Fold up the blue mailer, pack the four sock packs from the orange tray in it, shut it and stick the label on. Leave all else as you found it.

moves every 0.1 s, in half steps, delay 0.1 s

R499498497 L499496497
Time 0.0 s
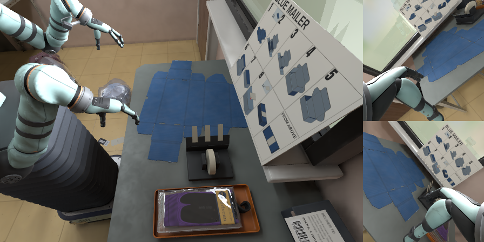C553 R447605328499600499599501515081t513490603i518589604m503589605e378611298 L416602427499600500401499485080t513510603i518411604m503410605e340604443

B501504499
B504514497
R498496504 B508526493
L498502512 B511538490
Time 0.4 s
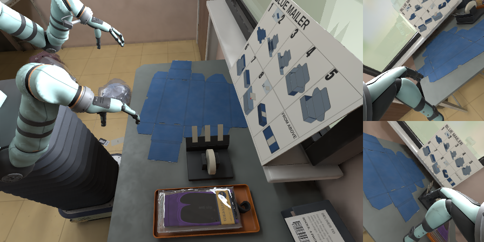C553 R448605329499600499599501515081t513490603i518589604m503589605e378611300 L417601428499600501401499485080t513510603i518411604m503410605e341604446

B514547488
B516554487
B517557486
B517557485
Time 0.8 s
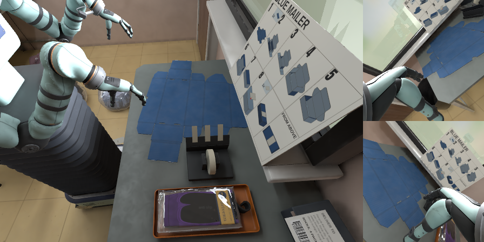C553 R451605350499600499599501511081t513490603i518589604m503589605e379610320 L424602451499600500401499489080t513510603i518411604m503410605e347604466

B516553486
B514546488
B511537491
B507526494
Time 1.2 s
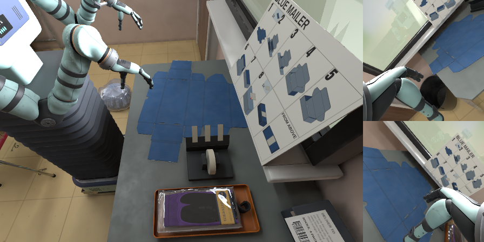C553 R454605369499600498600501507081t513490603i518589604m503589605e382611342 L432602471499600500400499493080t513510603i518411604m503410605e356604490

B504513497
hold
hold
hold
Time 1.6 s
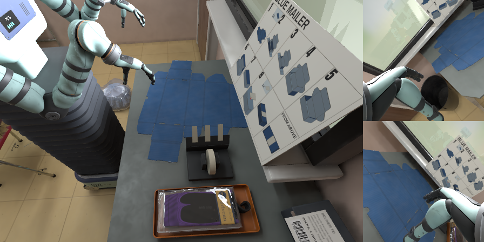C553 R455605373499600499600501506081t513490603i518589604m503589605e382611348 L433602474499600500400499494080t513510603i518411604m503410605e359604497

hold
hold
hold
hold
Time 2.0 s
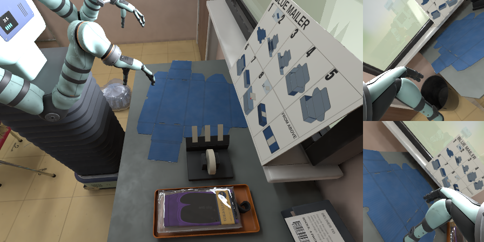C553 R455605373499600499600501506081t513490603i518589604m503589605e383610349 L434602474499600500400499494080t513510603i518411604m503410605e358604497

hold
hold
R518516469501498503500e520500447 L543512477501510503500
R538534443499496506500e537494393 L590530461501520507500
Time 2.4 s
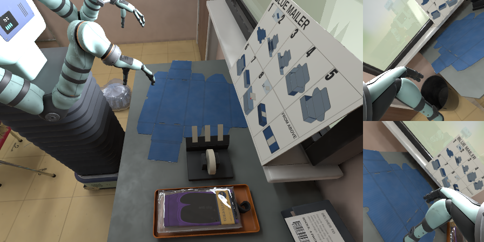C553 R456606372499600499600501506081t513490603i518589604m503589605e383611349 L435602474499600500400499495080t513510603i518411604m503410605e358604497

R547542430500494509500e537484377 L606536447501524507500
R545544426500494509500e523480399 L606538442502526505500
R539542425500496509500e513482428 L604538446502526505500
R535536428501496507500 L602536451500524504500
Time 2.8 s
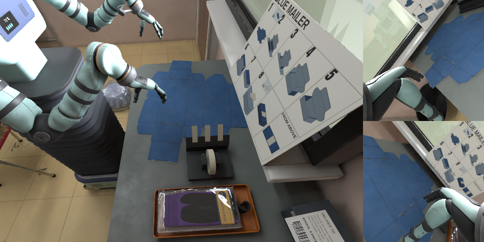C553 R466616357492600497599509510081t513490603i518589604m503589605e390608326 L458611463492600502401492514080t513510603i518411604m503410605e376603490

R538536436501496507500 L600540450500524504500
R540542444499496506500 L601546449500524504500
R544554453500496504500 L599558457501522503500
R544564462 L593570469502516501500
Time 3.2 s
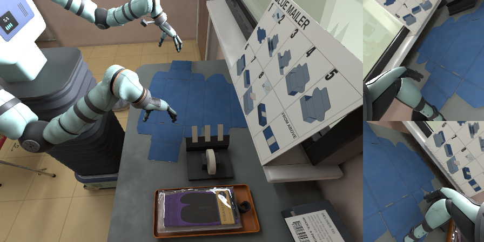C553 R474626343486599497598514513081t513490603i518589604m503589605e392604316 L481622452486599504406486531080t513510603i518411604m503410605e396595481

R542568470 L582586486501510498500
R538566475 L565592500
R521540486 L534556504
R504510497 L508514502
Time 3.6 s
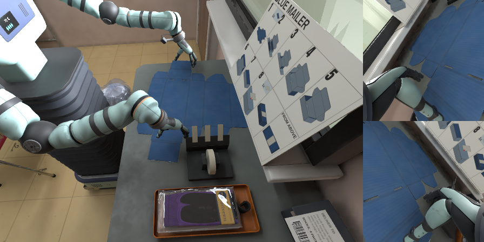C553 R484641337485599497598516514081t513490603i518589604m503590605e396601314 L497641449485599506409484537080t513510603i518411604m503410605e410585469

L497498501
hold
L497496501
hold
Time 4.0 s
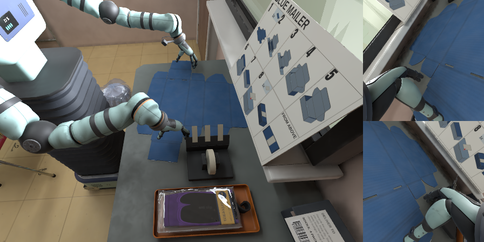C553 R484641337486599497598515514081t513490603i518589604m503590605e396601314 L498642450487599506408485537080t513510603i518411604m503410605e411584468

hold
R499494502 L497494501
hold
hold
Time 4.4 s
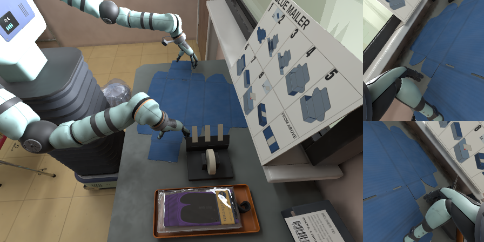C553 R484641337486599497598515514081t513490603i518589604m503590605e396601314 L498641450487599506408486537080t513510603i518411604m503410605e411584468

hold
hold
R498512499 L499508502
R499526497 L500520504
R501530498 L501524503
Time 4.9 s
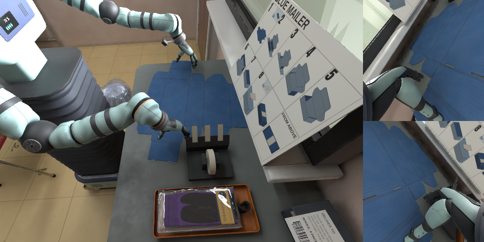C553 R484642337486599497598515514081t513490603i518589604m503590605e396601314 L498643450487599506408486537080t513510603i518411604m503410605e411584468

R502528501 L499524502
R492514507 L490512497500502500500
R480500512 L478500495
R475500514499498502500 L463498501500498500500
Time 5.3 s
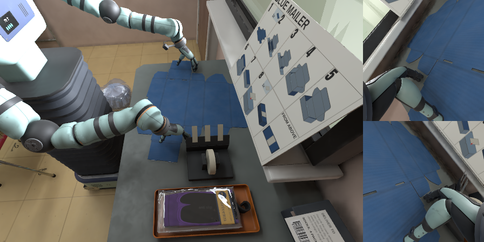C553 R484648337486599497598514514081t513490603i518589604m503590605e396602315 L498647450487599506408486537080t513510603i518411604m503410605e413583466

R474498516499496502500 L453500507500494500500
R477498515499494502500m501498501 L449500512499492502500
R478500511502492501500 L450500515499494502500
R478500511502492501500m501498500 L452500514501494503500
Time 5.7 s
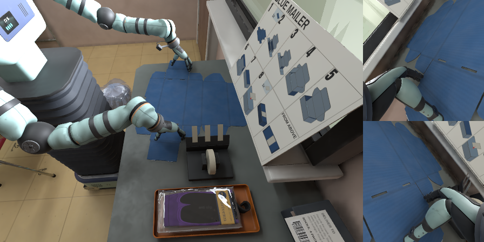C553 R479648340486599496598514516081t513490603i518590604m503591605e392604315 L490647451487599505407486534080t513510603i518410604m503409605e403592472

R478498511499494502500 L452498514501494503500m500502501
R478498511499494502500 L452500514499494502500m500503501
R478498511499494502500m500497501 L452500514499492502500
R478498511501492503500i500499500 L452498514501492503500m500504501
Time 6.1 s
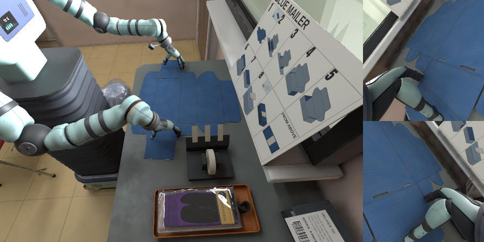C553 R475648342486599496597514521081t513490603i518590604m504590605e389605314 L480647454487599504406486530080t513510603i518410604m503408605e393599477

R480500512502492501500 L452498511501494503500
R480500512500494500500 L453496507500494500500m501504501
R477500513499494502500 L455496508500494500500
R477502513501492503500i500501500 L456498511501494503500m501502500
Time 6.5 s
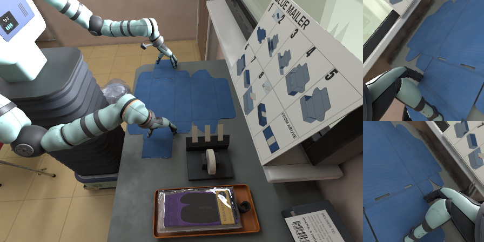C553 R471647345487599495596514526081t513490603i518588604m503590605e386606314 L470647456487599504404486525080t513510603i518411604m503411606e383604481

R481502510501494503500 L460498511501494503500
R495500502m502498501 L482498513m500501500
R508494493499498502500 L503492515
R514474487 L511472513
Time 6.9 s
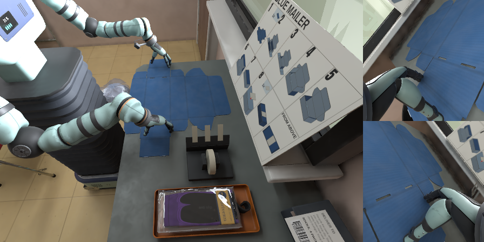C553 R468647346487599495595514529081t513490603i518590604m503590605e384607314 L463647458486599504403486521080t513510603i518411604m504412605e376606483

R511454488 L512454508m499499500
R504464493m499501499 L504464505m499498500
Rm499502499
hold
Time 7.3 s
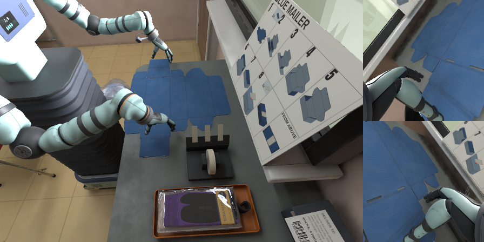C553 R471641344486599494594515530081t513490603i518589604m504588606e387605312 L465641461486599504403485521080t513511603i518411604m503412606e379604484

hold
R502510496 L505512491
R506526492 L510526480
R509530491 L511528479
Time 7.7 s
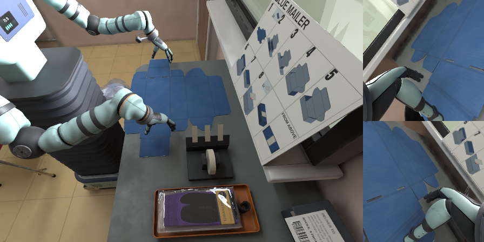C553 R471642344486599494594515530081t513490603i518589604m504590605e387605312 L466642460486599503403485521080t513511603i518411604m503411606e379604484

R506526497 L506526480
R491514504 L488516489
R475500510 L471504496
R478498509 L475500501500498500500m501501500
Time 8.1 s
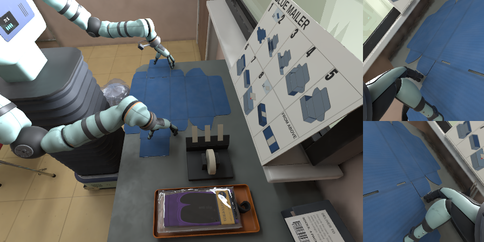C553 R472648343486599494594515530081t513490603i518589604m503591605e387606313 L467647456486599504403485521080t513511603i518411604m503409605e380605481

R492498503
R505494494 L505494507m501502500
R514484487 L513488514500504500500
R510462489 L517488515502526496500
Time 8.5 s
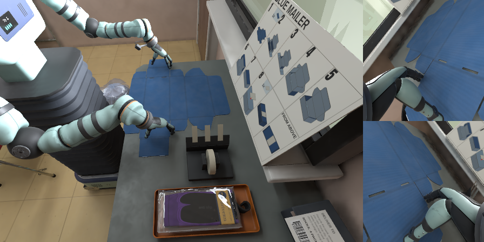C553 R470647344486599494594515530081t513490603i517590604m503590605e386606312 L464647456486599503403486520080t513511603i518411604m504410605e378606481

R503446504500496500500 L519488515505548494500
R499460540504474497500 L519486516506558492500m499500500
R502482575505450496500 L520486517505560491500
R502494587505442494500 L520488517504558493500
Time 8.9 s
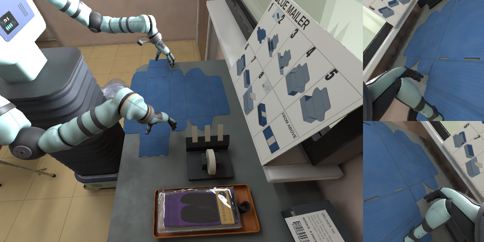C553 R472639346488599494591514538081t513490603i517590604m503590605e389604312 L469645460492599510414488549080t513510603i518411604m504411605e383601487

R502496587505440494500 L521488520505558494500
R498496587505438494500 L522488518506560492500e536474500
R496496586505440494500 L520490517505560491500
R496496586506440492500e538488544 L519488515505558491500
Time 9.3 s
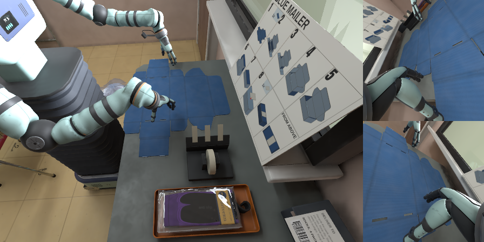C553 R472639366495600493565508576081t513490603i517590604m503590605e397602316 L475643464504599515444489582080t513510603i518411604m503411605e390595490

R495496588506438492500e540484552 L518488514505554494500
R499500585505440494500e545478557 L510492507505534496500
R504508579505444494500
R502534562505454496500e540472554 L497496501
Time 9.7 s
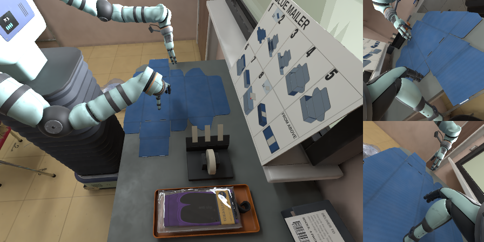C553 R473639385503600496524503597081t513490603i517590604m503590605e406598327 L479642467514598515477489597080t513510603i518411604m503411605e398589489

R501554541504468497500e531472545 L497496501500500500500
R502550519502484496500 L496496498
R501534503
R497518496
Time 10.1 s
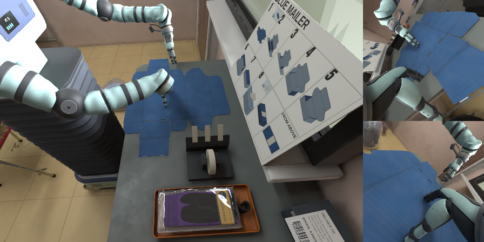C553 R474649395506600500498500600081t513490603i517590604m504590605e412593337 L479642467515598515477489597080t513510603i518411604m503411605e398589489

hold
R497516496m500500502
hold
Rm500501502
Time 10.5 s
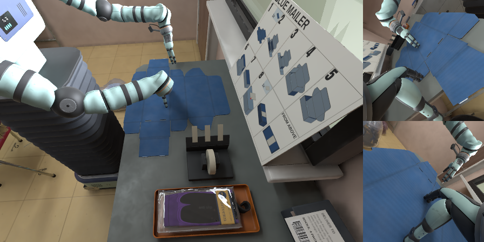C553 R474649396507600502498498600081t512488603i517590604m503589604e412593338 L478641467515598515477489597080t513510603i518411604m503411605e398589489

Rt501502501m500501502
hold
Rt502502501 L502500501
Rm500502502
Rt502502501
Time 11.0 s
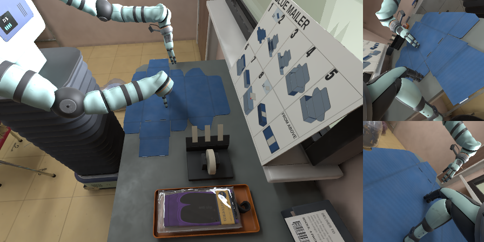C553 R474649396507600502498498600081t512489603i517590604m503589605e412593338 L479641467515598515477489597080t513510603i518411604m503411605e398589488

hold
R497518496
R496518498492500503500 L503510499
R497518501487502503500 L506534497500502500500
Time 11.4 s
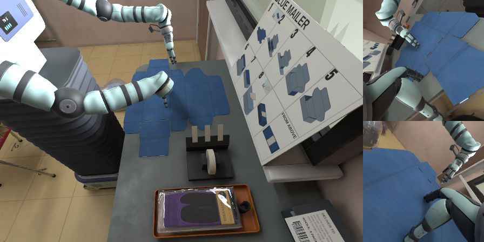C553 R474649395507600503498497600081t513489603i517590604m504589605e412593338 L479642467515598515477489597080t513510603i518411604m503411605e398589488

R497518501486502502500t501502501 L509538491
L509520487
Rt500501500m499503501 L506504483
Rt499499499 L504500484
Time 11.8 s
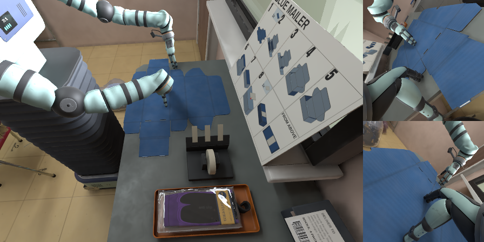C553 R474649396507600500498500600081t514491604i517590604m504589605e413592338 L480648465515598515478489597080t513510603i518411604m503411605e401589484

L503498486
L500498491
Rt500499500m499504501 L501498494i500494498m501498500
Li501492497
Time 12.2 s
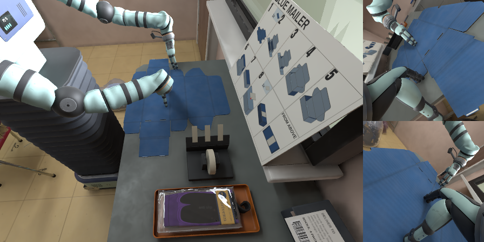C553 R474649396507600500498500600081t513490603i517590604m504588605e413592338 L480648463515598515478488597080t513510603i517416606m503412605e401589483

Rm498505501 Li501491497m501497500
Li501490496m501496499
Rm498506501 Li501489496
Li501488495m501495499
L500494496496502500500i501487495
Rm498507501 L502492496491502500500i501486495
L503488495486502497500i502486494
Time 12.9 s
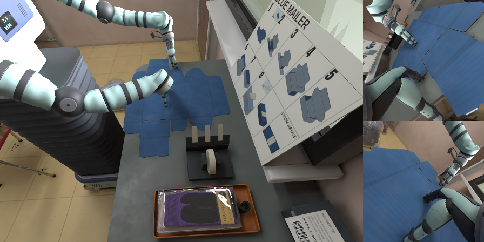C553 R474649396507600500498500600081t513489603i517590604m504588605e412592338 L480647463515598514478489597080t513511603i517415606m503411605e401589484

L502484492478504495500i501486494
Rm498508500 L505482487471506494500i501484493m501496499
L506482480469506495500
Rm499509500 L508484468470506493500i502482492
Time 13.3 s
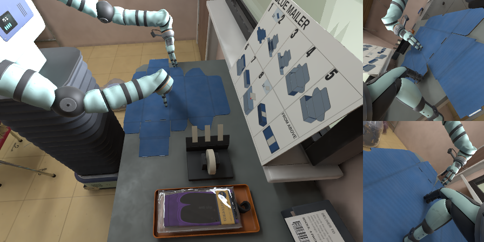C553 R474649396507600500498500600081t513489603i517590604m503588606e412592338 L481645462519598499480505598080t513511603i517416606m504411605e401589484

L506490458473506495500i502482492m500496500
Rm499510499 L506500449483504498500i502481491m500497500
L506506449m499502501
L505502451510498503500i502499499
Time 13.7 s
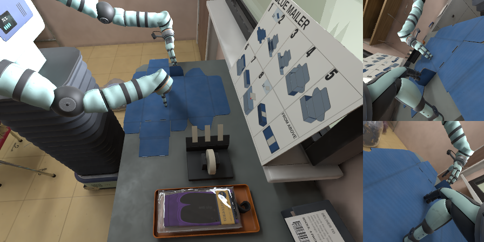C553 R474649396508600500498500600081t513489603i517590604m503589605e412592338 L481641454522595479485525596080t513511603i518399598m504406605e402590481

Rm499508500 L504500453522496505500i501502501m499503500
L502506454529496506500i500505503m500502500
L503514454529496506500i499506503
L503522463529494506500i499507503
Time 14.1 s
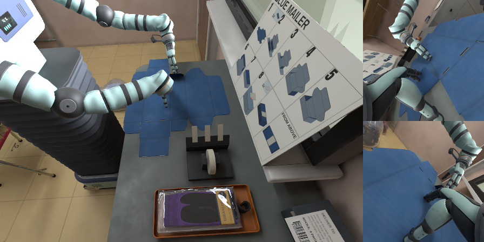C553 R474649395507600500498500600081t513489603i517590604m504591605e412592338 L482642443519598493482511598080t513511603i519401600m503410605e402592477

Rm499507500 L501524471527494505500i499508504
L499498488516498504500i499508504
Rm498506501 L498460504505500503500
L497432510
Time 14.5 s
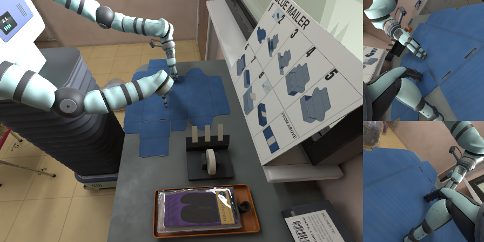C553 R474649395507600501498500600081t513489603i517590604m504591605e412592338 L482645437516598511479492597080t513511603i518408603m504411605e404591474

L495422509
L495446504
L499480502
hold
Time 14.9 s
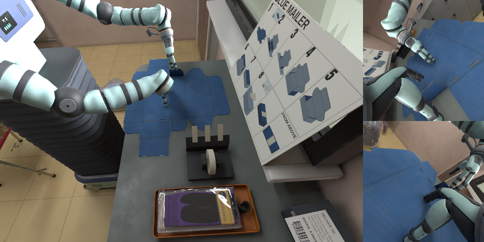C553 R474649395507600501498500600081t513489603i517590604m503590606e412592338 L481631438516598512479492597080t513511603i518413605m504411605e403589479

hold
hold
Rm498506500
L503500506
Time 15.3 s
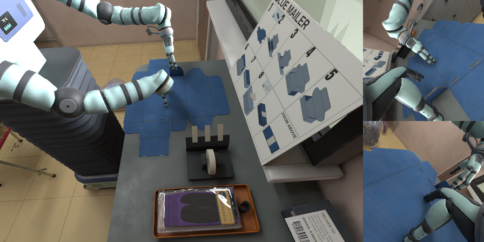C553 R474649395507600501498499600081t513489603i517590604m504590606e412592338 L481631438515598512479492597080t513511603i518413605m504411605e404589479

hold
hold
Rm498506499 L455496495488488496500
L406492485477474493500
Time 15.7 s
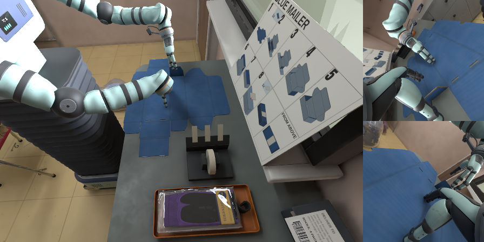C553 R474649395507600501498499600081t513489603i517590604m503590606e412592338 L481631439515598512479492597080t513511603i518413605m504411605e404589479

L388502473471472492500
L387516462471472492500e368574504
Rm498505501 L391520455471472494500e362568480
L391518450471472494500e356556464
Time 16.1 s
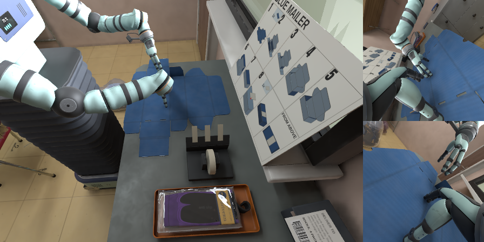C553 R474649396507600500498500600081t513489603i517590604m503590604e413592338 L459631432521598497459512591080t513511603i518413605m504411605e378604486

Rt500501500 L391518450472472492500e345544451
L388522451471472492500e336528438
L389522454471472492500e331508431
L391522457472472492500e340486435
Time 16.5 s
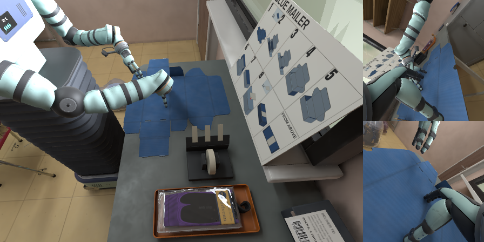C553 R474649395507600500498500600081t513489603i517590604m503590604e413592338 L434636420529594481443533575080t513511603i518413605m504411605e344614475

Rm499505501 L405540462476474494500e373470468
L425566466480478494500e415470494
Rm500505501 L460594482486488497500e478488520
L496606498e533506540
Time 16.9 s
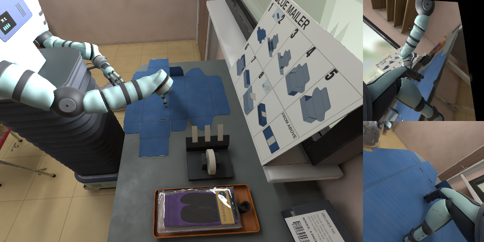C553 R474649395507600500498500600081t513490603i517590604m502590605e413592338 L413645411539588471432548555080t513511603i518413605m504411605e316609467

Rm501504501 L518568505e546512528
L525524504e529508508
L523502503502500501500e517506498
Rm500505501 L520494501e512504495
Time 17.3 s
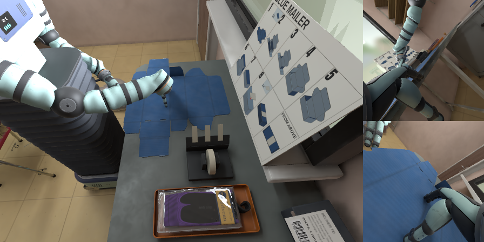C553 R474649396507600500498500600081t513490603i517590604m503590605e412592338 L414660410540587470431550553080t513511603i518413605m504411605e323611472

L512492502e505502496
L509490505e498502495
R500520500t500499500 L507484504m498496499
L508476502m498495499
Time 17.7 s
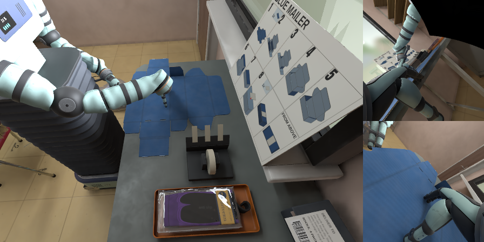C553 R474649395508600500499500600081t513490603i517590604m503590606e412592338 L416659411540587470432550553080t513511603i518413605m505414606e324611472

L510470503m497494499
Rm501504500 L513466505
L520462506m497493498
L525460504m496493498
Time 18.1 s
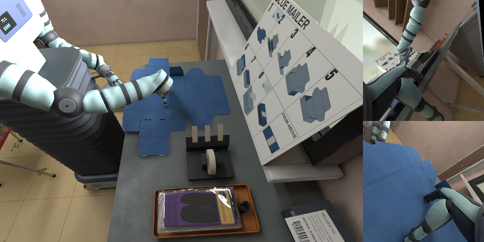C553 R474649395508600500499500600081t512489603i517590604m502591605e412592338 L417653411540587470432550554080t513510603i518413605m505414606e322611470

Rm503503501 L537456503502498505500m495491498
Rt502501500m504502501 L544456502504498509500e529512474
Ri502498501m504501501 L550456503510498516500m495488497e549516480
Rt504501501m505500501 L554460505514498521500m494486497e564518481
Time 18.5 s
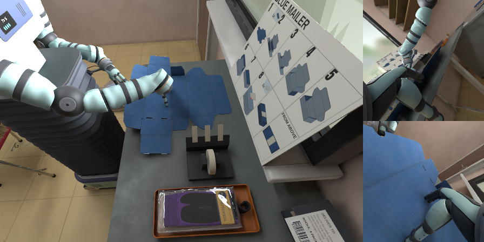C553 R474649396508600500500500600081t510489603i516590604m500593605e413592338 L421644411538588472431547555080t513511603i518413605m506416606e324612467

Rt503500501i502498501m505499501 L555468506514498521500m494488497e574516491
Ri502498501m506498502 L556476504512498520500m495491498e582512502
Rt503501500m506497502 L557484503513498518500e590508508
Rm507497502 L557492503513498518500m498495499e596502511
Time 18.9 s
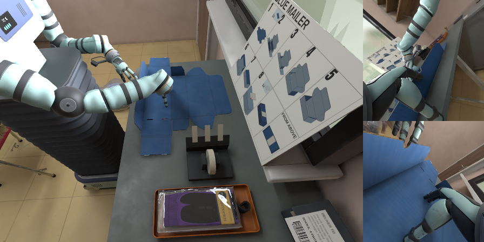C553 R474649396508600500500500600081t513489603i518590604m500593605e413592338 L430638412527594480426534558080t513511603i518413605m502407604e339615466

Rm507496502 L555498502515500519500m499496499e595494513
Rm507495502 L551504502515500519500m499496499e588490512
Rt500501500i500499500m508494502 L533502501508498511500m499496499e555492506
Ri499499500 L512498502503498504500m500496499
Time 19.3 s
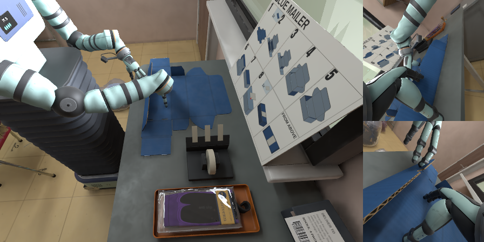C553 R475649396508600500500500600081t515490603i519589604m501593605e413592338 L443638413512599491422515561080t513511603i518413605m501409605e359615468

Rt499502500i499500500m508493502
Rt499502500
Rt499503500i499502499m508492502 Lm500496500
Rt499503500 Lm500497500
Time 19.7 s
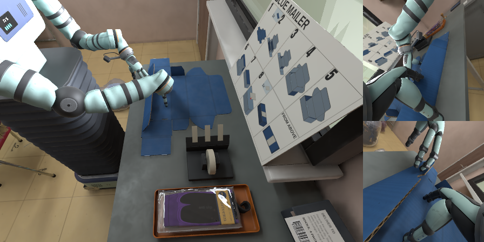C553 R475649396508600500500500600081t514491603i518588605m502593604e413592338 L444638413511599492422513561080t513511603i518413605m503409605e362614469

Rt499504501i499502499m508491502
hold
Rm507490503
Ri499504499 Lm500498500
Rm506489503
Ri500504498
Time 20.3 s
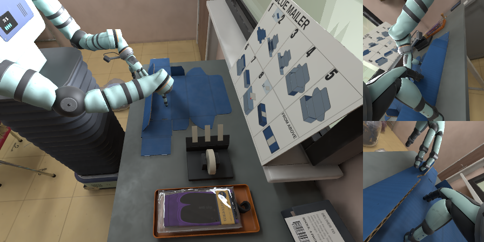C553 R475649396507600500500500600081t513493603i518587605m504592604e413592338 L444637413511599492422513561080t513511603i518413605m503409605e362614469

Rt500502500i500501499m506488503
Ri501500500m505488503
Ri501499501 Lm499499499
Rm505487503
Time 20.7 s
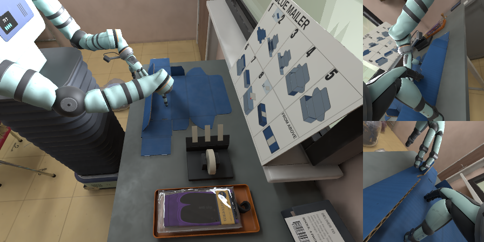C553 R475649396507600500500500600081t513493603i517590603m504592605e413592338 L444637413511599492422514561080t513511603i518413605m504409605e362614469

hold
Rm505486503
Lm499499500
Rm504486503
Rm504486503 Lm499499501
Rm504485503
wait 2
Rm504485503 Lm499500500
Rm504484503
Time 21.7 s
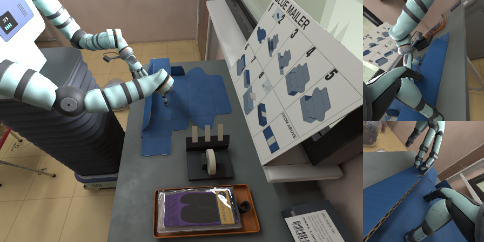C553 R475649396507600500500500600081t513493603i518589604m504591605e413592338 L444637413511599492422514561080t513511603i518413605m504410605e362614469

L509504500503500504500
L523510499506498510500e542488510
Rm504484503 L531514500510498512500e556484513
L529516501510500512500
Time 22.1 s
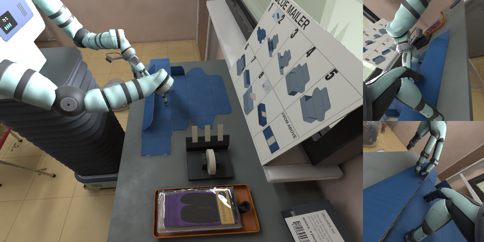C553 R474649396508600500500500600081t513494603i518589604m504591605e413592338 L447639413507600495421509561080t513511603i518413605m504411605e366613470

Rm504484503 L522518500507498513500
L519524503507498513500m497495500
Rt500498501 L514526503508498511500m496493500
Rt500496500 L512524504507498508500m496492501
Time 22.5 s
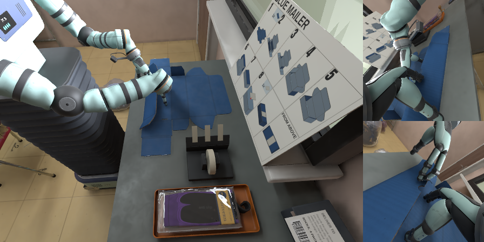C553 R474649396508600500500500600081t513494603i518589604m503590606e413592339 L450640413502600499421502561080t513511603i518413605m507415604e373611469

Rm505484502 Lm495490501
Rt500497499 Lm495489502
Lm495488501
Rt500499500 L509524505m494487501
L511532506m493486501
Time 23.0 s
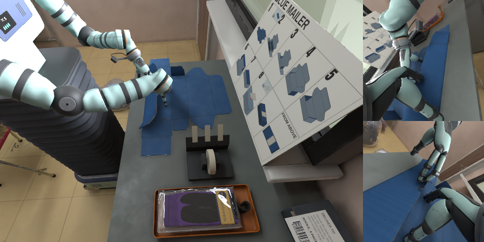C553 R474649397508600500500500600081t513490603i518589604m503589605e413592339 L450640413503600499421502562080t513511603i518413605m507416604e374611469

L511536506m493485500
Lm492483500
Lm492482500
Lm491482499
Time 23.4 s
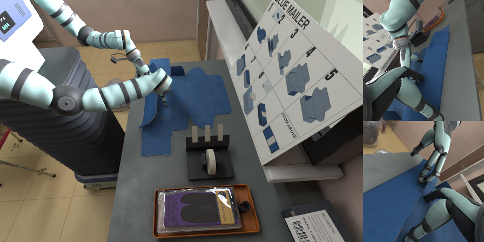C553 R473649396508600500500500600081t513490603i518589604m503589605e413592339 L450640413504600498421504562080t513511603i518413605m506416604e374611469

Rm505486502
L509526505506496510500m490481498
Rm505487502 L496508503500496504500
L484492501493498496500m489481498
L473482500489498490500m490484496
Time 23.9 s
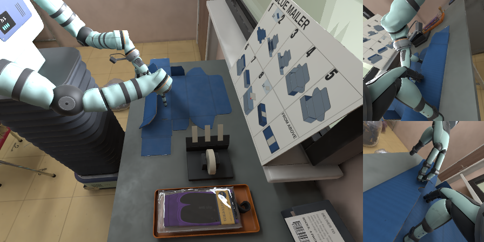C553 R474649397508600500499500600081t513490603i518589604m505588605e413592339 L449640413506600497421506561080t513511603i518413605m504412606e371612470

Rm502488502 L460482499488498485500m493490496
Rm500488502 L449488498485498481500m496496498
Rm500489502 L445496498485500481500m499502500
Rm500489503 L445504498488500485500m501504501
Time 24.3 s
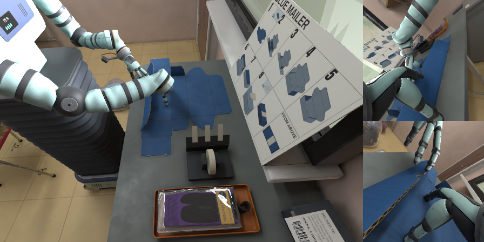C553 R474649397507600501499500600081t513490603i518589604m507588605e413592338 L441636413518597487423523559080t513511603i518413605m494396602e358614474

L447508498489500487500t500496501i500502500m507517503
Rm500489503 L454502497490500488500t500494502i500504501m508517504
L464488504493500492500t500484503i499511502m508521504
Rm500489503 L483462520t500474503i499515502m503519503
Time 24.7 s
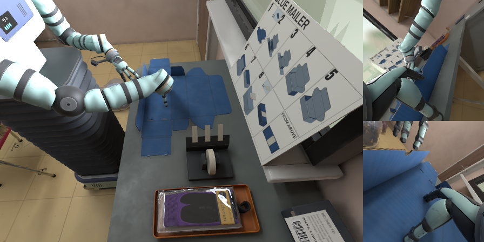C553 R474649396507600500499500600081t513490603i518589604m506589605e413592338 L430636412530593478427537557080t513508604i518417606m500403603e342613478

Rm499489503 L496448529t501468501i499517501m501515501
L502468519t501474499i500513499m501511500
Rm499490503 Lt500516497i501483496m500500499
Lt499523498i501483497m500497500
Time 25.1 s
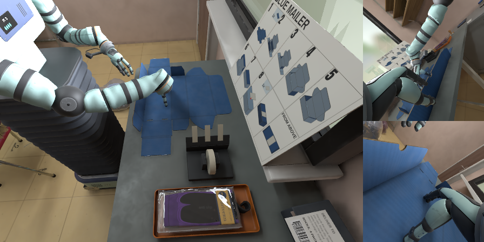C553 R474649396507600500498500600081t513490603i518589604m505589605e413592338 L427629417531592477427539556033t513477607i517438609m503424606e340611482

Lt499501498i501507497m500518499
Rm499491503 Lt500493499i500512499m500515500
Lt500497499i500505499m500506499
L504498497t500510499i500490499m500490499
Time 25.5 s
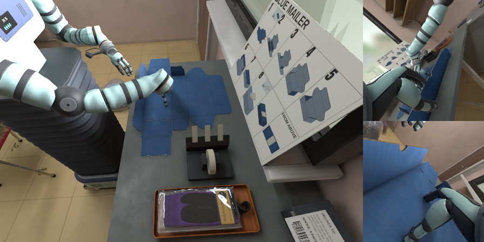C553 R474649396507600500498500600081t513490603i518589604m505589605e413592338 L427629417531592477427539556037t513486605i518436606m503436606e340611482

Rm498491502 L505498496t500515500i500485500m500485500
L504500497t500511500
hold
Li500499500
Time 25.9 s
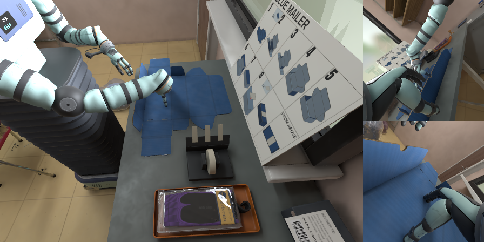C553 R474649396507600500498500600081t513490603i518589604m504589605e413592338 L427628416531592477427539556062t512498605i518423606m503423605e340612482

L503500504500498500500m500502500
Rm499492503 L502504539502482505500t500497500i500504500m500505500
L501508586504462513500t500495500i500505500m500506500
Rm498492503 L499514610507452517500t500490500i500510500m500506500
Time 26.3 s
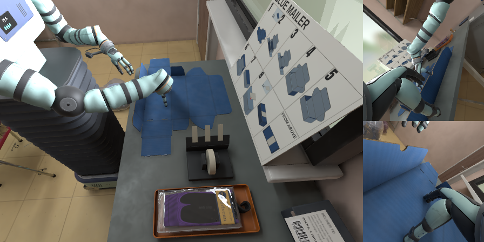C553 R474649396507600500498500600081t513489603i518589604m504589605e413592338 L427629420531593479423537552064t513499605i518422606m503423605e337612481

L503520616510450516500t500490500i500510500m500505500
L515544589507462513500t500492500i500504500m500505500
L525572551505478507500t500497500i500504500m500505500
Rm499492503 L526572524504488505500t500501500m500501500
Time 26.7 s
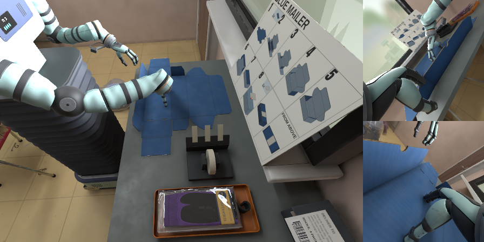C553 R473649396507600500498500600081t513490603i518589604m503589605e413592338 L428635443525597492407526525045t513489605i518433606m503430605e329611479

L522554509t501492499i500508499m500503499
Rm499493503 L523528503t501482497i500513498m500506499
L529508504t501479495i500513497m500507498
L543492504t501489497i500506498m500503499
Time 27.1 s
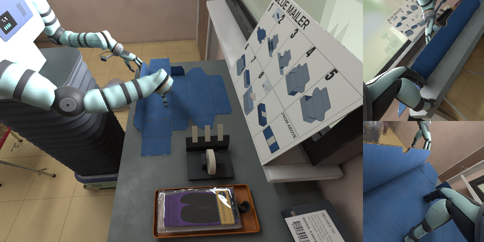C553 R473649396507600500498500600081t513490603i518589604m503589605e413592338 L432647446523597495405524521031t513482604i518440605m503435605e331612477

L557482503500500504500t500506501i500494501m500497500
Rm499493502 L554476487t499517503i500486502m500493501
L544472471502500505500t499517503i500487502m500493502
L529470461503500508500m500494501
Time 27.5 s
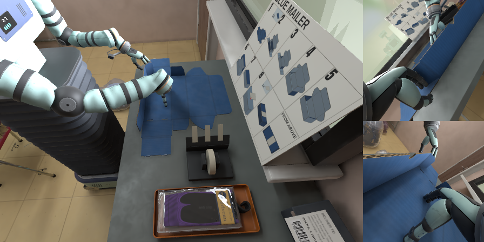C553 R474649396507600500498500600081t513490603i518589604m504589606e412592338 L442644446522598495405522521027t513478603i518440605m503437604e342614477

L518470453503500508500t500501501i500500501m500502501
L511476452503502513500t500498500i501502500m500504500e544502480
L508484454503500520500t500496500m500501500e553498494
Rm498494503 L506496454504492522500t500492500i501506500m500505500e554498483
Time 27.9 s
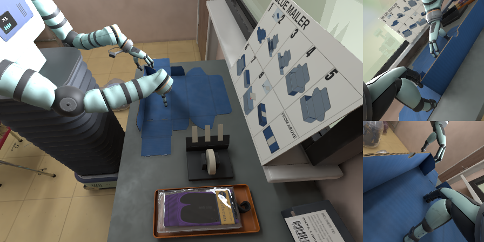C553 R474649396507600500498500600081t513490603i518589604m504589605e413592338 L446638437515599497403515521038t513486605i517436606m503435606e352615470

L504506448504484522500t500488500i500511500m500510500e549498471
L501504462503488515500i500505500m500512500e532498478
Lt500496499i500502499m500500499e513500493
Lt502487495i500506497m500499498
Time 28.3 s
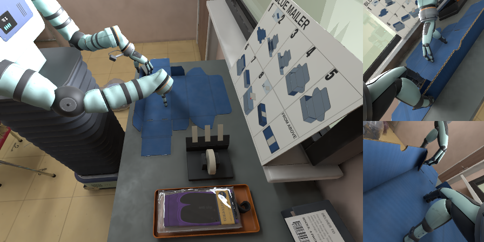C553 R474649396507600501498500600081t513490603i518589604m504590605e413592338 L446639427500600501401500513021t513478605i518444606m503443606e362615466

L504500502t502485494i500510497m500500498
L511500501t501495499i500503500m500503500
Rm498494502 L520496501t499506503i500496502m500502502e521492511
L518460500t499509503i500493502m500500502e541484530
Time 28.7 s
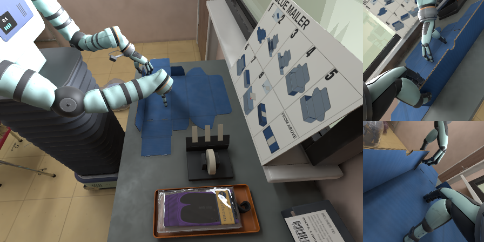C553 R474649396507600501498500600081t513490603i518589604m504590605e413592338 L447639427500600501401500513011t513470602i518449604m503444604e362615466

L510420498i500494501m500498501e547484522
L505432498t500504500i500496500m500497500e532492503
L503472499t500505500i500496500m500495500e513498496
Lt500504500i500498500e504500497
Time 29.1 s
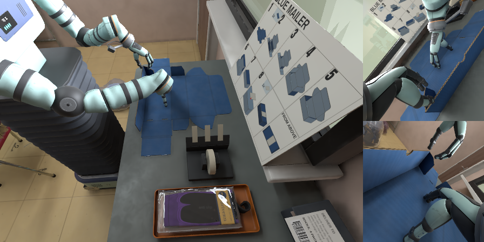C553 R474649396507600501498500600081t513489603i518589604m504590605e412592338 L449627427500600501401500513024t512479605i518441606m503443606e370612470

hold
hold
Lt500500499
hold
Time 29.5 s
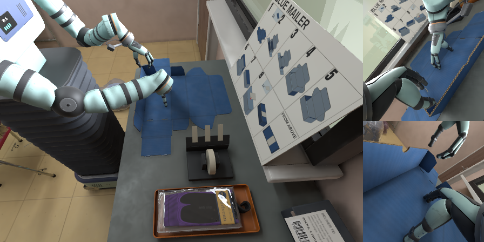C553 R474649396507600500498500600081t513489603i518589604m504590605e413592338 L449626427500600501401500514031t512483605i518439606m503439606e371612469

hold
R501510494 L502496501
R502466492490504502500 L504488502e507496504
R501418485493510501500t500502501i499497501m499493501 L504480502500504500500t500502500i500498499m500498499e515492515
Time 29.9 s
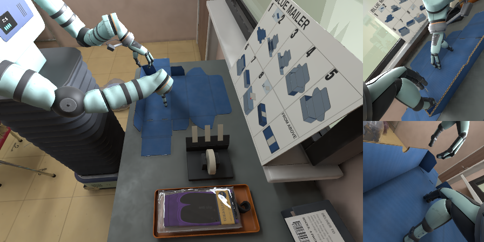C553 R474649396507600500498500600081t513489603i518589604m503590605e413592338 L449626427500600501401500514031t512482604i518439606m503439606e371612469

R482400461501530498500t500506502i499496501m501501499 L507484495501528498500t500507500i500494499m500494499e525482535
R454408431508548497500t500516504i499490503m501499499 L514492487502554496500t500502500i500498500m500498500
R439418412512558495500t500504501i500497501m501499499 L517494484503564495500t501506500i500494500m500494500
R435430403513564496500t500505499i500494499m501495499e406534402 L520496483501568494500t501502500i500498500m500498500
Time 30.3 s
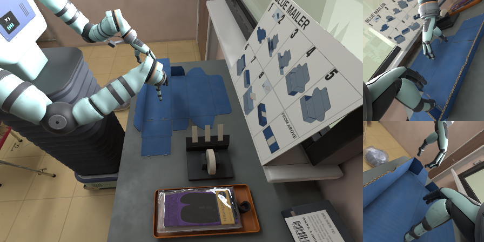C553 R470631388508600499519499598077t513496605i517584606m503585606e406596322 L452624426501600502406500534039t512486604i518435605m503435605e376608476

R428460404513564496500t500503499i500494500e384540424 L525502482501568494500t500508500i500492500m500492500
R419490409513564496500t500504500i500499500m500499500e359544445 L532506478503568495500t500502500i500498500m500498500
R413506415513566496500t500498499i500502499m500498500 L535512471504568497500t500507500i500494500m500494500
R410516422514566494500t500503499i500496499m500493500 L537520463505568498500t500502500i500499500m500499500
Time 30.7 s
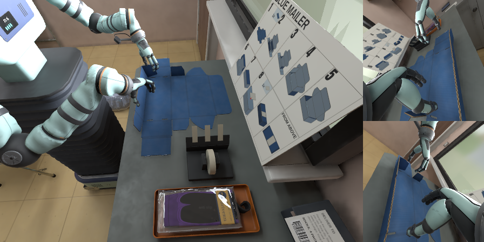C553 R455622367514599505562488578065t513502605i517578606m504581605e381605305 L458625421506600502435502576049t513491604i518429605m503429605e387600484

R407540436514564494500t500508499i500492499m500488500 L541538456506566497500t500507500i500493500m500493500e564472450
R411564450512560495500t500511500i500489500m500488500 L544560455506562497500t500502500i500498500m500498500e557478428
R448582466506542497500t500504500i500498500m500499500 L527584465506544497500t500507500i500493500m500493500
R486590484501520498500t500514499i500491499m500496499 L512598477504524497500t500510500i500490500m500490500
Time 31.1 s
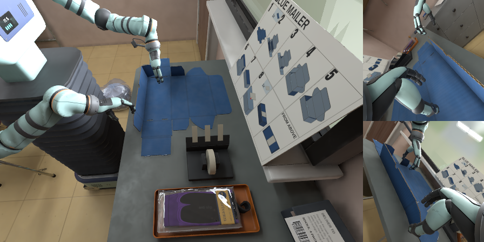C553 R436630353521598508590478538050t513508604i517572605m503570605e342610309 L467634412509600504480498598059t513496604i518425605m503425605e401594474

R505574496500508500500t500503500i500496500m500496500 L504580488501510498500t500513499i500490500m500486500
R509550500t500507500i500494500m500495500 L499548497i500493500m500490500
R504524502t501517497i500488499m500491499 L496526503i500495499
R500506500t500498500i501500500m500499500 L495524502m500494501
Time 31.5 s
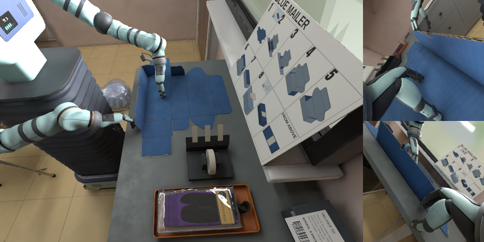C553 R436647351522597507593477530038t513516604i517565605m504566605e336611314 L469649409511599502492499600080t512509604i518414605m503415604e402594465

Li500496498m501493501
Rt499489501 Lt501501500i501496499
R504500497i500503500 Lm502492502
Rm500501500 Lt501501500m502491502
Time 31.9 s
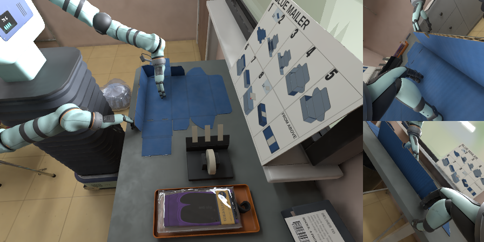C553 R435648352522597506593477530036t513515604i518564605m504565605e336611314 L468649409512599501491500600080t512510603i517411604m502414604e402595466

R513498497 Li500501501m503490502
R527496496 Lt501501500i500502501
R542494497t500498500i500502500m500503500 Lm503489500
R555492499499500502500 Lt501501500m503489500
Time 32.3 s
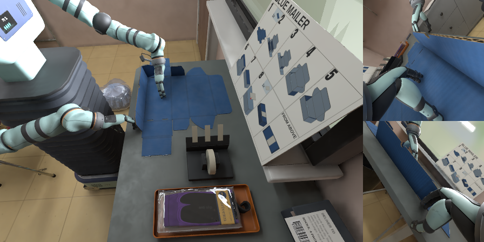C553 R438647351522597506593477530039t513513604i518565605m504565605e339611313 L468649409513599500491501600080t513511603i518410604m502414606e401595466

R555484511498500504500t500498500m500503500 Lm504488499
R547476527499500506500m500503500
R533472540499500506500 Lm504487499
R516468542496500507500m500501500 Lm503486499
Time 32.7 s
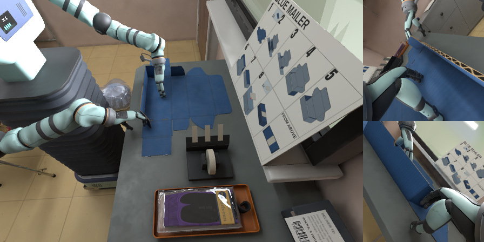C553 R448644354520598506593480530043t512512604i518566605m504568605e351613316 L469649409513599500491501600080t513511603i518411604m503413606e401595466

R507470542496500512500t500504500i500497500m500495500 Lm503486498
R507476544495500518500i500497500m500495500e545504530 Lm503485498
R503488547493504521500t500509500i500492500m500491500e552502522 Lm503485498
R498500548493514521500t500511500i501489500m500488500e546500528 Lm503485498
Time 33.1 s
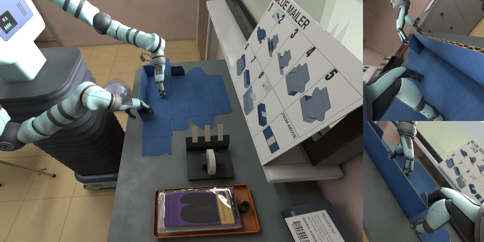C553 R450639364511599503595489530038t513514604i517564605m504565605e359615324 L469649409513599500491501600080t513511603i518411604m503412605e401595466

R496504538496516516500t500506500i501495500m500494500e531500527 Lt500499500
R498502517498508508500t501504499i500499499m500502499e513500514 Lt499499500
R504500502t501501499e509500500
R513498496t500499500i500502500m500504500e517496489 Lm502496499
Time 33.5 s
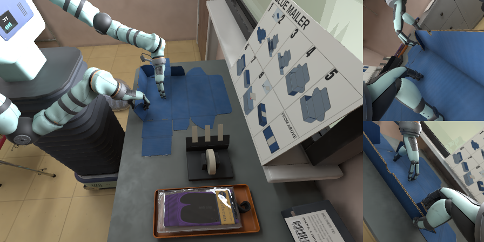C553 R449639372500600499598501522023t513522604i518557605m504557605e366615329 L469649409512599500491501600080t513512603i518411604m504402604e401595466

R515472497t500497501i500503501e534490477 Lt500497501m501500500
R510426498t499497501i500503501e548486477 Lt501497501m500502501
R504420500e538492497 Lt501496501m499505502
R501458498e517498506 Li502501500m499507502
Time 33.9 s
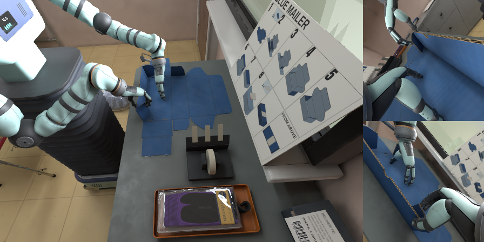C553 R451631372500600499598500522031t513517605i518560606m504561605e373613325 L468649409511599501492500600080t512513602i517410604m506398603e402595465

R501490498 Lm498509502
Lt501495502i502501501m498511503
Lt501493502m498513502
Lt501492502i503502501m499515502
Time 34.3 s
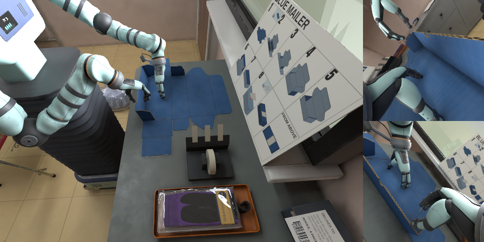C553 R451626372500600499598501522031t512517605i517561606m504561605e375613326 L468649409511599501492500600080t512513602i517410604m505400604e402595465

Lt502491502m499516502
R504500497 Lt502490503m500515502
Lt502489503m500514502
Lt502489503i503500500m500514503
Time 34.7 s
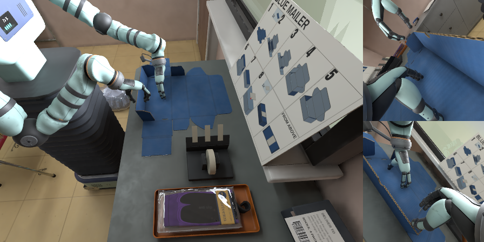C553 R451626371500600499598501522031t512517605i517561606m504561605e375613325 L469649409511599501492500600080t513511603i517412604m503407604e402595465

Lm500514503
Lm500514503
Lm500514503
Lm500515503
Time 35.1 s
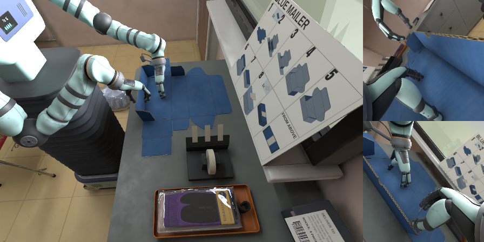C553 R451626371500600499598501522031t512517605i517561606m504561605e375613325 L469649408512599501492500600080t513508604i518412604m503409604e402595465

Li502499499
Li502500499
Li501501500m500515504
Li500504502m501515504
Li500506503
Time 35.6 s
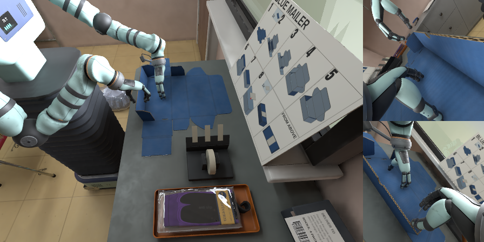C553 R451626371500600499598501522031t512517605i517561606m504561605e375613325 L468649408512599501492500600080t513507604i520412604m503410605e402595465

Lt502493501i499506502m501515503
Lt502494501i499505501
hold
Lt501496501
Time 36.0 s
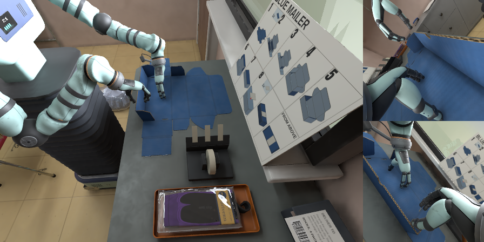C553 R451626371500600499598501522031t512517605i517561606m504561605e375613325 L468649408512599500492501600080t513506604i519415605m503411605e402595465

Lt501497500i499504501m502514503
Lt501499500
Lt501499499i498505501
hold
Li498505501m502513502
hold
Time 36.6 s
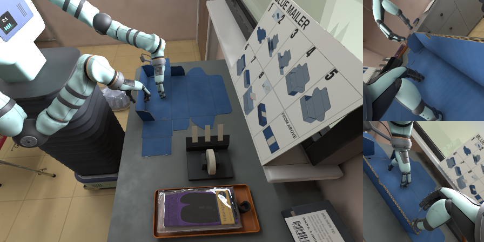C553 R451626371500600499598501522031t512517605i517561606m504561605e375613325 L468649408512599500492501600080t513507603i518416605m503411606e402595465

Lt501498501i499505501
hold
Li499506501m503512502
hold
R503500499
R514496473499482497500t500495500i500506500m500505501 Li499506501
R528492438498456490500t500500499i500500499m500500501 Li499507501
R534492421497442489500t500495499i500504499m500504500 Lm503511502
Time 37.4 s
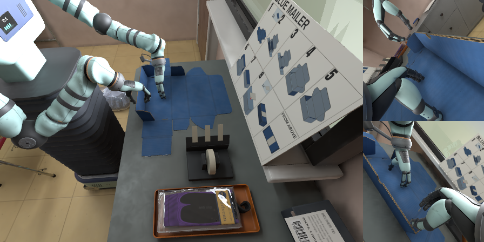C553 R452626369501600498596500527033t512517605i517562606m504562605e376612322 L469649408512599500492501600080t513507603i518416605m503411606e402595465

R540492419494440490500t500500499i500501500m500501500 Lt501499500i499508502
R553496428491440491500t500494500i500506500m500505499 Li499509502
R565500439488440494500t500499500i500501500m500502500
R572504447485442494500t500494500i500506500m500506500e563450474 Lm503510501
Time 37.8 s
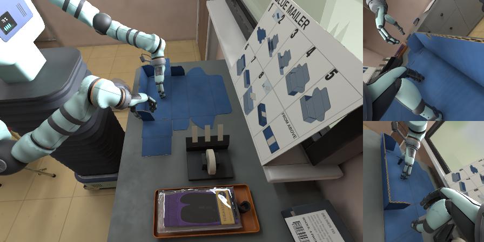C553 R461625352510599496574495567039t512514604i518566605m504566605e382601299 L469649408512599500492501600080t513507603i517417606m503412606e402595465

R575510455484442496500t500498500i500501500m500502500e569458497
R574516457482442495500t500494500i500506500m500505500e574460514 Li499508501m503509501
R573522454480442494500t500497500i500501500m500501500
R558546467484454496500t500494500i500506500m500505500 Lm503508501
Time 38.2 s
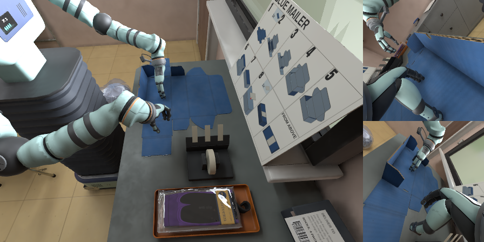C553 R477628340516598490537503593048t512509604i518569605m503570605e397591297 L469649408512599500492501600079t514507603i518417606m503412606e402595465

R536580483490472497500t500490500i500510500m500509500
R517568493494486499500t501486500i500515500m500515500 Lm503507501
R503528499t501486499i500513499m500515500 Li499509501
Ri500508499 Lt500499500i499509502m503506502
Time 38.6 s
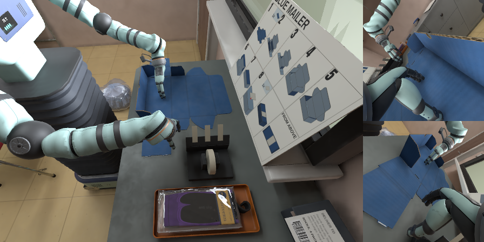C553 R486641334521597487514510599069t512499605i518581606m503580606e407588305 L469649408511599500492501600079t514507603i518417606m504412605e402595465

Li499510502
Lm502505502
Li499509501m502505501
hold
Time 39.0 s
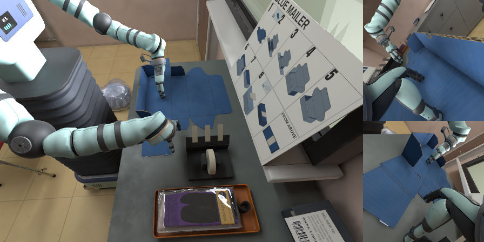C553 R486642334521597486514511598081t513490603i518589604m503590605e406589305 L469649408512599500492501600079t514507603i518417606m504412605e402595465

R503498504 Lm502504501
Lt499499499
Li498510502
R501498503 Lt499499500m502503501
R501498503
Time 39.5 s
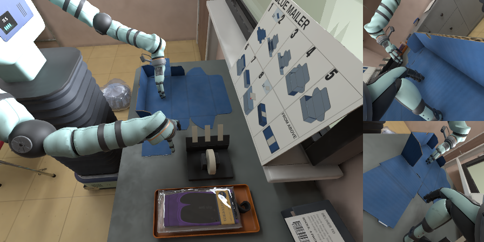C553 R486642335521597486514511598081t513490603i518589604m503590605e406589305 L469649408511599500492501600080t513506602i518416606m504412605e402595465

hold
hold
Lm502502501
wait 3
Li499509502m502501502
hold
Lt500500499m502501501
Li500508501
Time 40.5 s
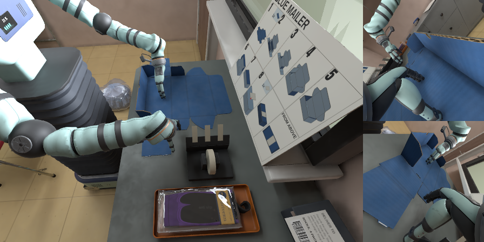C553 R486642335521597486514511598081t513490603i518589604m503590605e406589305 L468649408512599500492501600079t513506603i517417606m504411605e402595465

R502510501 Lm502501501
R503534504 Li500507501
R503542508 Lt500500501i500507501m501501501
R502522514
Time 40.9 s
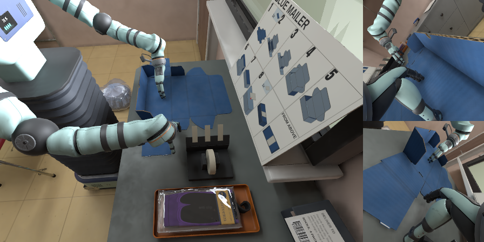C553 R486647335521597487514511598081t513490603i518589604m503590605e407589307 L469649408512599500492501600080t513506602i517416606m504411605e402595465

R502504519 Lm501500501
R502498521 Li500508501
R502498519 Li500508502
R502498514i500505499 Lt501500500i500509502
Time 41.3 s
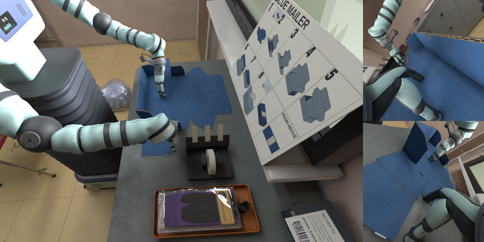C553 R486648339521597486514511598081t513490603i517583606m503588606e407590310 L469649408512599500492501600079t513506603i517416605m504411605e402595465

R502498510i501508497 Li500510502
R503498508i501511497m500504499 Li501509502m501499501
Ri501512496m500505499
Ri501514495m500506499
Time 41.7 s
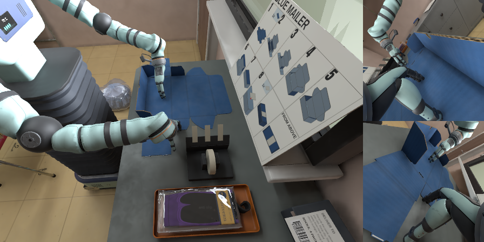C553 R486648339521597486514511598081t513490603i518581607m503586606e407590310 L469649408512599500492501600079t513506603i517417606m504411605e402595465

Ri500515495m500506499 Li501508501m501498501
Ri500516494m500507499
R501496507504500500500i500517493 Li501507501m500498501
R502492505510498498500i500518493m500507499
R503488508517496498500i501518492 Lm500497500
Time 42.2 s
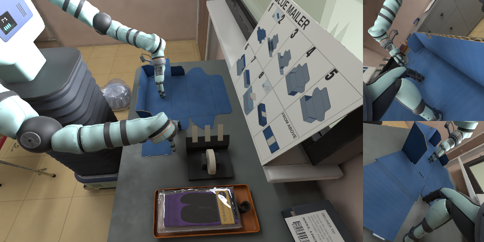C553 R486648339521597487514510599081t513490603i518583606m503588606e407590309 L469649408512599500492501600079t514506603i517417606m504412606e402595465

R503484513524494497500i501518492 Li501508501
R503482520529492497500i501519491
R504482527530492498500i501520490m501506498 Lm500496500
R503486533529494497500i501512494m501503499 Li501509502
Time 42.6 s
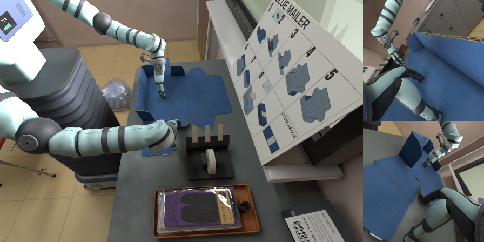C553 R487645340524597504510493599081t513490603i517589604m503591605e407590309 L469649408512599500492501600080t514506603i517417605m504411605e402595466

R500488534526494498500i500495503m500497501 Lm499498500
R500492538516496499500i500491504m500496501 Lt500501499
R501496541503500499500i500492504m500496501
R500496547488502501500m500498500
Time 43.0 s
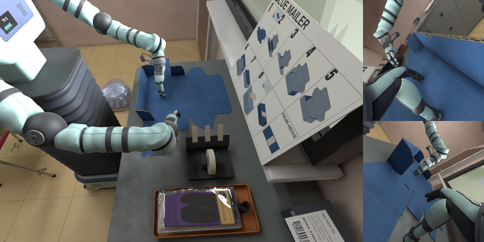C553 R487642348525594522505476597081t513490603i518594602m504592605e408591313 L469649408511599501492500600080t514505603i517416606m504409605e402595465

R497498550479504502500 Lm499500500
R496506552473506504500
R496514547471508503500
R496522538472508501500 Li502510502
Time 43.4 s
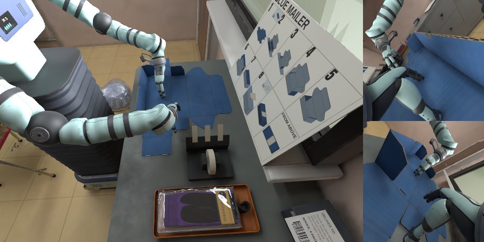C553 R486643359524597508508490599081t513490603i518590604m504590605e408593316 L468649408511599500492501600080t513506602i517416606m504409605e402595465

R496520525476506503500 Lm499501501
R497488510485502503500
R499450497
R502426496500500500500
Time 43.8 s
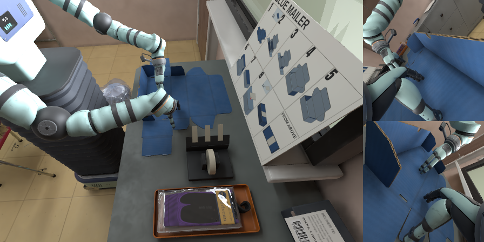C553 R485645364522597490513507599081t513490603i518590604m504590605e409592318 L469649408511599500492501600080t514506602i517416606m503409605e402595465

R504420500 Lm500502500
R504448500
R502482501
Lt501500500
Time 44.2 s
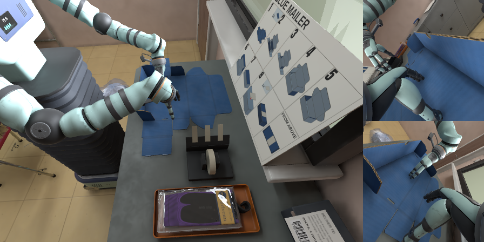C553 R486630364522597490513508599081t513490603i518590604m504590605e411589314 L469649408511599500492501600080t514506602i517416606m503410605e402595465

hold
Lm500502500
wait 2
Li502510502
R501500498
hold
R500498500
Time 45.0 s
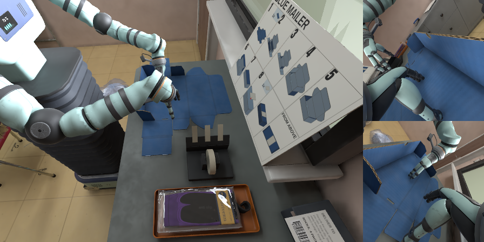C553 R486630363522597490513507599081t513490603i518590604m504590605e411589314 L469649408511599500492501600080t514506602i517416606m503411605e402595465

hold
Lm500500501
Li502509502
hold
Li502509501
Li502508501
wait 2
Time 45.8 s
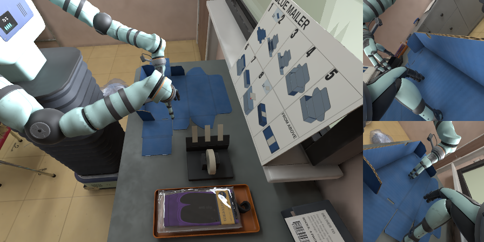C553 R486630363522597490513507599081t513490603i518590604m504590605e411589314 L469649408511599500492501600080t514506602i518416606m503411605e402595465

Li502509502
hold
Li502510502m500499501
hold
hold
Lm500499500
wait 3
Lm499499500
Li501510501
hold
Li501510502
hold
R501500494 Lm500498500
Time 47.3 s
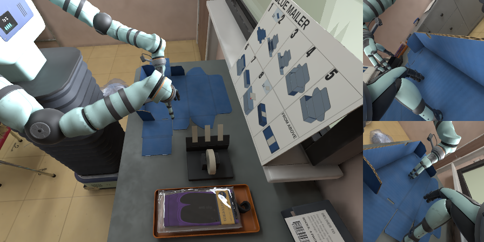C553 R486630363522597490513507599081t513490603i518590604m504590605e411589314 L469649408511599500492501600080t514506602i518416605m503411605e402595465

R506506458498500504500
R508512419497500505500
R508516405497500505500
R506524406495500504500
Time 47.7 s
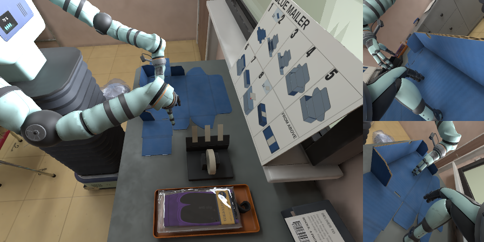C553 R486632354520597489513509599081t513490603i518590604m504590605e410587310 L469649408511599500492501600080t514506602i518416606m503410605e402595465

R506544422495502504500
R507564443
R505560469497500501500
R501546494
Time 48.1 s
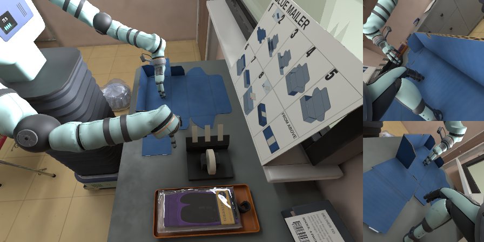C553 R488642337517598487513511599081t513490603i518590604m504590605e410586308 L469649408511599500492501600080t514506602i518416606m503409605e402595465

R500526509 Lm500500501
R498508517
R499500520
R500500518 Lm500501500
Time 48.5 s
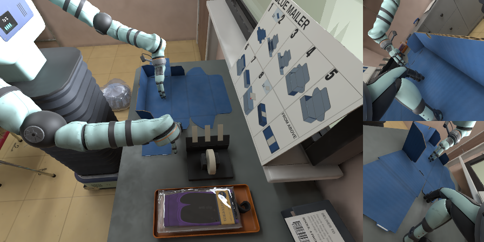C553 R487648337517598486513512598081t513490603i518589604m504589605e411588311 L469649408511599500492501600080t514506602i518416606m503409605e402595465

R500500513i500503499
R502498510m500503500
Ri501507498m500505500
Ri501509497
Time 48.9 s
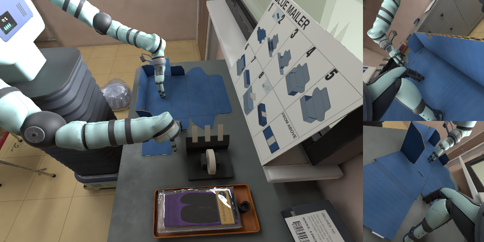C553 R487648339517598486513512598081t513490603i517583606m503586606e411588311 L469649408511599500492501600080t514506602i517417606m503410605e402595465

Ri501510496m500507499
Ri501511496
Ri501512496m500508499 Lm501501500
Ri501513495m500508498
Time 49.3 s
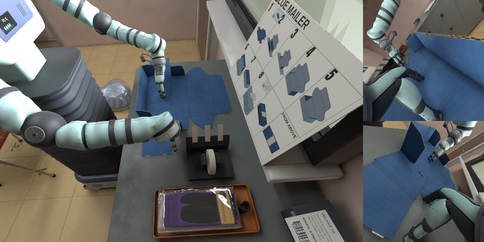C553 R487648339517598486513512598081t513490603i517584606m503586606e411588311 L469649408511599500492501600080t514506602i517417606m503410605e402595465

Rm500509498
Ri501514494
Ri501514494m500509498
Ri501515494 Lt499503501
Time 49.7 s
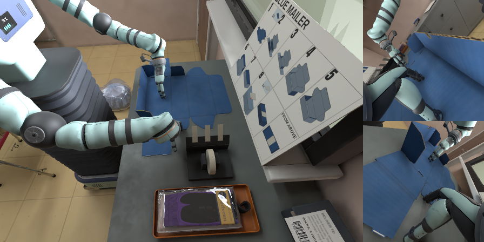C553 R487648338517597486513512598081t513490603i517585605m503588606e411588311 L469649408511599500492501600080t514506602i517417606m504411605e402595465

Ri501515493m500509498 Lt499504501i502508501
hold
R501498512502500501500i502516493
Ri502516492m500509498 Lt499500501i502509502m499500500
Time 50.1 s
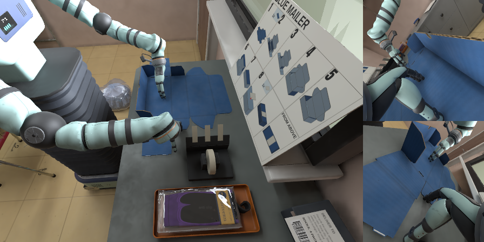C553 R487648338517597485513512598081t513490603i517586605m503589605e411588311 L469649408511599500492501600080t513510603i517417606m504411605e402595465

Ri502517492 Lt499501500i502510502
Lm499499500
Ri502517491 Li502509502
hold
Ri502518491
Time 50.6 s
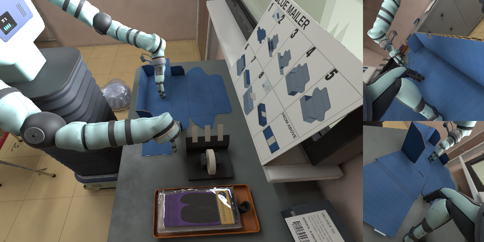C553 R487648338517598486513512598081t513490603i517587605m503590605e410588311 L469649408511599500492501600080t513511603i517418606m503410605e402595465

Ri502518491 Li502508501
hold
Ri502518490 Li502507501
hold
Ri503518490
Ri503518490
Ri503518490
R501496512504498500500i503518490m501506499
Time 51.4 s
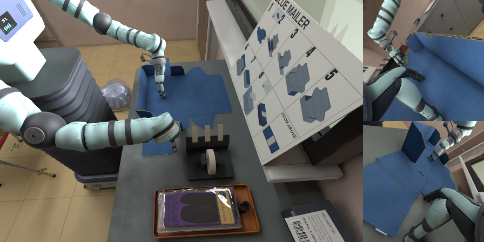C553 R487648338517597485513512598081t513490603i517588605m503591605e410588311 L469649408511599500492501600080t513511603i517418606m503410605e402595466

R501492512506498501500i503519489
R501490512509498500500i503518489
R500488513512496499500i503518489
R500484513519496498500m500505499
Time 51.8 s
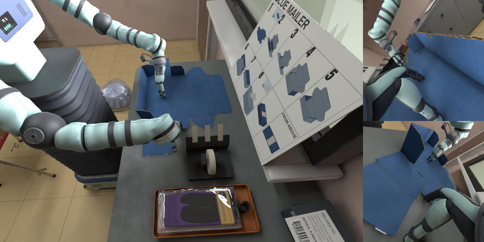C553 R487647338517598489513509599081t513490603i518588604m504591605e410588311 L469649408511599500492501600080t513511603i518418606m503410605e402595466

R500482518525496499500i503519489m500504499
R499482524529494497500i503518489
R501484525524494497500
R503492513512496499500i502510493m500499500
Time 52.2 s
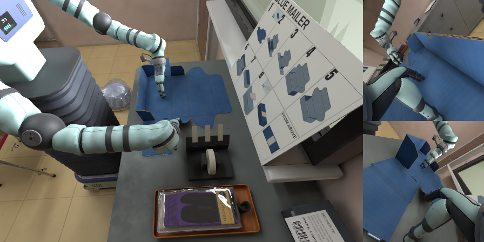C553 R487644340519598507510491599081t513490603i519597601m503594604e410588311 L469649408511599500491501600080t513511603i518417606m503410605e402595466

Ri501504497m500496501
Ri500500499m500495501 Li501510502m501501500
Ri499498501
Ri499497501 Lm501501500
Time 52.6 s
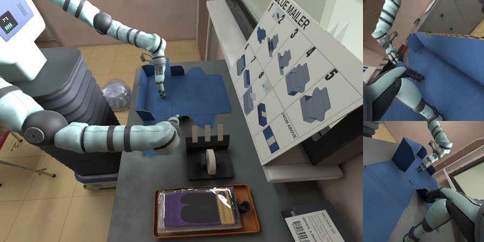C553 R488643342519597512508486599081t513490603i520601599m503591605e411588312 L469649408511599500492501600080t513511603i518416606m503410605e402595465

Ri499497501 Lt501499500
Ri499497501
Ri499498500 Lm499500500
Ri499499500
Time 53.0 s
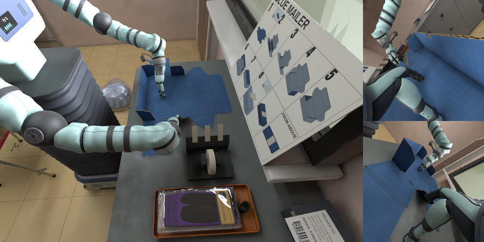C553 R487643342519597512508486599081t513490603i519592603m503590605e410588312 L469649408511599500492501600080t513511603i517416606m504410605e402595465

Ri499500500
Ri500501500
Ri500501500
hold
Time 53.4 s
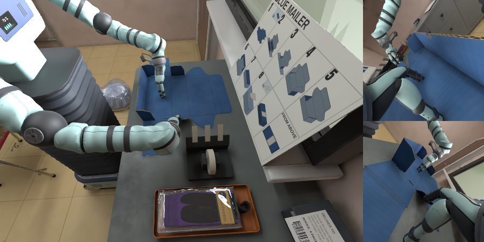C553 R487643342519597512508486599081t513490603i518589604m503589605e410588312 L469649408511599499492501600080t513511603i517416606m503410605e402595465

Lt500499500
hold
Rm500501500
Lt500499499
Lt500498500
Lt500497500
Lt500500501
hold
Rm500502500
hold
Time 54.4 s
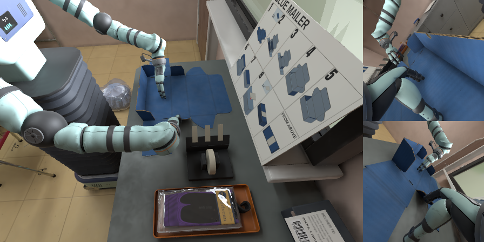C553 R487643342519597512508486599081t513490603i517589604m503589605e410588312 L469649408511599500492501600080t513509603i517417606m503410605e402595465

Lt500499500
hold
Rm500501499
Lt501499500
R499496511509500500500
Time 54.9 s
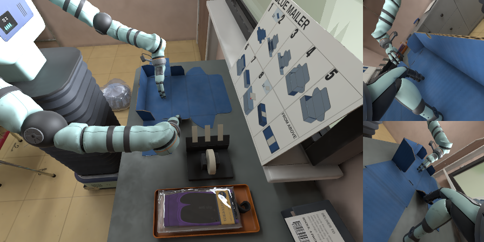C553 R487643342519597512508486599081t513490603i517589604m503590605e410588312 L469649408511599500492501600080t513509603i517417606m503410605e402595465

R498494526519498498500 Lt501498500
R497494537517496498500
R498496544m501502500 Lt501498500
R498498546493500501500m501502500
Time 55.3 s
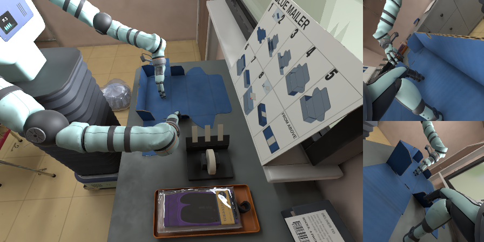C553 R487642347520596522507477597081t513490603i517589604m503589605e410589313 L469649408511599500492501600080t513508603i517417606m503410605e402595465

R499500549480504503500
R498506551473506504500
R498512548471504503500m500499500
R497518541472504501500
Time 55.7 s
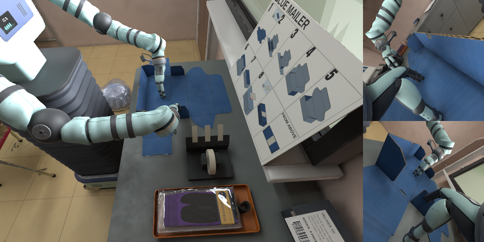C553 R486643358519598509509489599081t513490603i517588605m504591605e410591316 L469649408511599500492501600080t513508603i517416606m503410605e402595465

R498524530472504501500i501502499 L498522504t500494502i502513502m500505500
R498498512481504502500i501503499 L496488503t500496501i502512502m500503500
R500456496493502501500 L495442504t500495502i501511502m500501500
R498426490 L509414518504500497500i499499499m500505500
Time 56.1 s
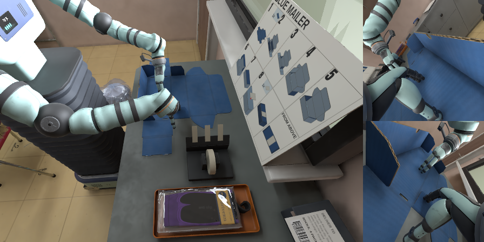C553 R486646363517598490512508599081t513490603i518588605m504590605e411591320 L468648409510599501492499600074t513505604i519422607m503413605e402595466

R496412495 L524420546499502493500t499494501i499493499m500503500
R474432534504494502500i499500500 L540444570497504489500t499500500i499491498m500501500
R448468583508486506500i500499500 L553468584493504487500t500496499i500499498m500504500
R438506603507484508500 L560484589491504486500t500492499i500508499m500510500
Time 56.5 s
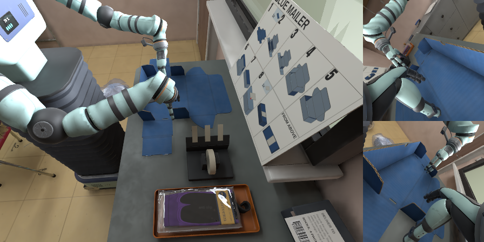C553 R484630365517598490511508599081t513490603i518591604m504590605e412588314 L474632418516599501493500600070t513500605i518420606m503416605e404590474

R437538600505486507500i500499500 L560490589491504486500i500510499m500512500
R445566580503490506500 L547512570493504487500i500510500m500512500
R457588552502494505500 L531542545497502492500t500495500i500505500m500505500
R473580526 L513550523500500496500t500495500i500505500m500505500
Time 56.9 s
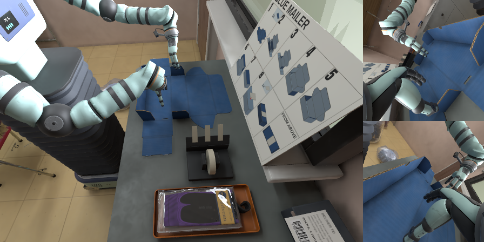C553 R471638386512599495500505600081t513490603i518589604m504590605e409594323 L488632436525597493497508600052t513493604i518429605m503428605e408585477

R489558508 L499546506t500495500m500505500
R499530502 L496528500t500495500i500504500m500502500
Rm499500502 L497510501t500501500i500501500
R499520497 Lt500497500i500502500m500501500
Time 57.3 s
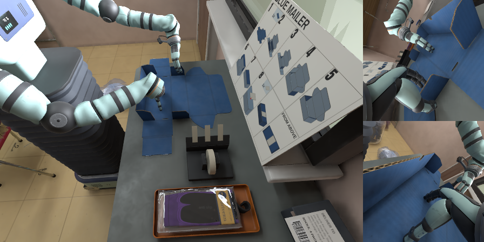C553 R468649390512599498499502600081t513490603i518589604m504590603e407597328 L489641439527596493498508600041t513488604i518434605m503433605e410584472

Rm500499503 Lt501489499i500507499m500505499
Lt500500501i500500501m501500500
R499520497492500503500 L500500500t500502500i500498500m501500500
Rm500500503 Lt499499500i500502500m500503500
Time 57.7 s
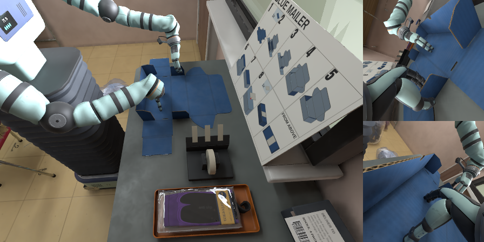C553 R468649390512599500499500600081t513489603i518589604m504590604e406597328 L489641439527596493497508600033t513482604i518439605m503435605e410583472

Lt500495500i500506500
Lt500495500i500505500m500504500
Ri501499500m500500503 Lt500496500i500505500m500504500
Lt500496500i500505500m500504500
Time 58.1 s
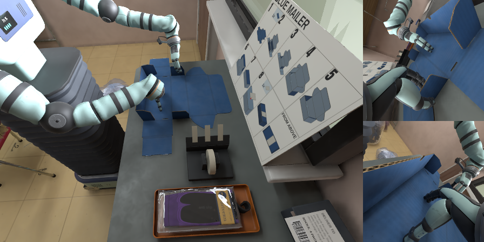C553 R468649390512599501499500600081t513489603i518589604m503590604e406597328 L489642439527596493497508600029t513481605i518441605m504438605e410584472

Ri500500501 Lt500496500i500505500m500504500
Ri500501500 Lt500496500i500505500m500504500
Rt499500500 Lt500496500i500505500m500504500
Lt500496500i500505500m500504500
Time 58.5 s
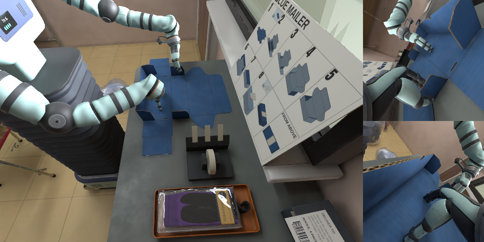C553 R468649390512599501499499600081t513489603i518589604m503590605e406597328 L489642439527596493497508600019t513477605i518447605m504443605e410584472

Lt500496500i500505500m500504500
Lt500495500i500506500m500504500
Lt500495500i500506500m500504500
Lt500495500i500506500m500504500
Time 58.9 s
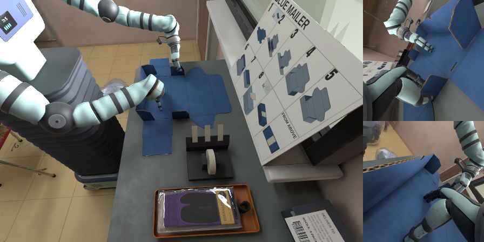C553 R468649390512599501499499600081t513489603i518589604m503589605e406597328 L489642439527596493497508600009t513472605i518453606m504448605e410584472

Lt499495500m500504500
Lt499500499i500502499m500504500
Lt500500499m500505500
Rt500501500 Lm500505500
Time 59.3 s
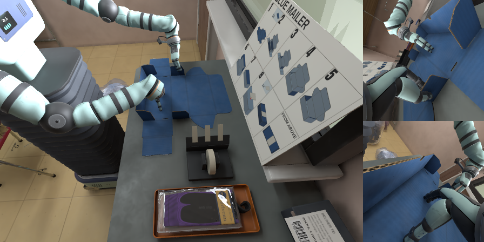C553 R468649390512599501499499600081t512489603i518589604m503590605e406597328 L489641439527596493497508600002t513469605i518457606m504452605e410584472

Li500501500m500503500
Lt500492498i500505498m500499499
Lt500488496i499507497m500500498
Lt501485496i498510496m500501499
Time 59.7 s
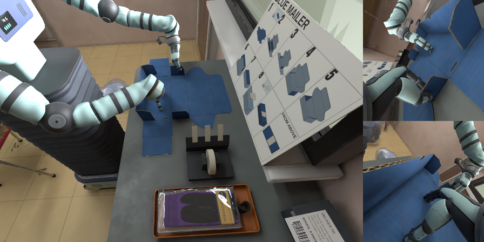C553 R468649390512599501499499600081t513489603i518589604m503590605e406597328 L489642439527596493497508600001t513471605i518458605m504456605e410584472

Lt501487496
Li499512495
Rt501501500 L503498504t501489496m500501499
hold
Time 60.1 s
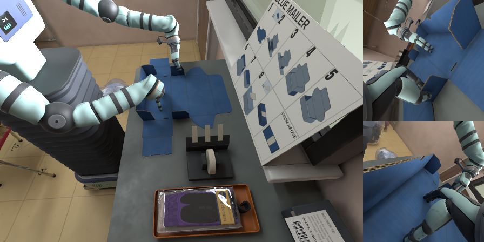C553 R468649390512599501499499600081t513489603i518589604m503590605e406597328 L489642439527596493497508600000t513469604i516458605m504457604e410584472

hold
Rm500500502
Rt500501500
Rt500502500
Rt500503500 L501496503501500503500
L502486501509496509500
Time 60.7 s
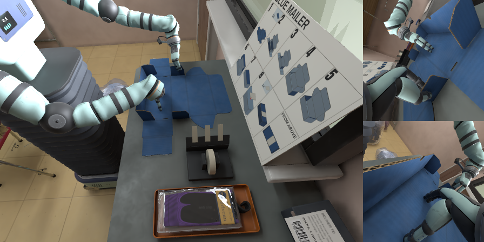C553 R468649390512599501499499600081t513490603i518589604m503590605e406597328 L489642439527596493497508600000t513469604i518458605m504457603e410584472

Rt501504501 L501476498516494513500
Rt501504501 L490472497511498501500
L476472499505500487500
Rt500503501 L462474500502500479500
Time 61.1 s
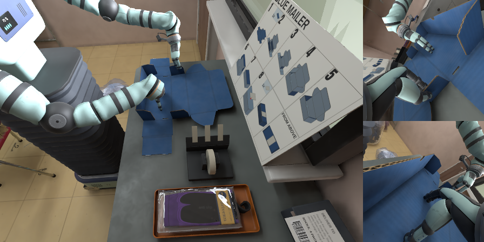C553 R468649390512599501499499600081t513492603i518589604m503591605e406597328 L488638439522597502494500600000t514469605i518458605m504457604e410584474

Rt500502500 L453476500500500473500
Rm499498502 L447484498500500473500
L446492495499502475500
L450500492501502476500
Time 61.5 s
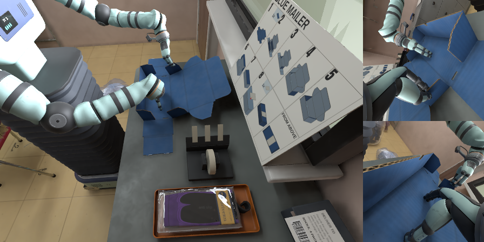C553 R468649390512599501498500600081t513493603i518589604m505592605e406597328 L479634438541591504494499600000t512469604i518458605m504457603e395594485

Rm497496502 L454508492500500478500
L458512494499500479500
Rm497495502 L462514499500502482500
Rm497494502 L469518500501502485500
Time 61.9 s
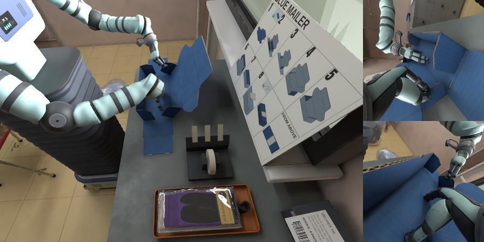C553 R468649390512599500498500600081t513493603i518589604m505592605e407597328 L470635437557582504494500600000t510469604i518458605m504457603e381601489

L473522500502500488500
Rm496493503 L478522500501500489500
L485518499501500489500t505488496e467518490
L492512498
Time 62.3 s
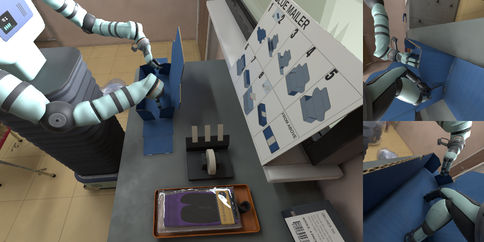C553 R468649390512599500498500600081t512493603i518589604m504592604e407597328 L464638437566575504494500600000t510469604i518458605m504457603e372605489

Rt502501500m497492503 L498508499
Ri499500500
Rt503501501m497491503
hold
R505520496m497491503 Lt506488496
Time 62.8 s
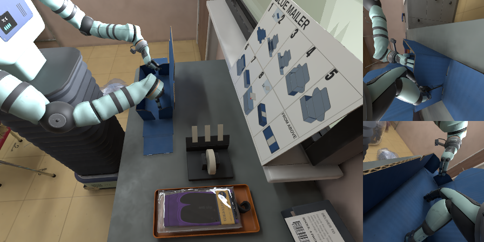C553 R468649390512599500498500600081t512492602i518589604m504592605e406597328 L463639437568573505494500600000t511469604i518458605m504457603e369606488

Rt504502500i501500500m497491503
hold
Rm497490503
hold
hold
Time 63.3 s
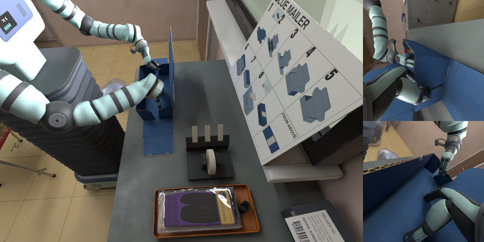C553 R468649391512599500497500600081t514493603i518589604m504591605e407597328 L463639437568573505494500600000t511469604i518458605m504457603e369606488

Rm497489503
hold
Rm497488503
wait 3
Rm497487503
Rm497487504 Lt506488496
hold
hold
Rm497487503
Rt500501501
hold
hold
Rt500501500
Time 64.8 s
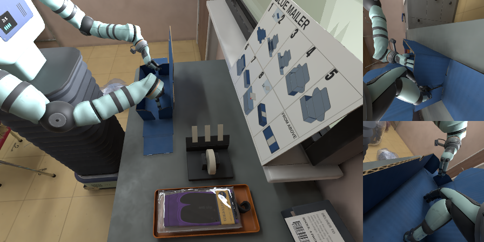C553 R468649391512599501498500600081t514493603i518589604m503590605e407597328 L463639437568573504494500600000t512469604i518458605m504457603e369606488

hold
hold
Rt499501500m497487502
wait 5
Rm498487503
Rt499502500
hold
Rt498501500
Rt498501500
hold
hold
Lt506488496
hold
hold
hold
hold
R498470490493506501500e497500487 L500506500
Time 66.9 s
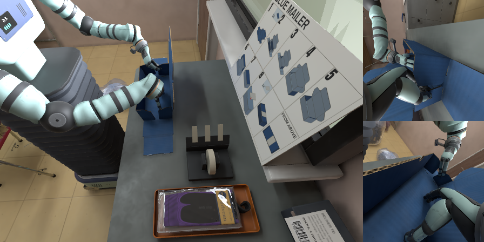C553 R468649391512599500498500600081t514493603i518589604m503590605e407597328 L463639437568573505494500600000t513469604i518458605m504457603e369606488

R489420486493512501500e494498463 L498508499
R481394481501528498500t500497501m501502500e483500446 L497508501
R472398472506544497500t500496501m502510498e468506441 L495508502
R472426467508556497500t501497500m502511497e459514454
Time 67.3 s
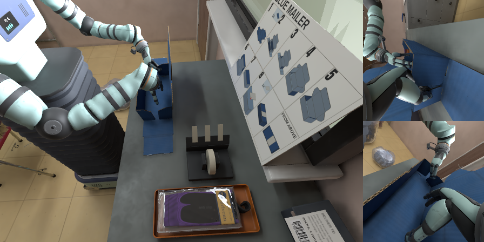C553 R466635388512599499509500600078t512493603i518589604m501579608e404598321 L463640437567574504494500600000t514469604i518459605m504457603e368607488

R480456469507562499500m501507498e454522472
R486476470506562501500e452528489
R490486468508562502500
R490494468506562501500
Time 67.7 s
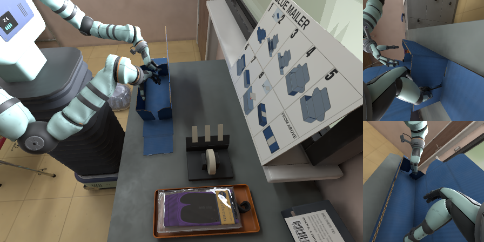C553 R461624382513599499551495586081t513490603i518589604m503589605e394602314 L463640437568574504494500600000t514469604i518459605m504457603e368606488

R491498469506564501500
R491500469506564501500
R490502468504562500500 Lt503488496
R490502468504562502500
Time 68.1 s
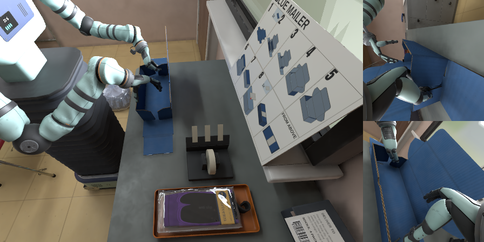C553 R459624375511599499585492551081t513490603i518589604m503589605e383609318 L463640437568574504494500600000t514469604i518459605m504457603e368606488

R491500470505564503500e465518545
R493500469504564500500e484508523
R494498472504558500500e499502506
R497498480502536501500e504500502
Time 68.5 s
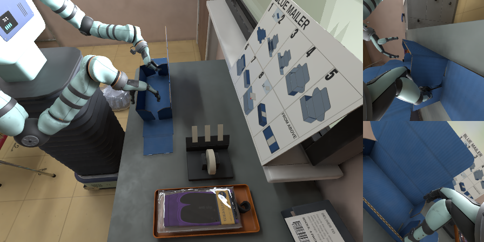C553 R458625368508600499599492506081t513490603i518589604m503589605e376613325 L463640437568574504494500600000t514469604i518459605m504457603e368606488

hold
hold
L498504499
hold
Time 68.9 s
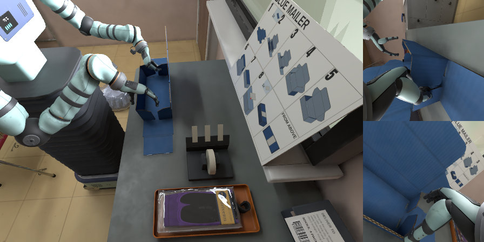C553 R457625365508600498599492490081t513490603i518589604m503589605e377613326 L463640437567574504494500600000t514469604i518459605m504457603e368606488

hold
R498496499
Lt502489496
R497496501
hold
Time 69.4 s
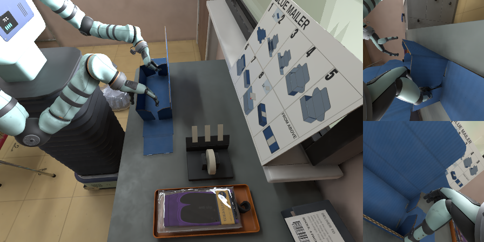C553 R457625366508600498599492490081t513490603i518589604m503589605e377613326 L463640437567574504494500600000t513469604i518459605m504457603e368606488

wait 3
Rt500496499i500504498m500502499
Rt500490495i500512494m500508495
Rt498485492i499515491m500514492
Rt498485489i499514490m500514491
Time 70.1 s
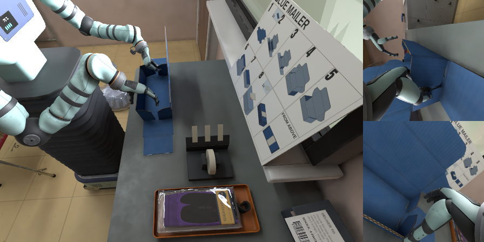C553 R457625366508600498599492490081t513488603i518591603m503591605e377613326 L463640437567574504494500600000t513469604i518459605m504457603e368606488

Rt500489490i500511491m500513490
Rt501493493m500509493
hold
hold
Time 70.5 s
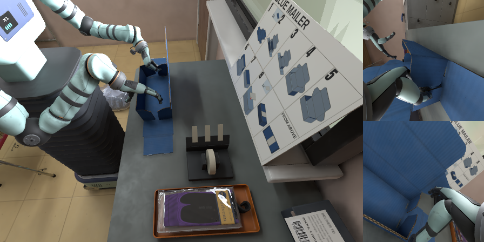C553 R457625366508600498599492490081t512470590i518609591m503608593e377613326 L463640437567574504494500600000t513469604i518459605m504457603e368606488

R505534498500500487500t500503503i500496503m500497503
R510568498499498477500t500502502i500497502m500498501
R508558497499496484500t500509506i500493504m500495502
R505534498501498494500t500502501i500499500m500499500
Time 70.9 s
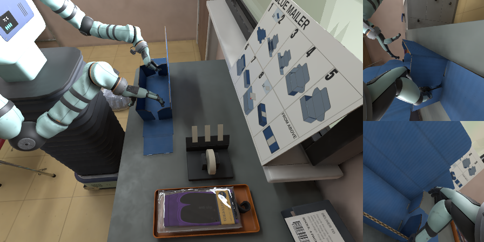C553 R459632366516599497598483490081t513471591i518607592m503608593e374612320 L463640437567574504494500600000t513469604i518459605m504457603e368606488

R503516499t500503501i500498501m500498501
Rt500501501i500499501
hold
Rm500499501
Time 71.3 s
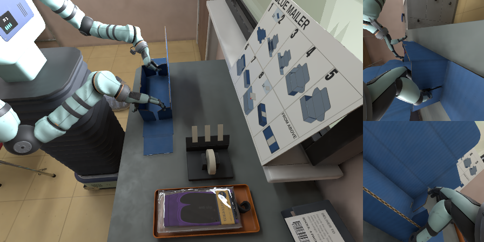C553 R460637365519598498598481491081t512474592i518605593m503606594e374612319 L463640437567574504494500600000t513469604i518459605m504457603e368606488

Rt500501501i500498501m500498501
R500498500t500502501i500498502
R501498503499502502500i500497502m500498501
R503498504
R505498503499502502500m500499501
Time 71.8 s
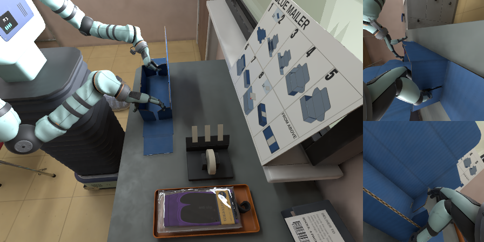C553 R460637366519598497598481490081t512476594i518604594m503604595e374612319 L463640437567574504494500600000t513469604i518459605m504457603e368606488

Re509498500
hold
Rt501501501
hold
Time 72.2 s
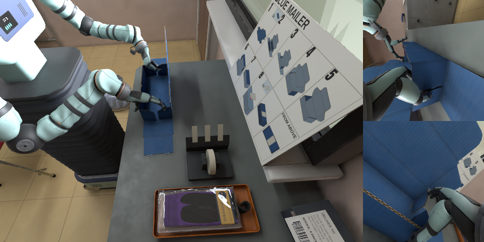C553 R460637366518598497598481490081t512476595i517603595m503603596e375612320 L463640437567574504494500600000t513469604i518459605m504457603e368606488

hold
R501502498502500505500t500501501m500499501
R503502499501500507500i500498502 Lt501489497
Rt500501501i500497502
R500504500t500502501i500495503m500498501 Lt501491498i499508497
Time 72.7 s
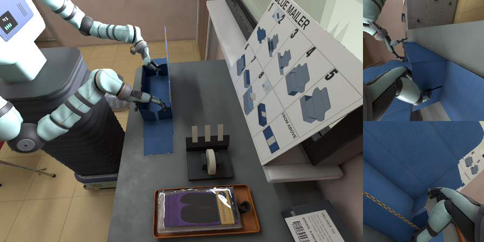C553 R461636366517599498598483490081t513477596i517604595m503602597e376612320 L463640437568574504494500600000t513469604i518459605m504457603e368606488

Rt500504502i501494503 Lt501497499i500503499
R501504498500500504500t500505503i501494504m500497502 Lt501500500i500499500m500499500
Rt500502501i501495503m500499501 Lt501501499i500498500m500498500
Lt501501499i500497500m500497500
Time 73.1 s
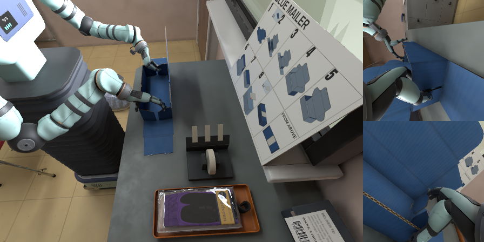C553 R461636366516599497598483490081t512481598i517603595m503600598e376612320 L463641437567574505494500600001t512471605i517459605m504457603e368606488

Rt501501501i500494504m500499501 Lt501501499i500495501m500497500
L500500500t501504500i500495500m500495501
Ri500493504 Li500486500m500495501
Rt500503501i500491505m500498502 Li500488500m500496501
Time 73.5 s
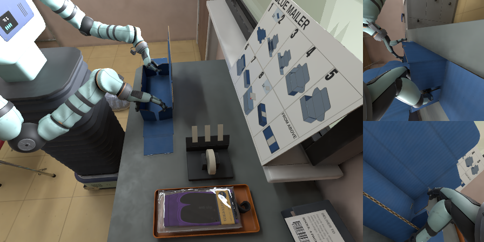C553 R461636366516599497598484490081t512481599i517605595m503600599e376612320 L463641437567574504494499600007t513474604i517458605m504452604e368607488

Lt500499500i501489500m500497501
Rm501498501 Lt500499500i501496500m500497501
Ri500490505m501498501 Lt500504500i500494500m500492501
Rt500502501
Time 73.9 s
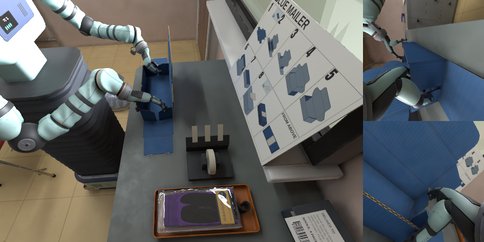C553 R461636366516599497598483490081t512483599i518604596m503598600e376612320 L463641437567574505494499600015t513475604i518446606m504448605e368606488

Li500496500
Rm500498500
Lt500501500
Lt500502500i500498500m500499500
Lt500507500i500493500m500493500
hold
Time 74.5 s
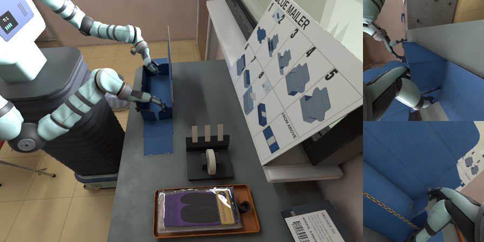C553 R461636366517599497598483490081t512484600i518604596m503597600e376612320 L463641437567574504494499600026t513480604i518441606m504441605e368606488

hold
hold
hold
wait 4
L497496496
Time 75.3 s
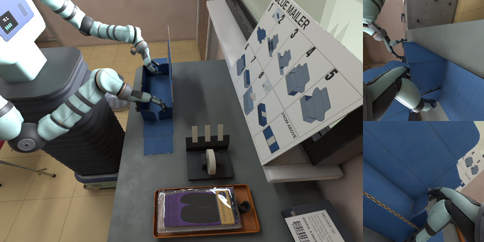C553 R461636366517599497598483490081t512484600i518604596m503597600e376612320 L463641437567574504494499600039t513486604i518435606m503434606e368606488

hold
hold
hold
L464452504500500504500t500501500i500499500
L434410515498498512500t500503500i500498500m500498500
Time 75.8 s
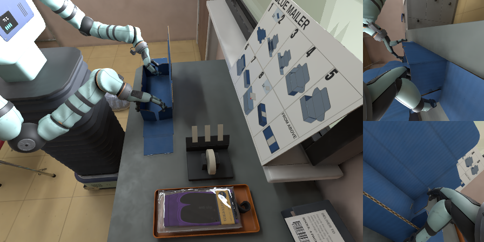C553 R461636366517599497598483490081t512484600i518604596m503597600e376612320 L463641437567574504494499600039t513486604i518435606m503434606e368607488

L446414548497496528500t500505500i500495500m500495500e495462567
L471436582498496539500t500502500i500498500m500498500e522440579
L496470608498498539500t500506500i500494500m500494500e522434575
L513500624497500532500t500502500i500498500m500498500e518442557
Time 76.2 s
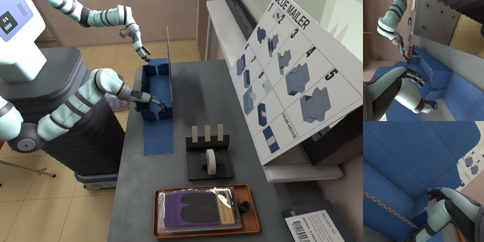C553 R461636366517599497598483490081t512484600i518604596m503597600e376612320 L451625447552585505492499600046t513490604i518431606m503431606e366599502

L520512627498500530500t500507500i500493500m500493500e523448543
L521516626499500529500t500502500i500498500m500498500e529454531
L512526621499500524500t500507500i500493500m500493500e527466518
L502544609501500521500t500503500i500498500m500498500
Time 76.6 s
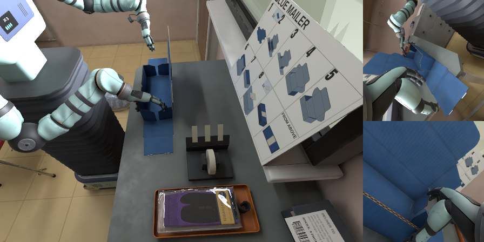C553 R461636366517599497598483490081t512484600i518604596m503597600e376612320 L454628475531595503492500600056t513495605i518426606m503426606e371587512

L501570581504498513500t500508500i500493500m500493500
L498592551t500511499i500492500m500489500
L499584520506498501500t500512498i500492499m500488499
L501562494i500493498m500492499
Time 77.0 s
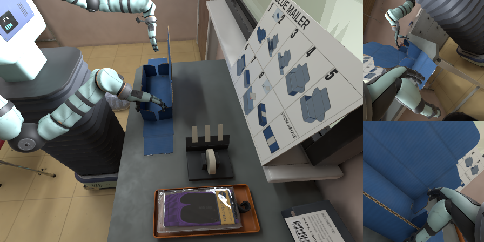C553 R461636366517599497598483490081t512484600i518604596m503596600e376612320 L455643494521598502492499600072t512503605i518418606m503418606e376587510

L503534468
L502508452t500501500
L501488462496502498500
L502476479488504498500m500495500
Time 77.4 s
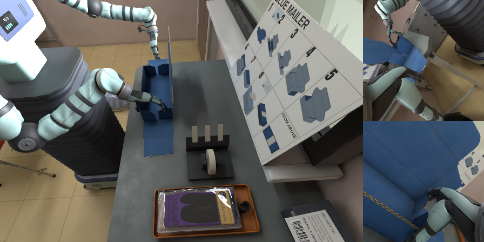C553 R461636366517599497598483490081t512484600i517603596m503596600e376612320 L455652489521598505491497600080t512511603i518415606m503415606e377591505

Rt501501501i500497502 L504468484483504498500
Rt501502501i500498501m500499501 L503464481480504499500
Rt500496499i500503499m500502500 L502466479472506497500
R496498498 L502466474466508496500t500498501i500498500m500502500
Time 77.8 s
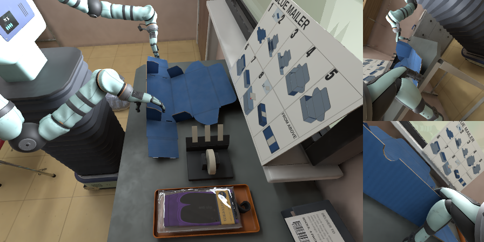C553 R461637366515599497598485490081t513485601i517594601m503596601e376612320 L456646485522597492494509599080t512510603i518415605m503410606e378591505

Rt500496498 L507464465463508497500
L509464457465506498500t500496501i500501500m500503500
L507462452470506498500m500501500
L506462449472506497500t500493502i500503501m500501500
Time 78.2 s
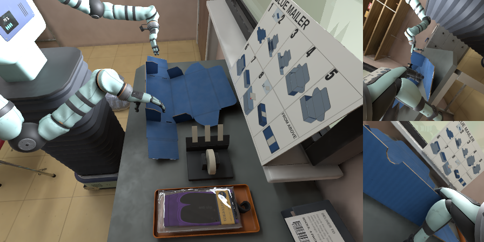C553 R461637366515599497598485490081t513481599i518597600m503598601e376612320 L458639477523591466500535594080t512508604i518414605m503412606e381591502

L503468445472506497500t500497500i500502500m500501500
L503474443474506498500t500495500i500505500m500507500
L503480443476506499500m500511500
L502488440476504499500t500497500i500503500
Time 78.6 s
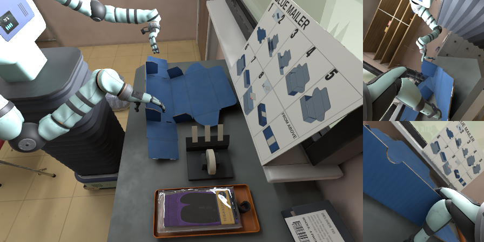C553 R461637366515599497598485490081t513481599i518597600m503598601e376612320 L459632464522582447505554584073t513502605i518418606m503415606e384593498

L502496440485502499500t500496500i500504500
L503498445494502499500t500498500i500502500m500500499
L502496465t500495500i500503500m500501499
L497496487498500499500t500499500i500501500m500501500
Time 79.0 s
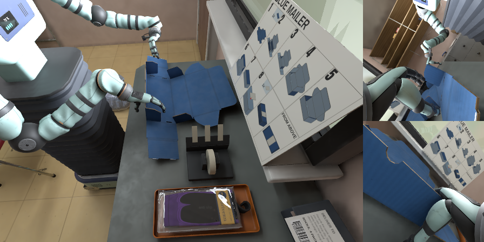C553 R461637366515599497598485490081t513481599i518597600m503598601e376612320 L460631451521575437507563577062t513498605i518423606m503424605e386597492

Lt500496500i500502500m500502500
Lt501489500i500507500m500505500
R498496499 Lt500499500i500501500m500501500
Lt500503500m500499501
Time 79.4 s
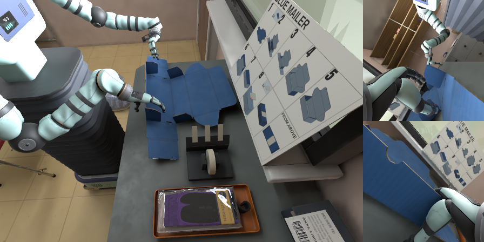C553 R461637366515599497598485490081t513481599i518597600m503598601e376612320 L460630450521574436507564576055t513493605i518426606m503426605e385597491

Re504510502 Le502506505
R498496499e505518503 L498496499m500498500e499516511
Re506526505 L498496499e496524512
Re505530507 Le496526512
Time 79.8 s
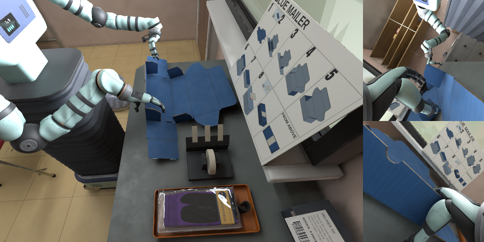C553 R461637366515599497598485490081t513481599i518597600m503598601e376614321 L460631450521574436507564577058t513496605i518425606m503425606e385599492

Re506534510 L498494499e497530514
Re510540512 Le498532517
Re511542514 Le498534517
Re511544517 Le501534516
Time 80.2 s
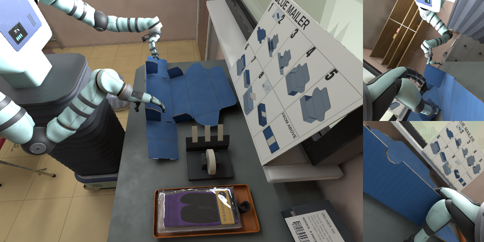C553 R461637366515599498598485490081t513481599i518597600m503598601e377621322 L460630450521574436507564577059t513496605i518425606m503424605e384605496

Re513544518 Le501534516
Re514544521 Le502534517
Re515544523 Le505534516
Re517544524 Le505534516
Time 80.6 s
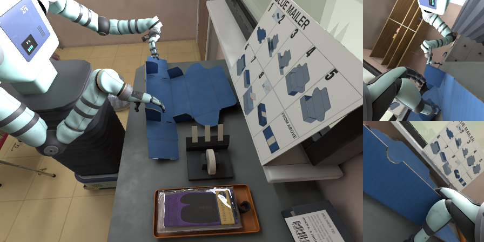C553 R461637366515599498598485490081t513481599i518597600m503598601e380631326 L460630450522574437507564577059t513496605i518425606m503424605e383613500

Re518544527 Le505532516
Re516538526 Le506528514
R498498499e513530523 L499498497e506524510
Re511524517 Le507518508
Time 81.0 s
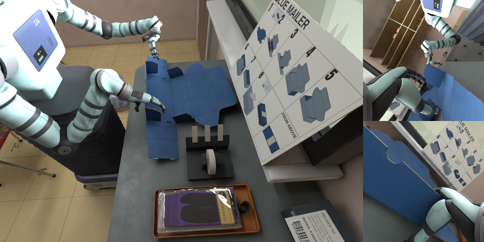C553 R461637366515599498598485490081t513481599i518597600m503598601e383641332 L460630450522574437507564577059t513496605i518425606m503424605e384620504

Re509518514 L498498499e506514505
R499500497 Le504510502
hold
hold
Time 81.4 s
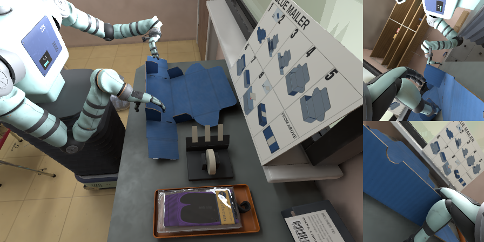C553 R461637366515599497598485490081t513481599i518597600m503598601e385645335 L460630450522574436507564577059t513496605i518425606m503424605e385623505

hold
hold
L505454487507500504500t500504500i500496500m500497500
L513414471517498511500
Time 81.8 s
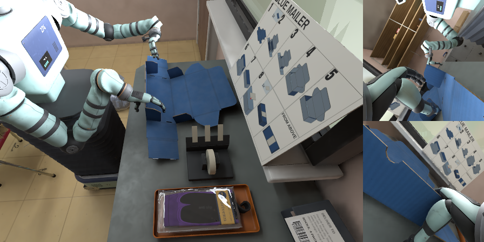C553 R461637366515599497598485490081t513481599i518597600m503598601e385645335 L460630450522574436507564576059t513496605i518425606m503424605e385623505

L522426439532494521500t500509500i500491500m500492500
L529452409545492530500t500504500i500497500m500496500
L531466397551490533500t500507499i500494499m500493500
L530476394551488533500
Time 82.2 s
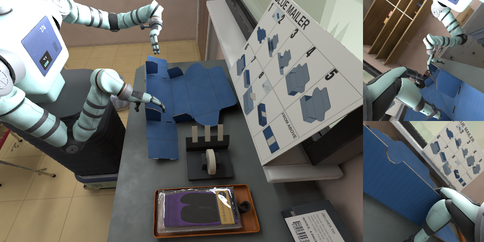C553 R461637366515599497598485490081t513481599i518597600m503598601e385645335 L465617438510589456496544589074t512504605i518417606m503418605e400609508

R496498498 L527502388545492526500t500506498i500493498m500493500
L523530386539496520500i500496499
L515554393531498514500
L507574409523500507500
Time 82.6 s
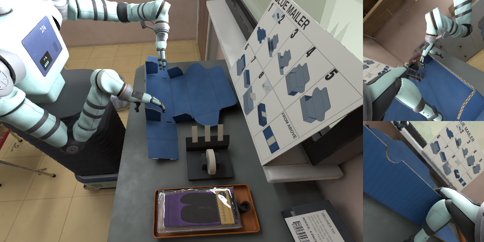C553 R461637366515599497598485490081t513481599i518597600m503598601e385645335 L471618415491599490485509598080t512509604i518411604m503411605e422594492

L498594443514502503500
L492604476
L491592495501500498500
R495496504503496499500t500503502i500496502m500497502 L492570503
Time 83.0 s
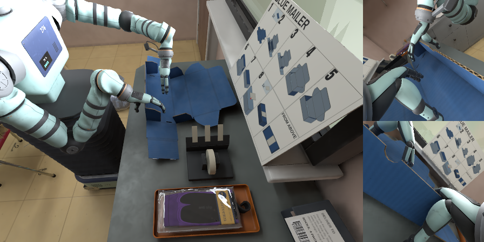C553 R461637366515599497598485490081t513481599i518597600m503598601e385645335 L472638402487599502485496599080t512510603i518411604m503410605e426600478

R480494512509474500500t500505503i500494503m500495503e502496452 L493548501
R462492521513456500500t500506503i500492504m500492504e496494428 L496534500
R452492527519466498500t500498499i500489504m500489503e478500455 L496522498m500501500
R454494532522484500500i500490503m500488502 Lm499501501
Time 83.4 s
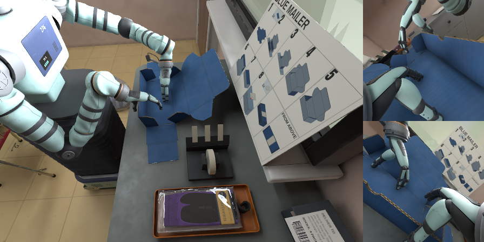C553 R456636369515599505599485506081t513485601i518592602m503593603e384644327 L471648403488599500485498599080t512510603i518411604m504410604e423606477

R467496533520494501500t500496498i500492502m500490501
R484498528514496503500i500491501m500488500e494500495 Lm500501503
R498500517508498506500i500488500m500488500e515496488 Lm499501503
R508500506503500508500i500489500m500488500e523494494
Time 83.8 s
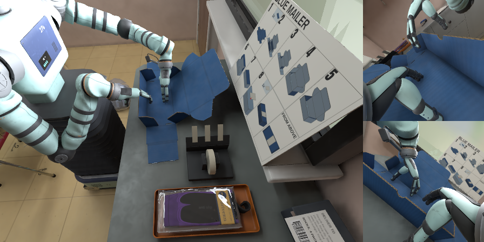C553 R449635377514597520598484512081t513482599i517580606m503579605e379645326 L471649402489599498485500599080t512510603i518411604m504410603e423607477

Ri500490500m500493500e516498499 Lm499501503
Ri500496500m500495500
Ri500496500m500496500 Lm498501503
Rt500506502i500499500m500499500
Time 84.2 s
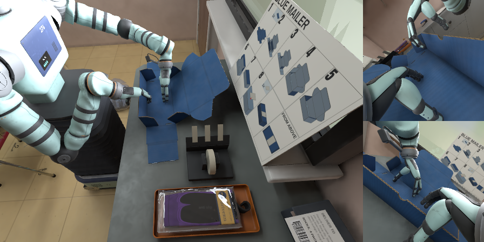C553 R450636378510597521598487512074t513482599i517568606m503568605e383645325 L471648402490599498485500599080t512510603i518411604m504410604e423607477

Rt500515505i500492499m500496499 Lm498501503
Rt500504503i500498500m500499500
R502500496t500505503
R503500495t500507501 Lm498500502
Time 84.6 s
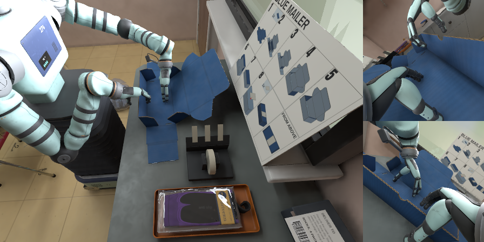C553 R450636378510597521598487512060t513491603i517563605m503565605e383645325 L471648402490599498485501599080t512510603i518411604m504411606e423607477

Rt500511501
Rt500510501
Rt500511500
Rt500513500
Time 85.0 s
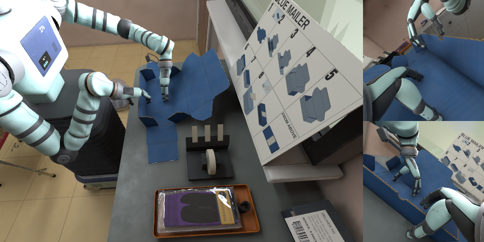C553 R450636377510597521598487512053t513499604i517565606m503565605e382645324 L471648402490599498485501599080t512510603i518411604m504411606e423607477

Rt500512500 Lm498500501
Rt500508500i500494499m500497499
Rt501517497i500487497m500493498 Lm497500501
Rt500501500i500502500m500501500
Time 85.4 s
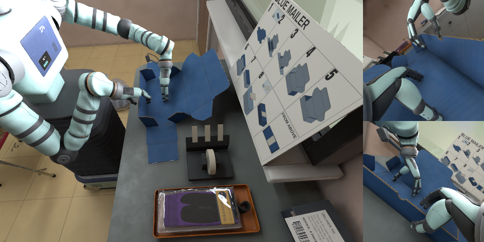C553 R450636377510597521598487512039t513512605i517563605m503565605e382645324 L471648402490599498485501599080t512510603i518411604m504410605e423607477

Rm500503501
hold
hold
hold
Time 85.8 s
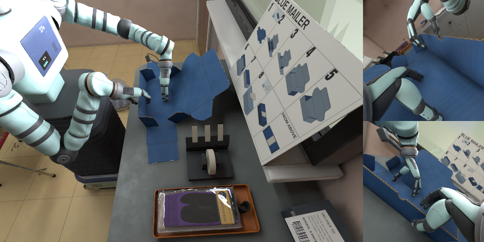C553 R450636377510597521598487512037t513515604i517564605m503565605e383645324 L471648402490599498485501599080t512510603i518411604m504410605e423607477

hold
hold
hold
hold
hold
Lm497500501
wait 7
Rt500502500i500499500m500499500
R504500497t500506500i500495500m500495500 Lm497500502
R506500497
R507502499t500505500i500495500m500495500
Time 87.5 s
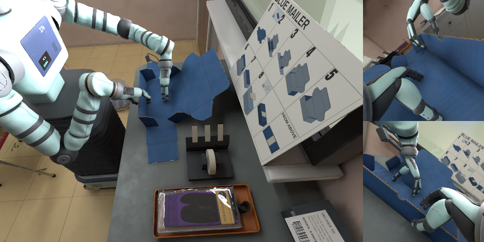C553 R450636377510597521598487512036t513516605i517564605m503564605e383645324 L471648402490599498485501599080t512510603i518411604m503410605e423607477

R506502501t500505500i500495500m500495500
R503502499t500504500i500495500m500495500
Rt500504500i500495500m500495500
Rt500504500i500495500m500495500
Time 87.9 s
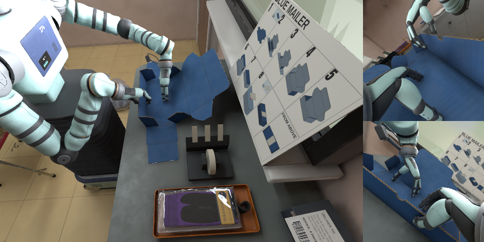C553 R451637377511597521598487512022t513522605i517557605m503556605e383644324 L471648402490599498485501599080t512510603i518411604m503410605e423607477

R501498498t500504500i500495500m500495500
Rt499500500i500495500m500495500
Rt500499500i500494500m500495500
Ri500494500m500495500 L499504502510500503500t500495501i500504501m499504501
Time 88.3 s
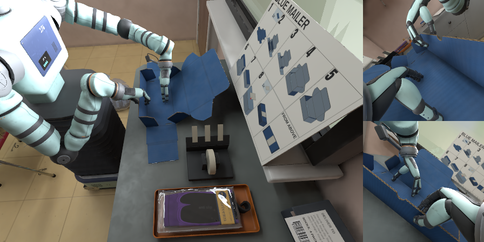C553 R451637377511597521598487512014t513524605i517551606m503550605e383644324 L471648402490599498485501599080t512510603i518411604m503410605e423607477

Ri500494500m500494500 L503458508509500496500i500505501m500506500
Ri500494500m500494500 L508412520506500488500t500492501i500507501m500510500
Rt500505499i500497499m500499499 L511396544504502484500t500493501i500506500m501504500
R495496502500498500500t501513497i500493497m500497498 L514410568500502482500t500493501i500508500m500506500
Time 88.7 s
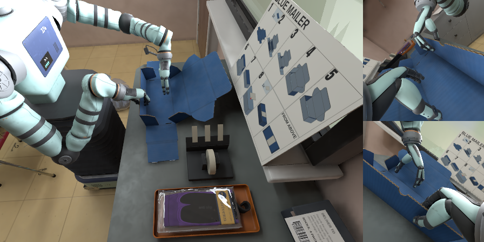C553 R452637377510597521598487512008t513523605i517544606m503544606e383645324 L473636406497600501486499599073t513504604i518418605m503417605e424602481

Rt502522493i499488494m501495497 L519438593498502481500t500494500i500504500m500505500e477482558
Rt503526489i499485492m501492496 L524470602496504482500t500491500i500507500m500508500
Ri499485492 L519512589495504484500t500490500i500505500m500511500
Ri499484492 L512542565497502489500t500495500i500508500m500512500
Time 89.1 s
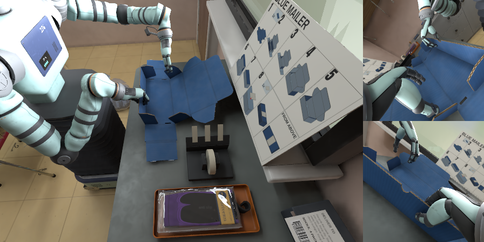C553 R451637377510597521598487513000t513531603i517541604m504542604e383644324 L478626426511599498488503599057t513495604i518425605m503424605e419597494

Rt502522490 L504548531t500496500i500505500m500505500
L501540507501500498500t500496500i500505500m500504500
L499520497i500504500
Li500502500
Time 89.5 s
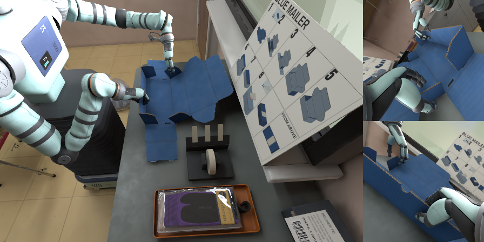C553 R452637377510597521598487512000t513531603i518541605m504542604e383644324 L480636432515599497488505599044t513489605i518432605m503433605e414603498

Lt500501500
Lt500497500i500502500m500502500
R498502499 Lt500500499i500501500m500501500
R498512499 Lt500499500m500499500
R500520500 Lm500499500
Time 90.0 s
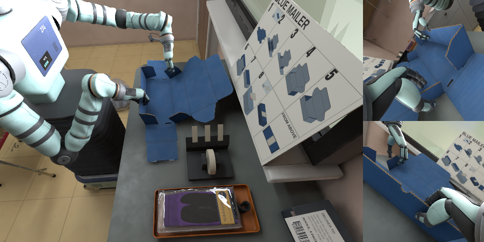C553 R452637377510597521598487512000t513531603i518541605m504542604e383644324 L479636432515599497488505599039t513487604i518435605m503435605e414603498

R501520498
R499516497
hold
R498502499
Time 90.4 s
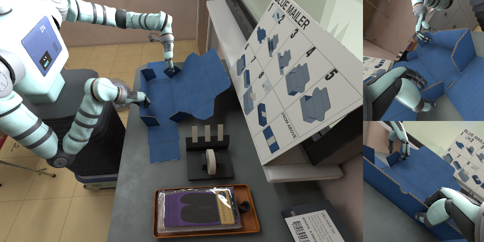C553 R452641377510597521598487512000t513531604i518541605m504542604e381644321 L479636432515599497488505599040t513487605i518435605m503434605e414603497

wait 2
Lt500496500i500504500m500504500
Lt500495500i500505500m500505500
Lt500495500i500505500m500505500
Lt500495500i500505500m500505500
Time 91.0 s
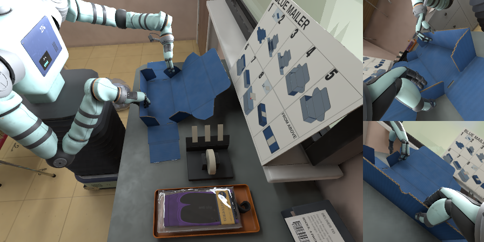C553 R452641377510597521598487512000t513531604i518541604m504542604e381644321 L479636432515599497488505599034t513484605i518437605m503437605e414603497

Lt500496500i500505500m500505500
Lt500496500i500505500m500505500
Rt503522490m500493497 Lt500495500i500506500m500505500
Lt500495500i500506500m500505500
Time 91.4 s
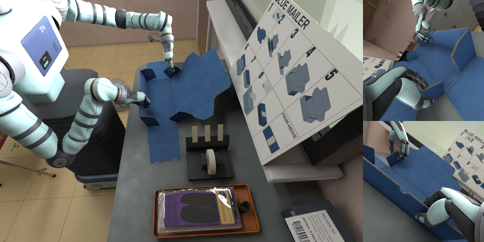C553 R452641377510597521598487512000t513531604i518541604m504542604e381644321 L479636432515599497488505599023t513480605i517443605m503443605e414603497

Lt500495500i500506500m500505500
Lt500495500i500506500m500505500
Lt500495500i500506500m500506500
Lt500495500i500506500m500506500
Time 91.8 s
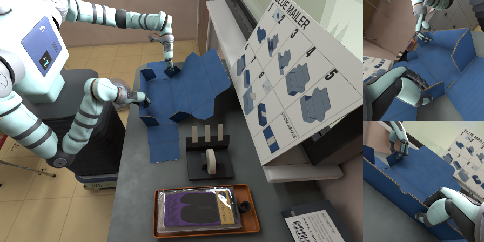C553 R452641377510597521598487512000t514531604i518541604m505541604e381644321 L479636432515599497488505599011t513474605i517450606m503449606e414603497

Lt500495500i500506500m500506500
Lt500494500m500506500
L496498498501500498500t500496500
L493498496504502493500t500494497i500505498m500502498
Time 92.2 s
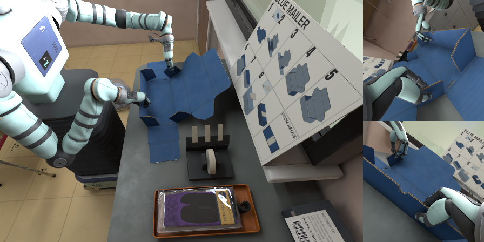C553 R452641377510597521598487513000t514531604i518541604m505541604e381644321 L479636432515599497488505599001t513469605i518456606m503456606e414603497

L487498495507502486500t501488495i499508497m500503497
L478500495507500479500t502482492i499511495m501505496
L471500494504500475500t502483493
L469500495503500472500i499511495
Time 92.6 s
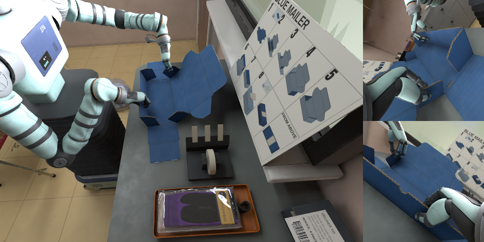C553 R452641377510597521598487513000t514531604i518540604m505541604e381644321 L477636431525597501489502599000t513468604i518457606m503457605e411605500

Rt504523490m499493496 L471502496504500471500
L471506494503500472500
L471508494502500474500
L473510495503500477500
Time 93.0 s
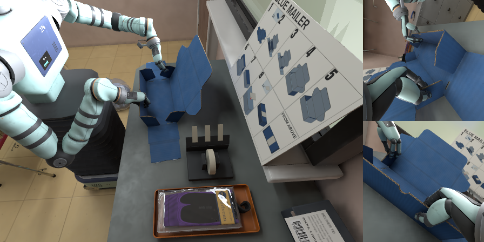C553 R452641377510597521598487513000t514531604i518540604m505541604e381644321 L472636430546589503489502599000t513468604i518457605m504457604e403610504

L477510497503502481500
L482510500501502485500
L487508500501500489500
L492504498501500494500
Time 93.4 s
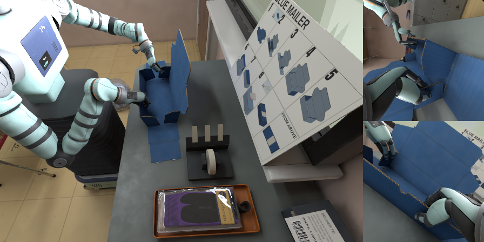C553 R452641377510597521598487513000t514531604i518540604m505541604e381644321 L467638430559580504490502599000t512468604i518457605m504457604e395616506

L496502498
hold
Lt503484494i499512495m500504499
B501502499
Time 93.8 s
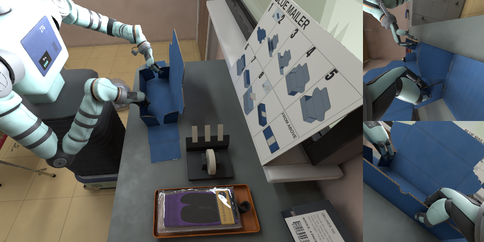C553 R452641377510597521598487513000t514531604i518540604m505541604e381644321 L467639430562578505490502599000t512468604i518457605m504457604e393617506

B503509493
B506520482
B510532472
B514543463
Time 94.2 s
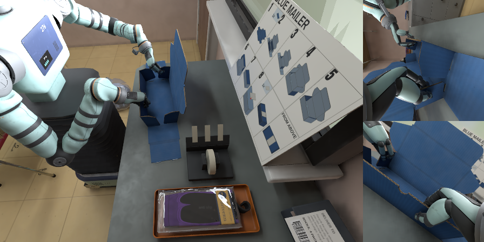C553 R452641377511597522599487510000t513530604i518540604m505541604e380644324 L468638430562578503493501600000t514469605i523459605m504458605e397617509

Lt503482493i494511495m500502499 B517551457
B519555453
B520557451
B520555452
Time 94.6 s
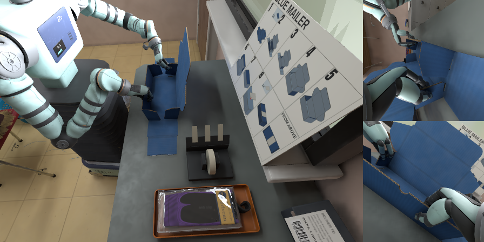C553 R455641387513597519599487497000t513530604i518540604m505541604e377644343 L478638438562578495505502600000t514469605i522459605m504458605e418617523

B518551456
Lt504482493i494512494 B515544462
B511534471
B507522481
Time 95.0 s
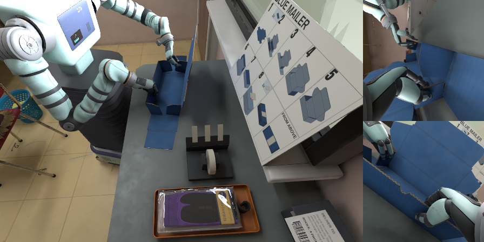C553 R461641395516597517598487484000t513530604i518540604m505541604e376644362 L490638442560578486519502598000t514469605i521459605m504458605e442617535

Rt505524489i498487493m499493496 Li498511495 B503510491
hold
Lt507482493i501510496
hold
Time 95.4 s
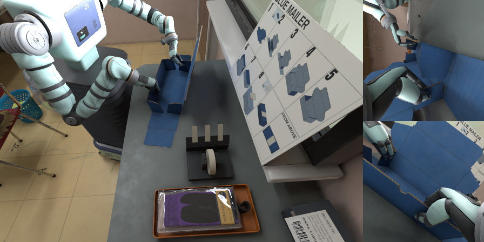C553 R462641397516597517597487480000t514530604i518540604m504541604e376644367 L493638443560579484523502597000t511468604i514458605m504457605e448617537

Rm500494497
Li498513494
hold
hold
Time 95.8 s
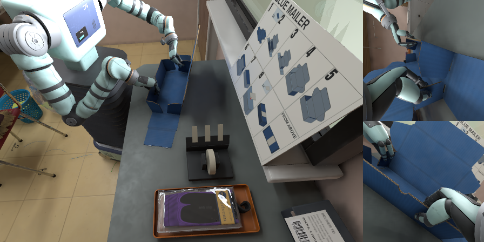C553 R462641397516597517597487480000t514530604i518540604m504541604e377644367 L493638443560578484523502597000t514468604i520457606m504457605e448617538

R519498498500496500500 L514498503500496500500
R542498497500492500500 L530496507500492500500
R561500500500490500500 L544502511500490500500
R570500500500490500500 L550504512500490500500
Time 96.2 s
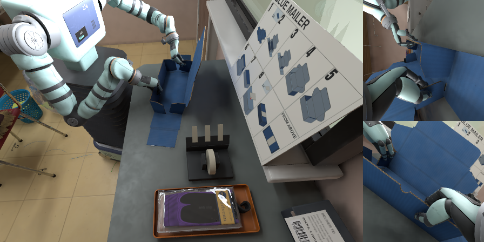C553 R466641397516597517598487483000t514531604i518540604m504541604e381643366 L496638443561578486520502598000t514468604i520458606m504457605e449617537

R572500499500488500500 L553506514502488501500
R574500500501488498500 L555506515502488501500
R578502502501490498500 L560506511502488501500
R578502502501492498500 L564508506500490500500i496513494
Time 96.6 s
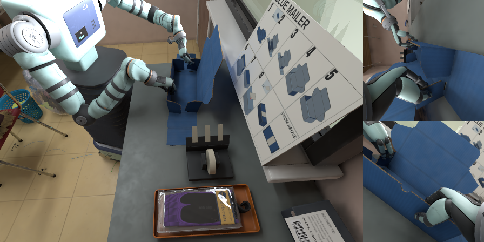C553 R482641397514597519599488492000t514531604i519540604m504541604e394638363 L507638446562578491512502599000t514468604i520458605m504457605e451615536

R576502501499492497500 L564508506500492500500
R573500502498492499500 L562504507502492501500
R566500503500494500500 L558504505502492501500i494514493
R558498501501496498500 L550504503500494500500
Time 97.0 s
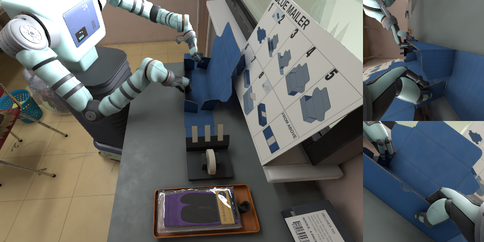C553 R498641397512597519599488499000t515531604i519541604m504541604e407632363 L520638448562578495505502600000t515468605i523459605m504457605e456612532

R546498502 L539504502500496500500
R538500501 L530506502i498513494
R532500499 L522504500i499512495
R526500498499498497500t502523489 L518502500
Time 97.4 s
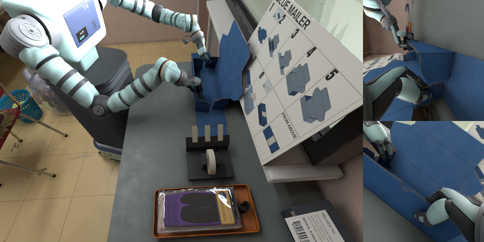C553 R509641397512597520599488501000t515531604i519541605m504541604e415626364 L529638448562579497502502600000t514468604i517458605m504457605e458611528

R514500498 Li501511496m500504498
R504500500500500500500 Li499513494
L500498500
hold
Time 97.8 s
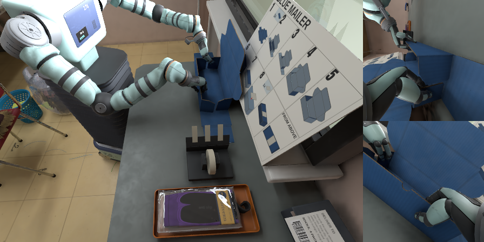C553 R513641397512597520599487502000t515531604i519541605m504541604e417624365 L532639448562579497502502600000t515468604i517457606m504457605e459610527

Lt503487495i502509496m500503498
Lt501496499i502504499m500501500
Lt500501500i501500500m500499500
Lt500501500i499499500m500499500
Lt500502500i499497500m500498500
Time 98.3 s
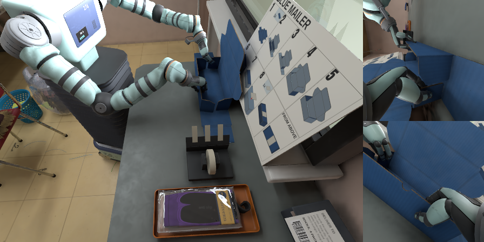C553 R513641397512597520599487502000t515531604i519541605m504541604e417624365 L532639448562579497502502600000t514469605i516457606m504456606e459610527

Lt501501500i499496500m500497500
Lt500504499i499491500m500493500
Lt500511499i500483499m500488500
Rt501522490m500494496 Lt499516499i501481499m500485500
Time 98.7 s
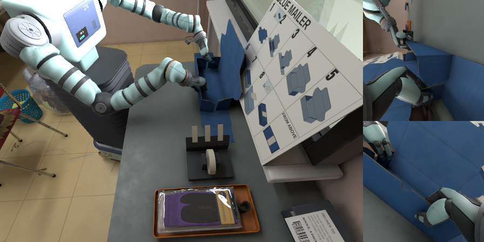C553 R513641397512597520599487502000t515531604i519541605m504541604e417624365 L532639448562579497502502600005t514472605i515455606m504452605e459610527

Lt499514500i502483499m500487500
Lt499507500i502491500m500491500
hold
hold
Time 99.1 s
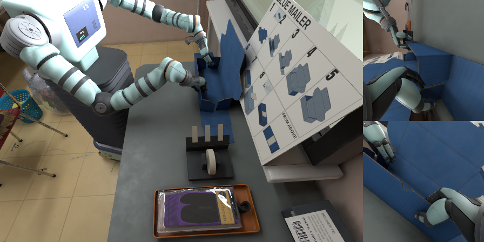C553 R513641397512597520599487502000t515531604i519541605m503541604e417624365 L532639448562579497502502600038t513487604i517436605m504437605e459610527

hold
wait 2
L471456508498500504500t500503500i500497500m500497500e495494518
L448418518494500508500
R503500499 L458424533488500514500t500508500i500492500m500492500
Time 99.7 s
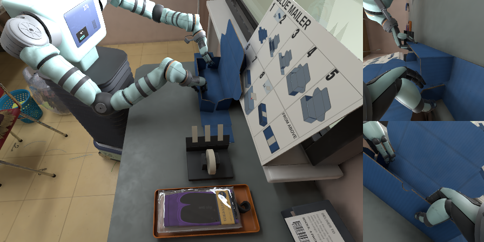C553 R513641397512597520599487502000t515531604i519541605m503541604e417624365 L529635449561579497502503600040t513487604i517434605m504434605e459610529

R507500499 L479446550483502520500t500502500i500498500m500498500
L495474576479502523500t500506500i500494500m500494500
L506496598477502522500t500502500i500499500m500499500
R499502502 L508508610478502520500t500507500i500493500m500493500
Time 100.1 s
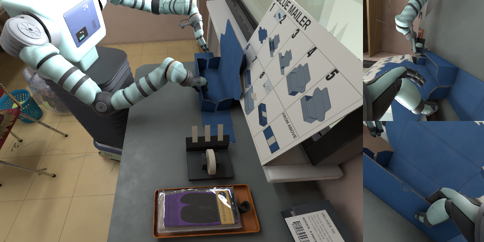C553 R514641397512597520599487501000t515531604i519541605m503541604e418624365 L523624460550586487501515599051t513493604i517429605m504429605e455604541

R499504502 L507516616477502518500t500502500i500499500m500498500
L505530613477500515500t500506500i500494500m500494500
Rt500522490i497485492 L501546606475500514500t500510500i500490500m500490500
R496504500 L501560598474500511500t500513499i500489500m500487500
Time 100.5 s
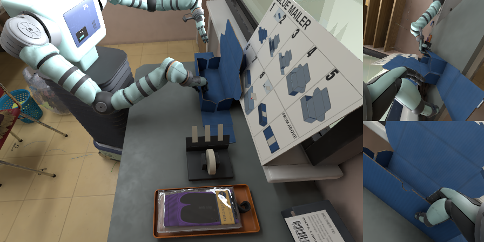C553 R514641397512597520599487501000t514531604i519541605m503541604e418624365 L524628484538588471499532595061t513498604i518424605m504424605e446605551

R491504500 L502572587475498510500
L501588564478498509500i500496499
R496504500 L499600538483500507500
L496592512490500506500m500499500
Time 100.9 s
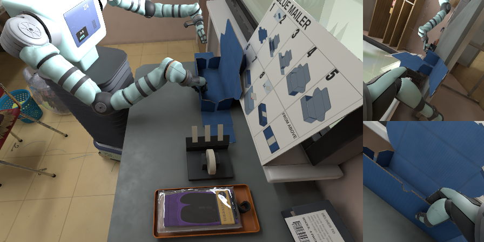C553 R513641397512597520599487501000t513531603i518541605m503542604e417624365 L525644503531583454496550587080t512510603i518413605m504411606e441613549

L496572495495500504500
L497538494
L496510498
hold
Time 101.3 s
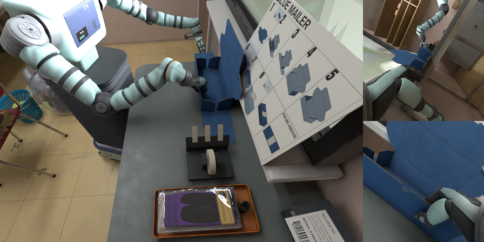C553 R513641397512597520599487501000t513531603i518541605m503542604e417624365 L524660504529581449495555584080t512510603i518411604m504411606e444618541

L498498499
L499498497
L498498490
L495498484
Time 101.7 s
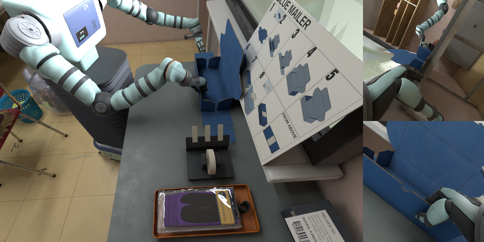C553 R513641397512597520599487501000t513531603i518541605m503542604e417624365 L524660503529581449495554584080t512510603i518411604m504411606e444618541

L496498482
L500496482
L500490487
L498482490
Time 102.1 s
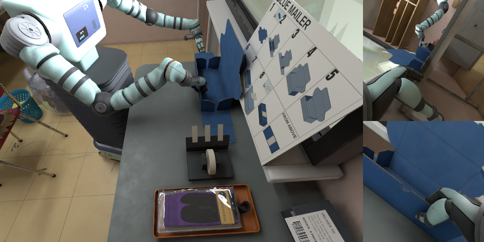C553 R513641397512597520599487501000t513531603i518541605m503542604e417624365 L524660500529581449494554584080t512510603i518411604m504413606e443619540

L498476490
L499474488500504500500m500495499
L502472483502508501500m500493498
L503468477504508502500m501492498
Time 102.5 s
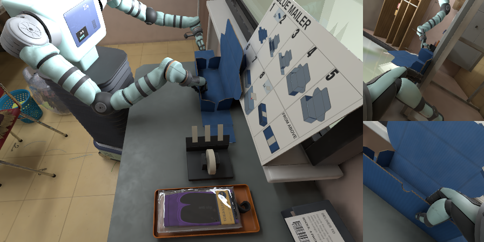C553 R513641397512597520599487501000t513531603i518541605m503542604e417624365 L524656499528581449496555584080t512510603i518411604m503416606e443619542

L503466472504508500500m501491498
L503464468507510499500m502490498
Ri498484491 L503462463509510500500m503490498
L503464463511510501500m504493499
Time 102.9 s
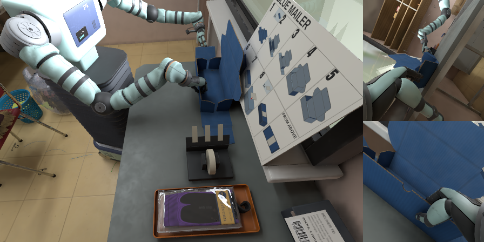C553 R513641397512597520599487501000t513531603i518541605m503542604e417624365 L525647494525582449500553585080t512511603i518411604m501409604e446616542

L501478476
Lm502499500
Lm501501500
L497496501
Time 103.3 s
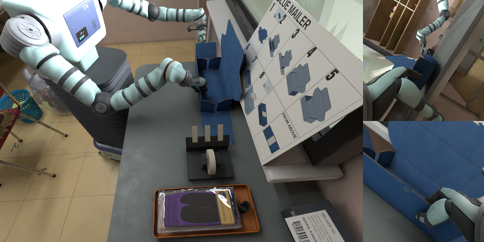C553 R513641397512597520599487501000t513531603i517541604m503541604e417624365 L526644490523584451503550587080t512511603i518411604m505405604e448614542

L498492495500502500500t500498501i500502501m499506501
R496504503 L503474477500506500500t500496501i500503501
L506458458500510500500t500491502i500506502m498506501
L507454447498510499500t500485503i500510502m499506500
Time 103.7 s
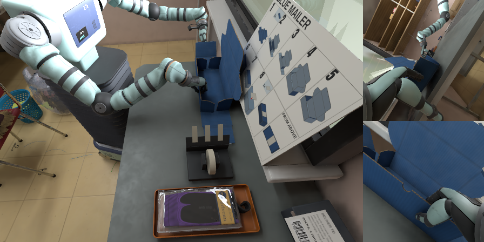C553 R513641397512597520599487501000t513531603i517541604m503542604e417624365 L526641487521584450506549587080t512508604i518413605m504412605e449613541

L503458443493508501500i500508502
L499464441487506500500t501488502i500508501m500505500
L497470440482504500500t501494501i500504500
L499480436482504500500t501494500i500504500m500503500
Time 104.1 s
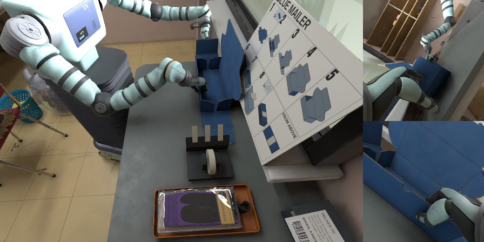C553 R513641397512597520599487501000t513531603i517541604m503542604e417624365 L527632474518580443511556582058t513493607i518424607m503419605e454611536

L500488435483502498500t500499499i500501499m500501500
L501496433489502499500t500496499i500503500m500502500e512508463
L501500433t500496499i500504500m500502500
L500502444498500499500t500494499i500505500m500503500
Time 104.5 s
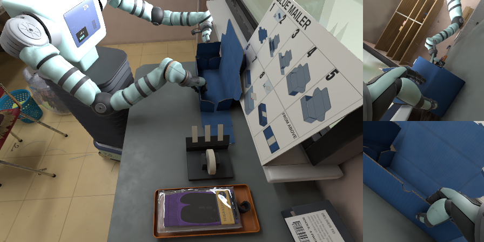C553 R513641397512597520599487501000t513531603i517541604m503542604e417624365 L527630459517574435512564576051t513488606i517428607m503422605e456614528

L500502457t500495499i500504499m500504500
L501502462t500493497i500506498m500507499
L501504462500500500500t499512499i500491499m500501500
L501506460t499515499i500486499m500498500
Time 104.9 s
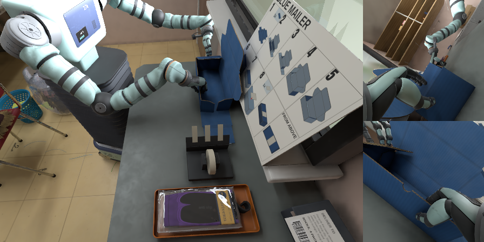C553 R513641397512597520599487501000t512531603i517541604m503542604e417624365 L527631450517573434513565575036t513481605i517436605m504428605e458615522

L500504464500500500500i501485499
L499502479i501491499m500498500
hold
Li500502500
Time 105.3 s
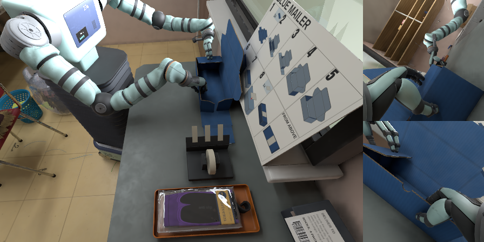C553 R513641397512597520599487501000t513531603i517541604m503542604e417624365 L528632444517573434513565575061t512496604i518420604m503425605e459615518

Li500505500
L498498499503498499500t500499500i500506501m500502500
L497502496513496500500i500505501
L498506495524494501500t500497501i500505501m500503501
L497506494530494499500t500495500m500501500
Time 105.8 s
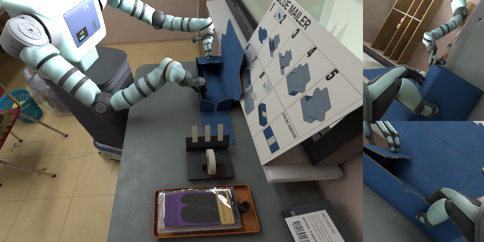C553 R513641397512597520599487501000t513531603i517541604m503542604e417625365 L527632444518576437512562578059t512496604i518423605m503425605e459615519

L497506494531494500500t501492500i499506500m500501500
L497506496530494502500
L496506498529494501500t501493500i500506500m500502500
L497504496530494499500t501494500i500507500m500503500
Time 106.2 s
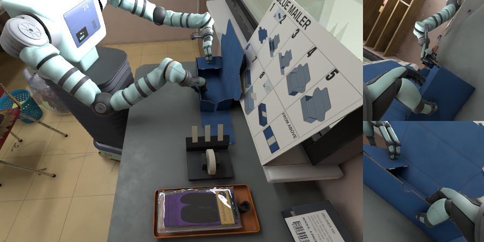C553 R513641397512597520599487501000t512531603i517541604m503542604e417624365 L527634443520588457507542590051t512491604i518427605m503427605e461610521

L497504496530494499500m500503500
L496504498526494502500t500495500i500506500m500503500
L498502499522496500500t500494500i500505500m500503500
L498502499522496500500i500505500m500503500
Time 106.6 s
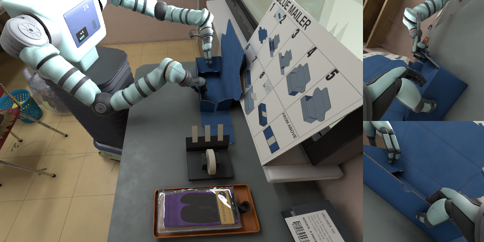C553 R513641397512597520599487501000t513531603i517541604m503542604e417624365 L527636443521595478503522598044t512488604i518431605m503430605e465604522

L498504499522496500500t501494500i500505500m500503500
L498502499522496500500t501494499i500506499m500503499
L497502501521496502500t501494499m500503499
L497502501520496501500t501493499i500506500m500503500
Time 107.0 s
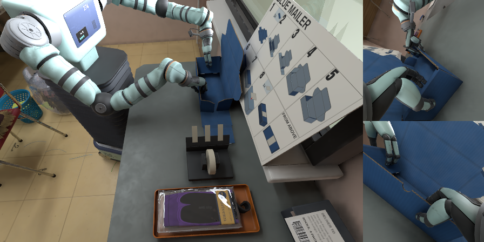C553 R513641397512597520599487501000t513531603i517541604m503542604e417625365 L527637444521598495500505600038t512484605i518434605m504434605e468600519

L497500501521496499500t501493499i500506500m500503500
L496500503518496500500t502493499i500507499m500503500
L496500503515496501500t502493499i499507499m500503500
L496500503516496499500t502493499m500503500
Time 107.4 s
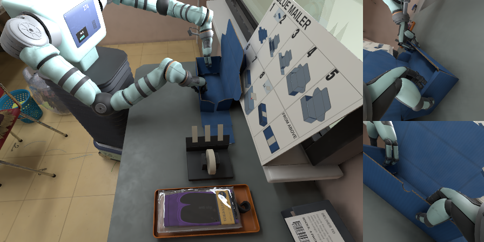C553 R513641397512597520599487501000t513531603i517541604m503542604e417625365 L526638445521597511496490599031t512481604i518437605m504437605e470596517

L498502504513498500500i500507499
L501510512491502495500t501494499m500502500e494508515
L506518519470508489500t501494499i500506499m500502500
Ri499483491 L510520516463510485500t500493499i500506499m500502500
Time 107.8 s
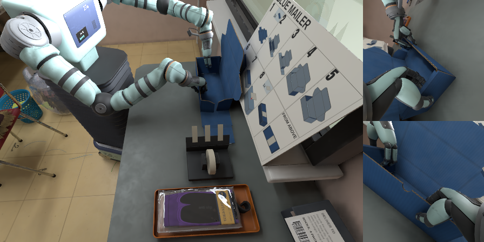C553 R513641397512597520599487501000t513531603i517541604m503542604e417624365 L526639446522596515495486599024t513477604i518441605m504440605e470595517

L511516510465508484500t501493498i499506499m500502499
L508510506480506490500t501492497i499508498m500503499
R498504499 L504508505493502496500t501491497i499509498
L504516502496500500500t501489497i500511497m500504499
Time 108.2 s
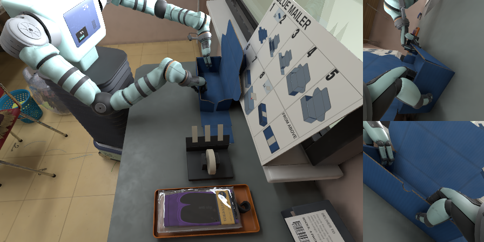C553 R513641397513597520599487501000t513532603i517541605m503542604e417624365 L528642447531595491502509600018t514473603i518442605m504442604e465603523

L505526503494502499500t501489497i500512497
L505534503
L506538505t501488496i499511498
L504534505
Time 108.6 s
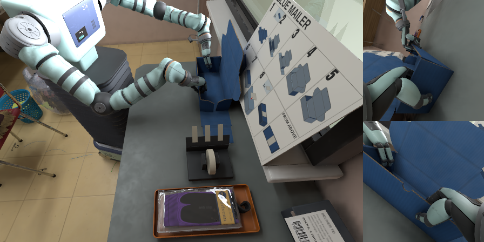C553 R513641397513597520599487501000t513532603i517541605m503542604e417624365 L529644447532594486503514599019t513473603i518441604m503442604e463606523

hold
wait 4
Rt502520491i499482490
hold
hold
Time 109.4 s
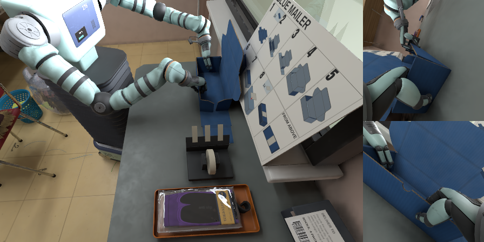C553 R513641397513597520599487501000t513532603i517541605m503542604e417624365 L529646447532594486503514599020t512473602i517439605m503440604e463607522

L506510505504502502500
L510498507t502491497i500510498m500504499
L510492507502502501500t500497499i500504499m500502499
L507488508t499501500i499500500m500500499
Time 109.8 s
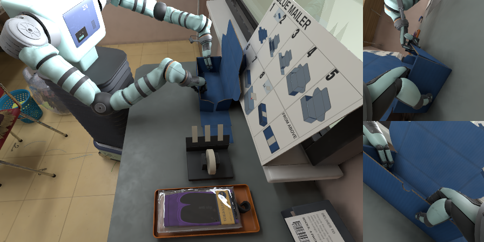C553 R513641397513597520599487501000t514531603i517541605m503541604e417624365 L529645447531594487504513599021t513473603i517439605m503440604e464606522

L503488506m500500499
Li500501500m500501500
hold
hold
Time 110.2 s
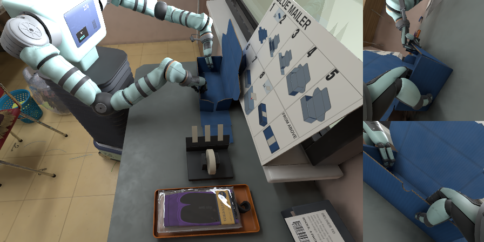C553 R513641397512597520599487501000t514531604i517541605m503541603e417625365 L530644448531594487504513599024t512473603i517436606m503437605e464605522

L496494498514496503500t499504500i500500499m500499499
L496490495530492507500t499502500i500501499m500501499
L497492494535490507500
L496496495533490506500t501502502i501500500m500499501
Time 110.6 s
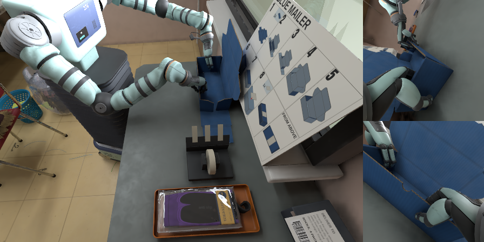C553 R513641397512597520599487501000t514531604i517541604m503541603e417625365 L530643447528596502500498600027t512476603i517435605m503437604e467601521

Rt500521490 L495496497521494502500t501502501i501501500m500499501
L496496498511498501500t502496500i500505500m500501501
L498494499t502489497i500510499m500504499
L498492499t502484495i500513498m500506499
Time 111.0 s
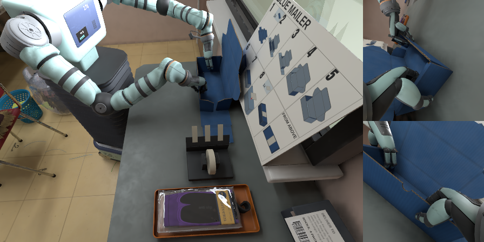C553 R513641397512597520599487502000t513531603i517541604m503541603e417625365 L529642447526595516497484599027t513475603i517436605m503436605e470596516

hold
Lt501487496i500513497m500506499
Li499513497m500506499
Li499513497m500506499
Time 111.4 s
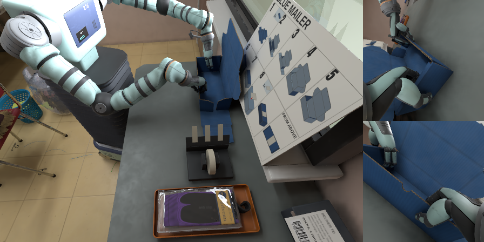C553 R513641397512597520599487501000t513531603i517540604m503541603e417625365 L529642447526595516497484599019t514471603i518439605m503439605e470596516

Lt501487495i499513497
Lt501486495m500506499
hold
hold
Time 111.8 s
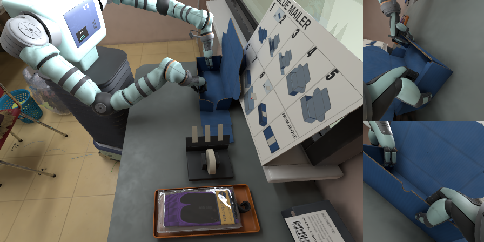C553 R513641397512597520599487501000t513531603i517540604m503541603e417625365 L529642447526595516497484599015t514470603i517442605m503442605e470596516

hold
Lt501485495i500510498m501504499
hold
Li500510498m500504499
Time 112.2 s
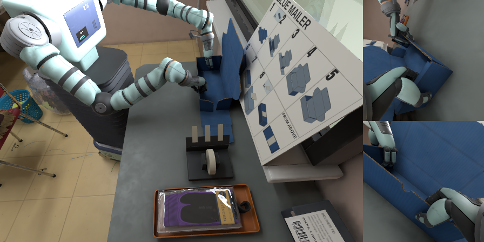C553 R513641397512597520599487501000t513531603i517540604m503541603e417625365 L529642448526595516497484599013t514469603i517443605m504443605e470596516

Lt501485494i500511497m500505499
Lt501485494
Lt501484494
Lm500504499
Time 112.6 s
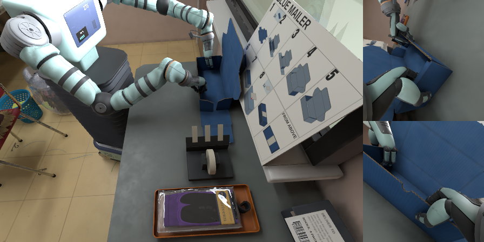C553 R513641397512597520599487501000t513531603i517540604m503541603e417625365 L529642448526595516497484599009t514468603i517446605m504445605e470596516

hold
hold
hold
Lt501485494i500509498m500504499
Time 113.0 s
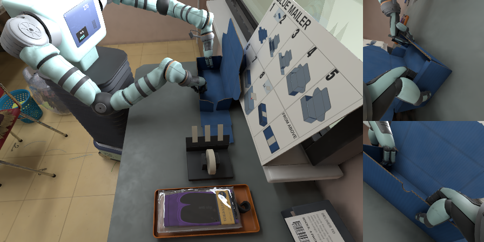C553 R513641397512597520599487501000t513531603i517540604m503541603e417625365 L529642448526595516497484599007t513466603i517447604m504446604e470596516

L497502496497500501500
L501510498494502499500
L503516499486506497500t501485493
L503516499473508495500t502484493i499508497m500504499
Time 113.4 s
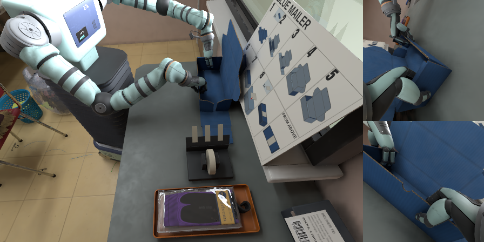C553 R513641397512597520599487501000t513531603i517540604m503541603e417625365 L530643448527596512498488599005t513466603i518449605m504447604e469597517

L504518502467510494500m500503499
L504522502469510495500t502484494
L504524500478506495500
L504524497
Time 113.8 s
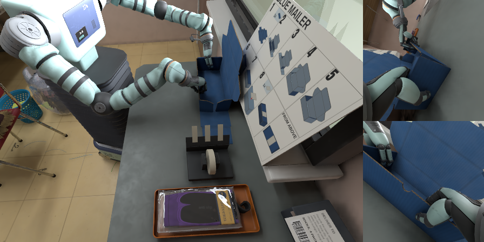C553 R513641397513597520599487501000t512531603i517540604m503541603e417624365 L530645448530595489504511599004t512465603i517449604m503448604e465604521

L502518496
L502518496t502485494i500509497m500504499
Lt501492497i500505498m500502499
Lt501500500i499500500m501500500
Lt500501500i500499500m500499500
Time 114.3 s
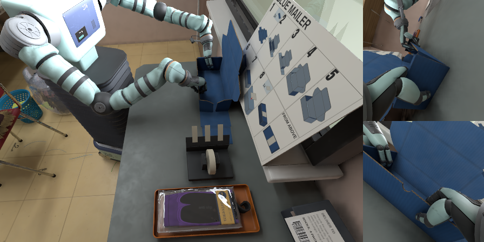C553 R513641397513597520599487501000t512531603i517540604m503541603e417624365 L530646448531594486505513599004t512466603i517449604m503448604e464606521

hold
Ri499482490m501495498
Lm500501500
Lt500497499m500502500
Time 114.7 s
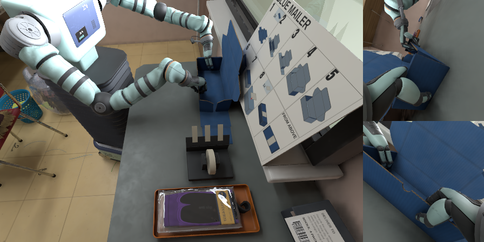C553 R513641397513597520599487501000t512531603i517540604m503541604e417624365 L531646447531594486505513599008t512469603i517448604m503447604e464606521

hold
Lt500496499
Lt501498499i500499500m500498500
L502506501t501506500i500496501m500494500
L502498501i500499500m500496500
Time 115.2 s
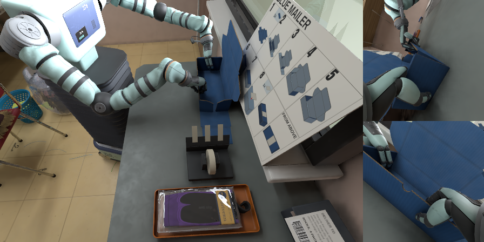C553 R513641397513597520599487501000t512531603i517540604m503541604e417624365 L531646447531594486505514599008t512468603i517448604m503448604e464606521

L502490501t501512501i500494501m500493501
L502484501t500512501i500492501m500493501
L499486502
Li500495500m500496500
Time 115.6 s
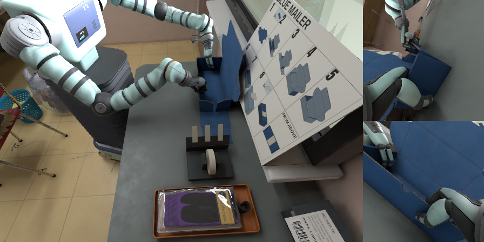C553 R513641397512597520599487501000t512530604i517540604m503540604e417625365 L531644448531594486505513599025t513479604i517442605m503441605e464605522

hold
hold
L500508496500502500500t500497500i500502500m500503500
L501518494t500492500i500508500m500508500
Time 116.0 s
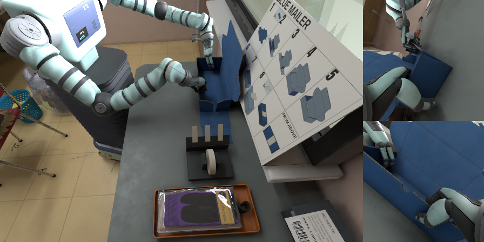C553 R513641397512597520599487501000t512530604i517540604m503540604e417625365 L531644448531594487505513599034t513484604i517437605m503437605e464605522

L500514496t500488500i500512500m500512500
L498508499t500498500i500503500m500501500
Lt501492498i500505499m500503499
Lt500499500i500504500m500504500
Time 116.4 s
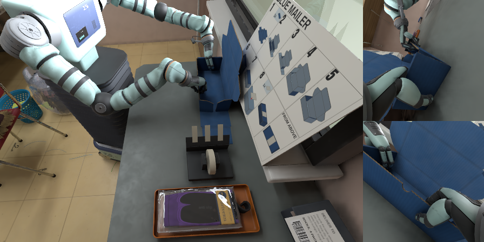C553 R513641397512597520599487501000t512530603i517540604m503540604e417624365 L531646447531594486506513599016t513475604i517446605m503446605e464606520

Lt500498500m500505500
Lt500499501i500504500m500505500
L500506500t500498501i500505500m500505500
Lt500497500i500505500m500505500
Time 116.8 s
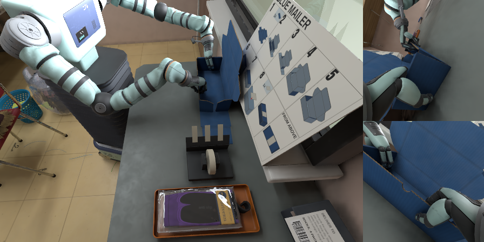C553 R513641397512597520599487501000t512530603i517540604m503540604e417624365 L531646447530594486506513599011t513473604i517450605m503449605e464606520

Lt500496500i500505500m500505500
Lt500496499i500503499m500501499
Lt501487495i500508496m500504497
Lt502478491i499514493m501507496
Lt502476490i499515493m501508496
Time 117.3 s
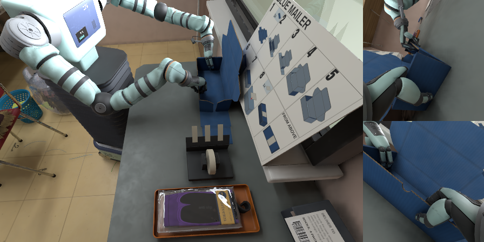C553 R513641397512597520599487501000t512530603i517540604m503540604e417624365 L531646447530594486506513599005t513471604i518453605m503453605e464606520

Li499515493
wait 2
Rt501512496i500491496m501498499
Rt500499500i500499500m500499500
Ri499501500m500501500
Rt499499500i497502500m499502500
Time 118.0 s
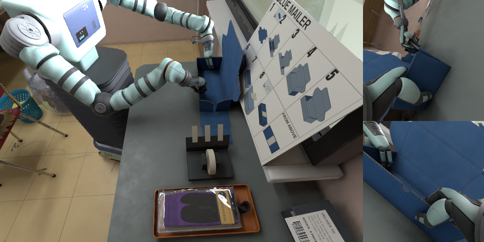C553 R513641397512597520599487501000t513529604i520540605m503541604e417624365 L531646447530594486506513599004t513470604i517454605m504453605e464606520

Rt499499500i499503500m500503500
Rt500498500m500503500
Rt500491500i500513500m500512500
Rt500486500i500515500m500514500
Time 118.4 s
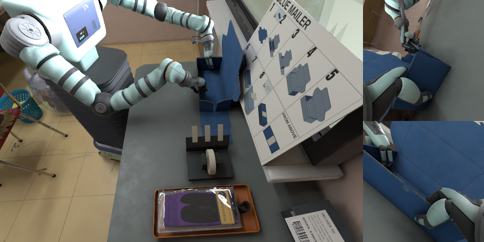C553 R513642397512597520599487501003t512527604i517543605m503543604e417625365 L531646447530594486506513599004t513470604i517454605m504453605e464606520

Rt500483500i500518500m500517501
Rt500482501i501521501m500518502
Rt500486500i501518500m500517501
Rt500493500m501513500
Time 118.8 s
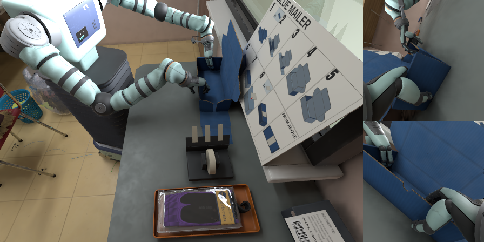C553 R513642397512597520599487501040t512510604i517563605m503562605e417625365 L531646447530594486506513599004t513470604i517454605m504453605e464606520

Rt500498500
Ri500501500
Rm500501500
hold
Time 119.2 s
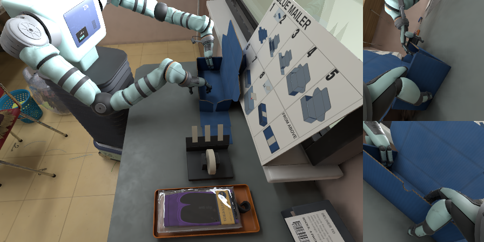C553 R513642397512597520599487501059t512503605i518575605m504575605e417625365 L531646447530594486506513599004t513470604i517454605m504453605e464606520

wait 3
R499498502
hold
R497496501
hold
hold
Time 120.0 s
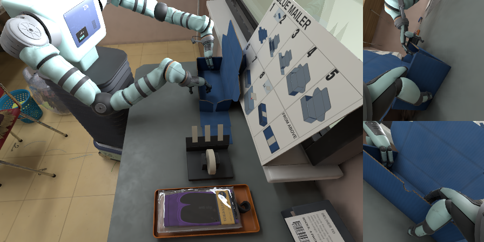C553 R513642397512597520599487501059t512503605i518575605m504575605e417625365 L531646447530594486506513599004t513470604i517454605m504453605e464606520

R494450499t500498500i500503500m500503500
R480406499497494501500t500497500
R451410504490480502500t500496500i500504500m500504500 Lt503477489
R422430507483466502500 L496506500
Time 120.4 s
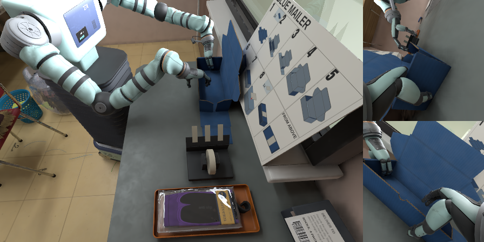C553 R509629397512598519599487505063t512501605i518577605m504577605e419623364 L531646447530594486506513599004t513470604i517454605m504453605e464606520

R404448502479456502500t501497500i500503500m500503500 L480504499
R396460491476450503500t501497500i500503500m500503500 L461504498
R393472472473448504500 L438502497501498498500
R393484454475448505500t500497500i500503500m500503500 L420502494500496500500
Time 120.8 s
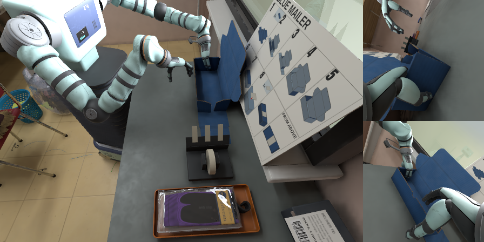C553 R488619396507600504592492539071t513497605i518581605m504581605e415621354 L526646446530594486505513599004t513470604i517453605m504453605e463606523

R395488446475450505500 L409502493500496500500
R394490443475450505500t500498500i500503500m500503500 L403502492
R394494443477450506500e436474433 L399500491500498500500
R402498445477454506500m500501500e435476444 L398500492500496500500
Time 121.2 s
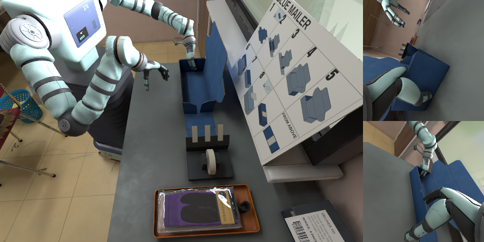C553 R465617384508599487570504571077t513494605i518585605m504584605e402616337 L506646445531594488502512599003t513469604i517453605m504453605e457609534

R439498466485472503500e461482466 L395500493
R479498489495490504500 L395500493500498500500
L405502492499496502500
L419502492
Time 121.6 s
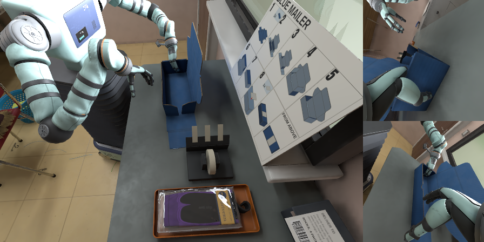C553 R454617377509598480557512581078t513494605i518585605m504585605e393613329 L484646443532594489499512599003t513469604i517453605m504453605e450613540

L435502496500498500500
L453502500
L473502500
hold
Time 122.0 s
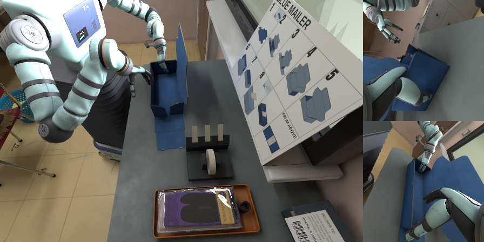C553 R455618377508598480557512581078t513494605i518585605m504585605e393613329 L472646443532594489497512599003t513469604i517453605m504453605e445618541

L497502501
hold
Lt503478491i500516493
Rt500499500
Rt500498499i500502500m500502500
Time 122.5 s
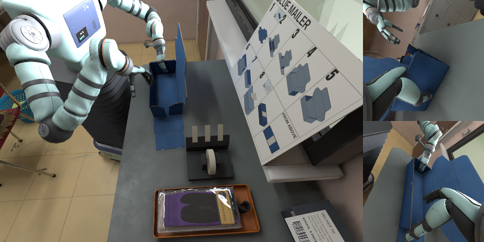C553 R455618377508598480557512581078t513494605i518585605m504585605e393613329 L471646442532594489497512599004t513469604i514453605m504453605e445618541

Rt500497499i500503499m500503500 Li503517492
Rt500496499i500503499m500504500
Rm500504500
hold
Rm500501500
hold
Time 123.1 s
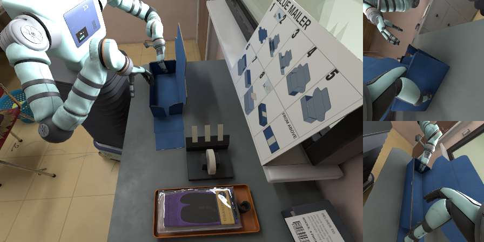C553 R455618377508598480557512581081t513489603i518589604m503590605e393613329 L471646442531594489497512599004t513470604i515454605m504453605e445618541

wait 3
L500502504 B500499501
B500498502
L500502504 B500497502
L500502504 B500496502
L502502505498502499500 B500496502
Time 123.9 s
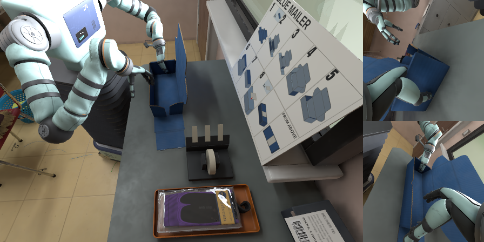C553 R455618377508598480556512582081t513489603i518589604m503590605e394613329 L471646443531594489497512599004t513470604i515453605m504453605e444617541

L502502505 B500496502
L501502507501502498500 B500495503
L501502507 B500494504
L501502507t502478490 B500494504
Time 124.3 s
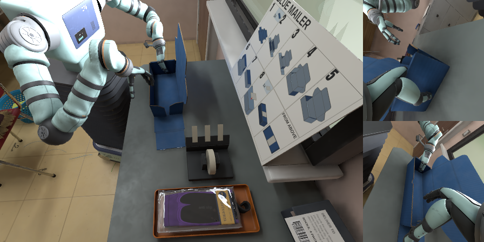C553 R455618376508598480556512582081t513489603i518589604m503590605e394613327 L471646443531594489497513599004t513470604i515454605m504453605e443617541

L503502508500502500500 B500494504
L503502508 B500493504
L502502510499502497500 B500492505
L502502510499504497500 B501492505
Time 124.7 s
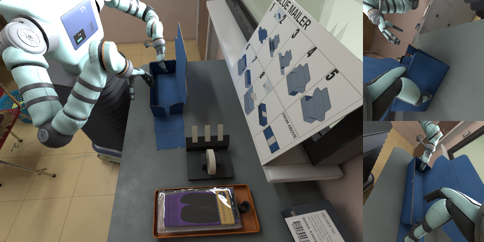C553 R455618374508598480555512583081t513489603i518589604m503590605e395613324 L471646443531594489497513599003t512470604i515454605m504453605e441615541

L503502511 B501492505
L505502512500502500500 B500491506
L505502512500502500500 B500490506
L505502512501504498500 B500490507
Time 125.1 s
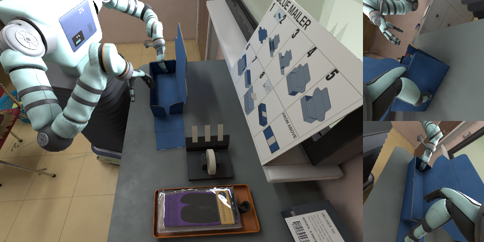C553 R455618372509598480553512584081t513489603i518589604m503590605e396613321 L471646443531594489497513599003t512470604i515454605m504453605e438613540

L505502512 B500489507
L504502513 B500489507
L504502513500504500500 B500489507
L505502516 B500488507
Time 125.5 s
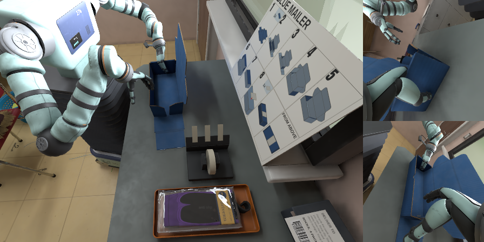C553 R456618369509598481552512585081t513489603i518589604m503590605e398613317 L471646443532594489497512599003t512470604i515454605m504453605e435611539

L505502516501502498500 B500487508
L506502514501504498500 B501487508
L505502516 B501487508
L505502516498504499500 B500487509
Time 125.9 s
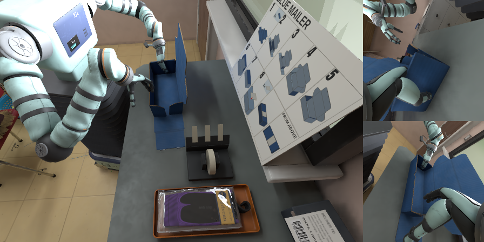C553 R456618366510598481550512586081t513489603i518589604m503590605e399613312 L471646443531594489497512599004t512470604i515454605m504453605e431608538

L507502517 B500486509
L507502517501504498500e495496506 B500486509
L507502517 B500486509
L507502517501504498500 B500485509
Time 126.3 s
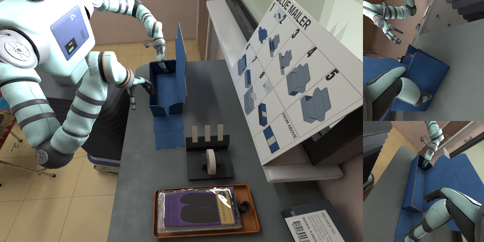C553 R457618362510598481547512587081t513489603i518589604m503590605e402613308 L471646443531594489497513599003t512470604i515454605m504453605e426606536

L506502519501504498500 B501485510
L506502519500504500500 B501485510
L509502518500504500500 B500484510
L508502520501504498500 B500484510
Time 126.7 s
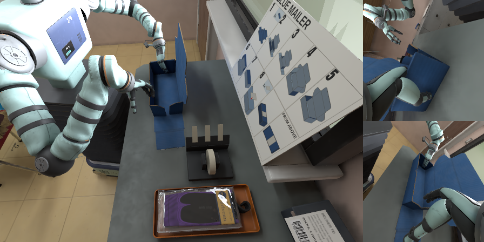C553 R458618359511598481545512589081t513489603i518589604m503590605e404613302 L471646443531594489497513599003t512470604i515454605m504453605e421603533

L506502519501504498500 B500484510
L508502520500504500500 B500484510
L508502520500504500500 B501483510
L506502519501504498500 B501483511
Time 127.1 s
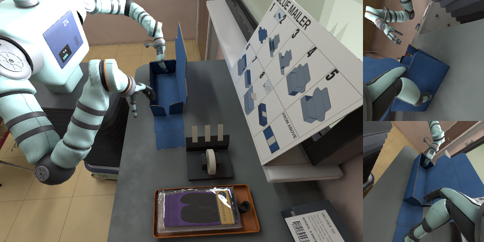C553 R459618354511598482542512590081t513489603i518589604m503590605e407613296 L471646443531594489497513599003t512470604i515454605m504453605e416600529

L508502520501504498500 B500483511
L508502520501504498500 B500483511
L508502520501504498500 B500483511
L508502520501504498500 B500483511
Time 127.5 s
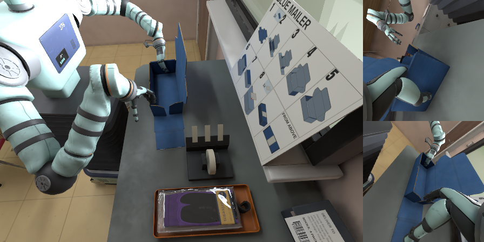C553 R461618350512598482539512591081t513489603i518589604m503590605e411613290 L471646443531594489497512599004t512470604i515454605m504453605e411598525

L507504522499504497500 B501483511
L507504522499504497500 B501483511
L508502520501504498500 B500483510
L508502520501504498500 B500483510
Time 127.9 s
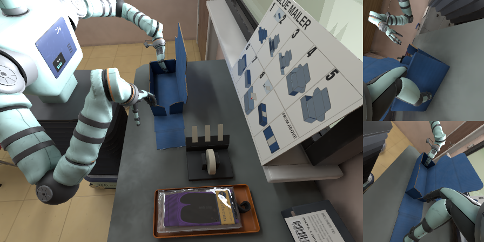C553 R462618346512598483535512593081t513489603i518589604m503590605e414613284 L471646443531594489497513599003t512470604i515454605m504453605e405597519

L508502520500506500500 B501483511
L508502520 B501483511
L508502520501504498500 B500483511
L508502520501504498500 B500483511
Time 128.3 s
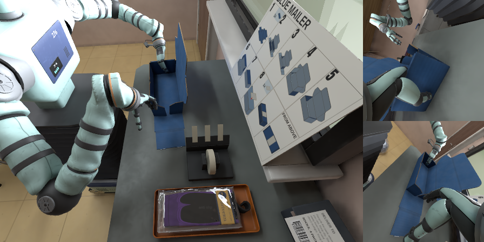C553 R464618342513598483532512594081t513489603i518589604m503590605e418613279 L471646443531594489497513599003t512470604i515454605m504453605e401597513

L507502522501504498500 B500483511
L507502522501504498500 B500483511
L508502520500504500500 B501483511
L506502519500504500500 B501483510
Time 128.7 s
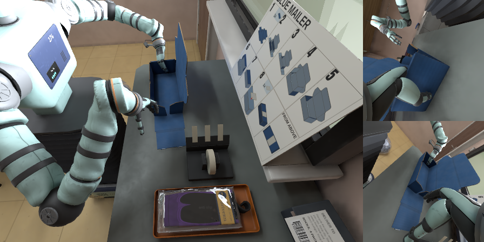C553 R465618337514598484529512595081t513489603i518589604m503590605e422613273 L471646444532594489497512599003t512470604i515454605m504453605e397596507

L506502519501504498500 B500484510
L506502519501504498500 B500484510
L506502519499504497500 B500484510
L506502519501504498500 B500484510
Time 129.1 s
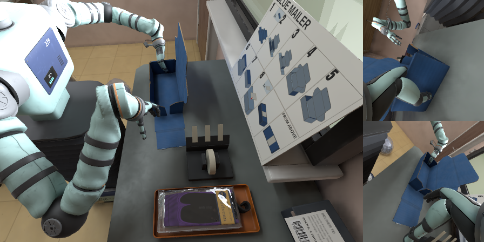C553 R467618334514598484526512596081t513489603i518589604m503590605e426613268 L471646444531594489497513599004t512470604i515454605m504453605e394596501

L506502519500504500500 B501484510
L507502517500504500500 B501485510
L507502517501504498500 B500485510
L506502519499504497500 B500485509
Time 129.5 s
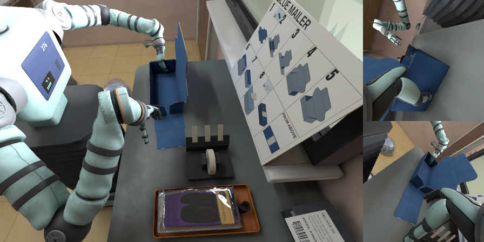C553 R469618330515598484523512597081t513489603i518589604m503590605e430613263 L471646444531594489496513599003t512470604i515454605m504453605e391597494

L504502518500504500500 B500486509
L505502516500504500500 B500486509
L505502516501504498500 B500486509
L505502516501504498500 B501487508
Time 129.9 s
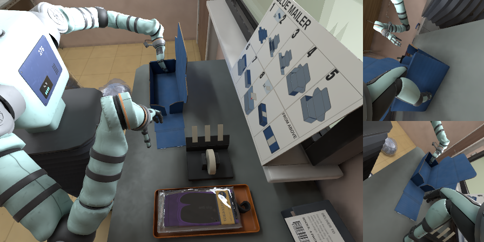C553 R471618326515598485520512597081t513489603i518589604m503590605e434613258 L471646444531594489496513599003t512470604i515454605m504453605e390597488

L505502516 B501487508
L505502516498502499500 B500487508
L506502514501504498500 B500488508
L504502513501504498500 B500489507
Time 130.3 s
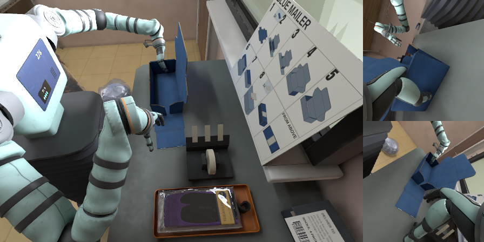C553 R473618323515598485518512598081t513489603i518589604m503590605e437613254 L471646444531594489496513599003t512470604i515454605m504453605e388597483

L504502513 B500489507
L504502513500502500500 B500489507
L503502513500504500500t501478490 B500489507
L503502513 B500490506
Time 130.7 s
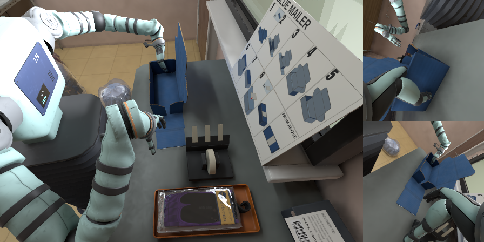C553 R474618321516598486516512598081t513489603i518589604m503590605e440613251 L471646444531594489496513599003t512470604i515454605m504453605e388597478

L503502513501502498500 B501491506
L502502510 B501491506
L503502511501502498500 B500491505
L502502510 B500492505
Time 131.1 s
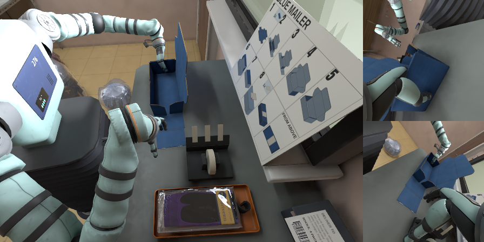C553 R476618319516598486514512598081t513489603i518589604m503590605e443613248 L471646444531594489496512599003t512470604i515454605m504453605e388597474

L503502508498502499500 B500493505
L503502508498502499500 B500493504
L501502507501502498500 B500494504
L501502507501502498500 B500494504
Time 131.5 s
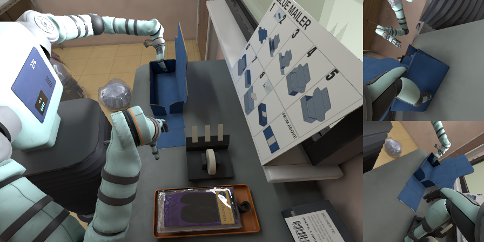C553 R477618317516598486512512599081t513489603i518589604m503590605e445613246 L471646444531594489496513599004t512470604i515454605m504453605e388597470

L501502507 B500494503
L502500505 B500495503
L500502504501502498500 B500496503
L500502504 B500497502
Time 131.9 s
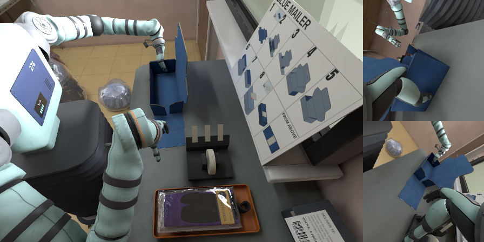C553 R478618316516598486511512599081t513489603i518589604m503590605e447613244 L471646444531594489496513599004t512470604i515454605m504453605e388597468

B500497502
L500502504
B500498501
hold
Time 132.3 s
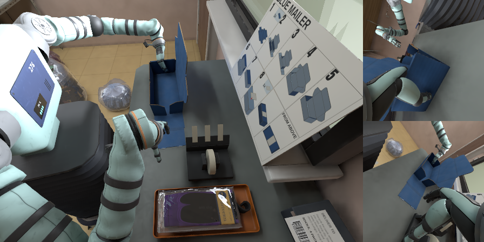C553 R478618315516598486511512599081t513489603i518589604m503590605e447613244 L471646444531594489496512599004t512470604i515454605m504453605e388597467

hold
L499502502499502497500
hold
L498502499
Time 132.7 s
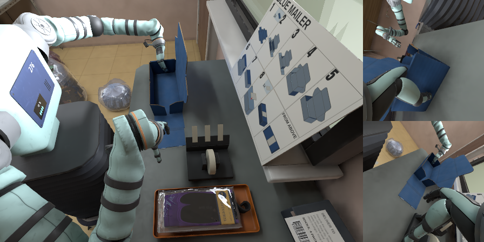C553 R478618315516598486510512599081t513489603i518589604m503590605e448613243 L471646444531594489496513599004t512470604i515454605m504453605e388597466

hold
hold
R506544501500498500500 L498500499500500500500
R514590503500496500500e447576529 L497502501
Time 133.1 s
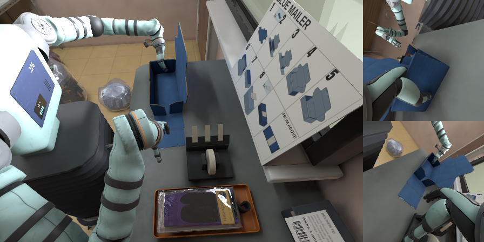C553 R479619315517598486510512599081t513489603i518589604m503590605e448613243 L471646444532594489497513599004t512470604i515454605m504453605e388597466

R516606504500494500500e437584539
R513604505501494498500e439574540
R507586504e447556533
R500562504e459536524
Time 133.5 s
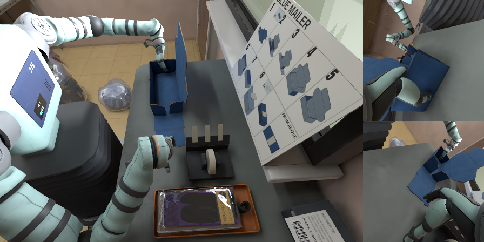C553 R482642316517598488506511599081t513489603i518589604m503590605e435629251 L471646444531594489496513599004t512470604i515454605m504453605e388597466

R496532507e479518519
R496508512498500499500
R496500516
R498500517
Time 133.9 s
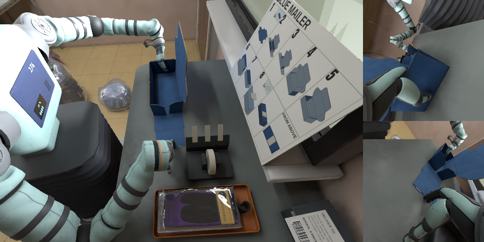C553 R482648318517598487506512599081t513489603i518587605m503589605e430634254 L471646444531594489496513599004t512470604i515454605m504453605e388597466

R499498511i500504499 L498504499
R500496504i500507498m500503500
Ri501509497m500504499
Ri501510497m500505499
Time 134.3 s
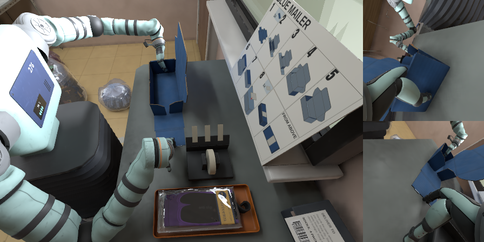C553 R482648320517598487506512599081t513489603i517583606m503587606e431634256 L471646444531594489496513599004t512470604i515454605m504454605e388597466

Ri501510496
Ri501511496m500505499
Ri501512495
R497496505504500500500i501513495m500505499
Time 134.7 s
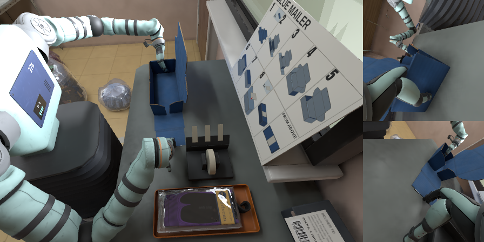C553 R482648319517598487506512599081t513490603i518584606m503588605e431634256 L471646444531594489496513599004t512471604i515454605m504454605e388597466

R497492505509498500500i501513494m500505499
R497486505516496499500i501513495
R497482505521496499500i501512496m500501500
R498478508525496499500i501511497m500498501 Lt503476490i502515493
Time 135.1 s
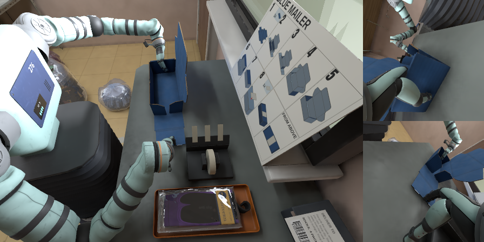C553 R482647320518598495505504600081t513490603i517584605m503593604e429635255 L471646444531595489496513599004t512471604i515455605m504454605e388597466

R497478514528496499500i501510497m500497501
R497486523528496499500i501510497e476520524
R499494524528496499500i500500501e474522529
R498500526525496499500i500497502e476518528
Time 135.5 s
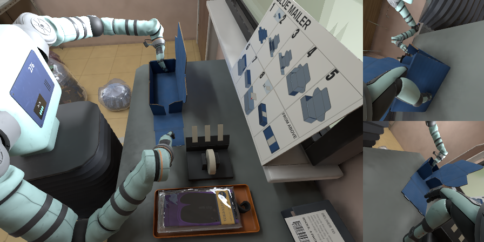C553 R482643324518597516502484599081t513489603i518593602m503590605e425638257 L471646444531594489496513599004t512471604i514455604m504454604e388597466

R497504523521496499500e479516527
R497502514512498499500i500497501
hold
hold
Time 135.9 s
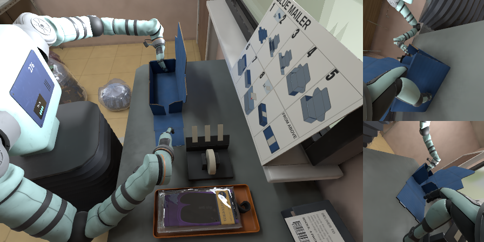C553 R481644329518594528500471596081t513489603i518589604m503590605e420641262 L471646444531594489496513599004t512471604i514455604m504454604e388597466

hold
Re508492480
R500496500e521474446
Re531456423
Re534446421
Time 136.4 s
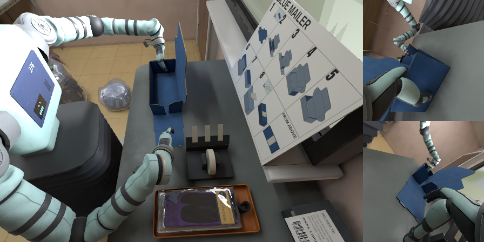C553 R481644329518594528500472596081t513489603i518589604m503590605e423639257 L471646444531594489496513599004t512471604i514455604m504454604e388597466

R498498499503498499500e536440426
Re538436434
Re541430442
R501498498e533442458
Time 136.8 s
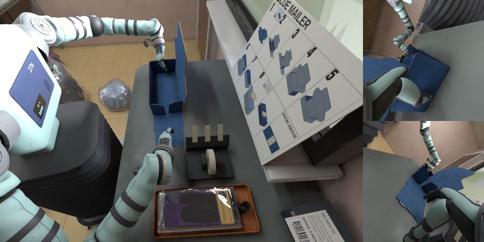C553 R481644329519594528499471596081t513489603i518589604m503590605e431626240 L471646444531594489496513599004t512471604i514455604m504454604e388597466

Re515470483
hold
hold
R498498499
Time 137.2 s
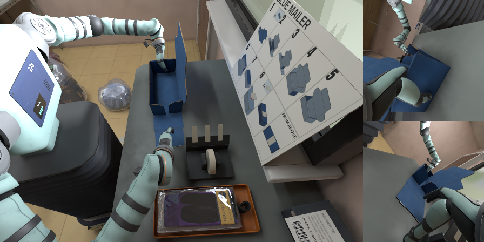C553 R482644329519594529499471596081t513489603i518589604m503590605e435618235 L471646444531594489496513599004t512471604i514455604m504454604e388597466

R499498497
R499494477503498499500
R499490450508492497500
R502496440513488496500 L500504500495500497500
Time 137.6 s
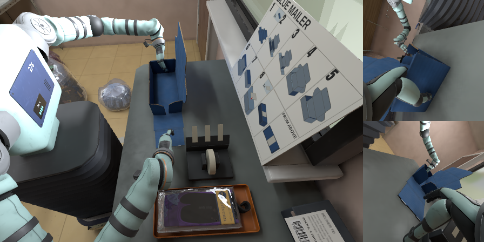C553 R481643325519593531497469595081t513489603i518589604m503590605e433617233 L471646444531594489496513599004t512471604i514455604m504454604e388597466

R505504442516486495500 L499504502488500496500
R503504463511490497500 L498504504486500497500
R500502487 L498502504484500496500
L498502504485500494500
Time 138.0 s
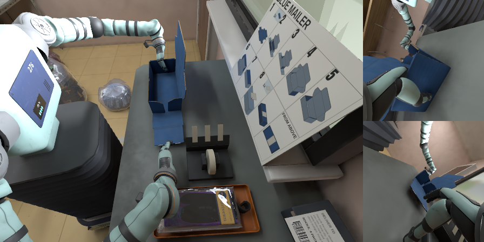C553 R482644315518590541489461591081t513489603i518589604m503590605e426616228 L471646445532593482496520598004t512471604i514455604m504454605e388599466

L498502504485502494500
L499502502490502497500
L498502499496500498500
hold
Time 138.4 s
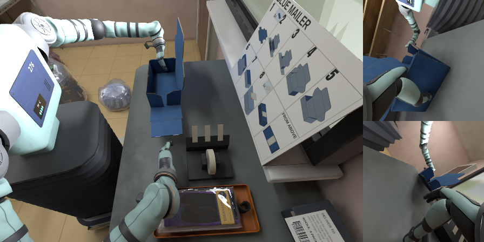C553 R482644315518590540489461591081t513489603i518589604m503590605e426616228 L471646445533591474497528596004t512471604i514455604m504454605e389600465

hold
R493494514511496501500
R490492528520494501500
R492494529516496499500
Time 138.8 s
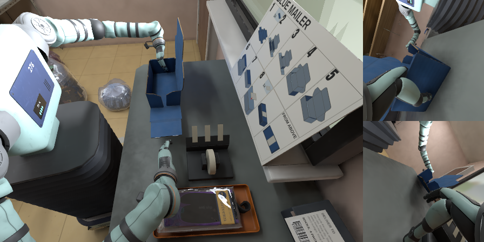C553 R481643318517587546487456589081t513489603i518589604m503590605e426617229 L471646445533591474497528596004t512471604i514455604m504454605e389600465

R494496524509498500500
R496498521504496500500 L499502497504500497500
R498498521500496500500 L500502496507500499500
R499498524m501506499 L500504496512500499500t503475489m499505497
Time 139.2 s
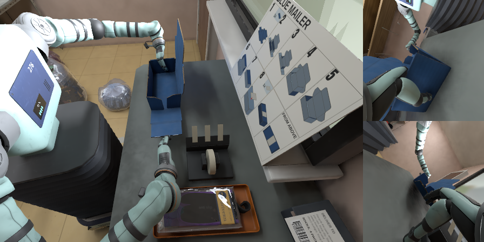C553 R481643323516584552485450585081t513489603i518589604m503585606e426621232 L471646445533592477496526597004t512472604i514455604m504454604e389600465

R496498525m501506499 L500504496512500499500
R497496528498498499500 L500502496512502499500
R499494529498496499500m501505499 L500502496510502498500m501504498
R499492529497494501500 L500502496507500499500
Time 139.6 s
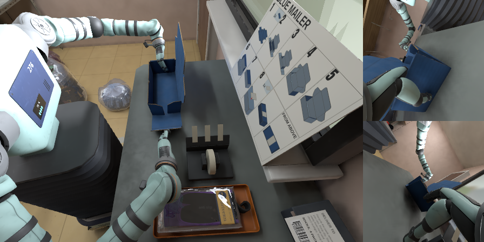C553 R480642328515584552483451585081t513490603i518589604m504590605e428622235 L471646444531594486496516599004t511471604i514455604m502454604e388598466

R498484530t500502501i500497501m500498500 L500502496505500498500
R495476536500498500500t500503501i499495502
R491468543504498500500t500509503i499490503m499495501
R491464547509498500500t500518503i499485502m500493500
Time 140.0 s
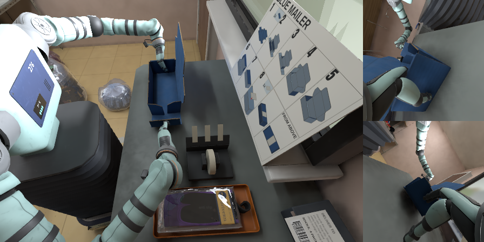C553 R480638336513584552481451585081t513492604i518586605m504588605e433622239 L471646444531594489496512599004t511471604i514455604m504454604e388597466

R494468551511498501500t500519503i500485501m500493500
R495476554513496500500t500522501i500485499m500492500
R494482555515496501500m500494500
R493488557515496501500t501513498i500492499m500494500
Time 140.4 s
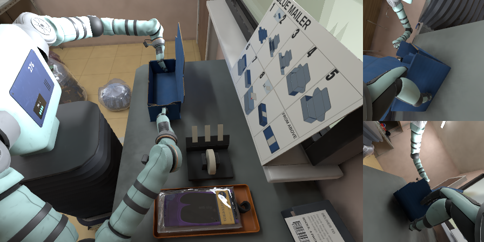C553 R479632348511579560480443580046t513514607i517567607m503578605e438624246 L471646444531594489496513599004t511471604i514455604m504454604e388597466

R492492559513498500500t501511495i500494498m500492499
R490496558t500483498i500512499m500501500
R489500555503500499500
R493502548502500501500t499481500i501516500
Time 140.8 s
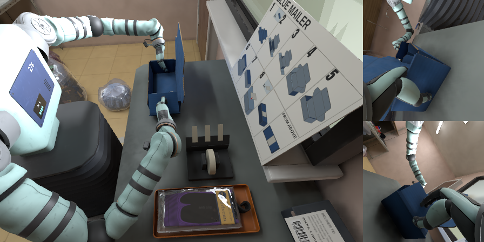C553 R477631361510574566479437575041t513516605i517567605m503573605e440628256 L471646444531594489496513599004t511471604i514455604m504454605e388597466

R495500540502500501500i501509499
R496500534i501506500
R494502533i501503500e502510535
R495502536503500499500i500499500e501510537
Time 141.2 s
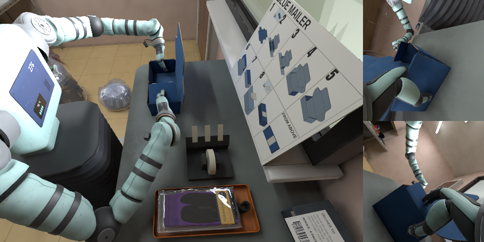C553 R476632370509574567479436574062t513503604i518580605m503576605e442630263 L471646444531594489496512599004t511471604i514455604m504454605e388597466

R496502534i500496500e504506531
R497500519i500496500
Ri500497500
hold
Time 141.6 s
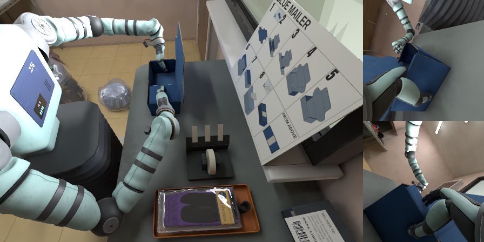C553 R475632376510573568479435573061t513503604i518577605m503576605e442632269 L471646444531594489496513599004t511471604i514455604m504454605e388598466

Ri500498501
R500500500497500501500t500502500i500497501m500498500
R496502503487504500500t500505501i500495501
R493504505475506496500t500509500i500493500m500498500
R492504507471508496500t501508500
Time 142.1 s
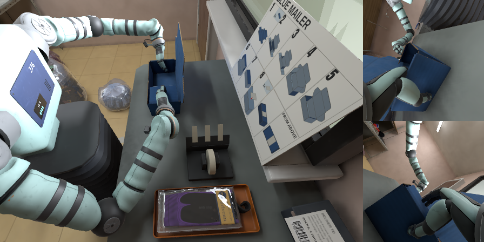C553 R475633376510576564480438576059t512504604i518575606m503575605e443630269 L471646444531594489496512599004t511471604i514455604m504454605e388598466

R495504506470508498500m500499500
R495504506470508498500t502507500i500496500m500498500
R494504503471506496500t502508500i500495500m500497500
R495504502472506497500m500497500
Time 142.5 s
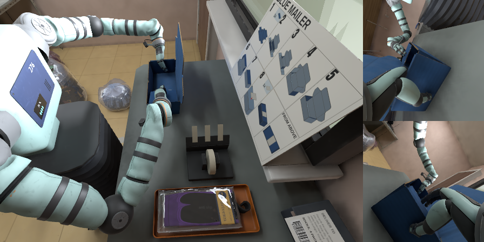C553 R474635377516588544484458589052t511507604i518571605m503573605e450624271 L471646444531594489496512599004t511471604i514455604m504454605e388598466

R495504502471506499500t502508500i500496500m500497500
R497504501474506498500i500495500m500497500
R497504501477506497500t502507500m500497500
R497504501476504499500i499495500m500497500
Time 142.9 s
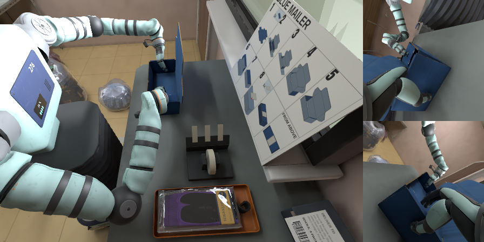C553 R474636377519595524487478597045t512512605i518568605m503570605e456619275 L471646444531594490496512599004t511471604i514455604m504454605e388598467

R498502499476504499500t502507499
R496502498479504498500t502507499i500495499m500497499
R496502498480504499500t502507499m500497499
R497502496479506498500i500495499e511484526
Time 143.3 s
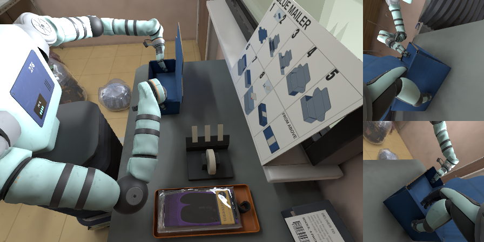C553 R473638376521598507490495599038t512515604i517565605m503567605e461614280 L471646444531594489496512599004t511471604i514455604m504454605e388598467

R499504497479504496500t501507499i500495500m500497500
R503516490485502494500t501507499i500494500
R507526481492502494500t501508499i500494500m500497500
R508522484493502492500t501508499i500494499m500497500
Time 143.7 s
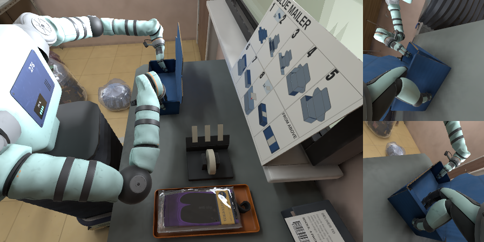C553 R474640375524597492493509599030t513520604i518561605m503563604e463611284 L471646444532594490496512599004t511471604i514455604m504454605e388598467

R505512494492502494500t500504499m500497500
R503504499493502496500t500503499i500495499m500497500 L501502498
R501500498495502497500t500503500i500494500m500497500
R502498496t500505499i499494499
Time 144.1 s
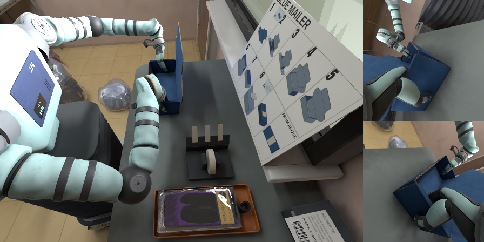C553 R475643373528595487495515599021t514526603i518559604m504560604e462611284 L471646444532594490496512599004t511471604i514455604m504454605e388598466

R502496496t500507499i499492499m500497500
Rt500508498i499490498m500496499
Rt500509497i500490498m500496499
Rt501511497i500489498m500495499
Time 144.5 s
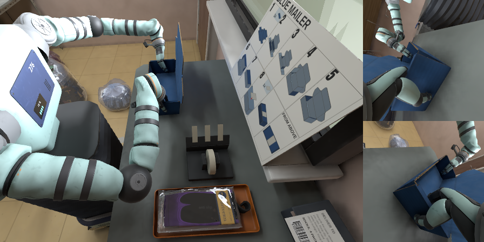C553 R475643373528595486496516599018t514527603i517558605m503558605e463610285 L471646444532594490496512599004t511471604i514455604m504454605e388598466

Rt501512496i500488497
Rt501513496
Rt501514495i499488496
Rt501516494i499487496m500495498
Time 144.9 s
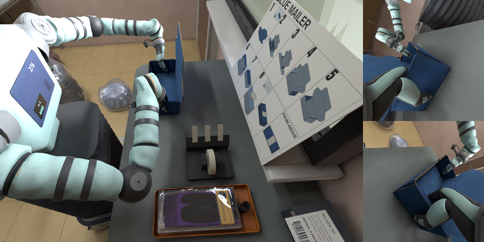C553 R475643373528595486496516599016t514528603i518556605m503556605e463610285 L471646444532594490496512599004t511471604i514455604m504454605e388598466

Rt501516494
Rt501512496i500491498m500497499
Rt501513496i500492498
Rt502514495i500492498m500498500
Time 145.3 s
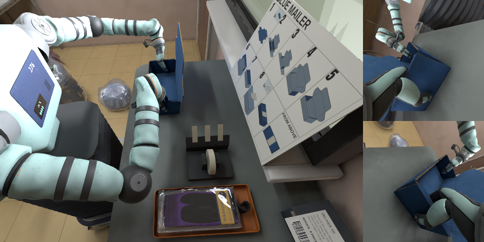C553 R475643373528595486496516599009t513530603i517552604m503553603e463610284 L471646444532594490496512599004t511471604i514455604m504454605e388598466

Rt502518492i500489496m500497499 Lt503475488m500506497
R498496499510498503500t502519491i499488495m500496498
R498494499521496504500t503522490i499486495m500494498
R498494499524494501500 Lm500505498
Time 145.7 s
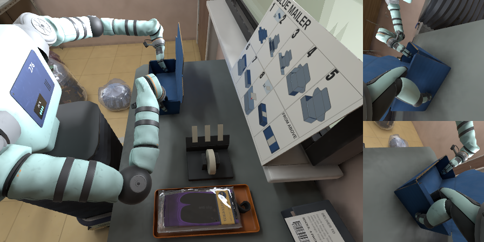C553 R475642373527595489495513599005t514532602i518549604m503551603e462611283 L471646444532594490496512599004t511471604i514455604m503454604e388598466

R499494497522494500500t503521490
R498496499515496501500t503522490i500488495
Rt503521490
Lm501504498
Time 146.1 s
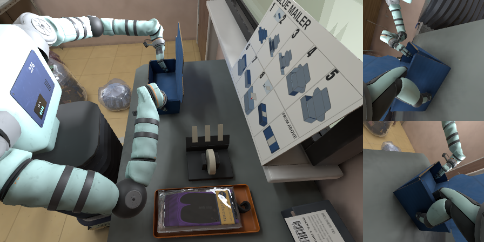C553 R475642373527596504492499600004t513533602i517549604m503550603e459615277 L471646444532594490496512599004t511471604i514455604m503454604e388598466

Rm501495498
hold
hold
R498504504496502500500t502519491m500496498
R498512504492502498500t502518492i499489495
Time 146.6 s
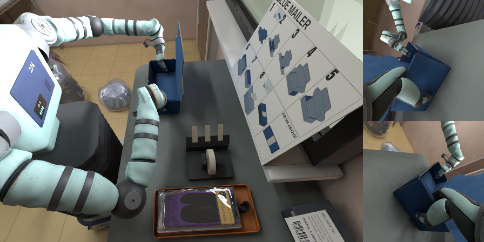C553 R475642373527596503492499600004t514533602i518549604m504550603e459615277 L471646444532594490496512599004t511471604i514455604m503454604e388598466

R499516502502500496500t502516493i499490496m500497499
R503522499512496495500t502516494i499491497
R505526498518494496500t502515494i500490497
R507526499520494497500i500491496m500498499
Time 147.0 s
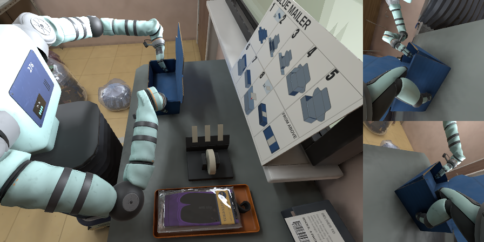C553 R476645373530595507491495599004t513532603i517548604m504549603e458617276 L471646444532594490496512599004t511471604i514455604m503454604e388598466

R504522500513496497500i500491496
R503520499t502515494
Ri499492497
R504518502t501511496i499494498m500499500
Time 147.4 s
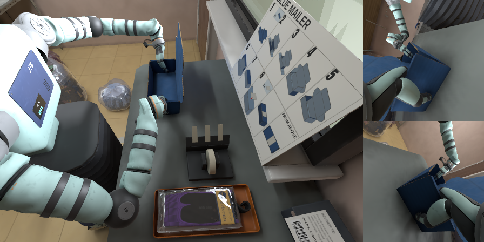C553 R476646373530594515489488599004t513532602i518548604m504549603e455620273 L471646444532594490496512599004t511471604i514455604m503454604e388598466

Rt501504499i500498499
Rt501500500i501500500m500501500
Rt500501500
Rm500501500
Rm500499500
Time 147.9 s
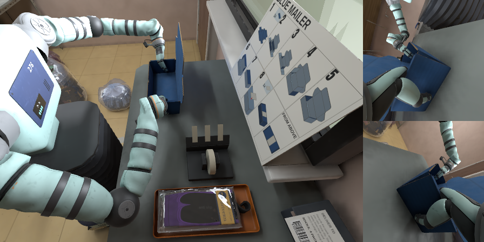C553 R476647373530594514489488599008t513528603i518548604m504549603e455620273 L471646444532594490496512599004t511471604i514455604m503454604e388598466

hold
Rt501505498
Rt501506498
Rt500500501i499505501m500504502
R502504496t501504500i499502501m500503502
R504498493t501509498i499497500m500500501 L501502494
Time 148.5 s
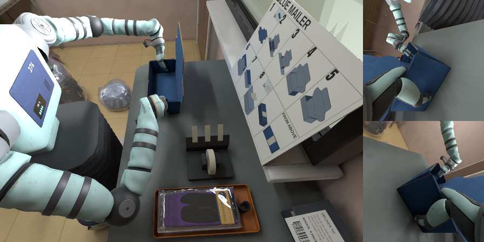C553 R476647373530594514489489599010t513527604i518549604m504549603e455620274 L471646444532594490496512599004t511471604i514455604m503454604e388598466

R507498477503498499500t501514496i500493498m500497499 L504502475
R514498455t500499501i500502501m500501501 L510502451498500499500
R520496436504496500500 L515502431498498499500
R524496422i500505501 L516502421
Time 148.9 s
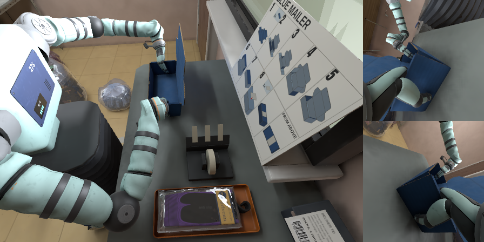C553 R478647369530594514489489599009t513527604i518548604m504550604e455619269 L472646440532594490496512599004t511471604i514455604m503454604e388598466

R523498424503496499500i500502500e487486435 L516502421498498499500
R521498434t499501499e486488445 L514502429
R511500461500498500500 L507502456t505474488m500505498
R502500488t499502499 L500502482
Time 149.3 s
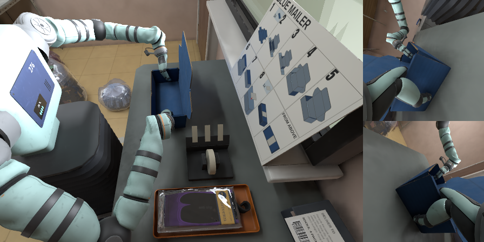C553 R483646353530594516486488598014t513525605i517552605m504552606e452616255 L476646424532594491493511599004t511471604i514455604m503454604e392601464

hold
Rt500503499
Rt500500499i500503500m500503499 L499502497t503480492i503512495m501503499
Rt500496499i500507500m500507499 L498502504t501493498i501504499m500501500
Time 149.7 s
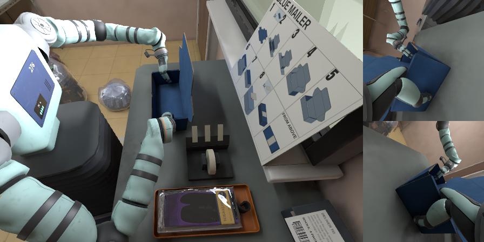C553 R483646351530594516486488598015t513525605i517552605m504552606e452615253 L476646422532594491493512599004t511471604i514455604m503454604e393601463

R498496499t500499499i500503500m500503500 L498500508t500501500i499500500m500499500
R499494497t500493500i500506500m500507500 L497496510i498499500
R500492500t500496500i500503500m500503500 L498494508498500499500i499501499m500501499
R500488500t500491501i500508500m500508500 L498488504i499501499m500500499
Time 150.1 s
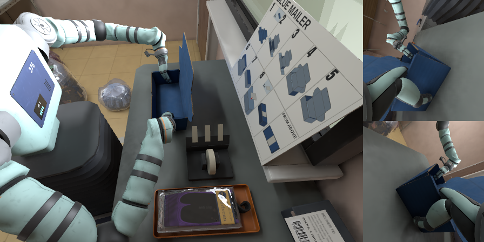C553 R483646351530594516486488598023t512522604i517557605m504557605e452615253 L476646423532594491494512599007t511473604i514453605m503453605e392601464

R496476498t500497500i500503500m500503500 L496474500t500502500i499498500m500497500
R482436495t500493500i500507500m500507500 L481440497t500508500i499489500m500490501
R470398484t500498500i500502500m500502500 L467408499500498500500t501503500i501492500m500495501
R474398450497500505500t500493500i500507500m500507500 L454408519495482504500t501506500i502491500m500492500
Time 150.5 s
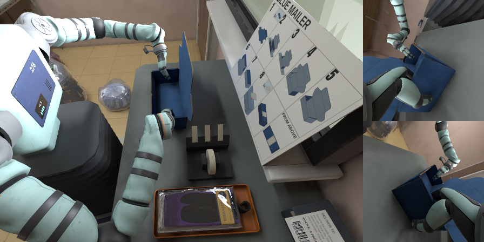C553 R482639351530594516486488598036t512515604i518564605m504564605e455612252 L474639423532594490493512599013t511476604i514451605m503450605e390597466

R483416415494502511500t500498500i500502500m500502500 L448422545493466510500t501501500i502497501m501497500
R496434394494504512500t500493500i500507500m500507500e476430416 L448444566490454515500t501506500i503493501m501491500
R509448383493504514500t500498500i500502500m500501500e459434414 L451464578489446517500t501502500i502497500m500497500
R517462376493502514500t500493500i500506500m500506500 L453474582489442517500t500507500i502493500m500493500
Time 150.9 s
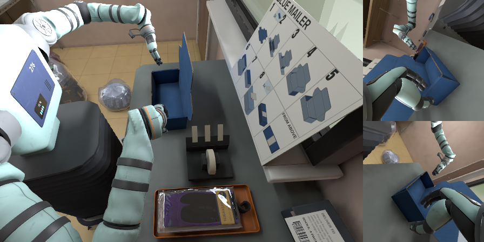C553 R479620335525596513488490599046t512510604i518569605m504569605e454596238 L464623433528596493469515594026t512481604i516442605m503442605e376582472

R520472373493502514500t500498500i500501500m500501500 L457480575490446515500t500511500i501489500m500490500
R534482378492504516500t500494500i500506500m500506500 L473488544494468511500i500489500m500489500
R552490383492504516500t500498500i500502500m500502500
R563498386492504516500t500494500i500505500m500506500 Li500497500
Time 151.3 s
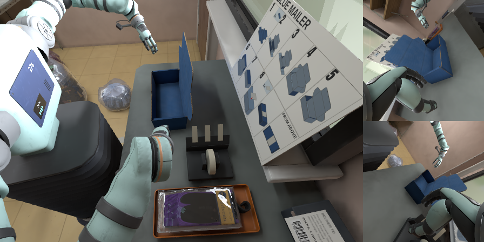C553 R483614308515599507491494599056t512505604i518574605m504573605e442582221 L455619448520598495437516576047t512491604i518431605m503431605e362567473

R566502390490504515500t501498500i500502500m500502500 L500498500500500500500
R565502392491504513500t501495500i500505500m500505500
R559500400492504512500
R534500439495504506500t500497500
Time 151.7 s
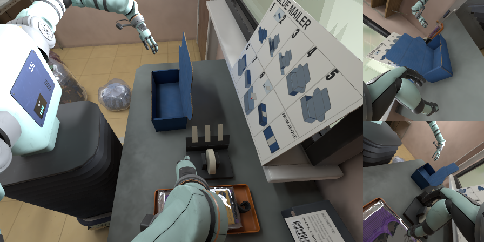C553 R497614283504600502494498600065t513501604i518578605m504578605e440577219 L455619448519598495436516575052t513493604i518428605m503428605e362567473

R511500479
R500498496
hold
hold
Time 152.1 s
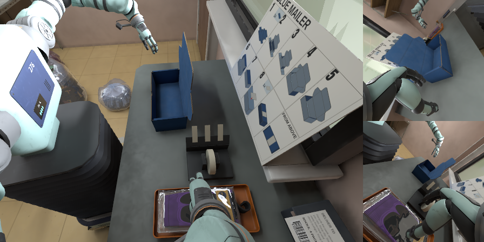C553 R502614275501600500496500600070t513498604i518581605m504581605e441577220 L455619448519598495436516575052t513493604i518428605m503428605e362567473

L498498499
Rt500499500i500502499
Rt500492499i500510497m500505499
Rt498482494i500520491m500515495
Rt499477488i500522489m500521491
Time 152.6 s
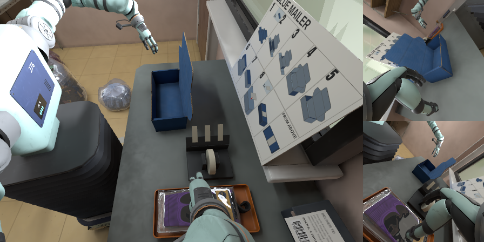C553 R502614275501600499496501600075t513495604i518584604m504582605e441577220 L455619448519598495436516575052t513493604i518428605m503428605e362567473

Rt499479486i500520487m500521489
hold
Rt501494494m500510493
hold
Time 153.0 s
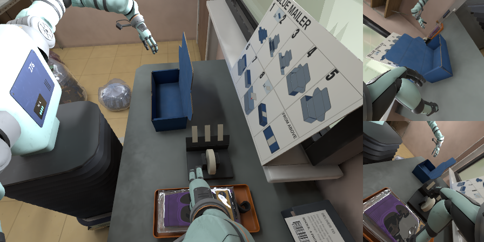C553 R502614275501600499496501600081t511470591i518608591m503605594e441577220 L455619448519598495436516575052t513493604i518428605m503428605e362567473

Rm500503498
R500526500t500504504i500495505m500496504
R507576499
R512600499500502500500t500509507i500490507m500491507
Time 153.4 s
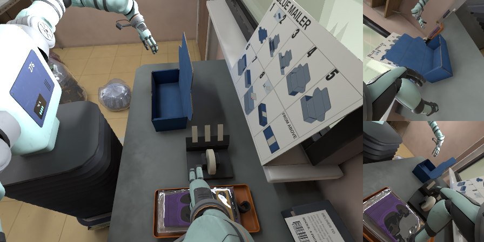C553 R502617275501600499496501600081t513469590i518610590m503610592e441578220 L455619448519598495436516575052t513493604i518428605m503428605e362567473

R511596501t500509506i500493505m500495504
R506578501t500508505i500494504m500495503
R500556500i500496503m500495503
R494536499t500505503i500491505m500490506
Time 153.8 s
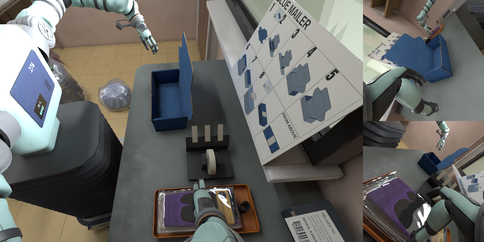C553 R505638276500600500497500600081t512479598i518600597m503602598e442590224 L456619448519598495436516575052t513493604i518428605m503428605e362567473

R494518499t500505503i500495503m500490506
R496510498t500507504i500491505m500489505
R498510499t500507503i500490504m500495502
R497508501t500508503i500488504m500492501
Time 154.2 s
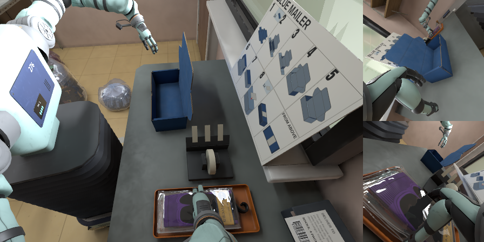C553 R504644276501600499497501600081t512484601i518594602m504592604e441593224 L455619448519598495436516575052t513493604i518428605m503428605e362567473

Rt501512503i500489502m500489501
Rt501512502m500488500
Ri500489501m500487501
Rt500495499i500486500m500488500
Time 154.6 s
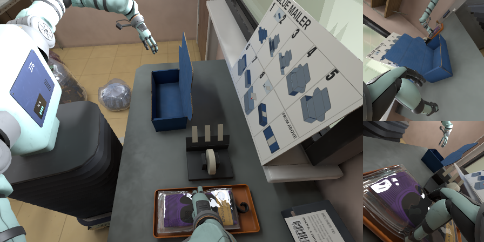C553 R504645276501600499497501600078t512492603i517583605m504583605e441594224 L455619448519598495436516575052t513493604i518428605m503428605e362567473

Ri501487500m500488500
Ri501487500m500488500
Rt501506502i500502500m500499500
Rt501516505i500499501m500502500
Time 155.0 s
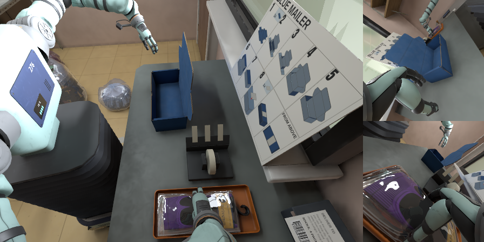C553 R504645276501600499497501600075t512484601i518572605m504572605e441594224 L455619448519598495436516575052t513493604i518428605m503428605e362567473

Rt501523505i500494500m500500499
R499490497t500525505i500489500m500496499
R498476499t500521503i500489500
R497456501t500518501i500491499m500495500
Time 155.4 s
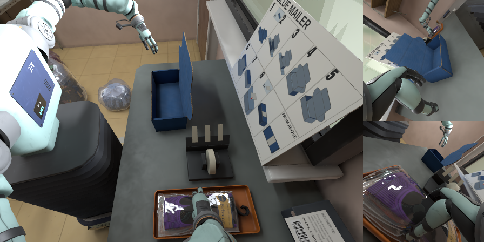C553 R504644275501600499497501600063t513497605i518570605m504574605e441593224 L455619448519598495436516575052t513493604i518428605m503428605e362567473

R499436502i500492499m500495500
R495422502t501509499i500493499m500495500
R487414500t501507498i500494499m500495499
R472414497t501507498i500494499m500495499
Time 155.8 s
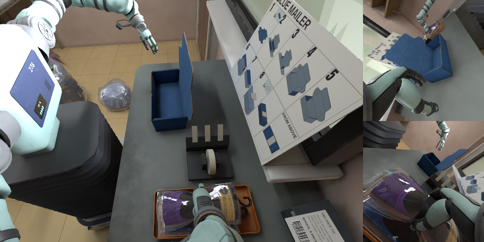C553 R504632276501600499497501600042t513512606i518563605m504569605e441587222 L455619448519598495436516575052t513493604i518428605m503428605e362567473

R457416496t500508498i500492499m500494499
R459436497t500511498i500488499m500490500
R476470499t500507498i500491499
Rt500503499i500494500
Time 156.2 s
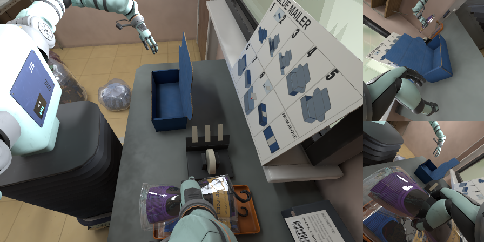C553 R496615275502600499497501600029t513517604i518557604m504562604e436575217 L455619448519598495436516575052t513493604i518428605m503428605e362567473

Rm499496500
Rt500500501
Rt500501500
Rm500498500
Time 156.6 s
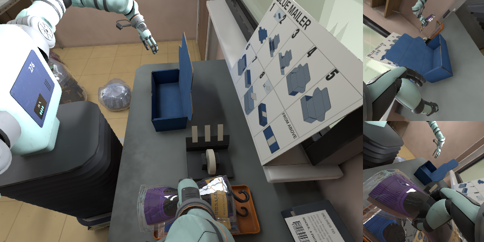C553 R496615276501600499497501600024t513517604i518553605m503556605e436575217 L456619448519598495436516575052t513493604i518428605m503428605e362567473

Ri500498500
Rt500502500
hold
Rt500501500m500499500
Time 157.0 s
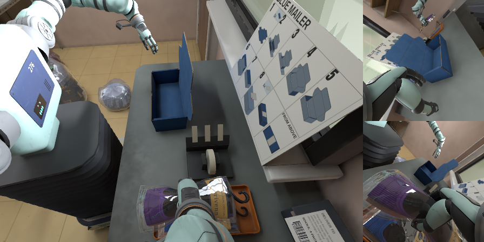C553 R496615276501600499497501600026t512516604i518553605m503555605e436575217 L455619448519598495436516575052t513493604i518428605m503428605e362567473

R498496499
Ri500499500
hold
hold
hold
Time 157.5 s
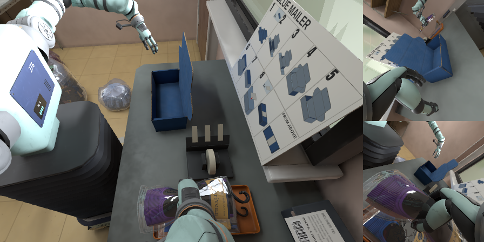C553 R496614275501600499497501600027t512514604i518554606m503555605e436575217 L455619448519598495436516575052t513493604i518428605m503428605e362567473

hold
hold
hold
hold
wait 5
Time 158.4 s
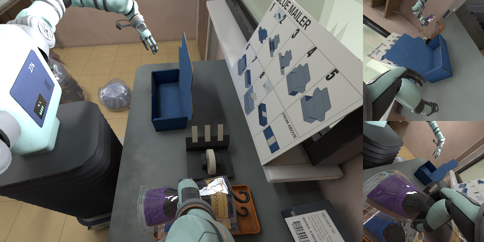C553 R496614275501600499497501600027t512514604i518554606m503555605e436575217 L455619448519598495436516575052t513493604i518428605m503428605e362567473

hold
hold
hold
hold
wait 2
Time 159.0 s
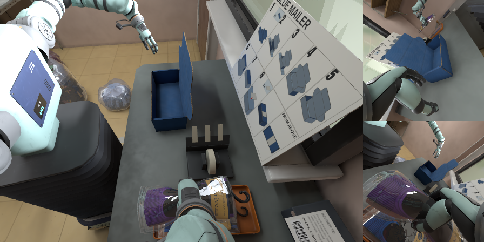C553 R496614275501600499497501600027t512514604i518554606m503555605e436575217 L455619448519598495436516575052t513493604i518428605m503428605e362567473

hold
hold
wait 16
R483490529500526500500
R466482561500552500500
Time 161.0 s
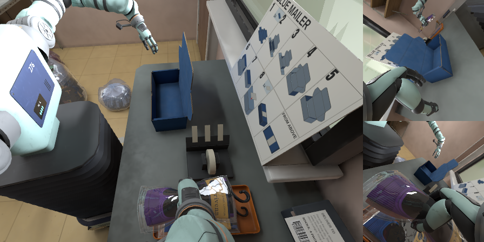C553 R496614275501600499497501600027t512514604i518554606m503555605e436575217 L455619448519598495436516575052t513493604i518428605m503428605e362567473

R461480572498560499500
R462480573500560500500
R463482576502560501500
R464486578503560499500
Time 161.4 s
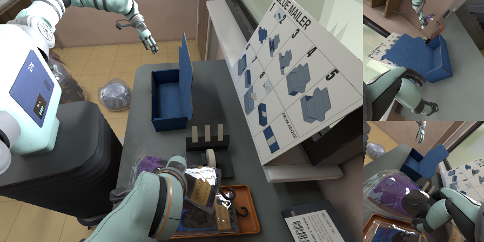C553 R489611290500600497539502592027t512514604i518554606m503555605e432566215 L455619448519598495436516575052t513493604i518428605m503428605e362567473

R467488586501560498500
R468490596503560499500
R471494604503562499500
R474498608501560498500
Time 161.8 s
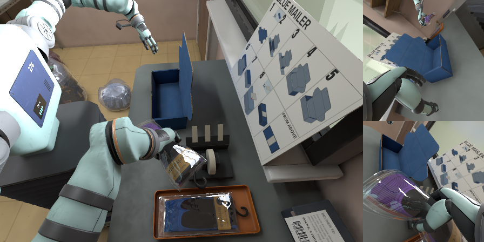C553 R482610309499600498576502565027t512514604i518554606m503555605e445570223 L455619448519598495436516575052t513493604i518428605m503428605e362567473

R477498614501554498500
R478498621501544498500
R481500623501530498500
R484502622501520498500e542488654
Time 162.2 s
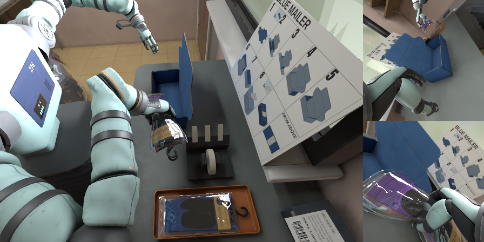C553 R477610335499600498595501530027t512514604i518554606m503555605e469572254 L456619448519598495436516575052t513493604i518428605m503428605e362567473

R486504623502514501500e521494646
R489504622502512501500e505496638
R492504620502512501500e491502630
R496512617502510501500e481512621
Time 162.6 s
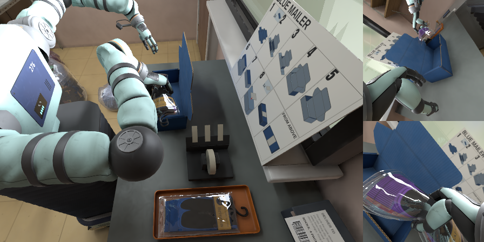C553 R475611363500600498598501518027t512514604i518554606m503555605e475568288 L455619448519598495436516575052t513493604i518428605m503428605e362567473

R500530608504508500500e473532605
R506554593504506500500e468552585
R507584560504504502500e471570552
R506604528
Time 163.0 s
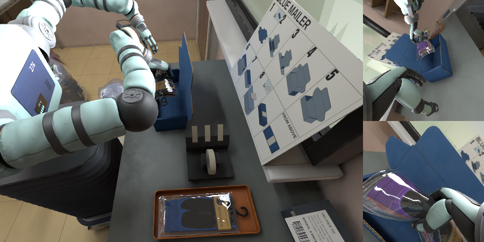C553 R475617386500600497599501512027t512514604i518554606m503555605e469573312 L455619448519598495436516575052t513493604i518428605m503428605e362567473

R503598506
R504580497
R505564496
R503550495
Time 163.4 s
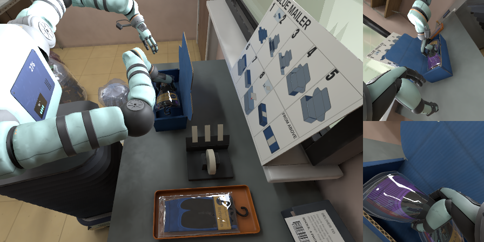C553 R476640392499600498599501510027t512514604i518554606m503555605e465587316 L455619448519598495436516575052t513493604i518428605m503428605e362567473

R500528496t500499500i500504500m500505500
Rt500493500i500515501m500515501
Rt500489500i500521500m500518500
Rt501491500i500518499m500517499
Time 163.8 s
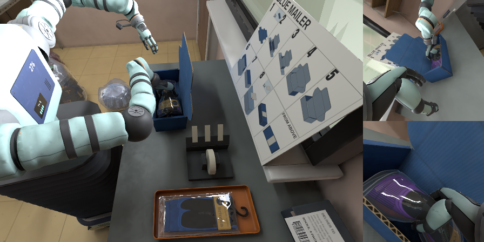C553 R477647392499600499599501511037t512511605i518560606m503561606e464591316 L455619448519598495436516575052t513493604i518428605m503428605e362567473

Rt501494500i499512498m500512499
Ri499507498m500508499
R499496497
Rt500505501i500497501m500498500
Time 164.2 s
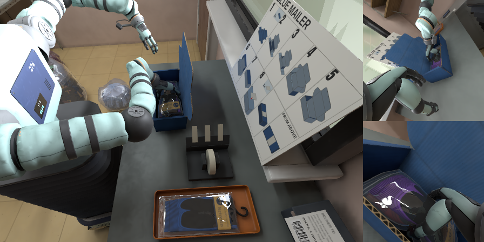C553 R477647392499600499599501511069t513499604i517581604m503580605e464591315 L455619448519598495436516575052t513493604i518428605m503428605e362567473

Rt500512501i500490502m500494501
Rt500518500i500486501m500491500
Rt500519500i500487501
Rt500514499
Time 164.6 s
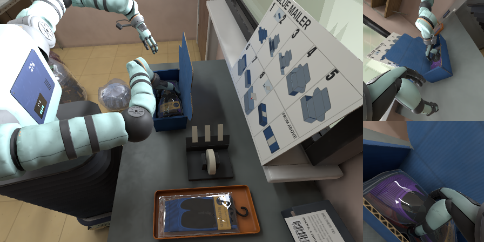C553 R477647392499600499599502510058t513505605i517575605m503577605e464591315 L455619448519598495436516575052t513493604i518428605m503428605e362567473

Rt500502500i500500501m500502500
Rt500486501i500510501m500510501
Rt500478499i501517499m500515501
Rt500480497i501514498m500513500
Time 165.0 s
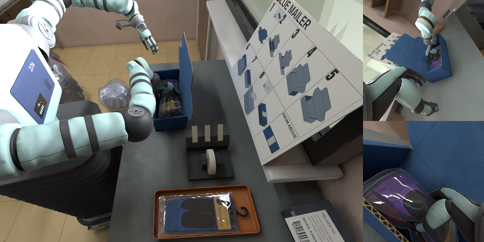C553 R477647392499600499599502510055t513509606i517574607m503577605e464591315 L455619448519598495436516575052t513493604i518428605m503428605e362567473

Rt500486496i501511497m500509499
Rt500491497m500503500
Ri500504498m500500499
R499494497t500496498i500503498m500501499
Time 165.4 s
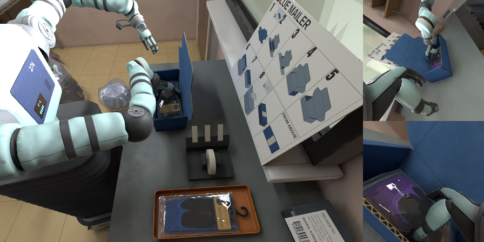C553 R477647392499600499599502510081t513487602i518591604m503590605e464591315 L455619448519598495436516575052t513493604i518428605m503428605e362567473

R499482497t500499499m500501499
R499466497i500504498m500503499
R499450497
R498438499t502500500i499505497m500503499
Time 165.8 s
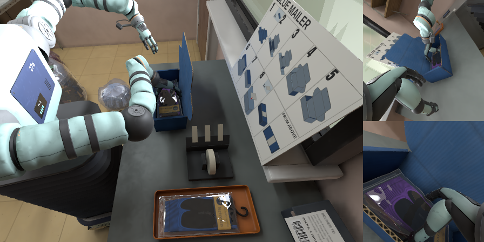C553 R477643392499600499599501510081t513483600i518591603m503590605e464590315 L455619448519598495436516575052t513493604i518428605m503428605e362567473

R496426498t501501501i500503498
R495414497t501502501i500502499
R483408498t499502501i500501499
R471412499
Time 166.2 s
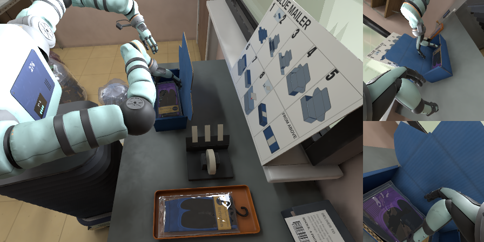C553 R477628392499600499599501510081t514484601i518591603m503593604e467581315 L455619448519598495436516575052t513493604i518428605m503428605e362567473

R478444500i500502499
hold
hold
hold
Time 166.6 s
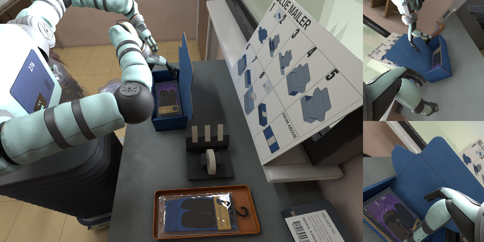C553 R473616392499600499599501510081t513486602i517590604m503593604e467573316 L455619448519598495436516575052t513493604i518428605m503428605e362567473

hold
R497496496
R496496495
hold
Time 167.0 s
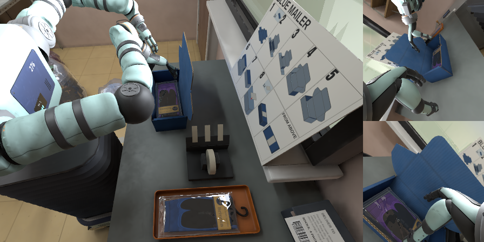C553 R473616392499600499599501510081t513486602i517590604m503593604e467573316 L455619448519598495436516575052t513493604i518428605m503428605e362567473

hold
R499496497
hold
R499496488501498498500t500501500i500502499m500499500
R503496443501488498500
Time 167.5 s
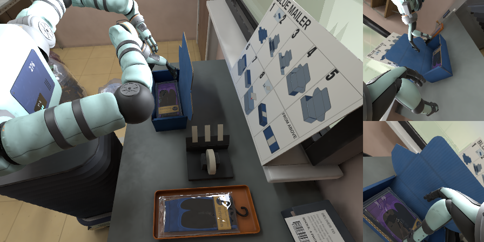C553 R473616392499600499599501511081t513486602i517590604m503593604e467573316 L455619448519598495436516575052t513493604i518428605m503428605e362567473

R509494396500478500500
R512492380499474502500
R512494380499472502500t500501501i501502499m500499501
R509494383499472502500
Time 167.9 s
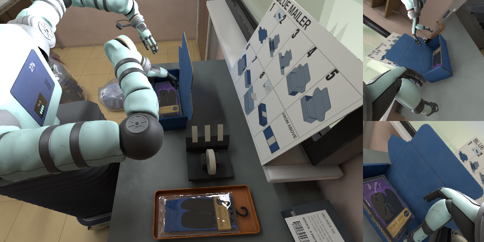C553 R475615371499600500596501527081t513487602i517589604m503592604e474574296 L455619448519598495436516575052t513493604i518428605m503428605e362567473

R508492380497470501500e490526358
R510492377497466501500e471530348
R513494374500460500500
R520498375500450500500
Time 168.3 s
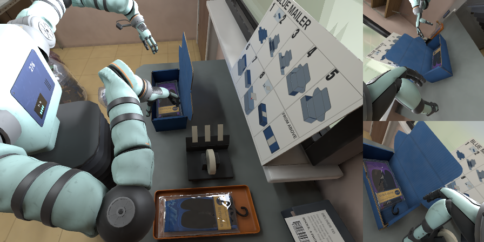C553 R477614345499600499586501550081t513488603i518587605m503592604e471580263 L455619448519598495436516575052t513493604i518428605m503428605e362567473

R523500377497442501500
R527500379497440501500
R530500381500440500500e408476399
R534496382500442500500e420474425
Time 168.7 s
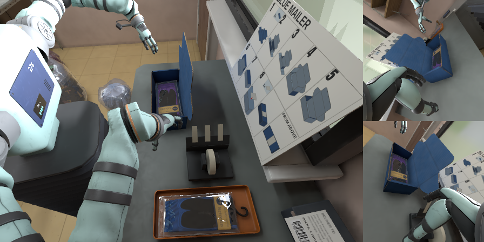C553 R482614318500600498557502582081t513488603i518587605m503592605e453579231 L455619448519598495436516575052t513493604i518428605m503428605e362567473

R536496382500446500500e436476449
R547504383500450500500e462494474
R556514387500454500500
R561516387500458500500
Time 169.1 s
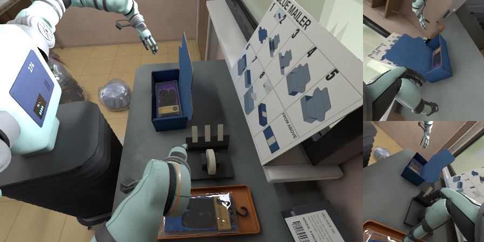C553 R492615292501600499520501598081t513488603i518587605m503592605e438575218 L455619448519598495436516575052t513493604i518428605m503428605e362567473

R558514393500462500500
R534508434498476499500
R509500478
hold
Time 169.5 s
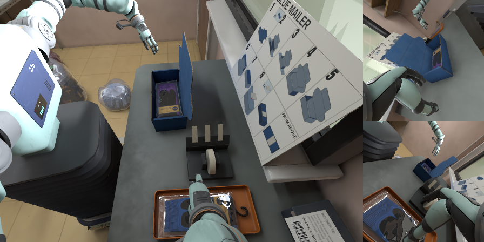C553 R502618274501600500497500600081t513488603i518587605m503592605e440579220 L456619448519598495436516575052t513493604i518428605m503428605e362567473

hold
R498498499500500500500
hold
R500528496t500503501i500499500m500499500
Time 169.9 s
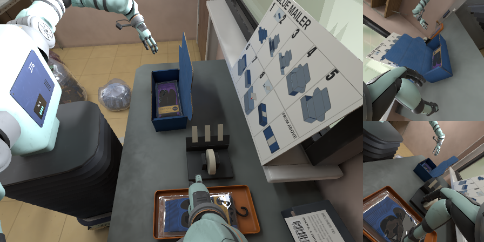C553 R501618274501600499497501600081t513488603i518587605m503592605e440579220 L455619448519598495436516575052t513493604i518428605m503428605e362567473

R502582492500498500500t500507502i500497501m500497500
R501616489t500503501i500501500m500497501
R501618494t500502501i500501500m500499501
R499594497t500499500i500503499m500498501
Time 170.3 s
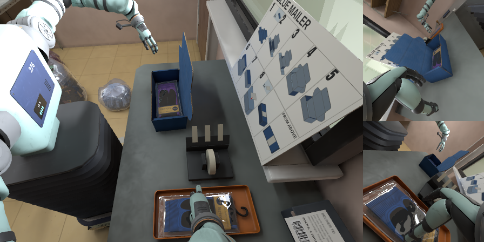C553 R502637273500600500496500600081t513492604i518585606m503589605e440587221 L455619448519598495436516575052t513493604i518428605m503428605e362567473

R498558499m500498500
R495536497t499506501i500497500m500495500
R497532492502498501500t500507502i500497500
Rt502515503i500492500m500491500
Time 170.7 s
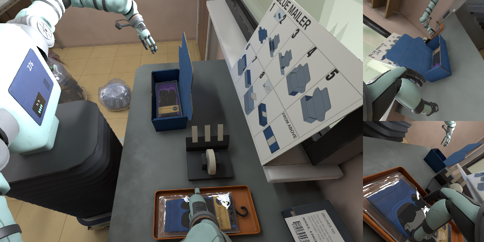C553 R502645274502600497496503600081t511484601i518585606m503587605e440594224 L454619449520598495436517575052t513493604i518428605m503428605e362567473

Rt502517504i500493499m500489500
Rt501516503m500488500
Rt500517502i500492499m500488500
Rt500519502i500489500m500488500
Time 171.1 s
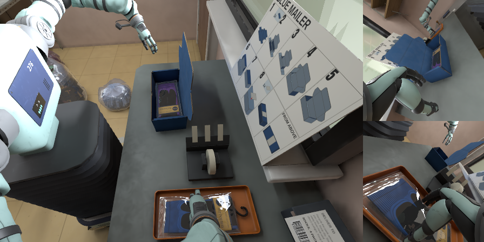C553 R502645274502600494496506600075t512488602i517576605m503575605e440593224 L455619448520598495436516575052t513493604i518428605m503428605e363568473

Ri500488500m500488500
Ri500488500m500489500
R500530496i500495500m500494500
R500522496i500495500m500495500
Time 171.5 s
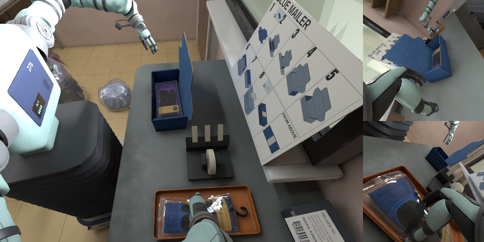C553 R502645273502600493496507600062t512490603i517565606m504564606e440593223 L455619448520598495436517575052t513493604i518428605m503428605e363568473

R499508497t501509503i500497500m500498499
R499482497t501515503i500493499m500495498
R499448497t501522503i500489498m500494498
R492418498t501520501i500489497m500494498
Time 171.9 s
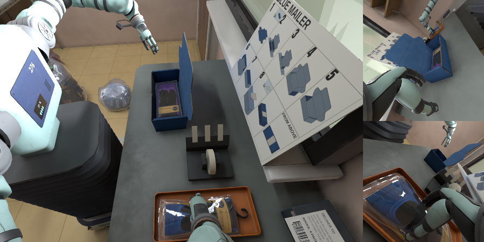C553 R503642273501600496495504600051t512498605i517562605m504561605e440592223 L456619448519598495436516575052t513493604i518428605m503428605e363568473

R481408497t501514500
R474414498t500510499i500495499m500496499
R475426501t500507499i500495500m500495500
R475436501t500512497i500488499m500488499
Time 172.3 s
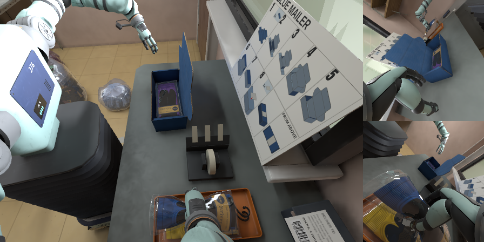C553 R499626272501600498495502600030t513513606i517554603m504556604e438582219 L455619448519598495436516575052t513493604i518428605m503428605e362567473

R471440499t500507498i500491500m500489500
R473454500t500503499
R485478499i500497501m500495501
R496492500t500499500m500496501
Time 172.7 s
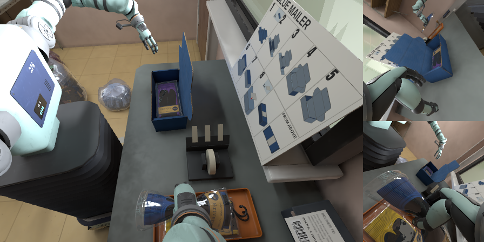C553 R494613273501600499495501600013t513519604i517545604m504545604e434573216 L455619448519598495436516575052t513493604i518428605m503428605e362567473

Rm500496500
Rt500501500i500497500m500496500
hold
Rm500497500
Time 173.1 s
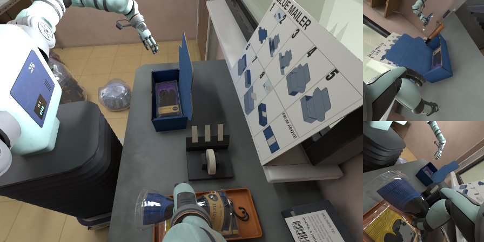C553 R494613273501600499495501600013t513517604i517543605m504542606e434573216 L455619448519598495436516575052t513493604i518428605m503428605e362567473

Rt500503500i500497500m500497499
Rm500497499
hold
Rt499503500i500497499m500497500
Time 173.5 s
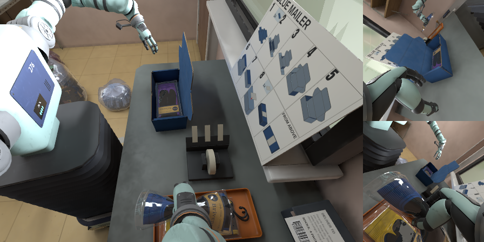C553 R494613273501600499495501600010t513518605i517542605m503540605e434573216 L455619448519598495436516575052t513493604i518428605m503428605e362567473

hold
Rt500504499
hold
Rt500503500m500499499
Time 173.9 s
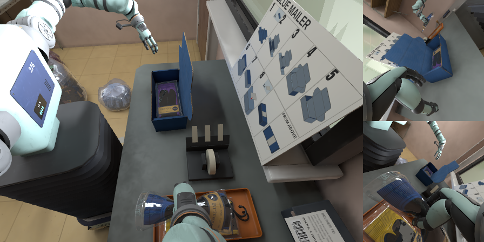C553 R494613273501600499495501600007t513519605i518540605m503538606e434573216 L455619448519598495436516575052t513493604i518428605m503428605e362567473

hold
hold
Ri500498499
Rt500503499
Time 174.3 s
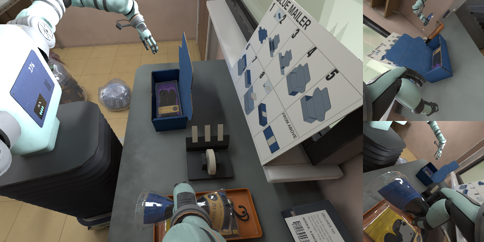C553 R494613273501600499495501600007t513519605i518540605m503538606e434573216 L455619448519598495436516575052t513493604i518428605m503428605e362567473

hold
hold
Rt500503500
hold
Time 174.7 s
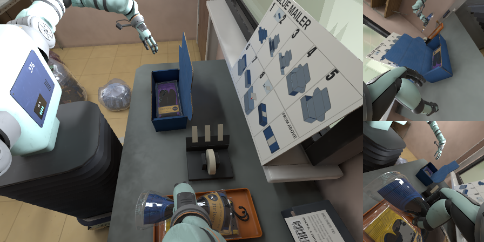C553 R494613273501600499495501600007t513520604i518539604m503538606e434573216 L455619448519598495436516575052t513493604i518428605m503428605e362567473

hold
hold
hold
hold
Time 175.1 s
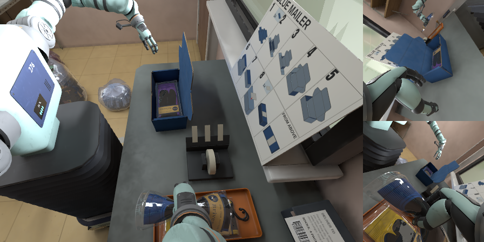C553 R494613273501600499495501600006t513520605i518539604m503539606e434573216 L455619448519598495436516575052t513493604i518428605m503428605e362567473

hold
hold
hold
hold
hold
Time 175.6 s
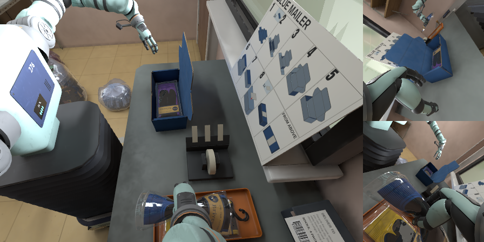C553 R494613273501600499495501600006t513520605i518539604m503539606e434573216 L455619448519598495436516575052t513493604i518428605m503428605e362567473

hold
hold
hold
hold
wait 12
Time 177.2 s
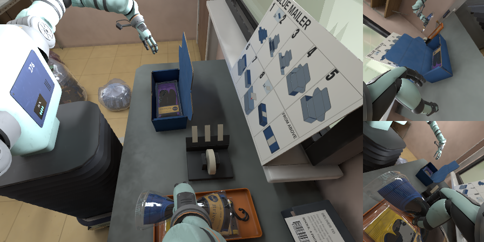C553 R494613273501600499495501600006t513520605i518539604m503539606e434573216 L455619448519598495436516575052t513493604i518428605m503428605e362567473

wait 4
R495496506500504500500
R484492535500526500500
R474486563500548500500
R467482573500558500500
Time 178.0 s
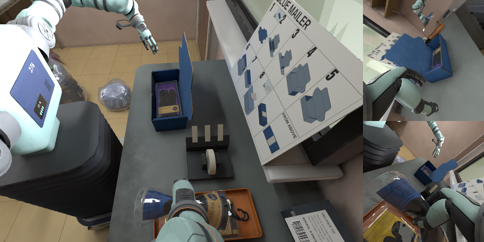C553 R493613276501600499504501600006t513520605i518539604m503539606e433571215 L456619448519598495436516575052t513493604i518428605m503428605e362567473

R465482572501560498500
R468484576501560498500
R469488581502560501500
R470494593503560499500
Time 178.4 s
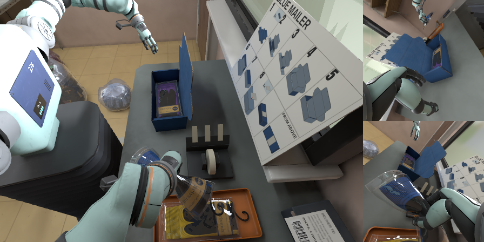C553 R486610292500600497547503588006t513520605i518539604m503539606e431564215 L455619448519598495436516575052t513493604i518428605m503428605e362567473

R470498602503560499500
R472498607503560499500
R474498611501560498500
R475498613501554498500
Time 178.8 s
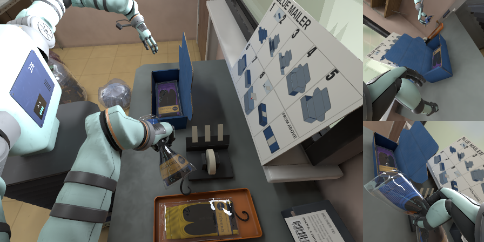C553 R480610314498600498582503558006t513520605i518539604m503539606e450573227 L455619448519598496436516575052t513493604i518428605m503428605e362567473

R475498618501546498500
R481502619501534498500
R488506620501522498500e544490654
R493506618501514498500e523498643
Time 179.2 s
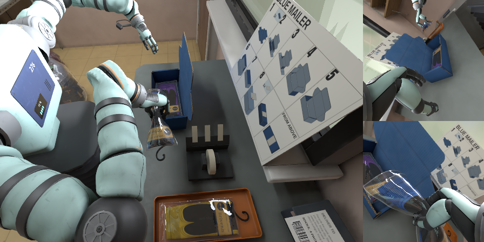C553 R476611341499600498596502526006t513520605i518539604m503539606e472571262 L455619448519598495436516575052t513493604i518428605m503428605e362567473

R496506617503512499500e508500632
R497504615503512499500e497502624
R498506614502512501500e486506619
R501518611504510502500e475522609
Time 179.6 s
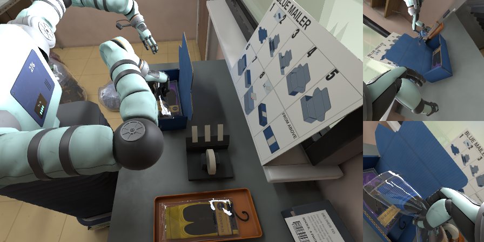C553 R475613368500600498599501516006t513520605i518539604m503539606e474569293 L455619448519598495436516575052t513493604i518428605m503428605e362567473

R504538601504508500500
R511566571
R513588540
R512584515
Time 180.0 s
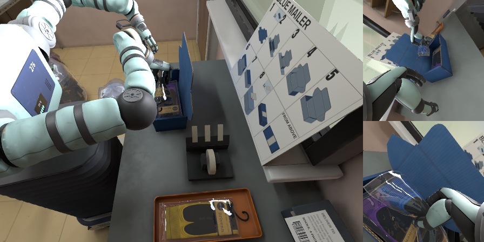C553 R476622390499600497599501510006t513520605i518539604m503539606e468576314 L455619448519598495436516575052t513493604i518428605m503428605e362567473

R508572502
R504560497
R500548496i500499500
R496526495t500499500i501507502m500507501
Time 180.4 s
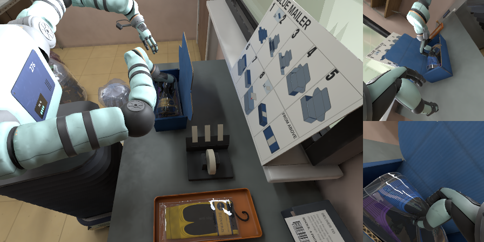C553 R478639393499600498599501511006t513520605i518539604m503539606e465587316 L455619448519598495436516575052t513493604i518428605m503428605e362567473

R491508495t500507500i500506501m500507500
R489500494t500503500i500513500m500514500
R491498495t500510499i500508499m500507499
Rt500502499i499512498m501511499
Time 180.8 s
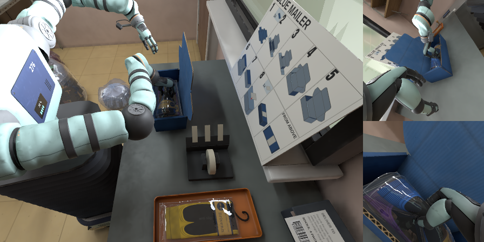C553 R477643392499600499599501511011t513522605i518546607m503547606e465589315 L455619448519598495436516575052t513493604i518428605m503428605e362567473

Rt500495499i499516497m501514498
Rt499486499i499521497m501520498
Rt499479499i499524496m501524497
Rt500474498i499525496m501525496
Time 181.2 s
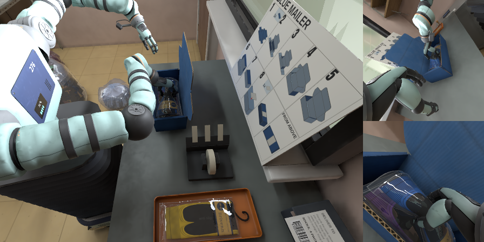C553 R476643392499600499599501511033t513519604i517565603m504564604e464590315 L455619448519598495436516575052t513493604i518428605m503428605e362567473

Rt501472497i499524497m501525496
Rt501474494i500521497m500523496
Rt501482494i501504502
Rt500500501i501503498m499506498
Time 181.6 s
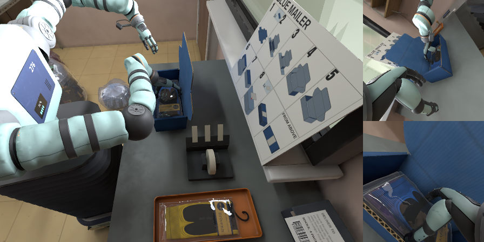C553 R476643392499600499599501510081t513487602i516596600m505595600e464590315 L455619448519598495436516575052t513493604i518428605m503428605e362567473

Rt500512504i501494501m499497501
Rt500520505i500492502m499493503
R499494497t500519504
R499484497
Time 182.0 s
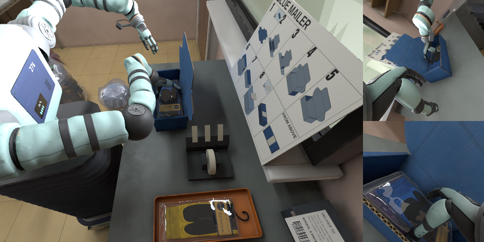C553 R476643392499600499599501511081t513495605i517593601m504595601e464590315 L455619448519598495436516575052t513493604i518428605m503428605e362567473

R499468497t500507501
R496450498
R494432499i500499500m500499500
R484410496t500496499
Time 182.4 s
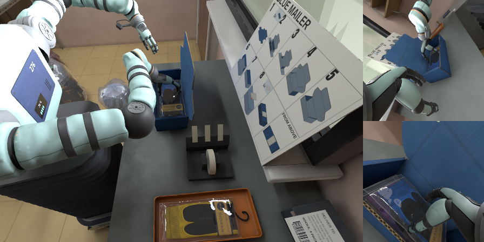C553 R476636392499600499599501511070t513507607i517588603m504590603e466586315 L455619448519598495436516575052t513493604i518428605m503428605e362567473

R476400494t500487498i501502501m500501501
R481434497t500482496i501503501
R492476498t500485496
hold
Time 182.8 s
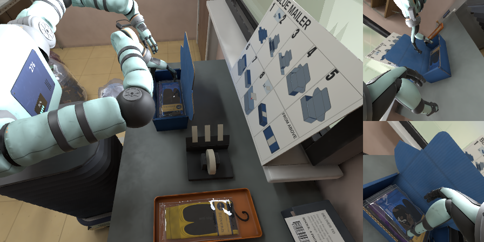C553 R473619392499600499599501511081t513497605i518591603m504591604e467576316 L455619448519598495436516575052t513493604i518428605m503428605e362567473

hold
hold
Rt500499500
R497496496
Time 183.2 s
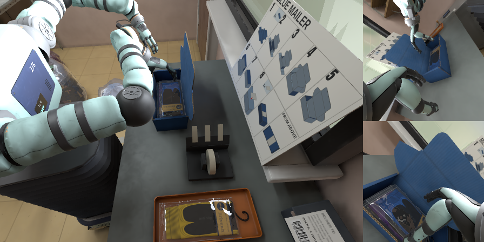C553 R473619392499600499599501510081t513488602i518591604m504591604e467575316 L455619448519598495436516575052t513493604i518428605m503428605e362567473

R498496495
hold
hold
hold
R502492447500488500500
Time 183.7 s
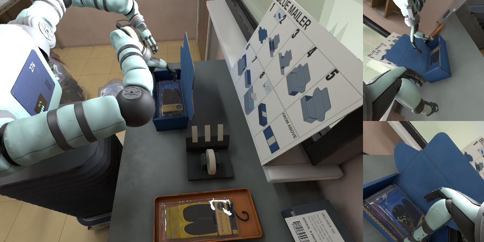C553 R473619392499600499599501510081t513488603i518591604m504591604e467575316 L455619448519598495436516575052t513493604i518428605m503428605e362567473

R509486396500476500500
R509484374500472500500
R509486370499472502500
R509486370499472502500e504520353
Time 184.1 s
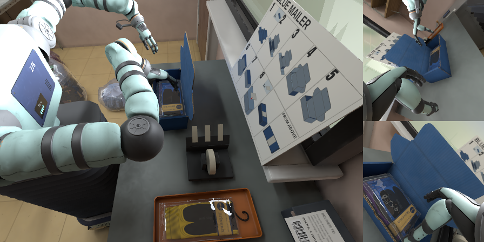C553 R475617370500600500596500528081t513488603i518591604m504591604e474576296 L455619448519598495436516575052t513493604i518428605m503428605e362567473

R508484371497470501500e486524349
R510488372497462501500
R514496372497456501500
R522498374499448502500
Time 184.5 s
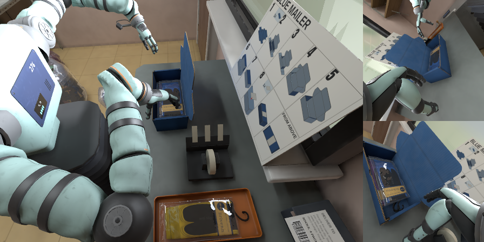C553 R477615343499600499585501552081t513488603i518591604m504591604e471581261 L455619448519598495436516575052t513493604i518428605m503428605e362567473

R528496375499442502500
R527494374500438500500
R525496378501438498500
R530498381501442498500e419470431
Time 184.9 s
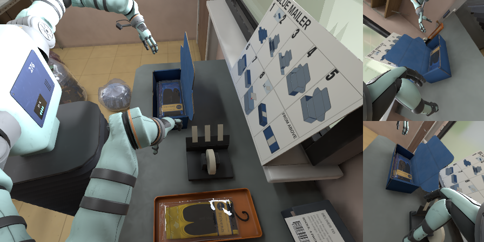C553 R483614315499600499554502584081t513488603i518591604m504591604e451578228 L455619448519598495436516575052t513493604i518428605m503428605e362567473

R536502382500446500500e440484455
R545506382500452500500
R552510383500456500500
R557512385497458501500
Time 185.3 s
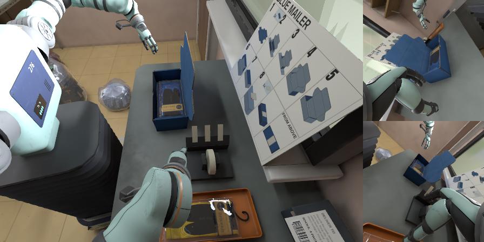C553 R491616289501600499518500598081t513488603i518591604m504591604e436574217 L455619448519598495436516575052t513493604i518428605m503428605e362567473

R556514396497462501500
R533508436498476499500
R509502478498492499500
hold
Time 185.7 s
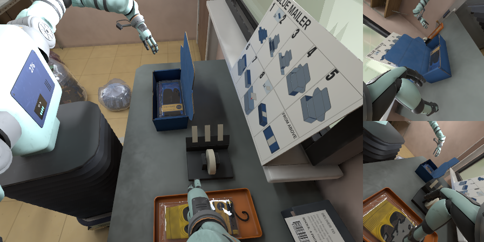C553 R501618272501600500495500600081t513488603i518591604m504591604e439578219 L456619448519598495436516575052t513493604i518428605m503428605e362567473

hold
R497496501
hold
R504528497500498500500t500501501i500498501
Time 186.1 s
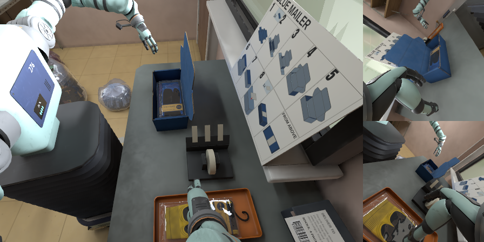C553 R501618272501600499495501600081t513488603i518591604m504591604e439578219 L455619448519598495436516575052t513493604i518428605m503428605e362567473

R511584492500496500500t500506502i500495502m500499501
R511614492500496500500t500502501i500497501m500498501
R507616495t500503501m500499500
R504594497t500509502i500495501m500496500
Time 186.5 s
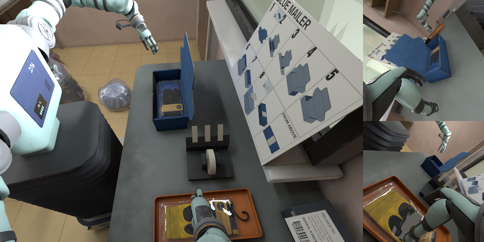C553 R503637271500600499493501600081t513491604i518586605m504590605e440587221 L455619448519598495436516575052t513493604i518428605m503428605e362567473

R498560499t500501500i500501500m500498500
R496528498t500504500i500498499m500495500
Rt500503500i500500499m500494500
Rt500507500i500493499m500489500
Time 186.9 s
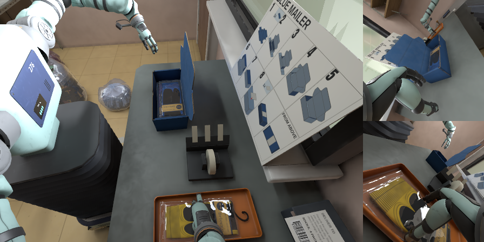C553 R503648270501600500493500600079t513493604i517583606m504587605e440595224 L455619448519598495436516575052t513493604i518428605m503428605e362567473

Rt500507500i500493499m500488500
Rt500511501m500487501
R497506496t500515501i500489500m500487501
Rt500502501i500487501m500498501
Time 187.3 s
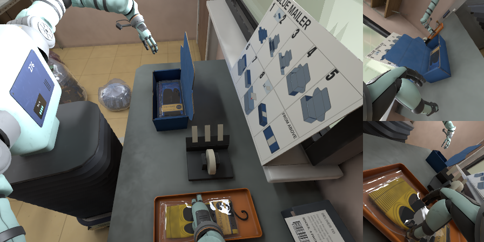C553 R503648271501600500493501600067t513498604i518579605m504577605e440595224 L455619448519598495436516575052t513493604i518428605m503428605e362568473

Ri500487500m500502500
Ri500488500
R498508495500498500500t500505501i501500500m500498500
R498500495t501513501i500497500m500495500
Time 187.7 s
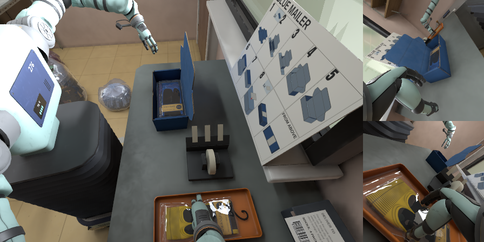C553 R503648271501600499493501600064t512497604i518570605m504578605e440595224 L455619448519598495436516575052t513493604i518428605m503428605e362567473

R497484494t501519501i500493500m500492500
R496460495t501519500i500490500
R496434500t501515499i500491499m500494499
R492416503t500512497i500490498m500493499
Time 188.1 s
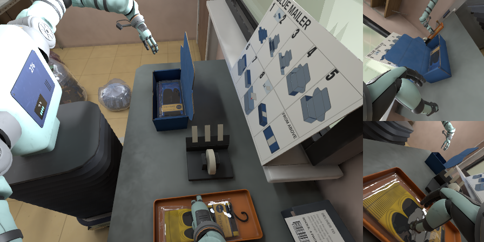C553 R503642270501600499492501600041t513514605i518565606m504570605e440593223 L456619448519598495436516575052t513493604i518428605m503428605e362567473

R486410502t500513497i500488498m500488499
R479418498t499499500i500500501m500499501
R472428497t499496501i500502501m500497501
R469436495i500504501m500498500
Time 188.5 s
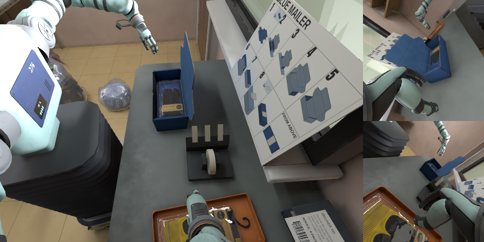C553 R500624270502600499492501600025t513523603i518557605m504563605e438582219 L455619448519598495436516575052t513493604i518428605m503428605e362567473

R469440495m500496500
R475456496m500498500
R488480498
hold
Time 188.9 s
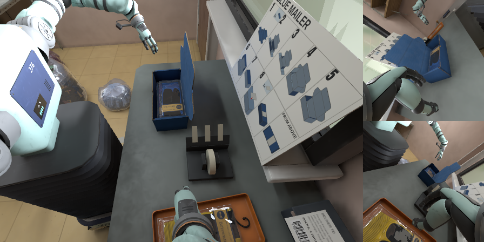C553 R494613270501600499492501600028t513519604i518559605m504560605e434573215 L455619448519598495436516575052t513493604i518428605m503428605e362567473

hold
hold
R497496501
R503510495500498500500t500494500i500506500m500506500
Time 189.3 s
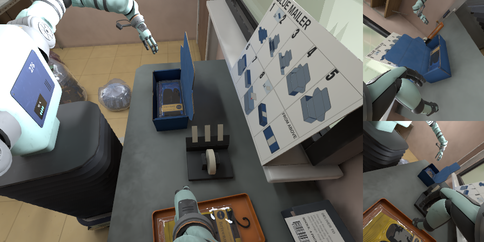C553 R494613270501600499492501600028t512519604i518559605m504560605e434572215 L455619448519598495436516575052t513493604i518428605m503428605e362567473

R514536487502496501500t500491500i500509500m500509500
R524554481504492500500t500495500i500505500m500505500
R529558479504492500500t500492500i500507500m500507500
R529564479503492499500t500496500i500503500m500503500
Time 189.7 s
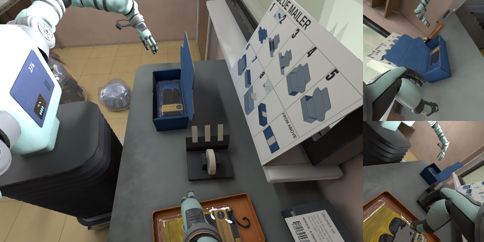C553 R498622267500600502488498599042t512513604i518566605m504567605e436578217 L455619448519598495436516575052t513493604i518428605m503428605e362567473

R526572480501492498500t500491500i500508500m500508500
R517580484501494498500t500497500i500503500m500503500
R506586492500496500500t500493500i500507500m500507500
R500574496t500490500i500510500m500510500
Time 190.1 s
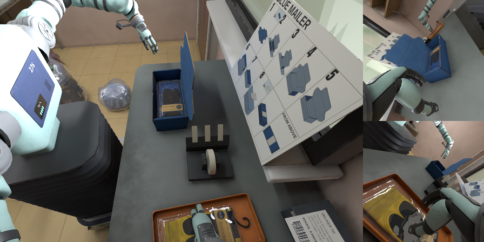C553 R504640263500600504483496598055t512506604i518573605m504573605e441590222 L455619448519598495436516575052t513493604i518428605m503428605e362567473

R497548496t500487500i500513500m500513500
R496522498t501489499m500510500
R496514498t501492499i500506499m500507500
R499512502500502500500t502493498
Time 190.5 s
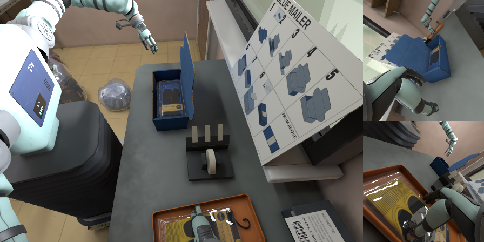C553 R503648263500600503482497598080t511494604i518587605m504586605e441595225 L455619448519598495436516575052t513493604i518428605m503428605e362567473

R498508508502506501500i500501500m500501500
R498506517504508502500t502497499i500499500
R497506528504510502500
R495506536503512499500t503500500
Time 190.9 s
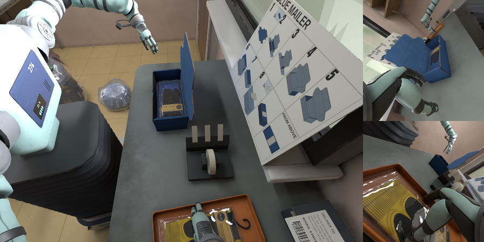C553 R504648266501600502487498599081t511488602i518587605m504583606e441596225 L455619448519598495436516575052t513493604i518428605m503428605e362568473

R494506537503512499500t504502500m499506498
R496506529504510502500t504503501m499507498
Rt504504501m499508498
Rt504505501m499508498
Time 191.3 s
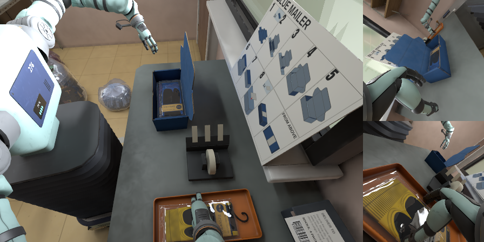C553 R503648272501600501494499600081t512488602i518587605m504583606e440597224 L455619448519598495436516575052t513493604i518428605m503428605e362567473

Rt504506501m499509498
Rt504506501m499509498
Rt504506501m499508498
Rt503505501m499506499
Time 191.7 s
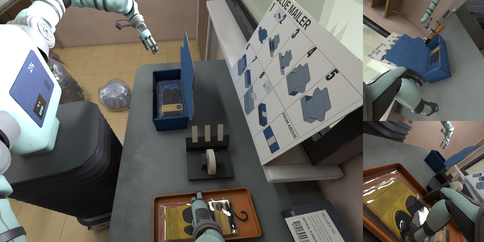C553 R503648272501600501494499600081t513492603i518587605m503588605e440597224 L455619448519598495436516575052t513493604i518428605m503428605e362567473

Rt503503501
hold
Rm500504499
hold
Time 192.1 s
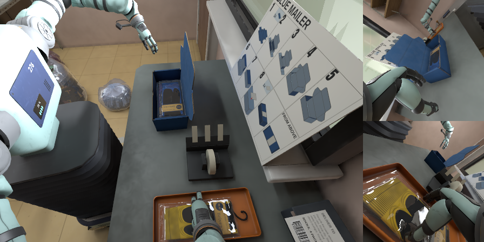C553 R503648272501600502494498600081t513492603i518587605m503589605e440597224 L455619448519598495436516575052t513493604i518428605m503428605e362567473

Rm500503499
hold
hold
Rm500503500
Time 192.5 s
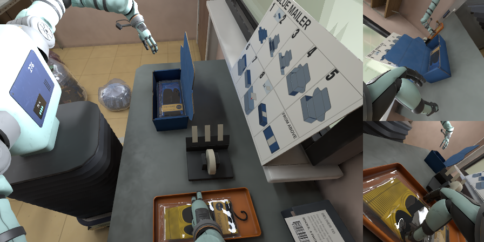C553 R503648272501600502494498600081t513492603i518587605m503589605e440597224 L455619448519598495436516575052t513493604i518428605m503428605e362567473

Rt503503500m501502500
Rt503504501
hold
Rt502504501
Rm500501500
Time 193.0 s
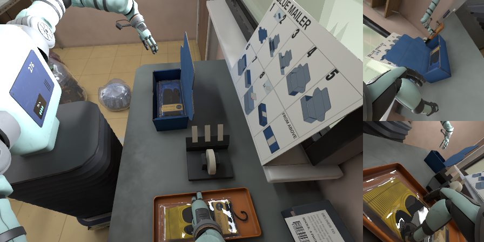C553 R503648272501600502495498600081t513492603i518587605m503589605e440597224 L455619448519598495436516575052t513493604i518428605m503428605e362567473

hold
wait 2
Rt502501501
Rt501500502i500495501m500496500
R498508499506500501500t500506502i500493501m500493500
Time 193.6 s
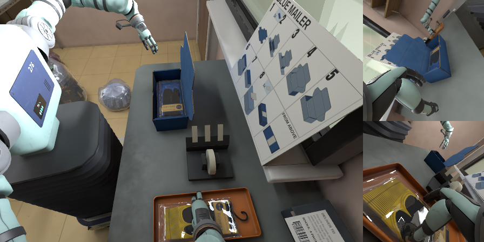C553 R503648272501600502495498600081t512492603i518587605m503588605e440597224 L455619448519598495436516575052t513493604i518428605m503428605e362567473

Rm500489500
Rt501510501i500494500m500489500
Rt502514501i500490500m500489500
R499510497506500501500t502515501i500490500m500494500
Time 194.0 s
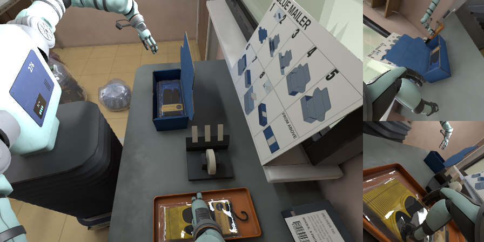C553 R503648273501600503495497600071t511494604i518578606m503577605e440597225 L455619448519598495436516575052t513493604i518428605m503428605e362567473

Rt501515501i500490500m500491500
R498508499t501501501i500490500
R498510499506500501500i500489500m500488500
R498510499t500506501i500500499m500499500
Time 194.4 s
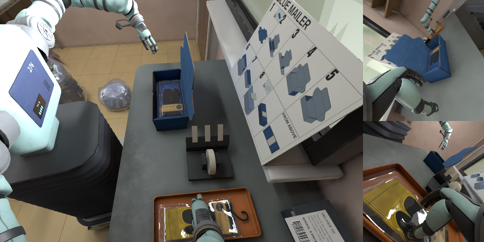C553 R503648272501600503495497600059t512496604i518567606m503569606e440597224 L455619448519598495436516575052t513493604i518428605m503428605e362568473

Rt501517501i500498499m500499499
Rt501524500i500495498m500498498
Rt501525500i500491499m500495499
Ri500492499m500495499
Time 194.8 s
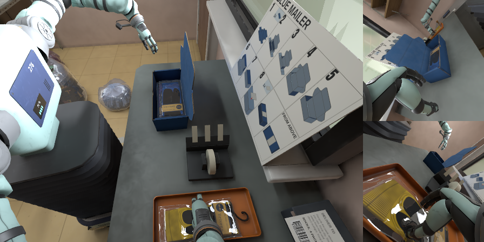C553 R503648272501600504495496600051t512501604i518564605m504567605e440597224 L455619448519598495436516575052t513493604i518428605m503428605e362568473

Rt501520499i500492499m500494499
Rt502519498i500493499m500494499
Rt502519498i500493499m500494499
Rt502519498i500493499m500493499
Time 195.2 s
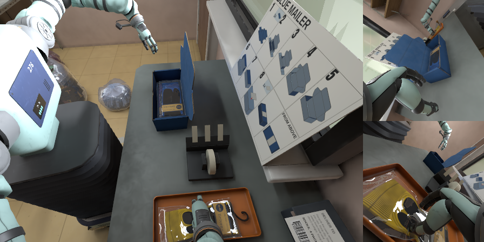C553 R503647272501600504495496600039t512509604i518558604m504563604e440597224 L455619448519598495436516575052t513493604i518428605m503428605e363568473

Rt502518498i500493499
Rt502518498m500494500
Rt502517498i500494499m500494500
Rt502517497i500494498m500494499
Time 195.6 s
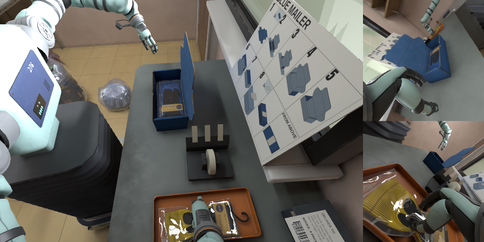C553 R504647272501600504495496600030t512514604i518554604m504559605e440597224 L455619448519598495436516575052t513493604i518428605m503428605e363568473

Rt502518497i500493499m500493499
hold
Rm500495499
Rt502514498
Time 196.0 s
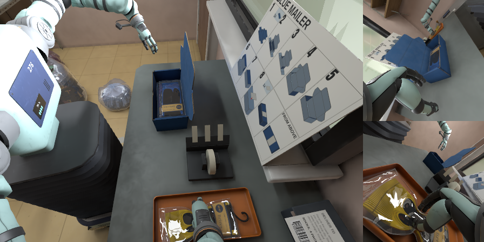C553 R504647272502600505495496600023t512517604i518551604m504555605e440597224 L455619448519598495436516575052t513493604i518428605m503428605e363568473

Rt502510499i500498500
Rt501507500i500500501m500497500
Rt501506499m500498500
Rt501506500i500499500
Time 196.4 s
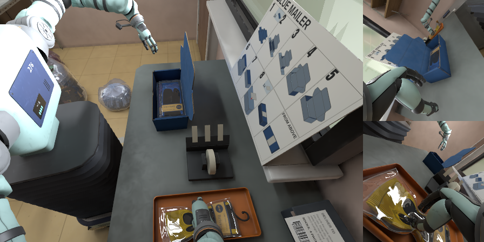C553 R504647272501600505495495600025t511516604i518552605m504555605e440597224 L455619448519598495436516575052t513493604i518428605m503428605e363568473

Ri500499499
Rt501506500
hold
Ri500499500
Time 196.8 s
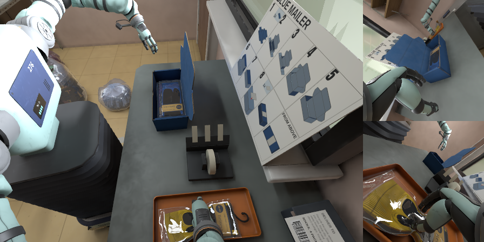C553 R503647273501600505495496600029t511513605i518554605m504555605e440597224 L455619448519598495436516575052t513493604i518428605m503428605e363568473

Rt502507500
Rt502506500m500498500
hold
hold
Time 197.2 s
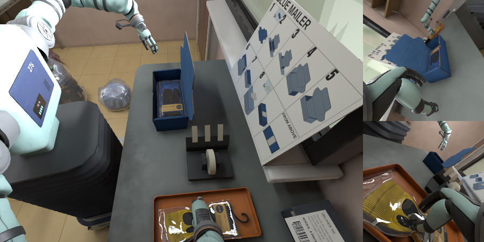C553 R504647273502600504495496600031t511512605i518555606m504556606e440597224 L455619448519598495436516575052t513493604i518428605m503428605e362568473

hold
hold
hold
hold
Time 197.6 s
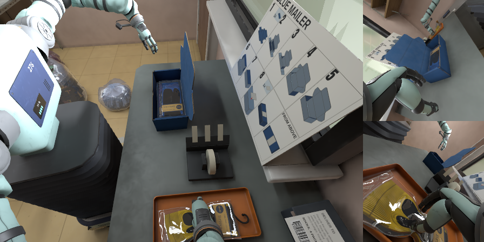C553 R504647273502600504495496600031t511512605i518555606m504556606e440597224 L455619448519598495436516575052t513493604i518428605m503428605e362568473

hold
hold
hold
hold
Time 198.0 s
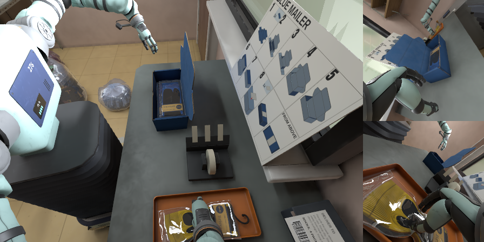C553 R504647273502600504495496600031t511512605i518555606m504556606e440597224 L455619448519598495436516575052t513493604i518428605m503428605e362568473

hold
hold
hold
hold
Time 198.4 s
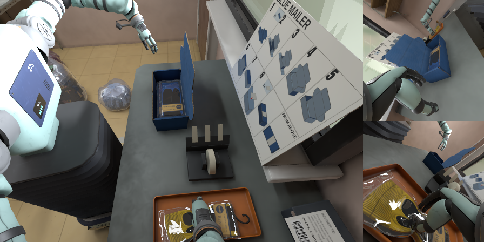C553 R504647273502600504495496600031t511513605i518555606m504556606e440597224 L455619448519598495436516575052t513493604i518428605m503428605e362568473

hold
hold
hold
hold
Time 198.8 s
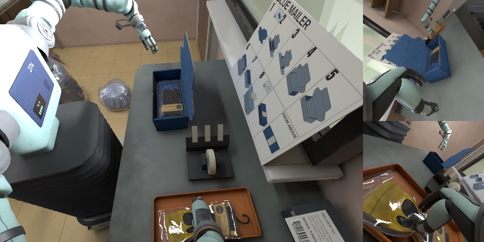C553 R504647273502600504495496600031t511513605i518555606m504556606e440597224 L455619448519598495436516575052t513493604i518428605m503428605e362568473

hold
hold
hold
R497512496t502508499i500497499
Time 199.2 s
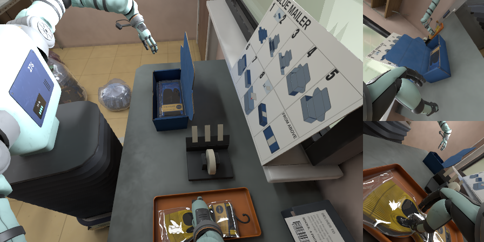C553 R504647273502600504495496600031t511512605i518555606m504556606e440597224 L455619448519598495436516575052t513493604i518428605m503428605e362568473

R496510498t503515498i499493498m500494498
R496510498t503522496i499489497m500492497
R496506498t504526494i499486496m500491497
R498494499
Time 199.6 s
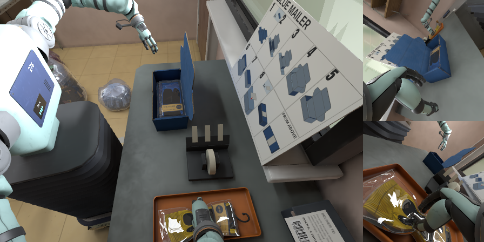C553 R504647272501600505495495600021t511518604i517550604m504553605e439597224 L455619448519598495436516575052t513493604i518428605m503428605e362568473

R499480502t504520494i500492497m500494498
R498458504t503516495i500494498m500494498
R496444503i500495499m500495499e505466491
R496460500i500495498m500496499
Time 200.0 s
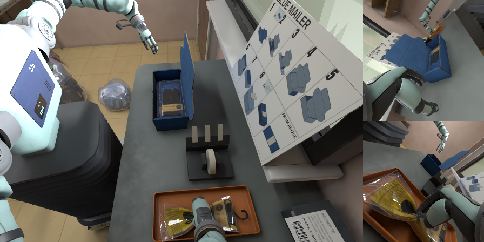C553 R504641273501600505495495600000t513535601i517542602m504547603e440594223 L456619448519598495436516575052t513493604i518428605m503428605e362567473

Rt501507498i500494498m500496499
Rt501507498i499493498m500496500
Rt501506498i499494498
Rt501505499i499494498
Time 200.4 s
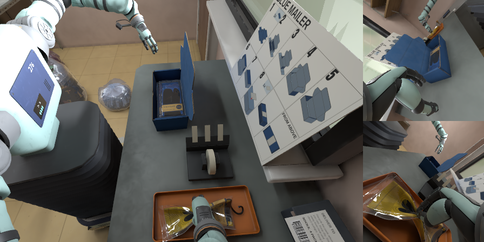C553 R503638273501600506495494600000t513536601i517542603m504543603e440591222 L455619448519598495436516575052t513493604i518428605m503428605e362567473

Rt501502500i500496499m500498500
R499496502t501500501i500498500m500500501
Rt501499501i500499500
R497498501t500499501
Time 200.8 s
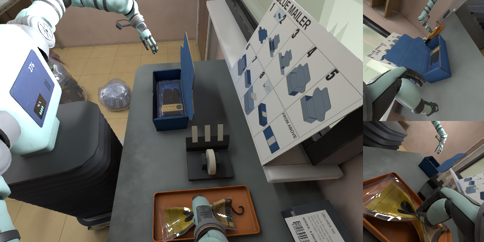C553 R504637273501600506495494600000t513534603i517541604m504543604e440591222 L455619448519598495436516575052t513493604i518428605m503428605e362567473

R497498501t500499500i500500501
Rt500499500
Rm500499500
hold
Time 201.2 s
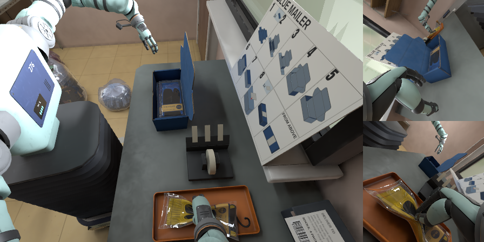C553 R504638273501600506495494600000t513530604i517542605m504544605e440591222 L455619448519598495436516575052t513493604i518428605m503428605e362567473

Rt500501500
Ri500501500
Rt500501500
hold
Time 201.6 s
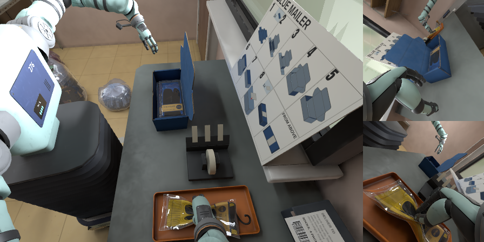C553 R504638273501600506495494600002t513529604i517542605m504544606e440591222 L455619448519598495436516575052t513493604i518428605m503428605e362567473

hold
hold
hold
hold
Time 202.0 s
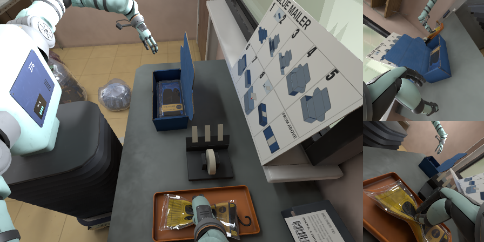C553 R504638273501600506495494600003t513528605i517542605m504544606e440591222 L455619448519598495436516575052t513493604i518428605m503428605e362567473

hold
hold
hold
hold
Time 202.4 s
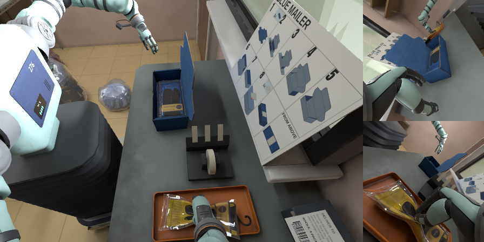C553 R504638273501600506495494600003t513528605i517542605m504544606e440591222 L455619448519598495436516575052t513493604i518428605m503428605e362567473

hold
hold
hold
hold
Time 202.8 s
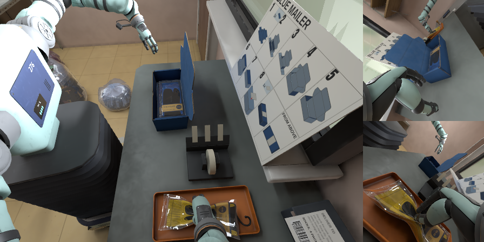C553 R504638273501600506495494600003t513528605i517542605m504544606e440591222 L455619448519598495436516575052t513493604i518428605m503428605e362567473

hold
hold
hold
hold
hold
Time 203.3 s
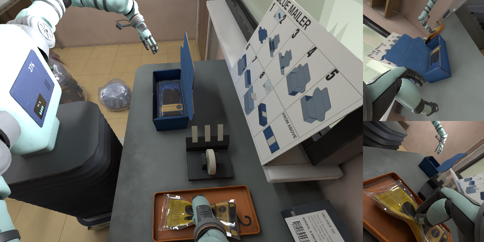C553 R504638273501600506495494600003t513528605i517542605m504544606e440591222 L455619448519598495436516575052t513493604i518428605m503428605e362567473

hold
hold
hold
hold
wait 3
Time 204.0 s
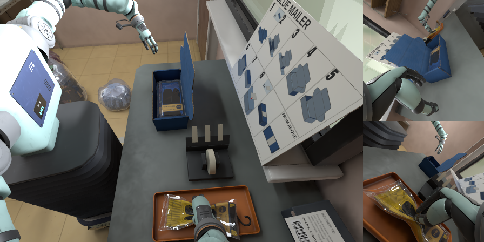C553 R504638273501600506495494600003t513528605i517542605m504544606e440591222 L455619448519598495436516575052t513493604i518428605m503428605e362567473

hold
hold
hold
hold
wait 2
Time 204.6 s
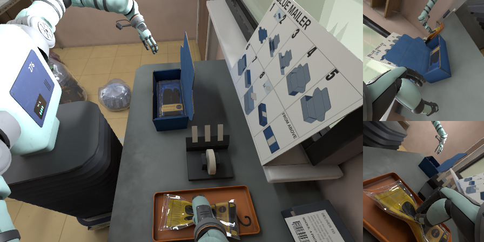C553 R504638273501600506495494600003t513528605i517542605m504544606e440591222 L455619448519598495436516575052t513493604i518428605m503428605e362567473

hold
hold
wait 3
R491464500500502500500
R484430501497504501500
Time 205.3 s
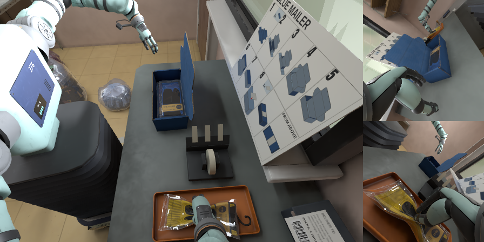C553 R504638273501600506495494600003t513528605i517542605m504544606e440591222 L455619448519598495436516575052t513493604i518428605m503428605e362567473

R479420501497504501500
R478420500498504499500
R470424501498504499500
R465430502499504502500
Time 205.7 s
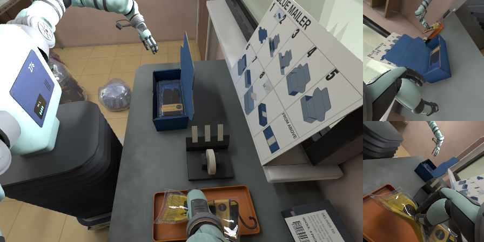C553 R500621273501600504498496600003t513528605i517542605m503544606e437580218 L455619448519598495436516575052t513493604i518428605m503428605e362567473

R465430502499504502500
R468434501499504502500
R479460501
R491486500
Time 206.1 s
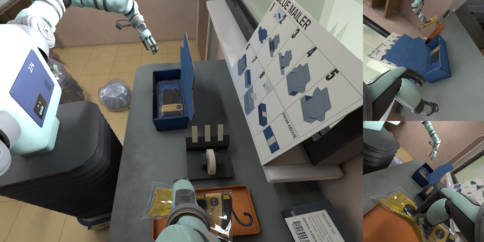C553 R493607274501600502501498600003t513528605i517542605m503544606e432569214 L455619448519598495436516575052t513493604i518428605m503428605e362567473

R498496499
hold
hold
hold
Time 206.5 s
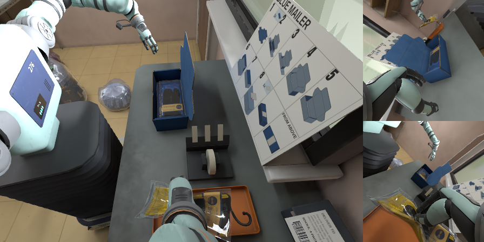C553 R492605274500600503502497600003t513528605i517542605m503544606e431568214 L455619448519598495436516575052t513493604i518428605m503428605e362567473

hold
hold
R483496534498522499500
R469496569496546500500
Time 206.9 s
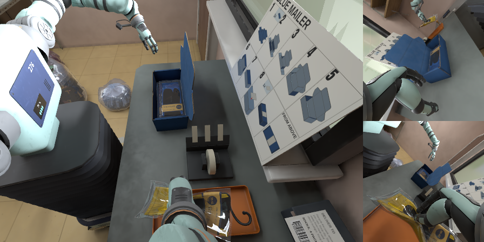C553 R492605274500600503502497600003t513528605i517542605m503544606e431568214 L455619448519598495436516575052t513493604i518428605m503428605e362567473

R466494579497552501500
R469492581500552500500
R474494581500552500500
R474496581500552500500
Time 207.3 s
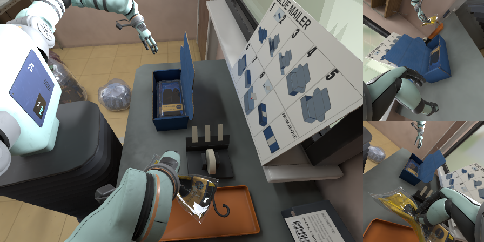C553 R486605290500600499538501593003t513528605i517542605m503544606e430561214 L455619448519598495436516575052t513493604i518428605m503428605e362567473

R476494586500552500500
R478492595500552500500
R477494601501552498500
R474494606501552498500
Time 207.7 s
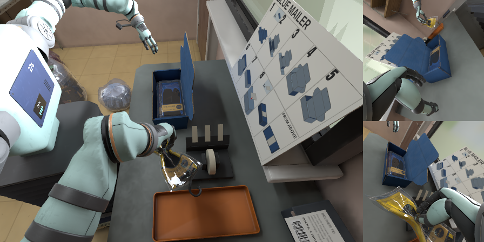C553 R481604309499600498571503571003t513528605i517542605m503544606e444567222 L455619448519598496436516575052t513493604i518428605m503428605e362567473

R476494607501546498500
R483496606501538498500
R489498605501528498500
R491500604503518499500
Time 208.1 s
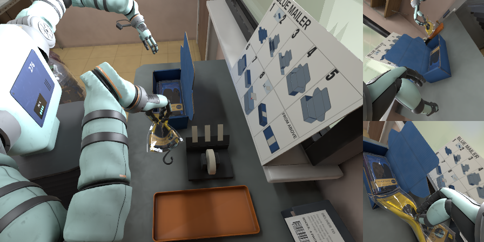C553 R477604333499600498591502542003t513528605i517542605m503544606e467568249 L455619448519598495436516575052t513493604i518428605m503428605e362567473

R494502603503512499500e531502622
R499504603502508501500
R498504605502506501500
R492502606503506499500
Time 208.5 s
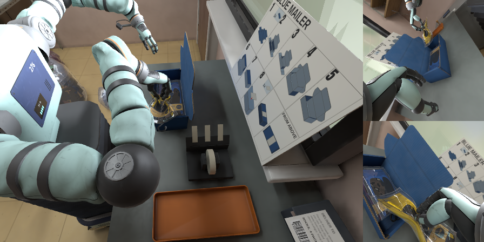C553 R477605357499600498595501533003t513528605i517542605m503544606e475566278 L455619448519598495436516575052t513493604i518428605m503428605e362567473

R493506605503506499500
R497512602504506502500e481522603
R502534589504506502500
R507560569
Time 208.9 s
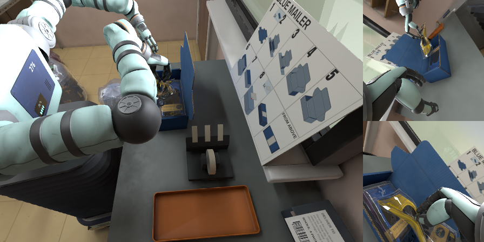C553 R476607382499600497596502528003t513528605i517542605m503544606e472566302 L455619448519598495436516575052t513493604i518428605m503428605e362567473

R510578541
R510584516
R504578500
R501566494
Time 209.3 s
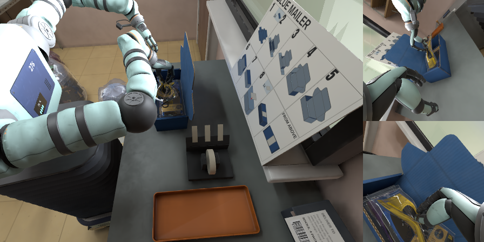C553 R477621393499600497596501527003t513528605i517542605m503544606e468578312 L455619448519598495436516575052t513493604i518428605m503428605e362567473

R499552493
R500540496t500501500
R500522496t500497500i501505501m500504500
R499506497t500492500i501513501m500512500
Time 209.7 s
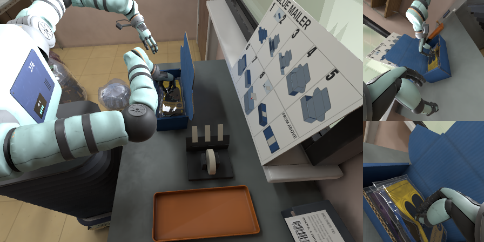C553 R478636392499600498596501527001t513529604i517542605m504543605e467585312 L455619448519598495436516575052t513493604i518428605m503428605e362567473

Rt500489500i500516501m500518501
Rt500490500i500515500m500514500
Rt500494500i500512499m500509500
Rt500498500i500506499
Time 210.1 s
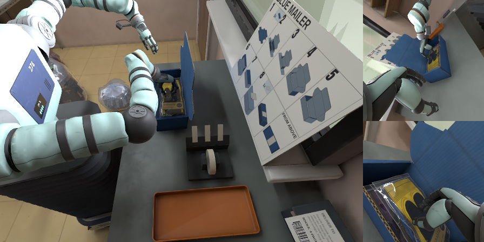C553 R478637392499600499596501527026t513519605i518557606m504558606e467586311 L455619448519598495436516575052t513493604i518428605m503428605e362567473

hold
Ri500500501
Ri500499500
Rt500498500i500501500m500502500
Rt500492500i500508500m500508500
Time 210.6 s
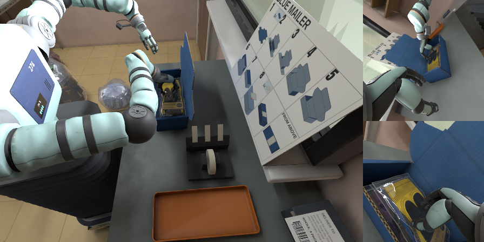C553 R478637392499600499596501527032t513517605i518562605m504562605e467586311 L455619448519598495436516575052t513493604i518428605m503428605e362567473

R498494499t500498500i500503500m500502500
Rt500494500i500506500m500506500
Rt500491500i500508500m500509500
Rm500509500
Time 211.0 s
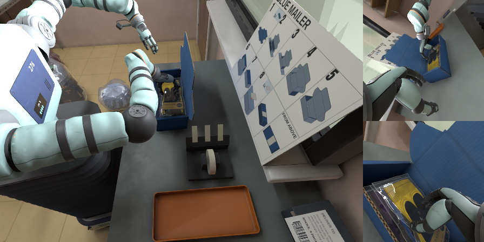C553 R478637392499600499596501527044t513511605i518568605m503568605e467586312 L455619448519598495436516575052t513493604i518428605m503428605e362567473

hold
hold
R497492496
R497472496
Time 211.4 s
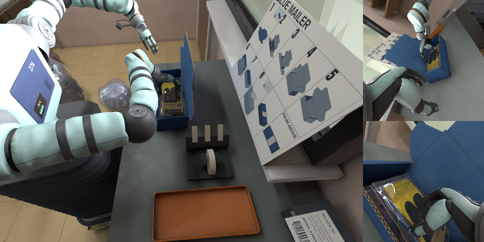C553 R478637392499600499596501527058t513504605i518575606m503575605e467586312 L455619448519598495436516575052t513493604i518428605m503428605e362567473

R496448495
R479424493
R466414492
R474442493
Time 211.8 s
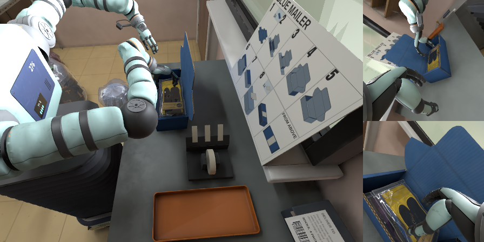C553 R475624392499600499596501527059t513504605i518575606m503575605e468580311 L455619448519598495436516575052t513493604i518428605m503428605e362567473

hold
hold
hold
hold
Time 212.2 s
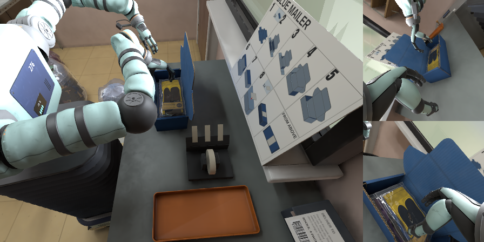C553 R473620391499600499596501527059t513504605i518575606m503575605e469576312 L455619448519598495436516575052t513493604i518428605m503428605e362567473

R497496496
R499488502e497486505 L496482495e498504499
R501472503501500498500e492458507 L496464495501500498500e494514499
R500458500e489436503 L496454495e494522499
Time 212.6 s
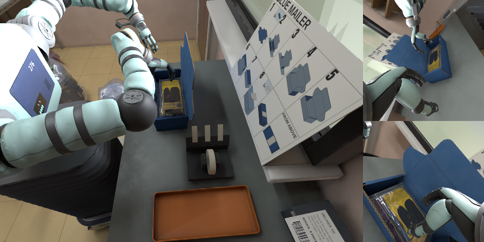C553 R473618392499600499596501527059t513504605i518575606m503575605e469574312 L455617448519598495436516575052t513493604i518428605m503428605e362567473

R496454498e486434502 L495454497e499520497
R497460496e486444502 L496462498e503514495
R499474497e488460501 L501474498e507514495
R501492498e495482502 L502492496e508520497
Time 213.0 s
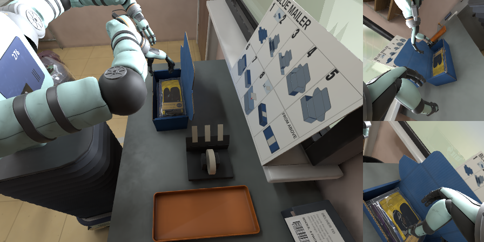C553 R473609392500600499596500527059t513504605i518575606m503575605e466560312 L455608448520598495436517575052t513493604i518428605m503428605e361570472

L501500498e505514498
R501498498 Le504504500
hold
L496494495500500500500
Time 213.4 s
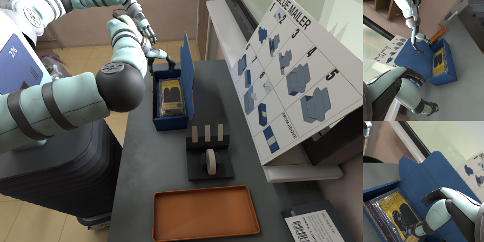C553 R474610392499600499596501527059t513504605i518575606m503575605e466557312 L455608448520598495436516575052t513493604i518428605m503428605e361572472

R497494496
Rt500498500i500503500m500501500
Rt500493500i500508500m500505500
Rt500489499i500511499m500511500
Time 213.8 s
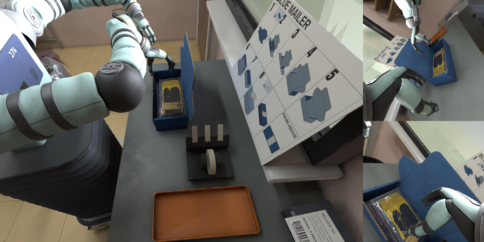C553 R473609392500600499596501527061t513503605i518576606m503576605e466557312 L455608448520598495436516575052t513493604i518428605m503428605e361572472

Rt500488499i500511499m500513500
hold
hold
hold
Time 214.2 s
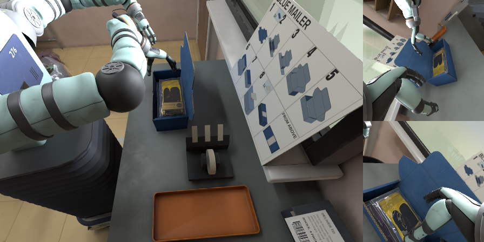C553 R473609392500600499596501527081t513491603i518589604m503589605e466557312 L455608448520598495436516575052t513493604i518428605m503428605e361572472

hold
hold
R498446474517506498500t500505501i500495501m500496500 L504512457484480505500t500499500i500501500m500501500
R497396449535510493500t500508501i500492501m500493500 L510526415468458510500t500498500i500502500m500502500
R505384437540508492500t500509501i500493501m500489500 L509528392463452510500t500495500
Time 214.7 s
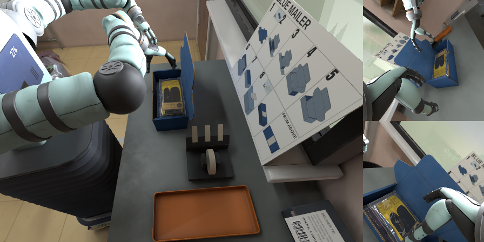C553 R474602389501600508597497524081t513492604i518586605m503587605e467555308 L456611442517598489428520566052t513493604i518428605m503429605e361572472

R520392439540510492500t500509501i500493500m500489500 L505528386464450508500t500498500i500502500m500502500
R554406444540510492500i500490500m500489500 L502528386461450509500t500496500i500502500e513538493
R581428456539508491500t500506500i500489500m500495500 L500526387460454508500t500493500i500505500m500503500e513586480
R594476483528506494500i500495500m500495500 L505526390460454508500t500498500i500501500m500501500e514628460
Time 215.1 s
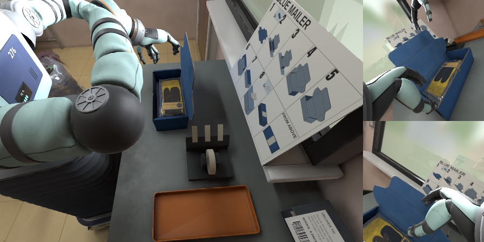C553 R482579378510592538598484514060t513502605i518575605m503574605e471548287 L457617417517593468408526528046t513489604i518431605m503431605e362577471

R589522510515504497500t500506500i500495500m500495500 L508528401462454508500t500494500i500504500m500503500e516646434
R558544523508502497500i500495500m500495500 L509546430475466505500t500501500i500501500m500501500
R527546523t500505500m500495500 L508564459486480502500i500502500m500502500
R506528514t500504500i500497500m500496500 L502562479493490501500
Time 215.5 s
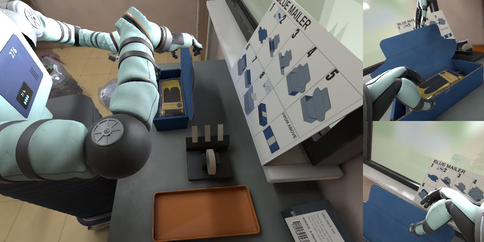C553 R498584381512587547598481510048t513508605i518568605m503569605e472557282 L460627398524585453403524494039t513485604i518434605m503433605e365605459

R498508504t500504500 L499546493
Rt500501500i500498500m500499500 L499524497m500501500
Rt500507499i500494499m500497499
Rt500501500i500499500m500499500
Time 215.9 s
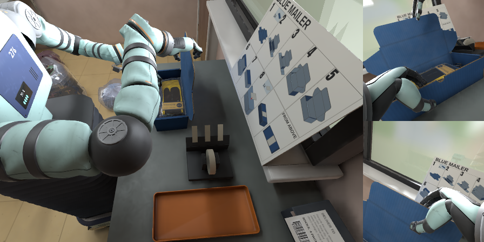C553 R499587382513587548598480510041t513511605i518565605m503566605e472560283 L460636397525584452403524491040t513487604i518435605m503434605e362613452

Rt500501500i500501500m500501500
Ri500503500m500501500
Rm500501500
R497496496i500501500
L497496496
hold
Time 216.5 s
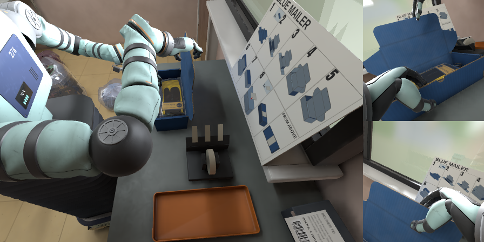C553 R499587382513587548598480510039t513513605i518565605m503565605e472560283 L460636397525584452403524491039t513487604i518435605m503435605e362613452

R499496497
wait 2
Lt500495500i500505500m500505500
hold
Li500505500m500505500
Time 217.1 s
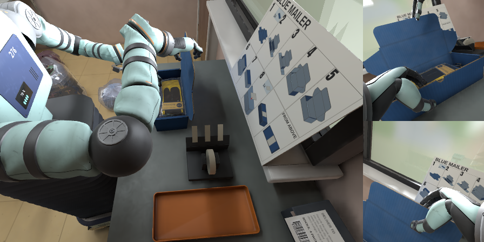C553 R499587382513587548598480510040t513513605i518566605m503565605e472560283 L460636397525584452403524491038t513486604i518436605m503436605e362613452

Lt500496500i500505500m500505500
Lt500496500i500505500m500505500
Lt500496500i500506500m500505500
Lt500496500i500506500m500505500
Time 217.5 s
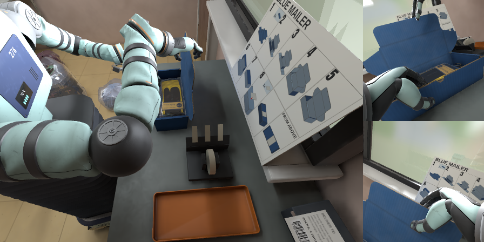C553 R499587382513587548598480510040t513513605i518566605m503565605e472560283 L460636397525584452403524491026t513481604i518443605m503442605e362613452

Lt500496500i500506500m500505500
Lt500496500i500506500m500505500
Lt500496500i500506500m500505500
Lt500495500i500506500m500505500
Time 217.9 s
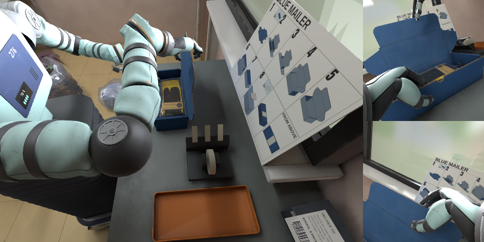C553 R499587382513587548598480510040t513513605i518566605m503565605e472560283 L460636397525584452403524491015t513476605i518450606m503448605e362613452

Lt500495500i500506500m500505500
Lt500495500i500501499m500505500
Lt500495500m500505500
Lt500495500m500504500
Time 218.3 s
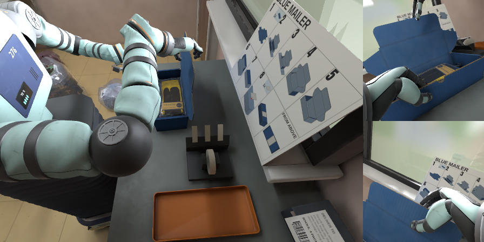C553 R499587382513587548598480510040t513513605i518566605m503565605e472560283 L460636397525584452403524491004t513471605i518454606m503454606e362613452

Lt500495500m500500499
Lt500498500m500502499
L499502497t501490496i500507498m501506497
Lt502481491i499513495m501509496
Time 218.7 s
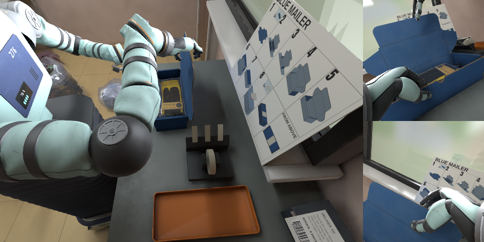C553 R499587382513587548598480510040t513513605i518566605m503565605e472560283 L460636397525584452403524491001t513467605i518453605m503455606e362613452

Lt503475487i499517492m501511494
L499500497i499515492
Lm500511494
Li501515493
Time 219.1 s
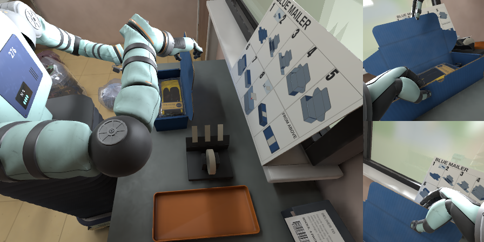C553 R499587382513587548598480510040t513513605i518566605m503565605e472560283 L460636397525584452403524491000t514465604i516456604m506456605e362613452

Rt500505500i500495500m500495500
hold
Rt500505500i500495500m500495500
Rt500505500i500495500m500495500
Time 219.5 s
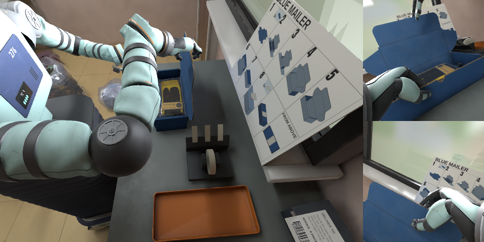C553 R499587382513587548598480510032t513517605i518561605m504561605e472560283 L460636397525584452403524491000t514466604i516456605m507456605e362613452

Rt500504500i500495500m500495500
Rt500504500i500495500m500495500
Rt500505500i500495500m500495500 Li500514493m497512494
Rt500505500i500495500m500495500
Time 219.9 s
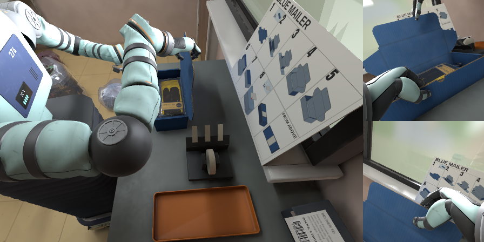C553 R499587382513587548598480510022t513521605i518556605m504556605e472560283 L460636397525584452403524491000t514466604i516456605m507456605e362613452

Rt500505500i500495500m500495500
Rt500505500i500495500m500495500
Rt500505500i500495500m500495500
Rt500505500i500494500m500495500
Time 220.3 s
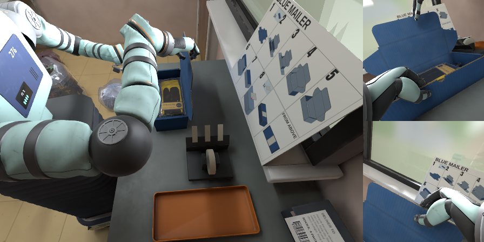C553 R499587382513587548598480510010t513527605i518551606m504550605e472560283 L460636397525584452403524491000t515466604i518456605m507457605e362613452

Rt500505500m500495500 Lm497513493
Rt500505500i500500499m500495500
Rt500505500m500496500
Rt500502499i500497499m500499499 Lm500510494
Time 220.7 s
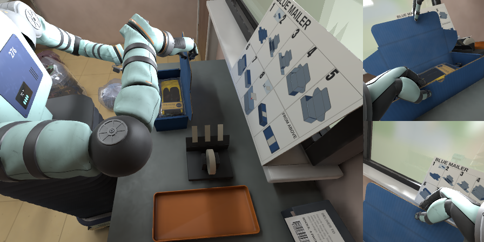C553 R499587382513587548598480510001t513532605i518547605m503545606e472560283 L460636397525584452403524491000t514466604i518456605m504457606e362613452

Rt500507497i499493499m500497498
Rt501512495i499490497m500495497
R479500493502502483500t501514494i499490496
R445504489503502454500t501513495m501495497
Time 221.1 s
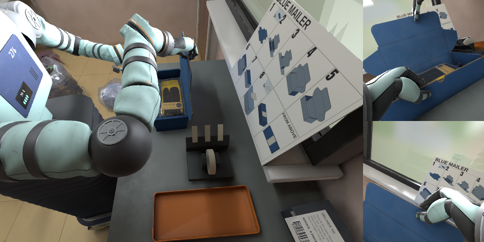C553 R499587382515587548597478509000t513534604i517545605m503544605e472560283 L460636397525584452403524491000t514466604i518456605m504457605e362613452

R430506491505500442500
R439510496506500449500
R450514497505500455500i499490496e494542520
R454514497504498457500e491544518
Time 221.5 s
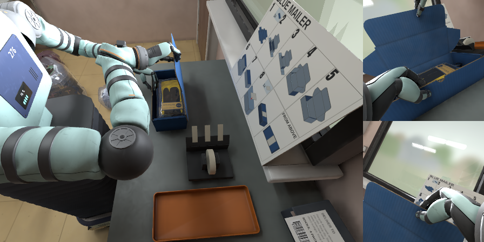C553 R487588381546573550582443507000t514535604i517546605m504544605e471568285 L460636397525584452403524491000t514465604i518456605m504456605e362613452

R456520498504500457500e485566515
R455530499505500451500t499511496i500489496e482570518
R462538499504500448500e481560515
R479540501505500451500e481550510
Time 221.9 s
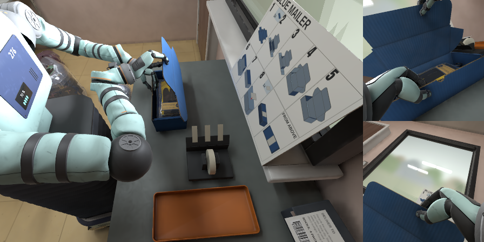C553 R478592380569550553556417505000t514536603i517548606m504545605e468580288 L460636397525584452403524491000t514465604i518455605m504456606e363613452

R493542501504500453500t500510496
R502546501504500453500e483536507
R508546502501500458500e484536505
R511540501501500467500
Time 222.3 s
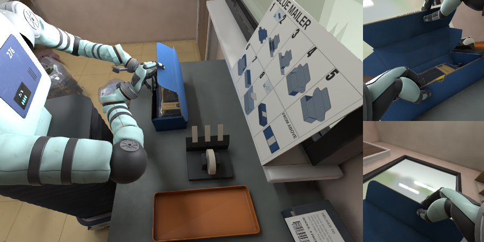C553 R475598380582520554523403502000t515539602i518549607m504548606e464590290 L460636397525584452403524491000t514465604i518455605m504456606e363613452

R512538502501500476500t500504498i500493498m500495498
R511540501500500482500t501501499i500501500m500499500
R506542501501500494500t501501499i500502500m500500499
R502544501498500508500t501500499i500503500m500500499
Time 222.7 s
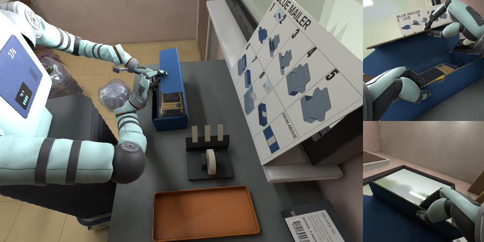C553 R477606380584504554505400500001t514537603i518550607m504551607e461595292 L460636397525584452403524491000t514465604i518455605m504456605e363613452

R497540501496500521500t501501500i500501500m500497499e482528491
R499534502496500529500t501501500m500496499e486522488
R502530501497498532500t500494500i499505499m500497497e494512490
R506528501496498534500t500486500i499511498m500499495e498506490
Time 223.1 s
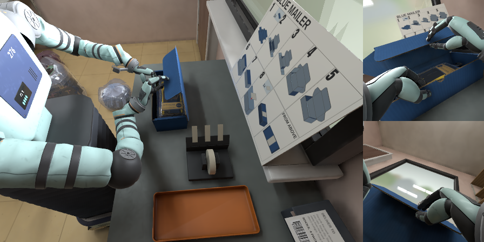C553 R477614380582518554520402502011t514534604i518553607m504563610e458601291 L460636397525584452403524491000t514465604i518455605m504456605e363613452

R509510500498500517500t499492500i500503499m499491495e502500496
R504480497501500485500t499490501i500504500m499496496e505492503
R505458496502500479500t499493501e512482504
R510446498499500497500t499488501i500507500m499505499e518470496 Lt501477489
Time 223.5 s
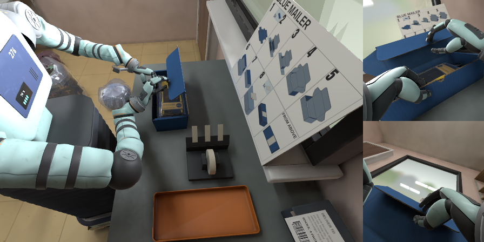C553 R478613380582520554522403502023t513523604i518559606m504557604e458601290 L460636397525584452403524491000t514465604i518455605m504456605e363613452

R516442499499500515500t500494500i500503499m499503499e522466489
R521444498500500522500t500491500i500507499m499509500e521462486
R520458497499500520500t500489500i500511500m499514500
R508478497m500514501
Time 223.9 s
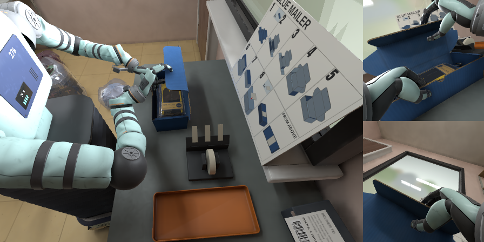C553 R482602380579529554533406503039t513513605i518565605m503564603e463593288 L460636397525584452403524491000t514466604i518456605m504456605e362613452

Rm501508502
hold
Rm501499501
Rm500499500
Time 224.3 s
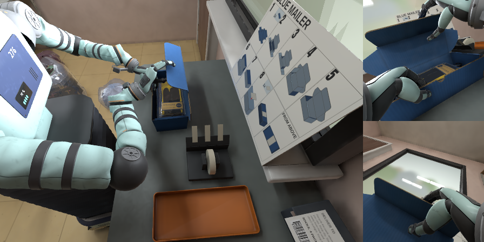C553 R482601380578531554535406503057t512505605i518574606m504575605e464592287 L460636397525584452403524491000t514466604i518456605m504456605e362613452

hold
R501498498
hold
R501498498
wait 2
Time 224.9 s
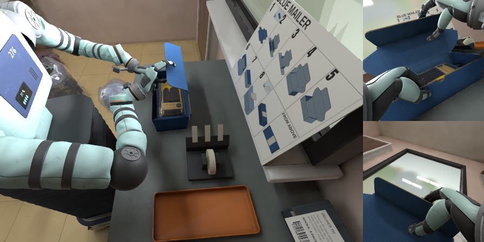C553 R483601380578531554535406503057t512505605i518574606m503574605e464592287 L460636397525584452403524491000t514465604i518456605m504456605e362613452

R478482459502496514500
R463468420504490531500t500501500i500499500m500499500e506488415
R478468408507486544500t500504500i500498500e508466394
R503472411509482556500t500501500i500499500m500498500
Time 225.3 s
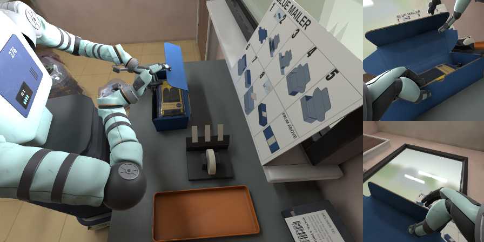C553 R478598372572539557546411504057t512505605i518574606m503574605e464590277 L460636397525584452403524491000t514465604i518455605m504456605e362613452

R515476415510482564500t500503500i500499500e487438369
R519482415512482565500t501507500i500495500m500497500e471426368
R528494411513486563500t501500500i500500499m500499500e453424368
R539506407512490565500t500504500i500497500m500498500e439420378
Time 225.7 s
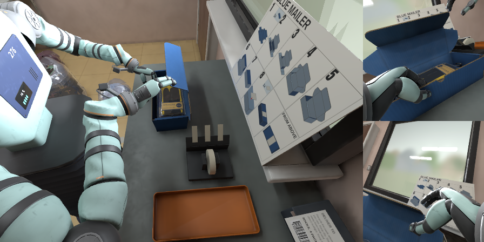C553 R480595351534562570584446507048t513510605i518570605m504572605e462577249 L460636397525584452403524491000t514465604i518455605m504456605e362613452

R549512406513492565500t499500500m500498500e433412398
R556518409513494563500t500502500i500497500m500499500e442414429
R568532438510494550500t500507500i500495500m500498500
R576548479509496534500t500501500i500499500m500499500
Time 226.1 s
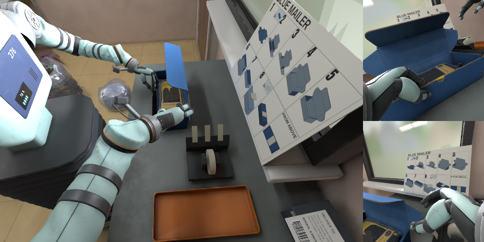C553 R489598334503564577598485509046t513511605i518569605m504570605e448559227 L460636397525584452403524491000t514465604i518455605m504456605e362613452

R549566532504498518500t500505499i500496500m500497500
R514572568t500497500i500501500m500498500
R499546554m500499500
R496514521
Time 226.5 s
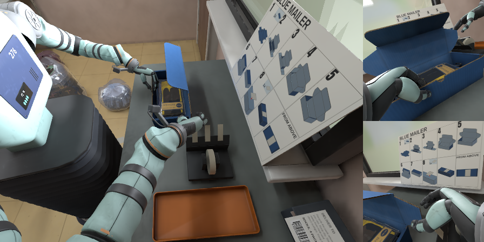C553 R500613339490560579599501511040t513514604i517566605m504568605e454565234 L460636396525584452403524491000t514466604i518456605m504456605e362613452

hold
hold
hold
hold
R496498503
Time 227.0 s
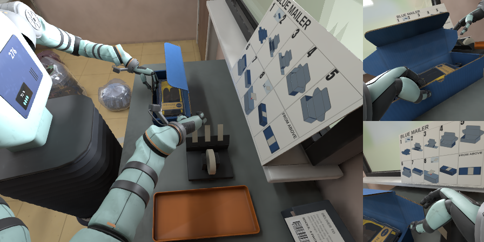C553 R500614340491561579599501510043t513511605i518567605m504568605e455568236 L460636396525584452403524491000t514466604i518456605m504456605e362613452

R495498504
hold
R497496501
hold
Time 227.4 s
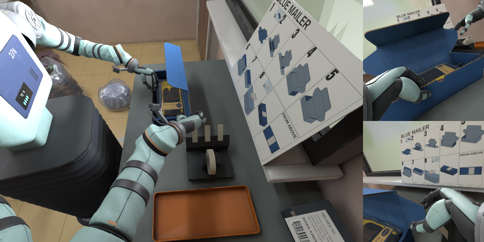C553 R499614341491561579599501511043t513511605i518567605m504568605e455568236 L460636396525584452403524491000t514466604i518456605m504456605e362613452

hold
R482496500500504500500
R464496500500510500500
R451498504497524501500e494532499
R444498512497542501500e499560520
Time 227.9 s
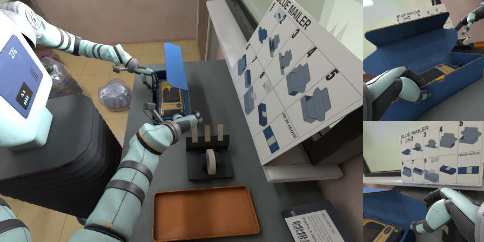C553 R496614341494561579600501507043t513511605i518567605m504568605e454570235 L460636396525584452403524491000t514466604i518456605m504456605e362613452

R443498523501550503500e499602542
R446500531502550501500e491634570
R451502538502544492500e476648589
R458502541503536486500m500497500e456644603
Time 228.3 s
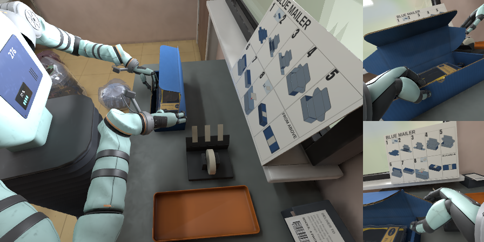C553 R485614344520561576596502473045t513511605i517568605m503570605e453590244 L460636396525584452403524491000t513466604i518456605m504456605e362613452

R467502546503534481500e441630609
R476500551500532478500i501497500e437604614
R486502558494530472500i501496500e441576614
R495506563490528468500i501495500m500501500e450552609
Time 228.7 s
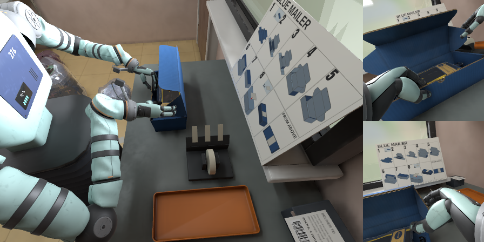C553 R480615353547556568585491449045t513511605i517571605m503567605e442618266 L460636397525584452403524491000t513466604i518456605m504456605e362613452

R508506563483526464500i501494500m500501500e465528599
R522504558479522462500e482508587
R532504551483514471500i500496500
R539504538489508483500
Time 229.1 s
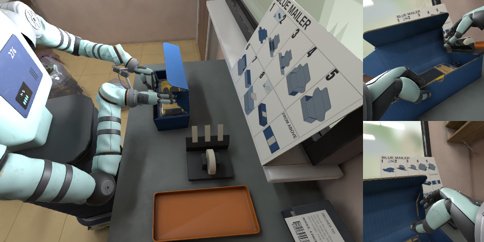C553 R483616366573547549567463436044t513511605i518567605m503568605e434625288 L460636397525584452403524491000t514466604i518455605m504457605e363613452

R536504526492504489500
R532506517493502492500
R520504508496500495500i500501500
R504498500 Lt500477488m500509495
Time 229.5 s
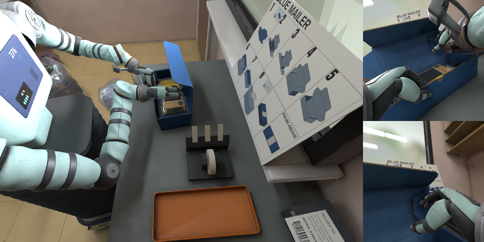C553 R491617373580543542559452436043t513511605i518565605m503568605e437621296 L460636397525584452403524491000t514466604i518455605m504457605e363613452

R471494483505496507500i500502500
R441490463513492518500e472526458
R443488444521486529500i500502500e473526434 Lm502507497
R458490433525478535500i500502500e468526418
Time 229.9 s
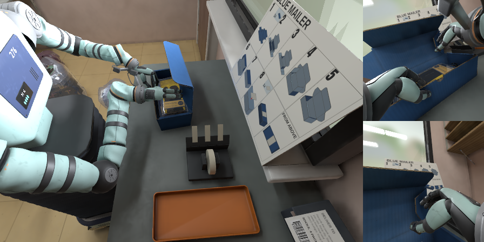C553 R486617369576546546564458436043t513511605i518566605m503568605e434624292 L460636397525584452403524491000t513466604i518455605m501457605e363613452

R473484425519474537500i500501500e461524415
R480476425515476532500e455520425 Lm501509496
R460480448509486518500e452520457
R439488475e455520488
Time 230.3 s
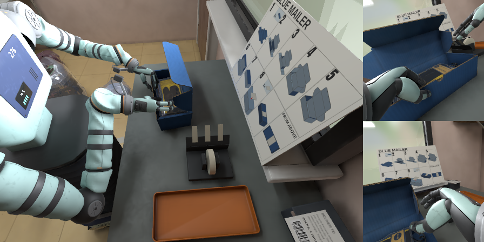C553 R478614355552555566583487445044t513511605i518568605m503568605e426629274 L460636397525584452403524491000t513465604i518455605m503457606e362613452

R454494492500500500500e470512501
hold
hold
hold
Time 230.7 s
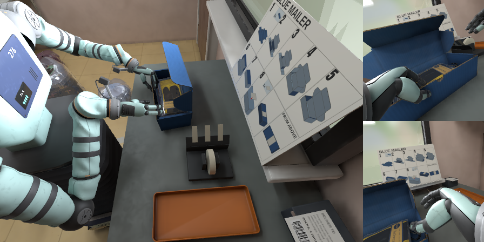C553 R469613352549555567584490447044t513511605i518568605m503568605e419632273 L460636397525584452403524491000t513465604i518455605m502457606e363613452

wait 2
R497498496
hold
R499498497
hold
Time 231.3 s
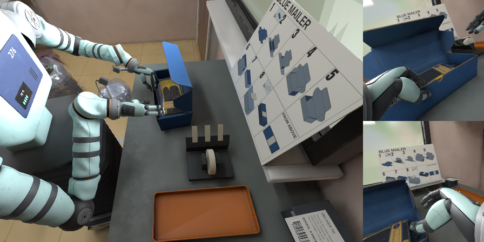C553 R469613352549555567584490447044t513511605i518568605m503568605e419632272 L460636397525584452403524491000t513466604i518455605m502457606e363613452

hold
Lt499483492i499512494m502506496
Lt500494498i500504498m501502499
Lt500501500i500499500m500499500
Lt500501500m499499500
Lt500501500i499498500m499498500
Lt500502500i500498500m499498500
Lt499506500i500494500m500493500
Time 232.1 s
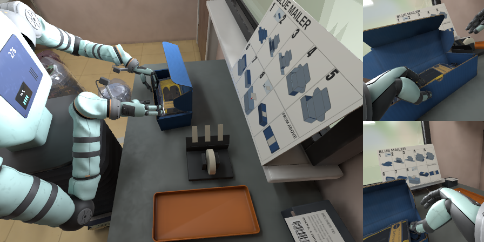C553 R470613352549555567584490447044t513511605i518568605m503568605e419632272 L460636397525584452403524491001t514468604i518453605m501455606e363613452

Lt499512500i500488500m500487499
Lt499516500i500484500m501488499
Lt500514500i500486500m501485500
Li500493500m502490500
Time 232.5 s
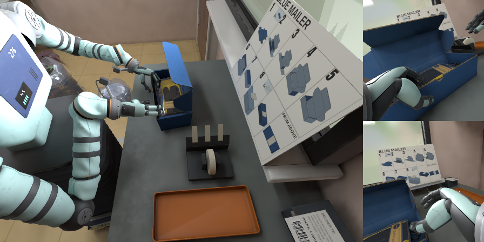C553 R470613352549555567584490447044t513511605i518568605m503568605e419632272 L460636397525584452403524491027t513481604i518439605m502443605e363613452

hold
Lm501498500
hold
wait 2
R493504523483478498500 L494450515498500499500t500502500i500498500m500498500
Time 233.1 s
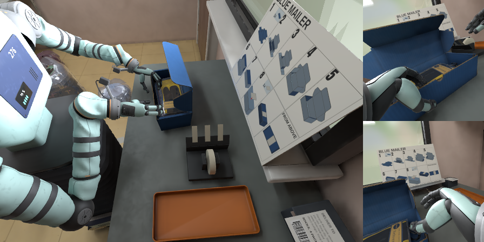C553 R470613352549555567584490447044t513511605i518568605m503568605e419632272 L460636397525584452403524491039t513487604i518435605m503435605e363613452

R486512549468456497500 L491410536494498499500
R486516558463448497500e573464497 L494424564489498499500
R487518561462446496500e580456503 L497450593483498498500
R487520561461446498500e576452510 L497462606479496498500
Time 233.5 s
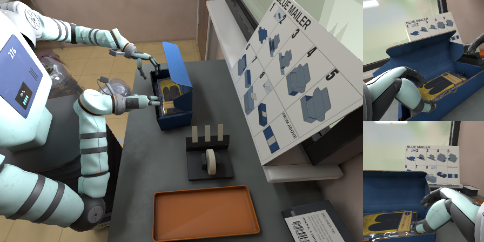C553 R467617362530570565595479479044t513511605i518568605m503568605e429627272 L459622408526581447404524489043t513489604i518433605m503433605e361602461

R486526558464450500500e569452515 L499462610479496498500e473384543
R489546548474462498500t500505500i500497500m500498500e548464511 L517462610480494503500e494428524
R495564536485476499500t500502500i500498500e526480507 L535460606479496510500e516494504
R500562522493488501500t500504500i500497500e510494503 L547458601476500517500e544522498
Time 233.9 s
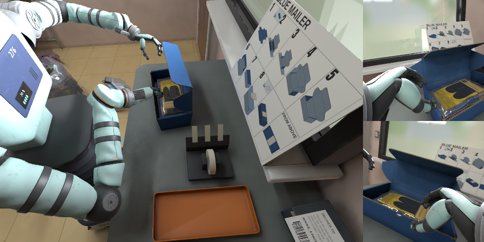C553 R464627374513583554596476515041t513513605i518566605m503567605e443618275 L462614432527572436404519481043t513489604i518433605m503433605e355581470

R499550511497494501500t500500499i500499500 L558458597474502520500e577516499
R498528504 L573470572477502518500e599512495
R499508497t500499500 L586490538482500513500e610512487
L571520480491500509500
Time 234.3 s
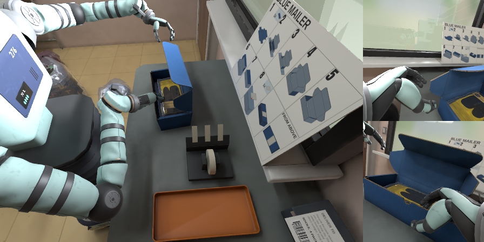C553 R464636377510585552595477519039t513514604i518565605m503566605e444618275 L476607451517562423402503481043t513489604i518433605m503433605e371584469

L544544428
R496496498 L520536436
L503512472
L497500492
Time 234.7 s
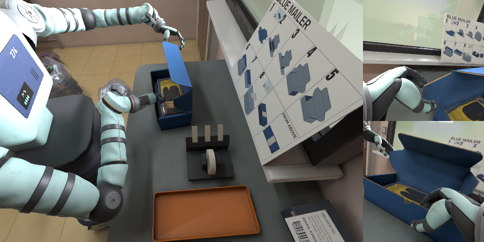C553 R464636377510585552595477519039t513513605i518565605m503566605e444618275 L485614441515560422402500482043t513489604i518433605m503433605e382589465

hold
hold
hold
R500496496 L498498495
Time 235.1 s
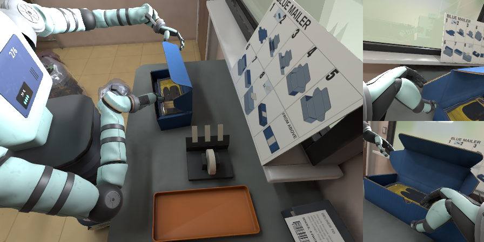C553 R464636377510585552595477519039t513513605i518565605m503566605e444618275 L485615441515560422402500481043t513489604i518433605m503433605e382589465

R500496496 L498498495
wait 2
Rt500502500i500498500m500498500
Rt500505500i500495500m500495500
Rt500505500i500495500m500495500
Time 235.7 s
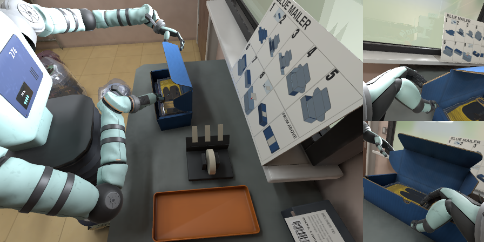C553 R464636377510585552595477519038t513514605i518564605m503565605e444618275 L485615441515560422402500481043t513489604i518433605m503433605e382590465

Rt500505500i500495500m500495500
Rt500504500i500495500m500495500
Rt500504500i500495500m500495500
Rt500505500i500495500m500495500
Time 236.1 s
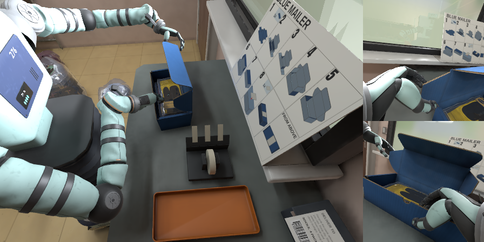C553 R464636377510585552595477519026t513520605i518557605m504558605e444618275 L485615441515560422402500481043t513489604i518433605m503433605e382590465

Rt500505500i500495500m500495500
Rt500505500i500495500m500495500
Rt500505500i500495500m500495500
Rt500505500i500494500m500494500
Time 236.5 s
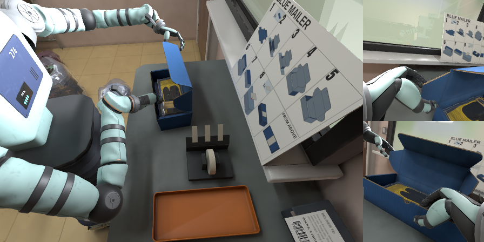C553 R464636377510585552595477519014t513525605i518552605m504552606e444618275 L485615441515560422402500481043t513489604i518433605m503433605e382590465

Rt500505500i500494500m500494500
Rt500505500i500494500m500494500
Rt499505500i500494500m500494500
Rt499505499i500499499
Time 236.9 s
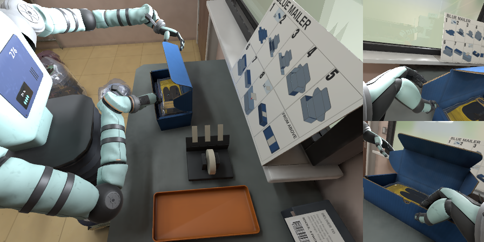C553 R464636377510585552595477519002t513531605i518546606m504546606e444618275 L485615441515560422402500481043t513489604i518433605m503433605e382590465

R499500497t500505499i499496499m500498499
R499504497t501514495i499489496m500495497
Rt503524489i498482492m500492495
Rt503529484i498479489m501490494
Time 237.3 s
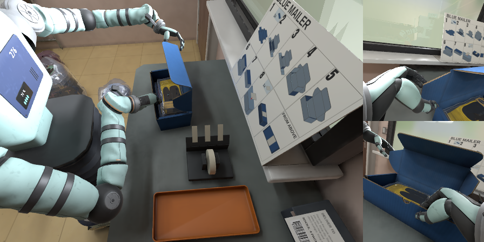C553 R464636377510585552595477519000t513533605i518544606m503544605e444618275 L485615441515560422402500481043t513489604i518433605m503433605e382590465

Rt503528485
Rt503528485i497478489m501489495
R499500497
Rm498489494 L488496494500498500500
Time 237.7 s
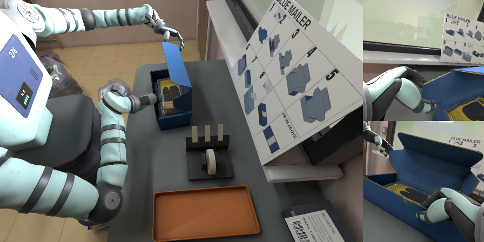C553 R464637377510585552595477519000t514534604i518544606m506543605e444618275 L485615441515560422402500481043t513489604i518433605m503433605e382590465

L473494491500494500500
L461494484501476503500
L454496476503458504500
L454498467501456503500e445432523
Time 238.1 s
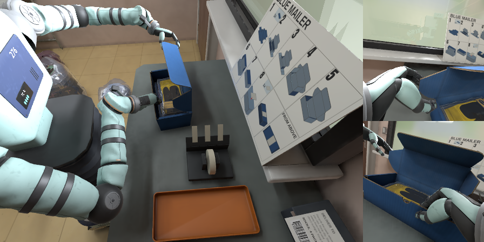C553 R464636377510585552595477519000t514534604i518543606m503543605e444618275 L480615439525562425405498468043t513489604i518433605m503432605e375586468

L461498457497462501500e457486505
L469498455497464496500e459562483
L476500456498462490500
L483502455502464483500m501502500
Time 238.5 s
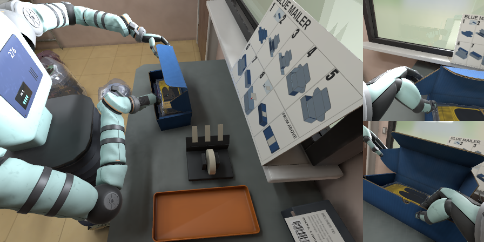C553 R464636377510585552595477519000t514533604i518543606m503543605e444618275 L472615431546561435419499441045t513489604i518431605m503431605e363584469

L492502451506466480500i500502501m501502500
L501502446509468478500i500503501m500501500
L511502440516470474500i500504500
L520504439524472472500i500506500
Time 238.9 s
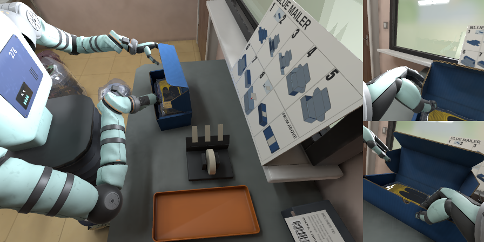C553 R464636377510585552595477519000t514533604i518543606m503543605e444618275 L471615421570554453437515424045t513489604i517429606m504433605e359612453

L534506443528474472500e529578382
L543506452529478474500i500505500e537552402
L546506463523486482500e542530432
L547508475516492490500e543516459
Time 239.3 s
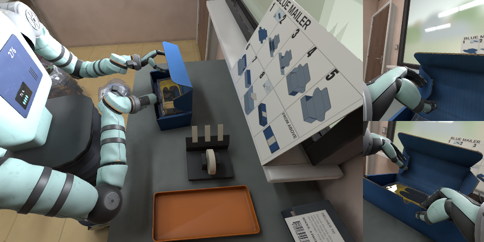C553 R464636377510585552595477519000t514534604i518543606m503543605e444618275 L479616410586545476456541420043t513489604i517434606m503433605e365630429

L543506486513494493500e541506476
L534504495507496495500i501499499
L519502498504498497500
Rt502529485i497479489m501491495 L493498501499500502500i501496500
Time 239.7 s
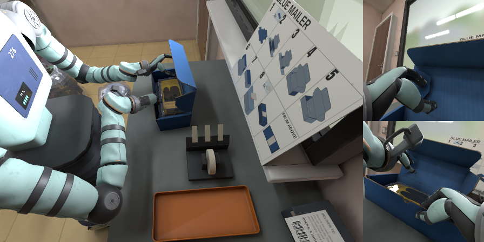C553 R464636377510585552595477519000t514534604i518543606m503542605e444618275 L488617408589542483462549422041t513489604i518437605m503433605e373632422

L455492508489504508500
L429488524479510514500i500496501e439486545
L431486541470518523500i500497500e443464581
L443484554469524529500i500498500e456440608
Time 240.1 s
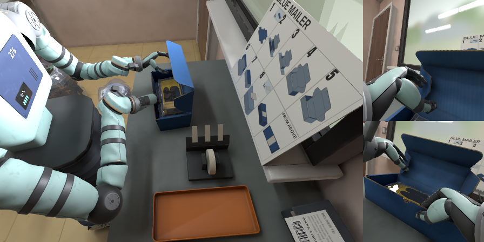C553 R464637376510585552595477519000t514534604i518543606m504543605e444618275 L480617410586545476457541420043t513489604i518433605m503433605e366631427

L455480565473528531500e465410628
L457474557480524526500i500501500e463398616
L442472526491512513500e447428563
L437478499e445468519
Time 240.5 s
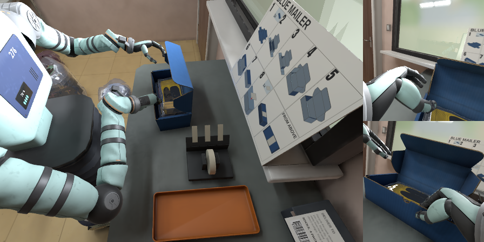C553 R464637377510585552595477519000t514534604i518543606m504543605e444618275 L467613423568555451436512424044t513489604i518432605m503433605e356614451

L463488492
hold
hold
hold
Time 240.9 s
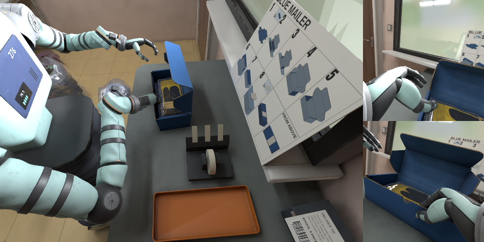C553 R464637377510585552595477519000t514534604i518544606m504543605e444618275 L460611422567555450435511425043t513489604i518433605m503433605e349610453

hold
hold
L498498499
L497498501
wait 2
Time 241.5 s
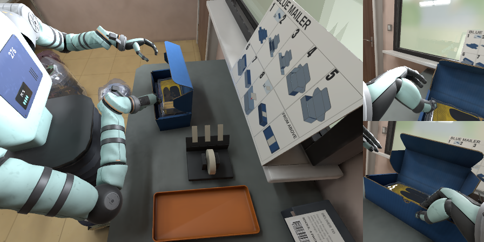C553 R464637377510585552595477519000t514534604i518544606m504543605e444618275 L460611423567555450435511425043t513489604i518433605m503433605e349610454

L505452491518516509500t500502500i500498500m500498500
L509410487536532521500t500503500i500497500m500497500
L510402485544536525500t500508500i500492500m500492500
L509406482546536524500t500502500i500498500m500498500
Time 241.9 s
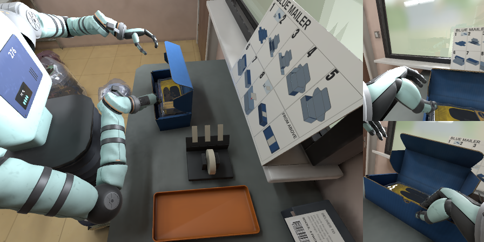C553 R464637377510585552595477519000t514534604i518543606m504543605e444618275 L461600421554570452423517438047t513491604i518430605m503431605e356596464

L515424472546536524500t500506500i500495500m500494500
L524444458544536523500t500502500i500499500m500498500
L537470442544536525500t500507500i500493500m500493500
L545490426544536525500t500502500i499498500m500498500
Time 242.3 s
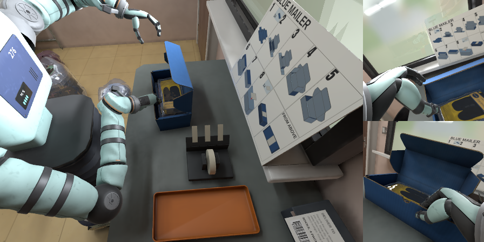C553 R464637377510585552595477519000t514534604i518544606m504543605e444618275 L465587415528591469407518467058t513496604i518426605m503425605e375569472

L555502416544536523500t500506500i499494500m500494500
L565508419541534521500t500502500i500498500m500498500
L580516449529524513500t500507500i500493500m500493500
L589528481517514506500t500509499i500491499m500490500e569530445
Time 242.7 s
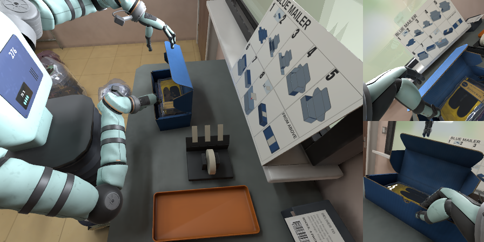C553 R464637377510585552595477519000t514534604i518544606m504543605e444618275 L478589399507600496400507497068t513501604i518420605m503420605e407567461

L558550501
L520570506t500505499i500496499
R498500499 L502570505
L496560500
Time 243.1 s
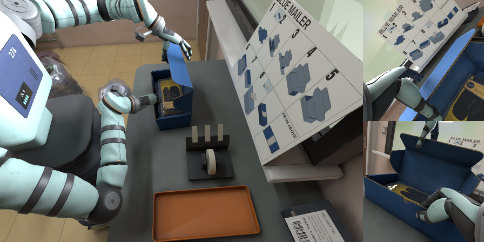C553 R464637377510585552595477519000t514534604i518544606m504543605e443618275 L488602399504600500400504501080t513510603i518411604m503411605e415575454

L478534495
L458512490
L454508490500500500500t500498501i501505502
L454512492501500498500i501506503
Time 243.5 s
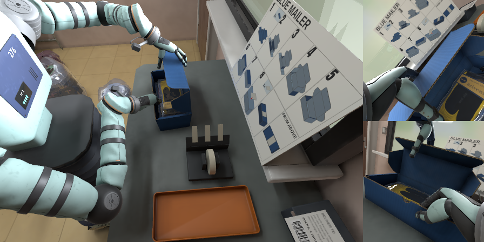C553 R464637377510585552595477519000t514534604i518544606m504543605e443618275 L483607398506600500400506501080t513512603i517406602m503410605e412580455

L454516492500500496500t500497501i501507503
L455520490500500496500i501508503
L462522491500500496500t500497501i501508503
L468524492500500496500t500497501i501509503
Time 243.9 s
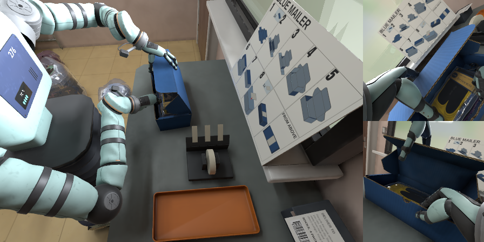C553 R464637377510585552595477519000t514534604i518544606m504543605e443618275 L474610396512599500401512501080t513512603i518408603m503410605e406582458

L480516494499502497500
Lt500496501i501509503
Li501510503m501502500
L499504497500500504500m501503500
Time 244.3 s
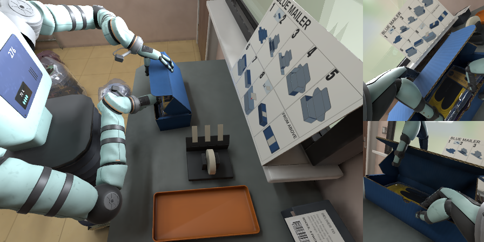C553 R464637377510585552595477519000t514534604i518544606m504543605e443618275 L471612395515599500401515501080t513511603i518408603m503409605e402585459

Lt499497501i501511504
L496502498
Li501512504m500503501
hold
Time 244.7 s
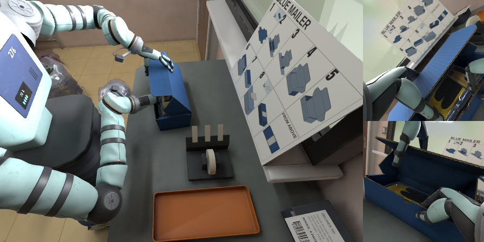C553 R464637377510585552595477519000t514534604i518544606m504543605e443618275 L470613395515599500401515501080t513512603i518408603m503409605e403585459

Li501513504m500503501
Rt501528485 L500490500500500509500m501503501
Rt500524488i497481491m500492496 L501476503500500518500t499494501i500514504m501504501
Rt500511496i499492497m500496498 L499470502501502530500
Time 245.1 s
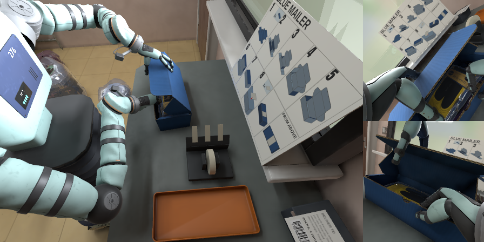C553 R464637377510585552595477519000t514534604i518543606m504543605e443618275 L471611396511599500401511500080t513512603i518409604m504410605e403584459

Rt500499500i500501500m500501500 L496468500501502537500t499494502
L497474501499500540500
Rt500502499 L504482502499500542500t498495501
Rt500501499i500501500m500501500 L504488500499500529500t499493501
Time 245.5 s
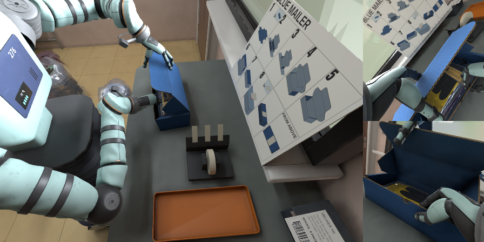C553 R464637376510585552595477519001t514531605i519545606m504544605e443618275 L470606396484599501401484501080t513511603i518410604m504410605e411573457

Rt500499499i500503500m500503500 Lt499494501i500513503m499503500
Rt499493499i500512500m500509500 Lm499502500
Rt498486499i500515500m500511499
Rt498480499i499516500m500515500 Lt499498500m500499500
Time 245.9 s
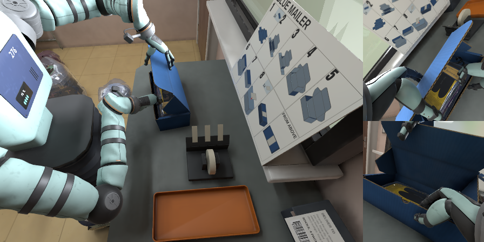C553 R464637376510585552595477519007t514528604i518548606m504547605e443618275 L471605396476597500403476501080t513507604i518412605m503412605e414570455

Rt499488500m500513500 Lm500498500
Rt500496500i499505499 Lt499498500i500509503
Lt500500499
Li501508502
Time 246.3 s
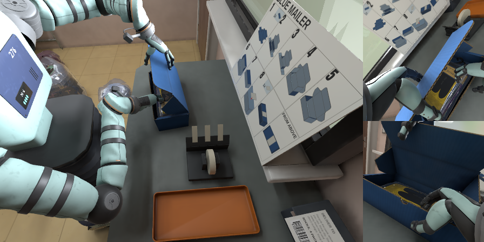C553 R464637377510585552595477519038t513513604i517563605m504563605e443618275 L470605396476597500403476501080t513506604i518413605m503411606e414570456

R498496499501500498500t500500501i500502500m499502500
R495490497504504484500 Li501507501
R491484495506506467500 Li500506501
R487478495508504459500e488512498
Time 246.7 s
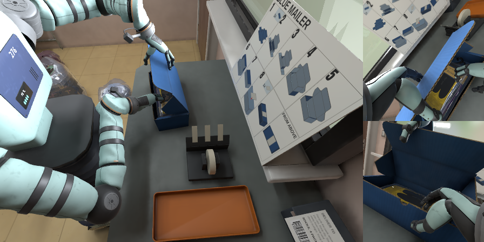C553 R464636376518583553593468517039t513513605i517565605m503565605e442619275 L471605396476597500403476501080t513507603i518414605m503411606e414570456

R483474494509502457500t500499500i500501500m500501500e494506495 Li500507502
R465476480505500473500t500498500i500502500m500502500e488508485 Li500509502
R449478460500498496500i500501500m500501500e479512471 Lt499495502i500514503m500504499
R467470429485486512500t500497500i500503500m500503500e507480434 L499504497501502503500t499496502i500512503m500502500
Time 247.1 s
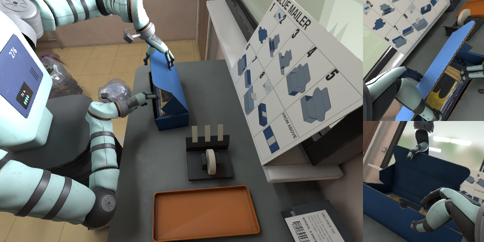C553 R459630373537574556584447515042t513512605i517566605m503567605e439621273 L471605396476597500403476501080t513507603i518414605m503411605e414570456

R498462400467468521500t500499500i500501500m500501500e554424395 L502512496500502504500t499493503i500516504m500505500
R522456392456458520500t500496500i500504500m500504500e581368382 L508522497500500504500i500518503
R538458400451454515500t500499500i500501500m500501500e580332393 L513534500501500503500t499490503i501512503m500501500
R556458414448454509500t500495500i500505500m500504500e562314415 L517540502500500500500t500484503i501508502m501502500
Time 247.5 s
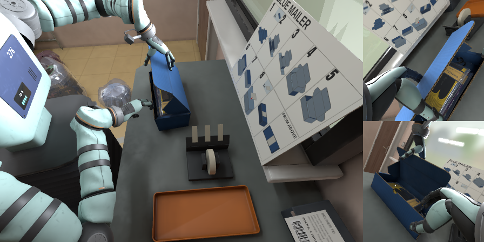C553 R458623352515590541581465547047t513510605i517569605m503570605e448606253 L472606396477597501403477501080t512511603i517414605m503414605e415571455

R572456429449454503500t500498500i500502500m500501500 L518540500500500500500t501484503i501506502
R587458453455450499500t500493500i500506500m500506500 L513526497t501488502i501508502m501505501
R599464474464444500500t500498500i500502500m500502500 L502512496
R609472507475440501500t500493500i500507500m500507500 L496504495499502502500
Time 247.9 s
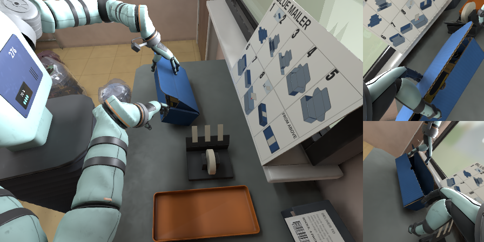C553 R472617339505599513562487578053t513506605i517572605m503572605e457570240 L475612396479598501402479500078t512503605i516411604m503412605e415576454

R615482539486438502500t500497500i500503500m500503500
R607498562493440501500t500492500i500507500m500508500
R589514575495446502500t500497500i500503500m500503500
R565532588496458500500t500494499i500506500m500507500
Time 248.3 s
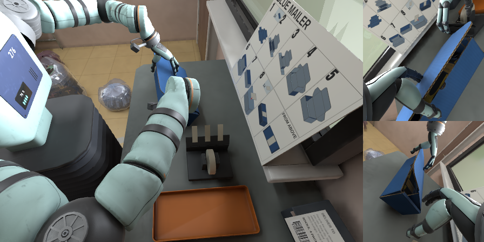C553 R499615347500600500515500599069t512498605i518580605m503580605e466562254 L475612396479598501402479501077t513503604i517412604m503413605e415576454

R545546600499468497500t500497499i500503500m501503500
R522568592501478498500t500496500i500504500m501504500
R501586577501486498500
R479576550500494496500
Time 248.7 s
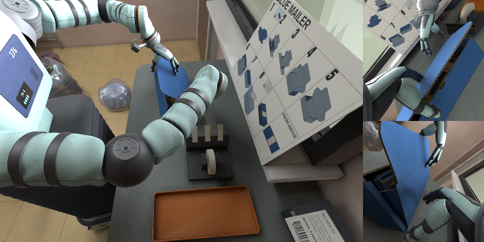C553 R508628368499600499493501600078t512494604i518585605m504584605e470573283 L475612396479598501402479501077t513503604i517412604m503413605e415576454

R461552523500498496500
R463536506t504504502i502499500 Li501509502
R480520499t507506503 Lt499496500m500502500
R490506497t507504502i501501500
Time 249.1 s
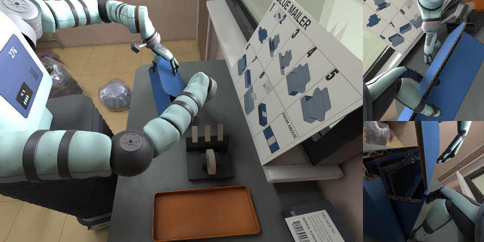C553 R503637373501600499490501600081t508488602i517585606m504585605e468580290 L475613396479598501402479501073t513501605i517414605m504416606e415576454

Rt505511503i500496501m500497500 L499498497499500502500
Rt504518504i500490502m500494500 Lt499497501
Rt503523504i500487502m500493500 Li501507502
Rt503523503i500490501 Lt500493501i501511502m500503500
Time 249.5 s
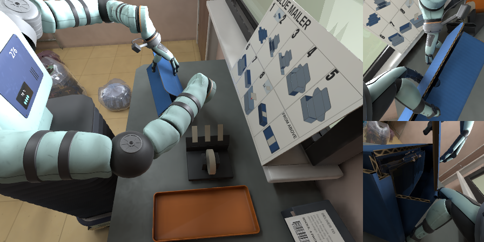C553 R503638373501600499490501600071t510496605i518579607m504581605e468580290 L475613396478598500402478500071t512500605i516415605m503417606e415576454

Rt502492498i500509498m500505500 Lt500491500i501513502
Rt502483497 Lt500491500i501514502m500504500
L496500498t500491500i501514502m500504500
Rt500493499 Lt500492500i501511501
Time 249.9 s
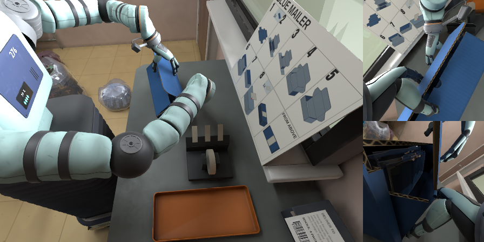C553 R502638373501600499490501600075t513496605i518583606m504584605e468580289 L475612396478598500402478501065t512496605i517417606m504419605e415576454

Rt500499500 Lt500491500i501512501
Lt500495500i500509501m500502500
L497498496500498500500t500498500i500505501m500501500
L496494495500494500500t500502500i500500501m500501500
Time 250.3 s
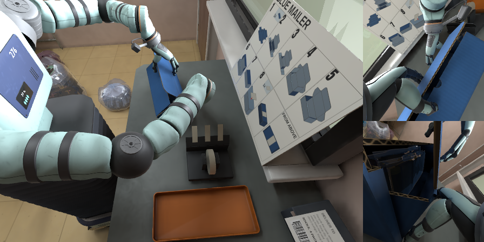C553 R502638373501600499490501600079t512493604i518585605m504585605e468580289 L475612396479598500402479500062t513493604i517417605m504419605e415576454

R498496504 L488488492501494498500t500501500m500501500
R499498511500496500500 L478486491500496496500t500502500i500500501m500499500
R497498510500494500500 L469486491499498493500m501500500
R492496503500494500500 L460486491501500489500m500499500e482504513
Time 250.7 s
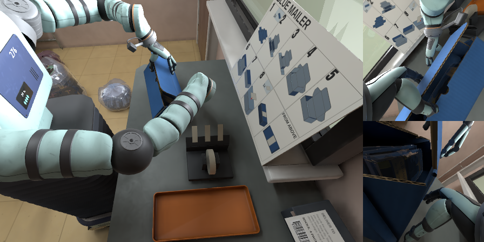C553 R502638374501600499488501599079t512493604i518585605m504585605e468581291 L472610395482598500402482497066t512495604i517415606m503418605e414574454

R487496495500494500500 L455488490500500487500t500506500i500496498m500494500
R480498490500494500500 L455490490499500488500t501512500i501495498m500491500
R479500489500494500500 L454496490501500489500t500512499i501495498m500495500
R475500492 L454498490502500492500t500513497i501495499m500497500
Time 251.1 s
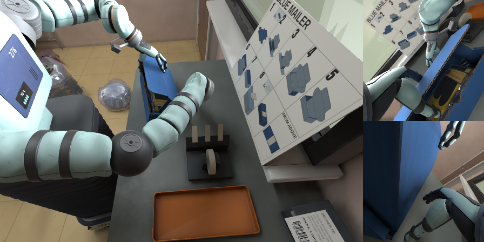C553 R499638373501600499484501599079t512493604i518585605m504585605e468581291 L463608393492600500400492497080t513505604i517413605m503411605e410574458

R473500491 L456498489501500494500t500509496i501496498
R473498491500500500500 L462498491500500496500i501497499
R475498492 L468498492499500497500
R477498493 L474498493t499500500
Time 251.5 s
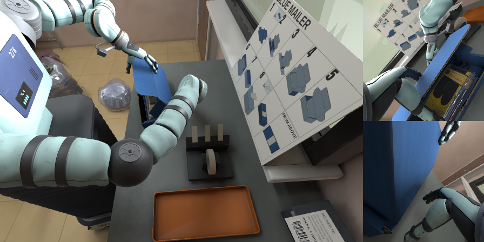C553 R494638372501600499483501599079t512493604i518585605m504585605e468581286 L455608391498600500400498496080t513516600i518408603m503410605e407574460

R480496494e503494490 L485492494501500503500t500496502i500502501
R482496495 L496486495501500507500t500495503i499503501m500501500
R487496495 L501486498499500506500
hold
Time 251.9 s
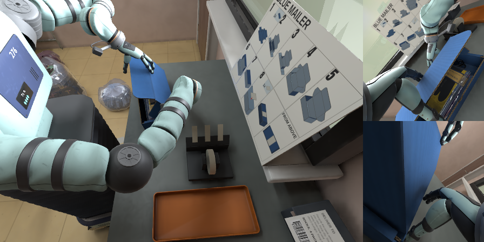C553 R490638371501600499483501599079t512493604i518585605m504585605e468580283 L452607390495600500400495496080t513513602i518410604m503410605e407572460

hold
hold
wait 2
R497496501
hold
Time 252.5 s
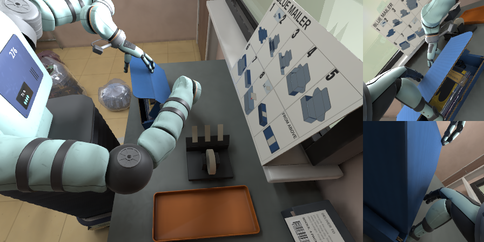C553 R490638371501600499483501599079t512493604i518585605m504585605e468580282 L452606391495600500400495496080t513511603i517411604m503410605e407571460

hold
R496498498
hold
L497494496
R495498497 L497476496
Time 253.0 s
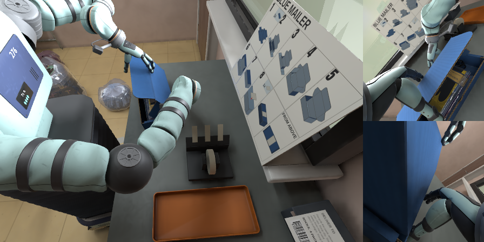C553 R489638371501600499483501599079t512493604i518585605m504585605e468580282 L452606391495600500400495496080t513511603i517411604m503410605e407571460

R493498496 L501458494502498501500t500497501i500502501m500502500
R493496496 L514444478499488506500t500495501i500504501
R493494496 L531440457497478510500t500498501m500502500
R496496495 L551460436499474511500t500496501i500504501m500503500
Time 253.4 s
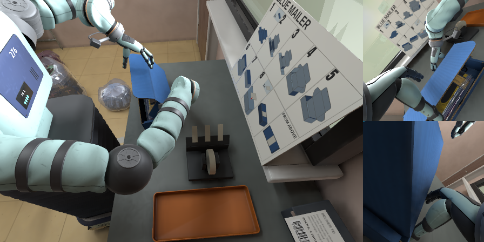C553 R488638371501600499483501599079t512493604i518585605m504585605e468580282 L454598389493600499401492492080t513509604i517413605m503412605e412564458

L558484427499476511500t500499500i501500500e582474421
L536494451500486504500i500499500
L509496482500496500500i500499500
R495494502
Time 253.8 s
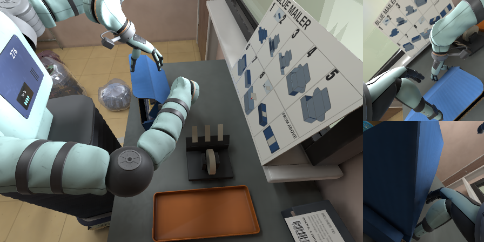C553 R488638370501600499483501599079t512493604i518585605m504585605e468580281 L464594376485599497404485476078t513506604i518415605m504414605e428555444

L494498503
hold
hold
L501498498
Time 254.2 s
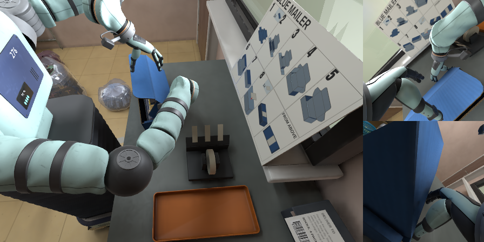C553 R488638371501600499483501599079t512493604i518585605m504585605e468580281 L464594376486599497404486476079t513506604i518415605m504415605e428555444

hold
hold
hold
L498524499
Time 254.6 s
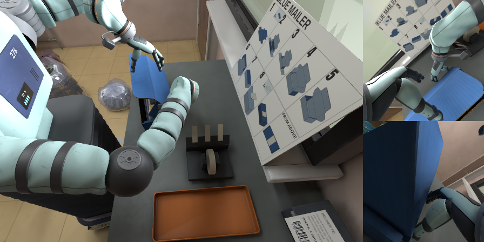C553 R488638371501600499483501599079t512493604i518585605m504585605e468580281 L464594376486599497404486476079t513506604i518415605m504415605e428555444

L499548497
L491544495502500496500
L480534494502500492500
L476530494500500491500
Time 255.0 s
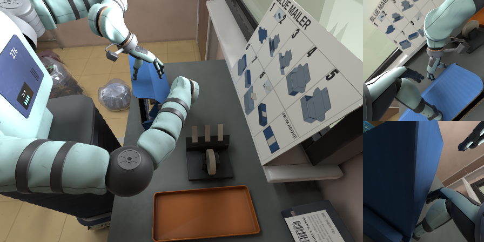C553 R488638371501600499483501599079t512493604i518585605m504585605e468580281 L463603375488599497404487476079t513506604i518415606m504415605e428561443

L480530494503500490500t499500500e496536503
L488528496504500488500
L493526496504500488500
L496524498504500488500
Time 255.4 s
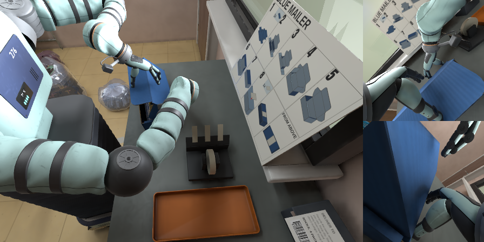C553 R488638371501600499483501599079t512493604i518585605m504585605e468580281 L460609375496600499403496476080t513508604i518415606m504415605e427567443

L500524500503500486500
L504518500504500484500t500498501
L506516501504500484500t500497501
Rt501501500 L510514503504500484500t500495501
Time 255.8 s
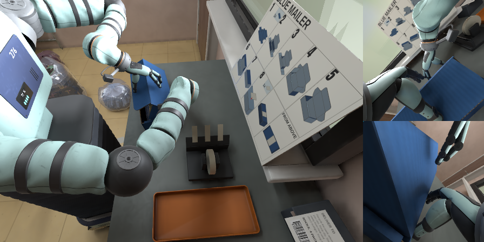C553 R488638371501600499483501599079t512493604i518585605m504585605e468580281 L461614375506600502403507476080t512510603i518415606m504415605e427572443

L512514504504500484500
L508514502503500486500t500493502
L502516501504500488500t501493502
L500510500502500492500t501493502
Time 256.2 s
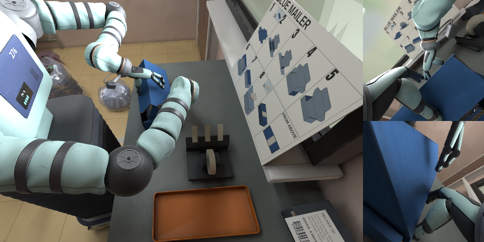C553 R488638371501600499483501599078t512494604i517585605m504585605e468580281 L464618376517598504404517476080t512509603i518415606m504415605e425577442

Rt501499500 Lt501492502
L498500499501500498500
L498498499t502492502
hold
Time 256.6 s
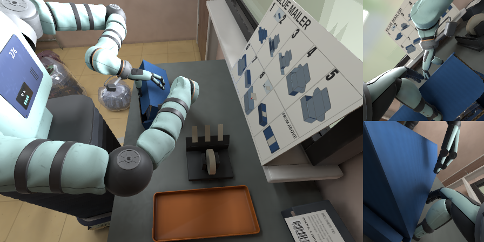C553 R488638371501600499483501599079t512493604i517585605m504585605e468580281 L464619376519598505405520477080t512507604i518415606m504415605e425579442

Ri501500500 L498498499502500496500t501496501i500501500m500503500
Rt502500500 L492500498506502480500t501495501m500501500
L484504496508504466500t500491502i500503501m500502500
L479510496506504471500
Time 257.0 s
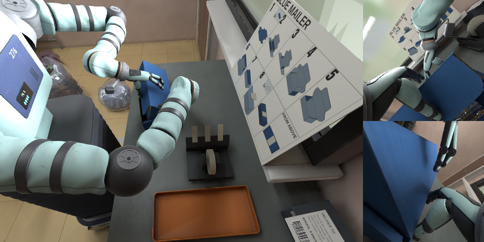C553 R488638371501600499483501599079t512493604i518585605m504585605e468580281 L463620376529596507407530478078t513507604i518416606m504416605e425581442

L481512497504502484500i500503501m500502500
L486514497503500490500
L486516497502500492500e486530497
L486516497501500494500e483532498
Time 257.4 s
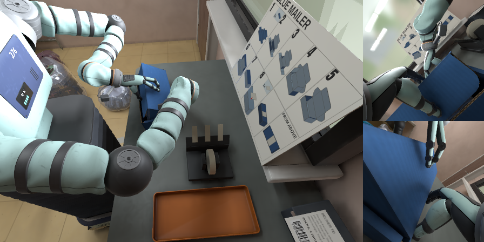C553 R488638371501600499483501599079t513494604i518585605m504585605e468580281 L460623375540591509411541480070t513501606i518419607m504418605e422588441

L486514497501500498500t500496500e485526499
Rt501501500 L484508496496500521500e494508503
L481500497491500540500e503488508
L480498494490500542500t499503500i500500499m500499500e505482507
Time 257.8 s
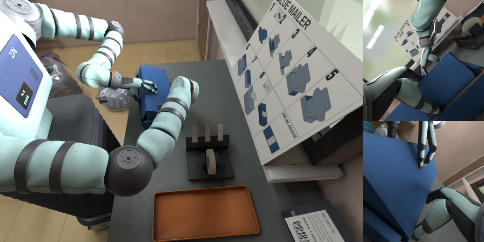C553 R488638371501600499483501599078t513494604i518585605m504585605e468580281 L457625374532595507408532479067t513497606i518417606m504417605e419594441

Rt499499500 L480498494492500537500t499508499i500499499m500498500
L482502495495500527500t500512497i500495498m500494500
R496496498 L484508496496500521500t500510497i500494498m500494500
R496496500i499500500 L488510496495500518500i500494498
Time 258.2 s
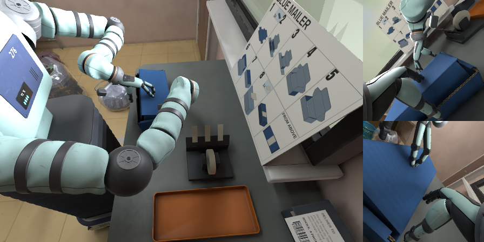C553 R488638371501600499483501599079t513493604i518585605m504585605e468580281 L452626373508600502403508478079t513506605i518415605m504412605e420591442

L491512495495500513500i500495498m500498500
L493514496496500512500m500499501
L496514498499500511500i500498499m500501501
L498512499499500506500i500499499
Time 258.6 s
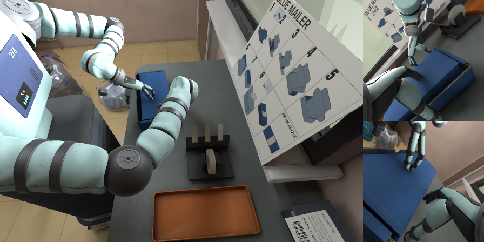C553 R488638371501600499483501599079t513493604i517585605m504585605e468580281 L451629373498600500402498478080t513510603i517412604m503407605e420591442

R496496498 L498510499m500503501
Lm501504501
L498506499m501504502
L498498499m501505502
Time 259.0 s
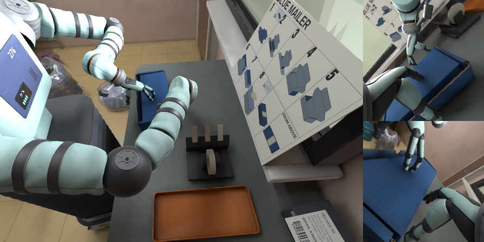C553 R487638370501600499483501599079t513493604i517585605m504585605e468580281 L451630373498600500402498478080t513510603i517414605m503407604e419591442

R502498501 L498488499m501505502
R506498501 L498478499m500506501
R509496500 L496466498m500502500
R509484500 L495456497m500499499
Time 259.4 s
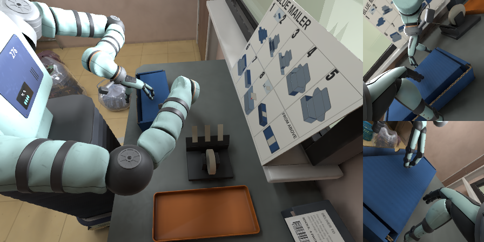C553 R489638371501600499483501599079t513493604i517585605m504585605e468580282 L451627373496600499402496478080t513510603i517414605m504413606e420589442

R511474501 L495452497
R506480501 L496468498
L496488498m500499500
L498496499
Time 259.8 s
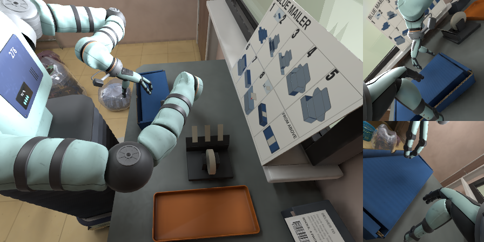C553 R491635371501600499483501599079t513493604i517585605m504585605e469578283 L450619373496600499402496478080t513510603i517414605m504411605e424582442

hold
hold
hold
hold
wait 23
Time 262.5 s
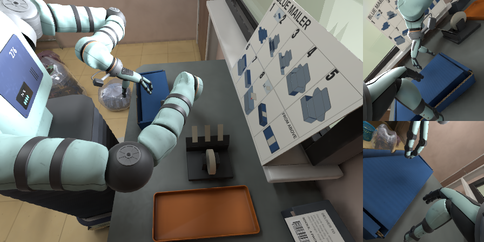C553 R491635371501600499483501599079t513493604i517585605m504585605e469578283 L450619373496600499402496478080t513510603i517412605m504410605e424582442

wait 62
R499442488503514499500t500502500i500499500m500499500
R502390474507530499500t500503500i500497500m500498500
R510390446510536498500t500506501i500496501
R522412419509536500500t500502500i500498500m500498500e492438406 L497494501500504500500t500497502i500503501m500504500
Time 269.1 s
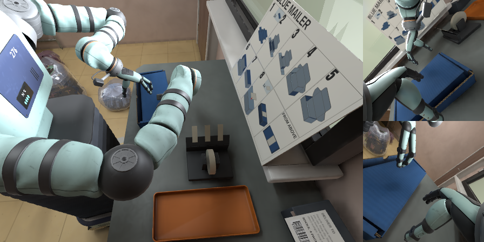C553 R491623369502600502494499600076t513495604i517584605m504584605e470571276 L450619373496600499402496478080t513510603i517412605m504410605e424582442

R532436399509536500500t500504501i500498501 L504484522499526502500
R539456390507534499500t500510501i500494501m500497500 L510476546496550503500t500493501m500502500
R539468390506534501500t499500500i500499500m499500500 L516474556496562500500i500503500m500505500
R536474390509534500500t500506500i500497500m500497500 L522474554496562500500t500494500i500505500m500505500
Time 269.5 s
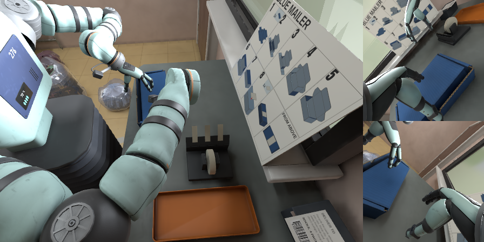C553 R499609348504600508521491597068t513501605i517580606m504582605e466560254 L452617378494600499400494498080t513507604i517415606m504414605e415584451

R538482387511536497500t500496499i501503499m500498500 L529480544496562500500t500495500i500506499m500505500
R540492383514540491500t500500499i500499499m500495500 L537484533496562500500t500494500i500505499m500505500e462502521
R542498380516546486500t500500499i500498499m500495500 L548486520496562498500t500494500m500505500e492508503
R544498381518550482500t500503500i500496500m500495500 L555490511496562498500t500494500i501506499m500507500e518508487
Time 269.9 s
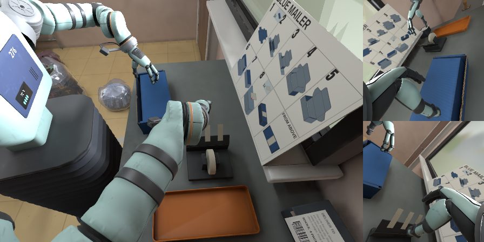C553 R508605323511598515548482586065t513502605i518579606m504579605e454557234 L458613388493600498411494545065t513500604i517424606m504419605e401583460

R541496386519550481500t500504500i500495500m500495500 L556496504496562500500t500494500i501502499e538510475
R539496390520550479500t500507500i500495500m500498500 L559496499496562500500t500495500i500504500m500507500e551510463
R542504393521550477500t501516499i500490500m500495499 L561498495496562500500t500495500i500505500
R544512397519546476500t500502500i500497500m500496500 L559500495498558499500t500495500m500505500
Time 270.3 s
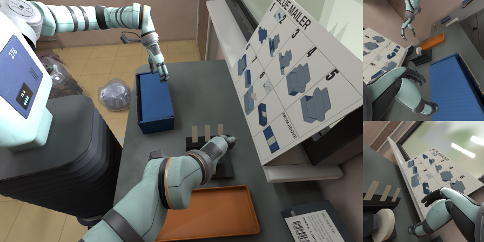C553 R518605298532593521572462558055t513506605i517573605m504573605e440557220 L471612389492600498441497581053t513493604i518428605m504427605e409585455

R554526400516538472500t500502500i500497500m500498500 L536500496499536497500t500496500i500505500m500505500
R563536404514532469500t500506499i500494499m500495500 L510498498t500498500i500501500m500501500
R566542408512528468500t500499500i500499500m500499500 Lt501490499i500507499m500503499
R566548411510526467500t500505500i500496500m500497500 Lt500498500i500502500m500501500
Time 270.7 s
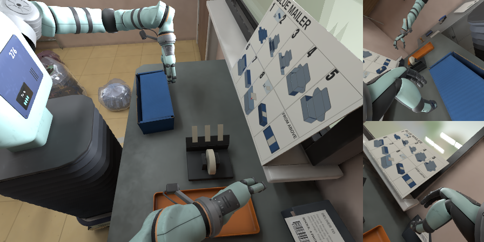C553 R531610276555581521575442530042t513513604i517567605m504569605e431574216 L480612388491600499466498594043t513488604i518433605m504432605e417585448

R567562422508524471500t500498500i500500501m500498500 L496498503500500500500t500491499i500507499m500505500
R564574441507520477500 Lt499503500i500498500m500501500
R554578474505514487500i500501500
R540568501
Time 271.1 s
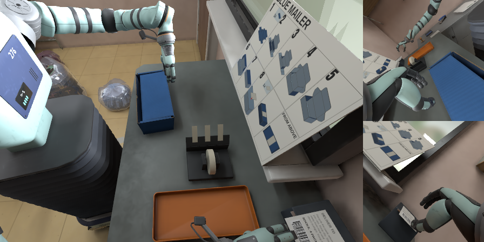C553 R547622258573567516565425515038t513515604i517565606m504566605e429603229 L480612388492600499466498594032t513482604i518439605m504436605e417585448

R521538511
hold
hold
hold
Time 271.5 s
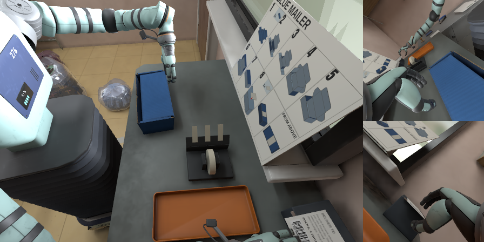C553 R553632258575565515564424512039t513514604i517566605m504566605e433610239 L480612388492600499466498594038t512486604i518435605m504434605e417585448

hold
hold
L499498502
R498496504 L498496504
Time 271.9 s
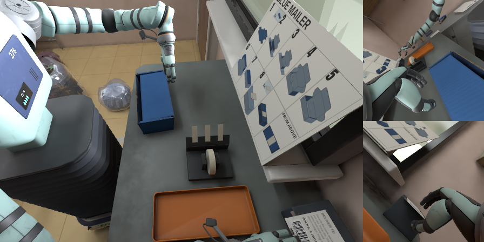C553 R553632258575565514564424512040t513514604i517566605m504566605e433611240 L480612388492600499466498594039t512486604i518435605m504434605e417585448

hold
hold
L497498501
hold
R513498505
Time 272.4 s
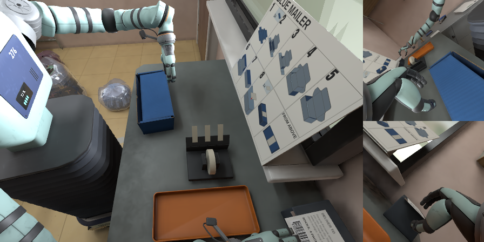C553 R553632258575565514564424512040t513514604i517566605m504566605e433611240 L480612388492600499466498594039t512486604i518435605m504434605e417584448

R540502509
R548502511
R538500509
R522498505
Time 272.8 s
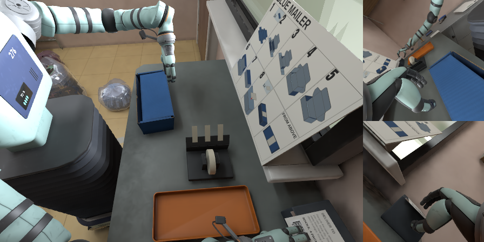C553 R560633259575565514564424512040t513514604i517566605m504566605e441609246 L480612388492600499466498594039t512486604i518435605m504434605e417585448

R505496503
R497496501
hold
Rt500504500i500495500m500495500
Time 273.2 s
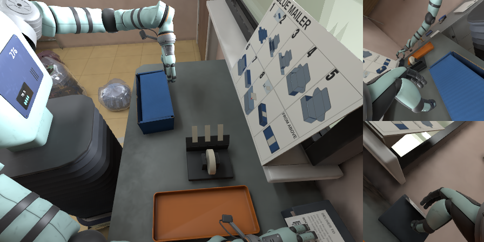C553 R563633260575565514564424512040t513514604i517566605m504566605e445607249 L480612388492600499466498594039t512486604i518435605m504434605e417585448

hold
Rt500504500i500495500
Rt500504500i500495500m500495500
Ri500495500
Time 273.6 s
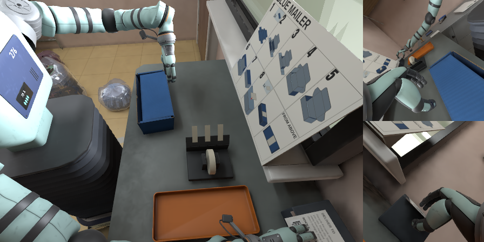C553 R563633260575565514564424512032t513517604i517561605m504561605e445607249 L480612388492600499466498594039t512486604i518435605m504434605e417585448

Rt500503500i500494500m500496500
Rt500503500i500494500m500495500
Rt500504500i500494500
Ri500494500m500495500
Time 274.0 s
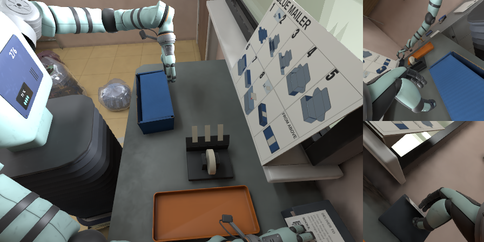C553 R563633260575565514564424512022t513520604i517554606m504556605e445607249 L480612388492600499466498594039t512486604i518435605m504434605e417585448

Rt500504500i500494500m500495500
Rt500504500m500495500
Rt499504500i500499499m500495500
Rt499504500i500500499m500499500
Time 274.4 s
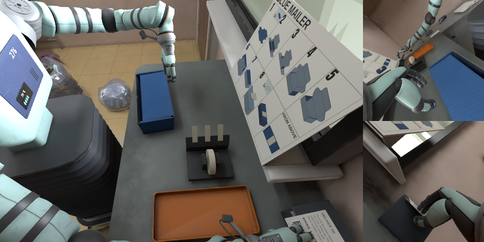C553 R563633260575565514564424512013t513525604i518549606m504550605e445607249 L480612388492600499466498594039t512486604i518435605m504434605e417585448

Rt500504500m500500499
Rt500504500m500501499
Rt500504500
Rt500504500
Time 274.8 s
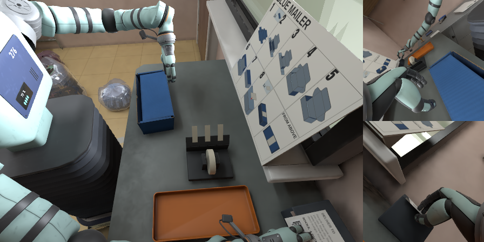C553 R563633260575565514564424512008t513529604i518550605m504551605e445607249 L480612388492600499466498594039t512486604i518435605m504434605e417585448

Rt500504500
Rt500505500
Rt500503500
Rt500505498i500496499m500499500
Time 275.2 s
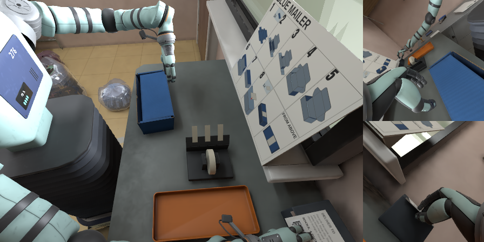C553 R563633260575565514564424512006t513532605i518550605m504551605e444607249 L480612388492600499466498594039t512486604i518435605m504434605e417585448

Rt501509496i500492498m500497499
Rt501512494i499490496m500496498
Rm500495498
R499492502t501508497
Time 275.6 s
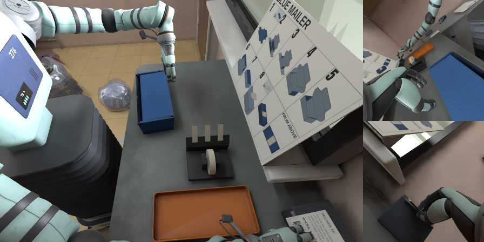C553 R563633260575565514564424512000t513537603i517549605m504551605e445607249 L480612388492600499466498594039t512486604i518435605m504434605e417585448

R500482500t501506498i500491497
R500472500
R498464499t501506498
R484444496t501507498
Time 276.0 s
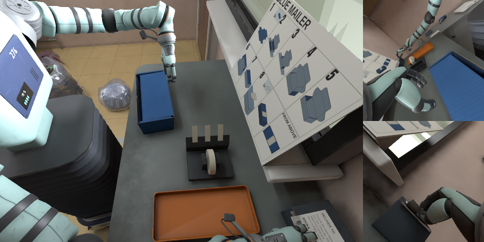C553 R564629260575565514564424512000t513537603i517547604m504548604e445606247 L480612388491600499466498594039t512486604i518435605m504434605e417585448

R464422495
R462430499
R479466501t501508497
R495490502
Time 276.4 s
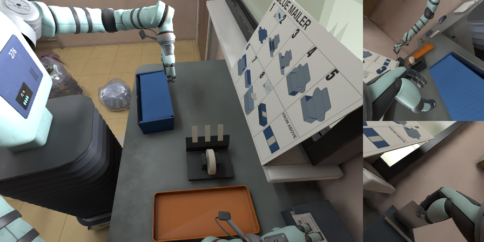C553 R558616259575565514564424512000t513537603i518546604m504548604e440600235 L480612388492600499466498594039t512486604i518435605m504434605e417584448

Rm500498499
hold
hold
hold
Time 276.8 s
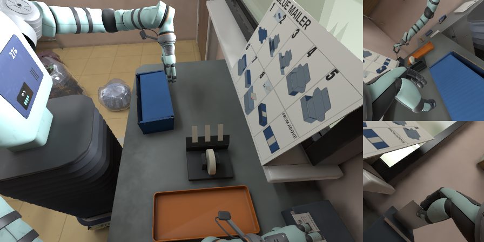C553 R559616259574565514564424512000t513537603i518546604m504548604e439600234 L480612388491600499466498594039t512486604i518435605m504434605e417585448

Re505490498
hold
Re506488497
hold
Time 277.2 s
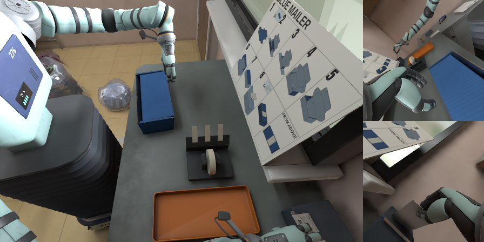C553 R558616259575565514564424512000t513537603i518546604m503548604e439598233 L480612388492600499466498594039t512486604i518435605m504434605e417584448

Re507484495
Re509476491
Re511472492
Re514466491
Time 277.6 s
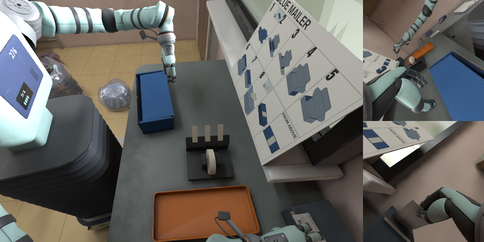C553 R558616259575565514564424512000t513537603i518546604m503548604e440594231 L480612388492600499466498594039t512486604i518435605m504434605e417585448

Rt500507497e516460490
Re520454492
R490486502501500498500e513448489
R462450500501500489500e486444466
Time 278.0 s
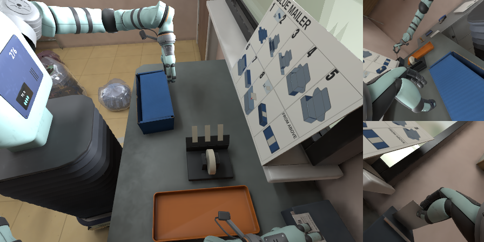C553 R558616259575565514564424512000t513537603i518546604m503548604e443585229 L480612388492600499466498594039t512486604i518435605m504434605e417585448

R428422504502500483500
R408430522504500484500
R399450543504500484500
R399472556503500486500
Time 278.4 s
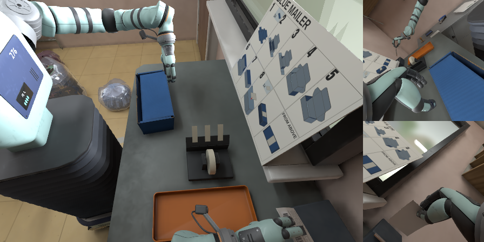C553 R543602262582556515555417510000t513537603i518546604m503548604e435573219 L480612388492600499466498594039t512486604i518435605m504434605e417585448

R403488565503500490500e472496484
R409494577502500492500e487512495
R415496587501500494500e495534504
R423498593500500496500e508550515
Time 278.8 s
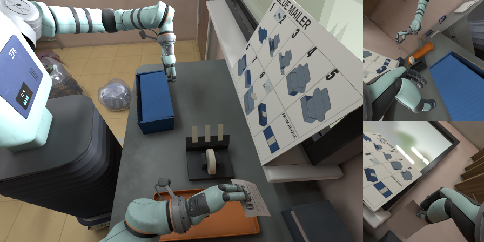C553 R522600277586549515549413508000t513537603i518546604m503548604e429572215 L480612388491600499466498594039t512486604i518435605m504434605e417585448

R431500599e518564527
R441502605e526576541
R448500608e534582556
R448500608e533584567
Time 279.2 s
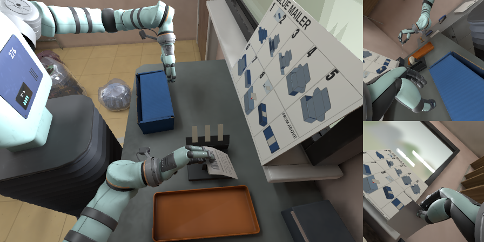C553 R508601299586548514548412508000t513537603i518546604m503548604e432585220 L480612388492600499466498594039t512486604i518435605m504434605e417585448

R446498605e527582575
R442500599e520578583
R438506594e514574586
R430510592e503570589
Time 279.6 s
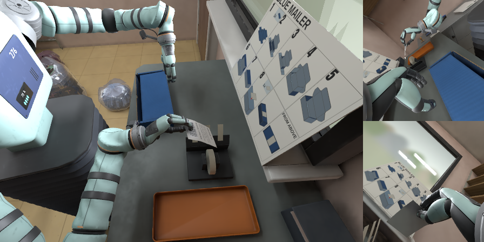C553 R496602322586548514548412508000t513537603i518546604m503548604e438604237 L480612388492600499466498594039t512486604i518435605m504434605e417585448

R425516589e491566592
R421518583e481560589
R416520580e475554588
R417518579e469546590
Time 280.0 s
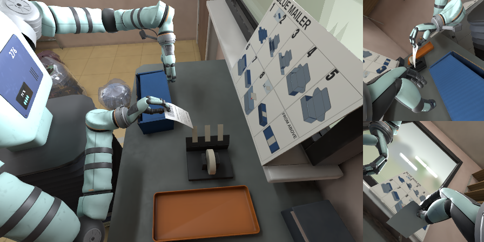C553 R479606342586548514548412508000t513537603i518546604m503548604e436619257 L480612388492600499466498594039t512486604i518435605m504434605e417585448

R422516581e466538593
R427516588e466530597
R435518595e464520601
R449518602e466510600
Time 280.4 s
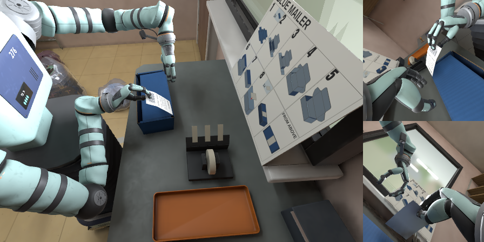C553 R462610361587548514547412508000t513537603i518546604m503548604e428629279 L480612388492600499466498594039t512486604i518435605m504434605e417585448

R462516600e471500595
R472512585e486490580
R483506563e502482562
R492502532e506486532
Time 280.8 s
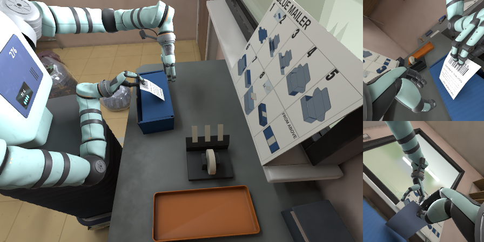C553 R454614382587548514547412508000t513537603i518546604m503548604e421629300 L480612389492600499466498594039t512486604i518435605m504434605e417585448

hold
hold
hold
hold
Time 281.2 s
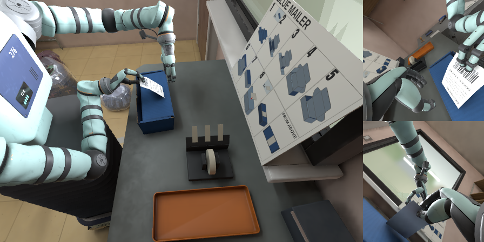C553 R454614385586548514547412508000t513537603i518546604m503548604e422627304 L480612388492600499466498594039t512486604i518435605m504434605e417584448

R498498499
R499498497
R498498495t501506498i500493497m500497499
hold
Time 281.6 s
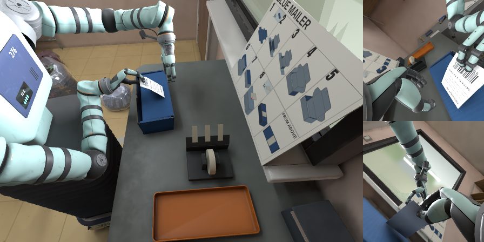C553 R454614385586548515548412508000t513537603i518546604m503548604e422627304 L480612389492600499466498594039t512486604i518435605m504434605e417585448

hold
hold
R510492503
R520486508e525486508
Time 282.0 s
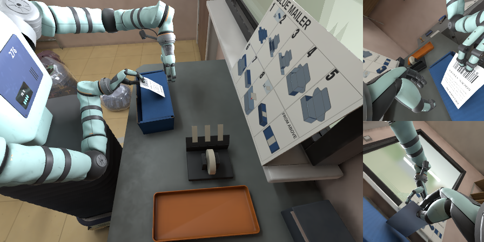C553 R454614385586548515548412508000t513537603i518545604m503547604e422627304 L480612389492600499466498594039t512486604i518435605m504434605e417585448

R522492509e531484509
R520502506e524488506
R506508501e513492500
R492514498e504496497 L496498498
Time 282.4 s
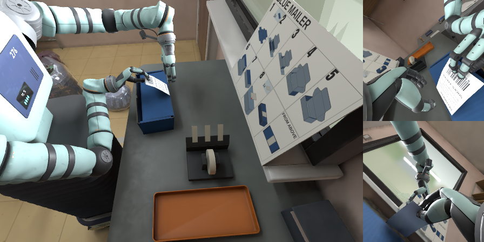C553 R459614387586548514547412508000t513537603i518545604m503547604e427625305 L480612389492600499466498594039t512486604i518435605m504434605e417585448

R484524496501498503500e499500497 L490512497
R480528494499500506500e499502497 L485526499
R483526494497500510500e500502500 L481532497
R488524496497500514500e502500501 L479534496
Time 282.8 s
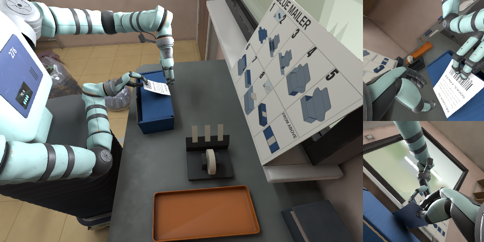C553 R456620386585551515550414509000t513537603i518545604m503547604e427624305 L478616389492600499466499594039t512486604i518435605m504434605e416587449

R490522497498500512500e502498501 L481536497500498500500
R491516495500500509500 L484534496
R494508495 L488518496
R497502496499500502500 L495504497
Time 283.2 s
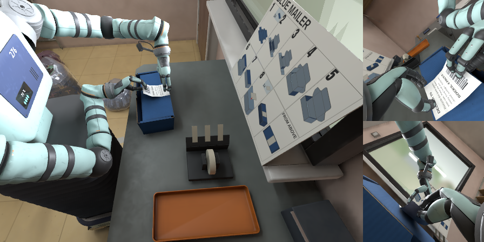C553 R454625386581558514557418510000t513537603i518545604m503547604e427625305 L474625388492600498465499594039t512486604i518435605m504434605e412592449

hold
hold
hold
hold
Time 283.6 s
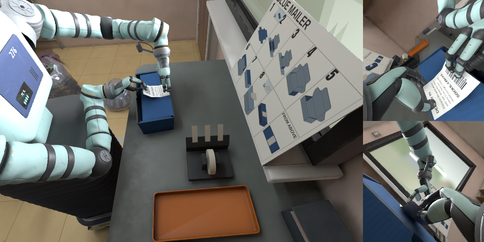C553 R454625386580558514557419510000t513537603i518545604m503547604e427625305 L474625388492600498465499594039t512486604i518435605m504434605e411593449

L497494496
L498494495
hold
hold
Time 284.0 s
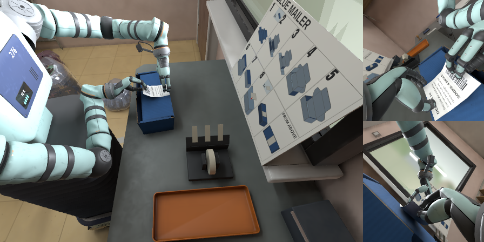C553 R454625386580558514557419510000t513537603i518545604m503547604e427625305 L474625388492600498465499594039t512486604i518435605m504434605e411592449

hold
R496496495500504500500e502498505
R494498495500508500500e497498510
R494498495500508500500e494498511
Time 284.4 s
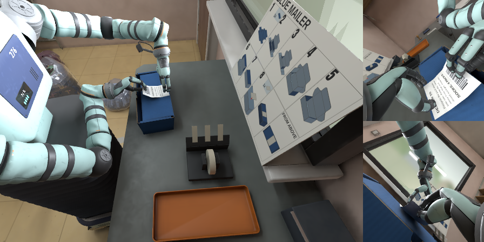C553 R454625385581558512557419509000t513537603i518545604m503547604e427625305 L474625388492600498465499594039t512486604i518435605m504434605e411592449

R494496495500508500500e495498509 L496498498
L493510496
R499498497 L490520497
L494520499
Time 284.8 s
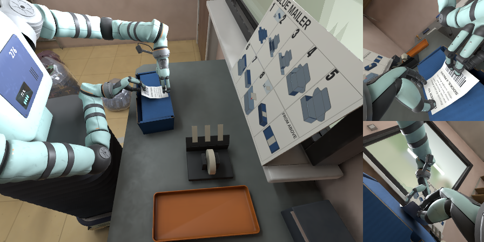C553 R453625385581558509558419507000t513537603i518545604m503547604e425625307 L474626388492600498465499594039t512486604i518435605m504434605e411593449

L496516498
L497508496
R501496498t501506498i499495498 Lm499499501
R507484499t500502500i500498500m500499500e514492503 L498504499m500499502
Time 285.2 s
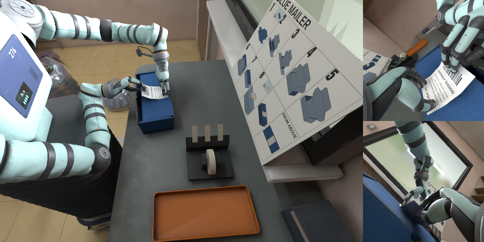C553 R453625385581558509558419507000t513536603i518545604m503547604e425624307 L473629388492600498465499594038t512486604i518435605m504436604e409595449

R513474500t500499500i500501500m500501500e527484505
R512482499t500499500i500501500m500502500e521488504
R504492497t500498500i500502500m500503500 Lm500498502
R488496496t500497500i500503500m500503500 Lm499498503
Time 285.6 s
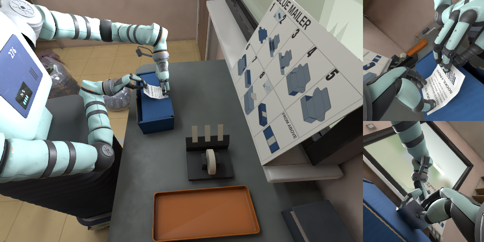C553 R455622385581558509558419507000t513535604i518546604m503548604e429622308 L473629388492600498465500594038t512486604i518435605m504436604e409595449

R476498494t499491500i500506500m500506500 Lm499497503
R470496493t500484500i500513501m500512501
R463492492t500484499i500511501m500510501
R454484490t500486499 Lm500495502
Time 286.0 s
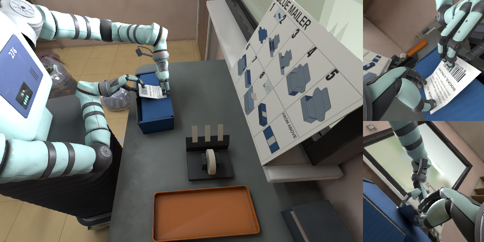C553 R450622384581558509558419507021t513523604i518556605m503557604e427624308 L473629388492600498465499594038t513486604i518435605m503436605e409595449

R453480491
R470484493i499501500 Lm500495502
hold
Rt500500501i500501500 Lm500495502
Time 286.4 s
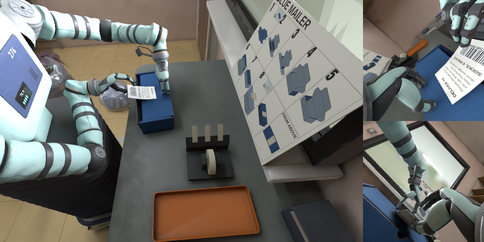C553 R442619383581558509558419507036t512512603i518560605m503561605e421626308 L473629388493600498465500594038t512486604i518435605m503436605e409595449

Rt500501500i500501500
Rt501503500 Lm500494502
Rt501504500
Rt500504501
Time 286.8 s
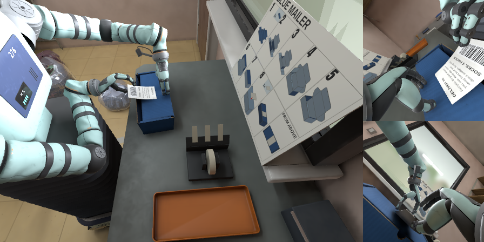C553 R443619383581558509558419507035t513513604i518561605m503561605e421626308 L473629388492600498465500594038t512486604i518435605m504436605e409595449

Lm499493502
Rt500503501
hold
Rt500502500
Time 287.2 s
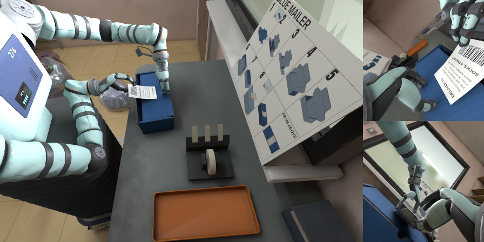C553 R443619383581558509558419507031t513517605i518561605m503561605e421626308 L473629388492600498465500594038t512486604i518435605m503436605e409595449

Lm500493502
Lm500492502
hold
Rt500503499i500499500
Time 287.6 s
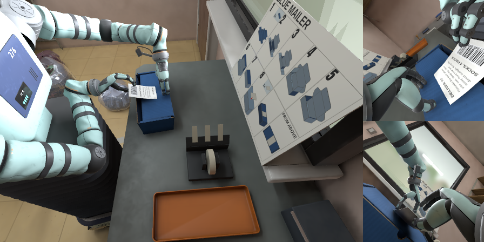C553 R443619383581558509558419507030t513519605i518561605m503561605e421626308 L473629388492600498465500594038t512486604i518435605m503435605e409595449

R495502497t500506500i500495500m500496501 L498494499503506495500
R490508497m500496500 L498476499501512485500
R488512496i500495500m500495500e496500500 L503458499498512486500
R488512496t500504500i500495500m500495500 L506448501499506493500m500504499
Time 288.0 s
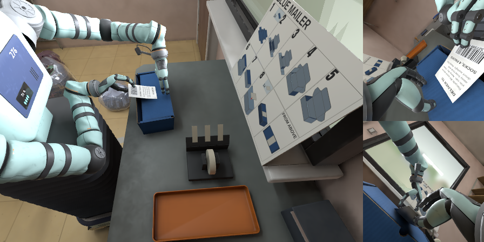C553 R442621383581558509558419507021t513524605i518557605m503558605e420627308 L473626388499600498471502596042t512486604i518435605m503428607e409595450

R491506495t500505500i500495500m500495500 L507460499m500506498
Rt500505500i500495500m500495500
R499498497t500505500i500495500m500495500 Lm500503499
Rt499505500i500495500m500495500
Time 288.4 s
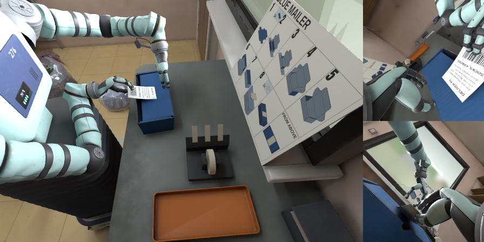C553 R440622382581558509558419507010t513528605i518551605m503552605e419627308 L475620389501600498472503596039t512487604i518435605m503433605e410591451

R504484500503498495500t499505500i500494500m500495500
R513466505502496488500t500506500i500494500m500495500
R533460506501496485500i500494500m500495500
R553462507503498486500t500502499i500498499m500499499
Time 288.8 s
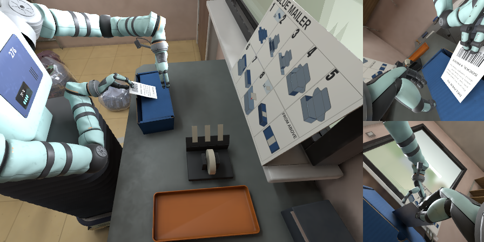C553 R443618384584553511553415507000t513534605i518545606m503546606e422625308 L474620389501600498472503596039t512487604i518435605m503434605e410591451

R561474509503500490500t501507497i500495498m500499499e550472503
R561488509t501513494i499493496m500498498e544474502
R540502505t502516494i499494497m500496498e525484499
R513516500t502517494i499494497m501495498e505496498
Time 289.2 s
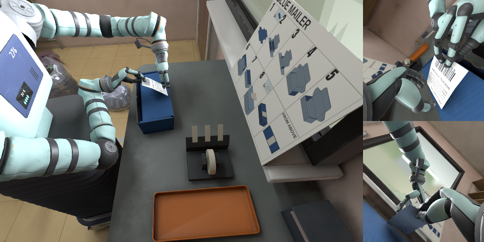C553 R456614386587548511548412506000t512534605i517542605m503545605e432620309 L475620389501600498472503596039t512487604i518435605m503434605e410591451

R495524497499500502500i500494497e493506496
R484528496499500506500i500494497e486512497
R484528496499500511500m500495498 L493502496
R488524498498500512500i499494497 L483512494
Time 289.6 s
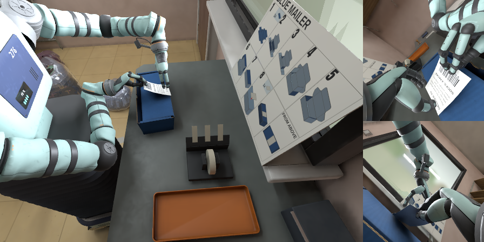C553 R455620386585551511550414507000t512535605i518541605m504545605e431621308 L474620388501600498472503596039t512487604i518435605m503434605e410591451

R490522497499500511500 L479522493
R495518497499500511500 L479526496
R496510498 L486518497
L493506496
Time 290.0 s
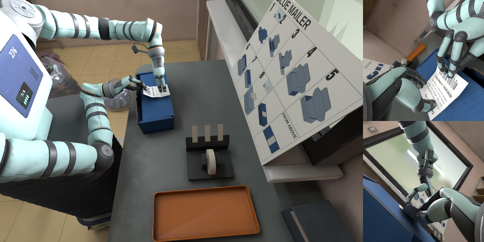C553 R454625386581558510557418508000t512534605i517541605m504545605e428623308 L470625388501600498472503596039t512487604i518435605m503434605e407594451

hold
R499498497
hold
R496496498500502500500
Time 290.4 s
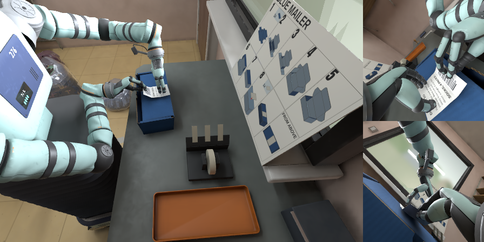C553 R454625386581558510557419508000t512534605i517541605m504545605e428623308 L470626388501600498472503596039t512487604i518435605m503434605e406595451

R496496498500504500500
R495496497500504500500
R494496499500506500500 L499498497
R495498497 L499506497
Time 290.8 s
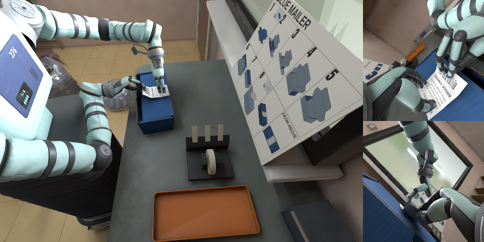C553 R453625386581558508558419506000t512534605i517541605m504545605e427623309 L470626388501600498472503596039t512487604i518435605m503434605e406595451

L499516497
L500518500
L500516500
R498496499 L498510499
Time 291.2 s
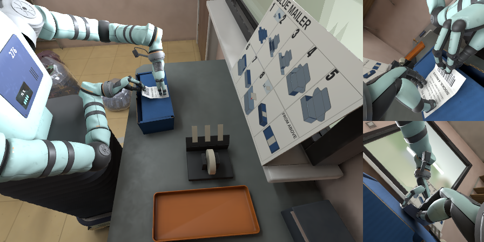C553 R453625386581558507558419505000t512534605i517542605m504544605e425624309 L470629388501600497472503596039t512487604i518435605m503435605e406597451

L498510499
Rt504516494i500494497m500497498 Lt501500501
Rt503515495i500497499
R505488498t501507498i500498499m500499499 Lm500500501
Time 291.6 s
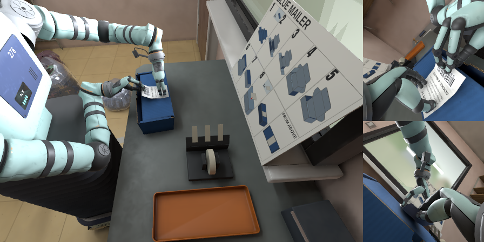C553 R453625386581558507558419505000t512534605i518541605m504544605e425624309 L470629388501600498472502596039t512487604i518435605m503435605e406597451

R513478500t500499500i499500500m501500500e521488504
R512480499i499501500m500501500e521488504
Rt500498500i500502501m500502500
R496496495t500498500i500503501m500503500 L498510499
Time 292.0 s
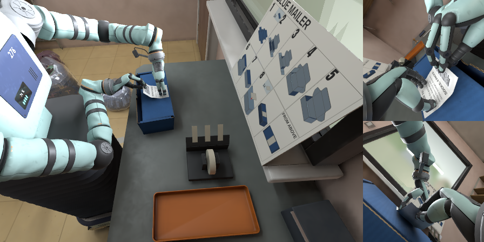C553 R454622386581558507558419506000t512532605i517542605m504545605e428622310 L470629388501600498472502596039t512486604i518435605m503435605e406597451

R486498493t499497499i500508501m500504500e496502500
R477498493t499491499i500508499m500509500e492502503
R469494495t499485498i500515500m500513500 Lt501501500
R464494495t499484498i501515500m500512501
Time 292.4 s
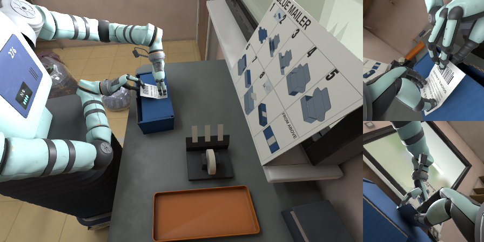C553 R451623385581558507558419505012t514525605i517548606m504552605e427622310 L470629388501600498472502596038t515486605i518435605m503435605e406597451

R467498494t499491499i501511499m500507500 Lt498501500
R480500494t500499500
R493498496t500503501i500501499
Ri500501500 Lt499502501
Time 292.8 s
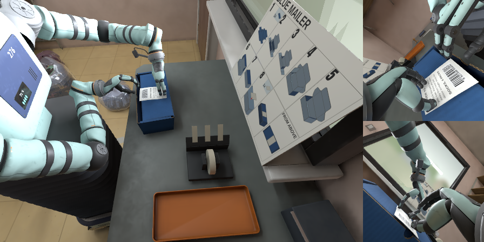C553 R445622384581558507558419505033t512515604i518560605m504561605e423624310 L470629388501600498472502596039t514486604i518435605m503435605e406597451

Lm501499500
R501498498t500499500i500502500m500502500 Lt498502501
R511488470500496500500t500498500i500503500m500503500 L498498499e497508496
R528472429500490500500t500499500i500501500m500501500 L496482495
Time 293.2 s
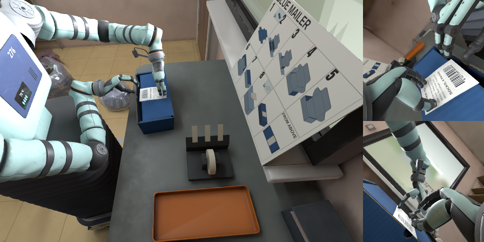C553 R446622383581558507558419506033t512517605i518562605m504562605e423624310 L470629388501600499472502596038t513486605i518435605m504434605e406597451

R543460403502488501500t500496500i500504500m500504500e573490403 L485478490m499500500
R557456394502488501500t500499500i500501500m500501500e580474393 L468488488t500500499
R570460403499490502500t500494500i500506500m500506500e578460392 L466506492t501499499
R579464417499492502500t500499500i500501500m500501500e574444396 L480520494
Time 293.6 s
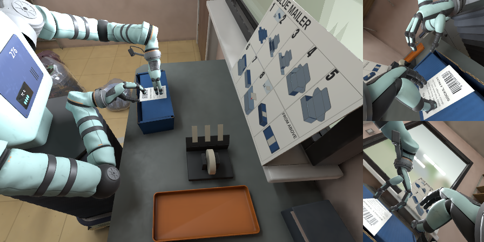C553 R457614363579559516558420511038t512514605i518565605m504565605e438622290 L466627387501600498472502596040t512488605i518435605m503434605e404597452

R583464426498492504500t500494500i500506500m500506500e566432399 L492518498
R583464430497492505500t500499500i500501500m500501500e556422401
R583466430498492508500t501494500i500506500m500506500e547408400 L496496498
R585468431497492510500t501499500i500501500m499500500e537392398 L492482498
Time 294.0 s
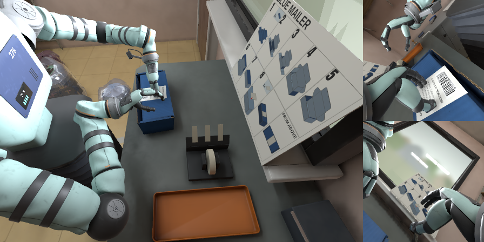C553 R475607347575563520561422517046t512510605i518569605m504569605e452607267 L464629386501600498472502596039t512487604i518435605m503434605e402598452

R584466429496492512500t500494500i500506500m500505500e522378397 L480478494
R581462425495490513500t500499500i500501500m500501500e502368400 L468488492
R581462425494490515500t500493500i500506500m500506500e485368407 L471506494
R584466424494490515500t500492500i500507500m500508500e470378419 L483520498
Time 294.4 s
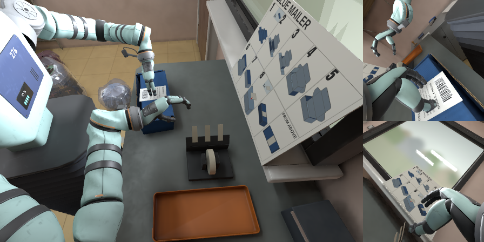C553 R494601331567570523566429524054t513506605i518573605m503573605e457581243 L460627385501600498472502596040t513487604i518435605m503434605e400597454

R560476445497492510500i500507500 L494518499
R523488478
L496494500
L491480500
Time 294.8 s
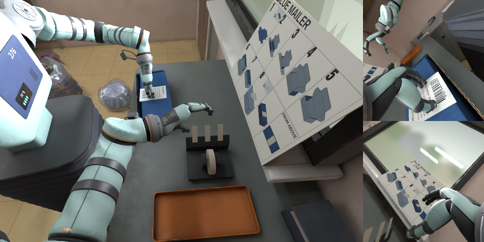C553 R504597322562575525569433528070t513498605i518580605m503580605e452563232 L459629385501600498472502596040t513487604i518435605m503434605e399599454

L479476498
L465488493
R496496500 L470508493
L485524499
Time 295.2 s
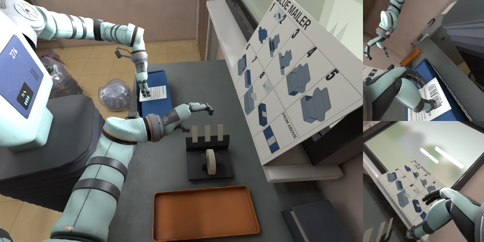C553 R504597322562575525569433528070t513498605i518581605m503581605e452563232 L454627384501600498472502596040t513487604i518435605m503434605e397597456

L495520502
hold
L498492499
L497476501
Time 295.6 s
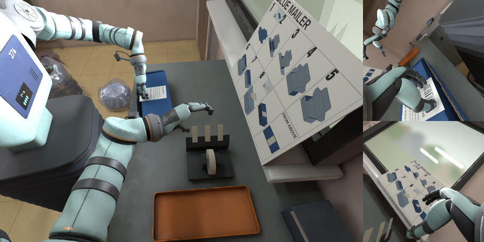C553 R504597322562575525569433528070t513498605i518581605m503581605e452563232 L453630384501600498472502596039t513487604i518435605m503434605e395599456

L497474501
L497486501
hold
hold
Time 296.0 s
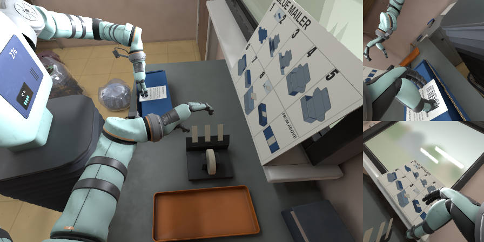C553 R504597322562575525569433528070t513498605i518581605m503581605e452563232 L453626384501600498472502596040t513487604i518435605m503434605e396597457

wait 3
R497498501
L497498501
hold
R497496501
hold
L498484504500496500500t500503500i500497500m500498500
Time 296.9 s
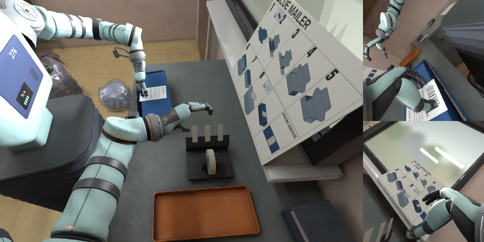C553 R504597323562575525569433528070t513498605i518581605m503581605e452564232 L452626384501600498472502596040t513487604i518435605m503434605e395597457

L497448519498484499500
L498422539497474496500t500504500i500496500m500497500e477456531
L501430568496470495500t500504500i500496500m500496500e454458537
L503448594495470497500e438458538
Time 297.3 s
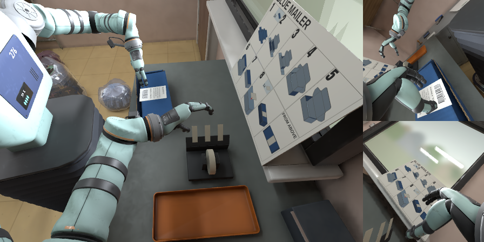C553 R504597323562575525569433528070t513498605i518581605m503581605e452564232 L453615391503600497459504591046t513490604i518432605m503432605e393591461

L508460607496470498500t500504500i500496500m500496500
L508464610496470498500
R498498499 L507466609496472498500t500505500i500495500m500495500
L507466609497472496500t500503500i500498500m500498500
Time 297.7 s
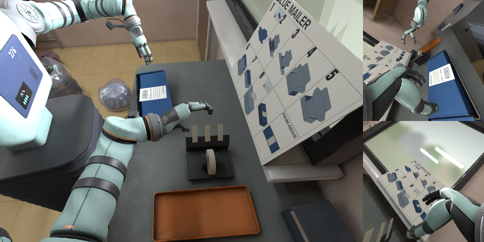C553 R504597323562575525569433528070t513498605i518581605m503581605e452563232 L455606414506600494439509579054t513494604i518427605m503427605e378581469

L507464609497472496500t500505500i500495500m500495500e454472510
L507462609496470498500t500502500i500498500m500498500
L509466608496470498500t500505500i500494500m500494500
L509472592499476497500t500504500i500496500
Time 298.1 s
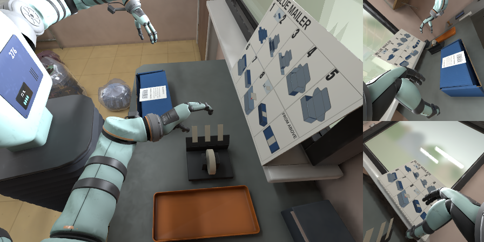C553 R504597323562575525569433528070t513498605i518581605m503581605e452564232 L457599439510599492424512563062t513498604i518423605m503423605e367574472

L503484551501486498500
hold
hold
L499498497
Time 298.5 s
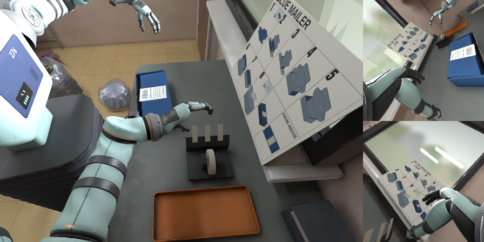C553 R504597323562575525569434528070t513498605i518581605m503581605e452564232 L458596449511599492418514556070t513502604i518419605m503419605e364571472

hold
hold
hold
hold
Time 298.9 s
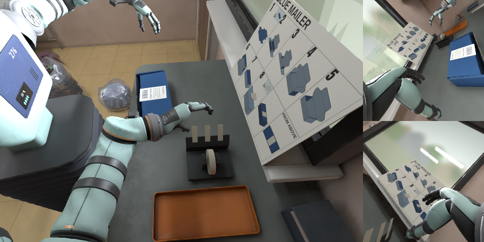C553 R504597323562575525569434528070t513498605i518581605m503581605e452564232 L458596449511599493418513556070t513502604i518419605m503419605e364571472

hold
hold
hold
hold
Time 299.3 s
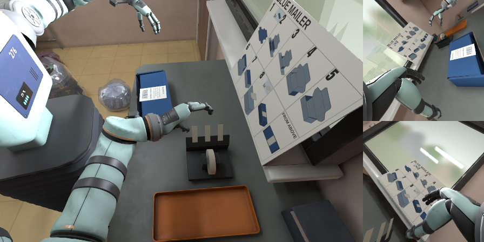C553 R504597323562575525569434528070t513498605i518581605m503581605e452564232 L458596449511599493418513556070t513502604i518419605m503419605e364571472

done
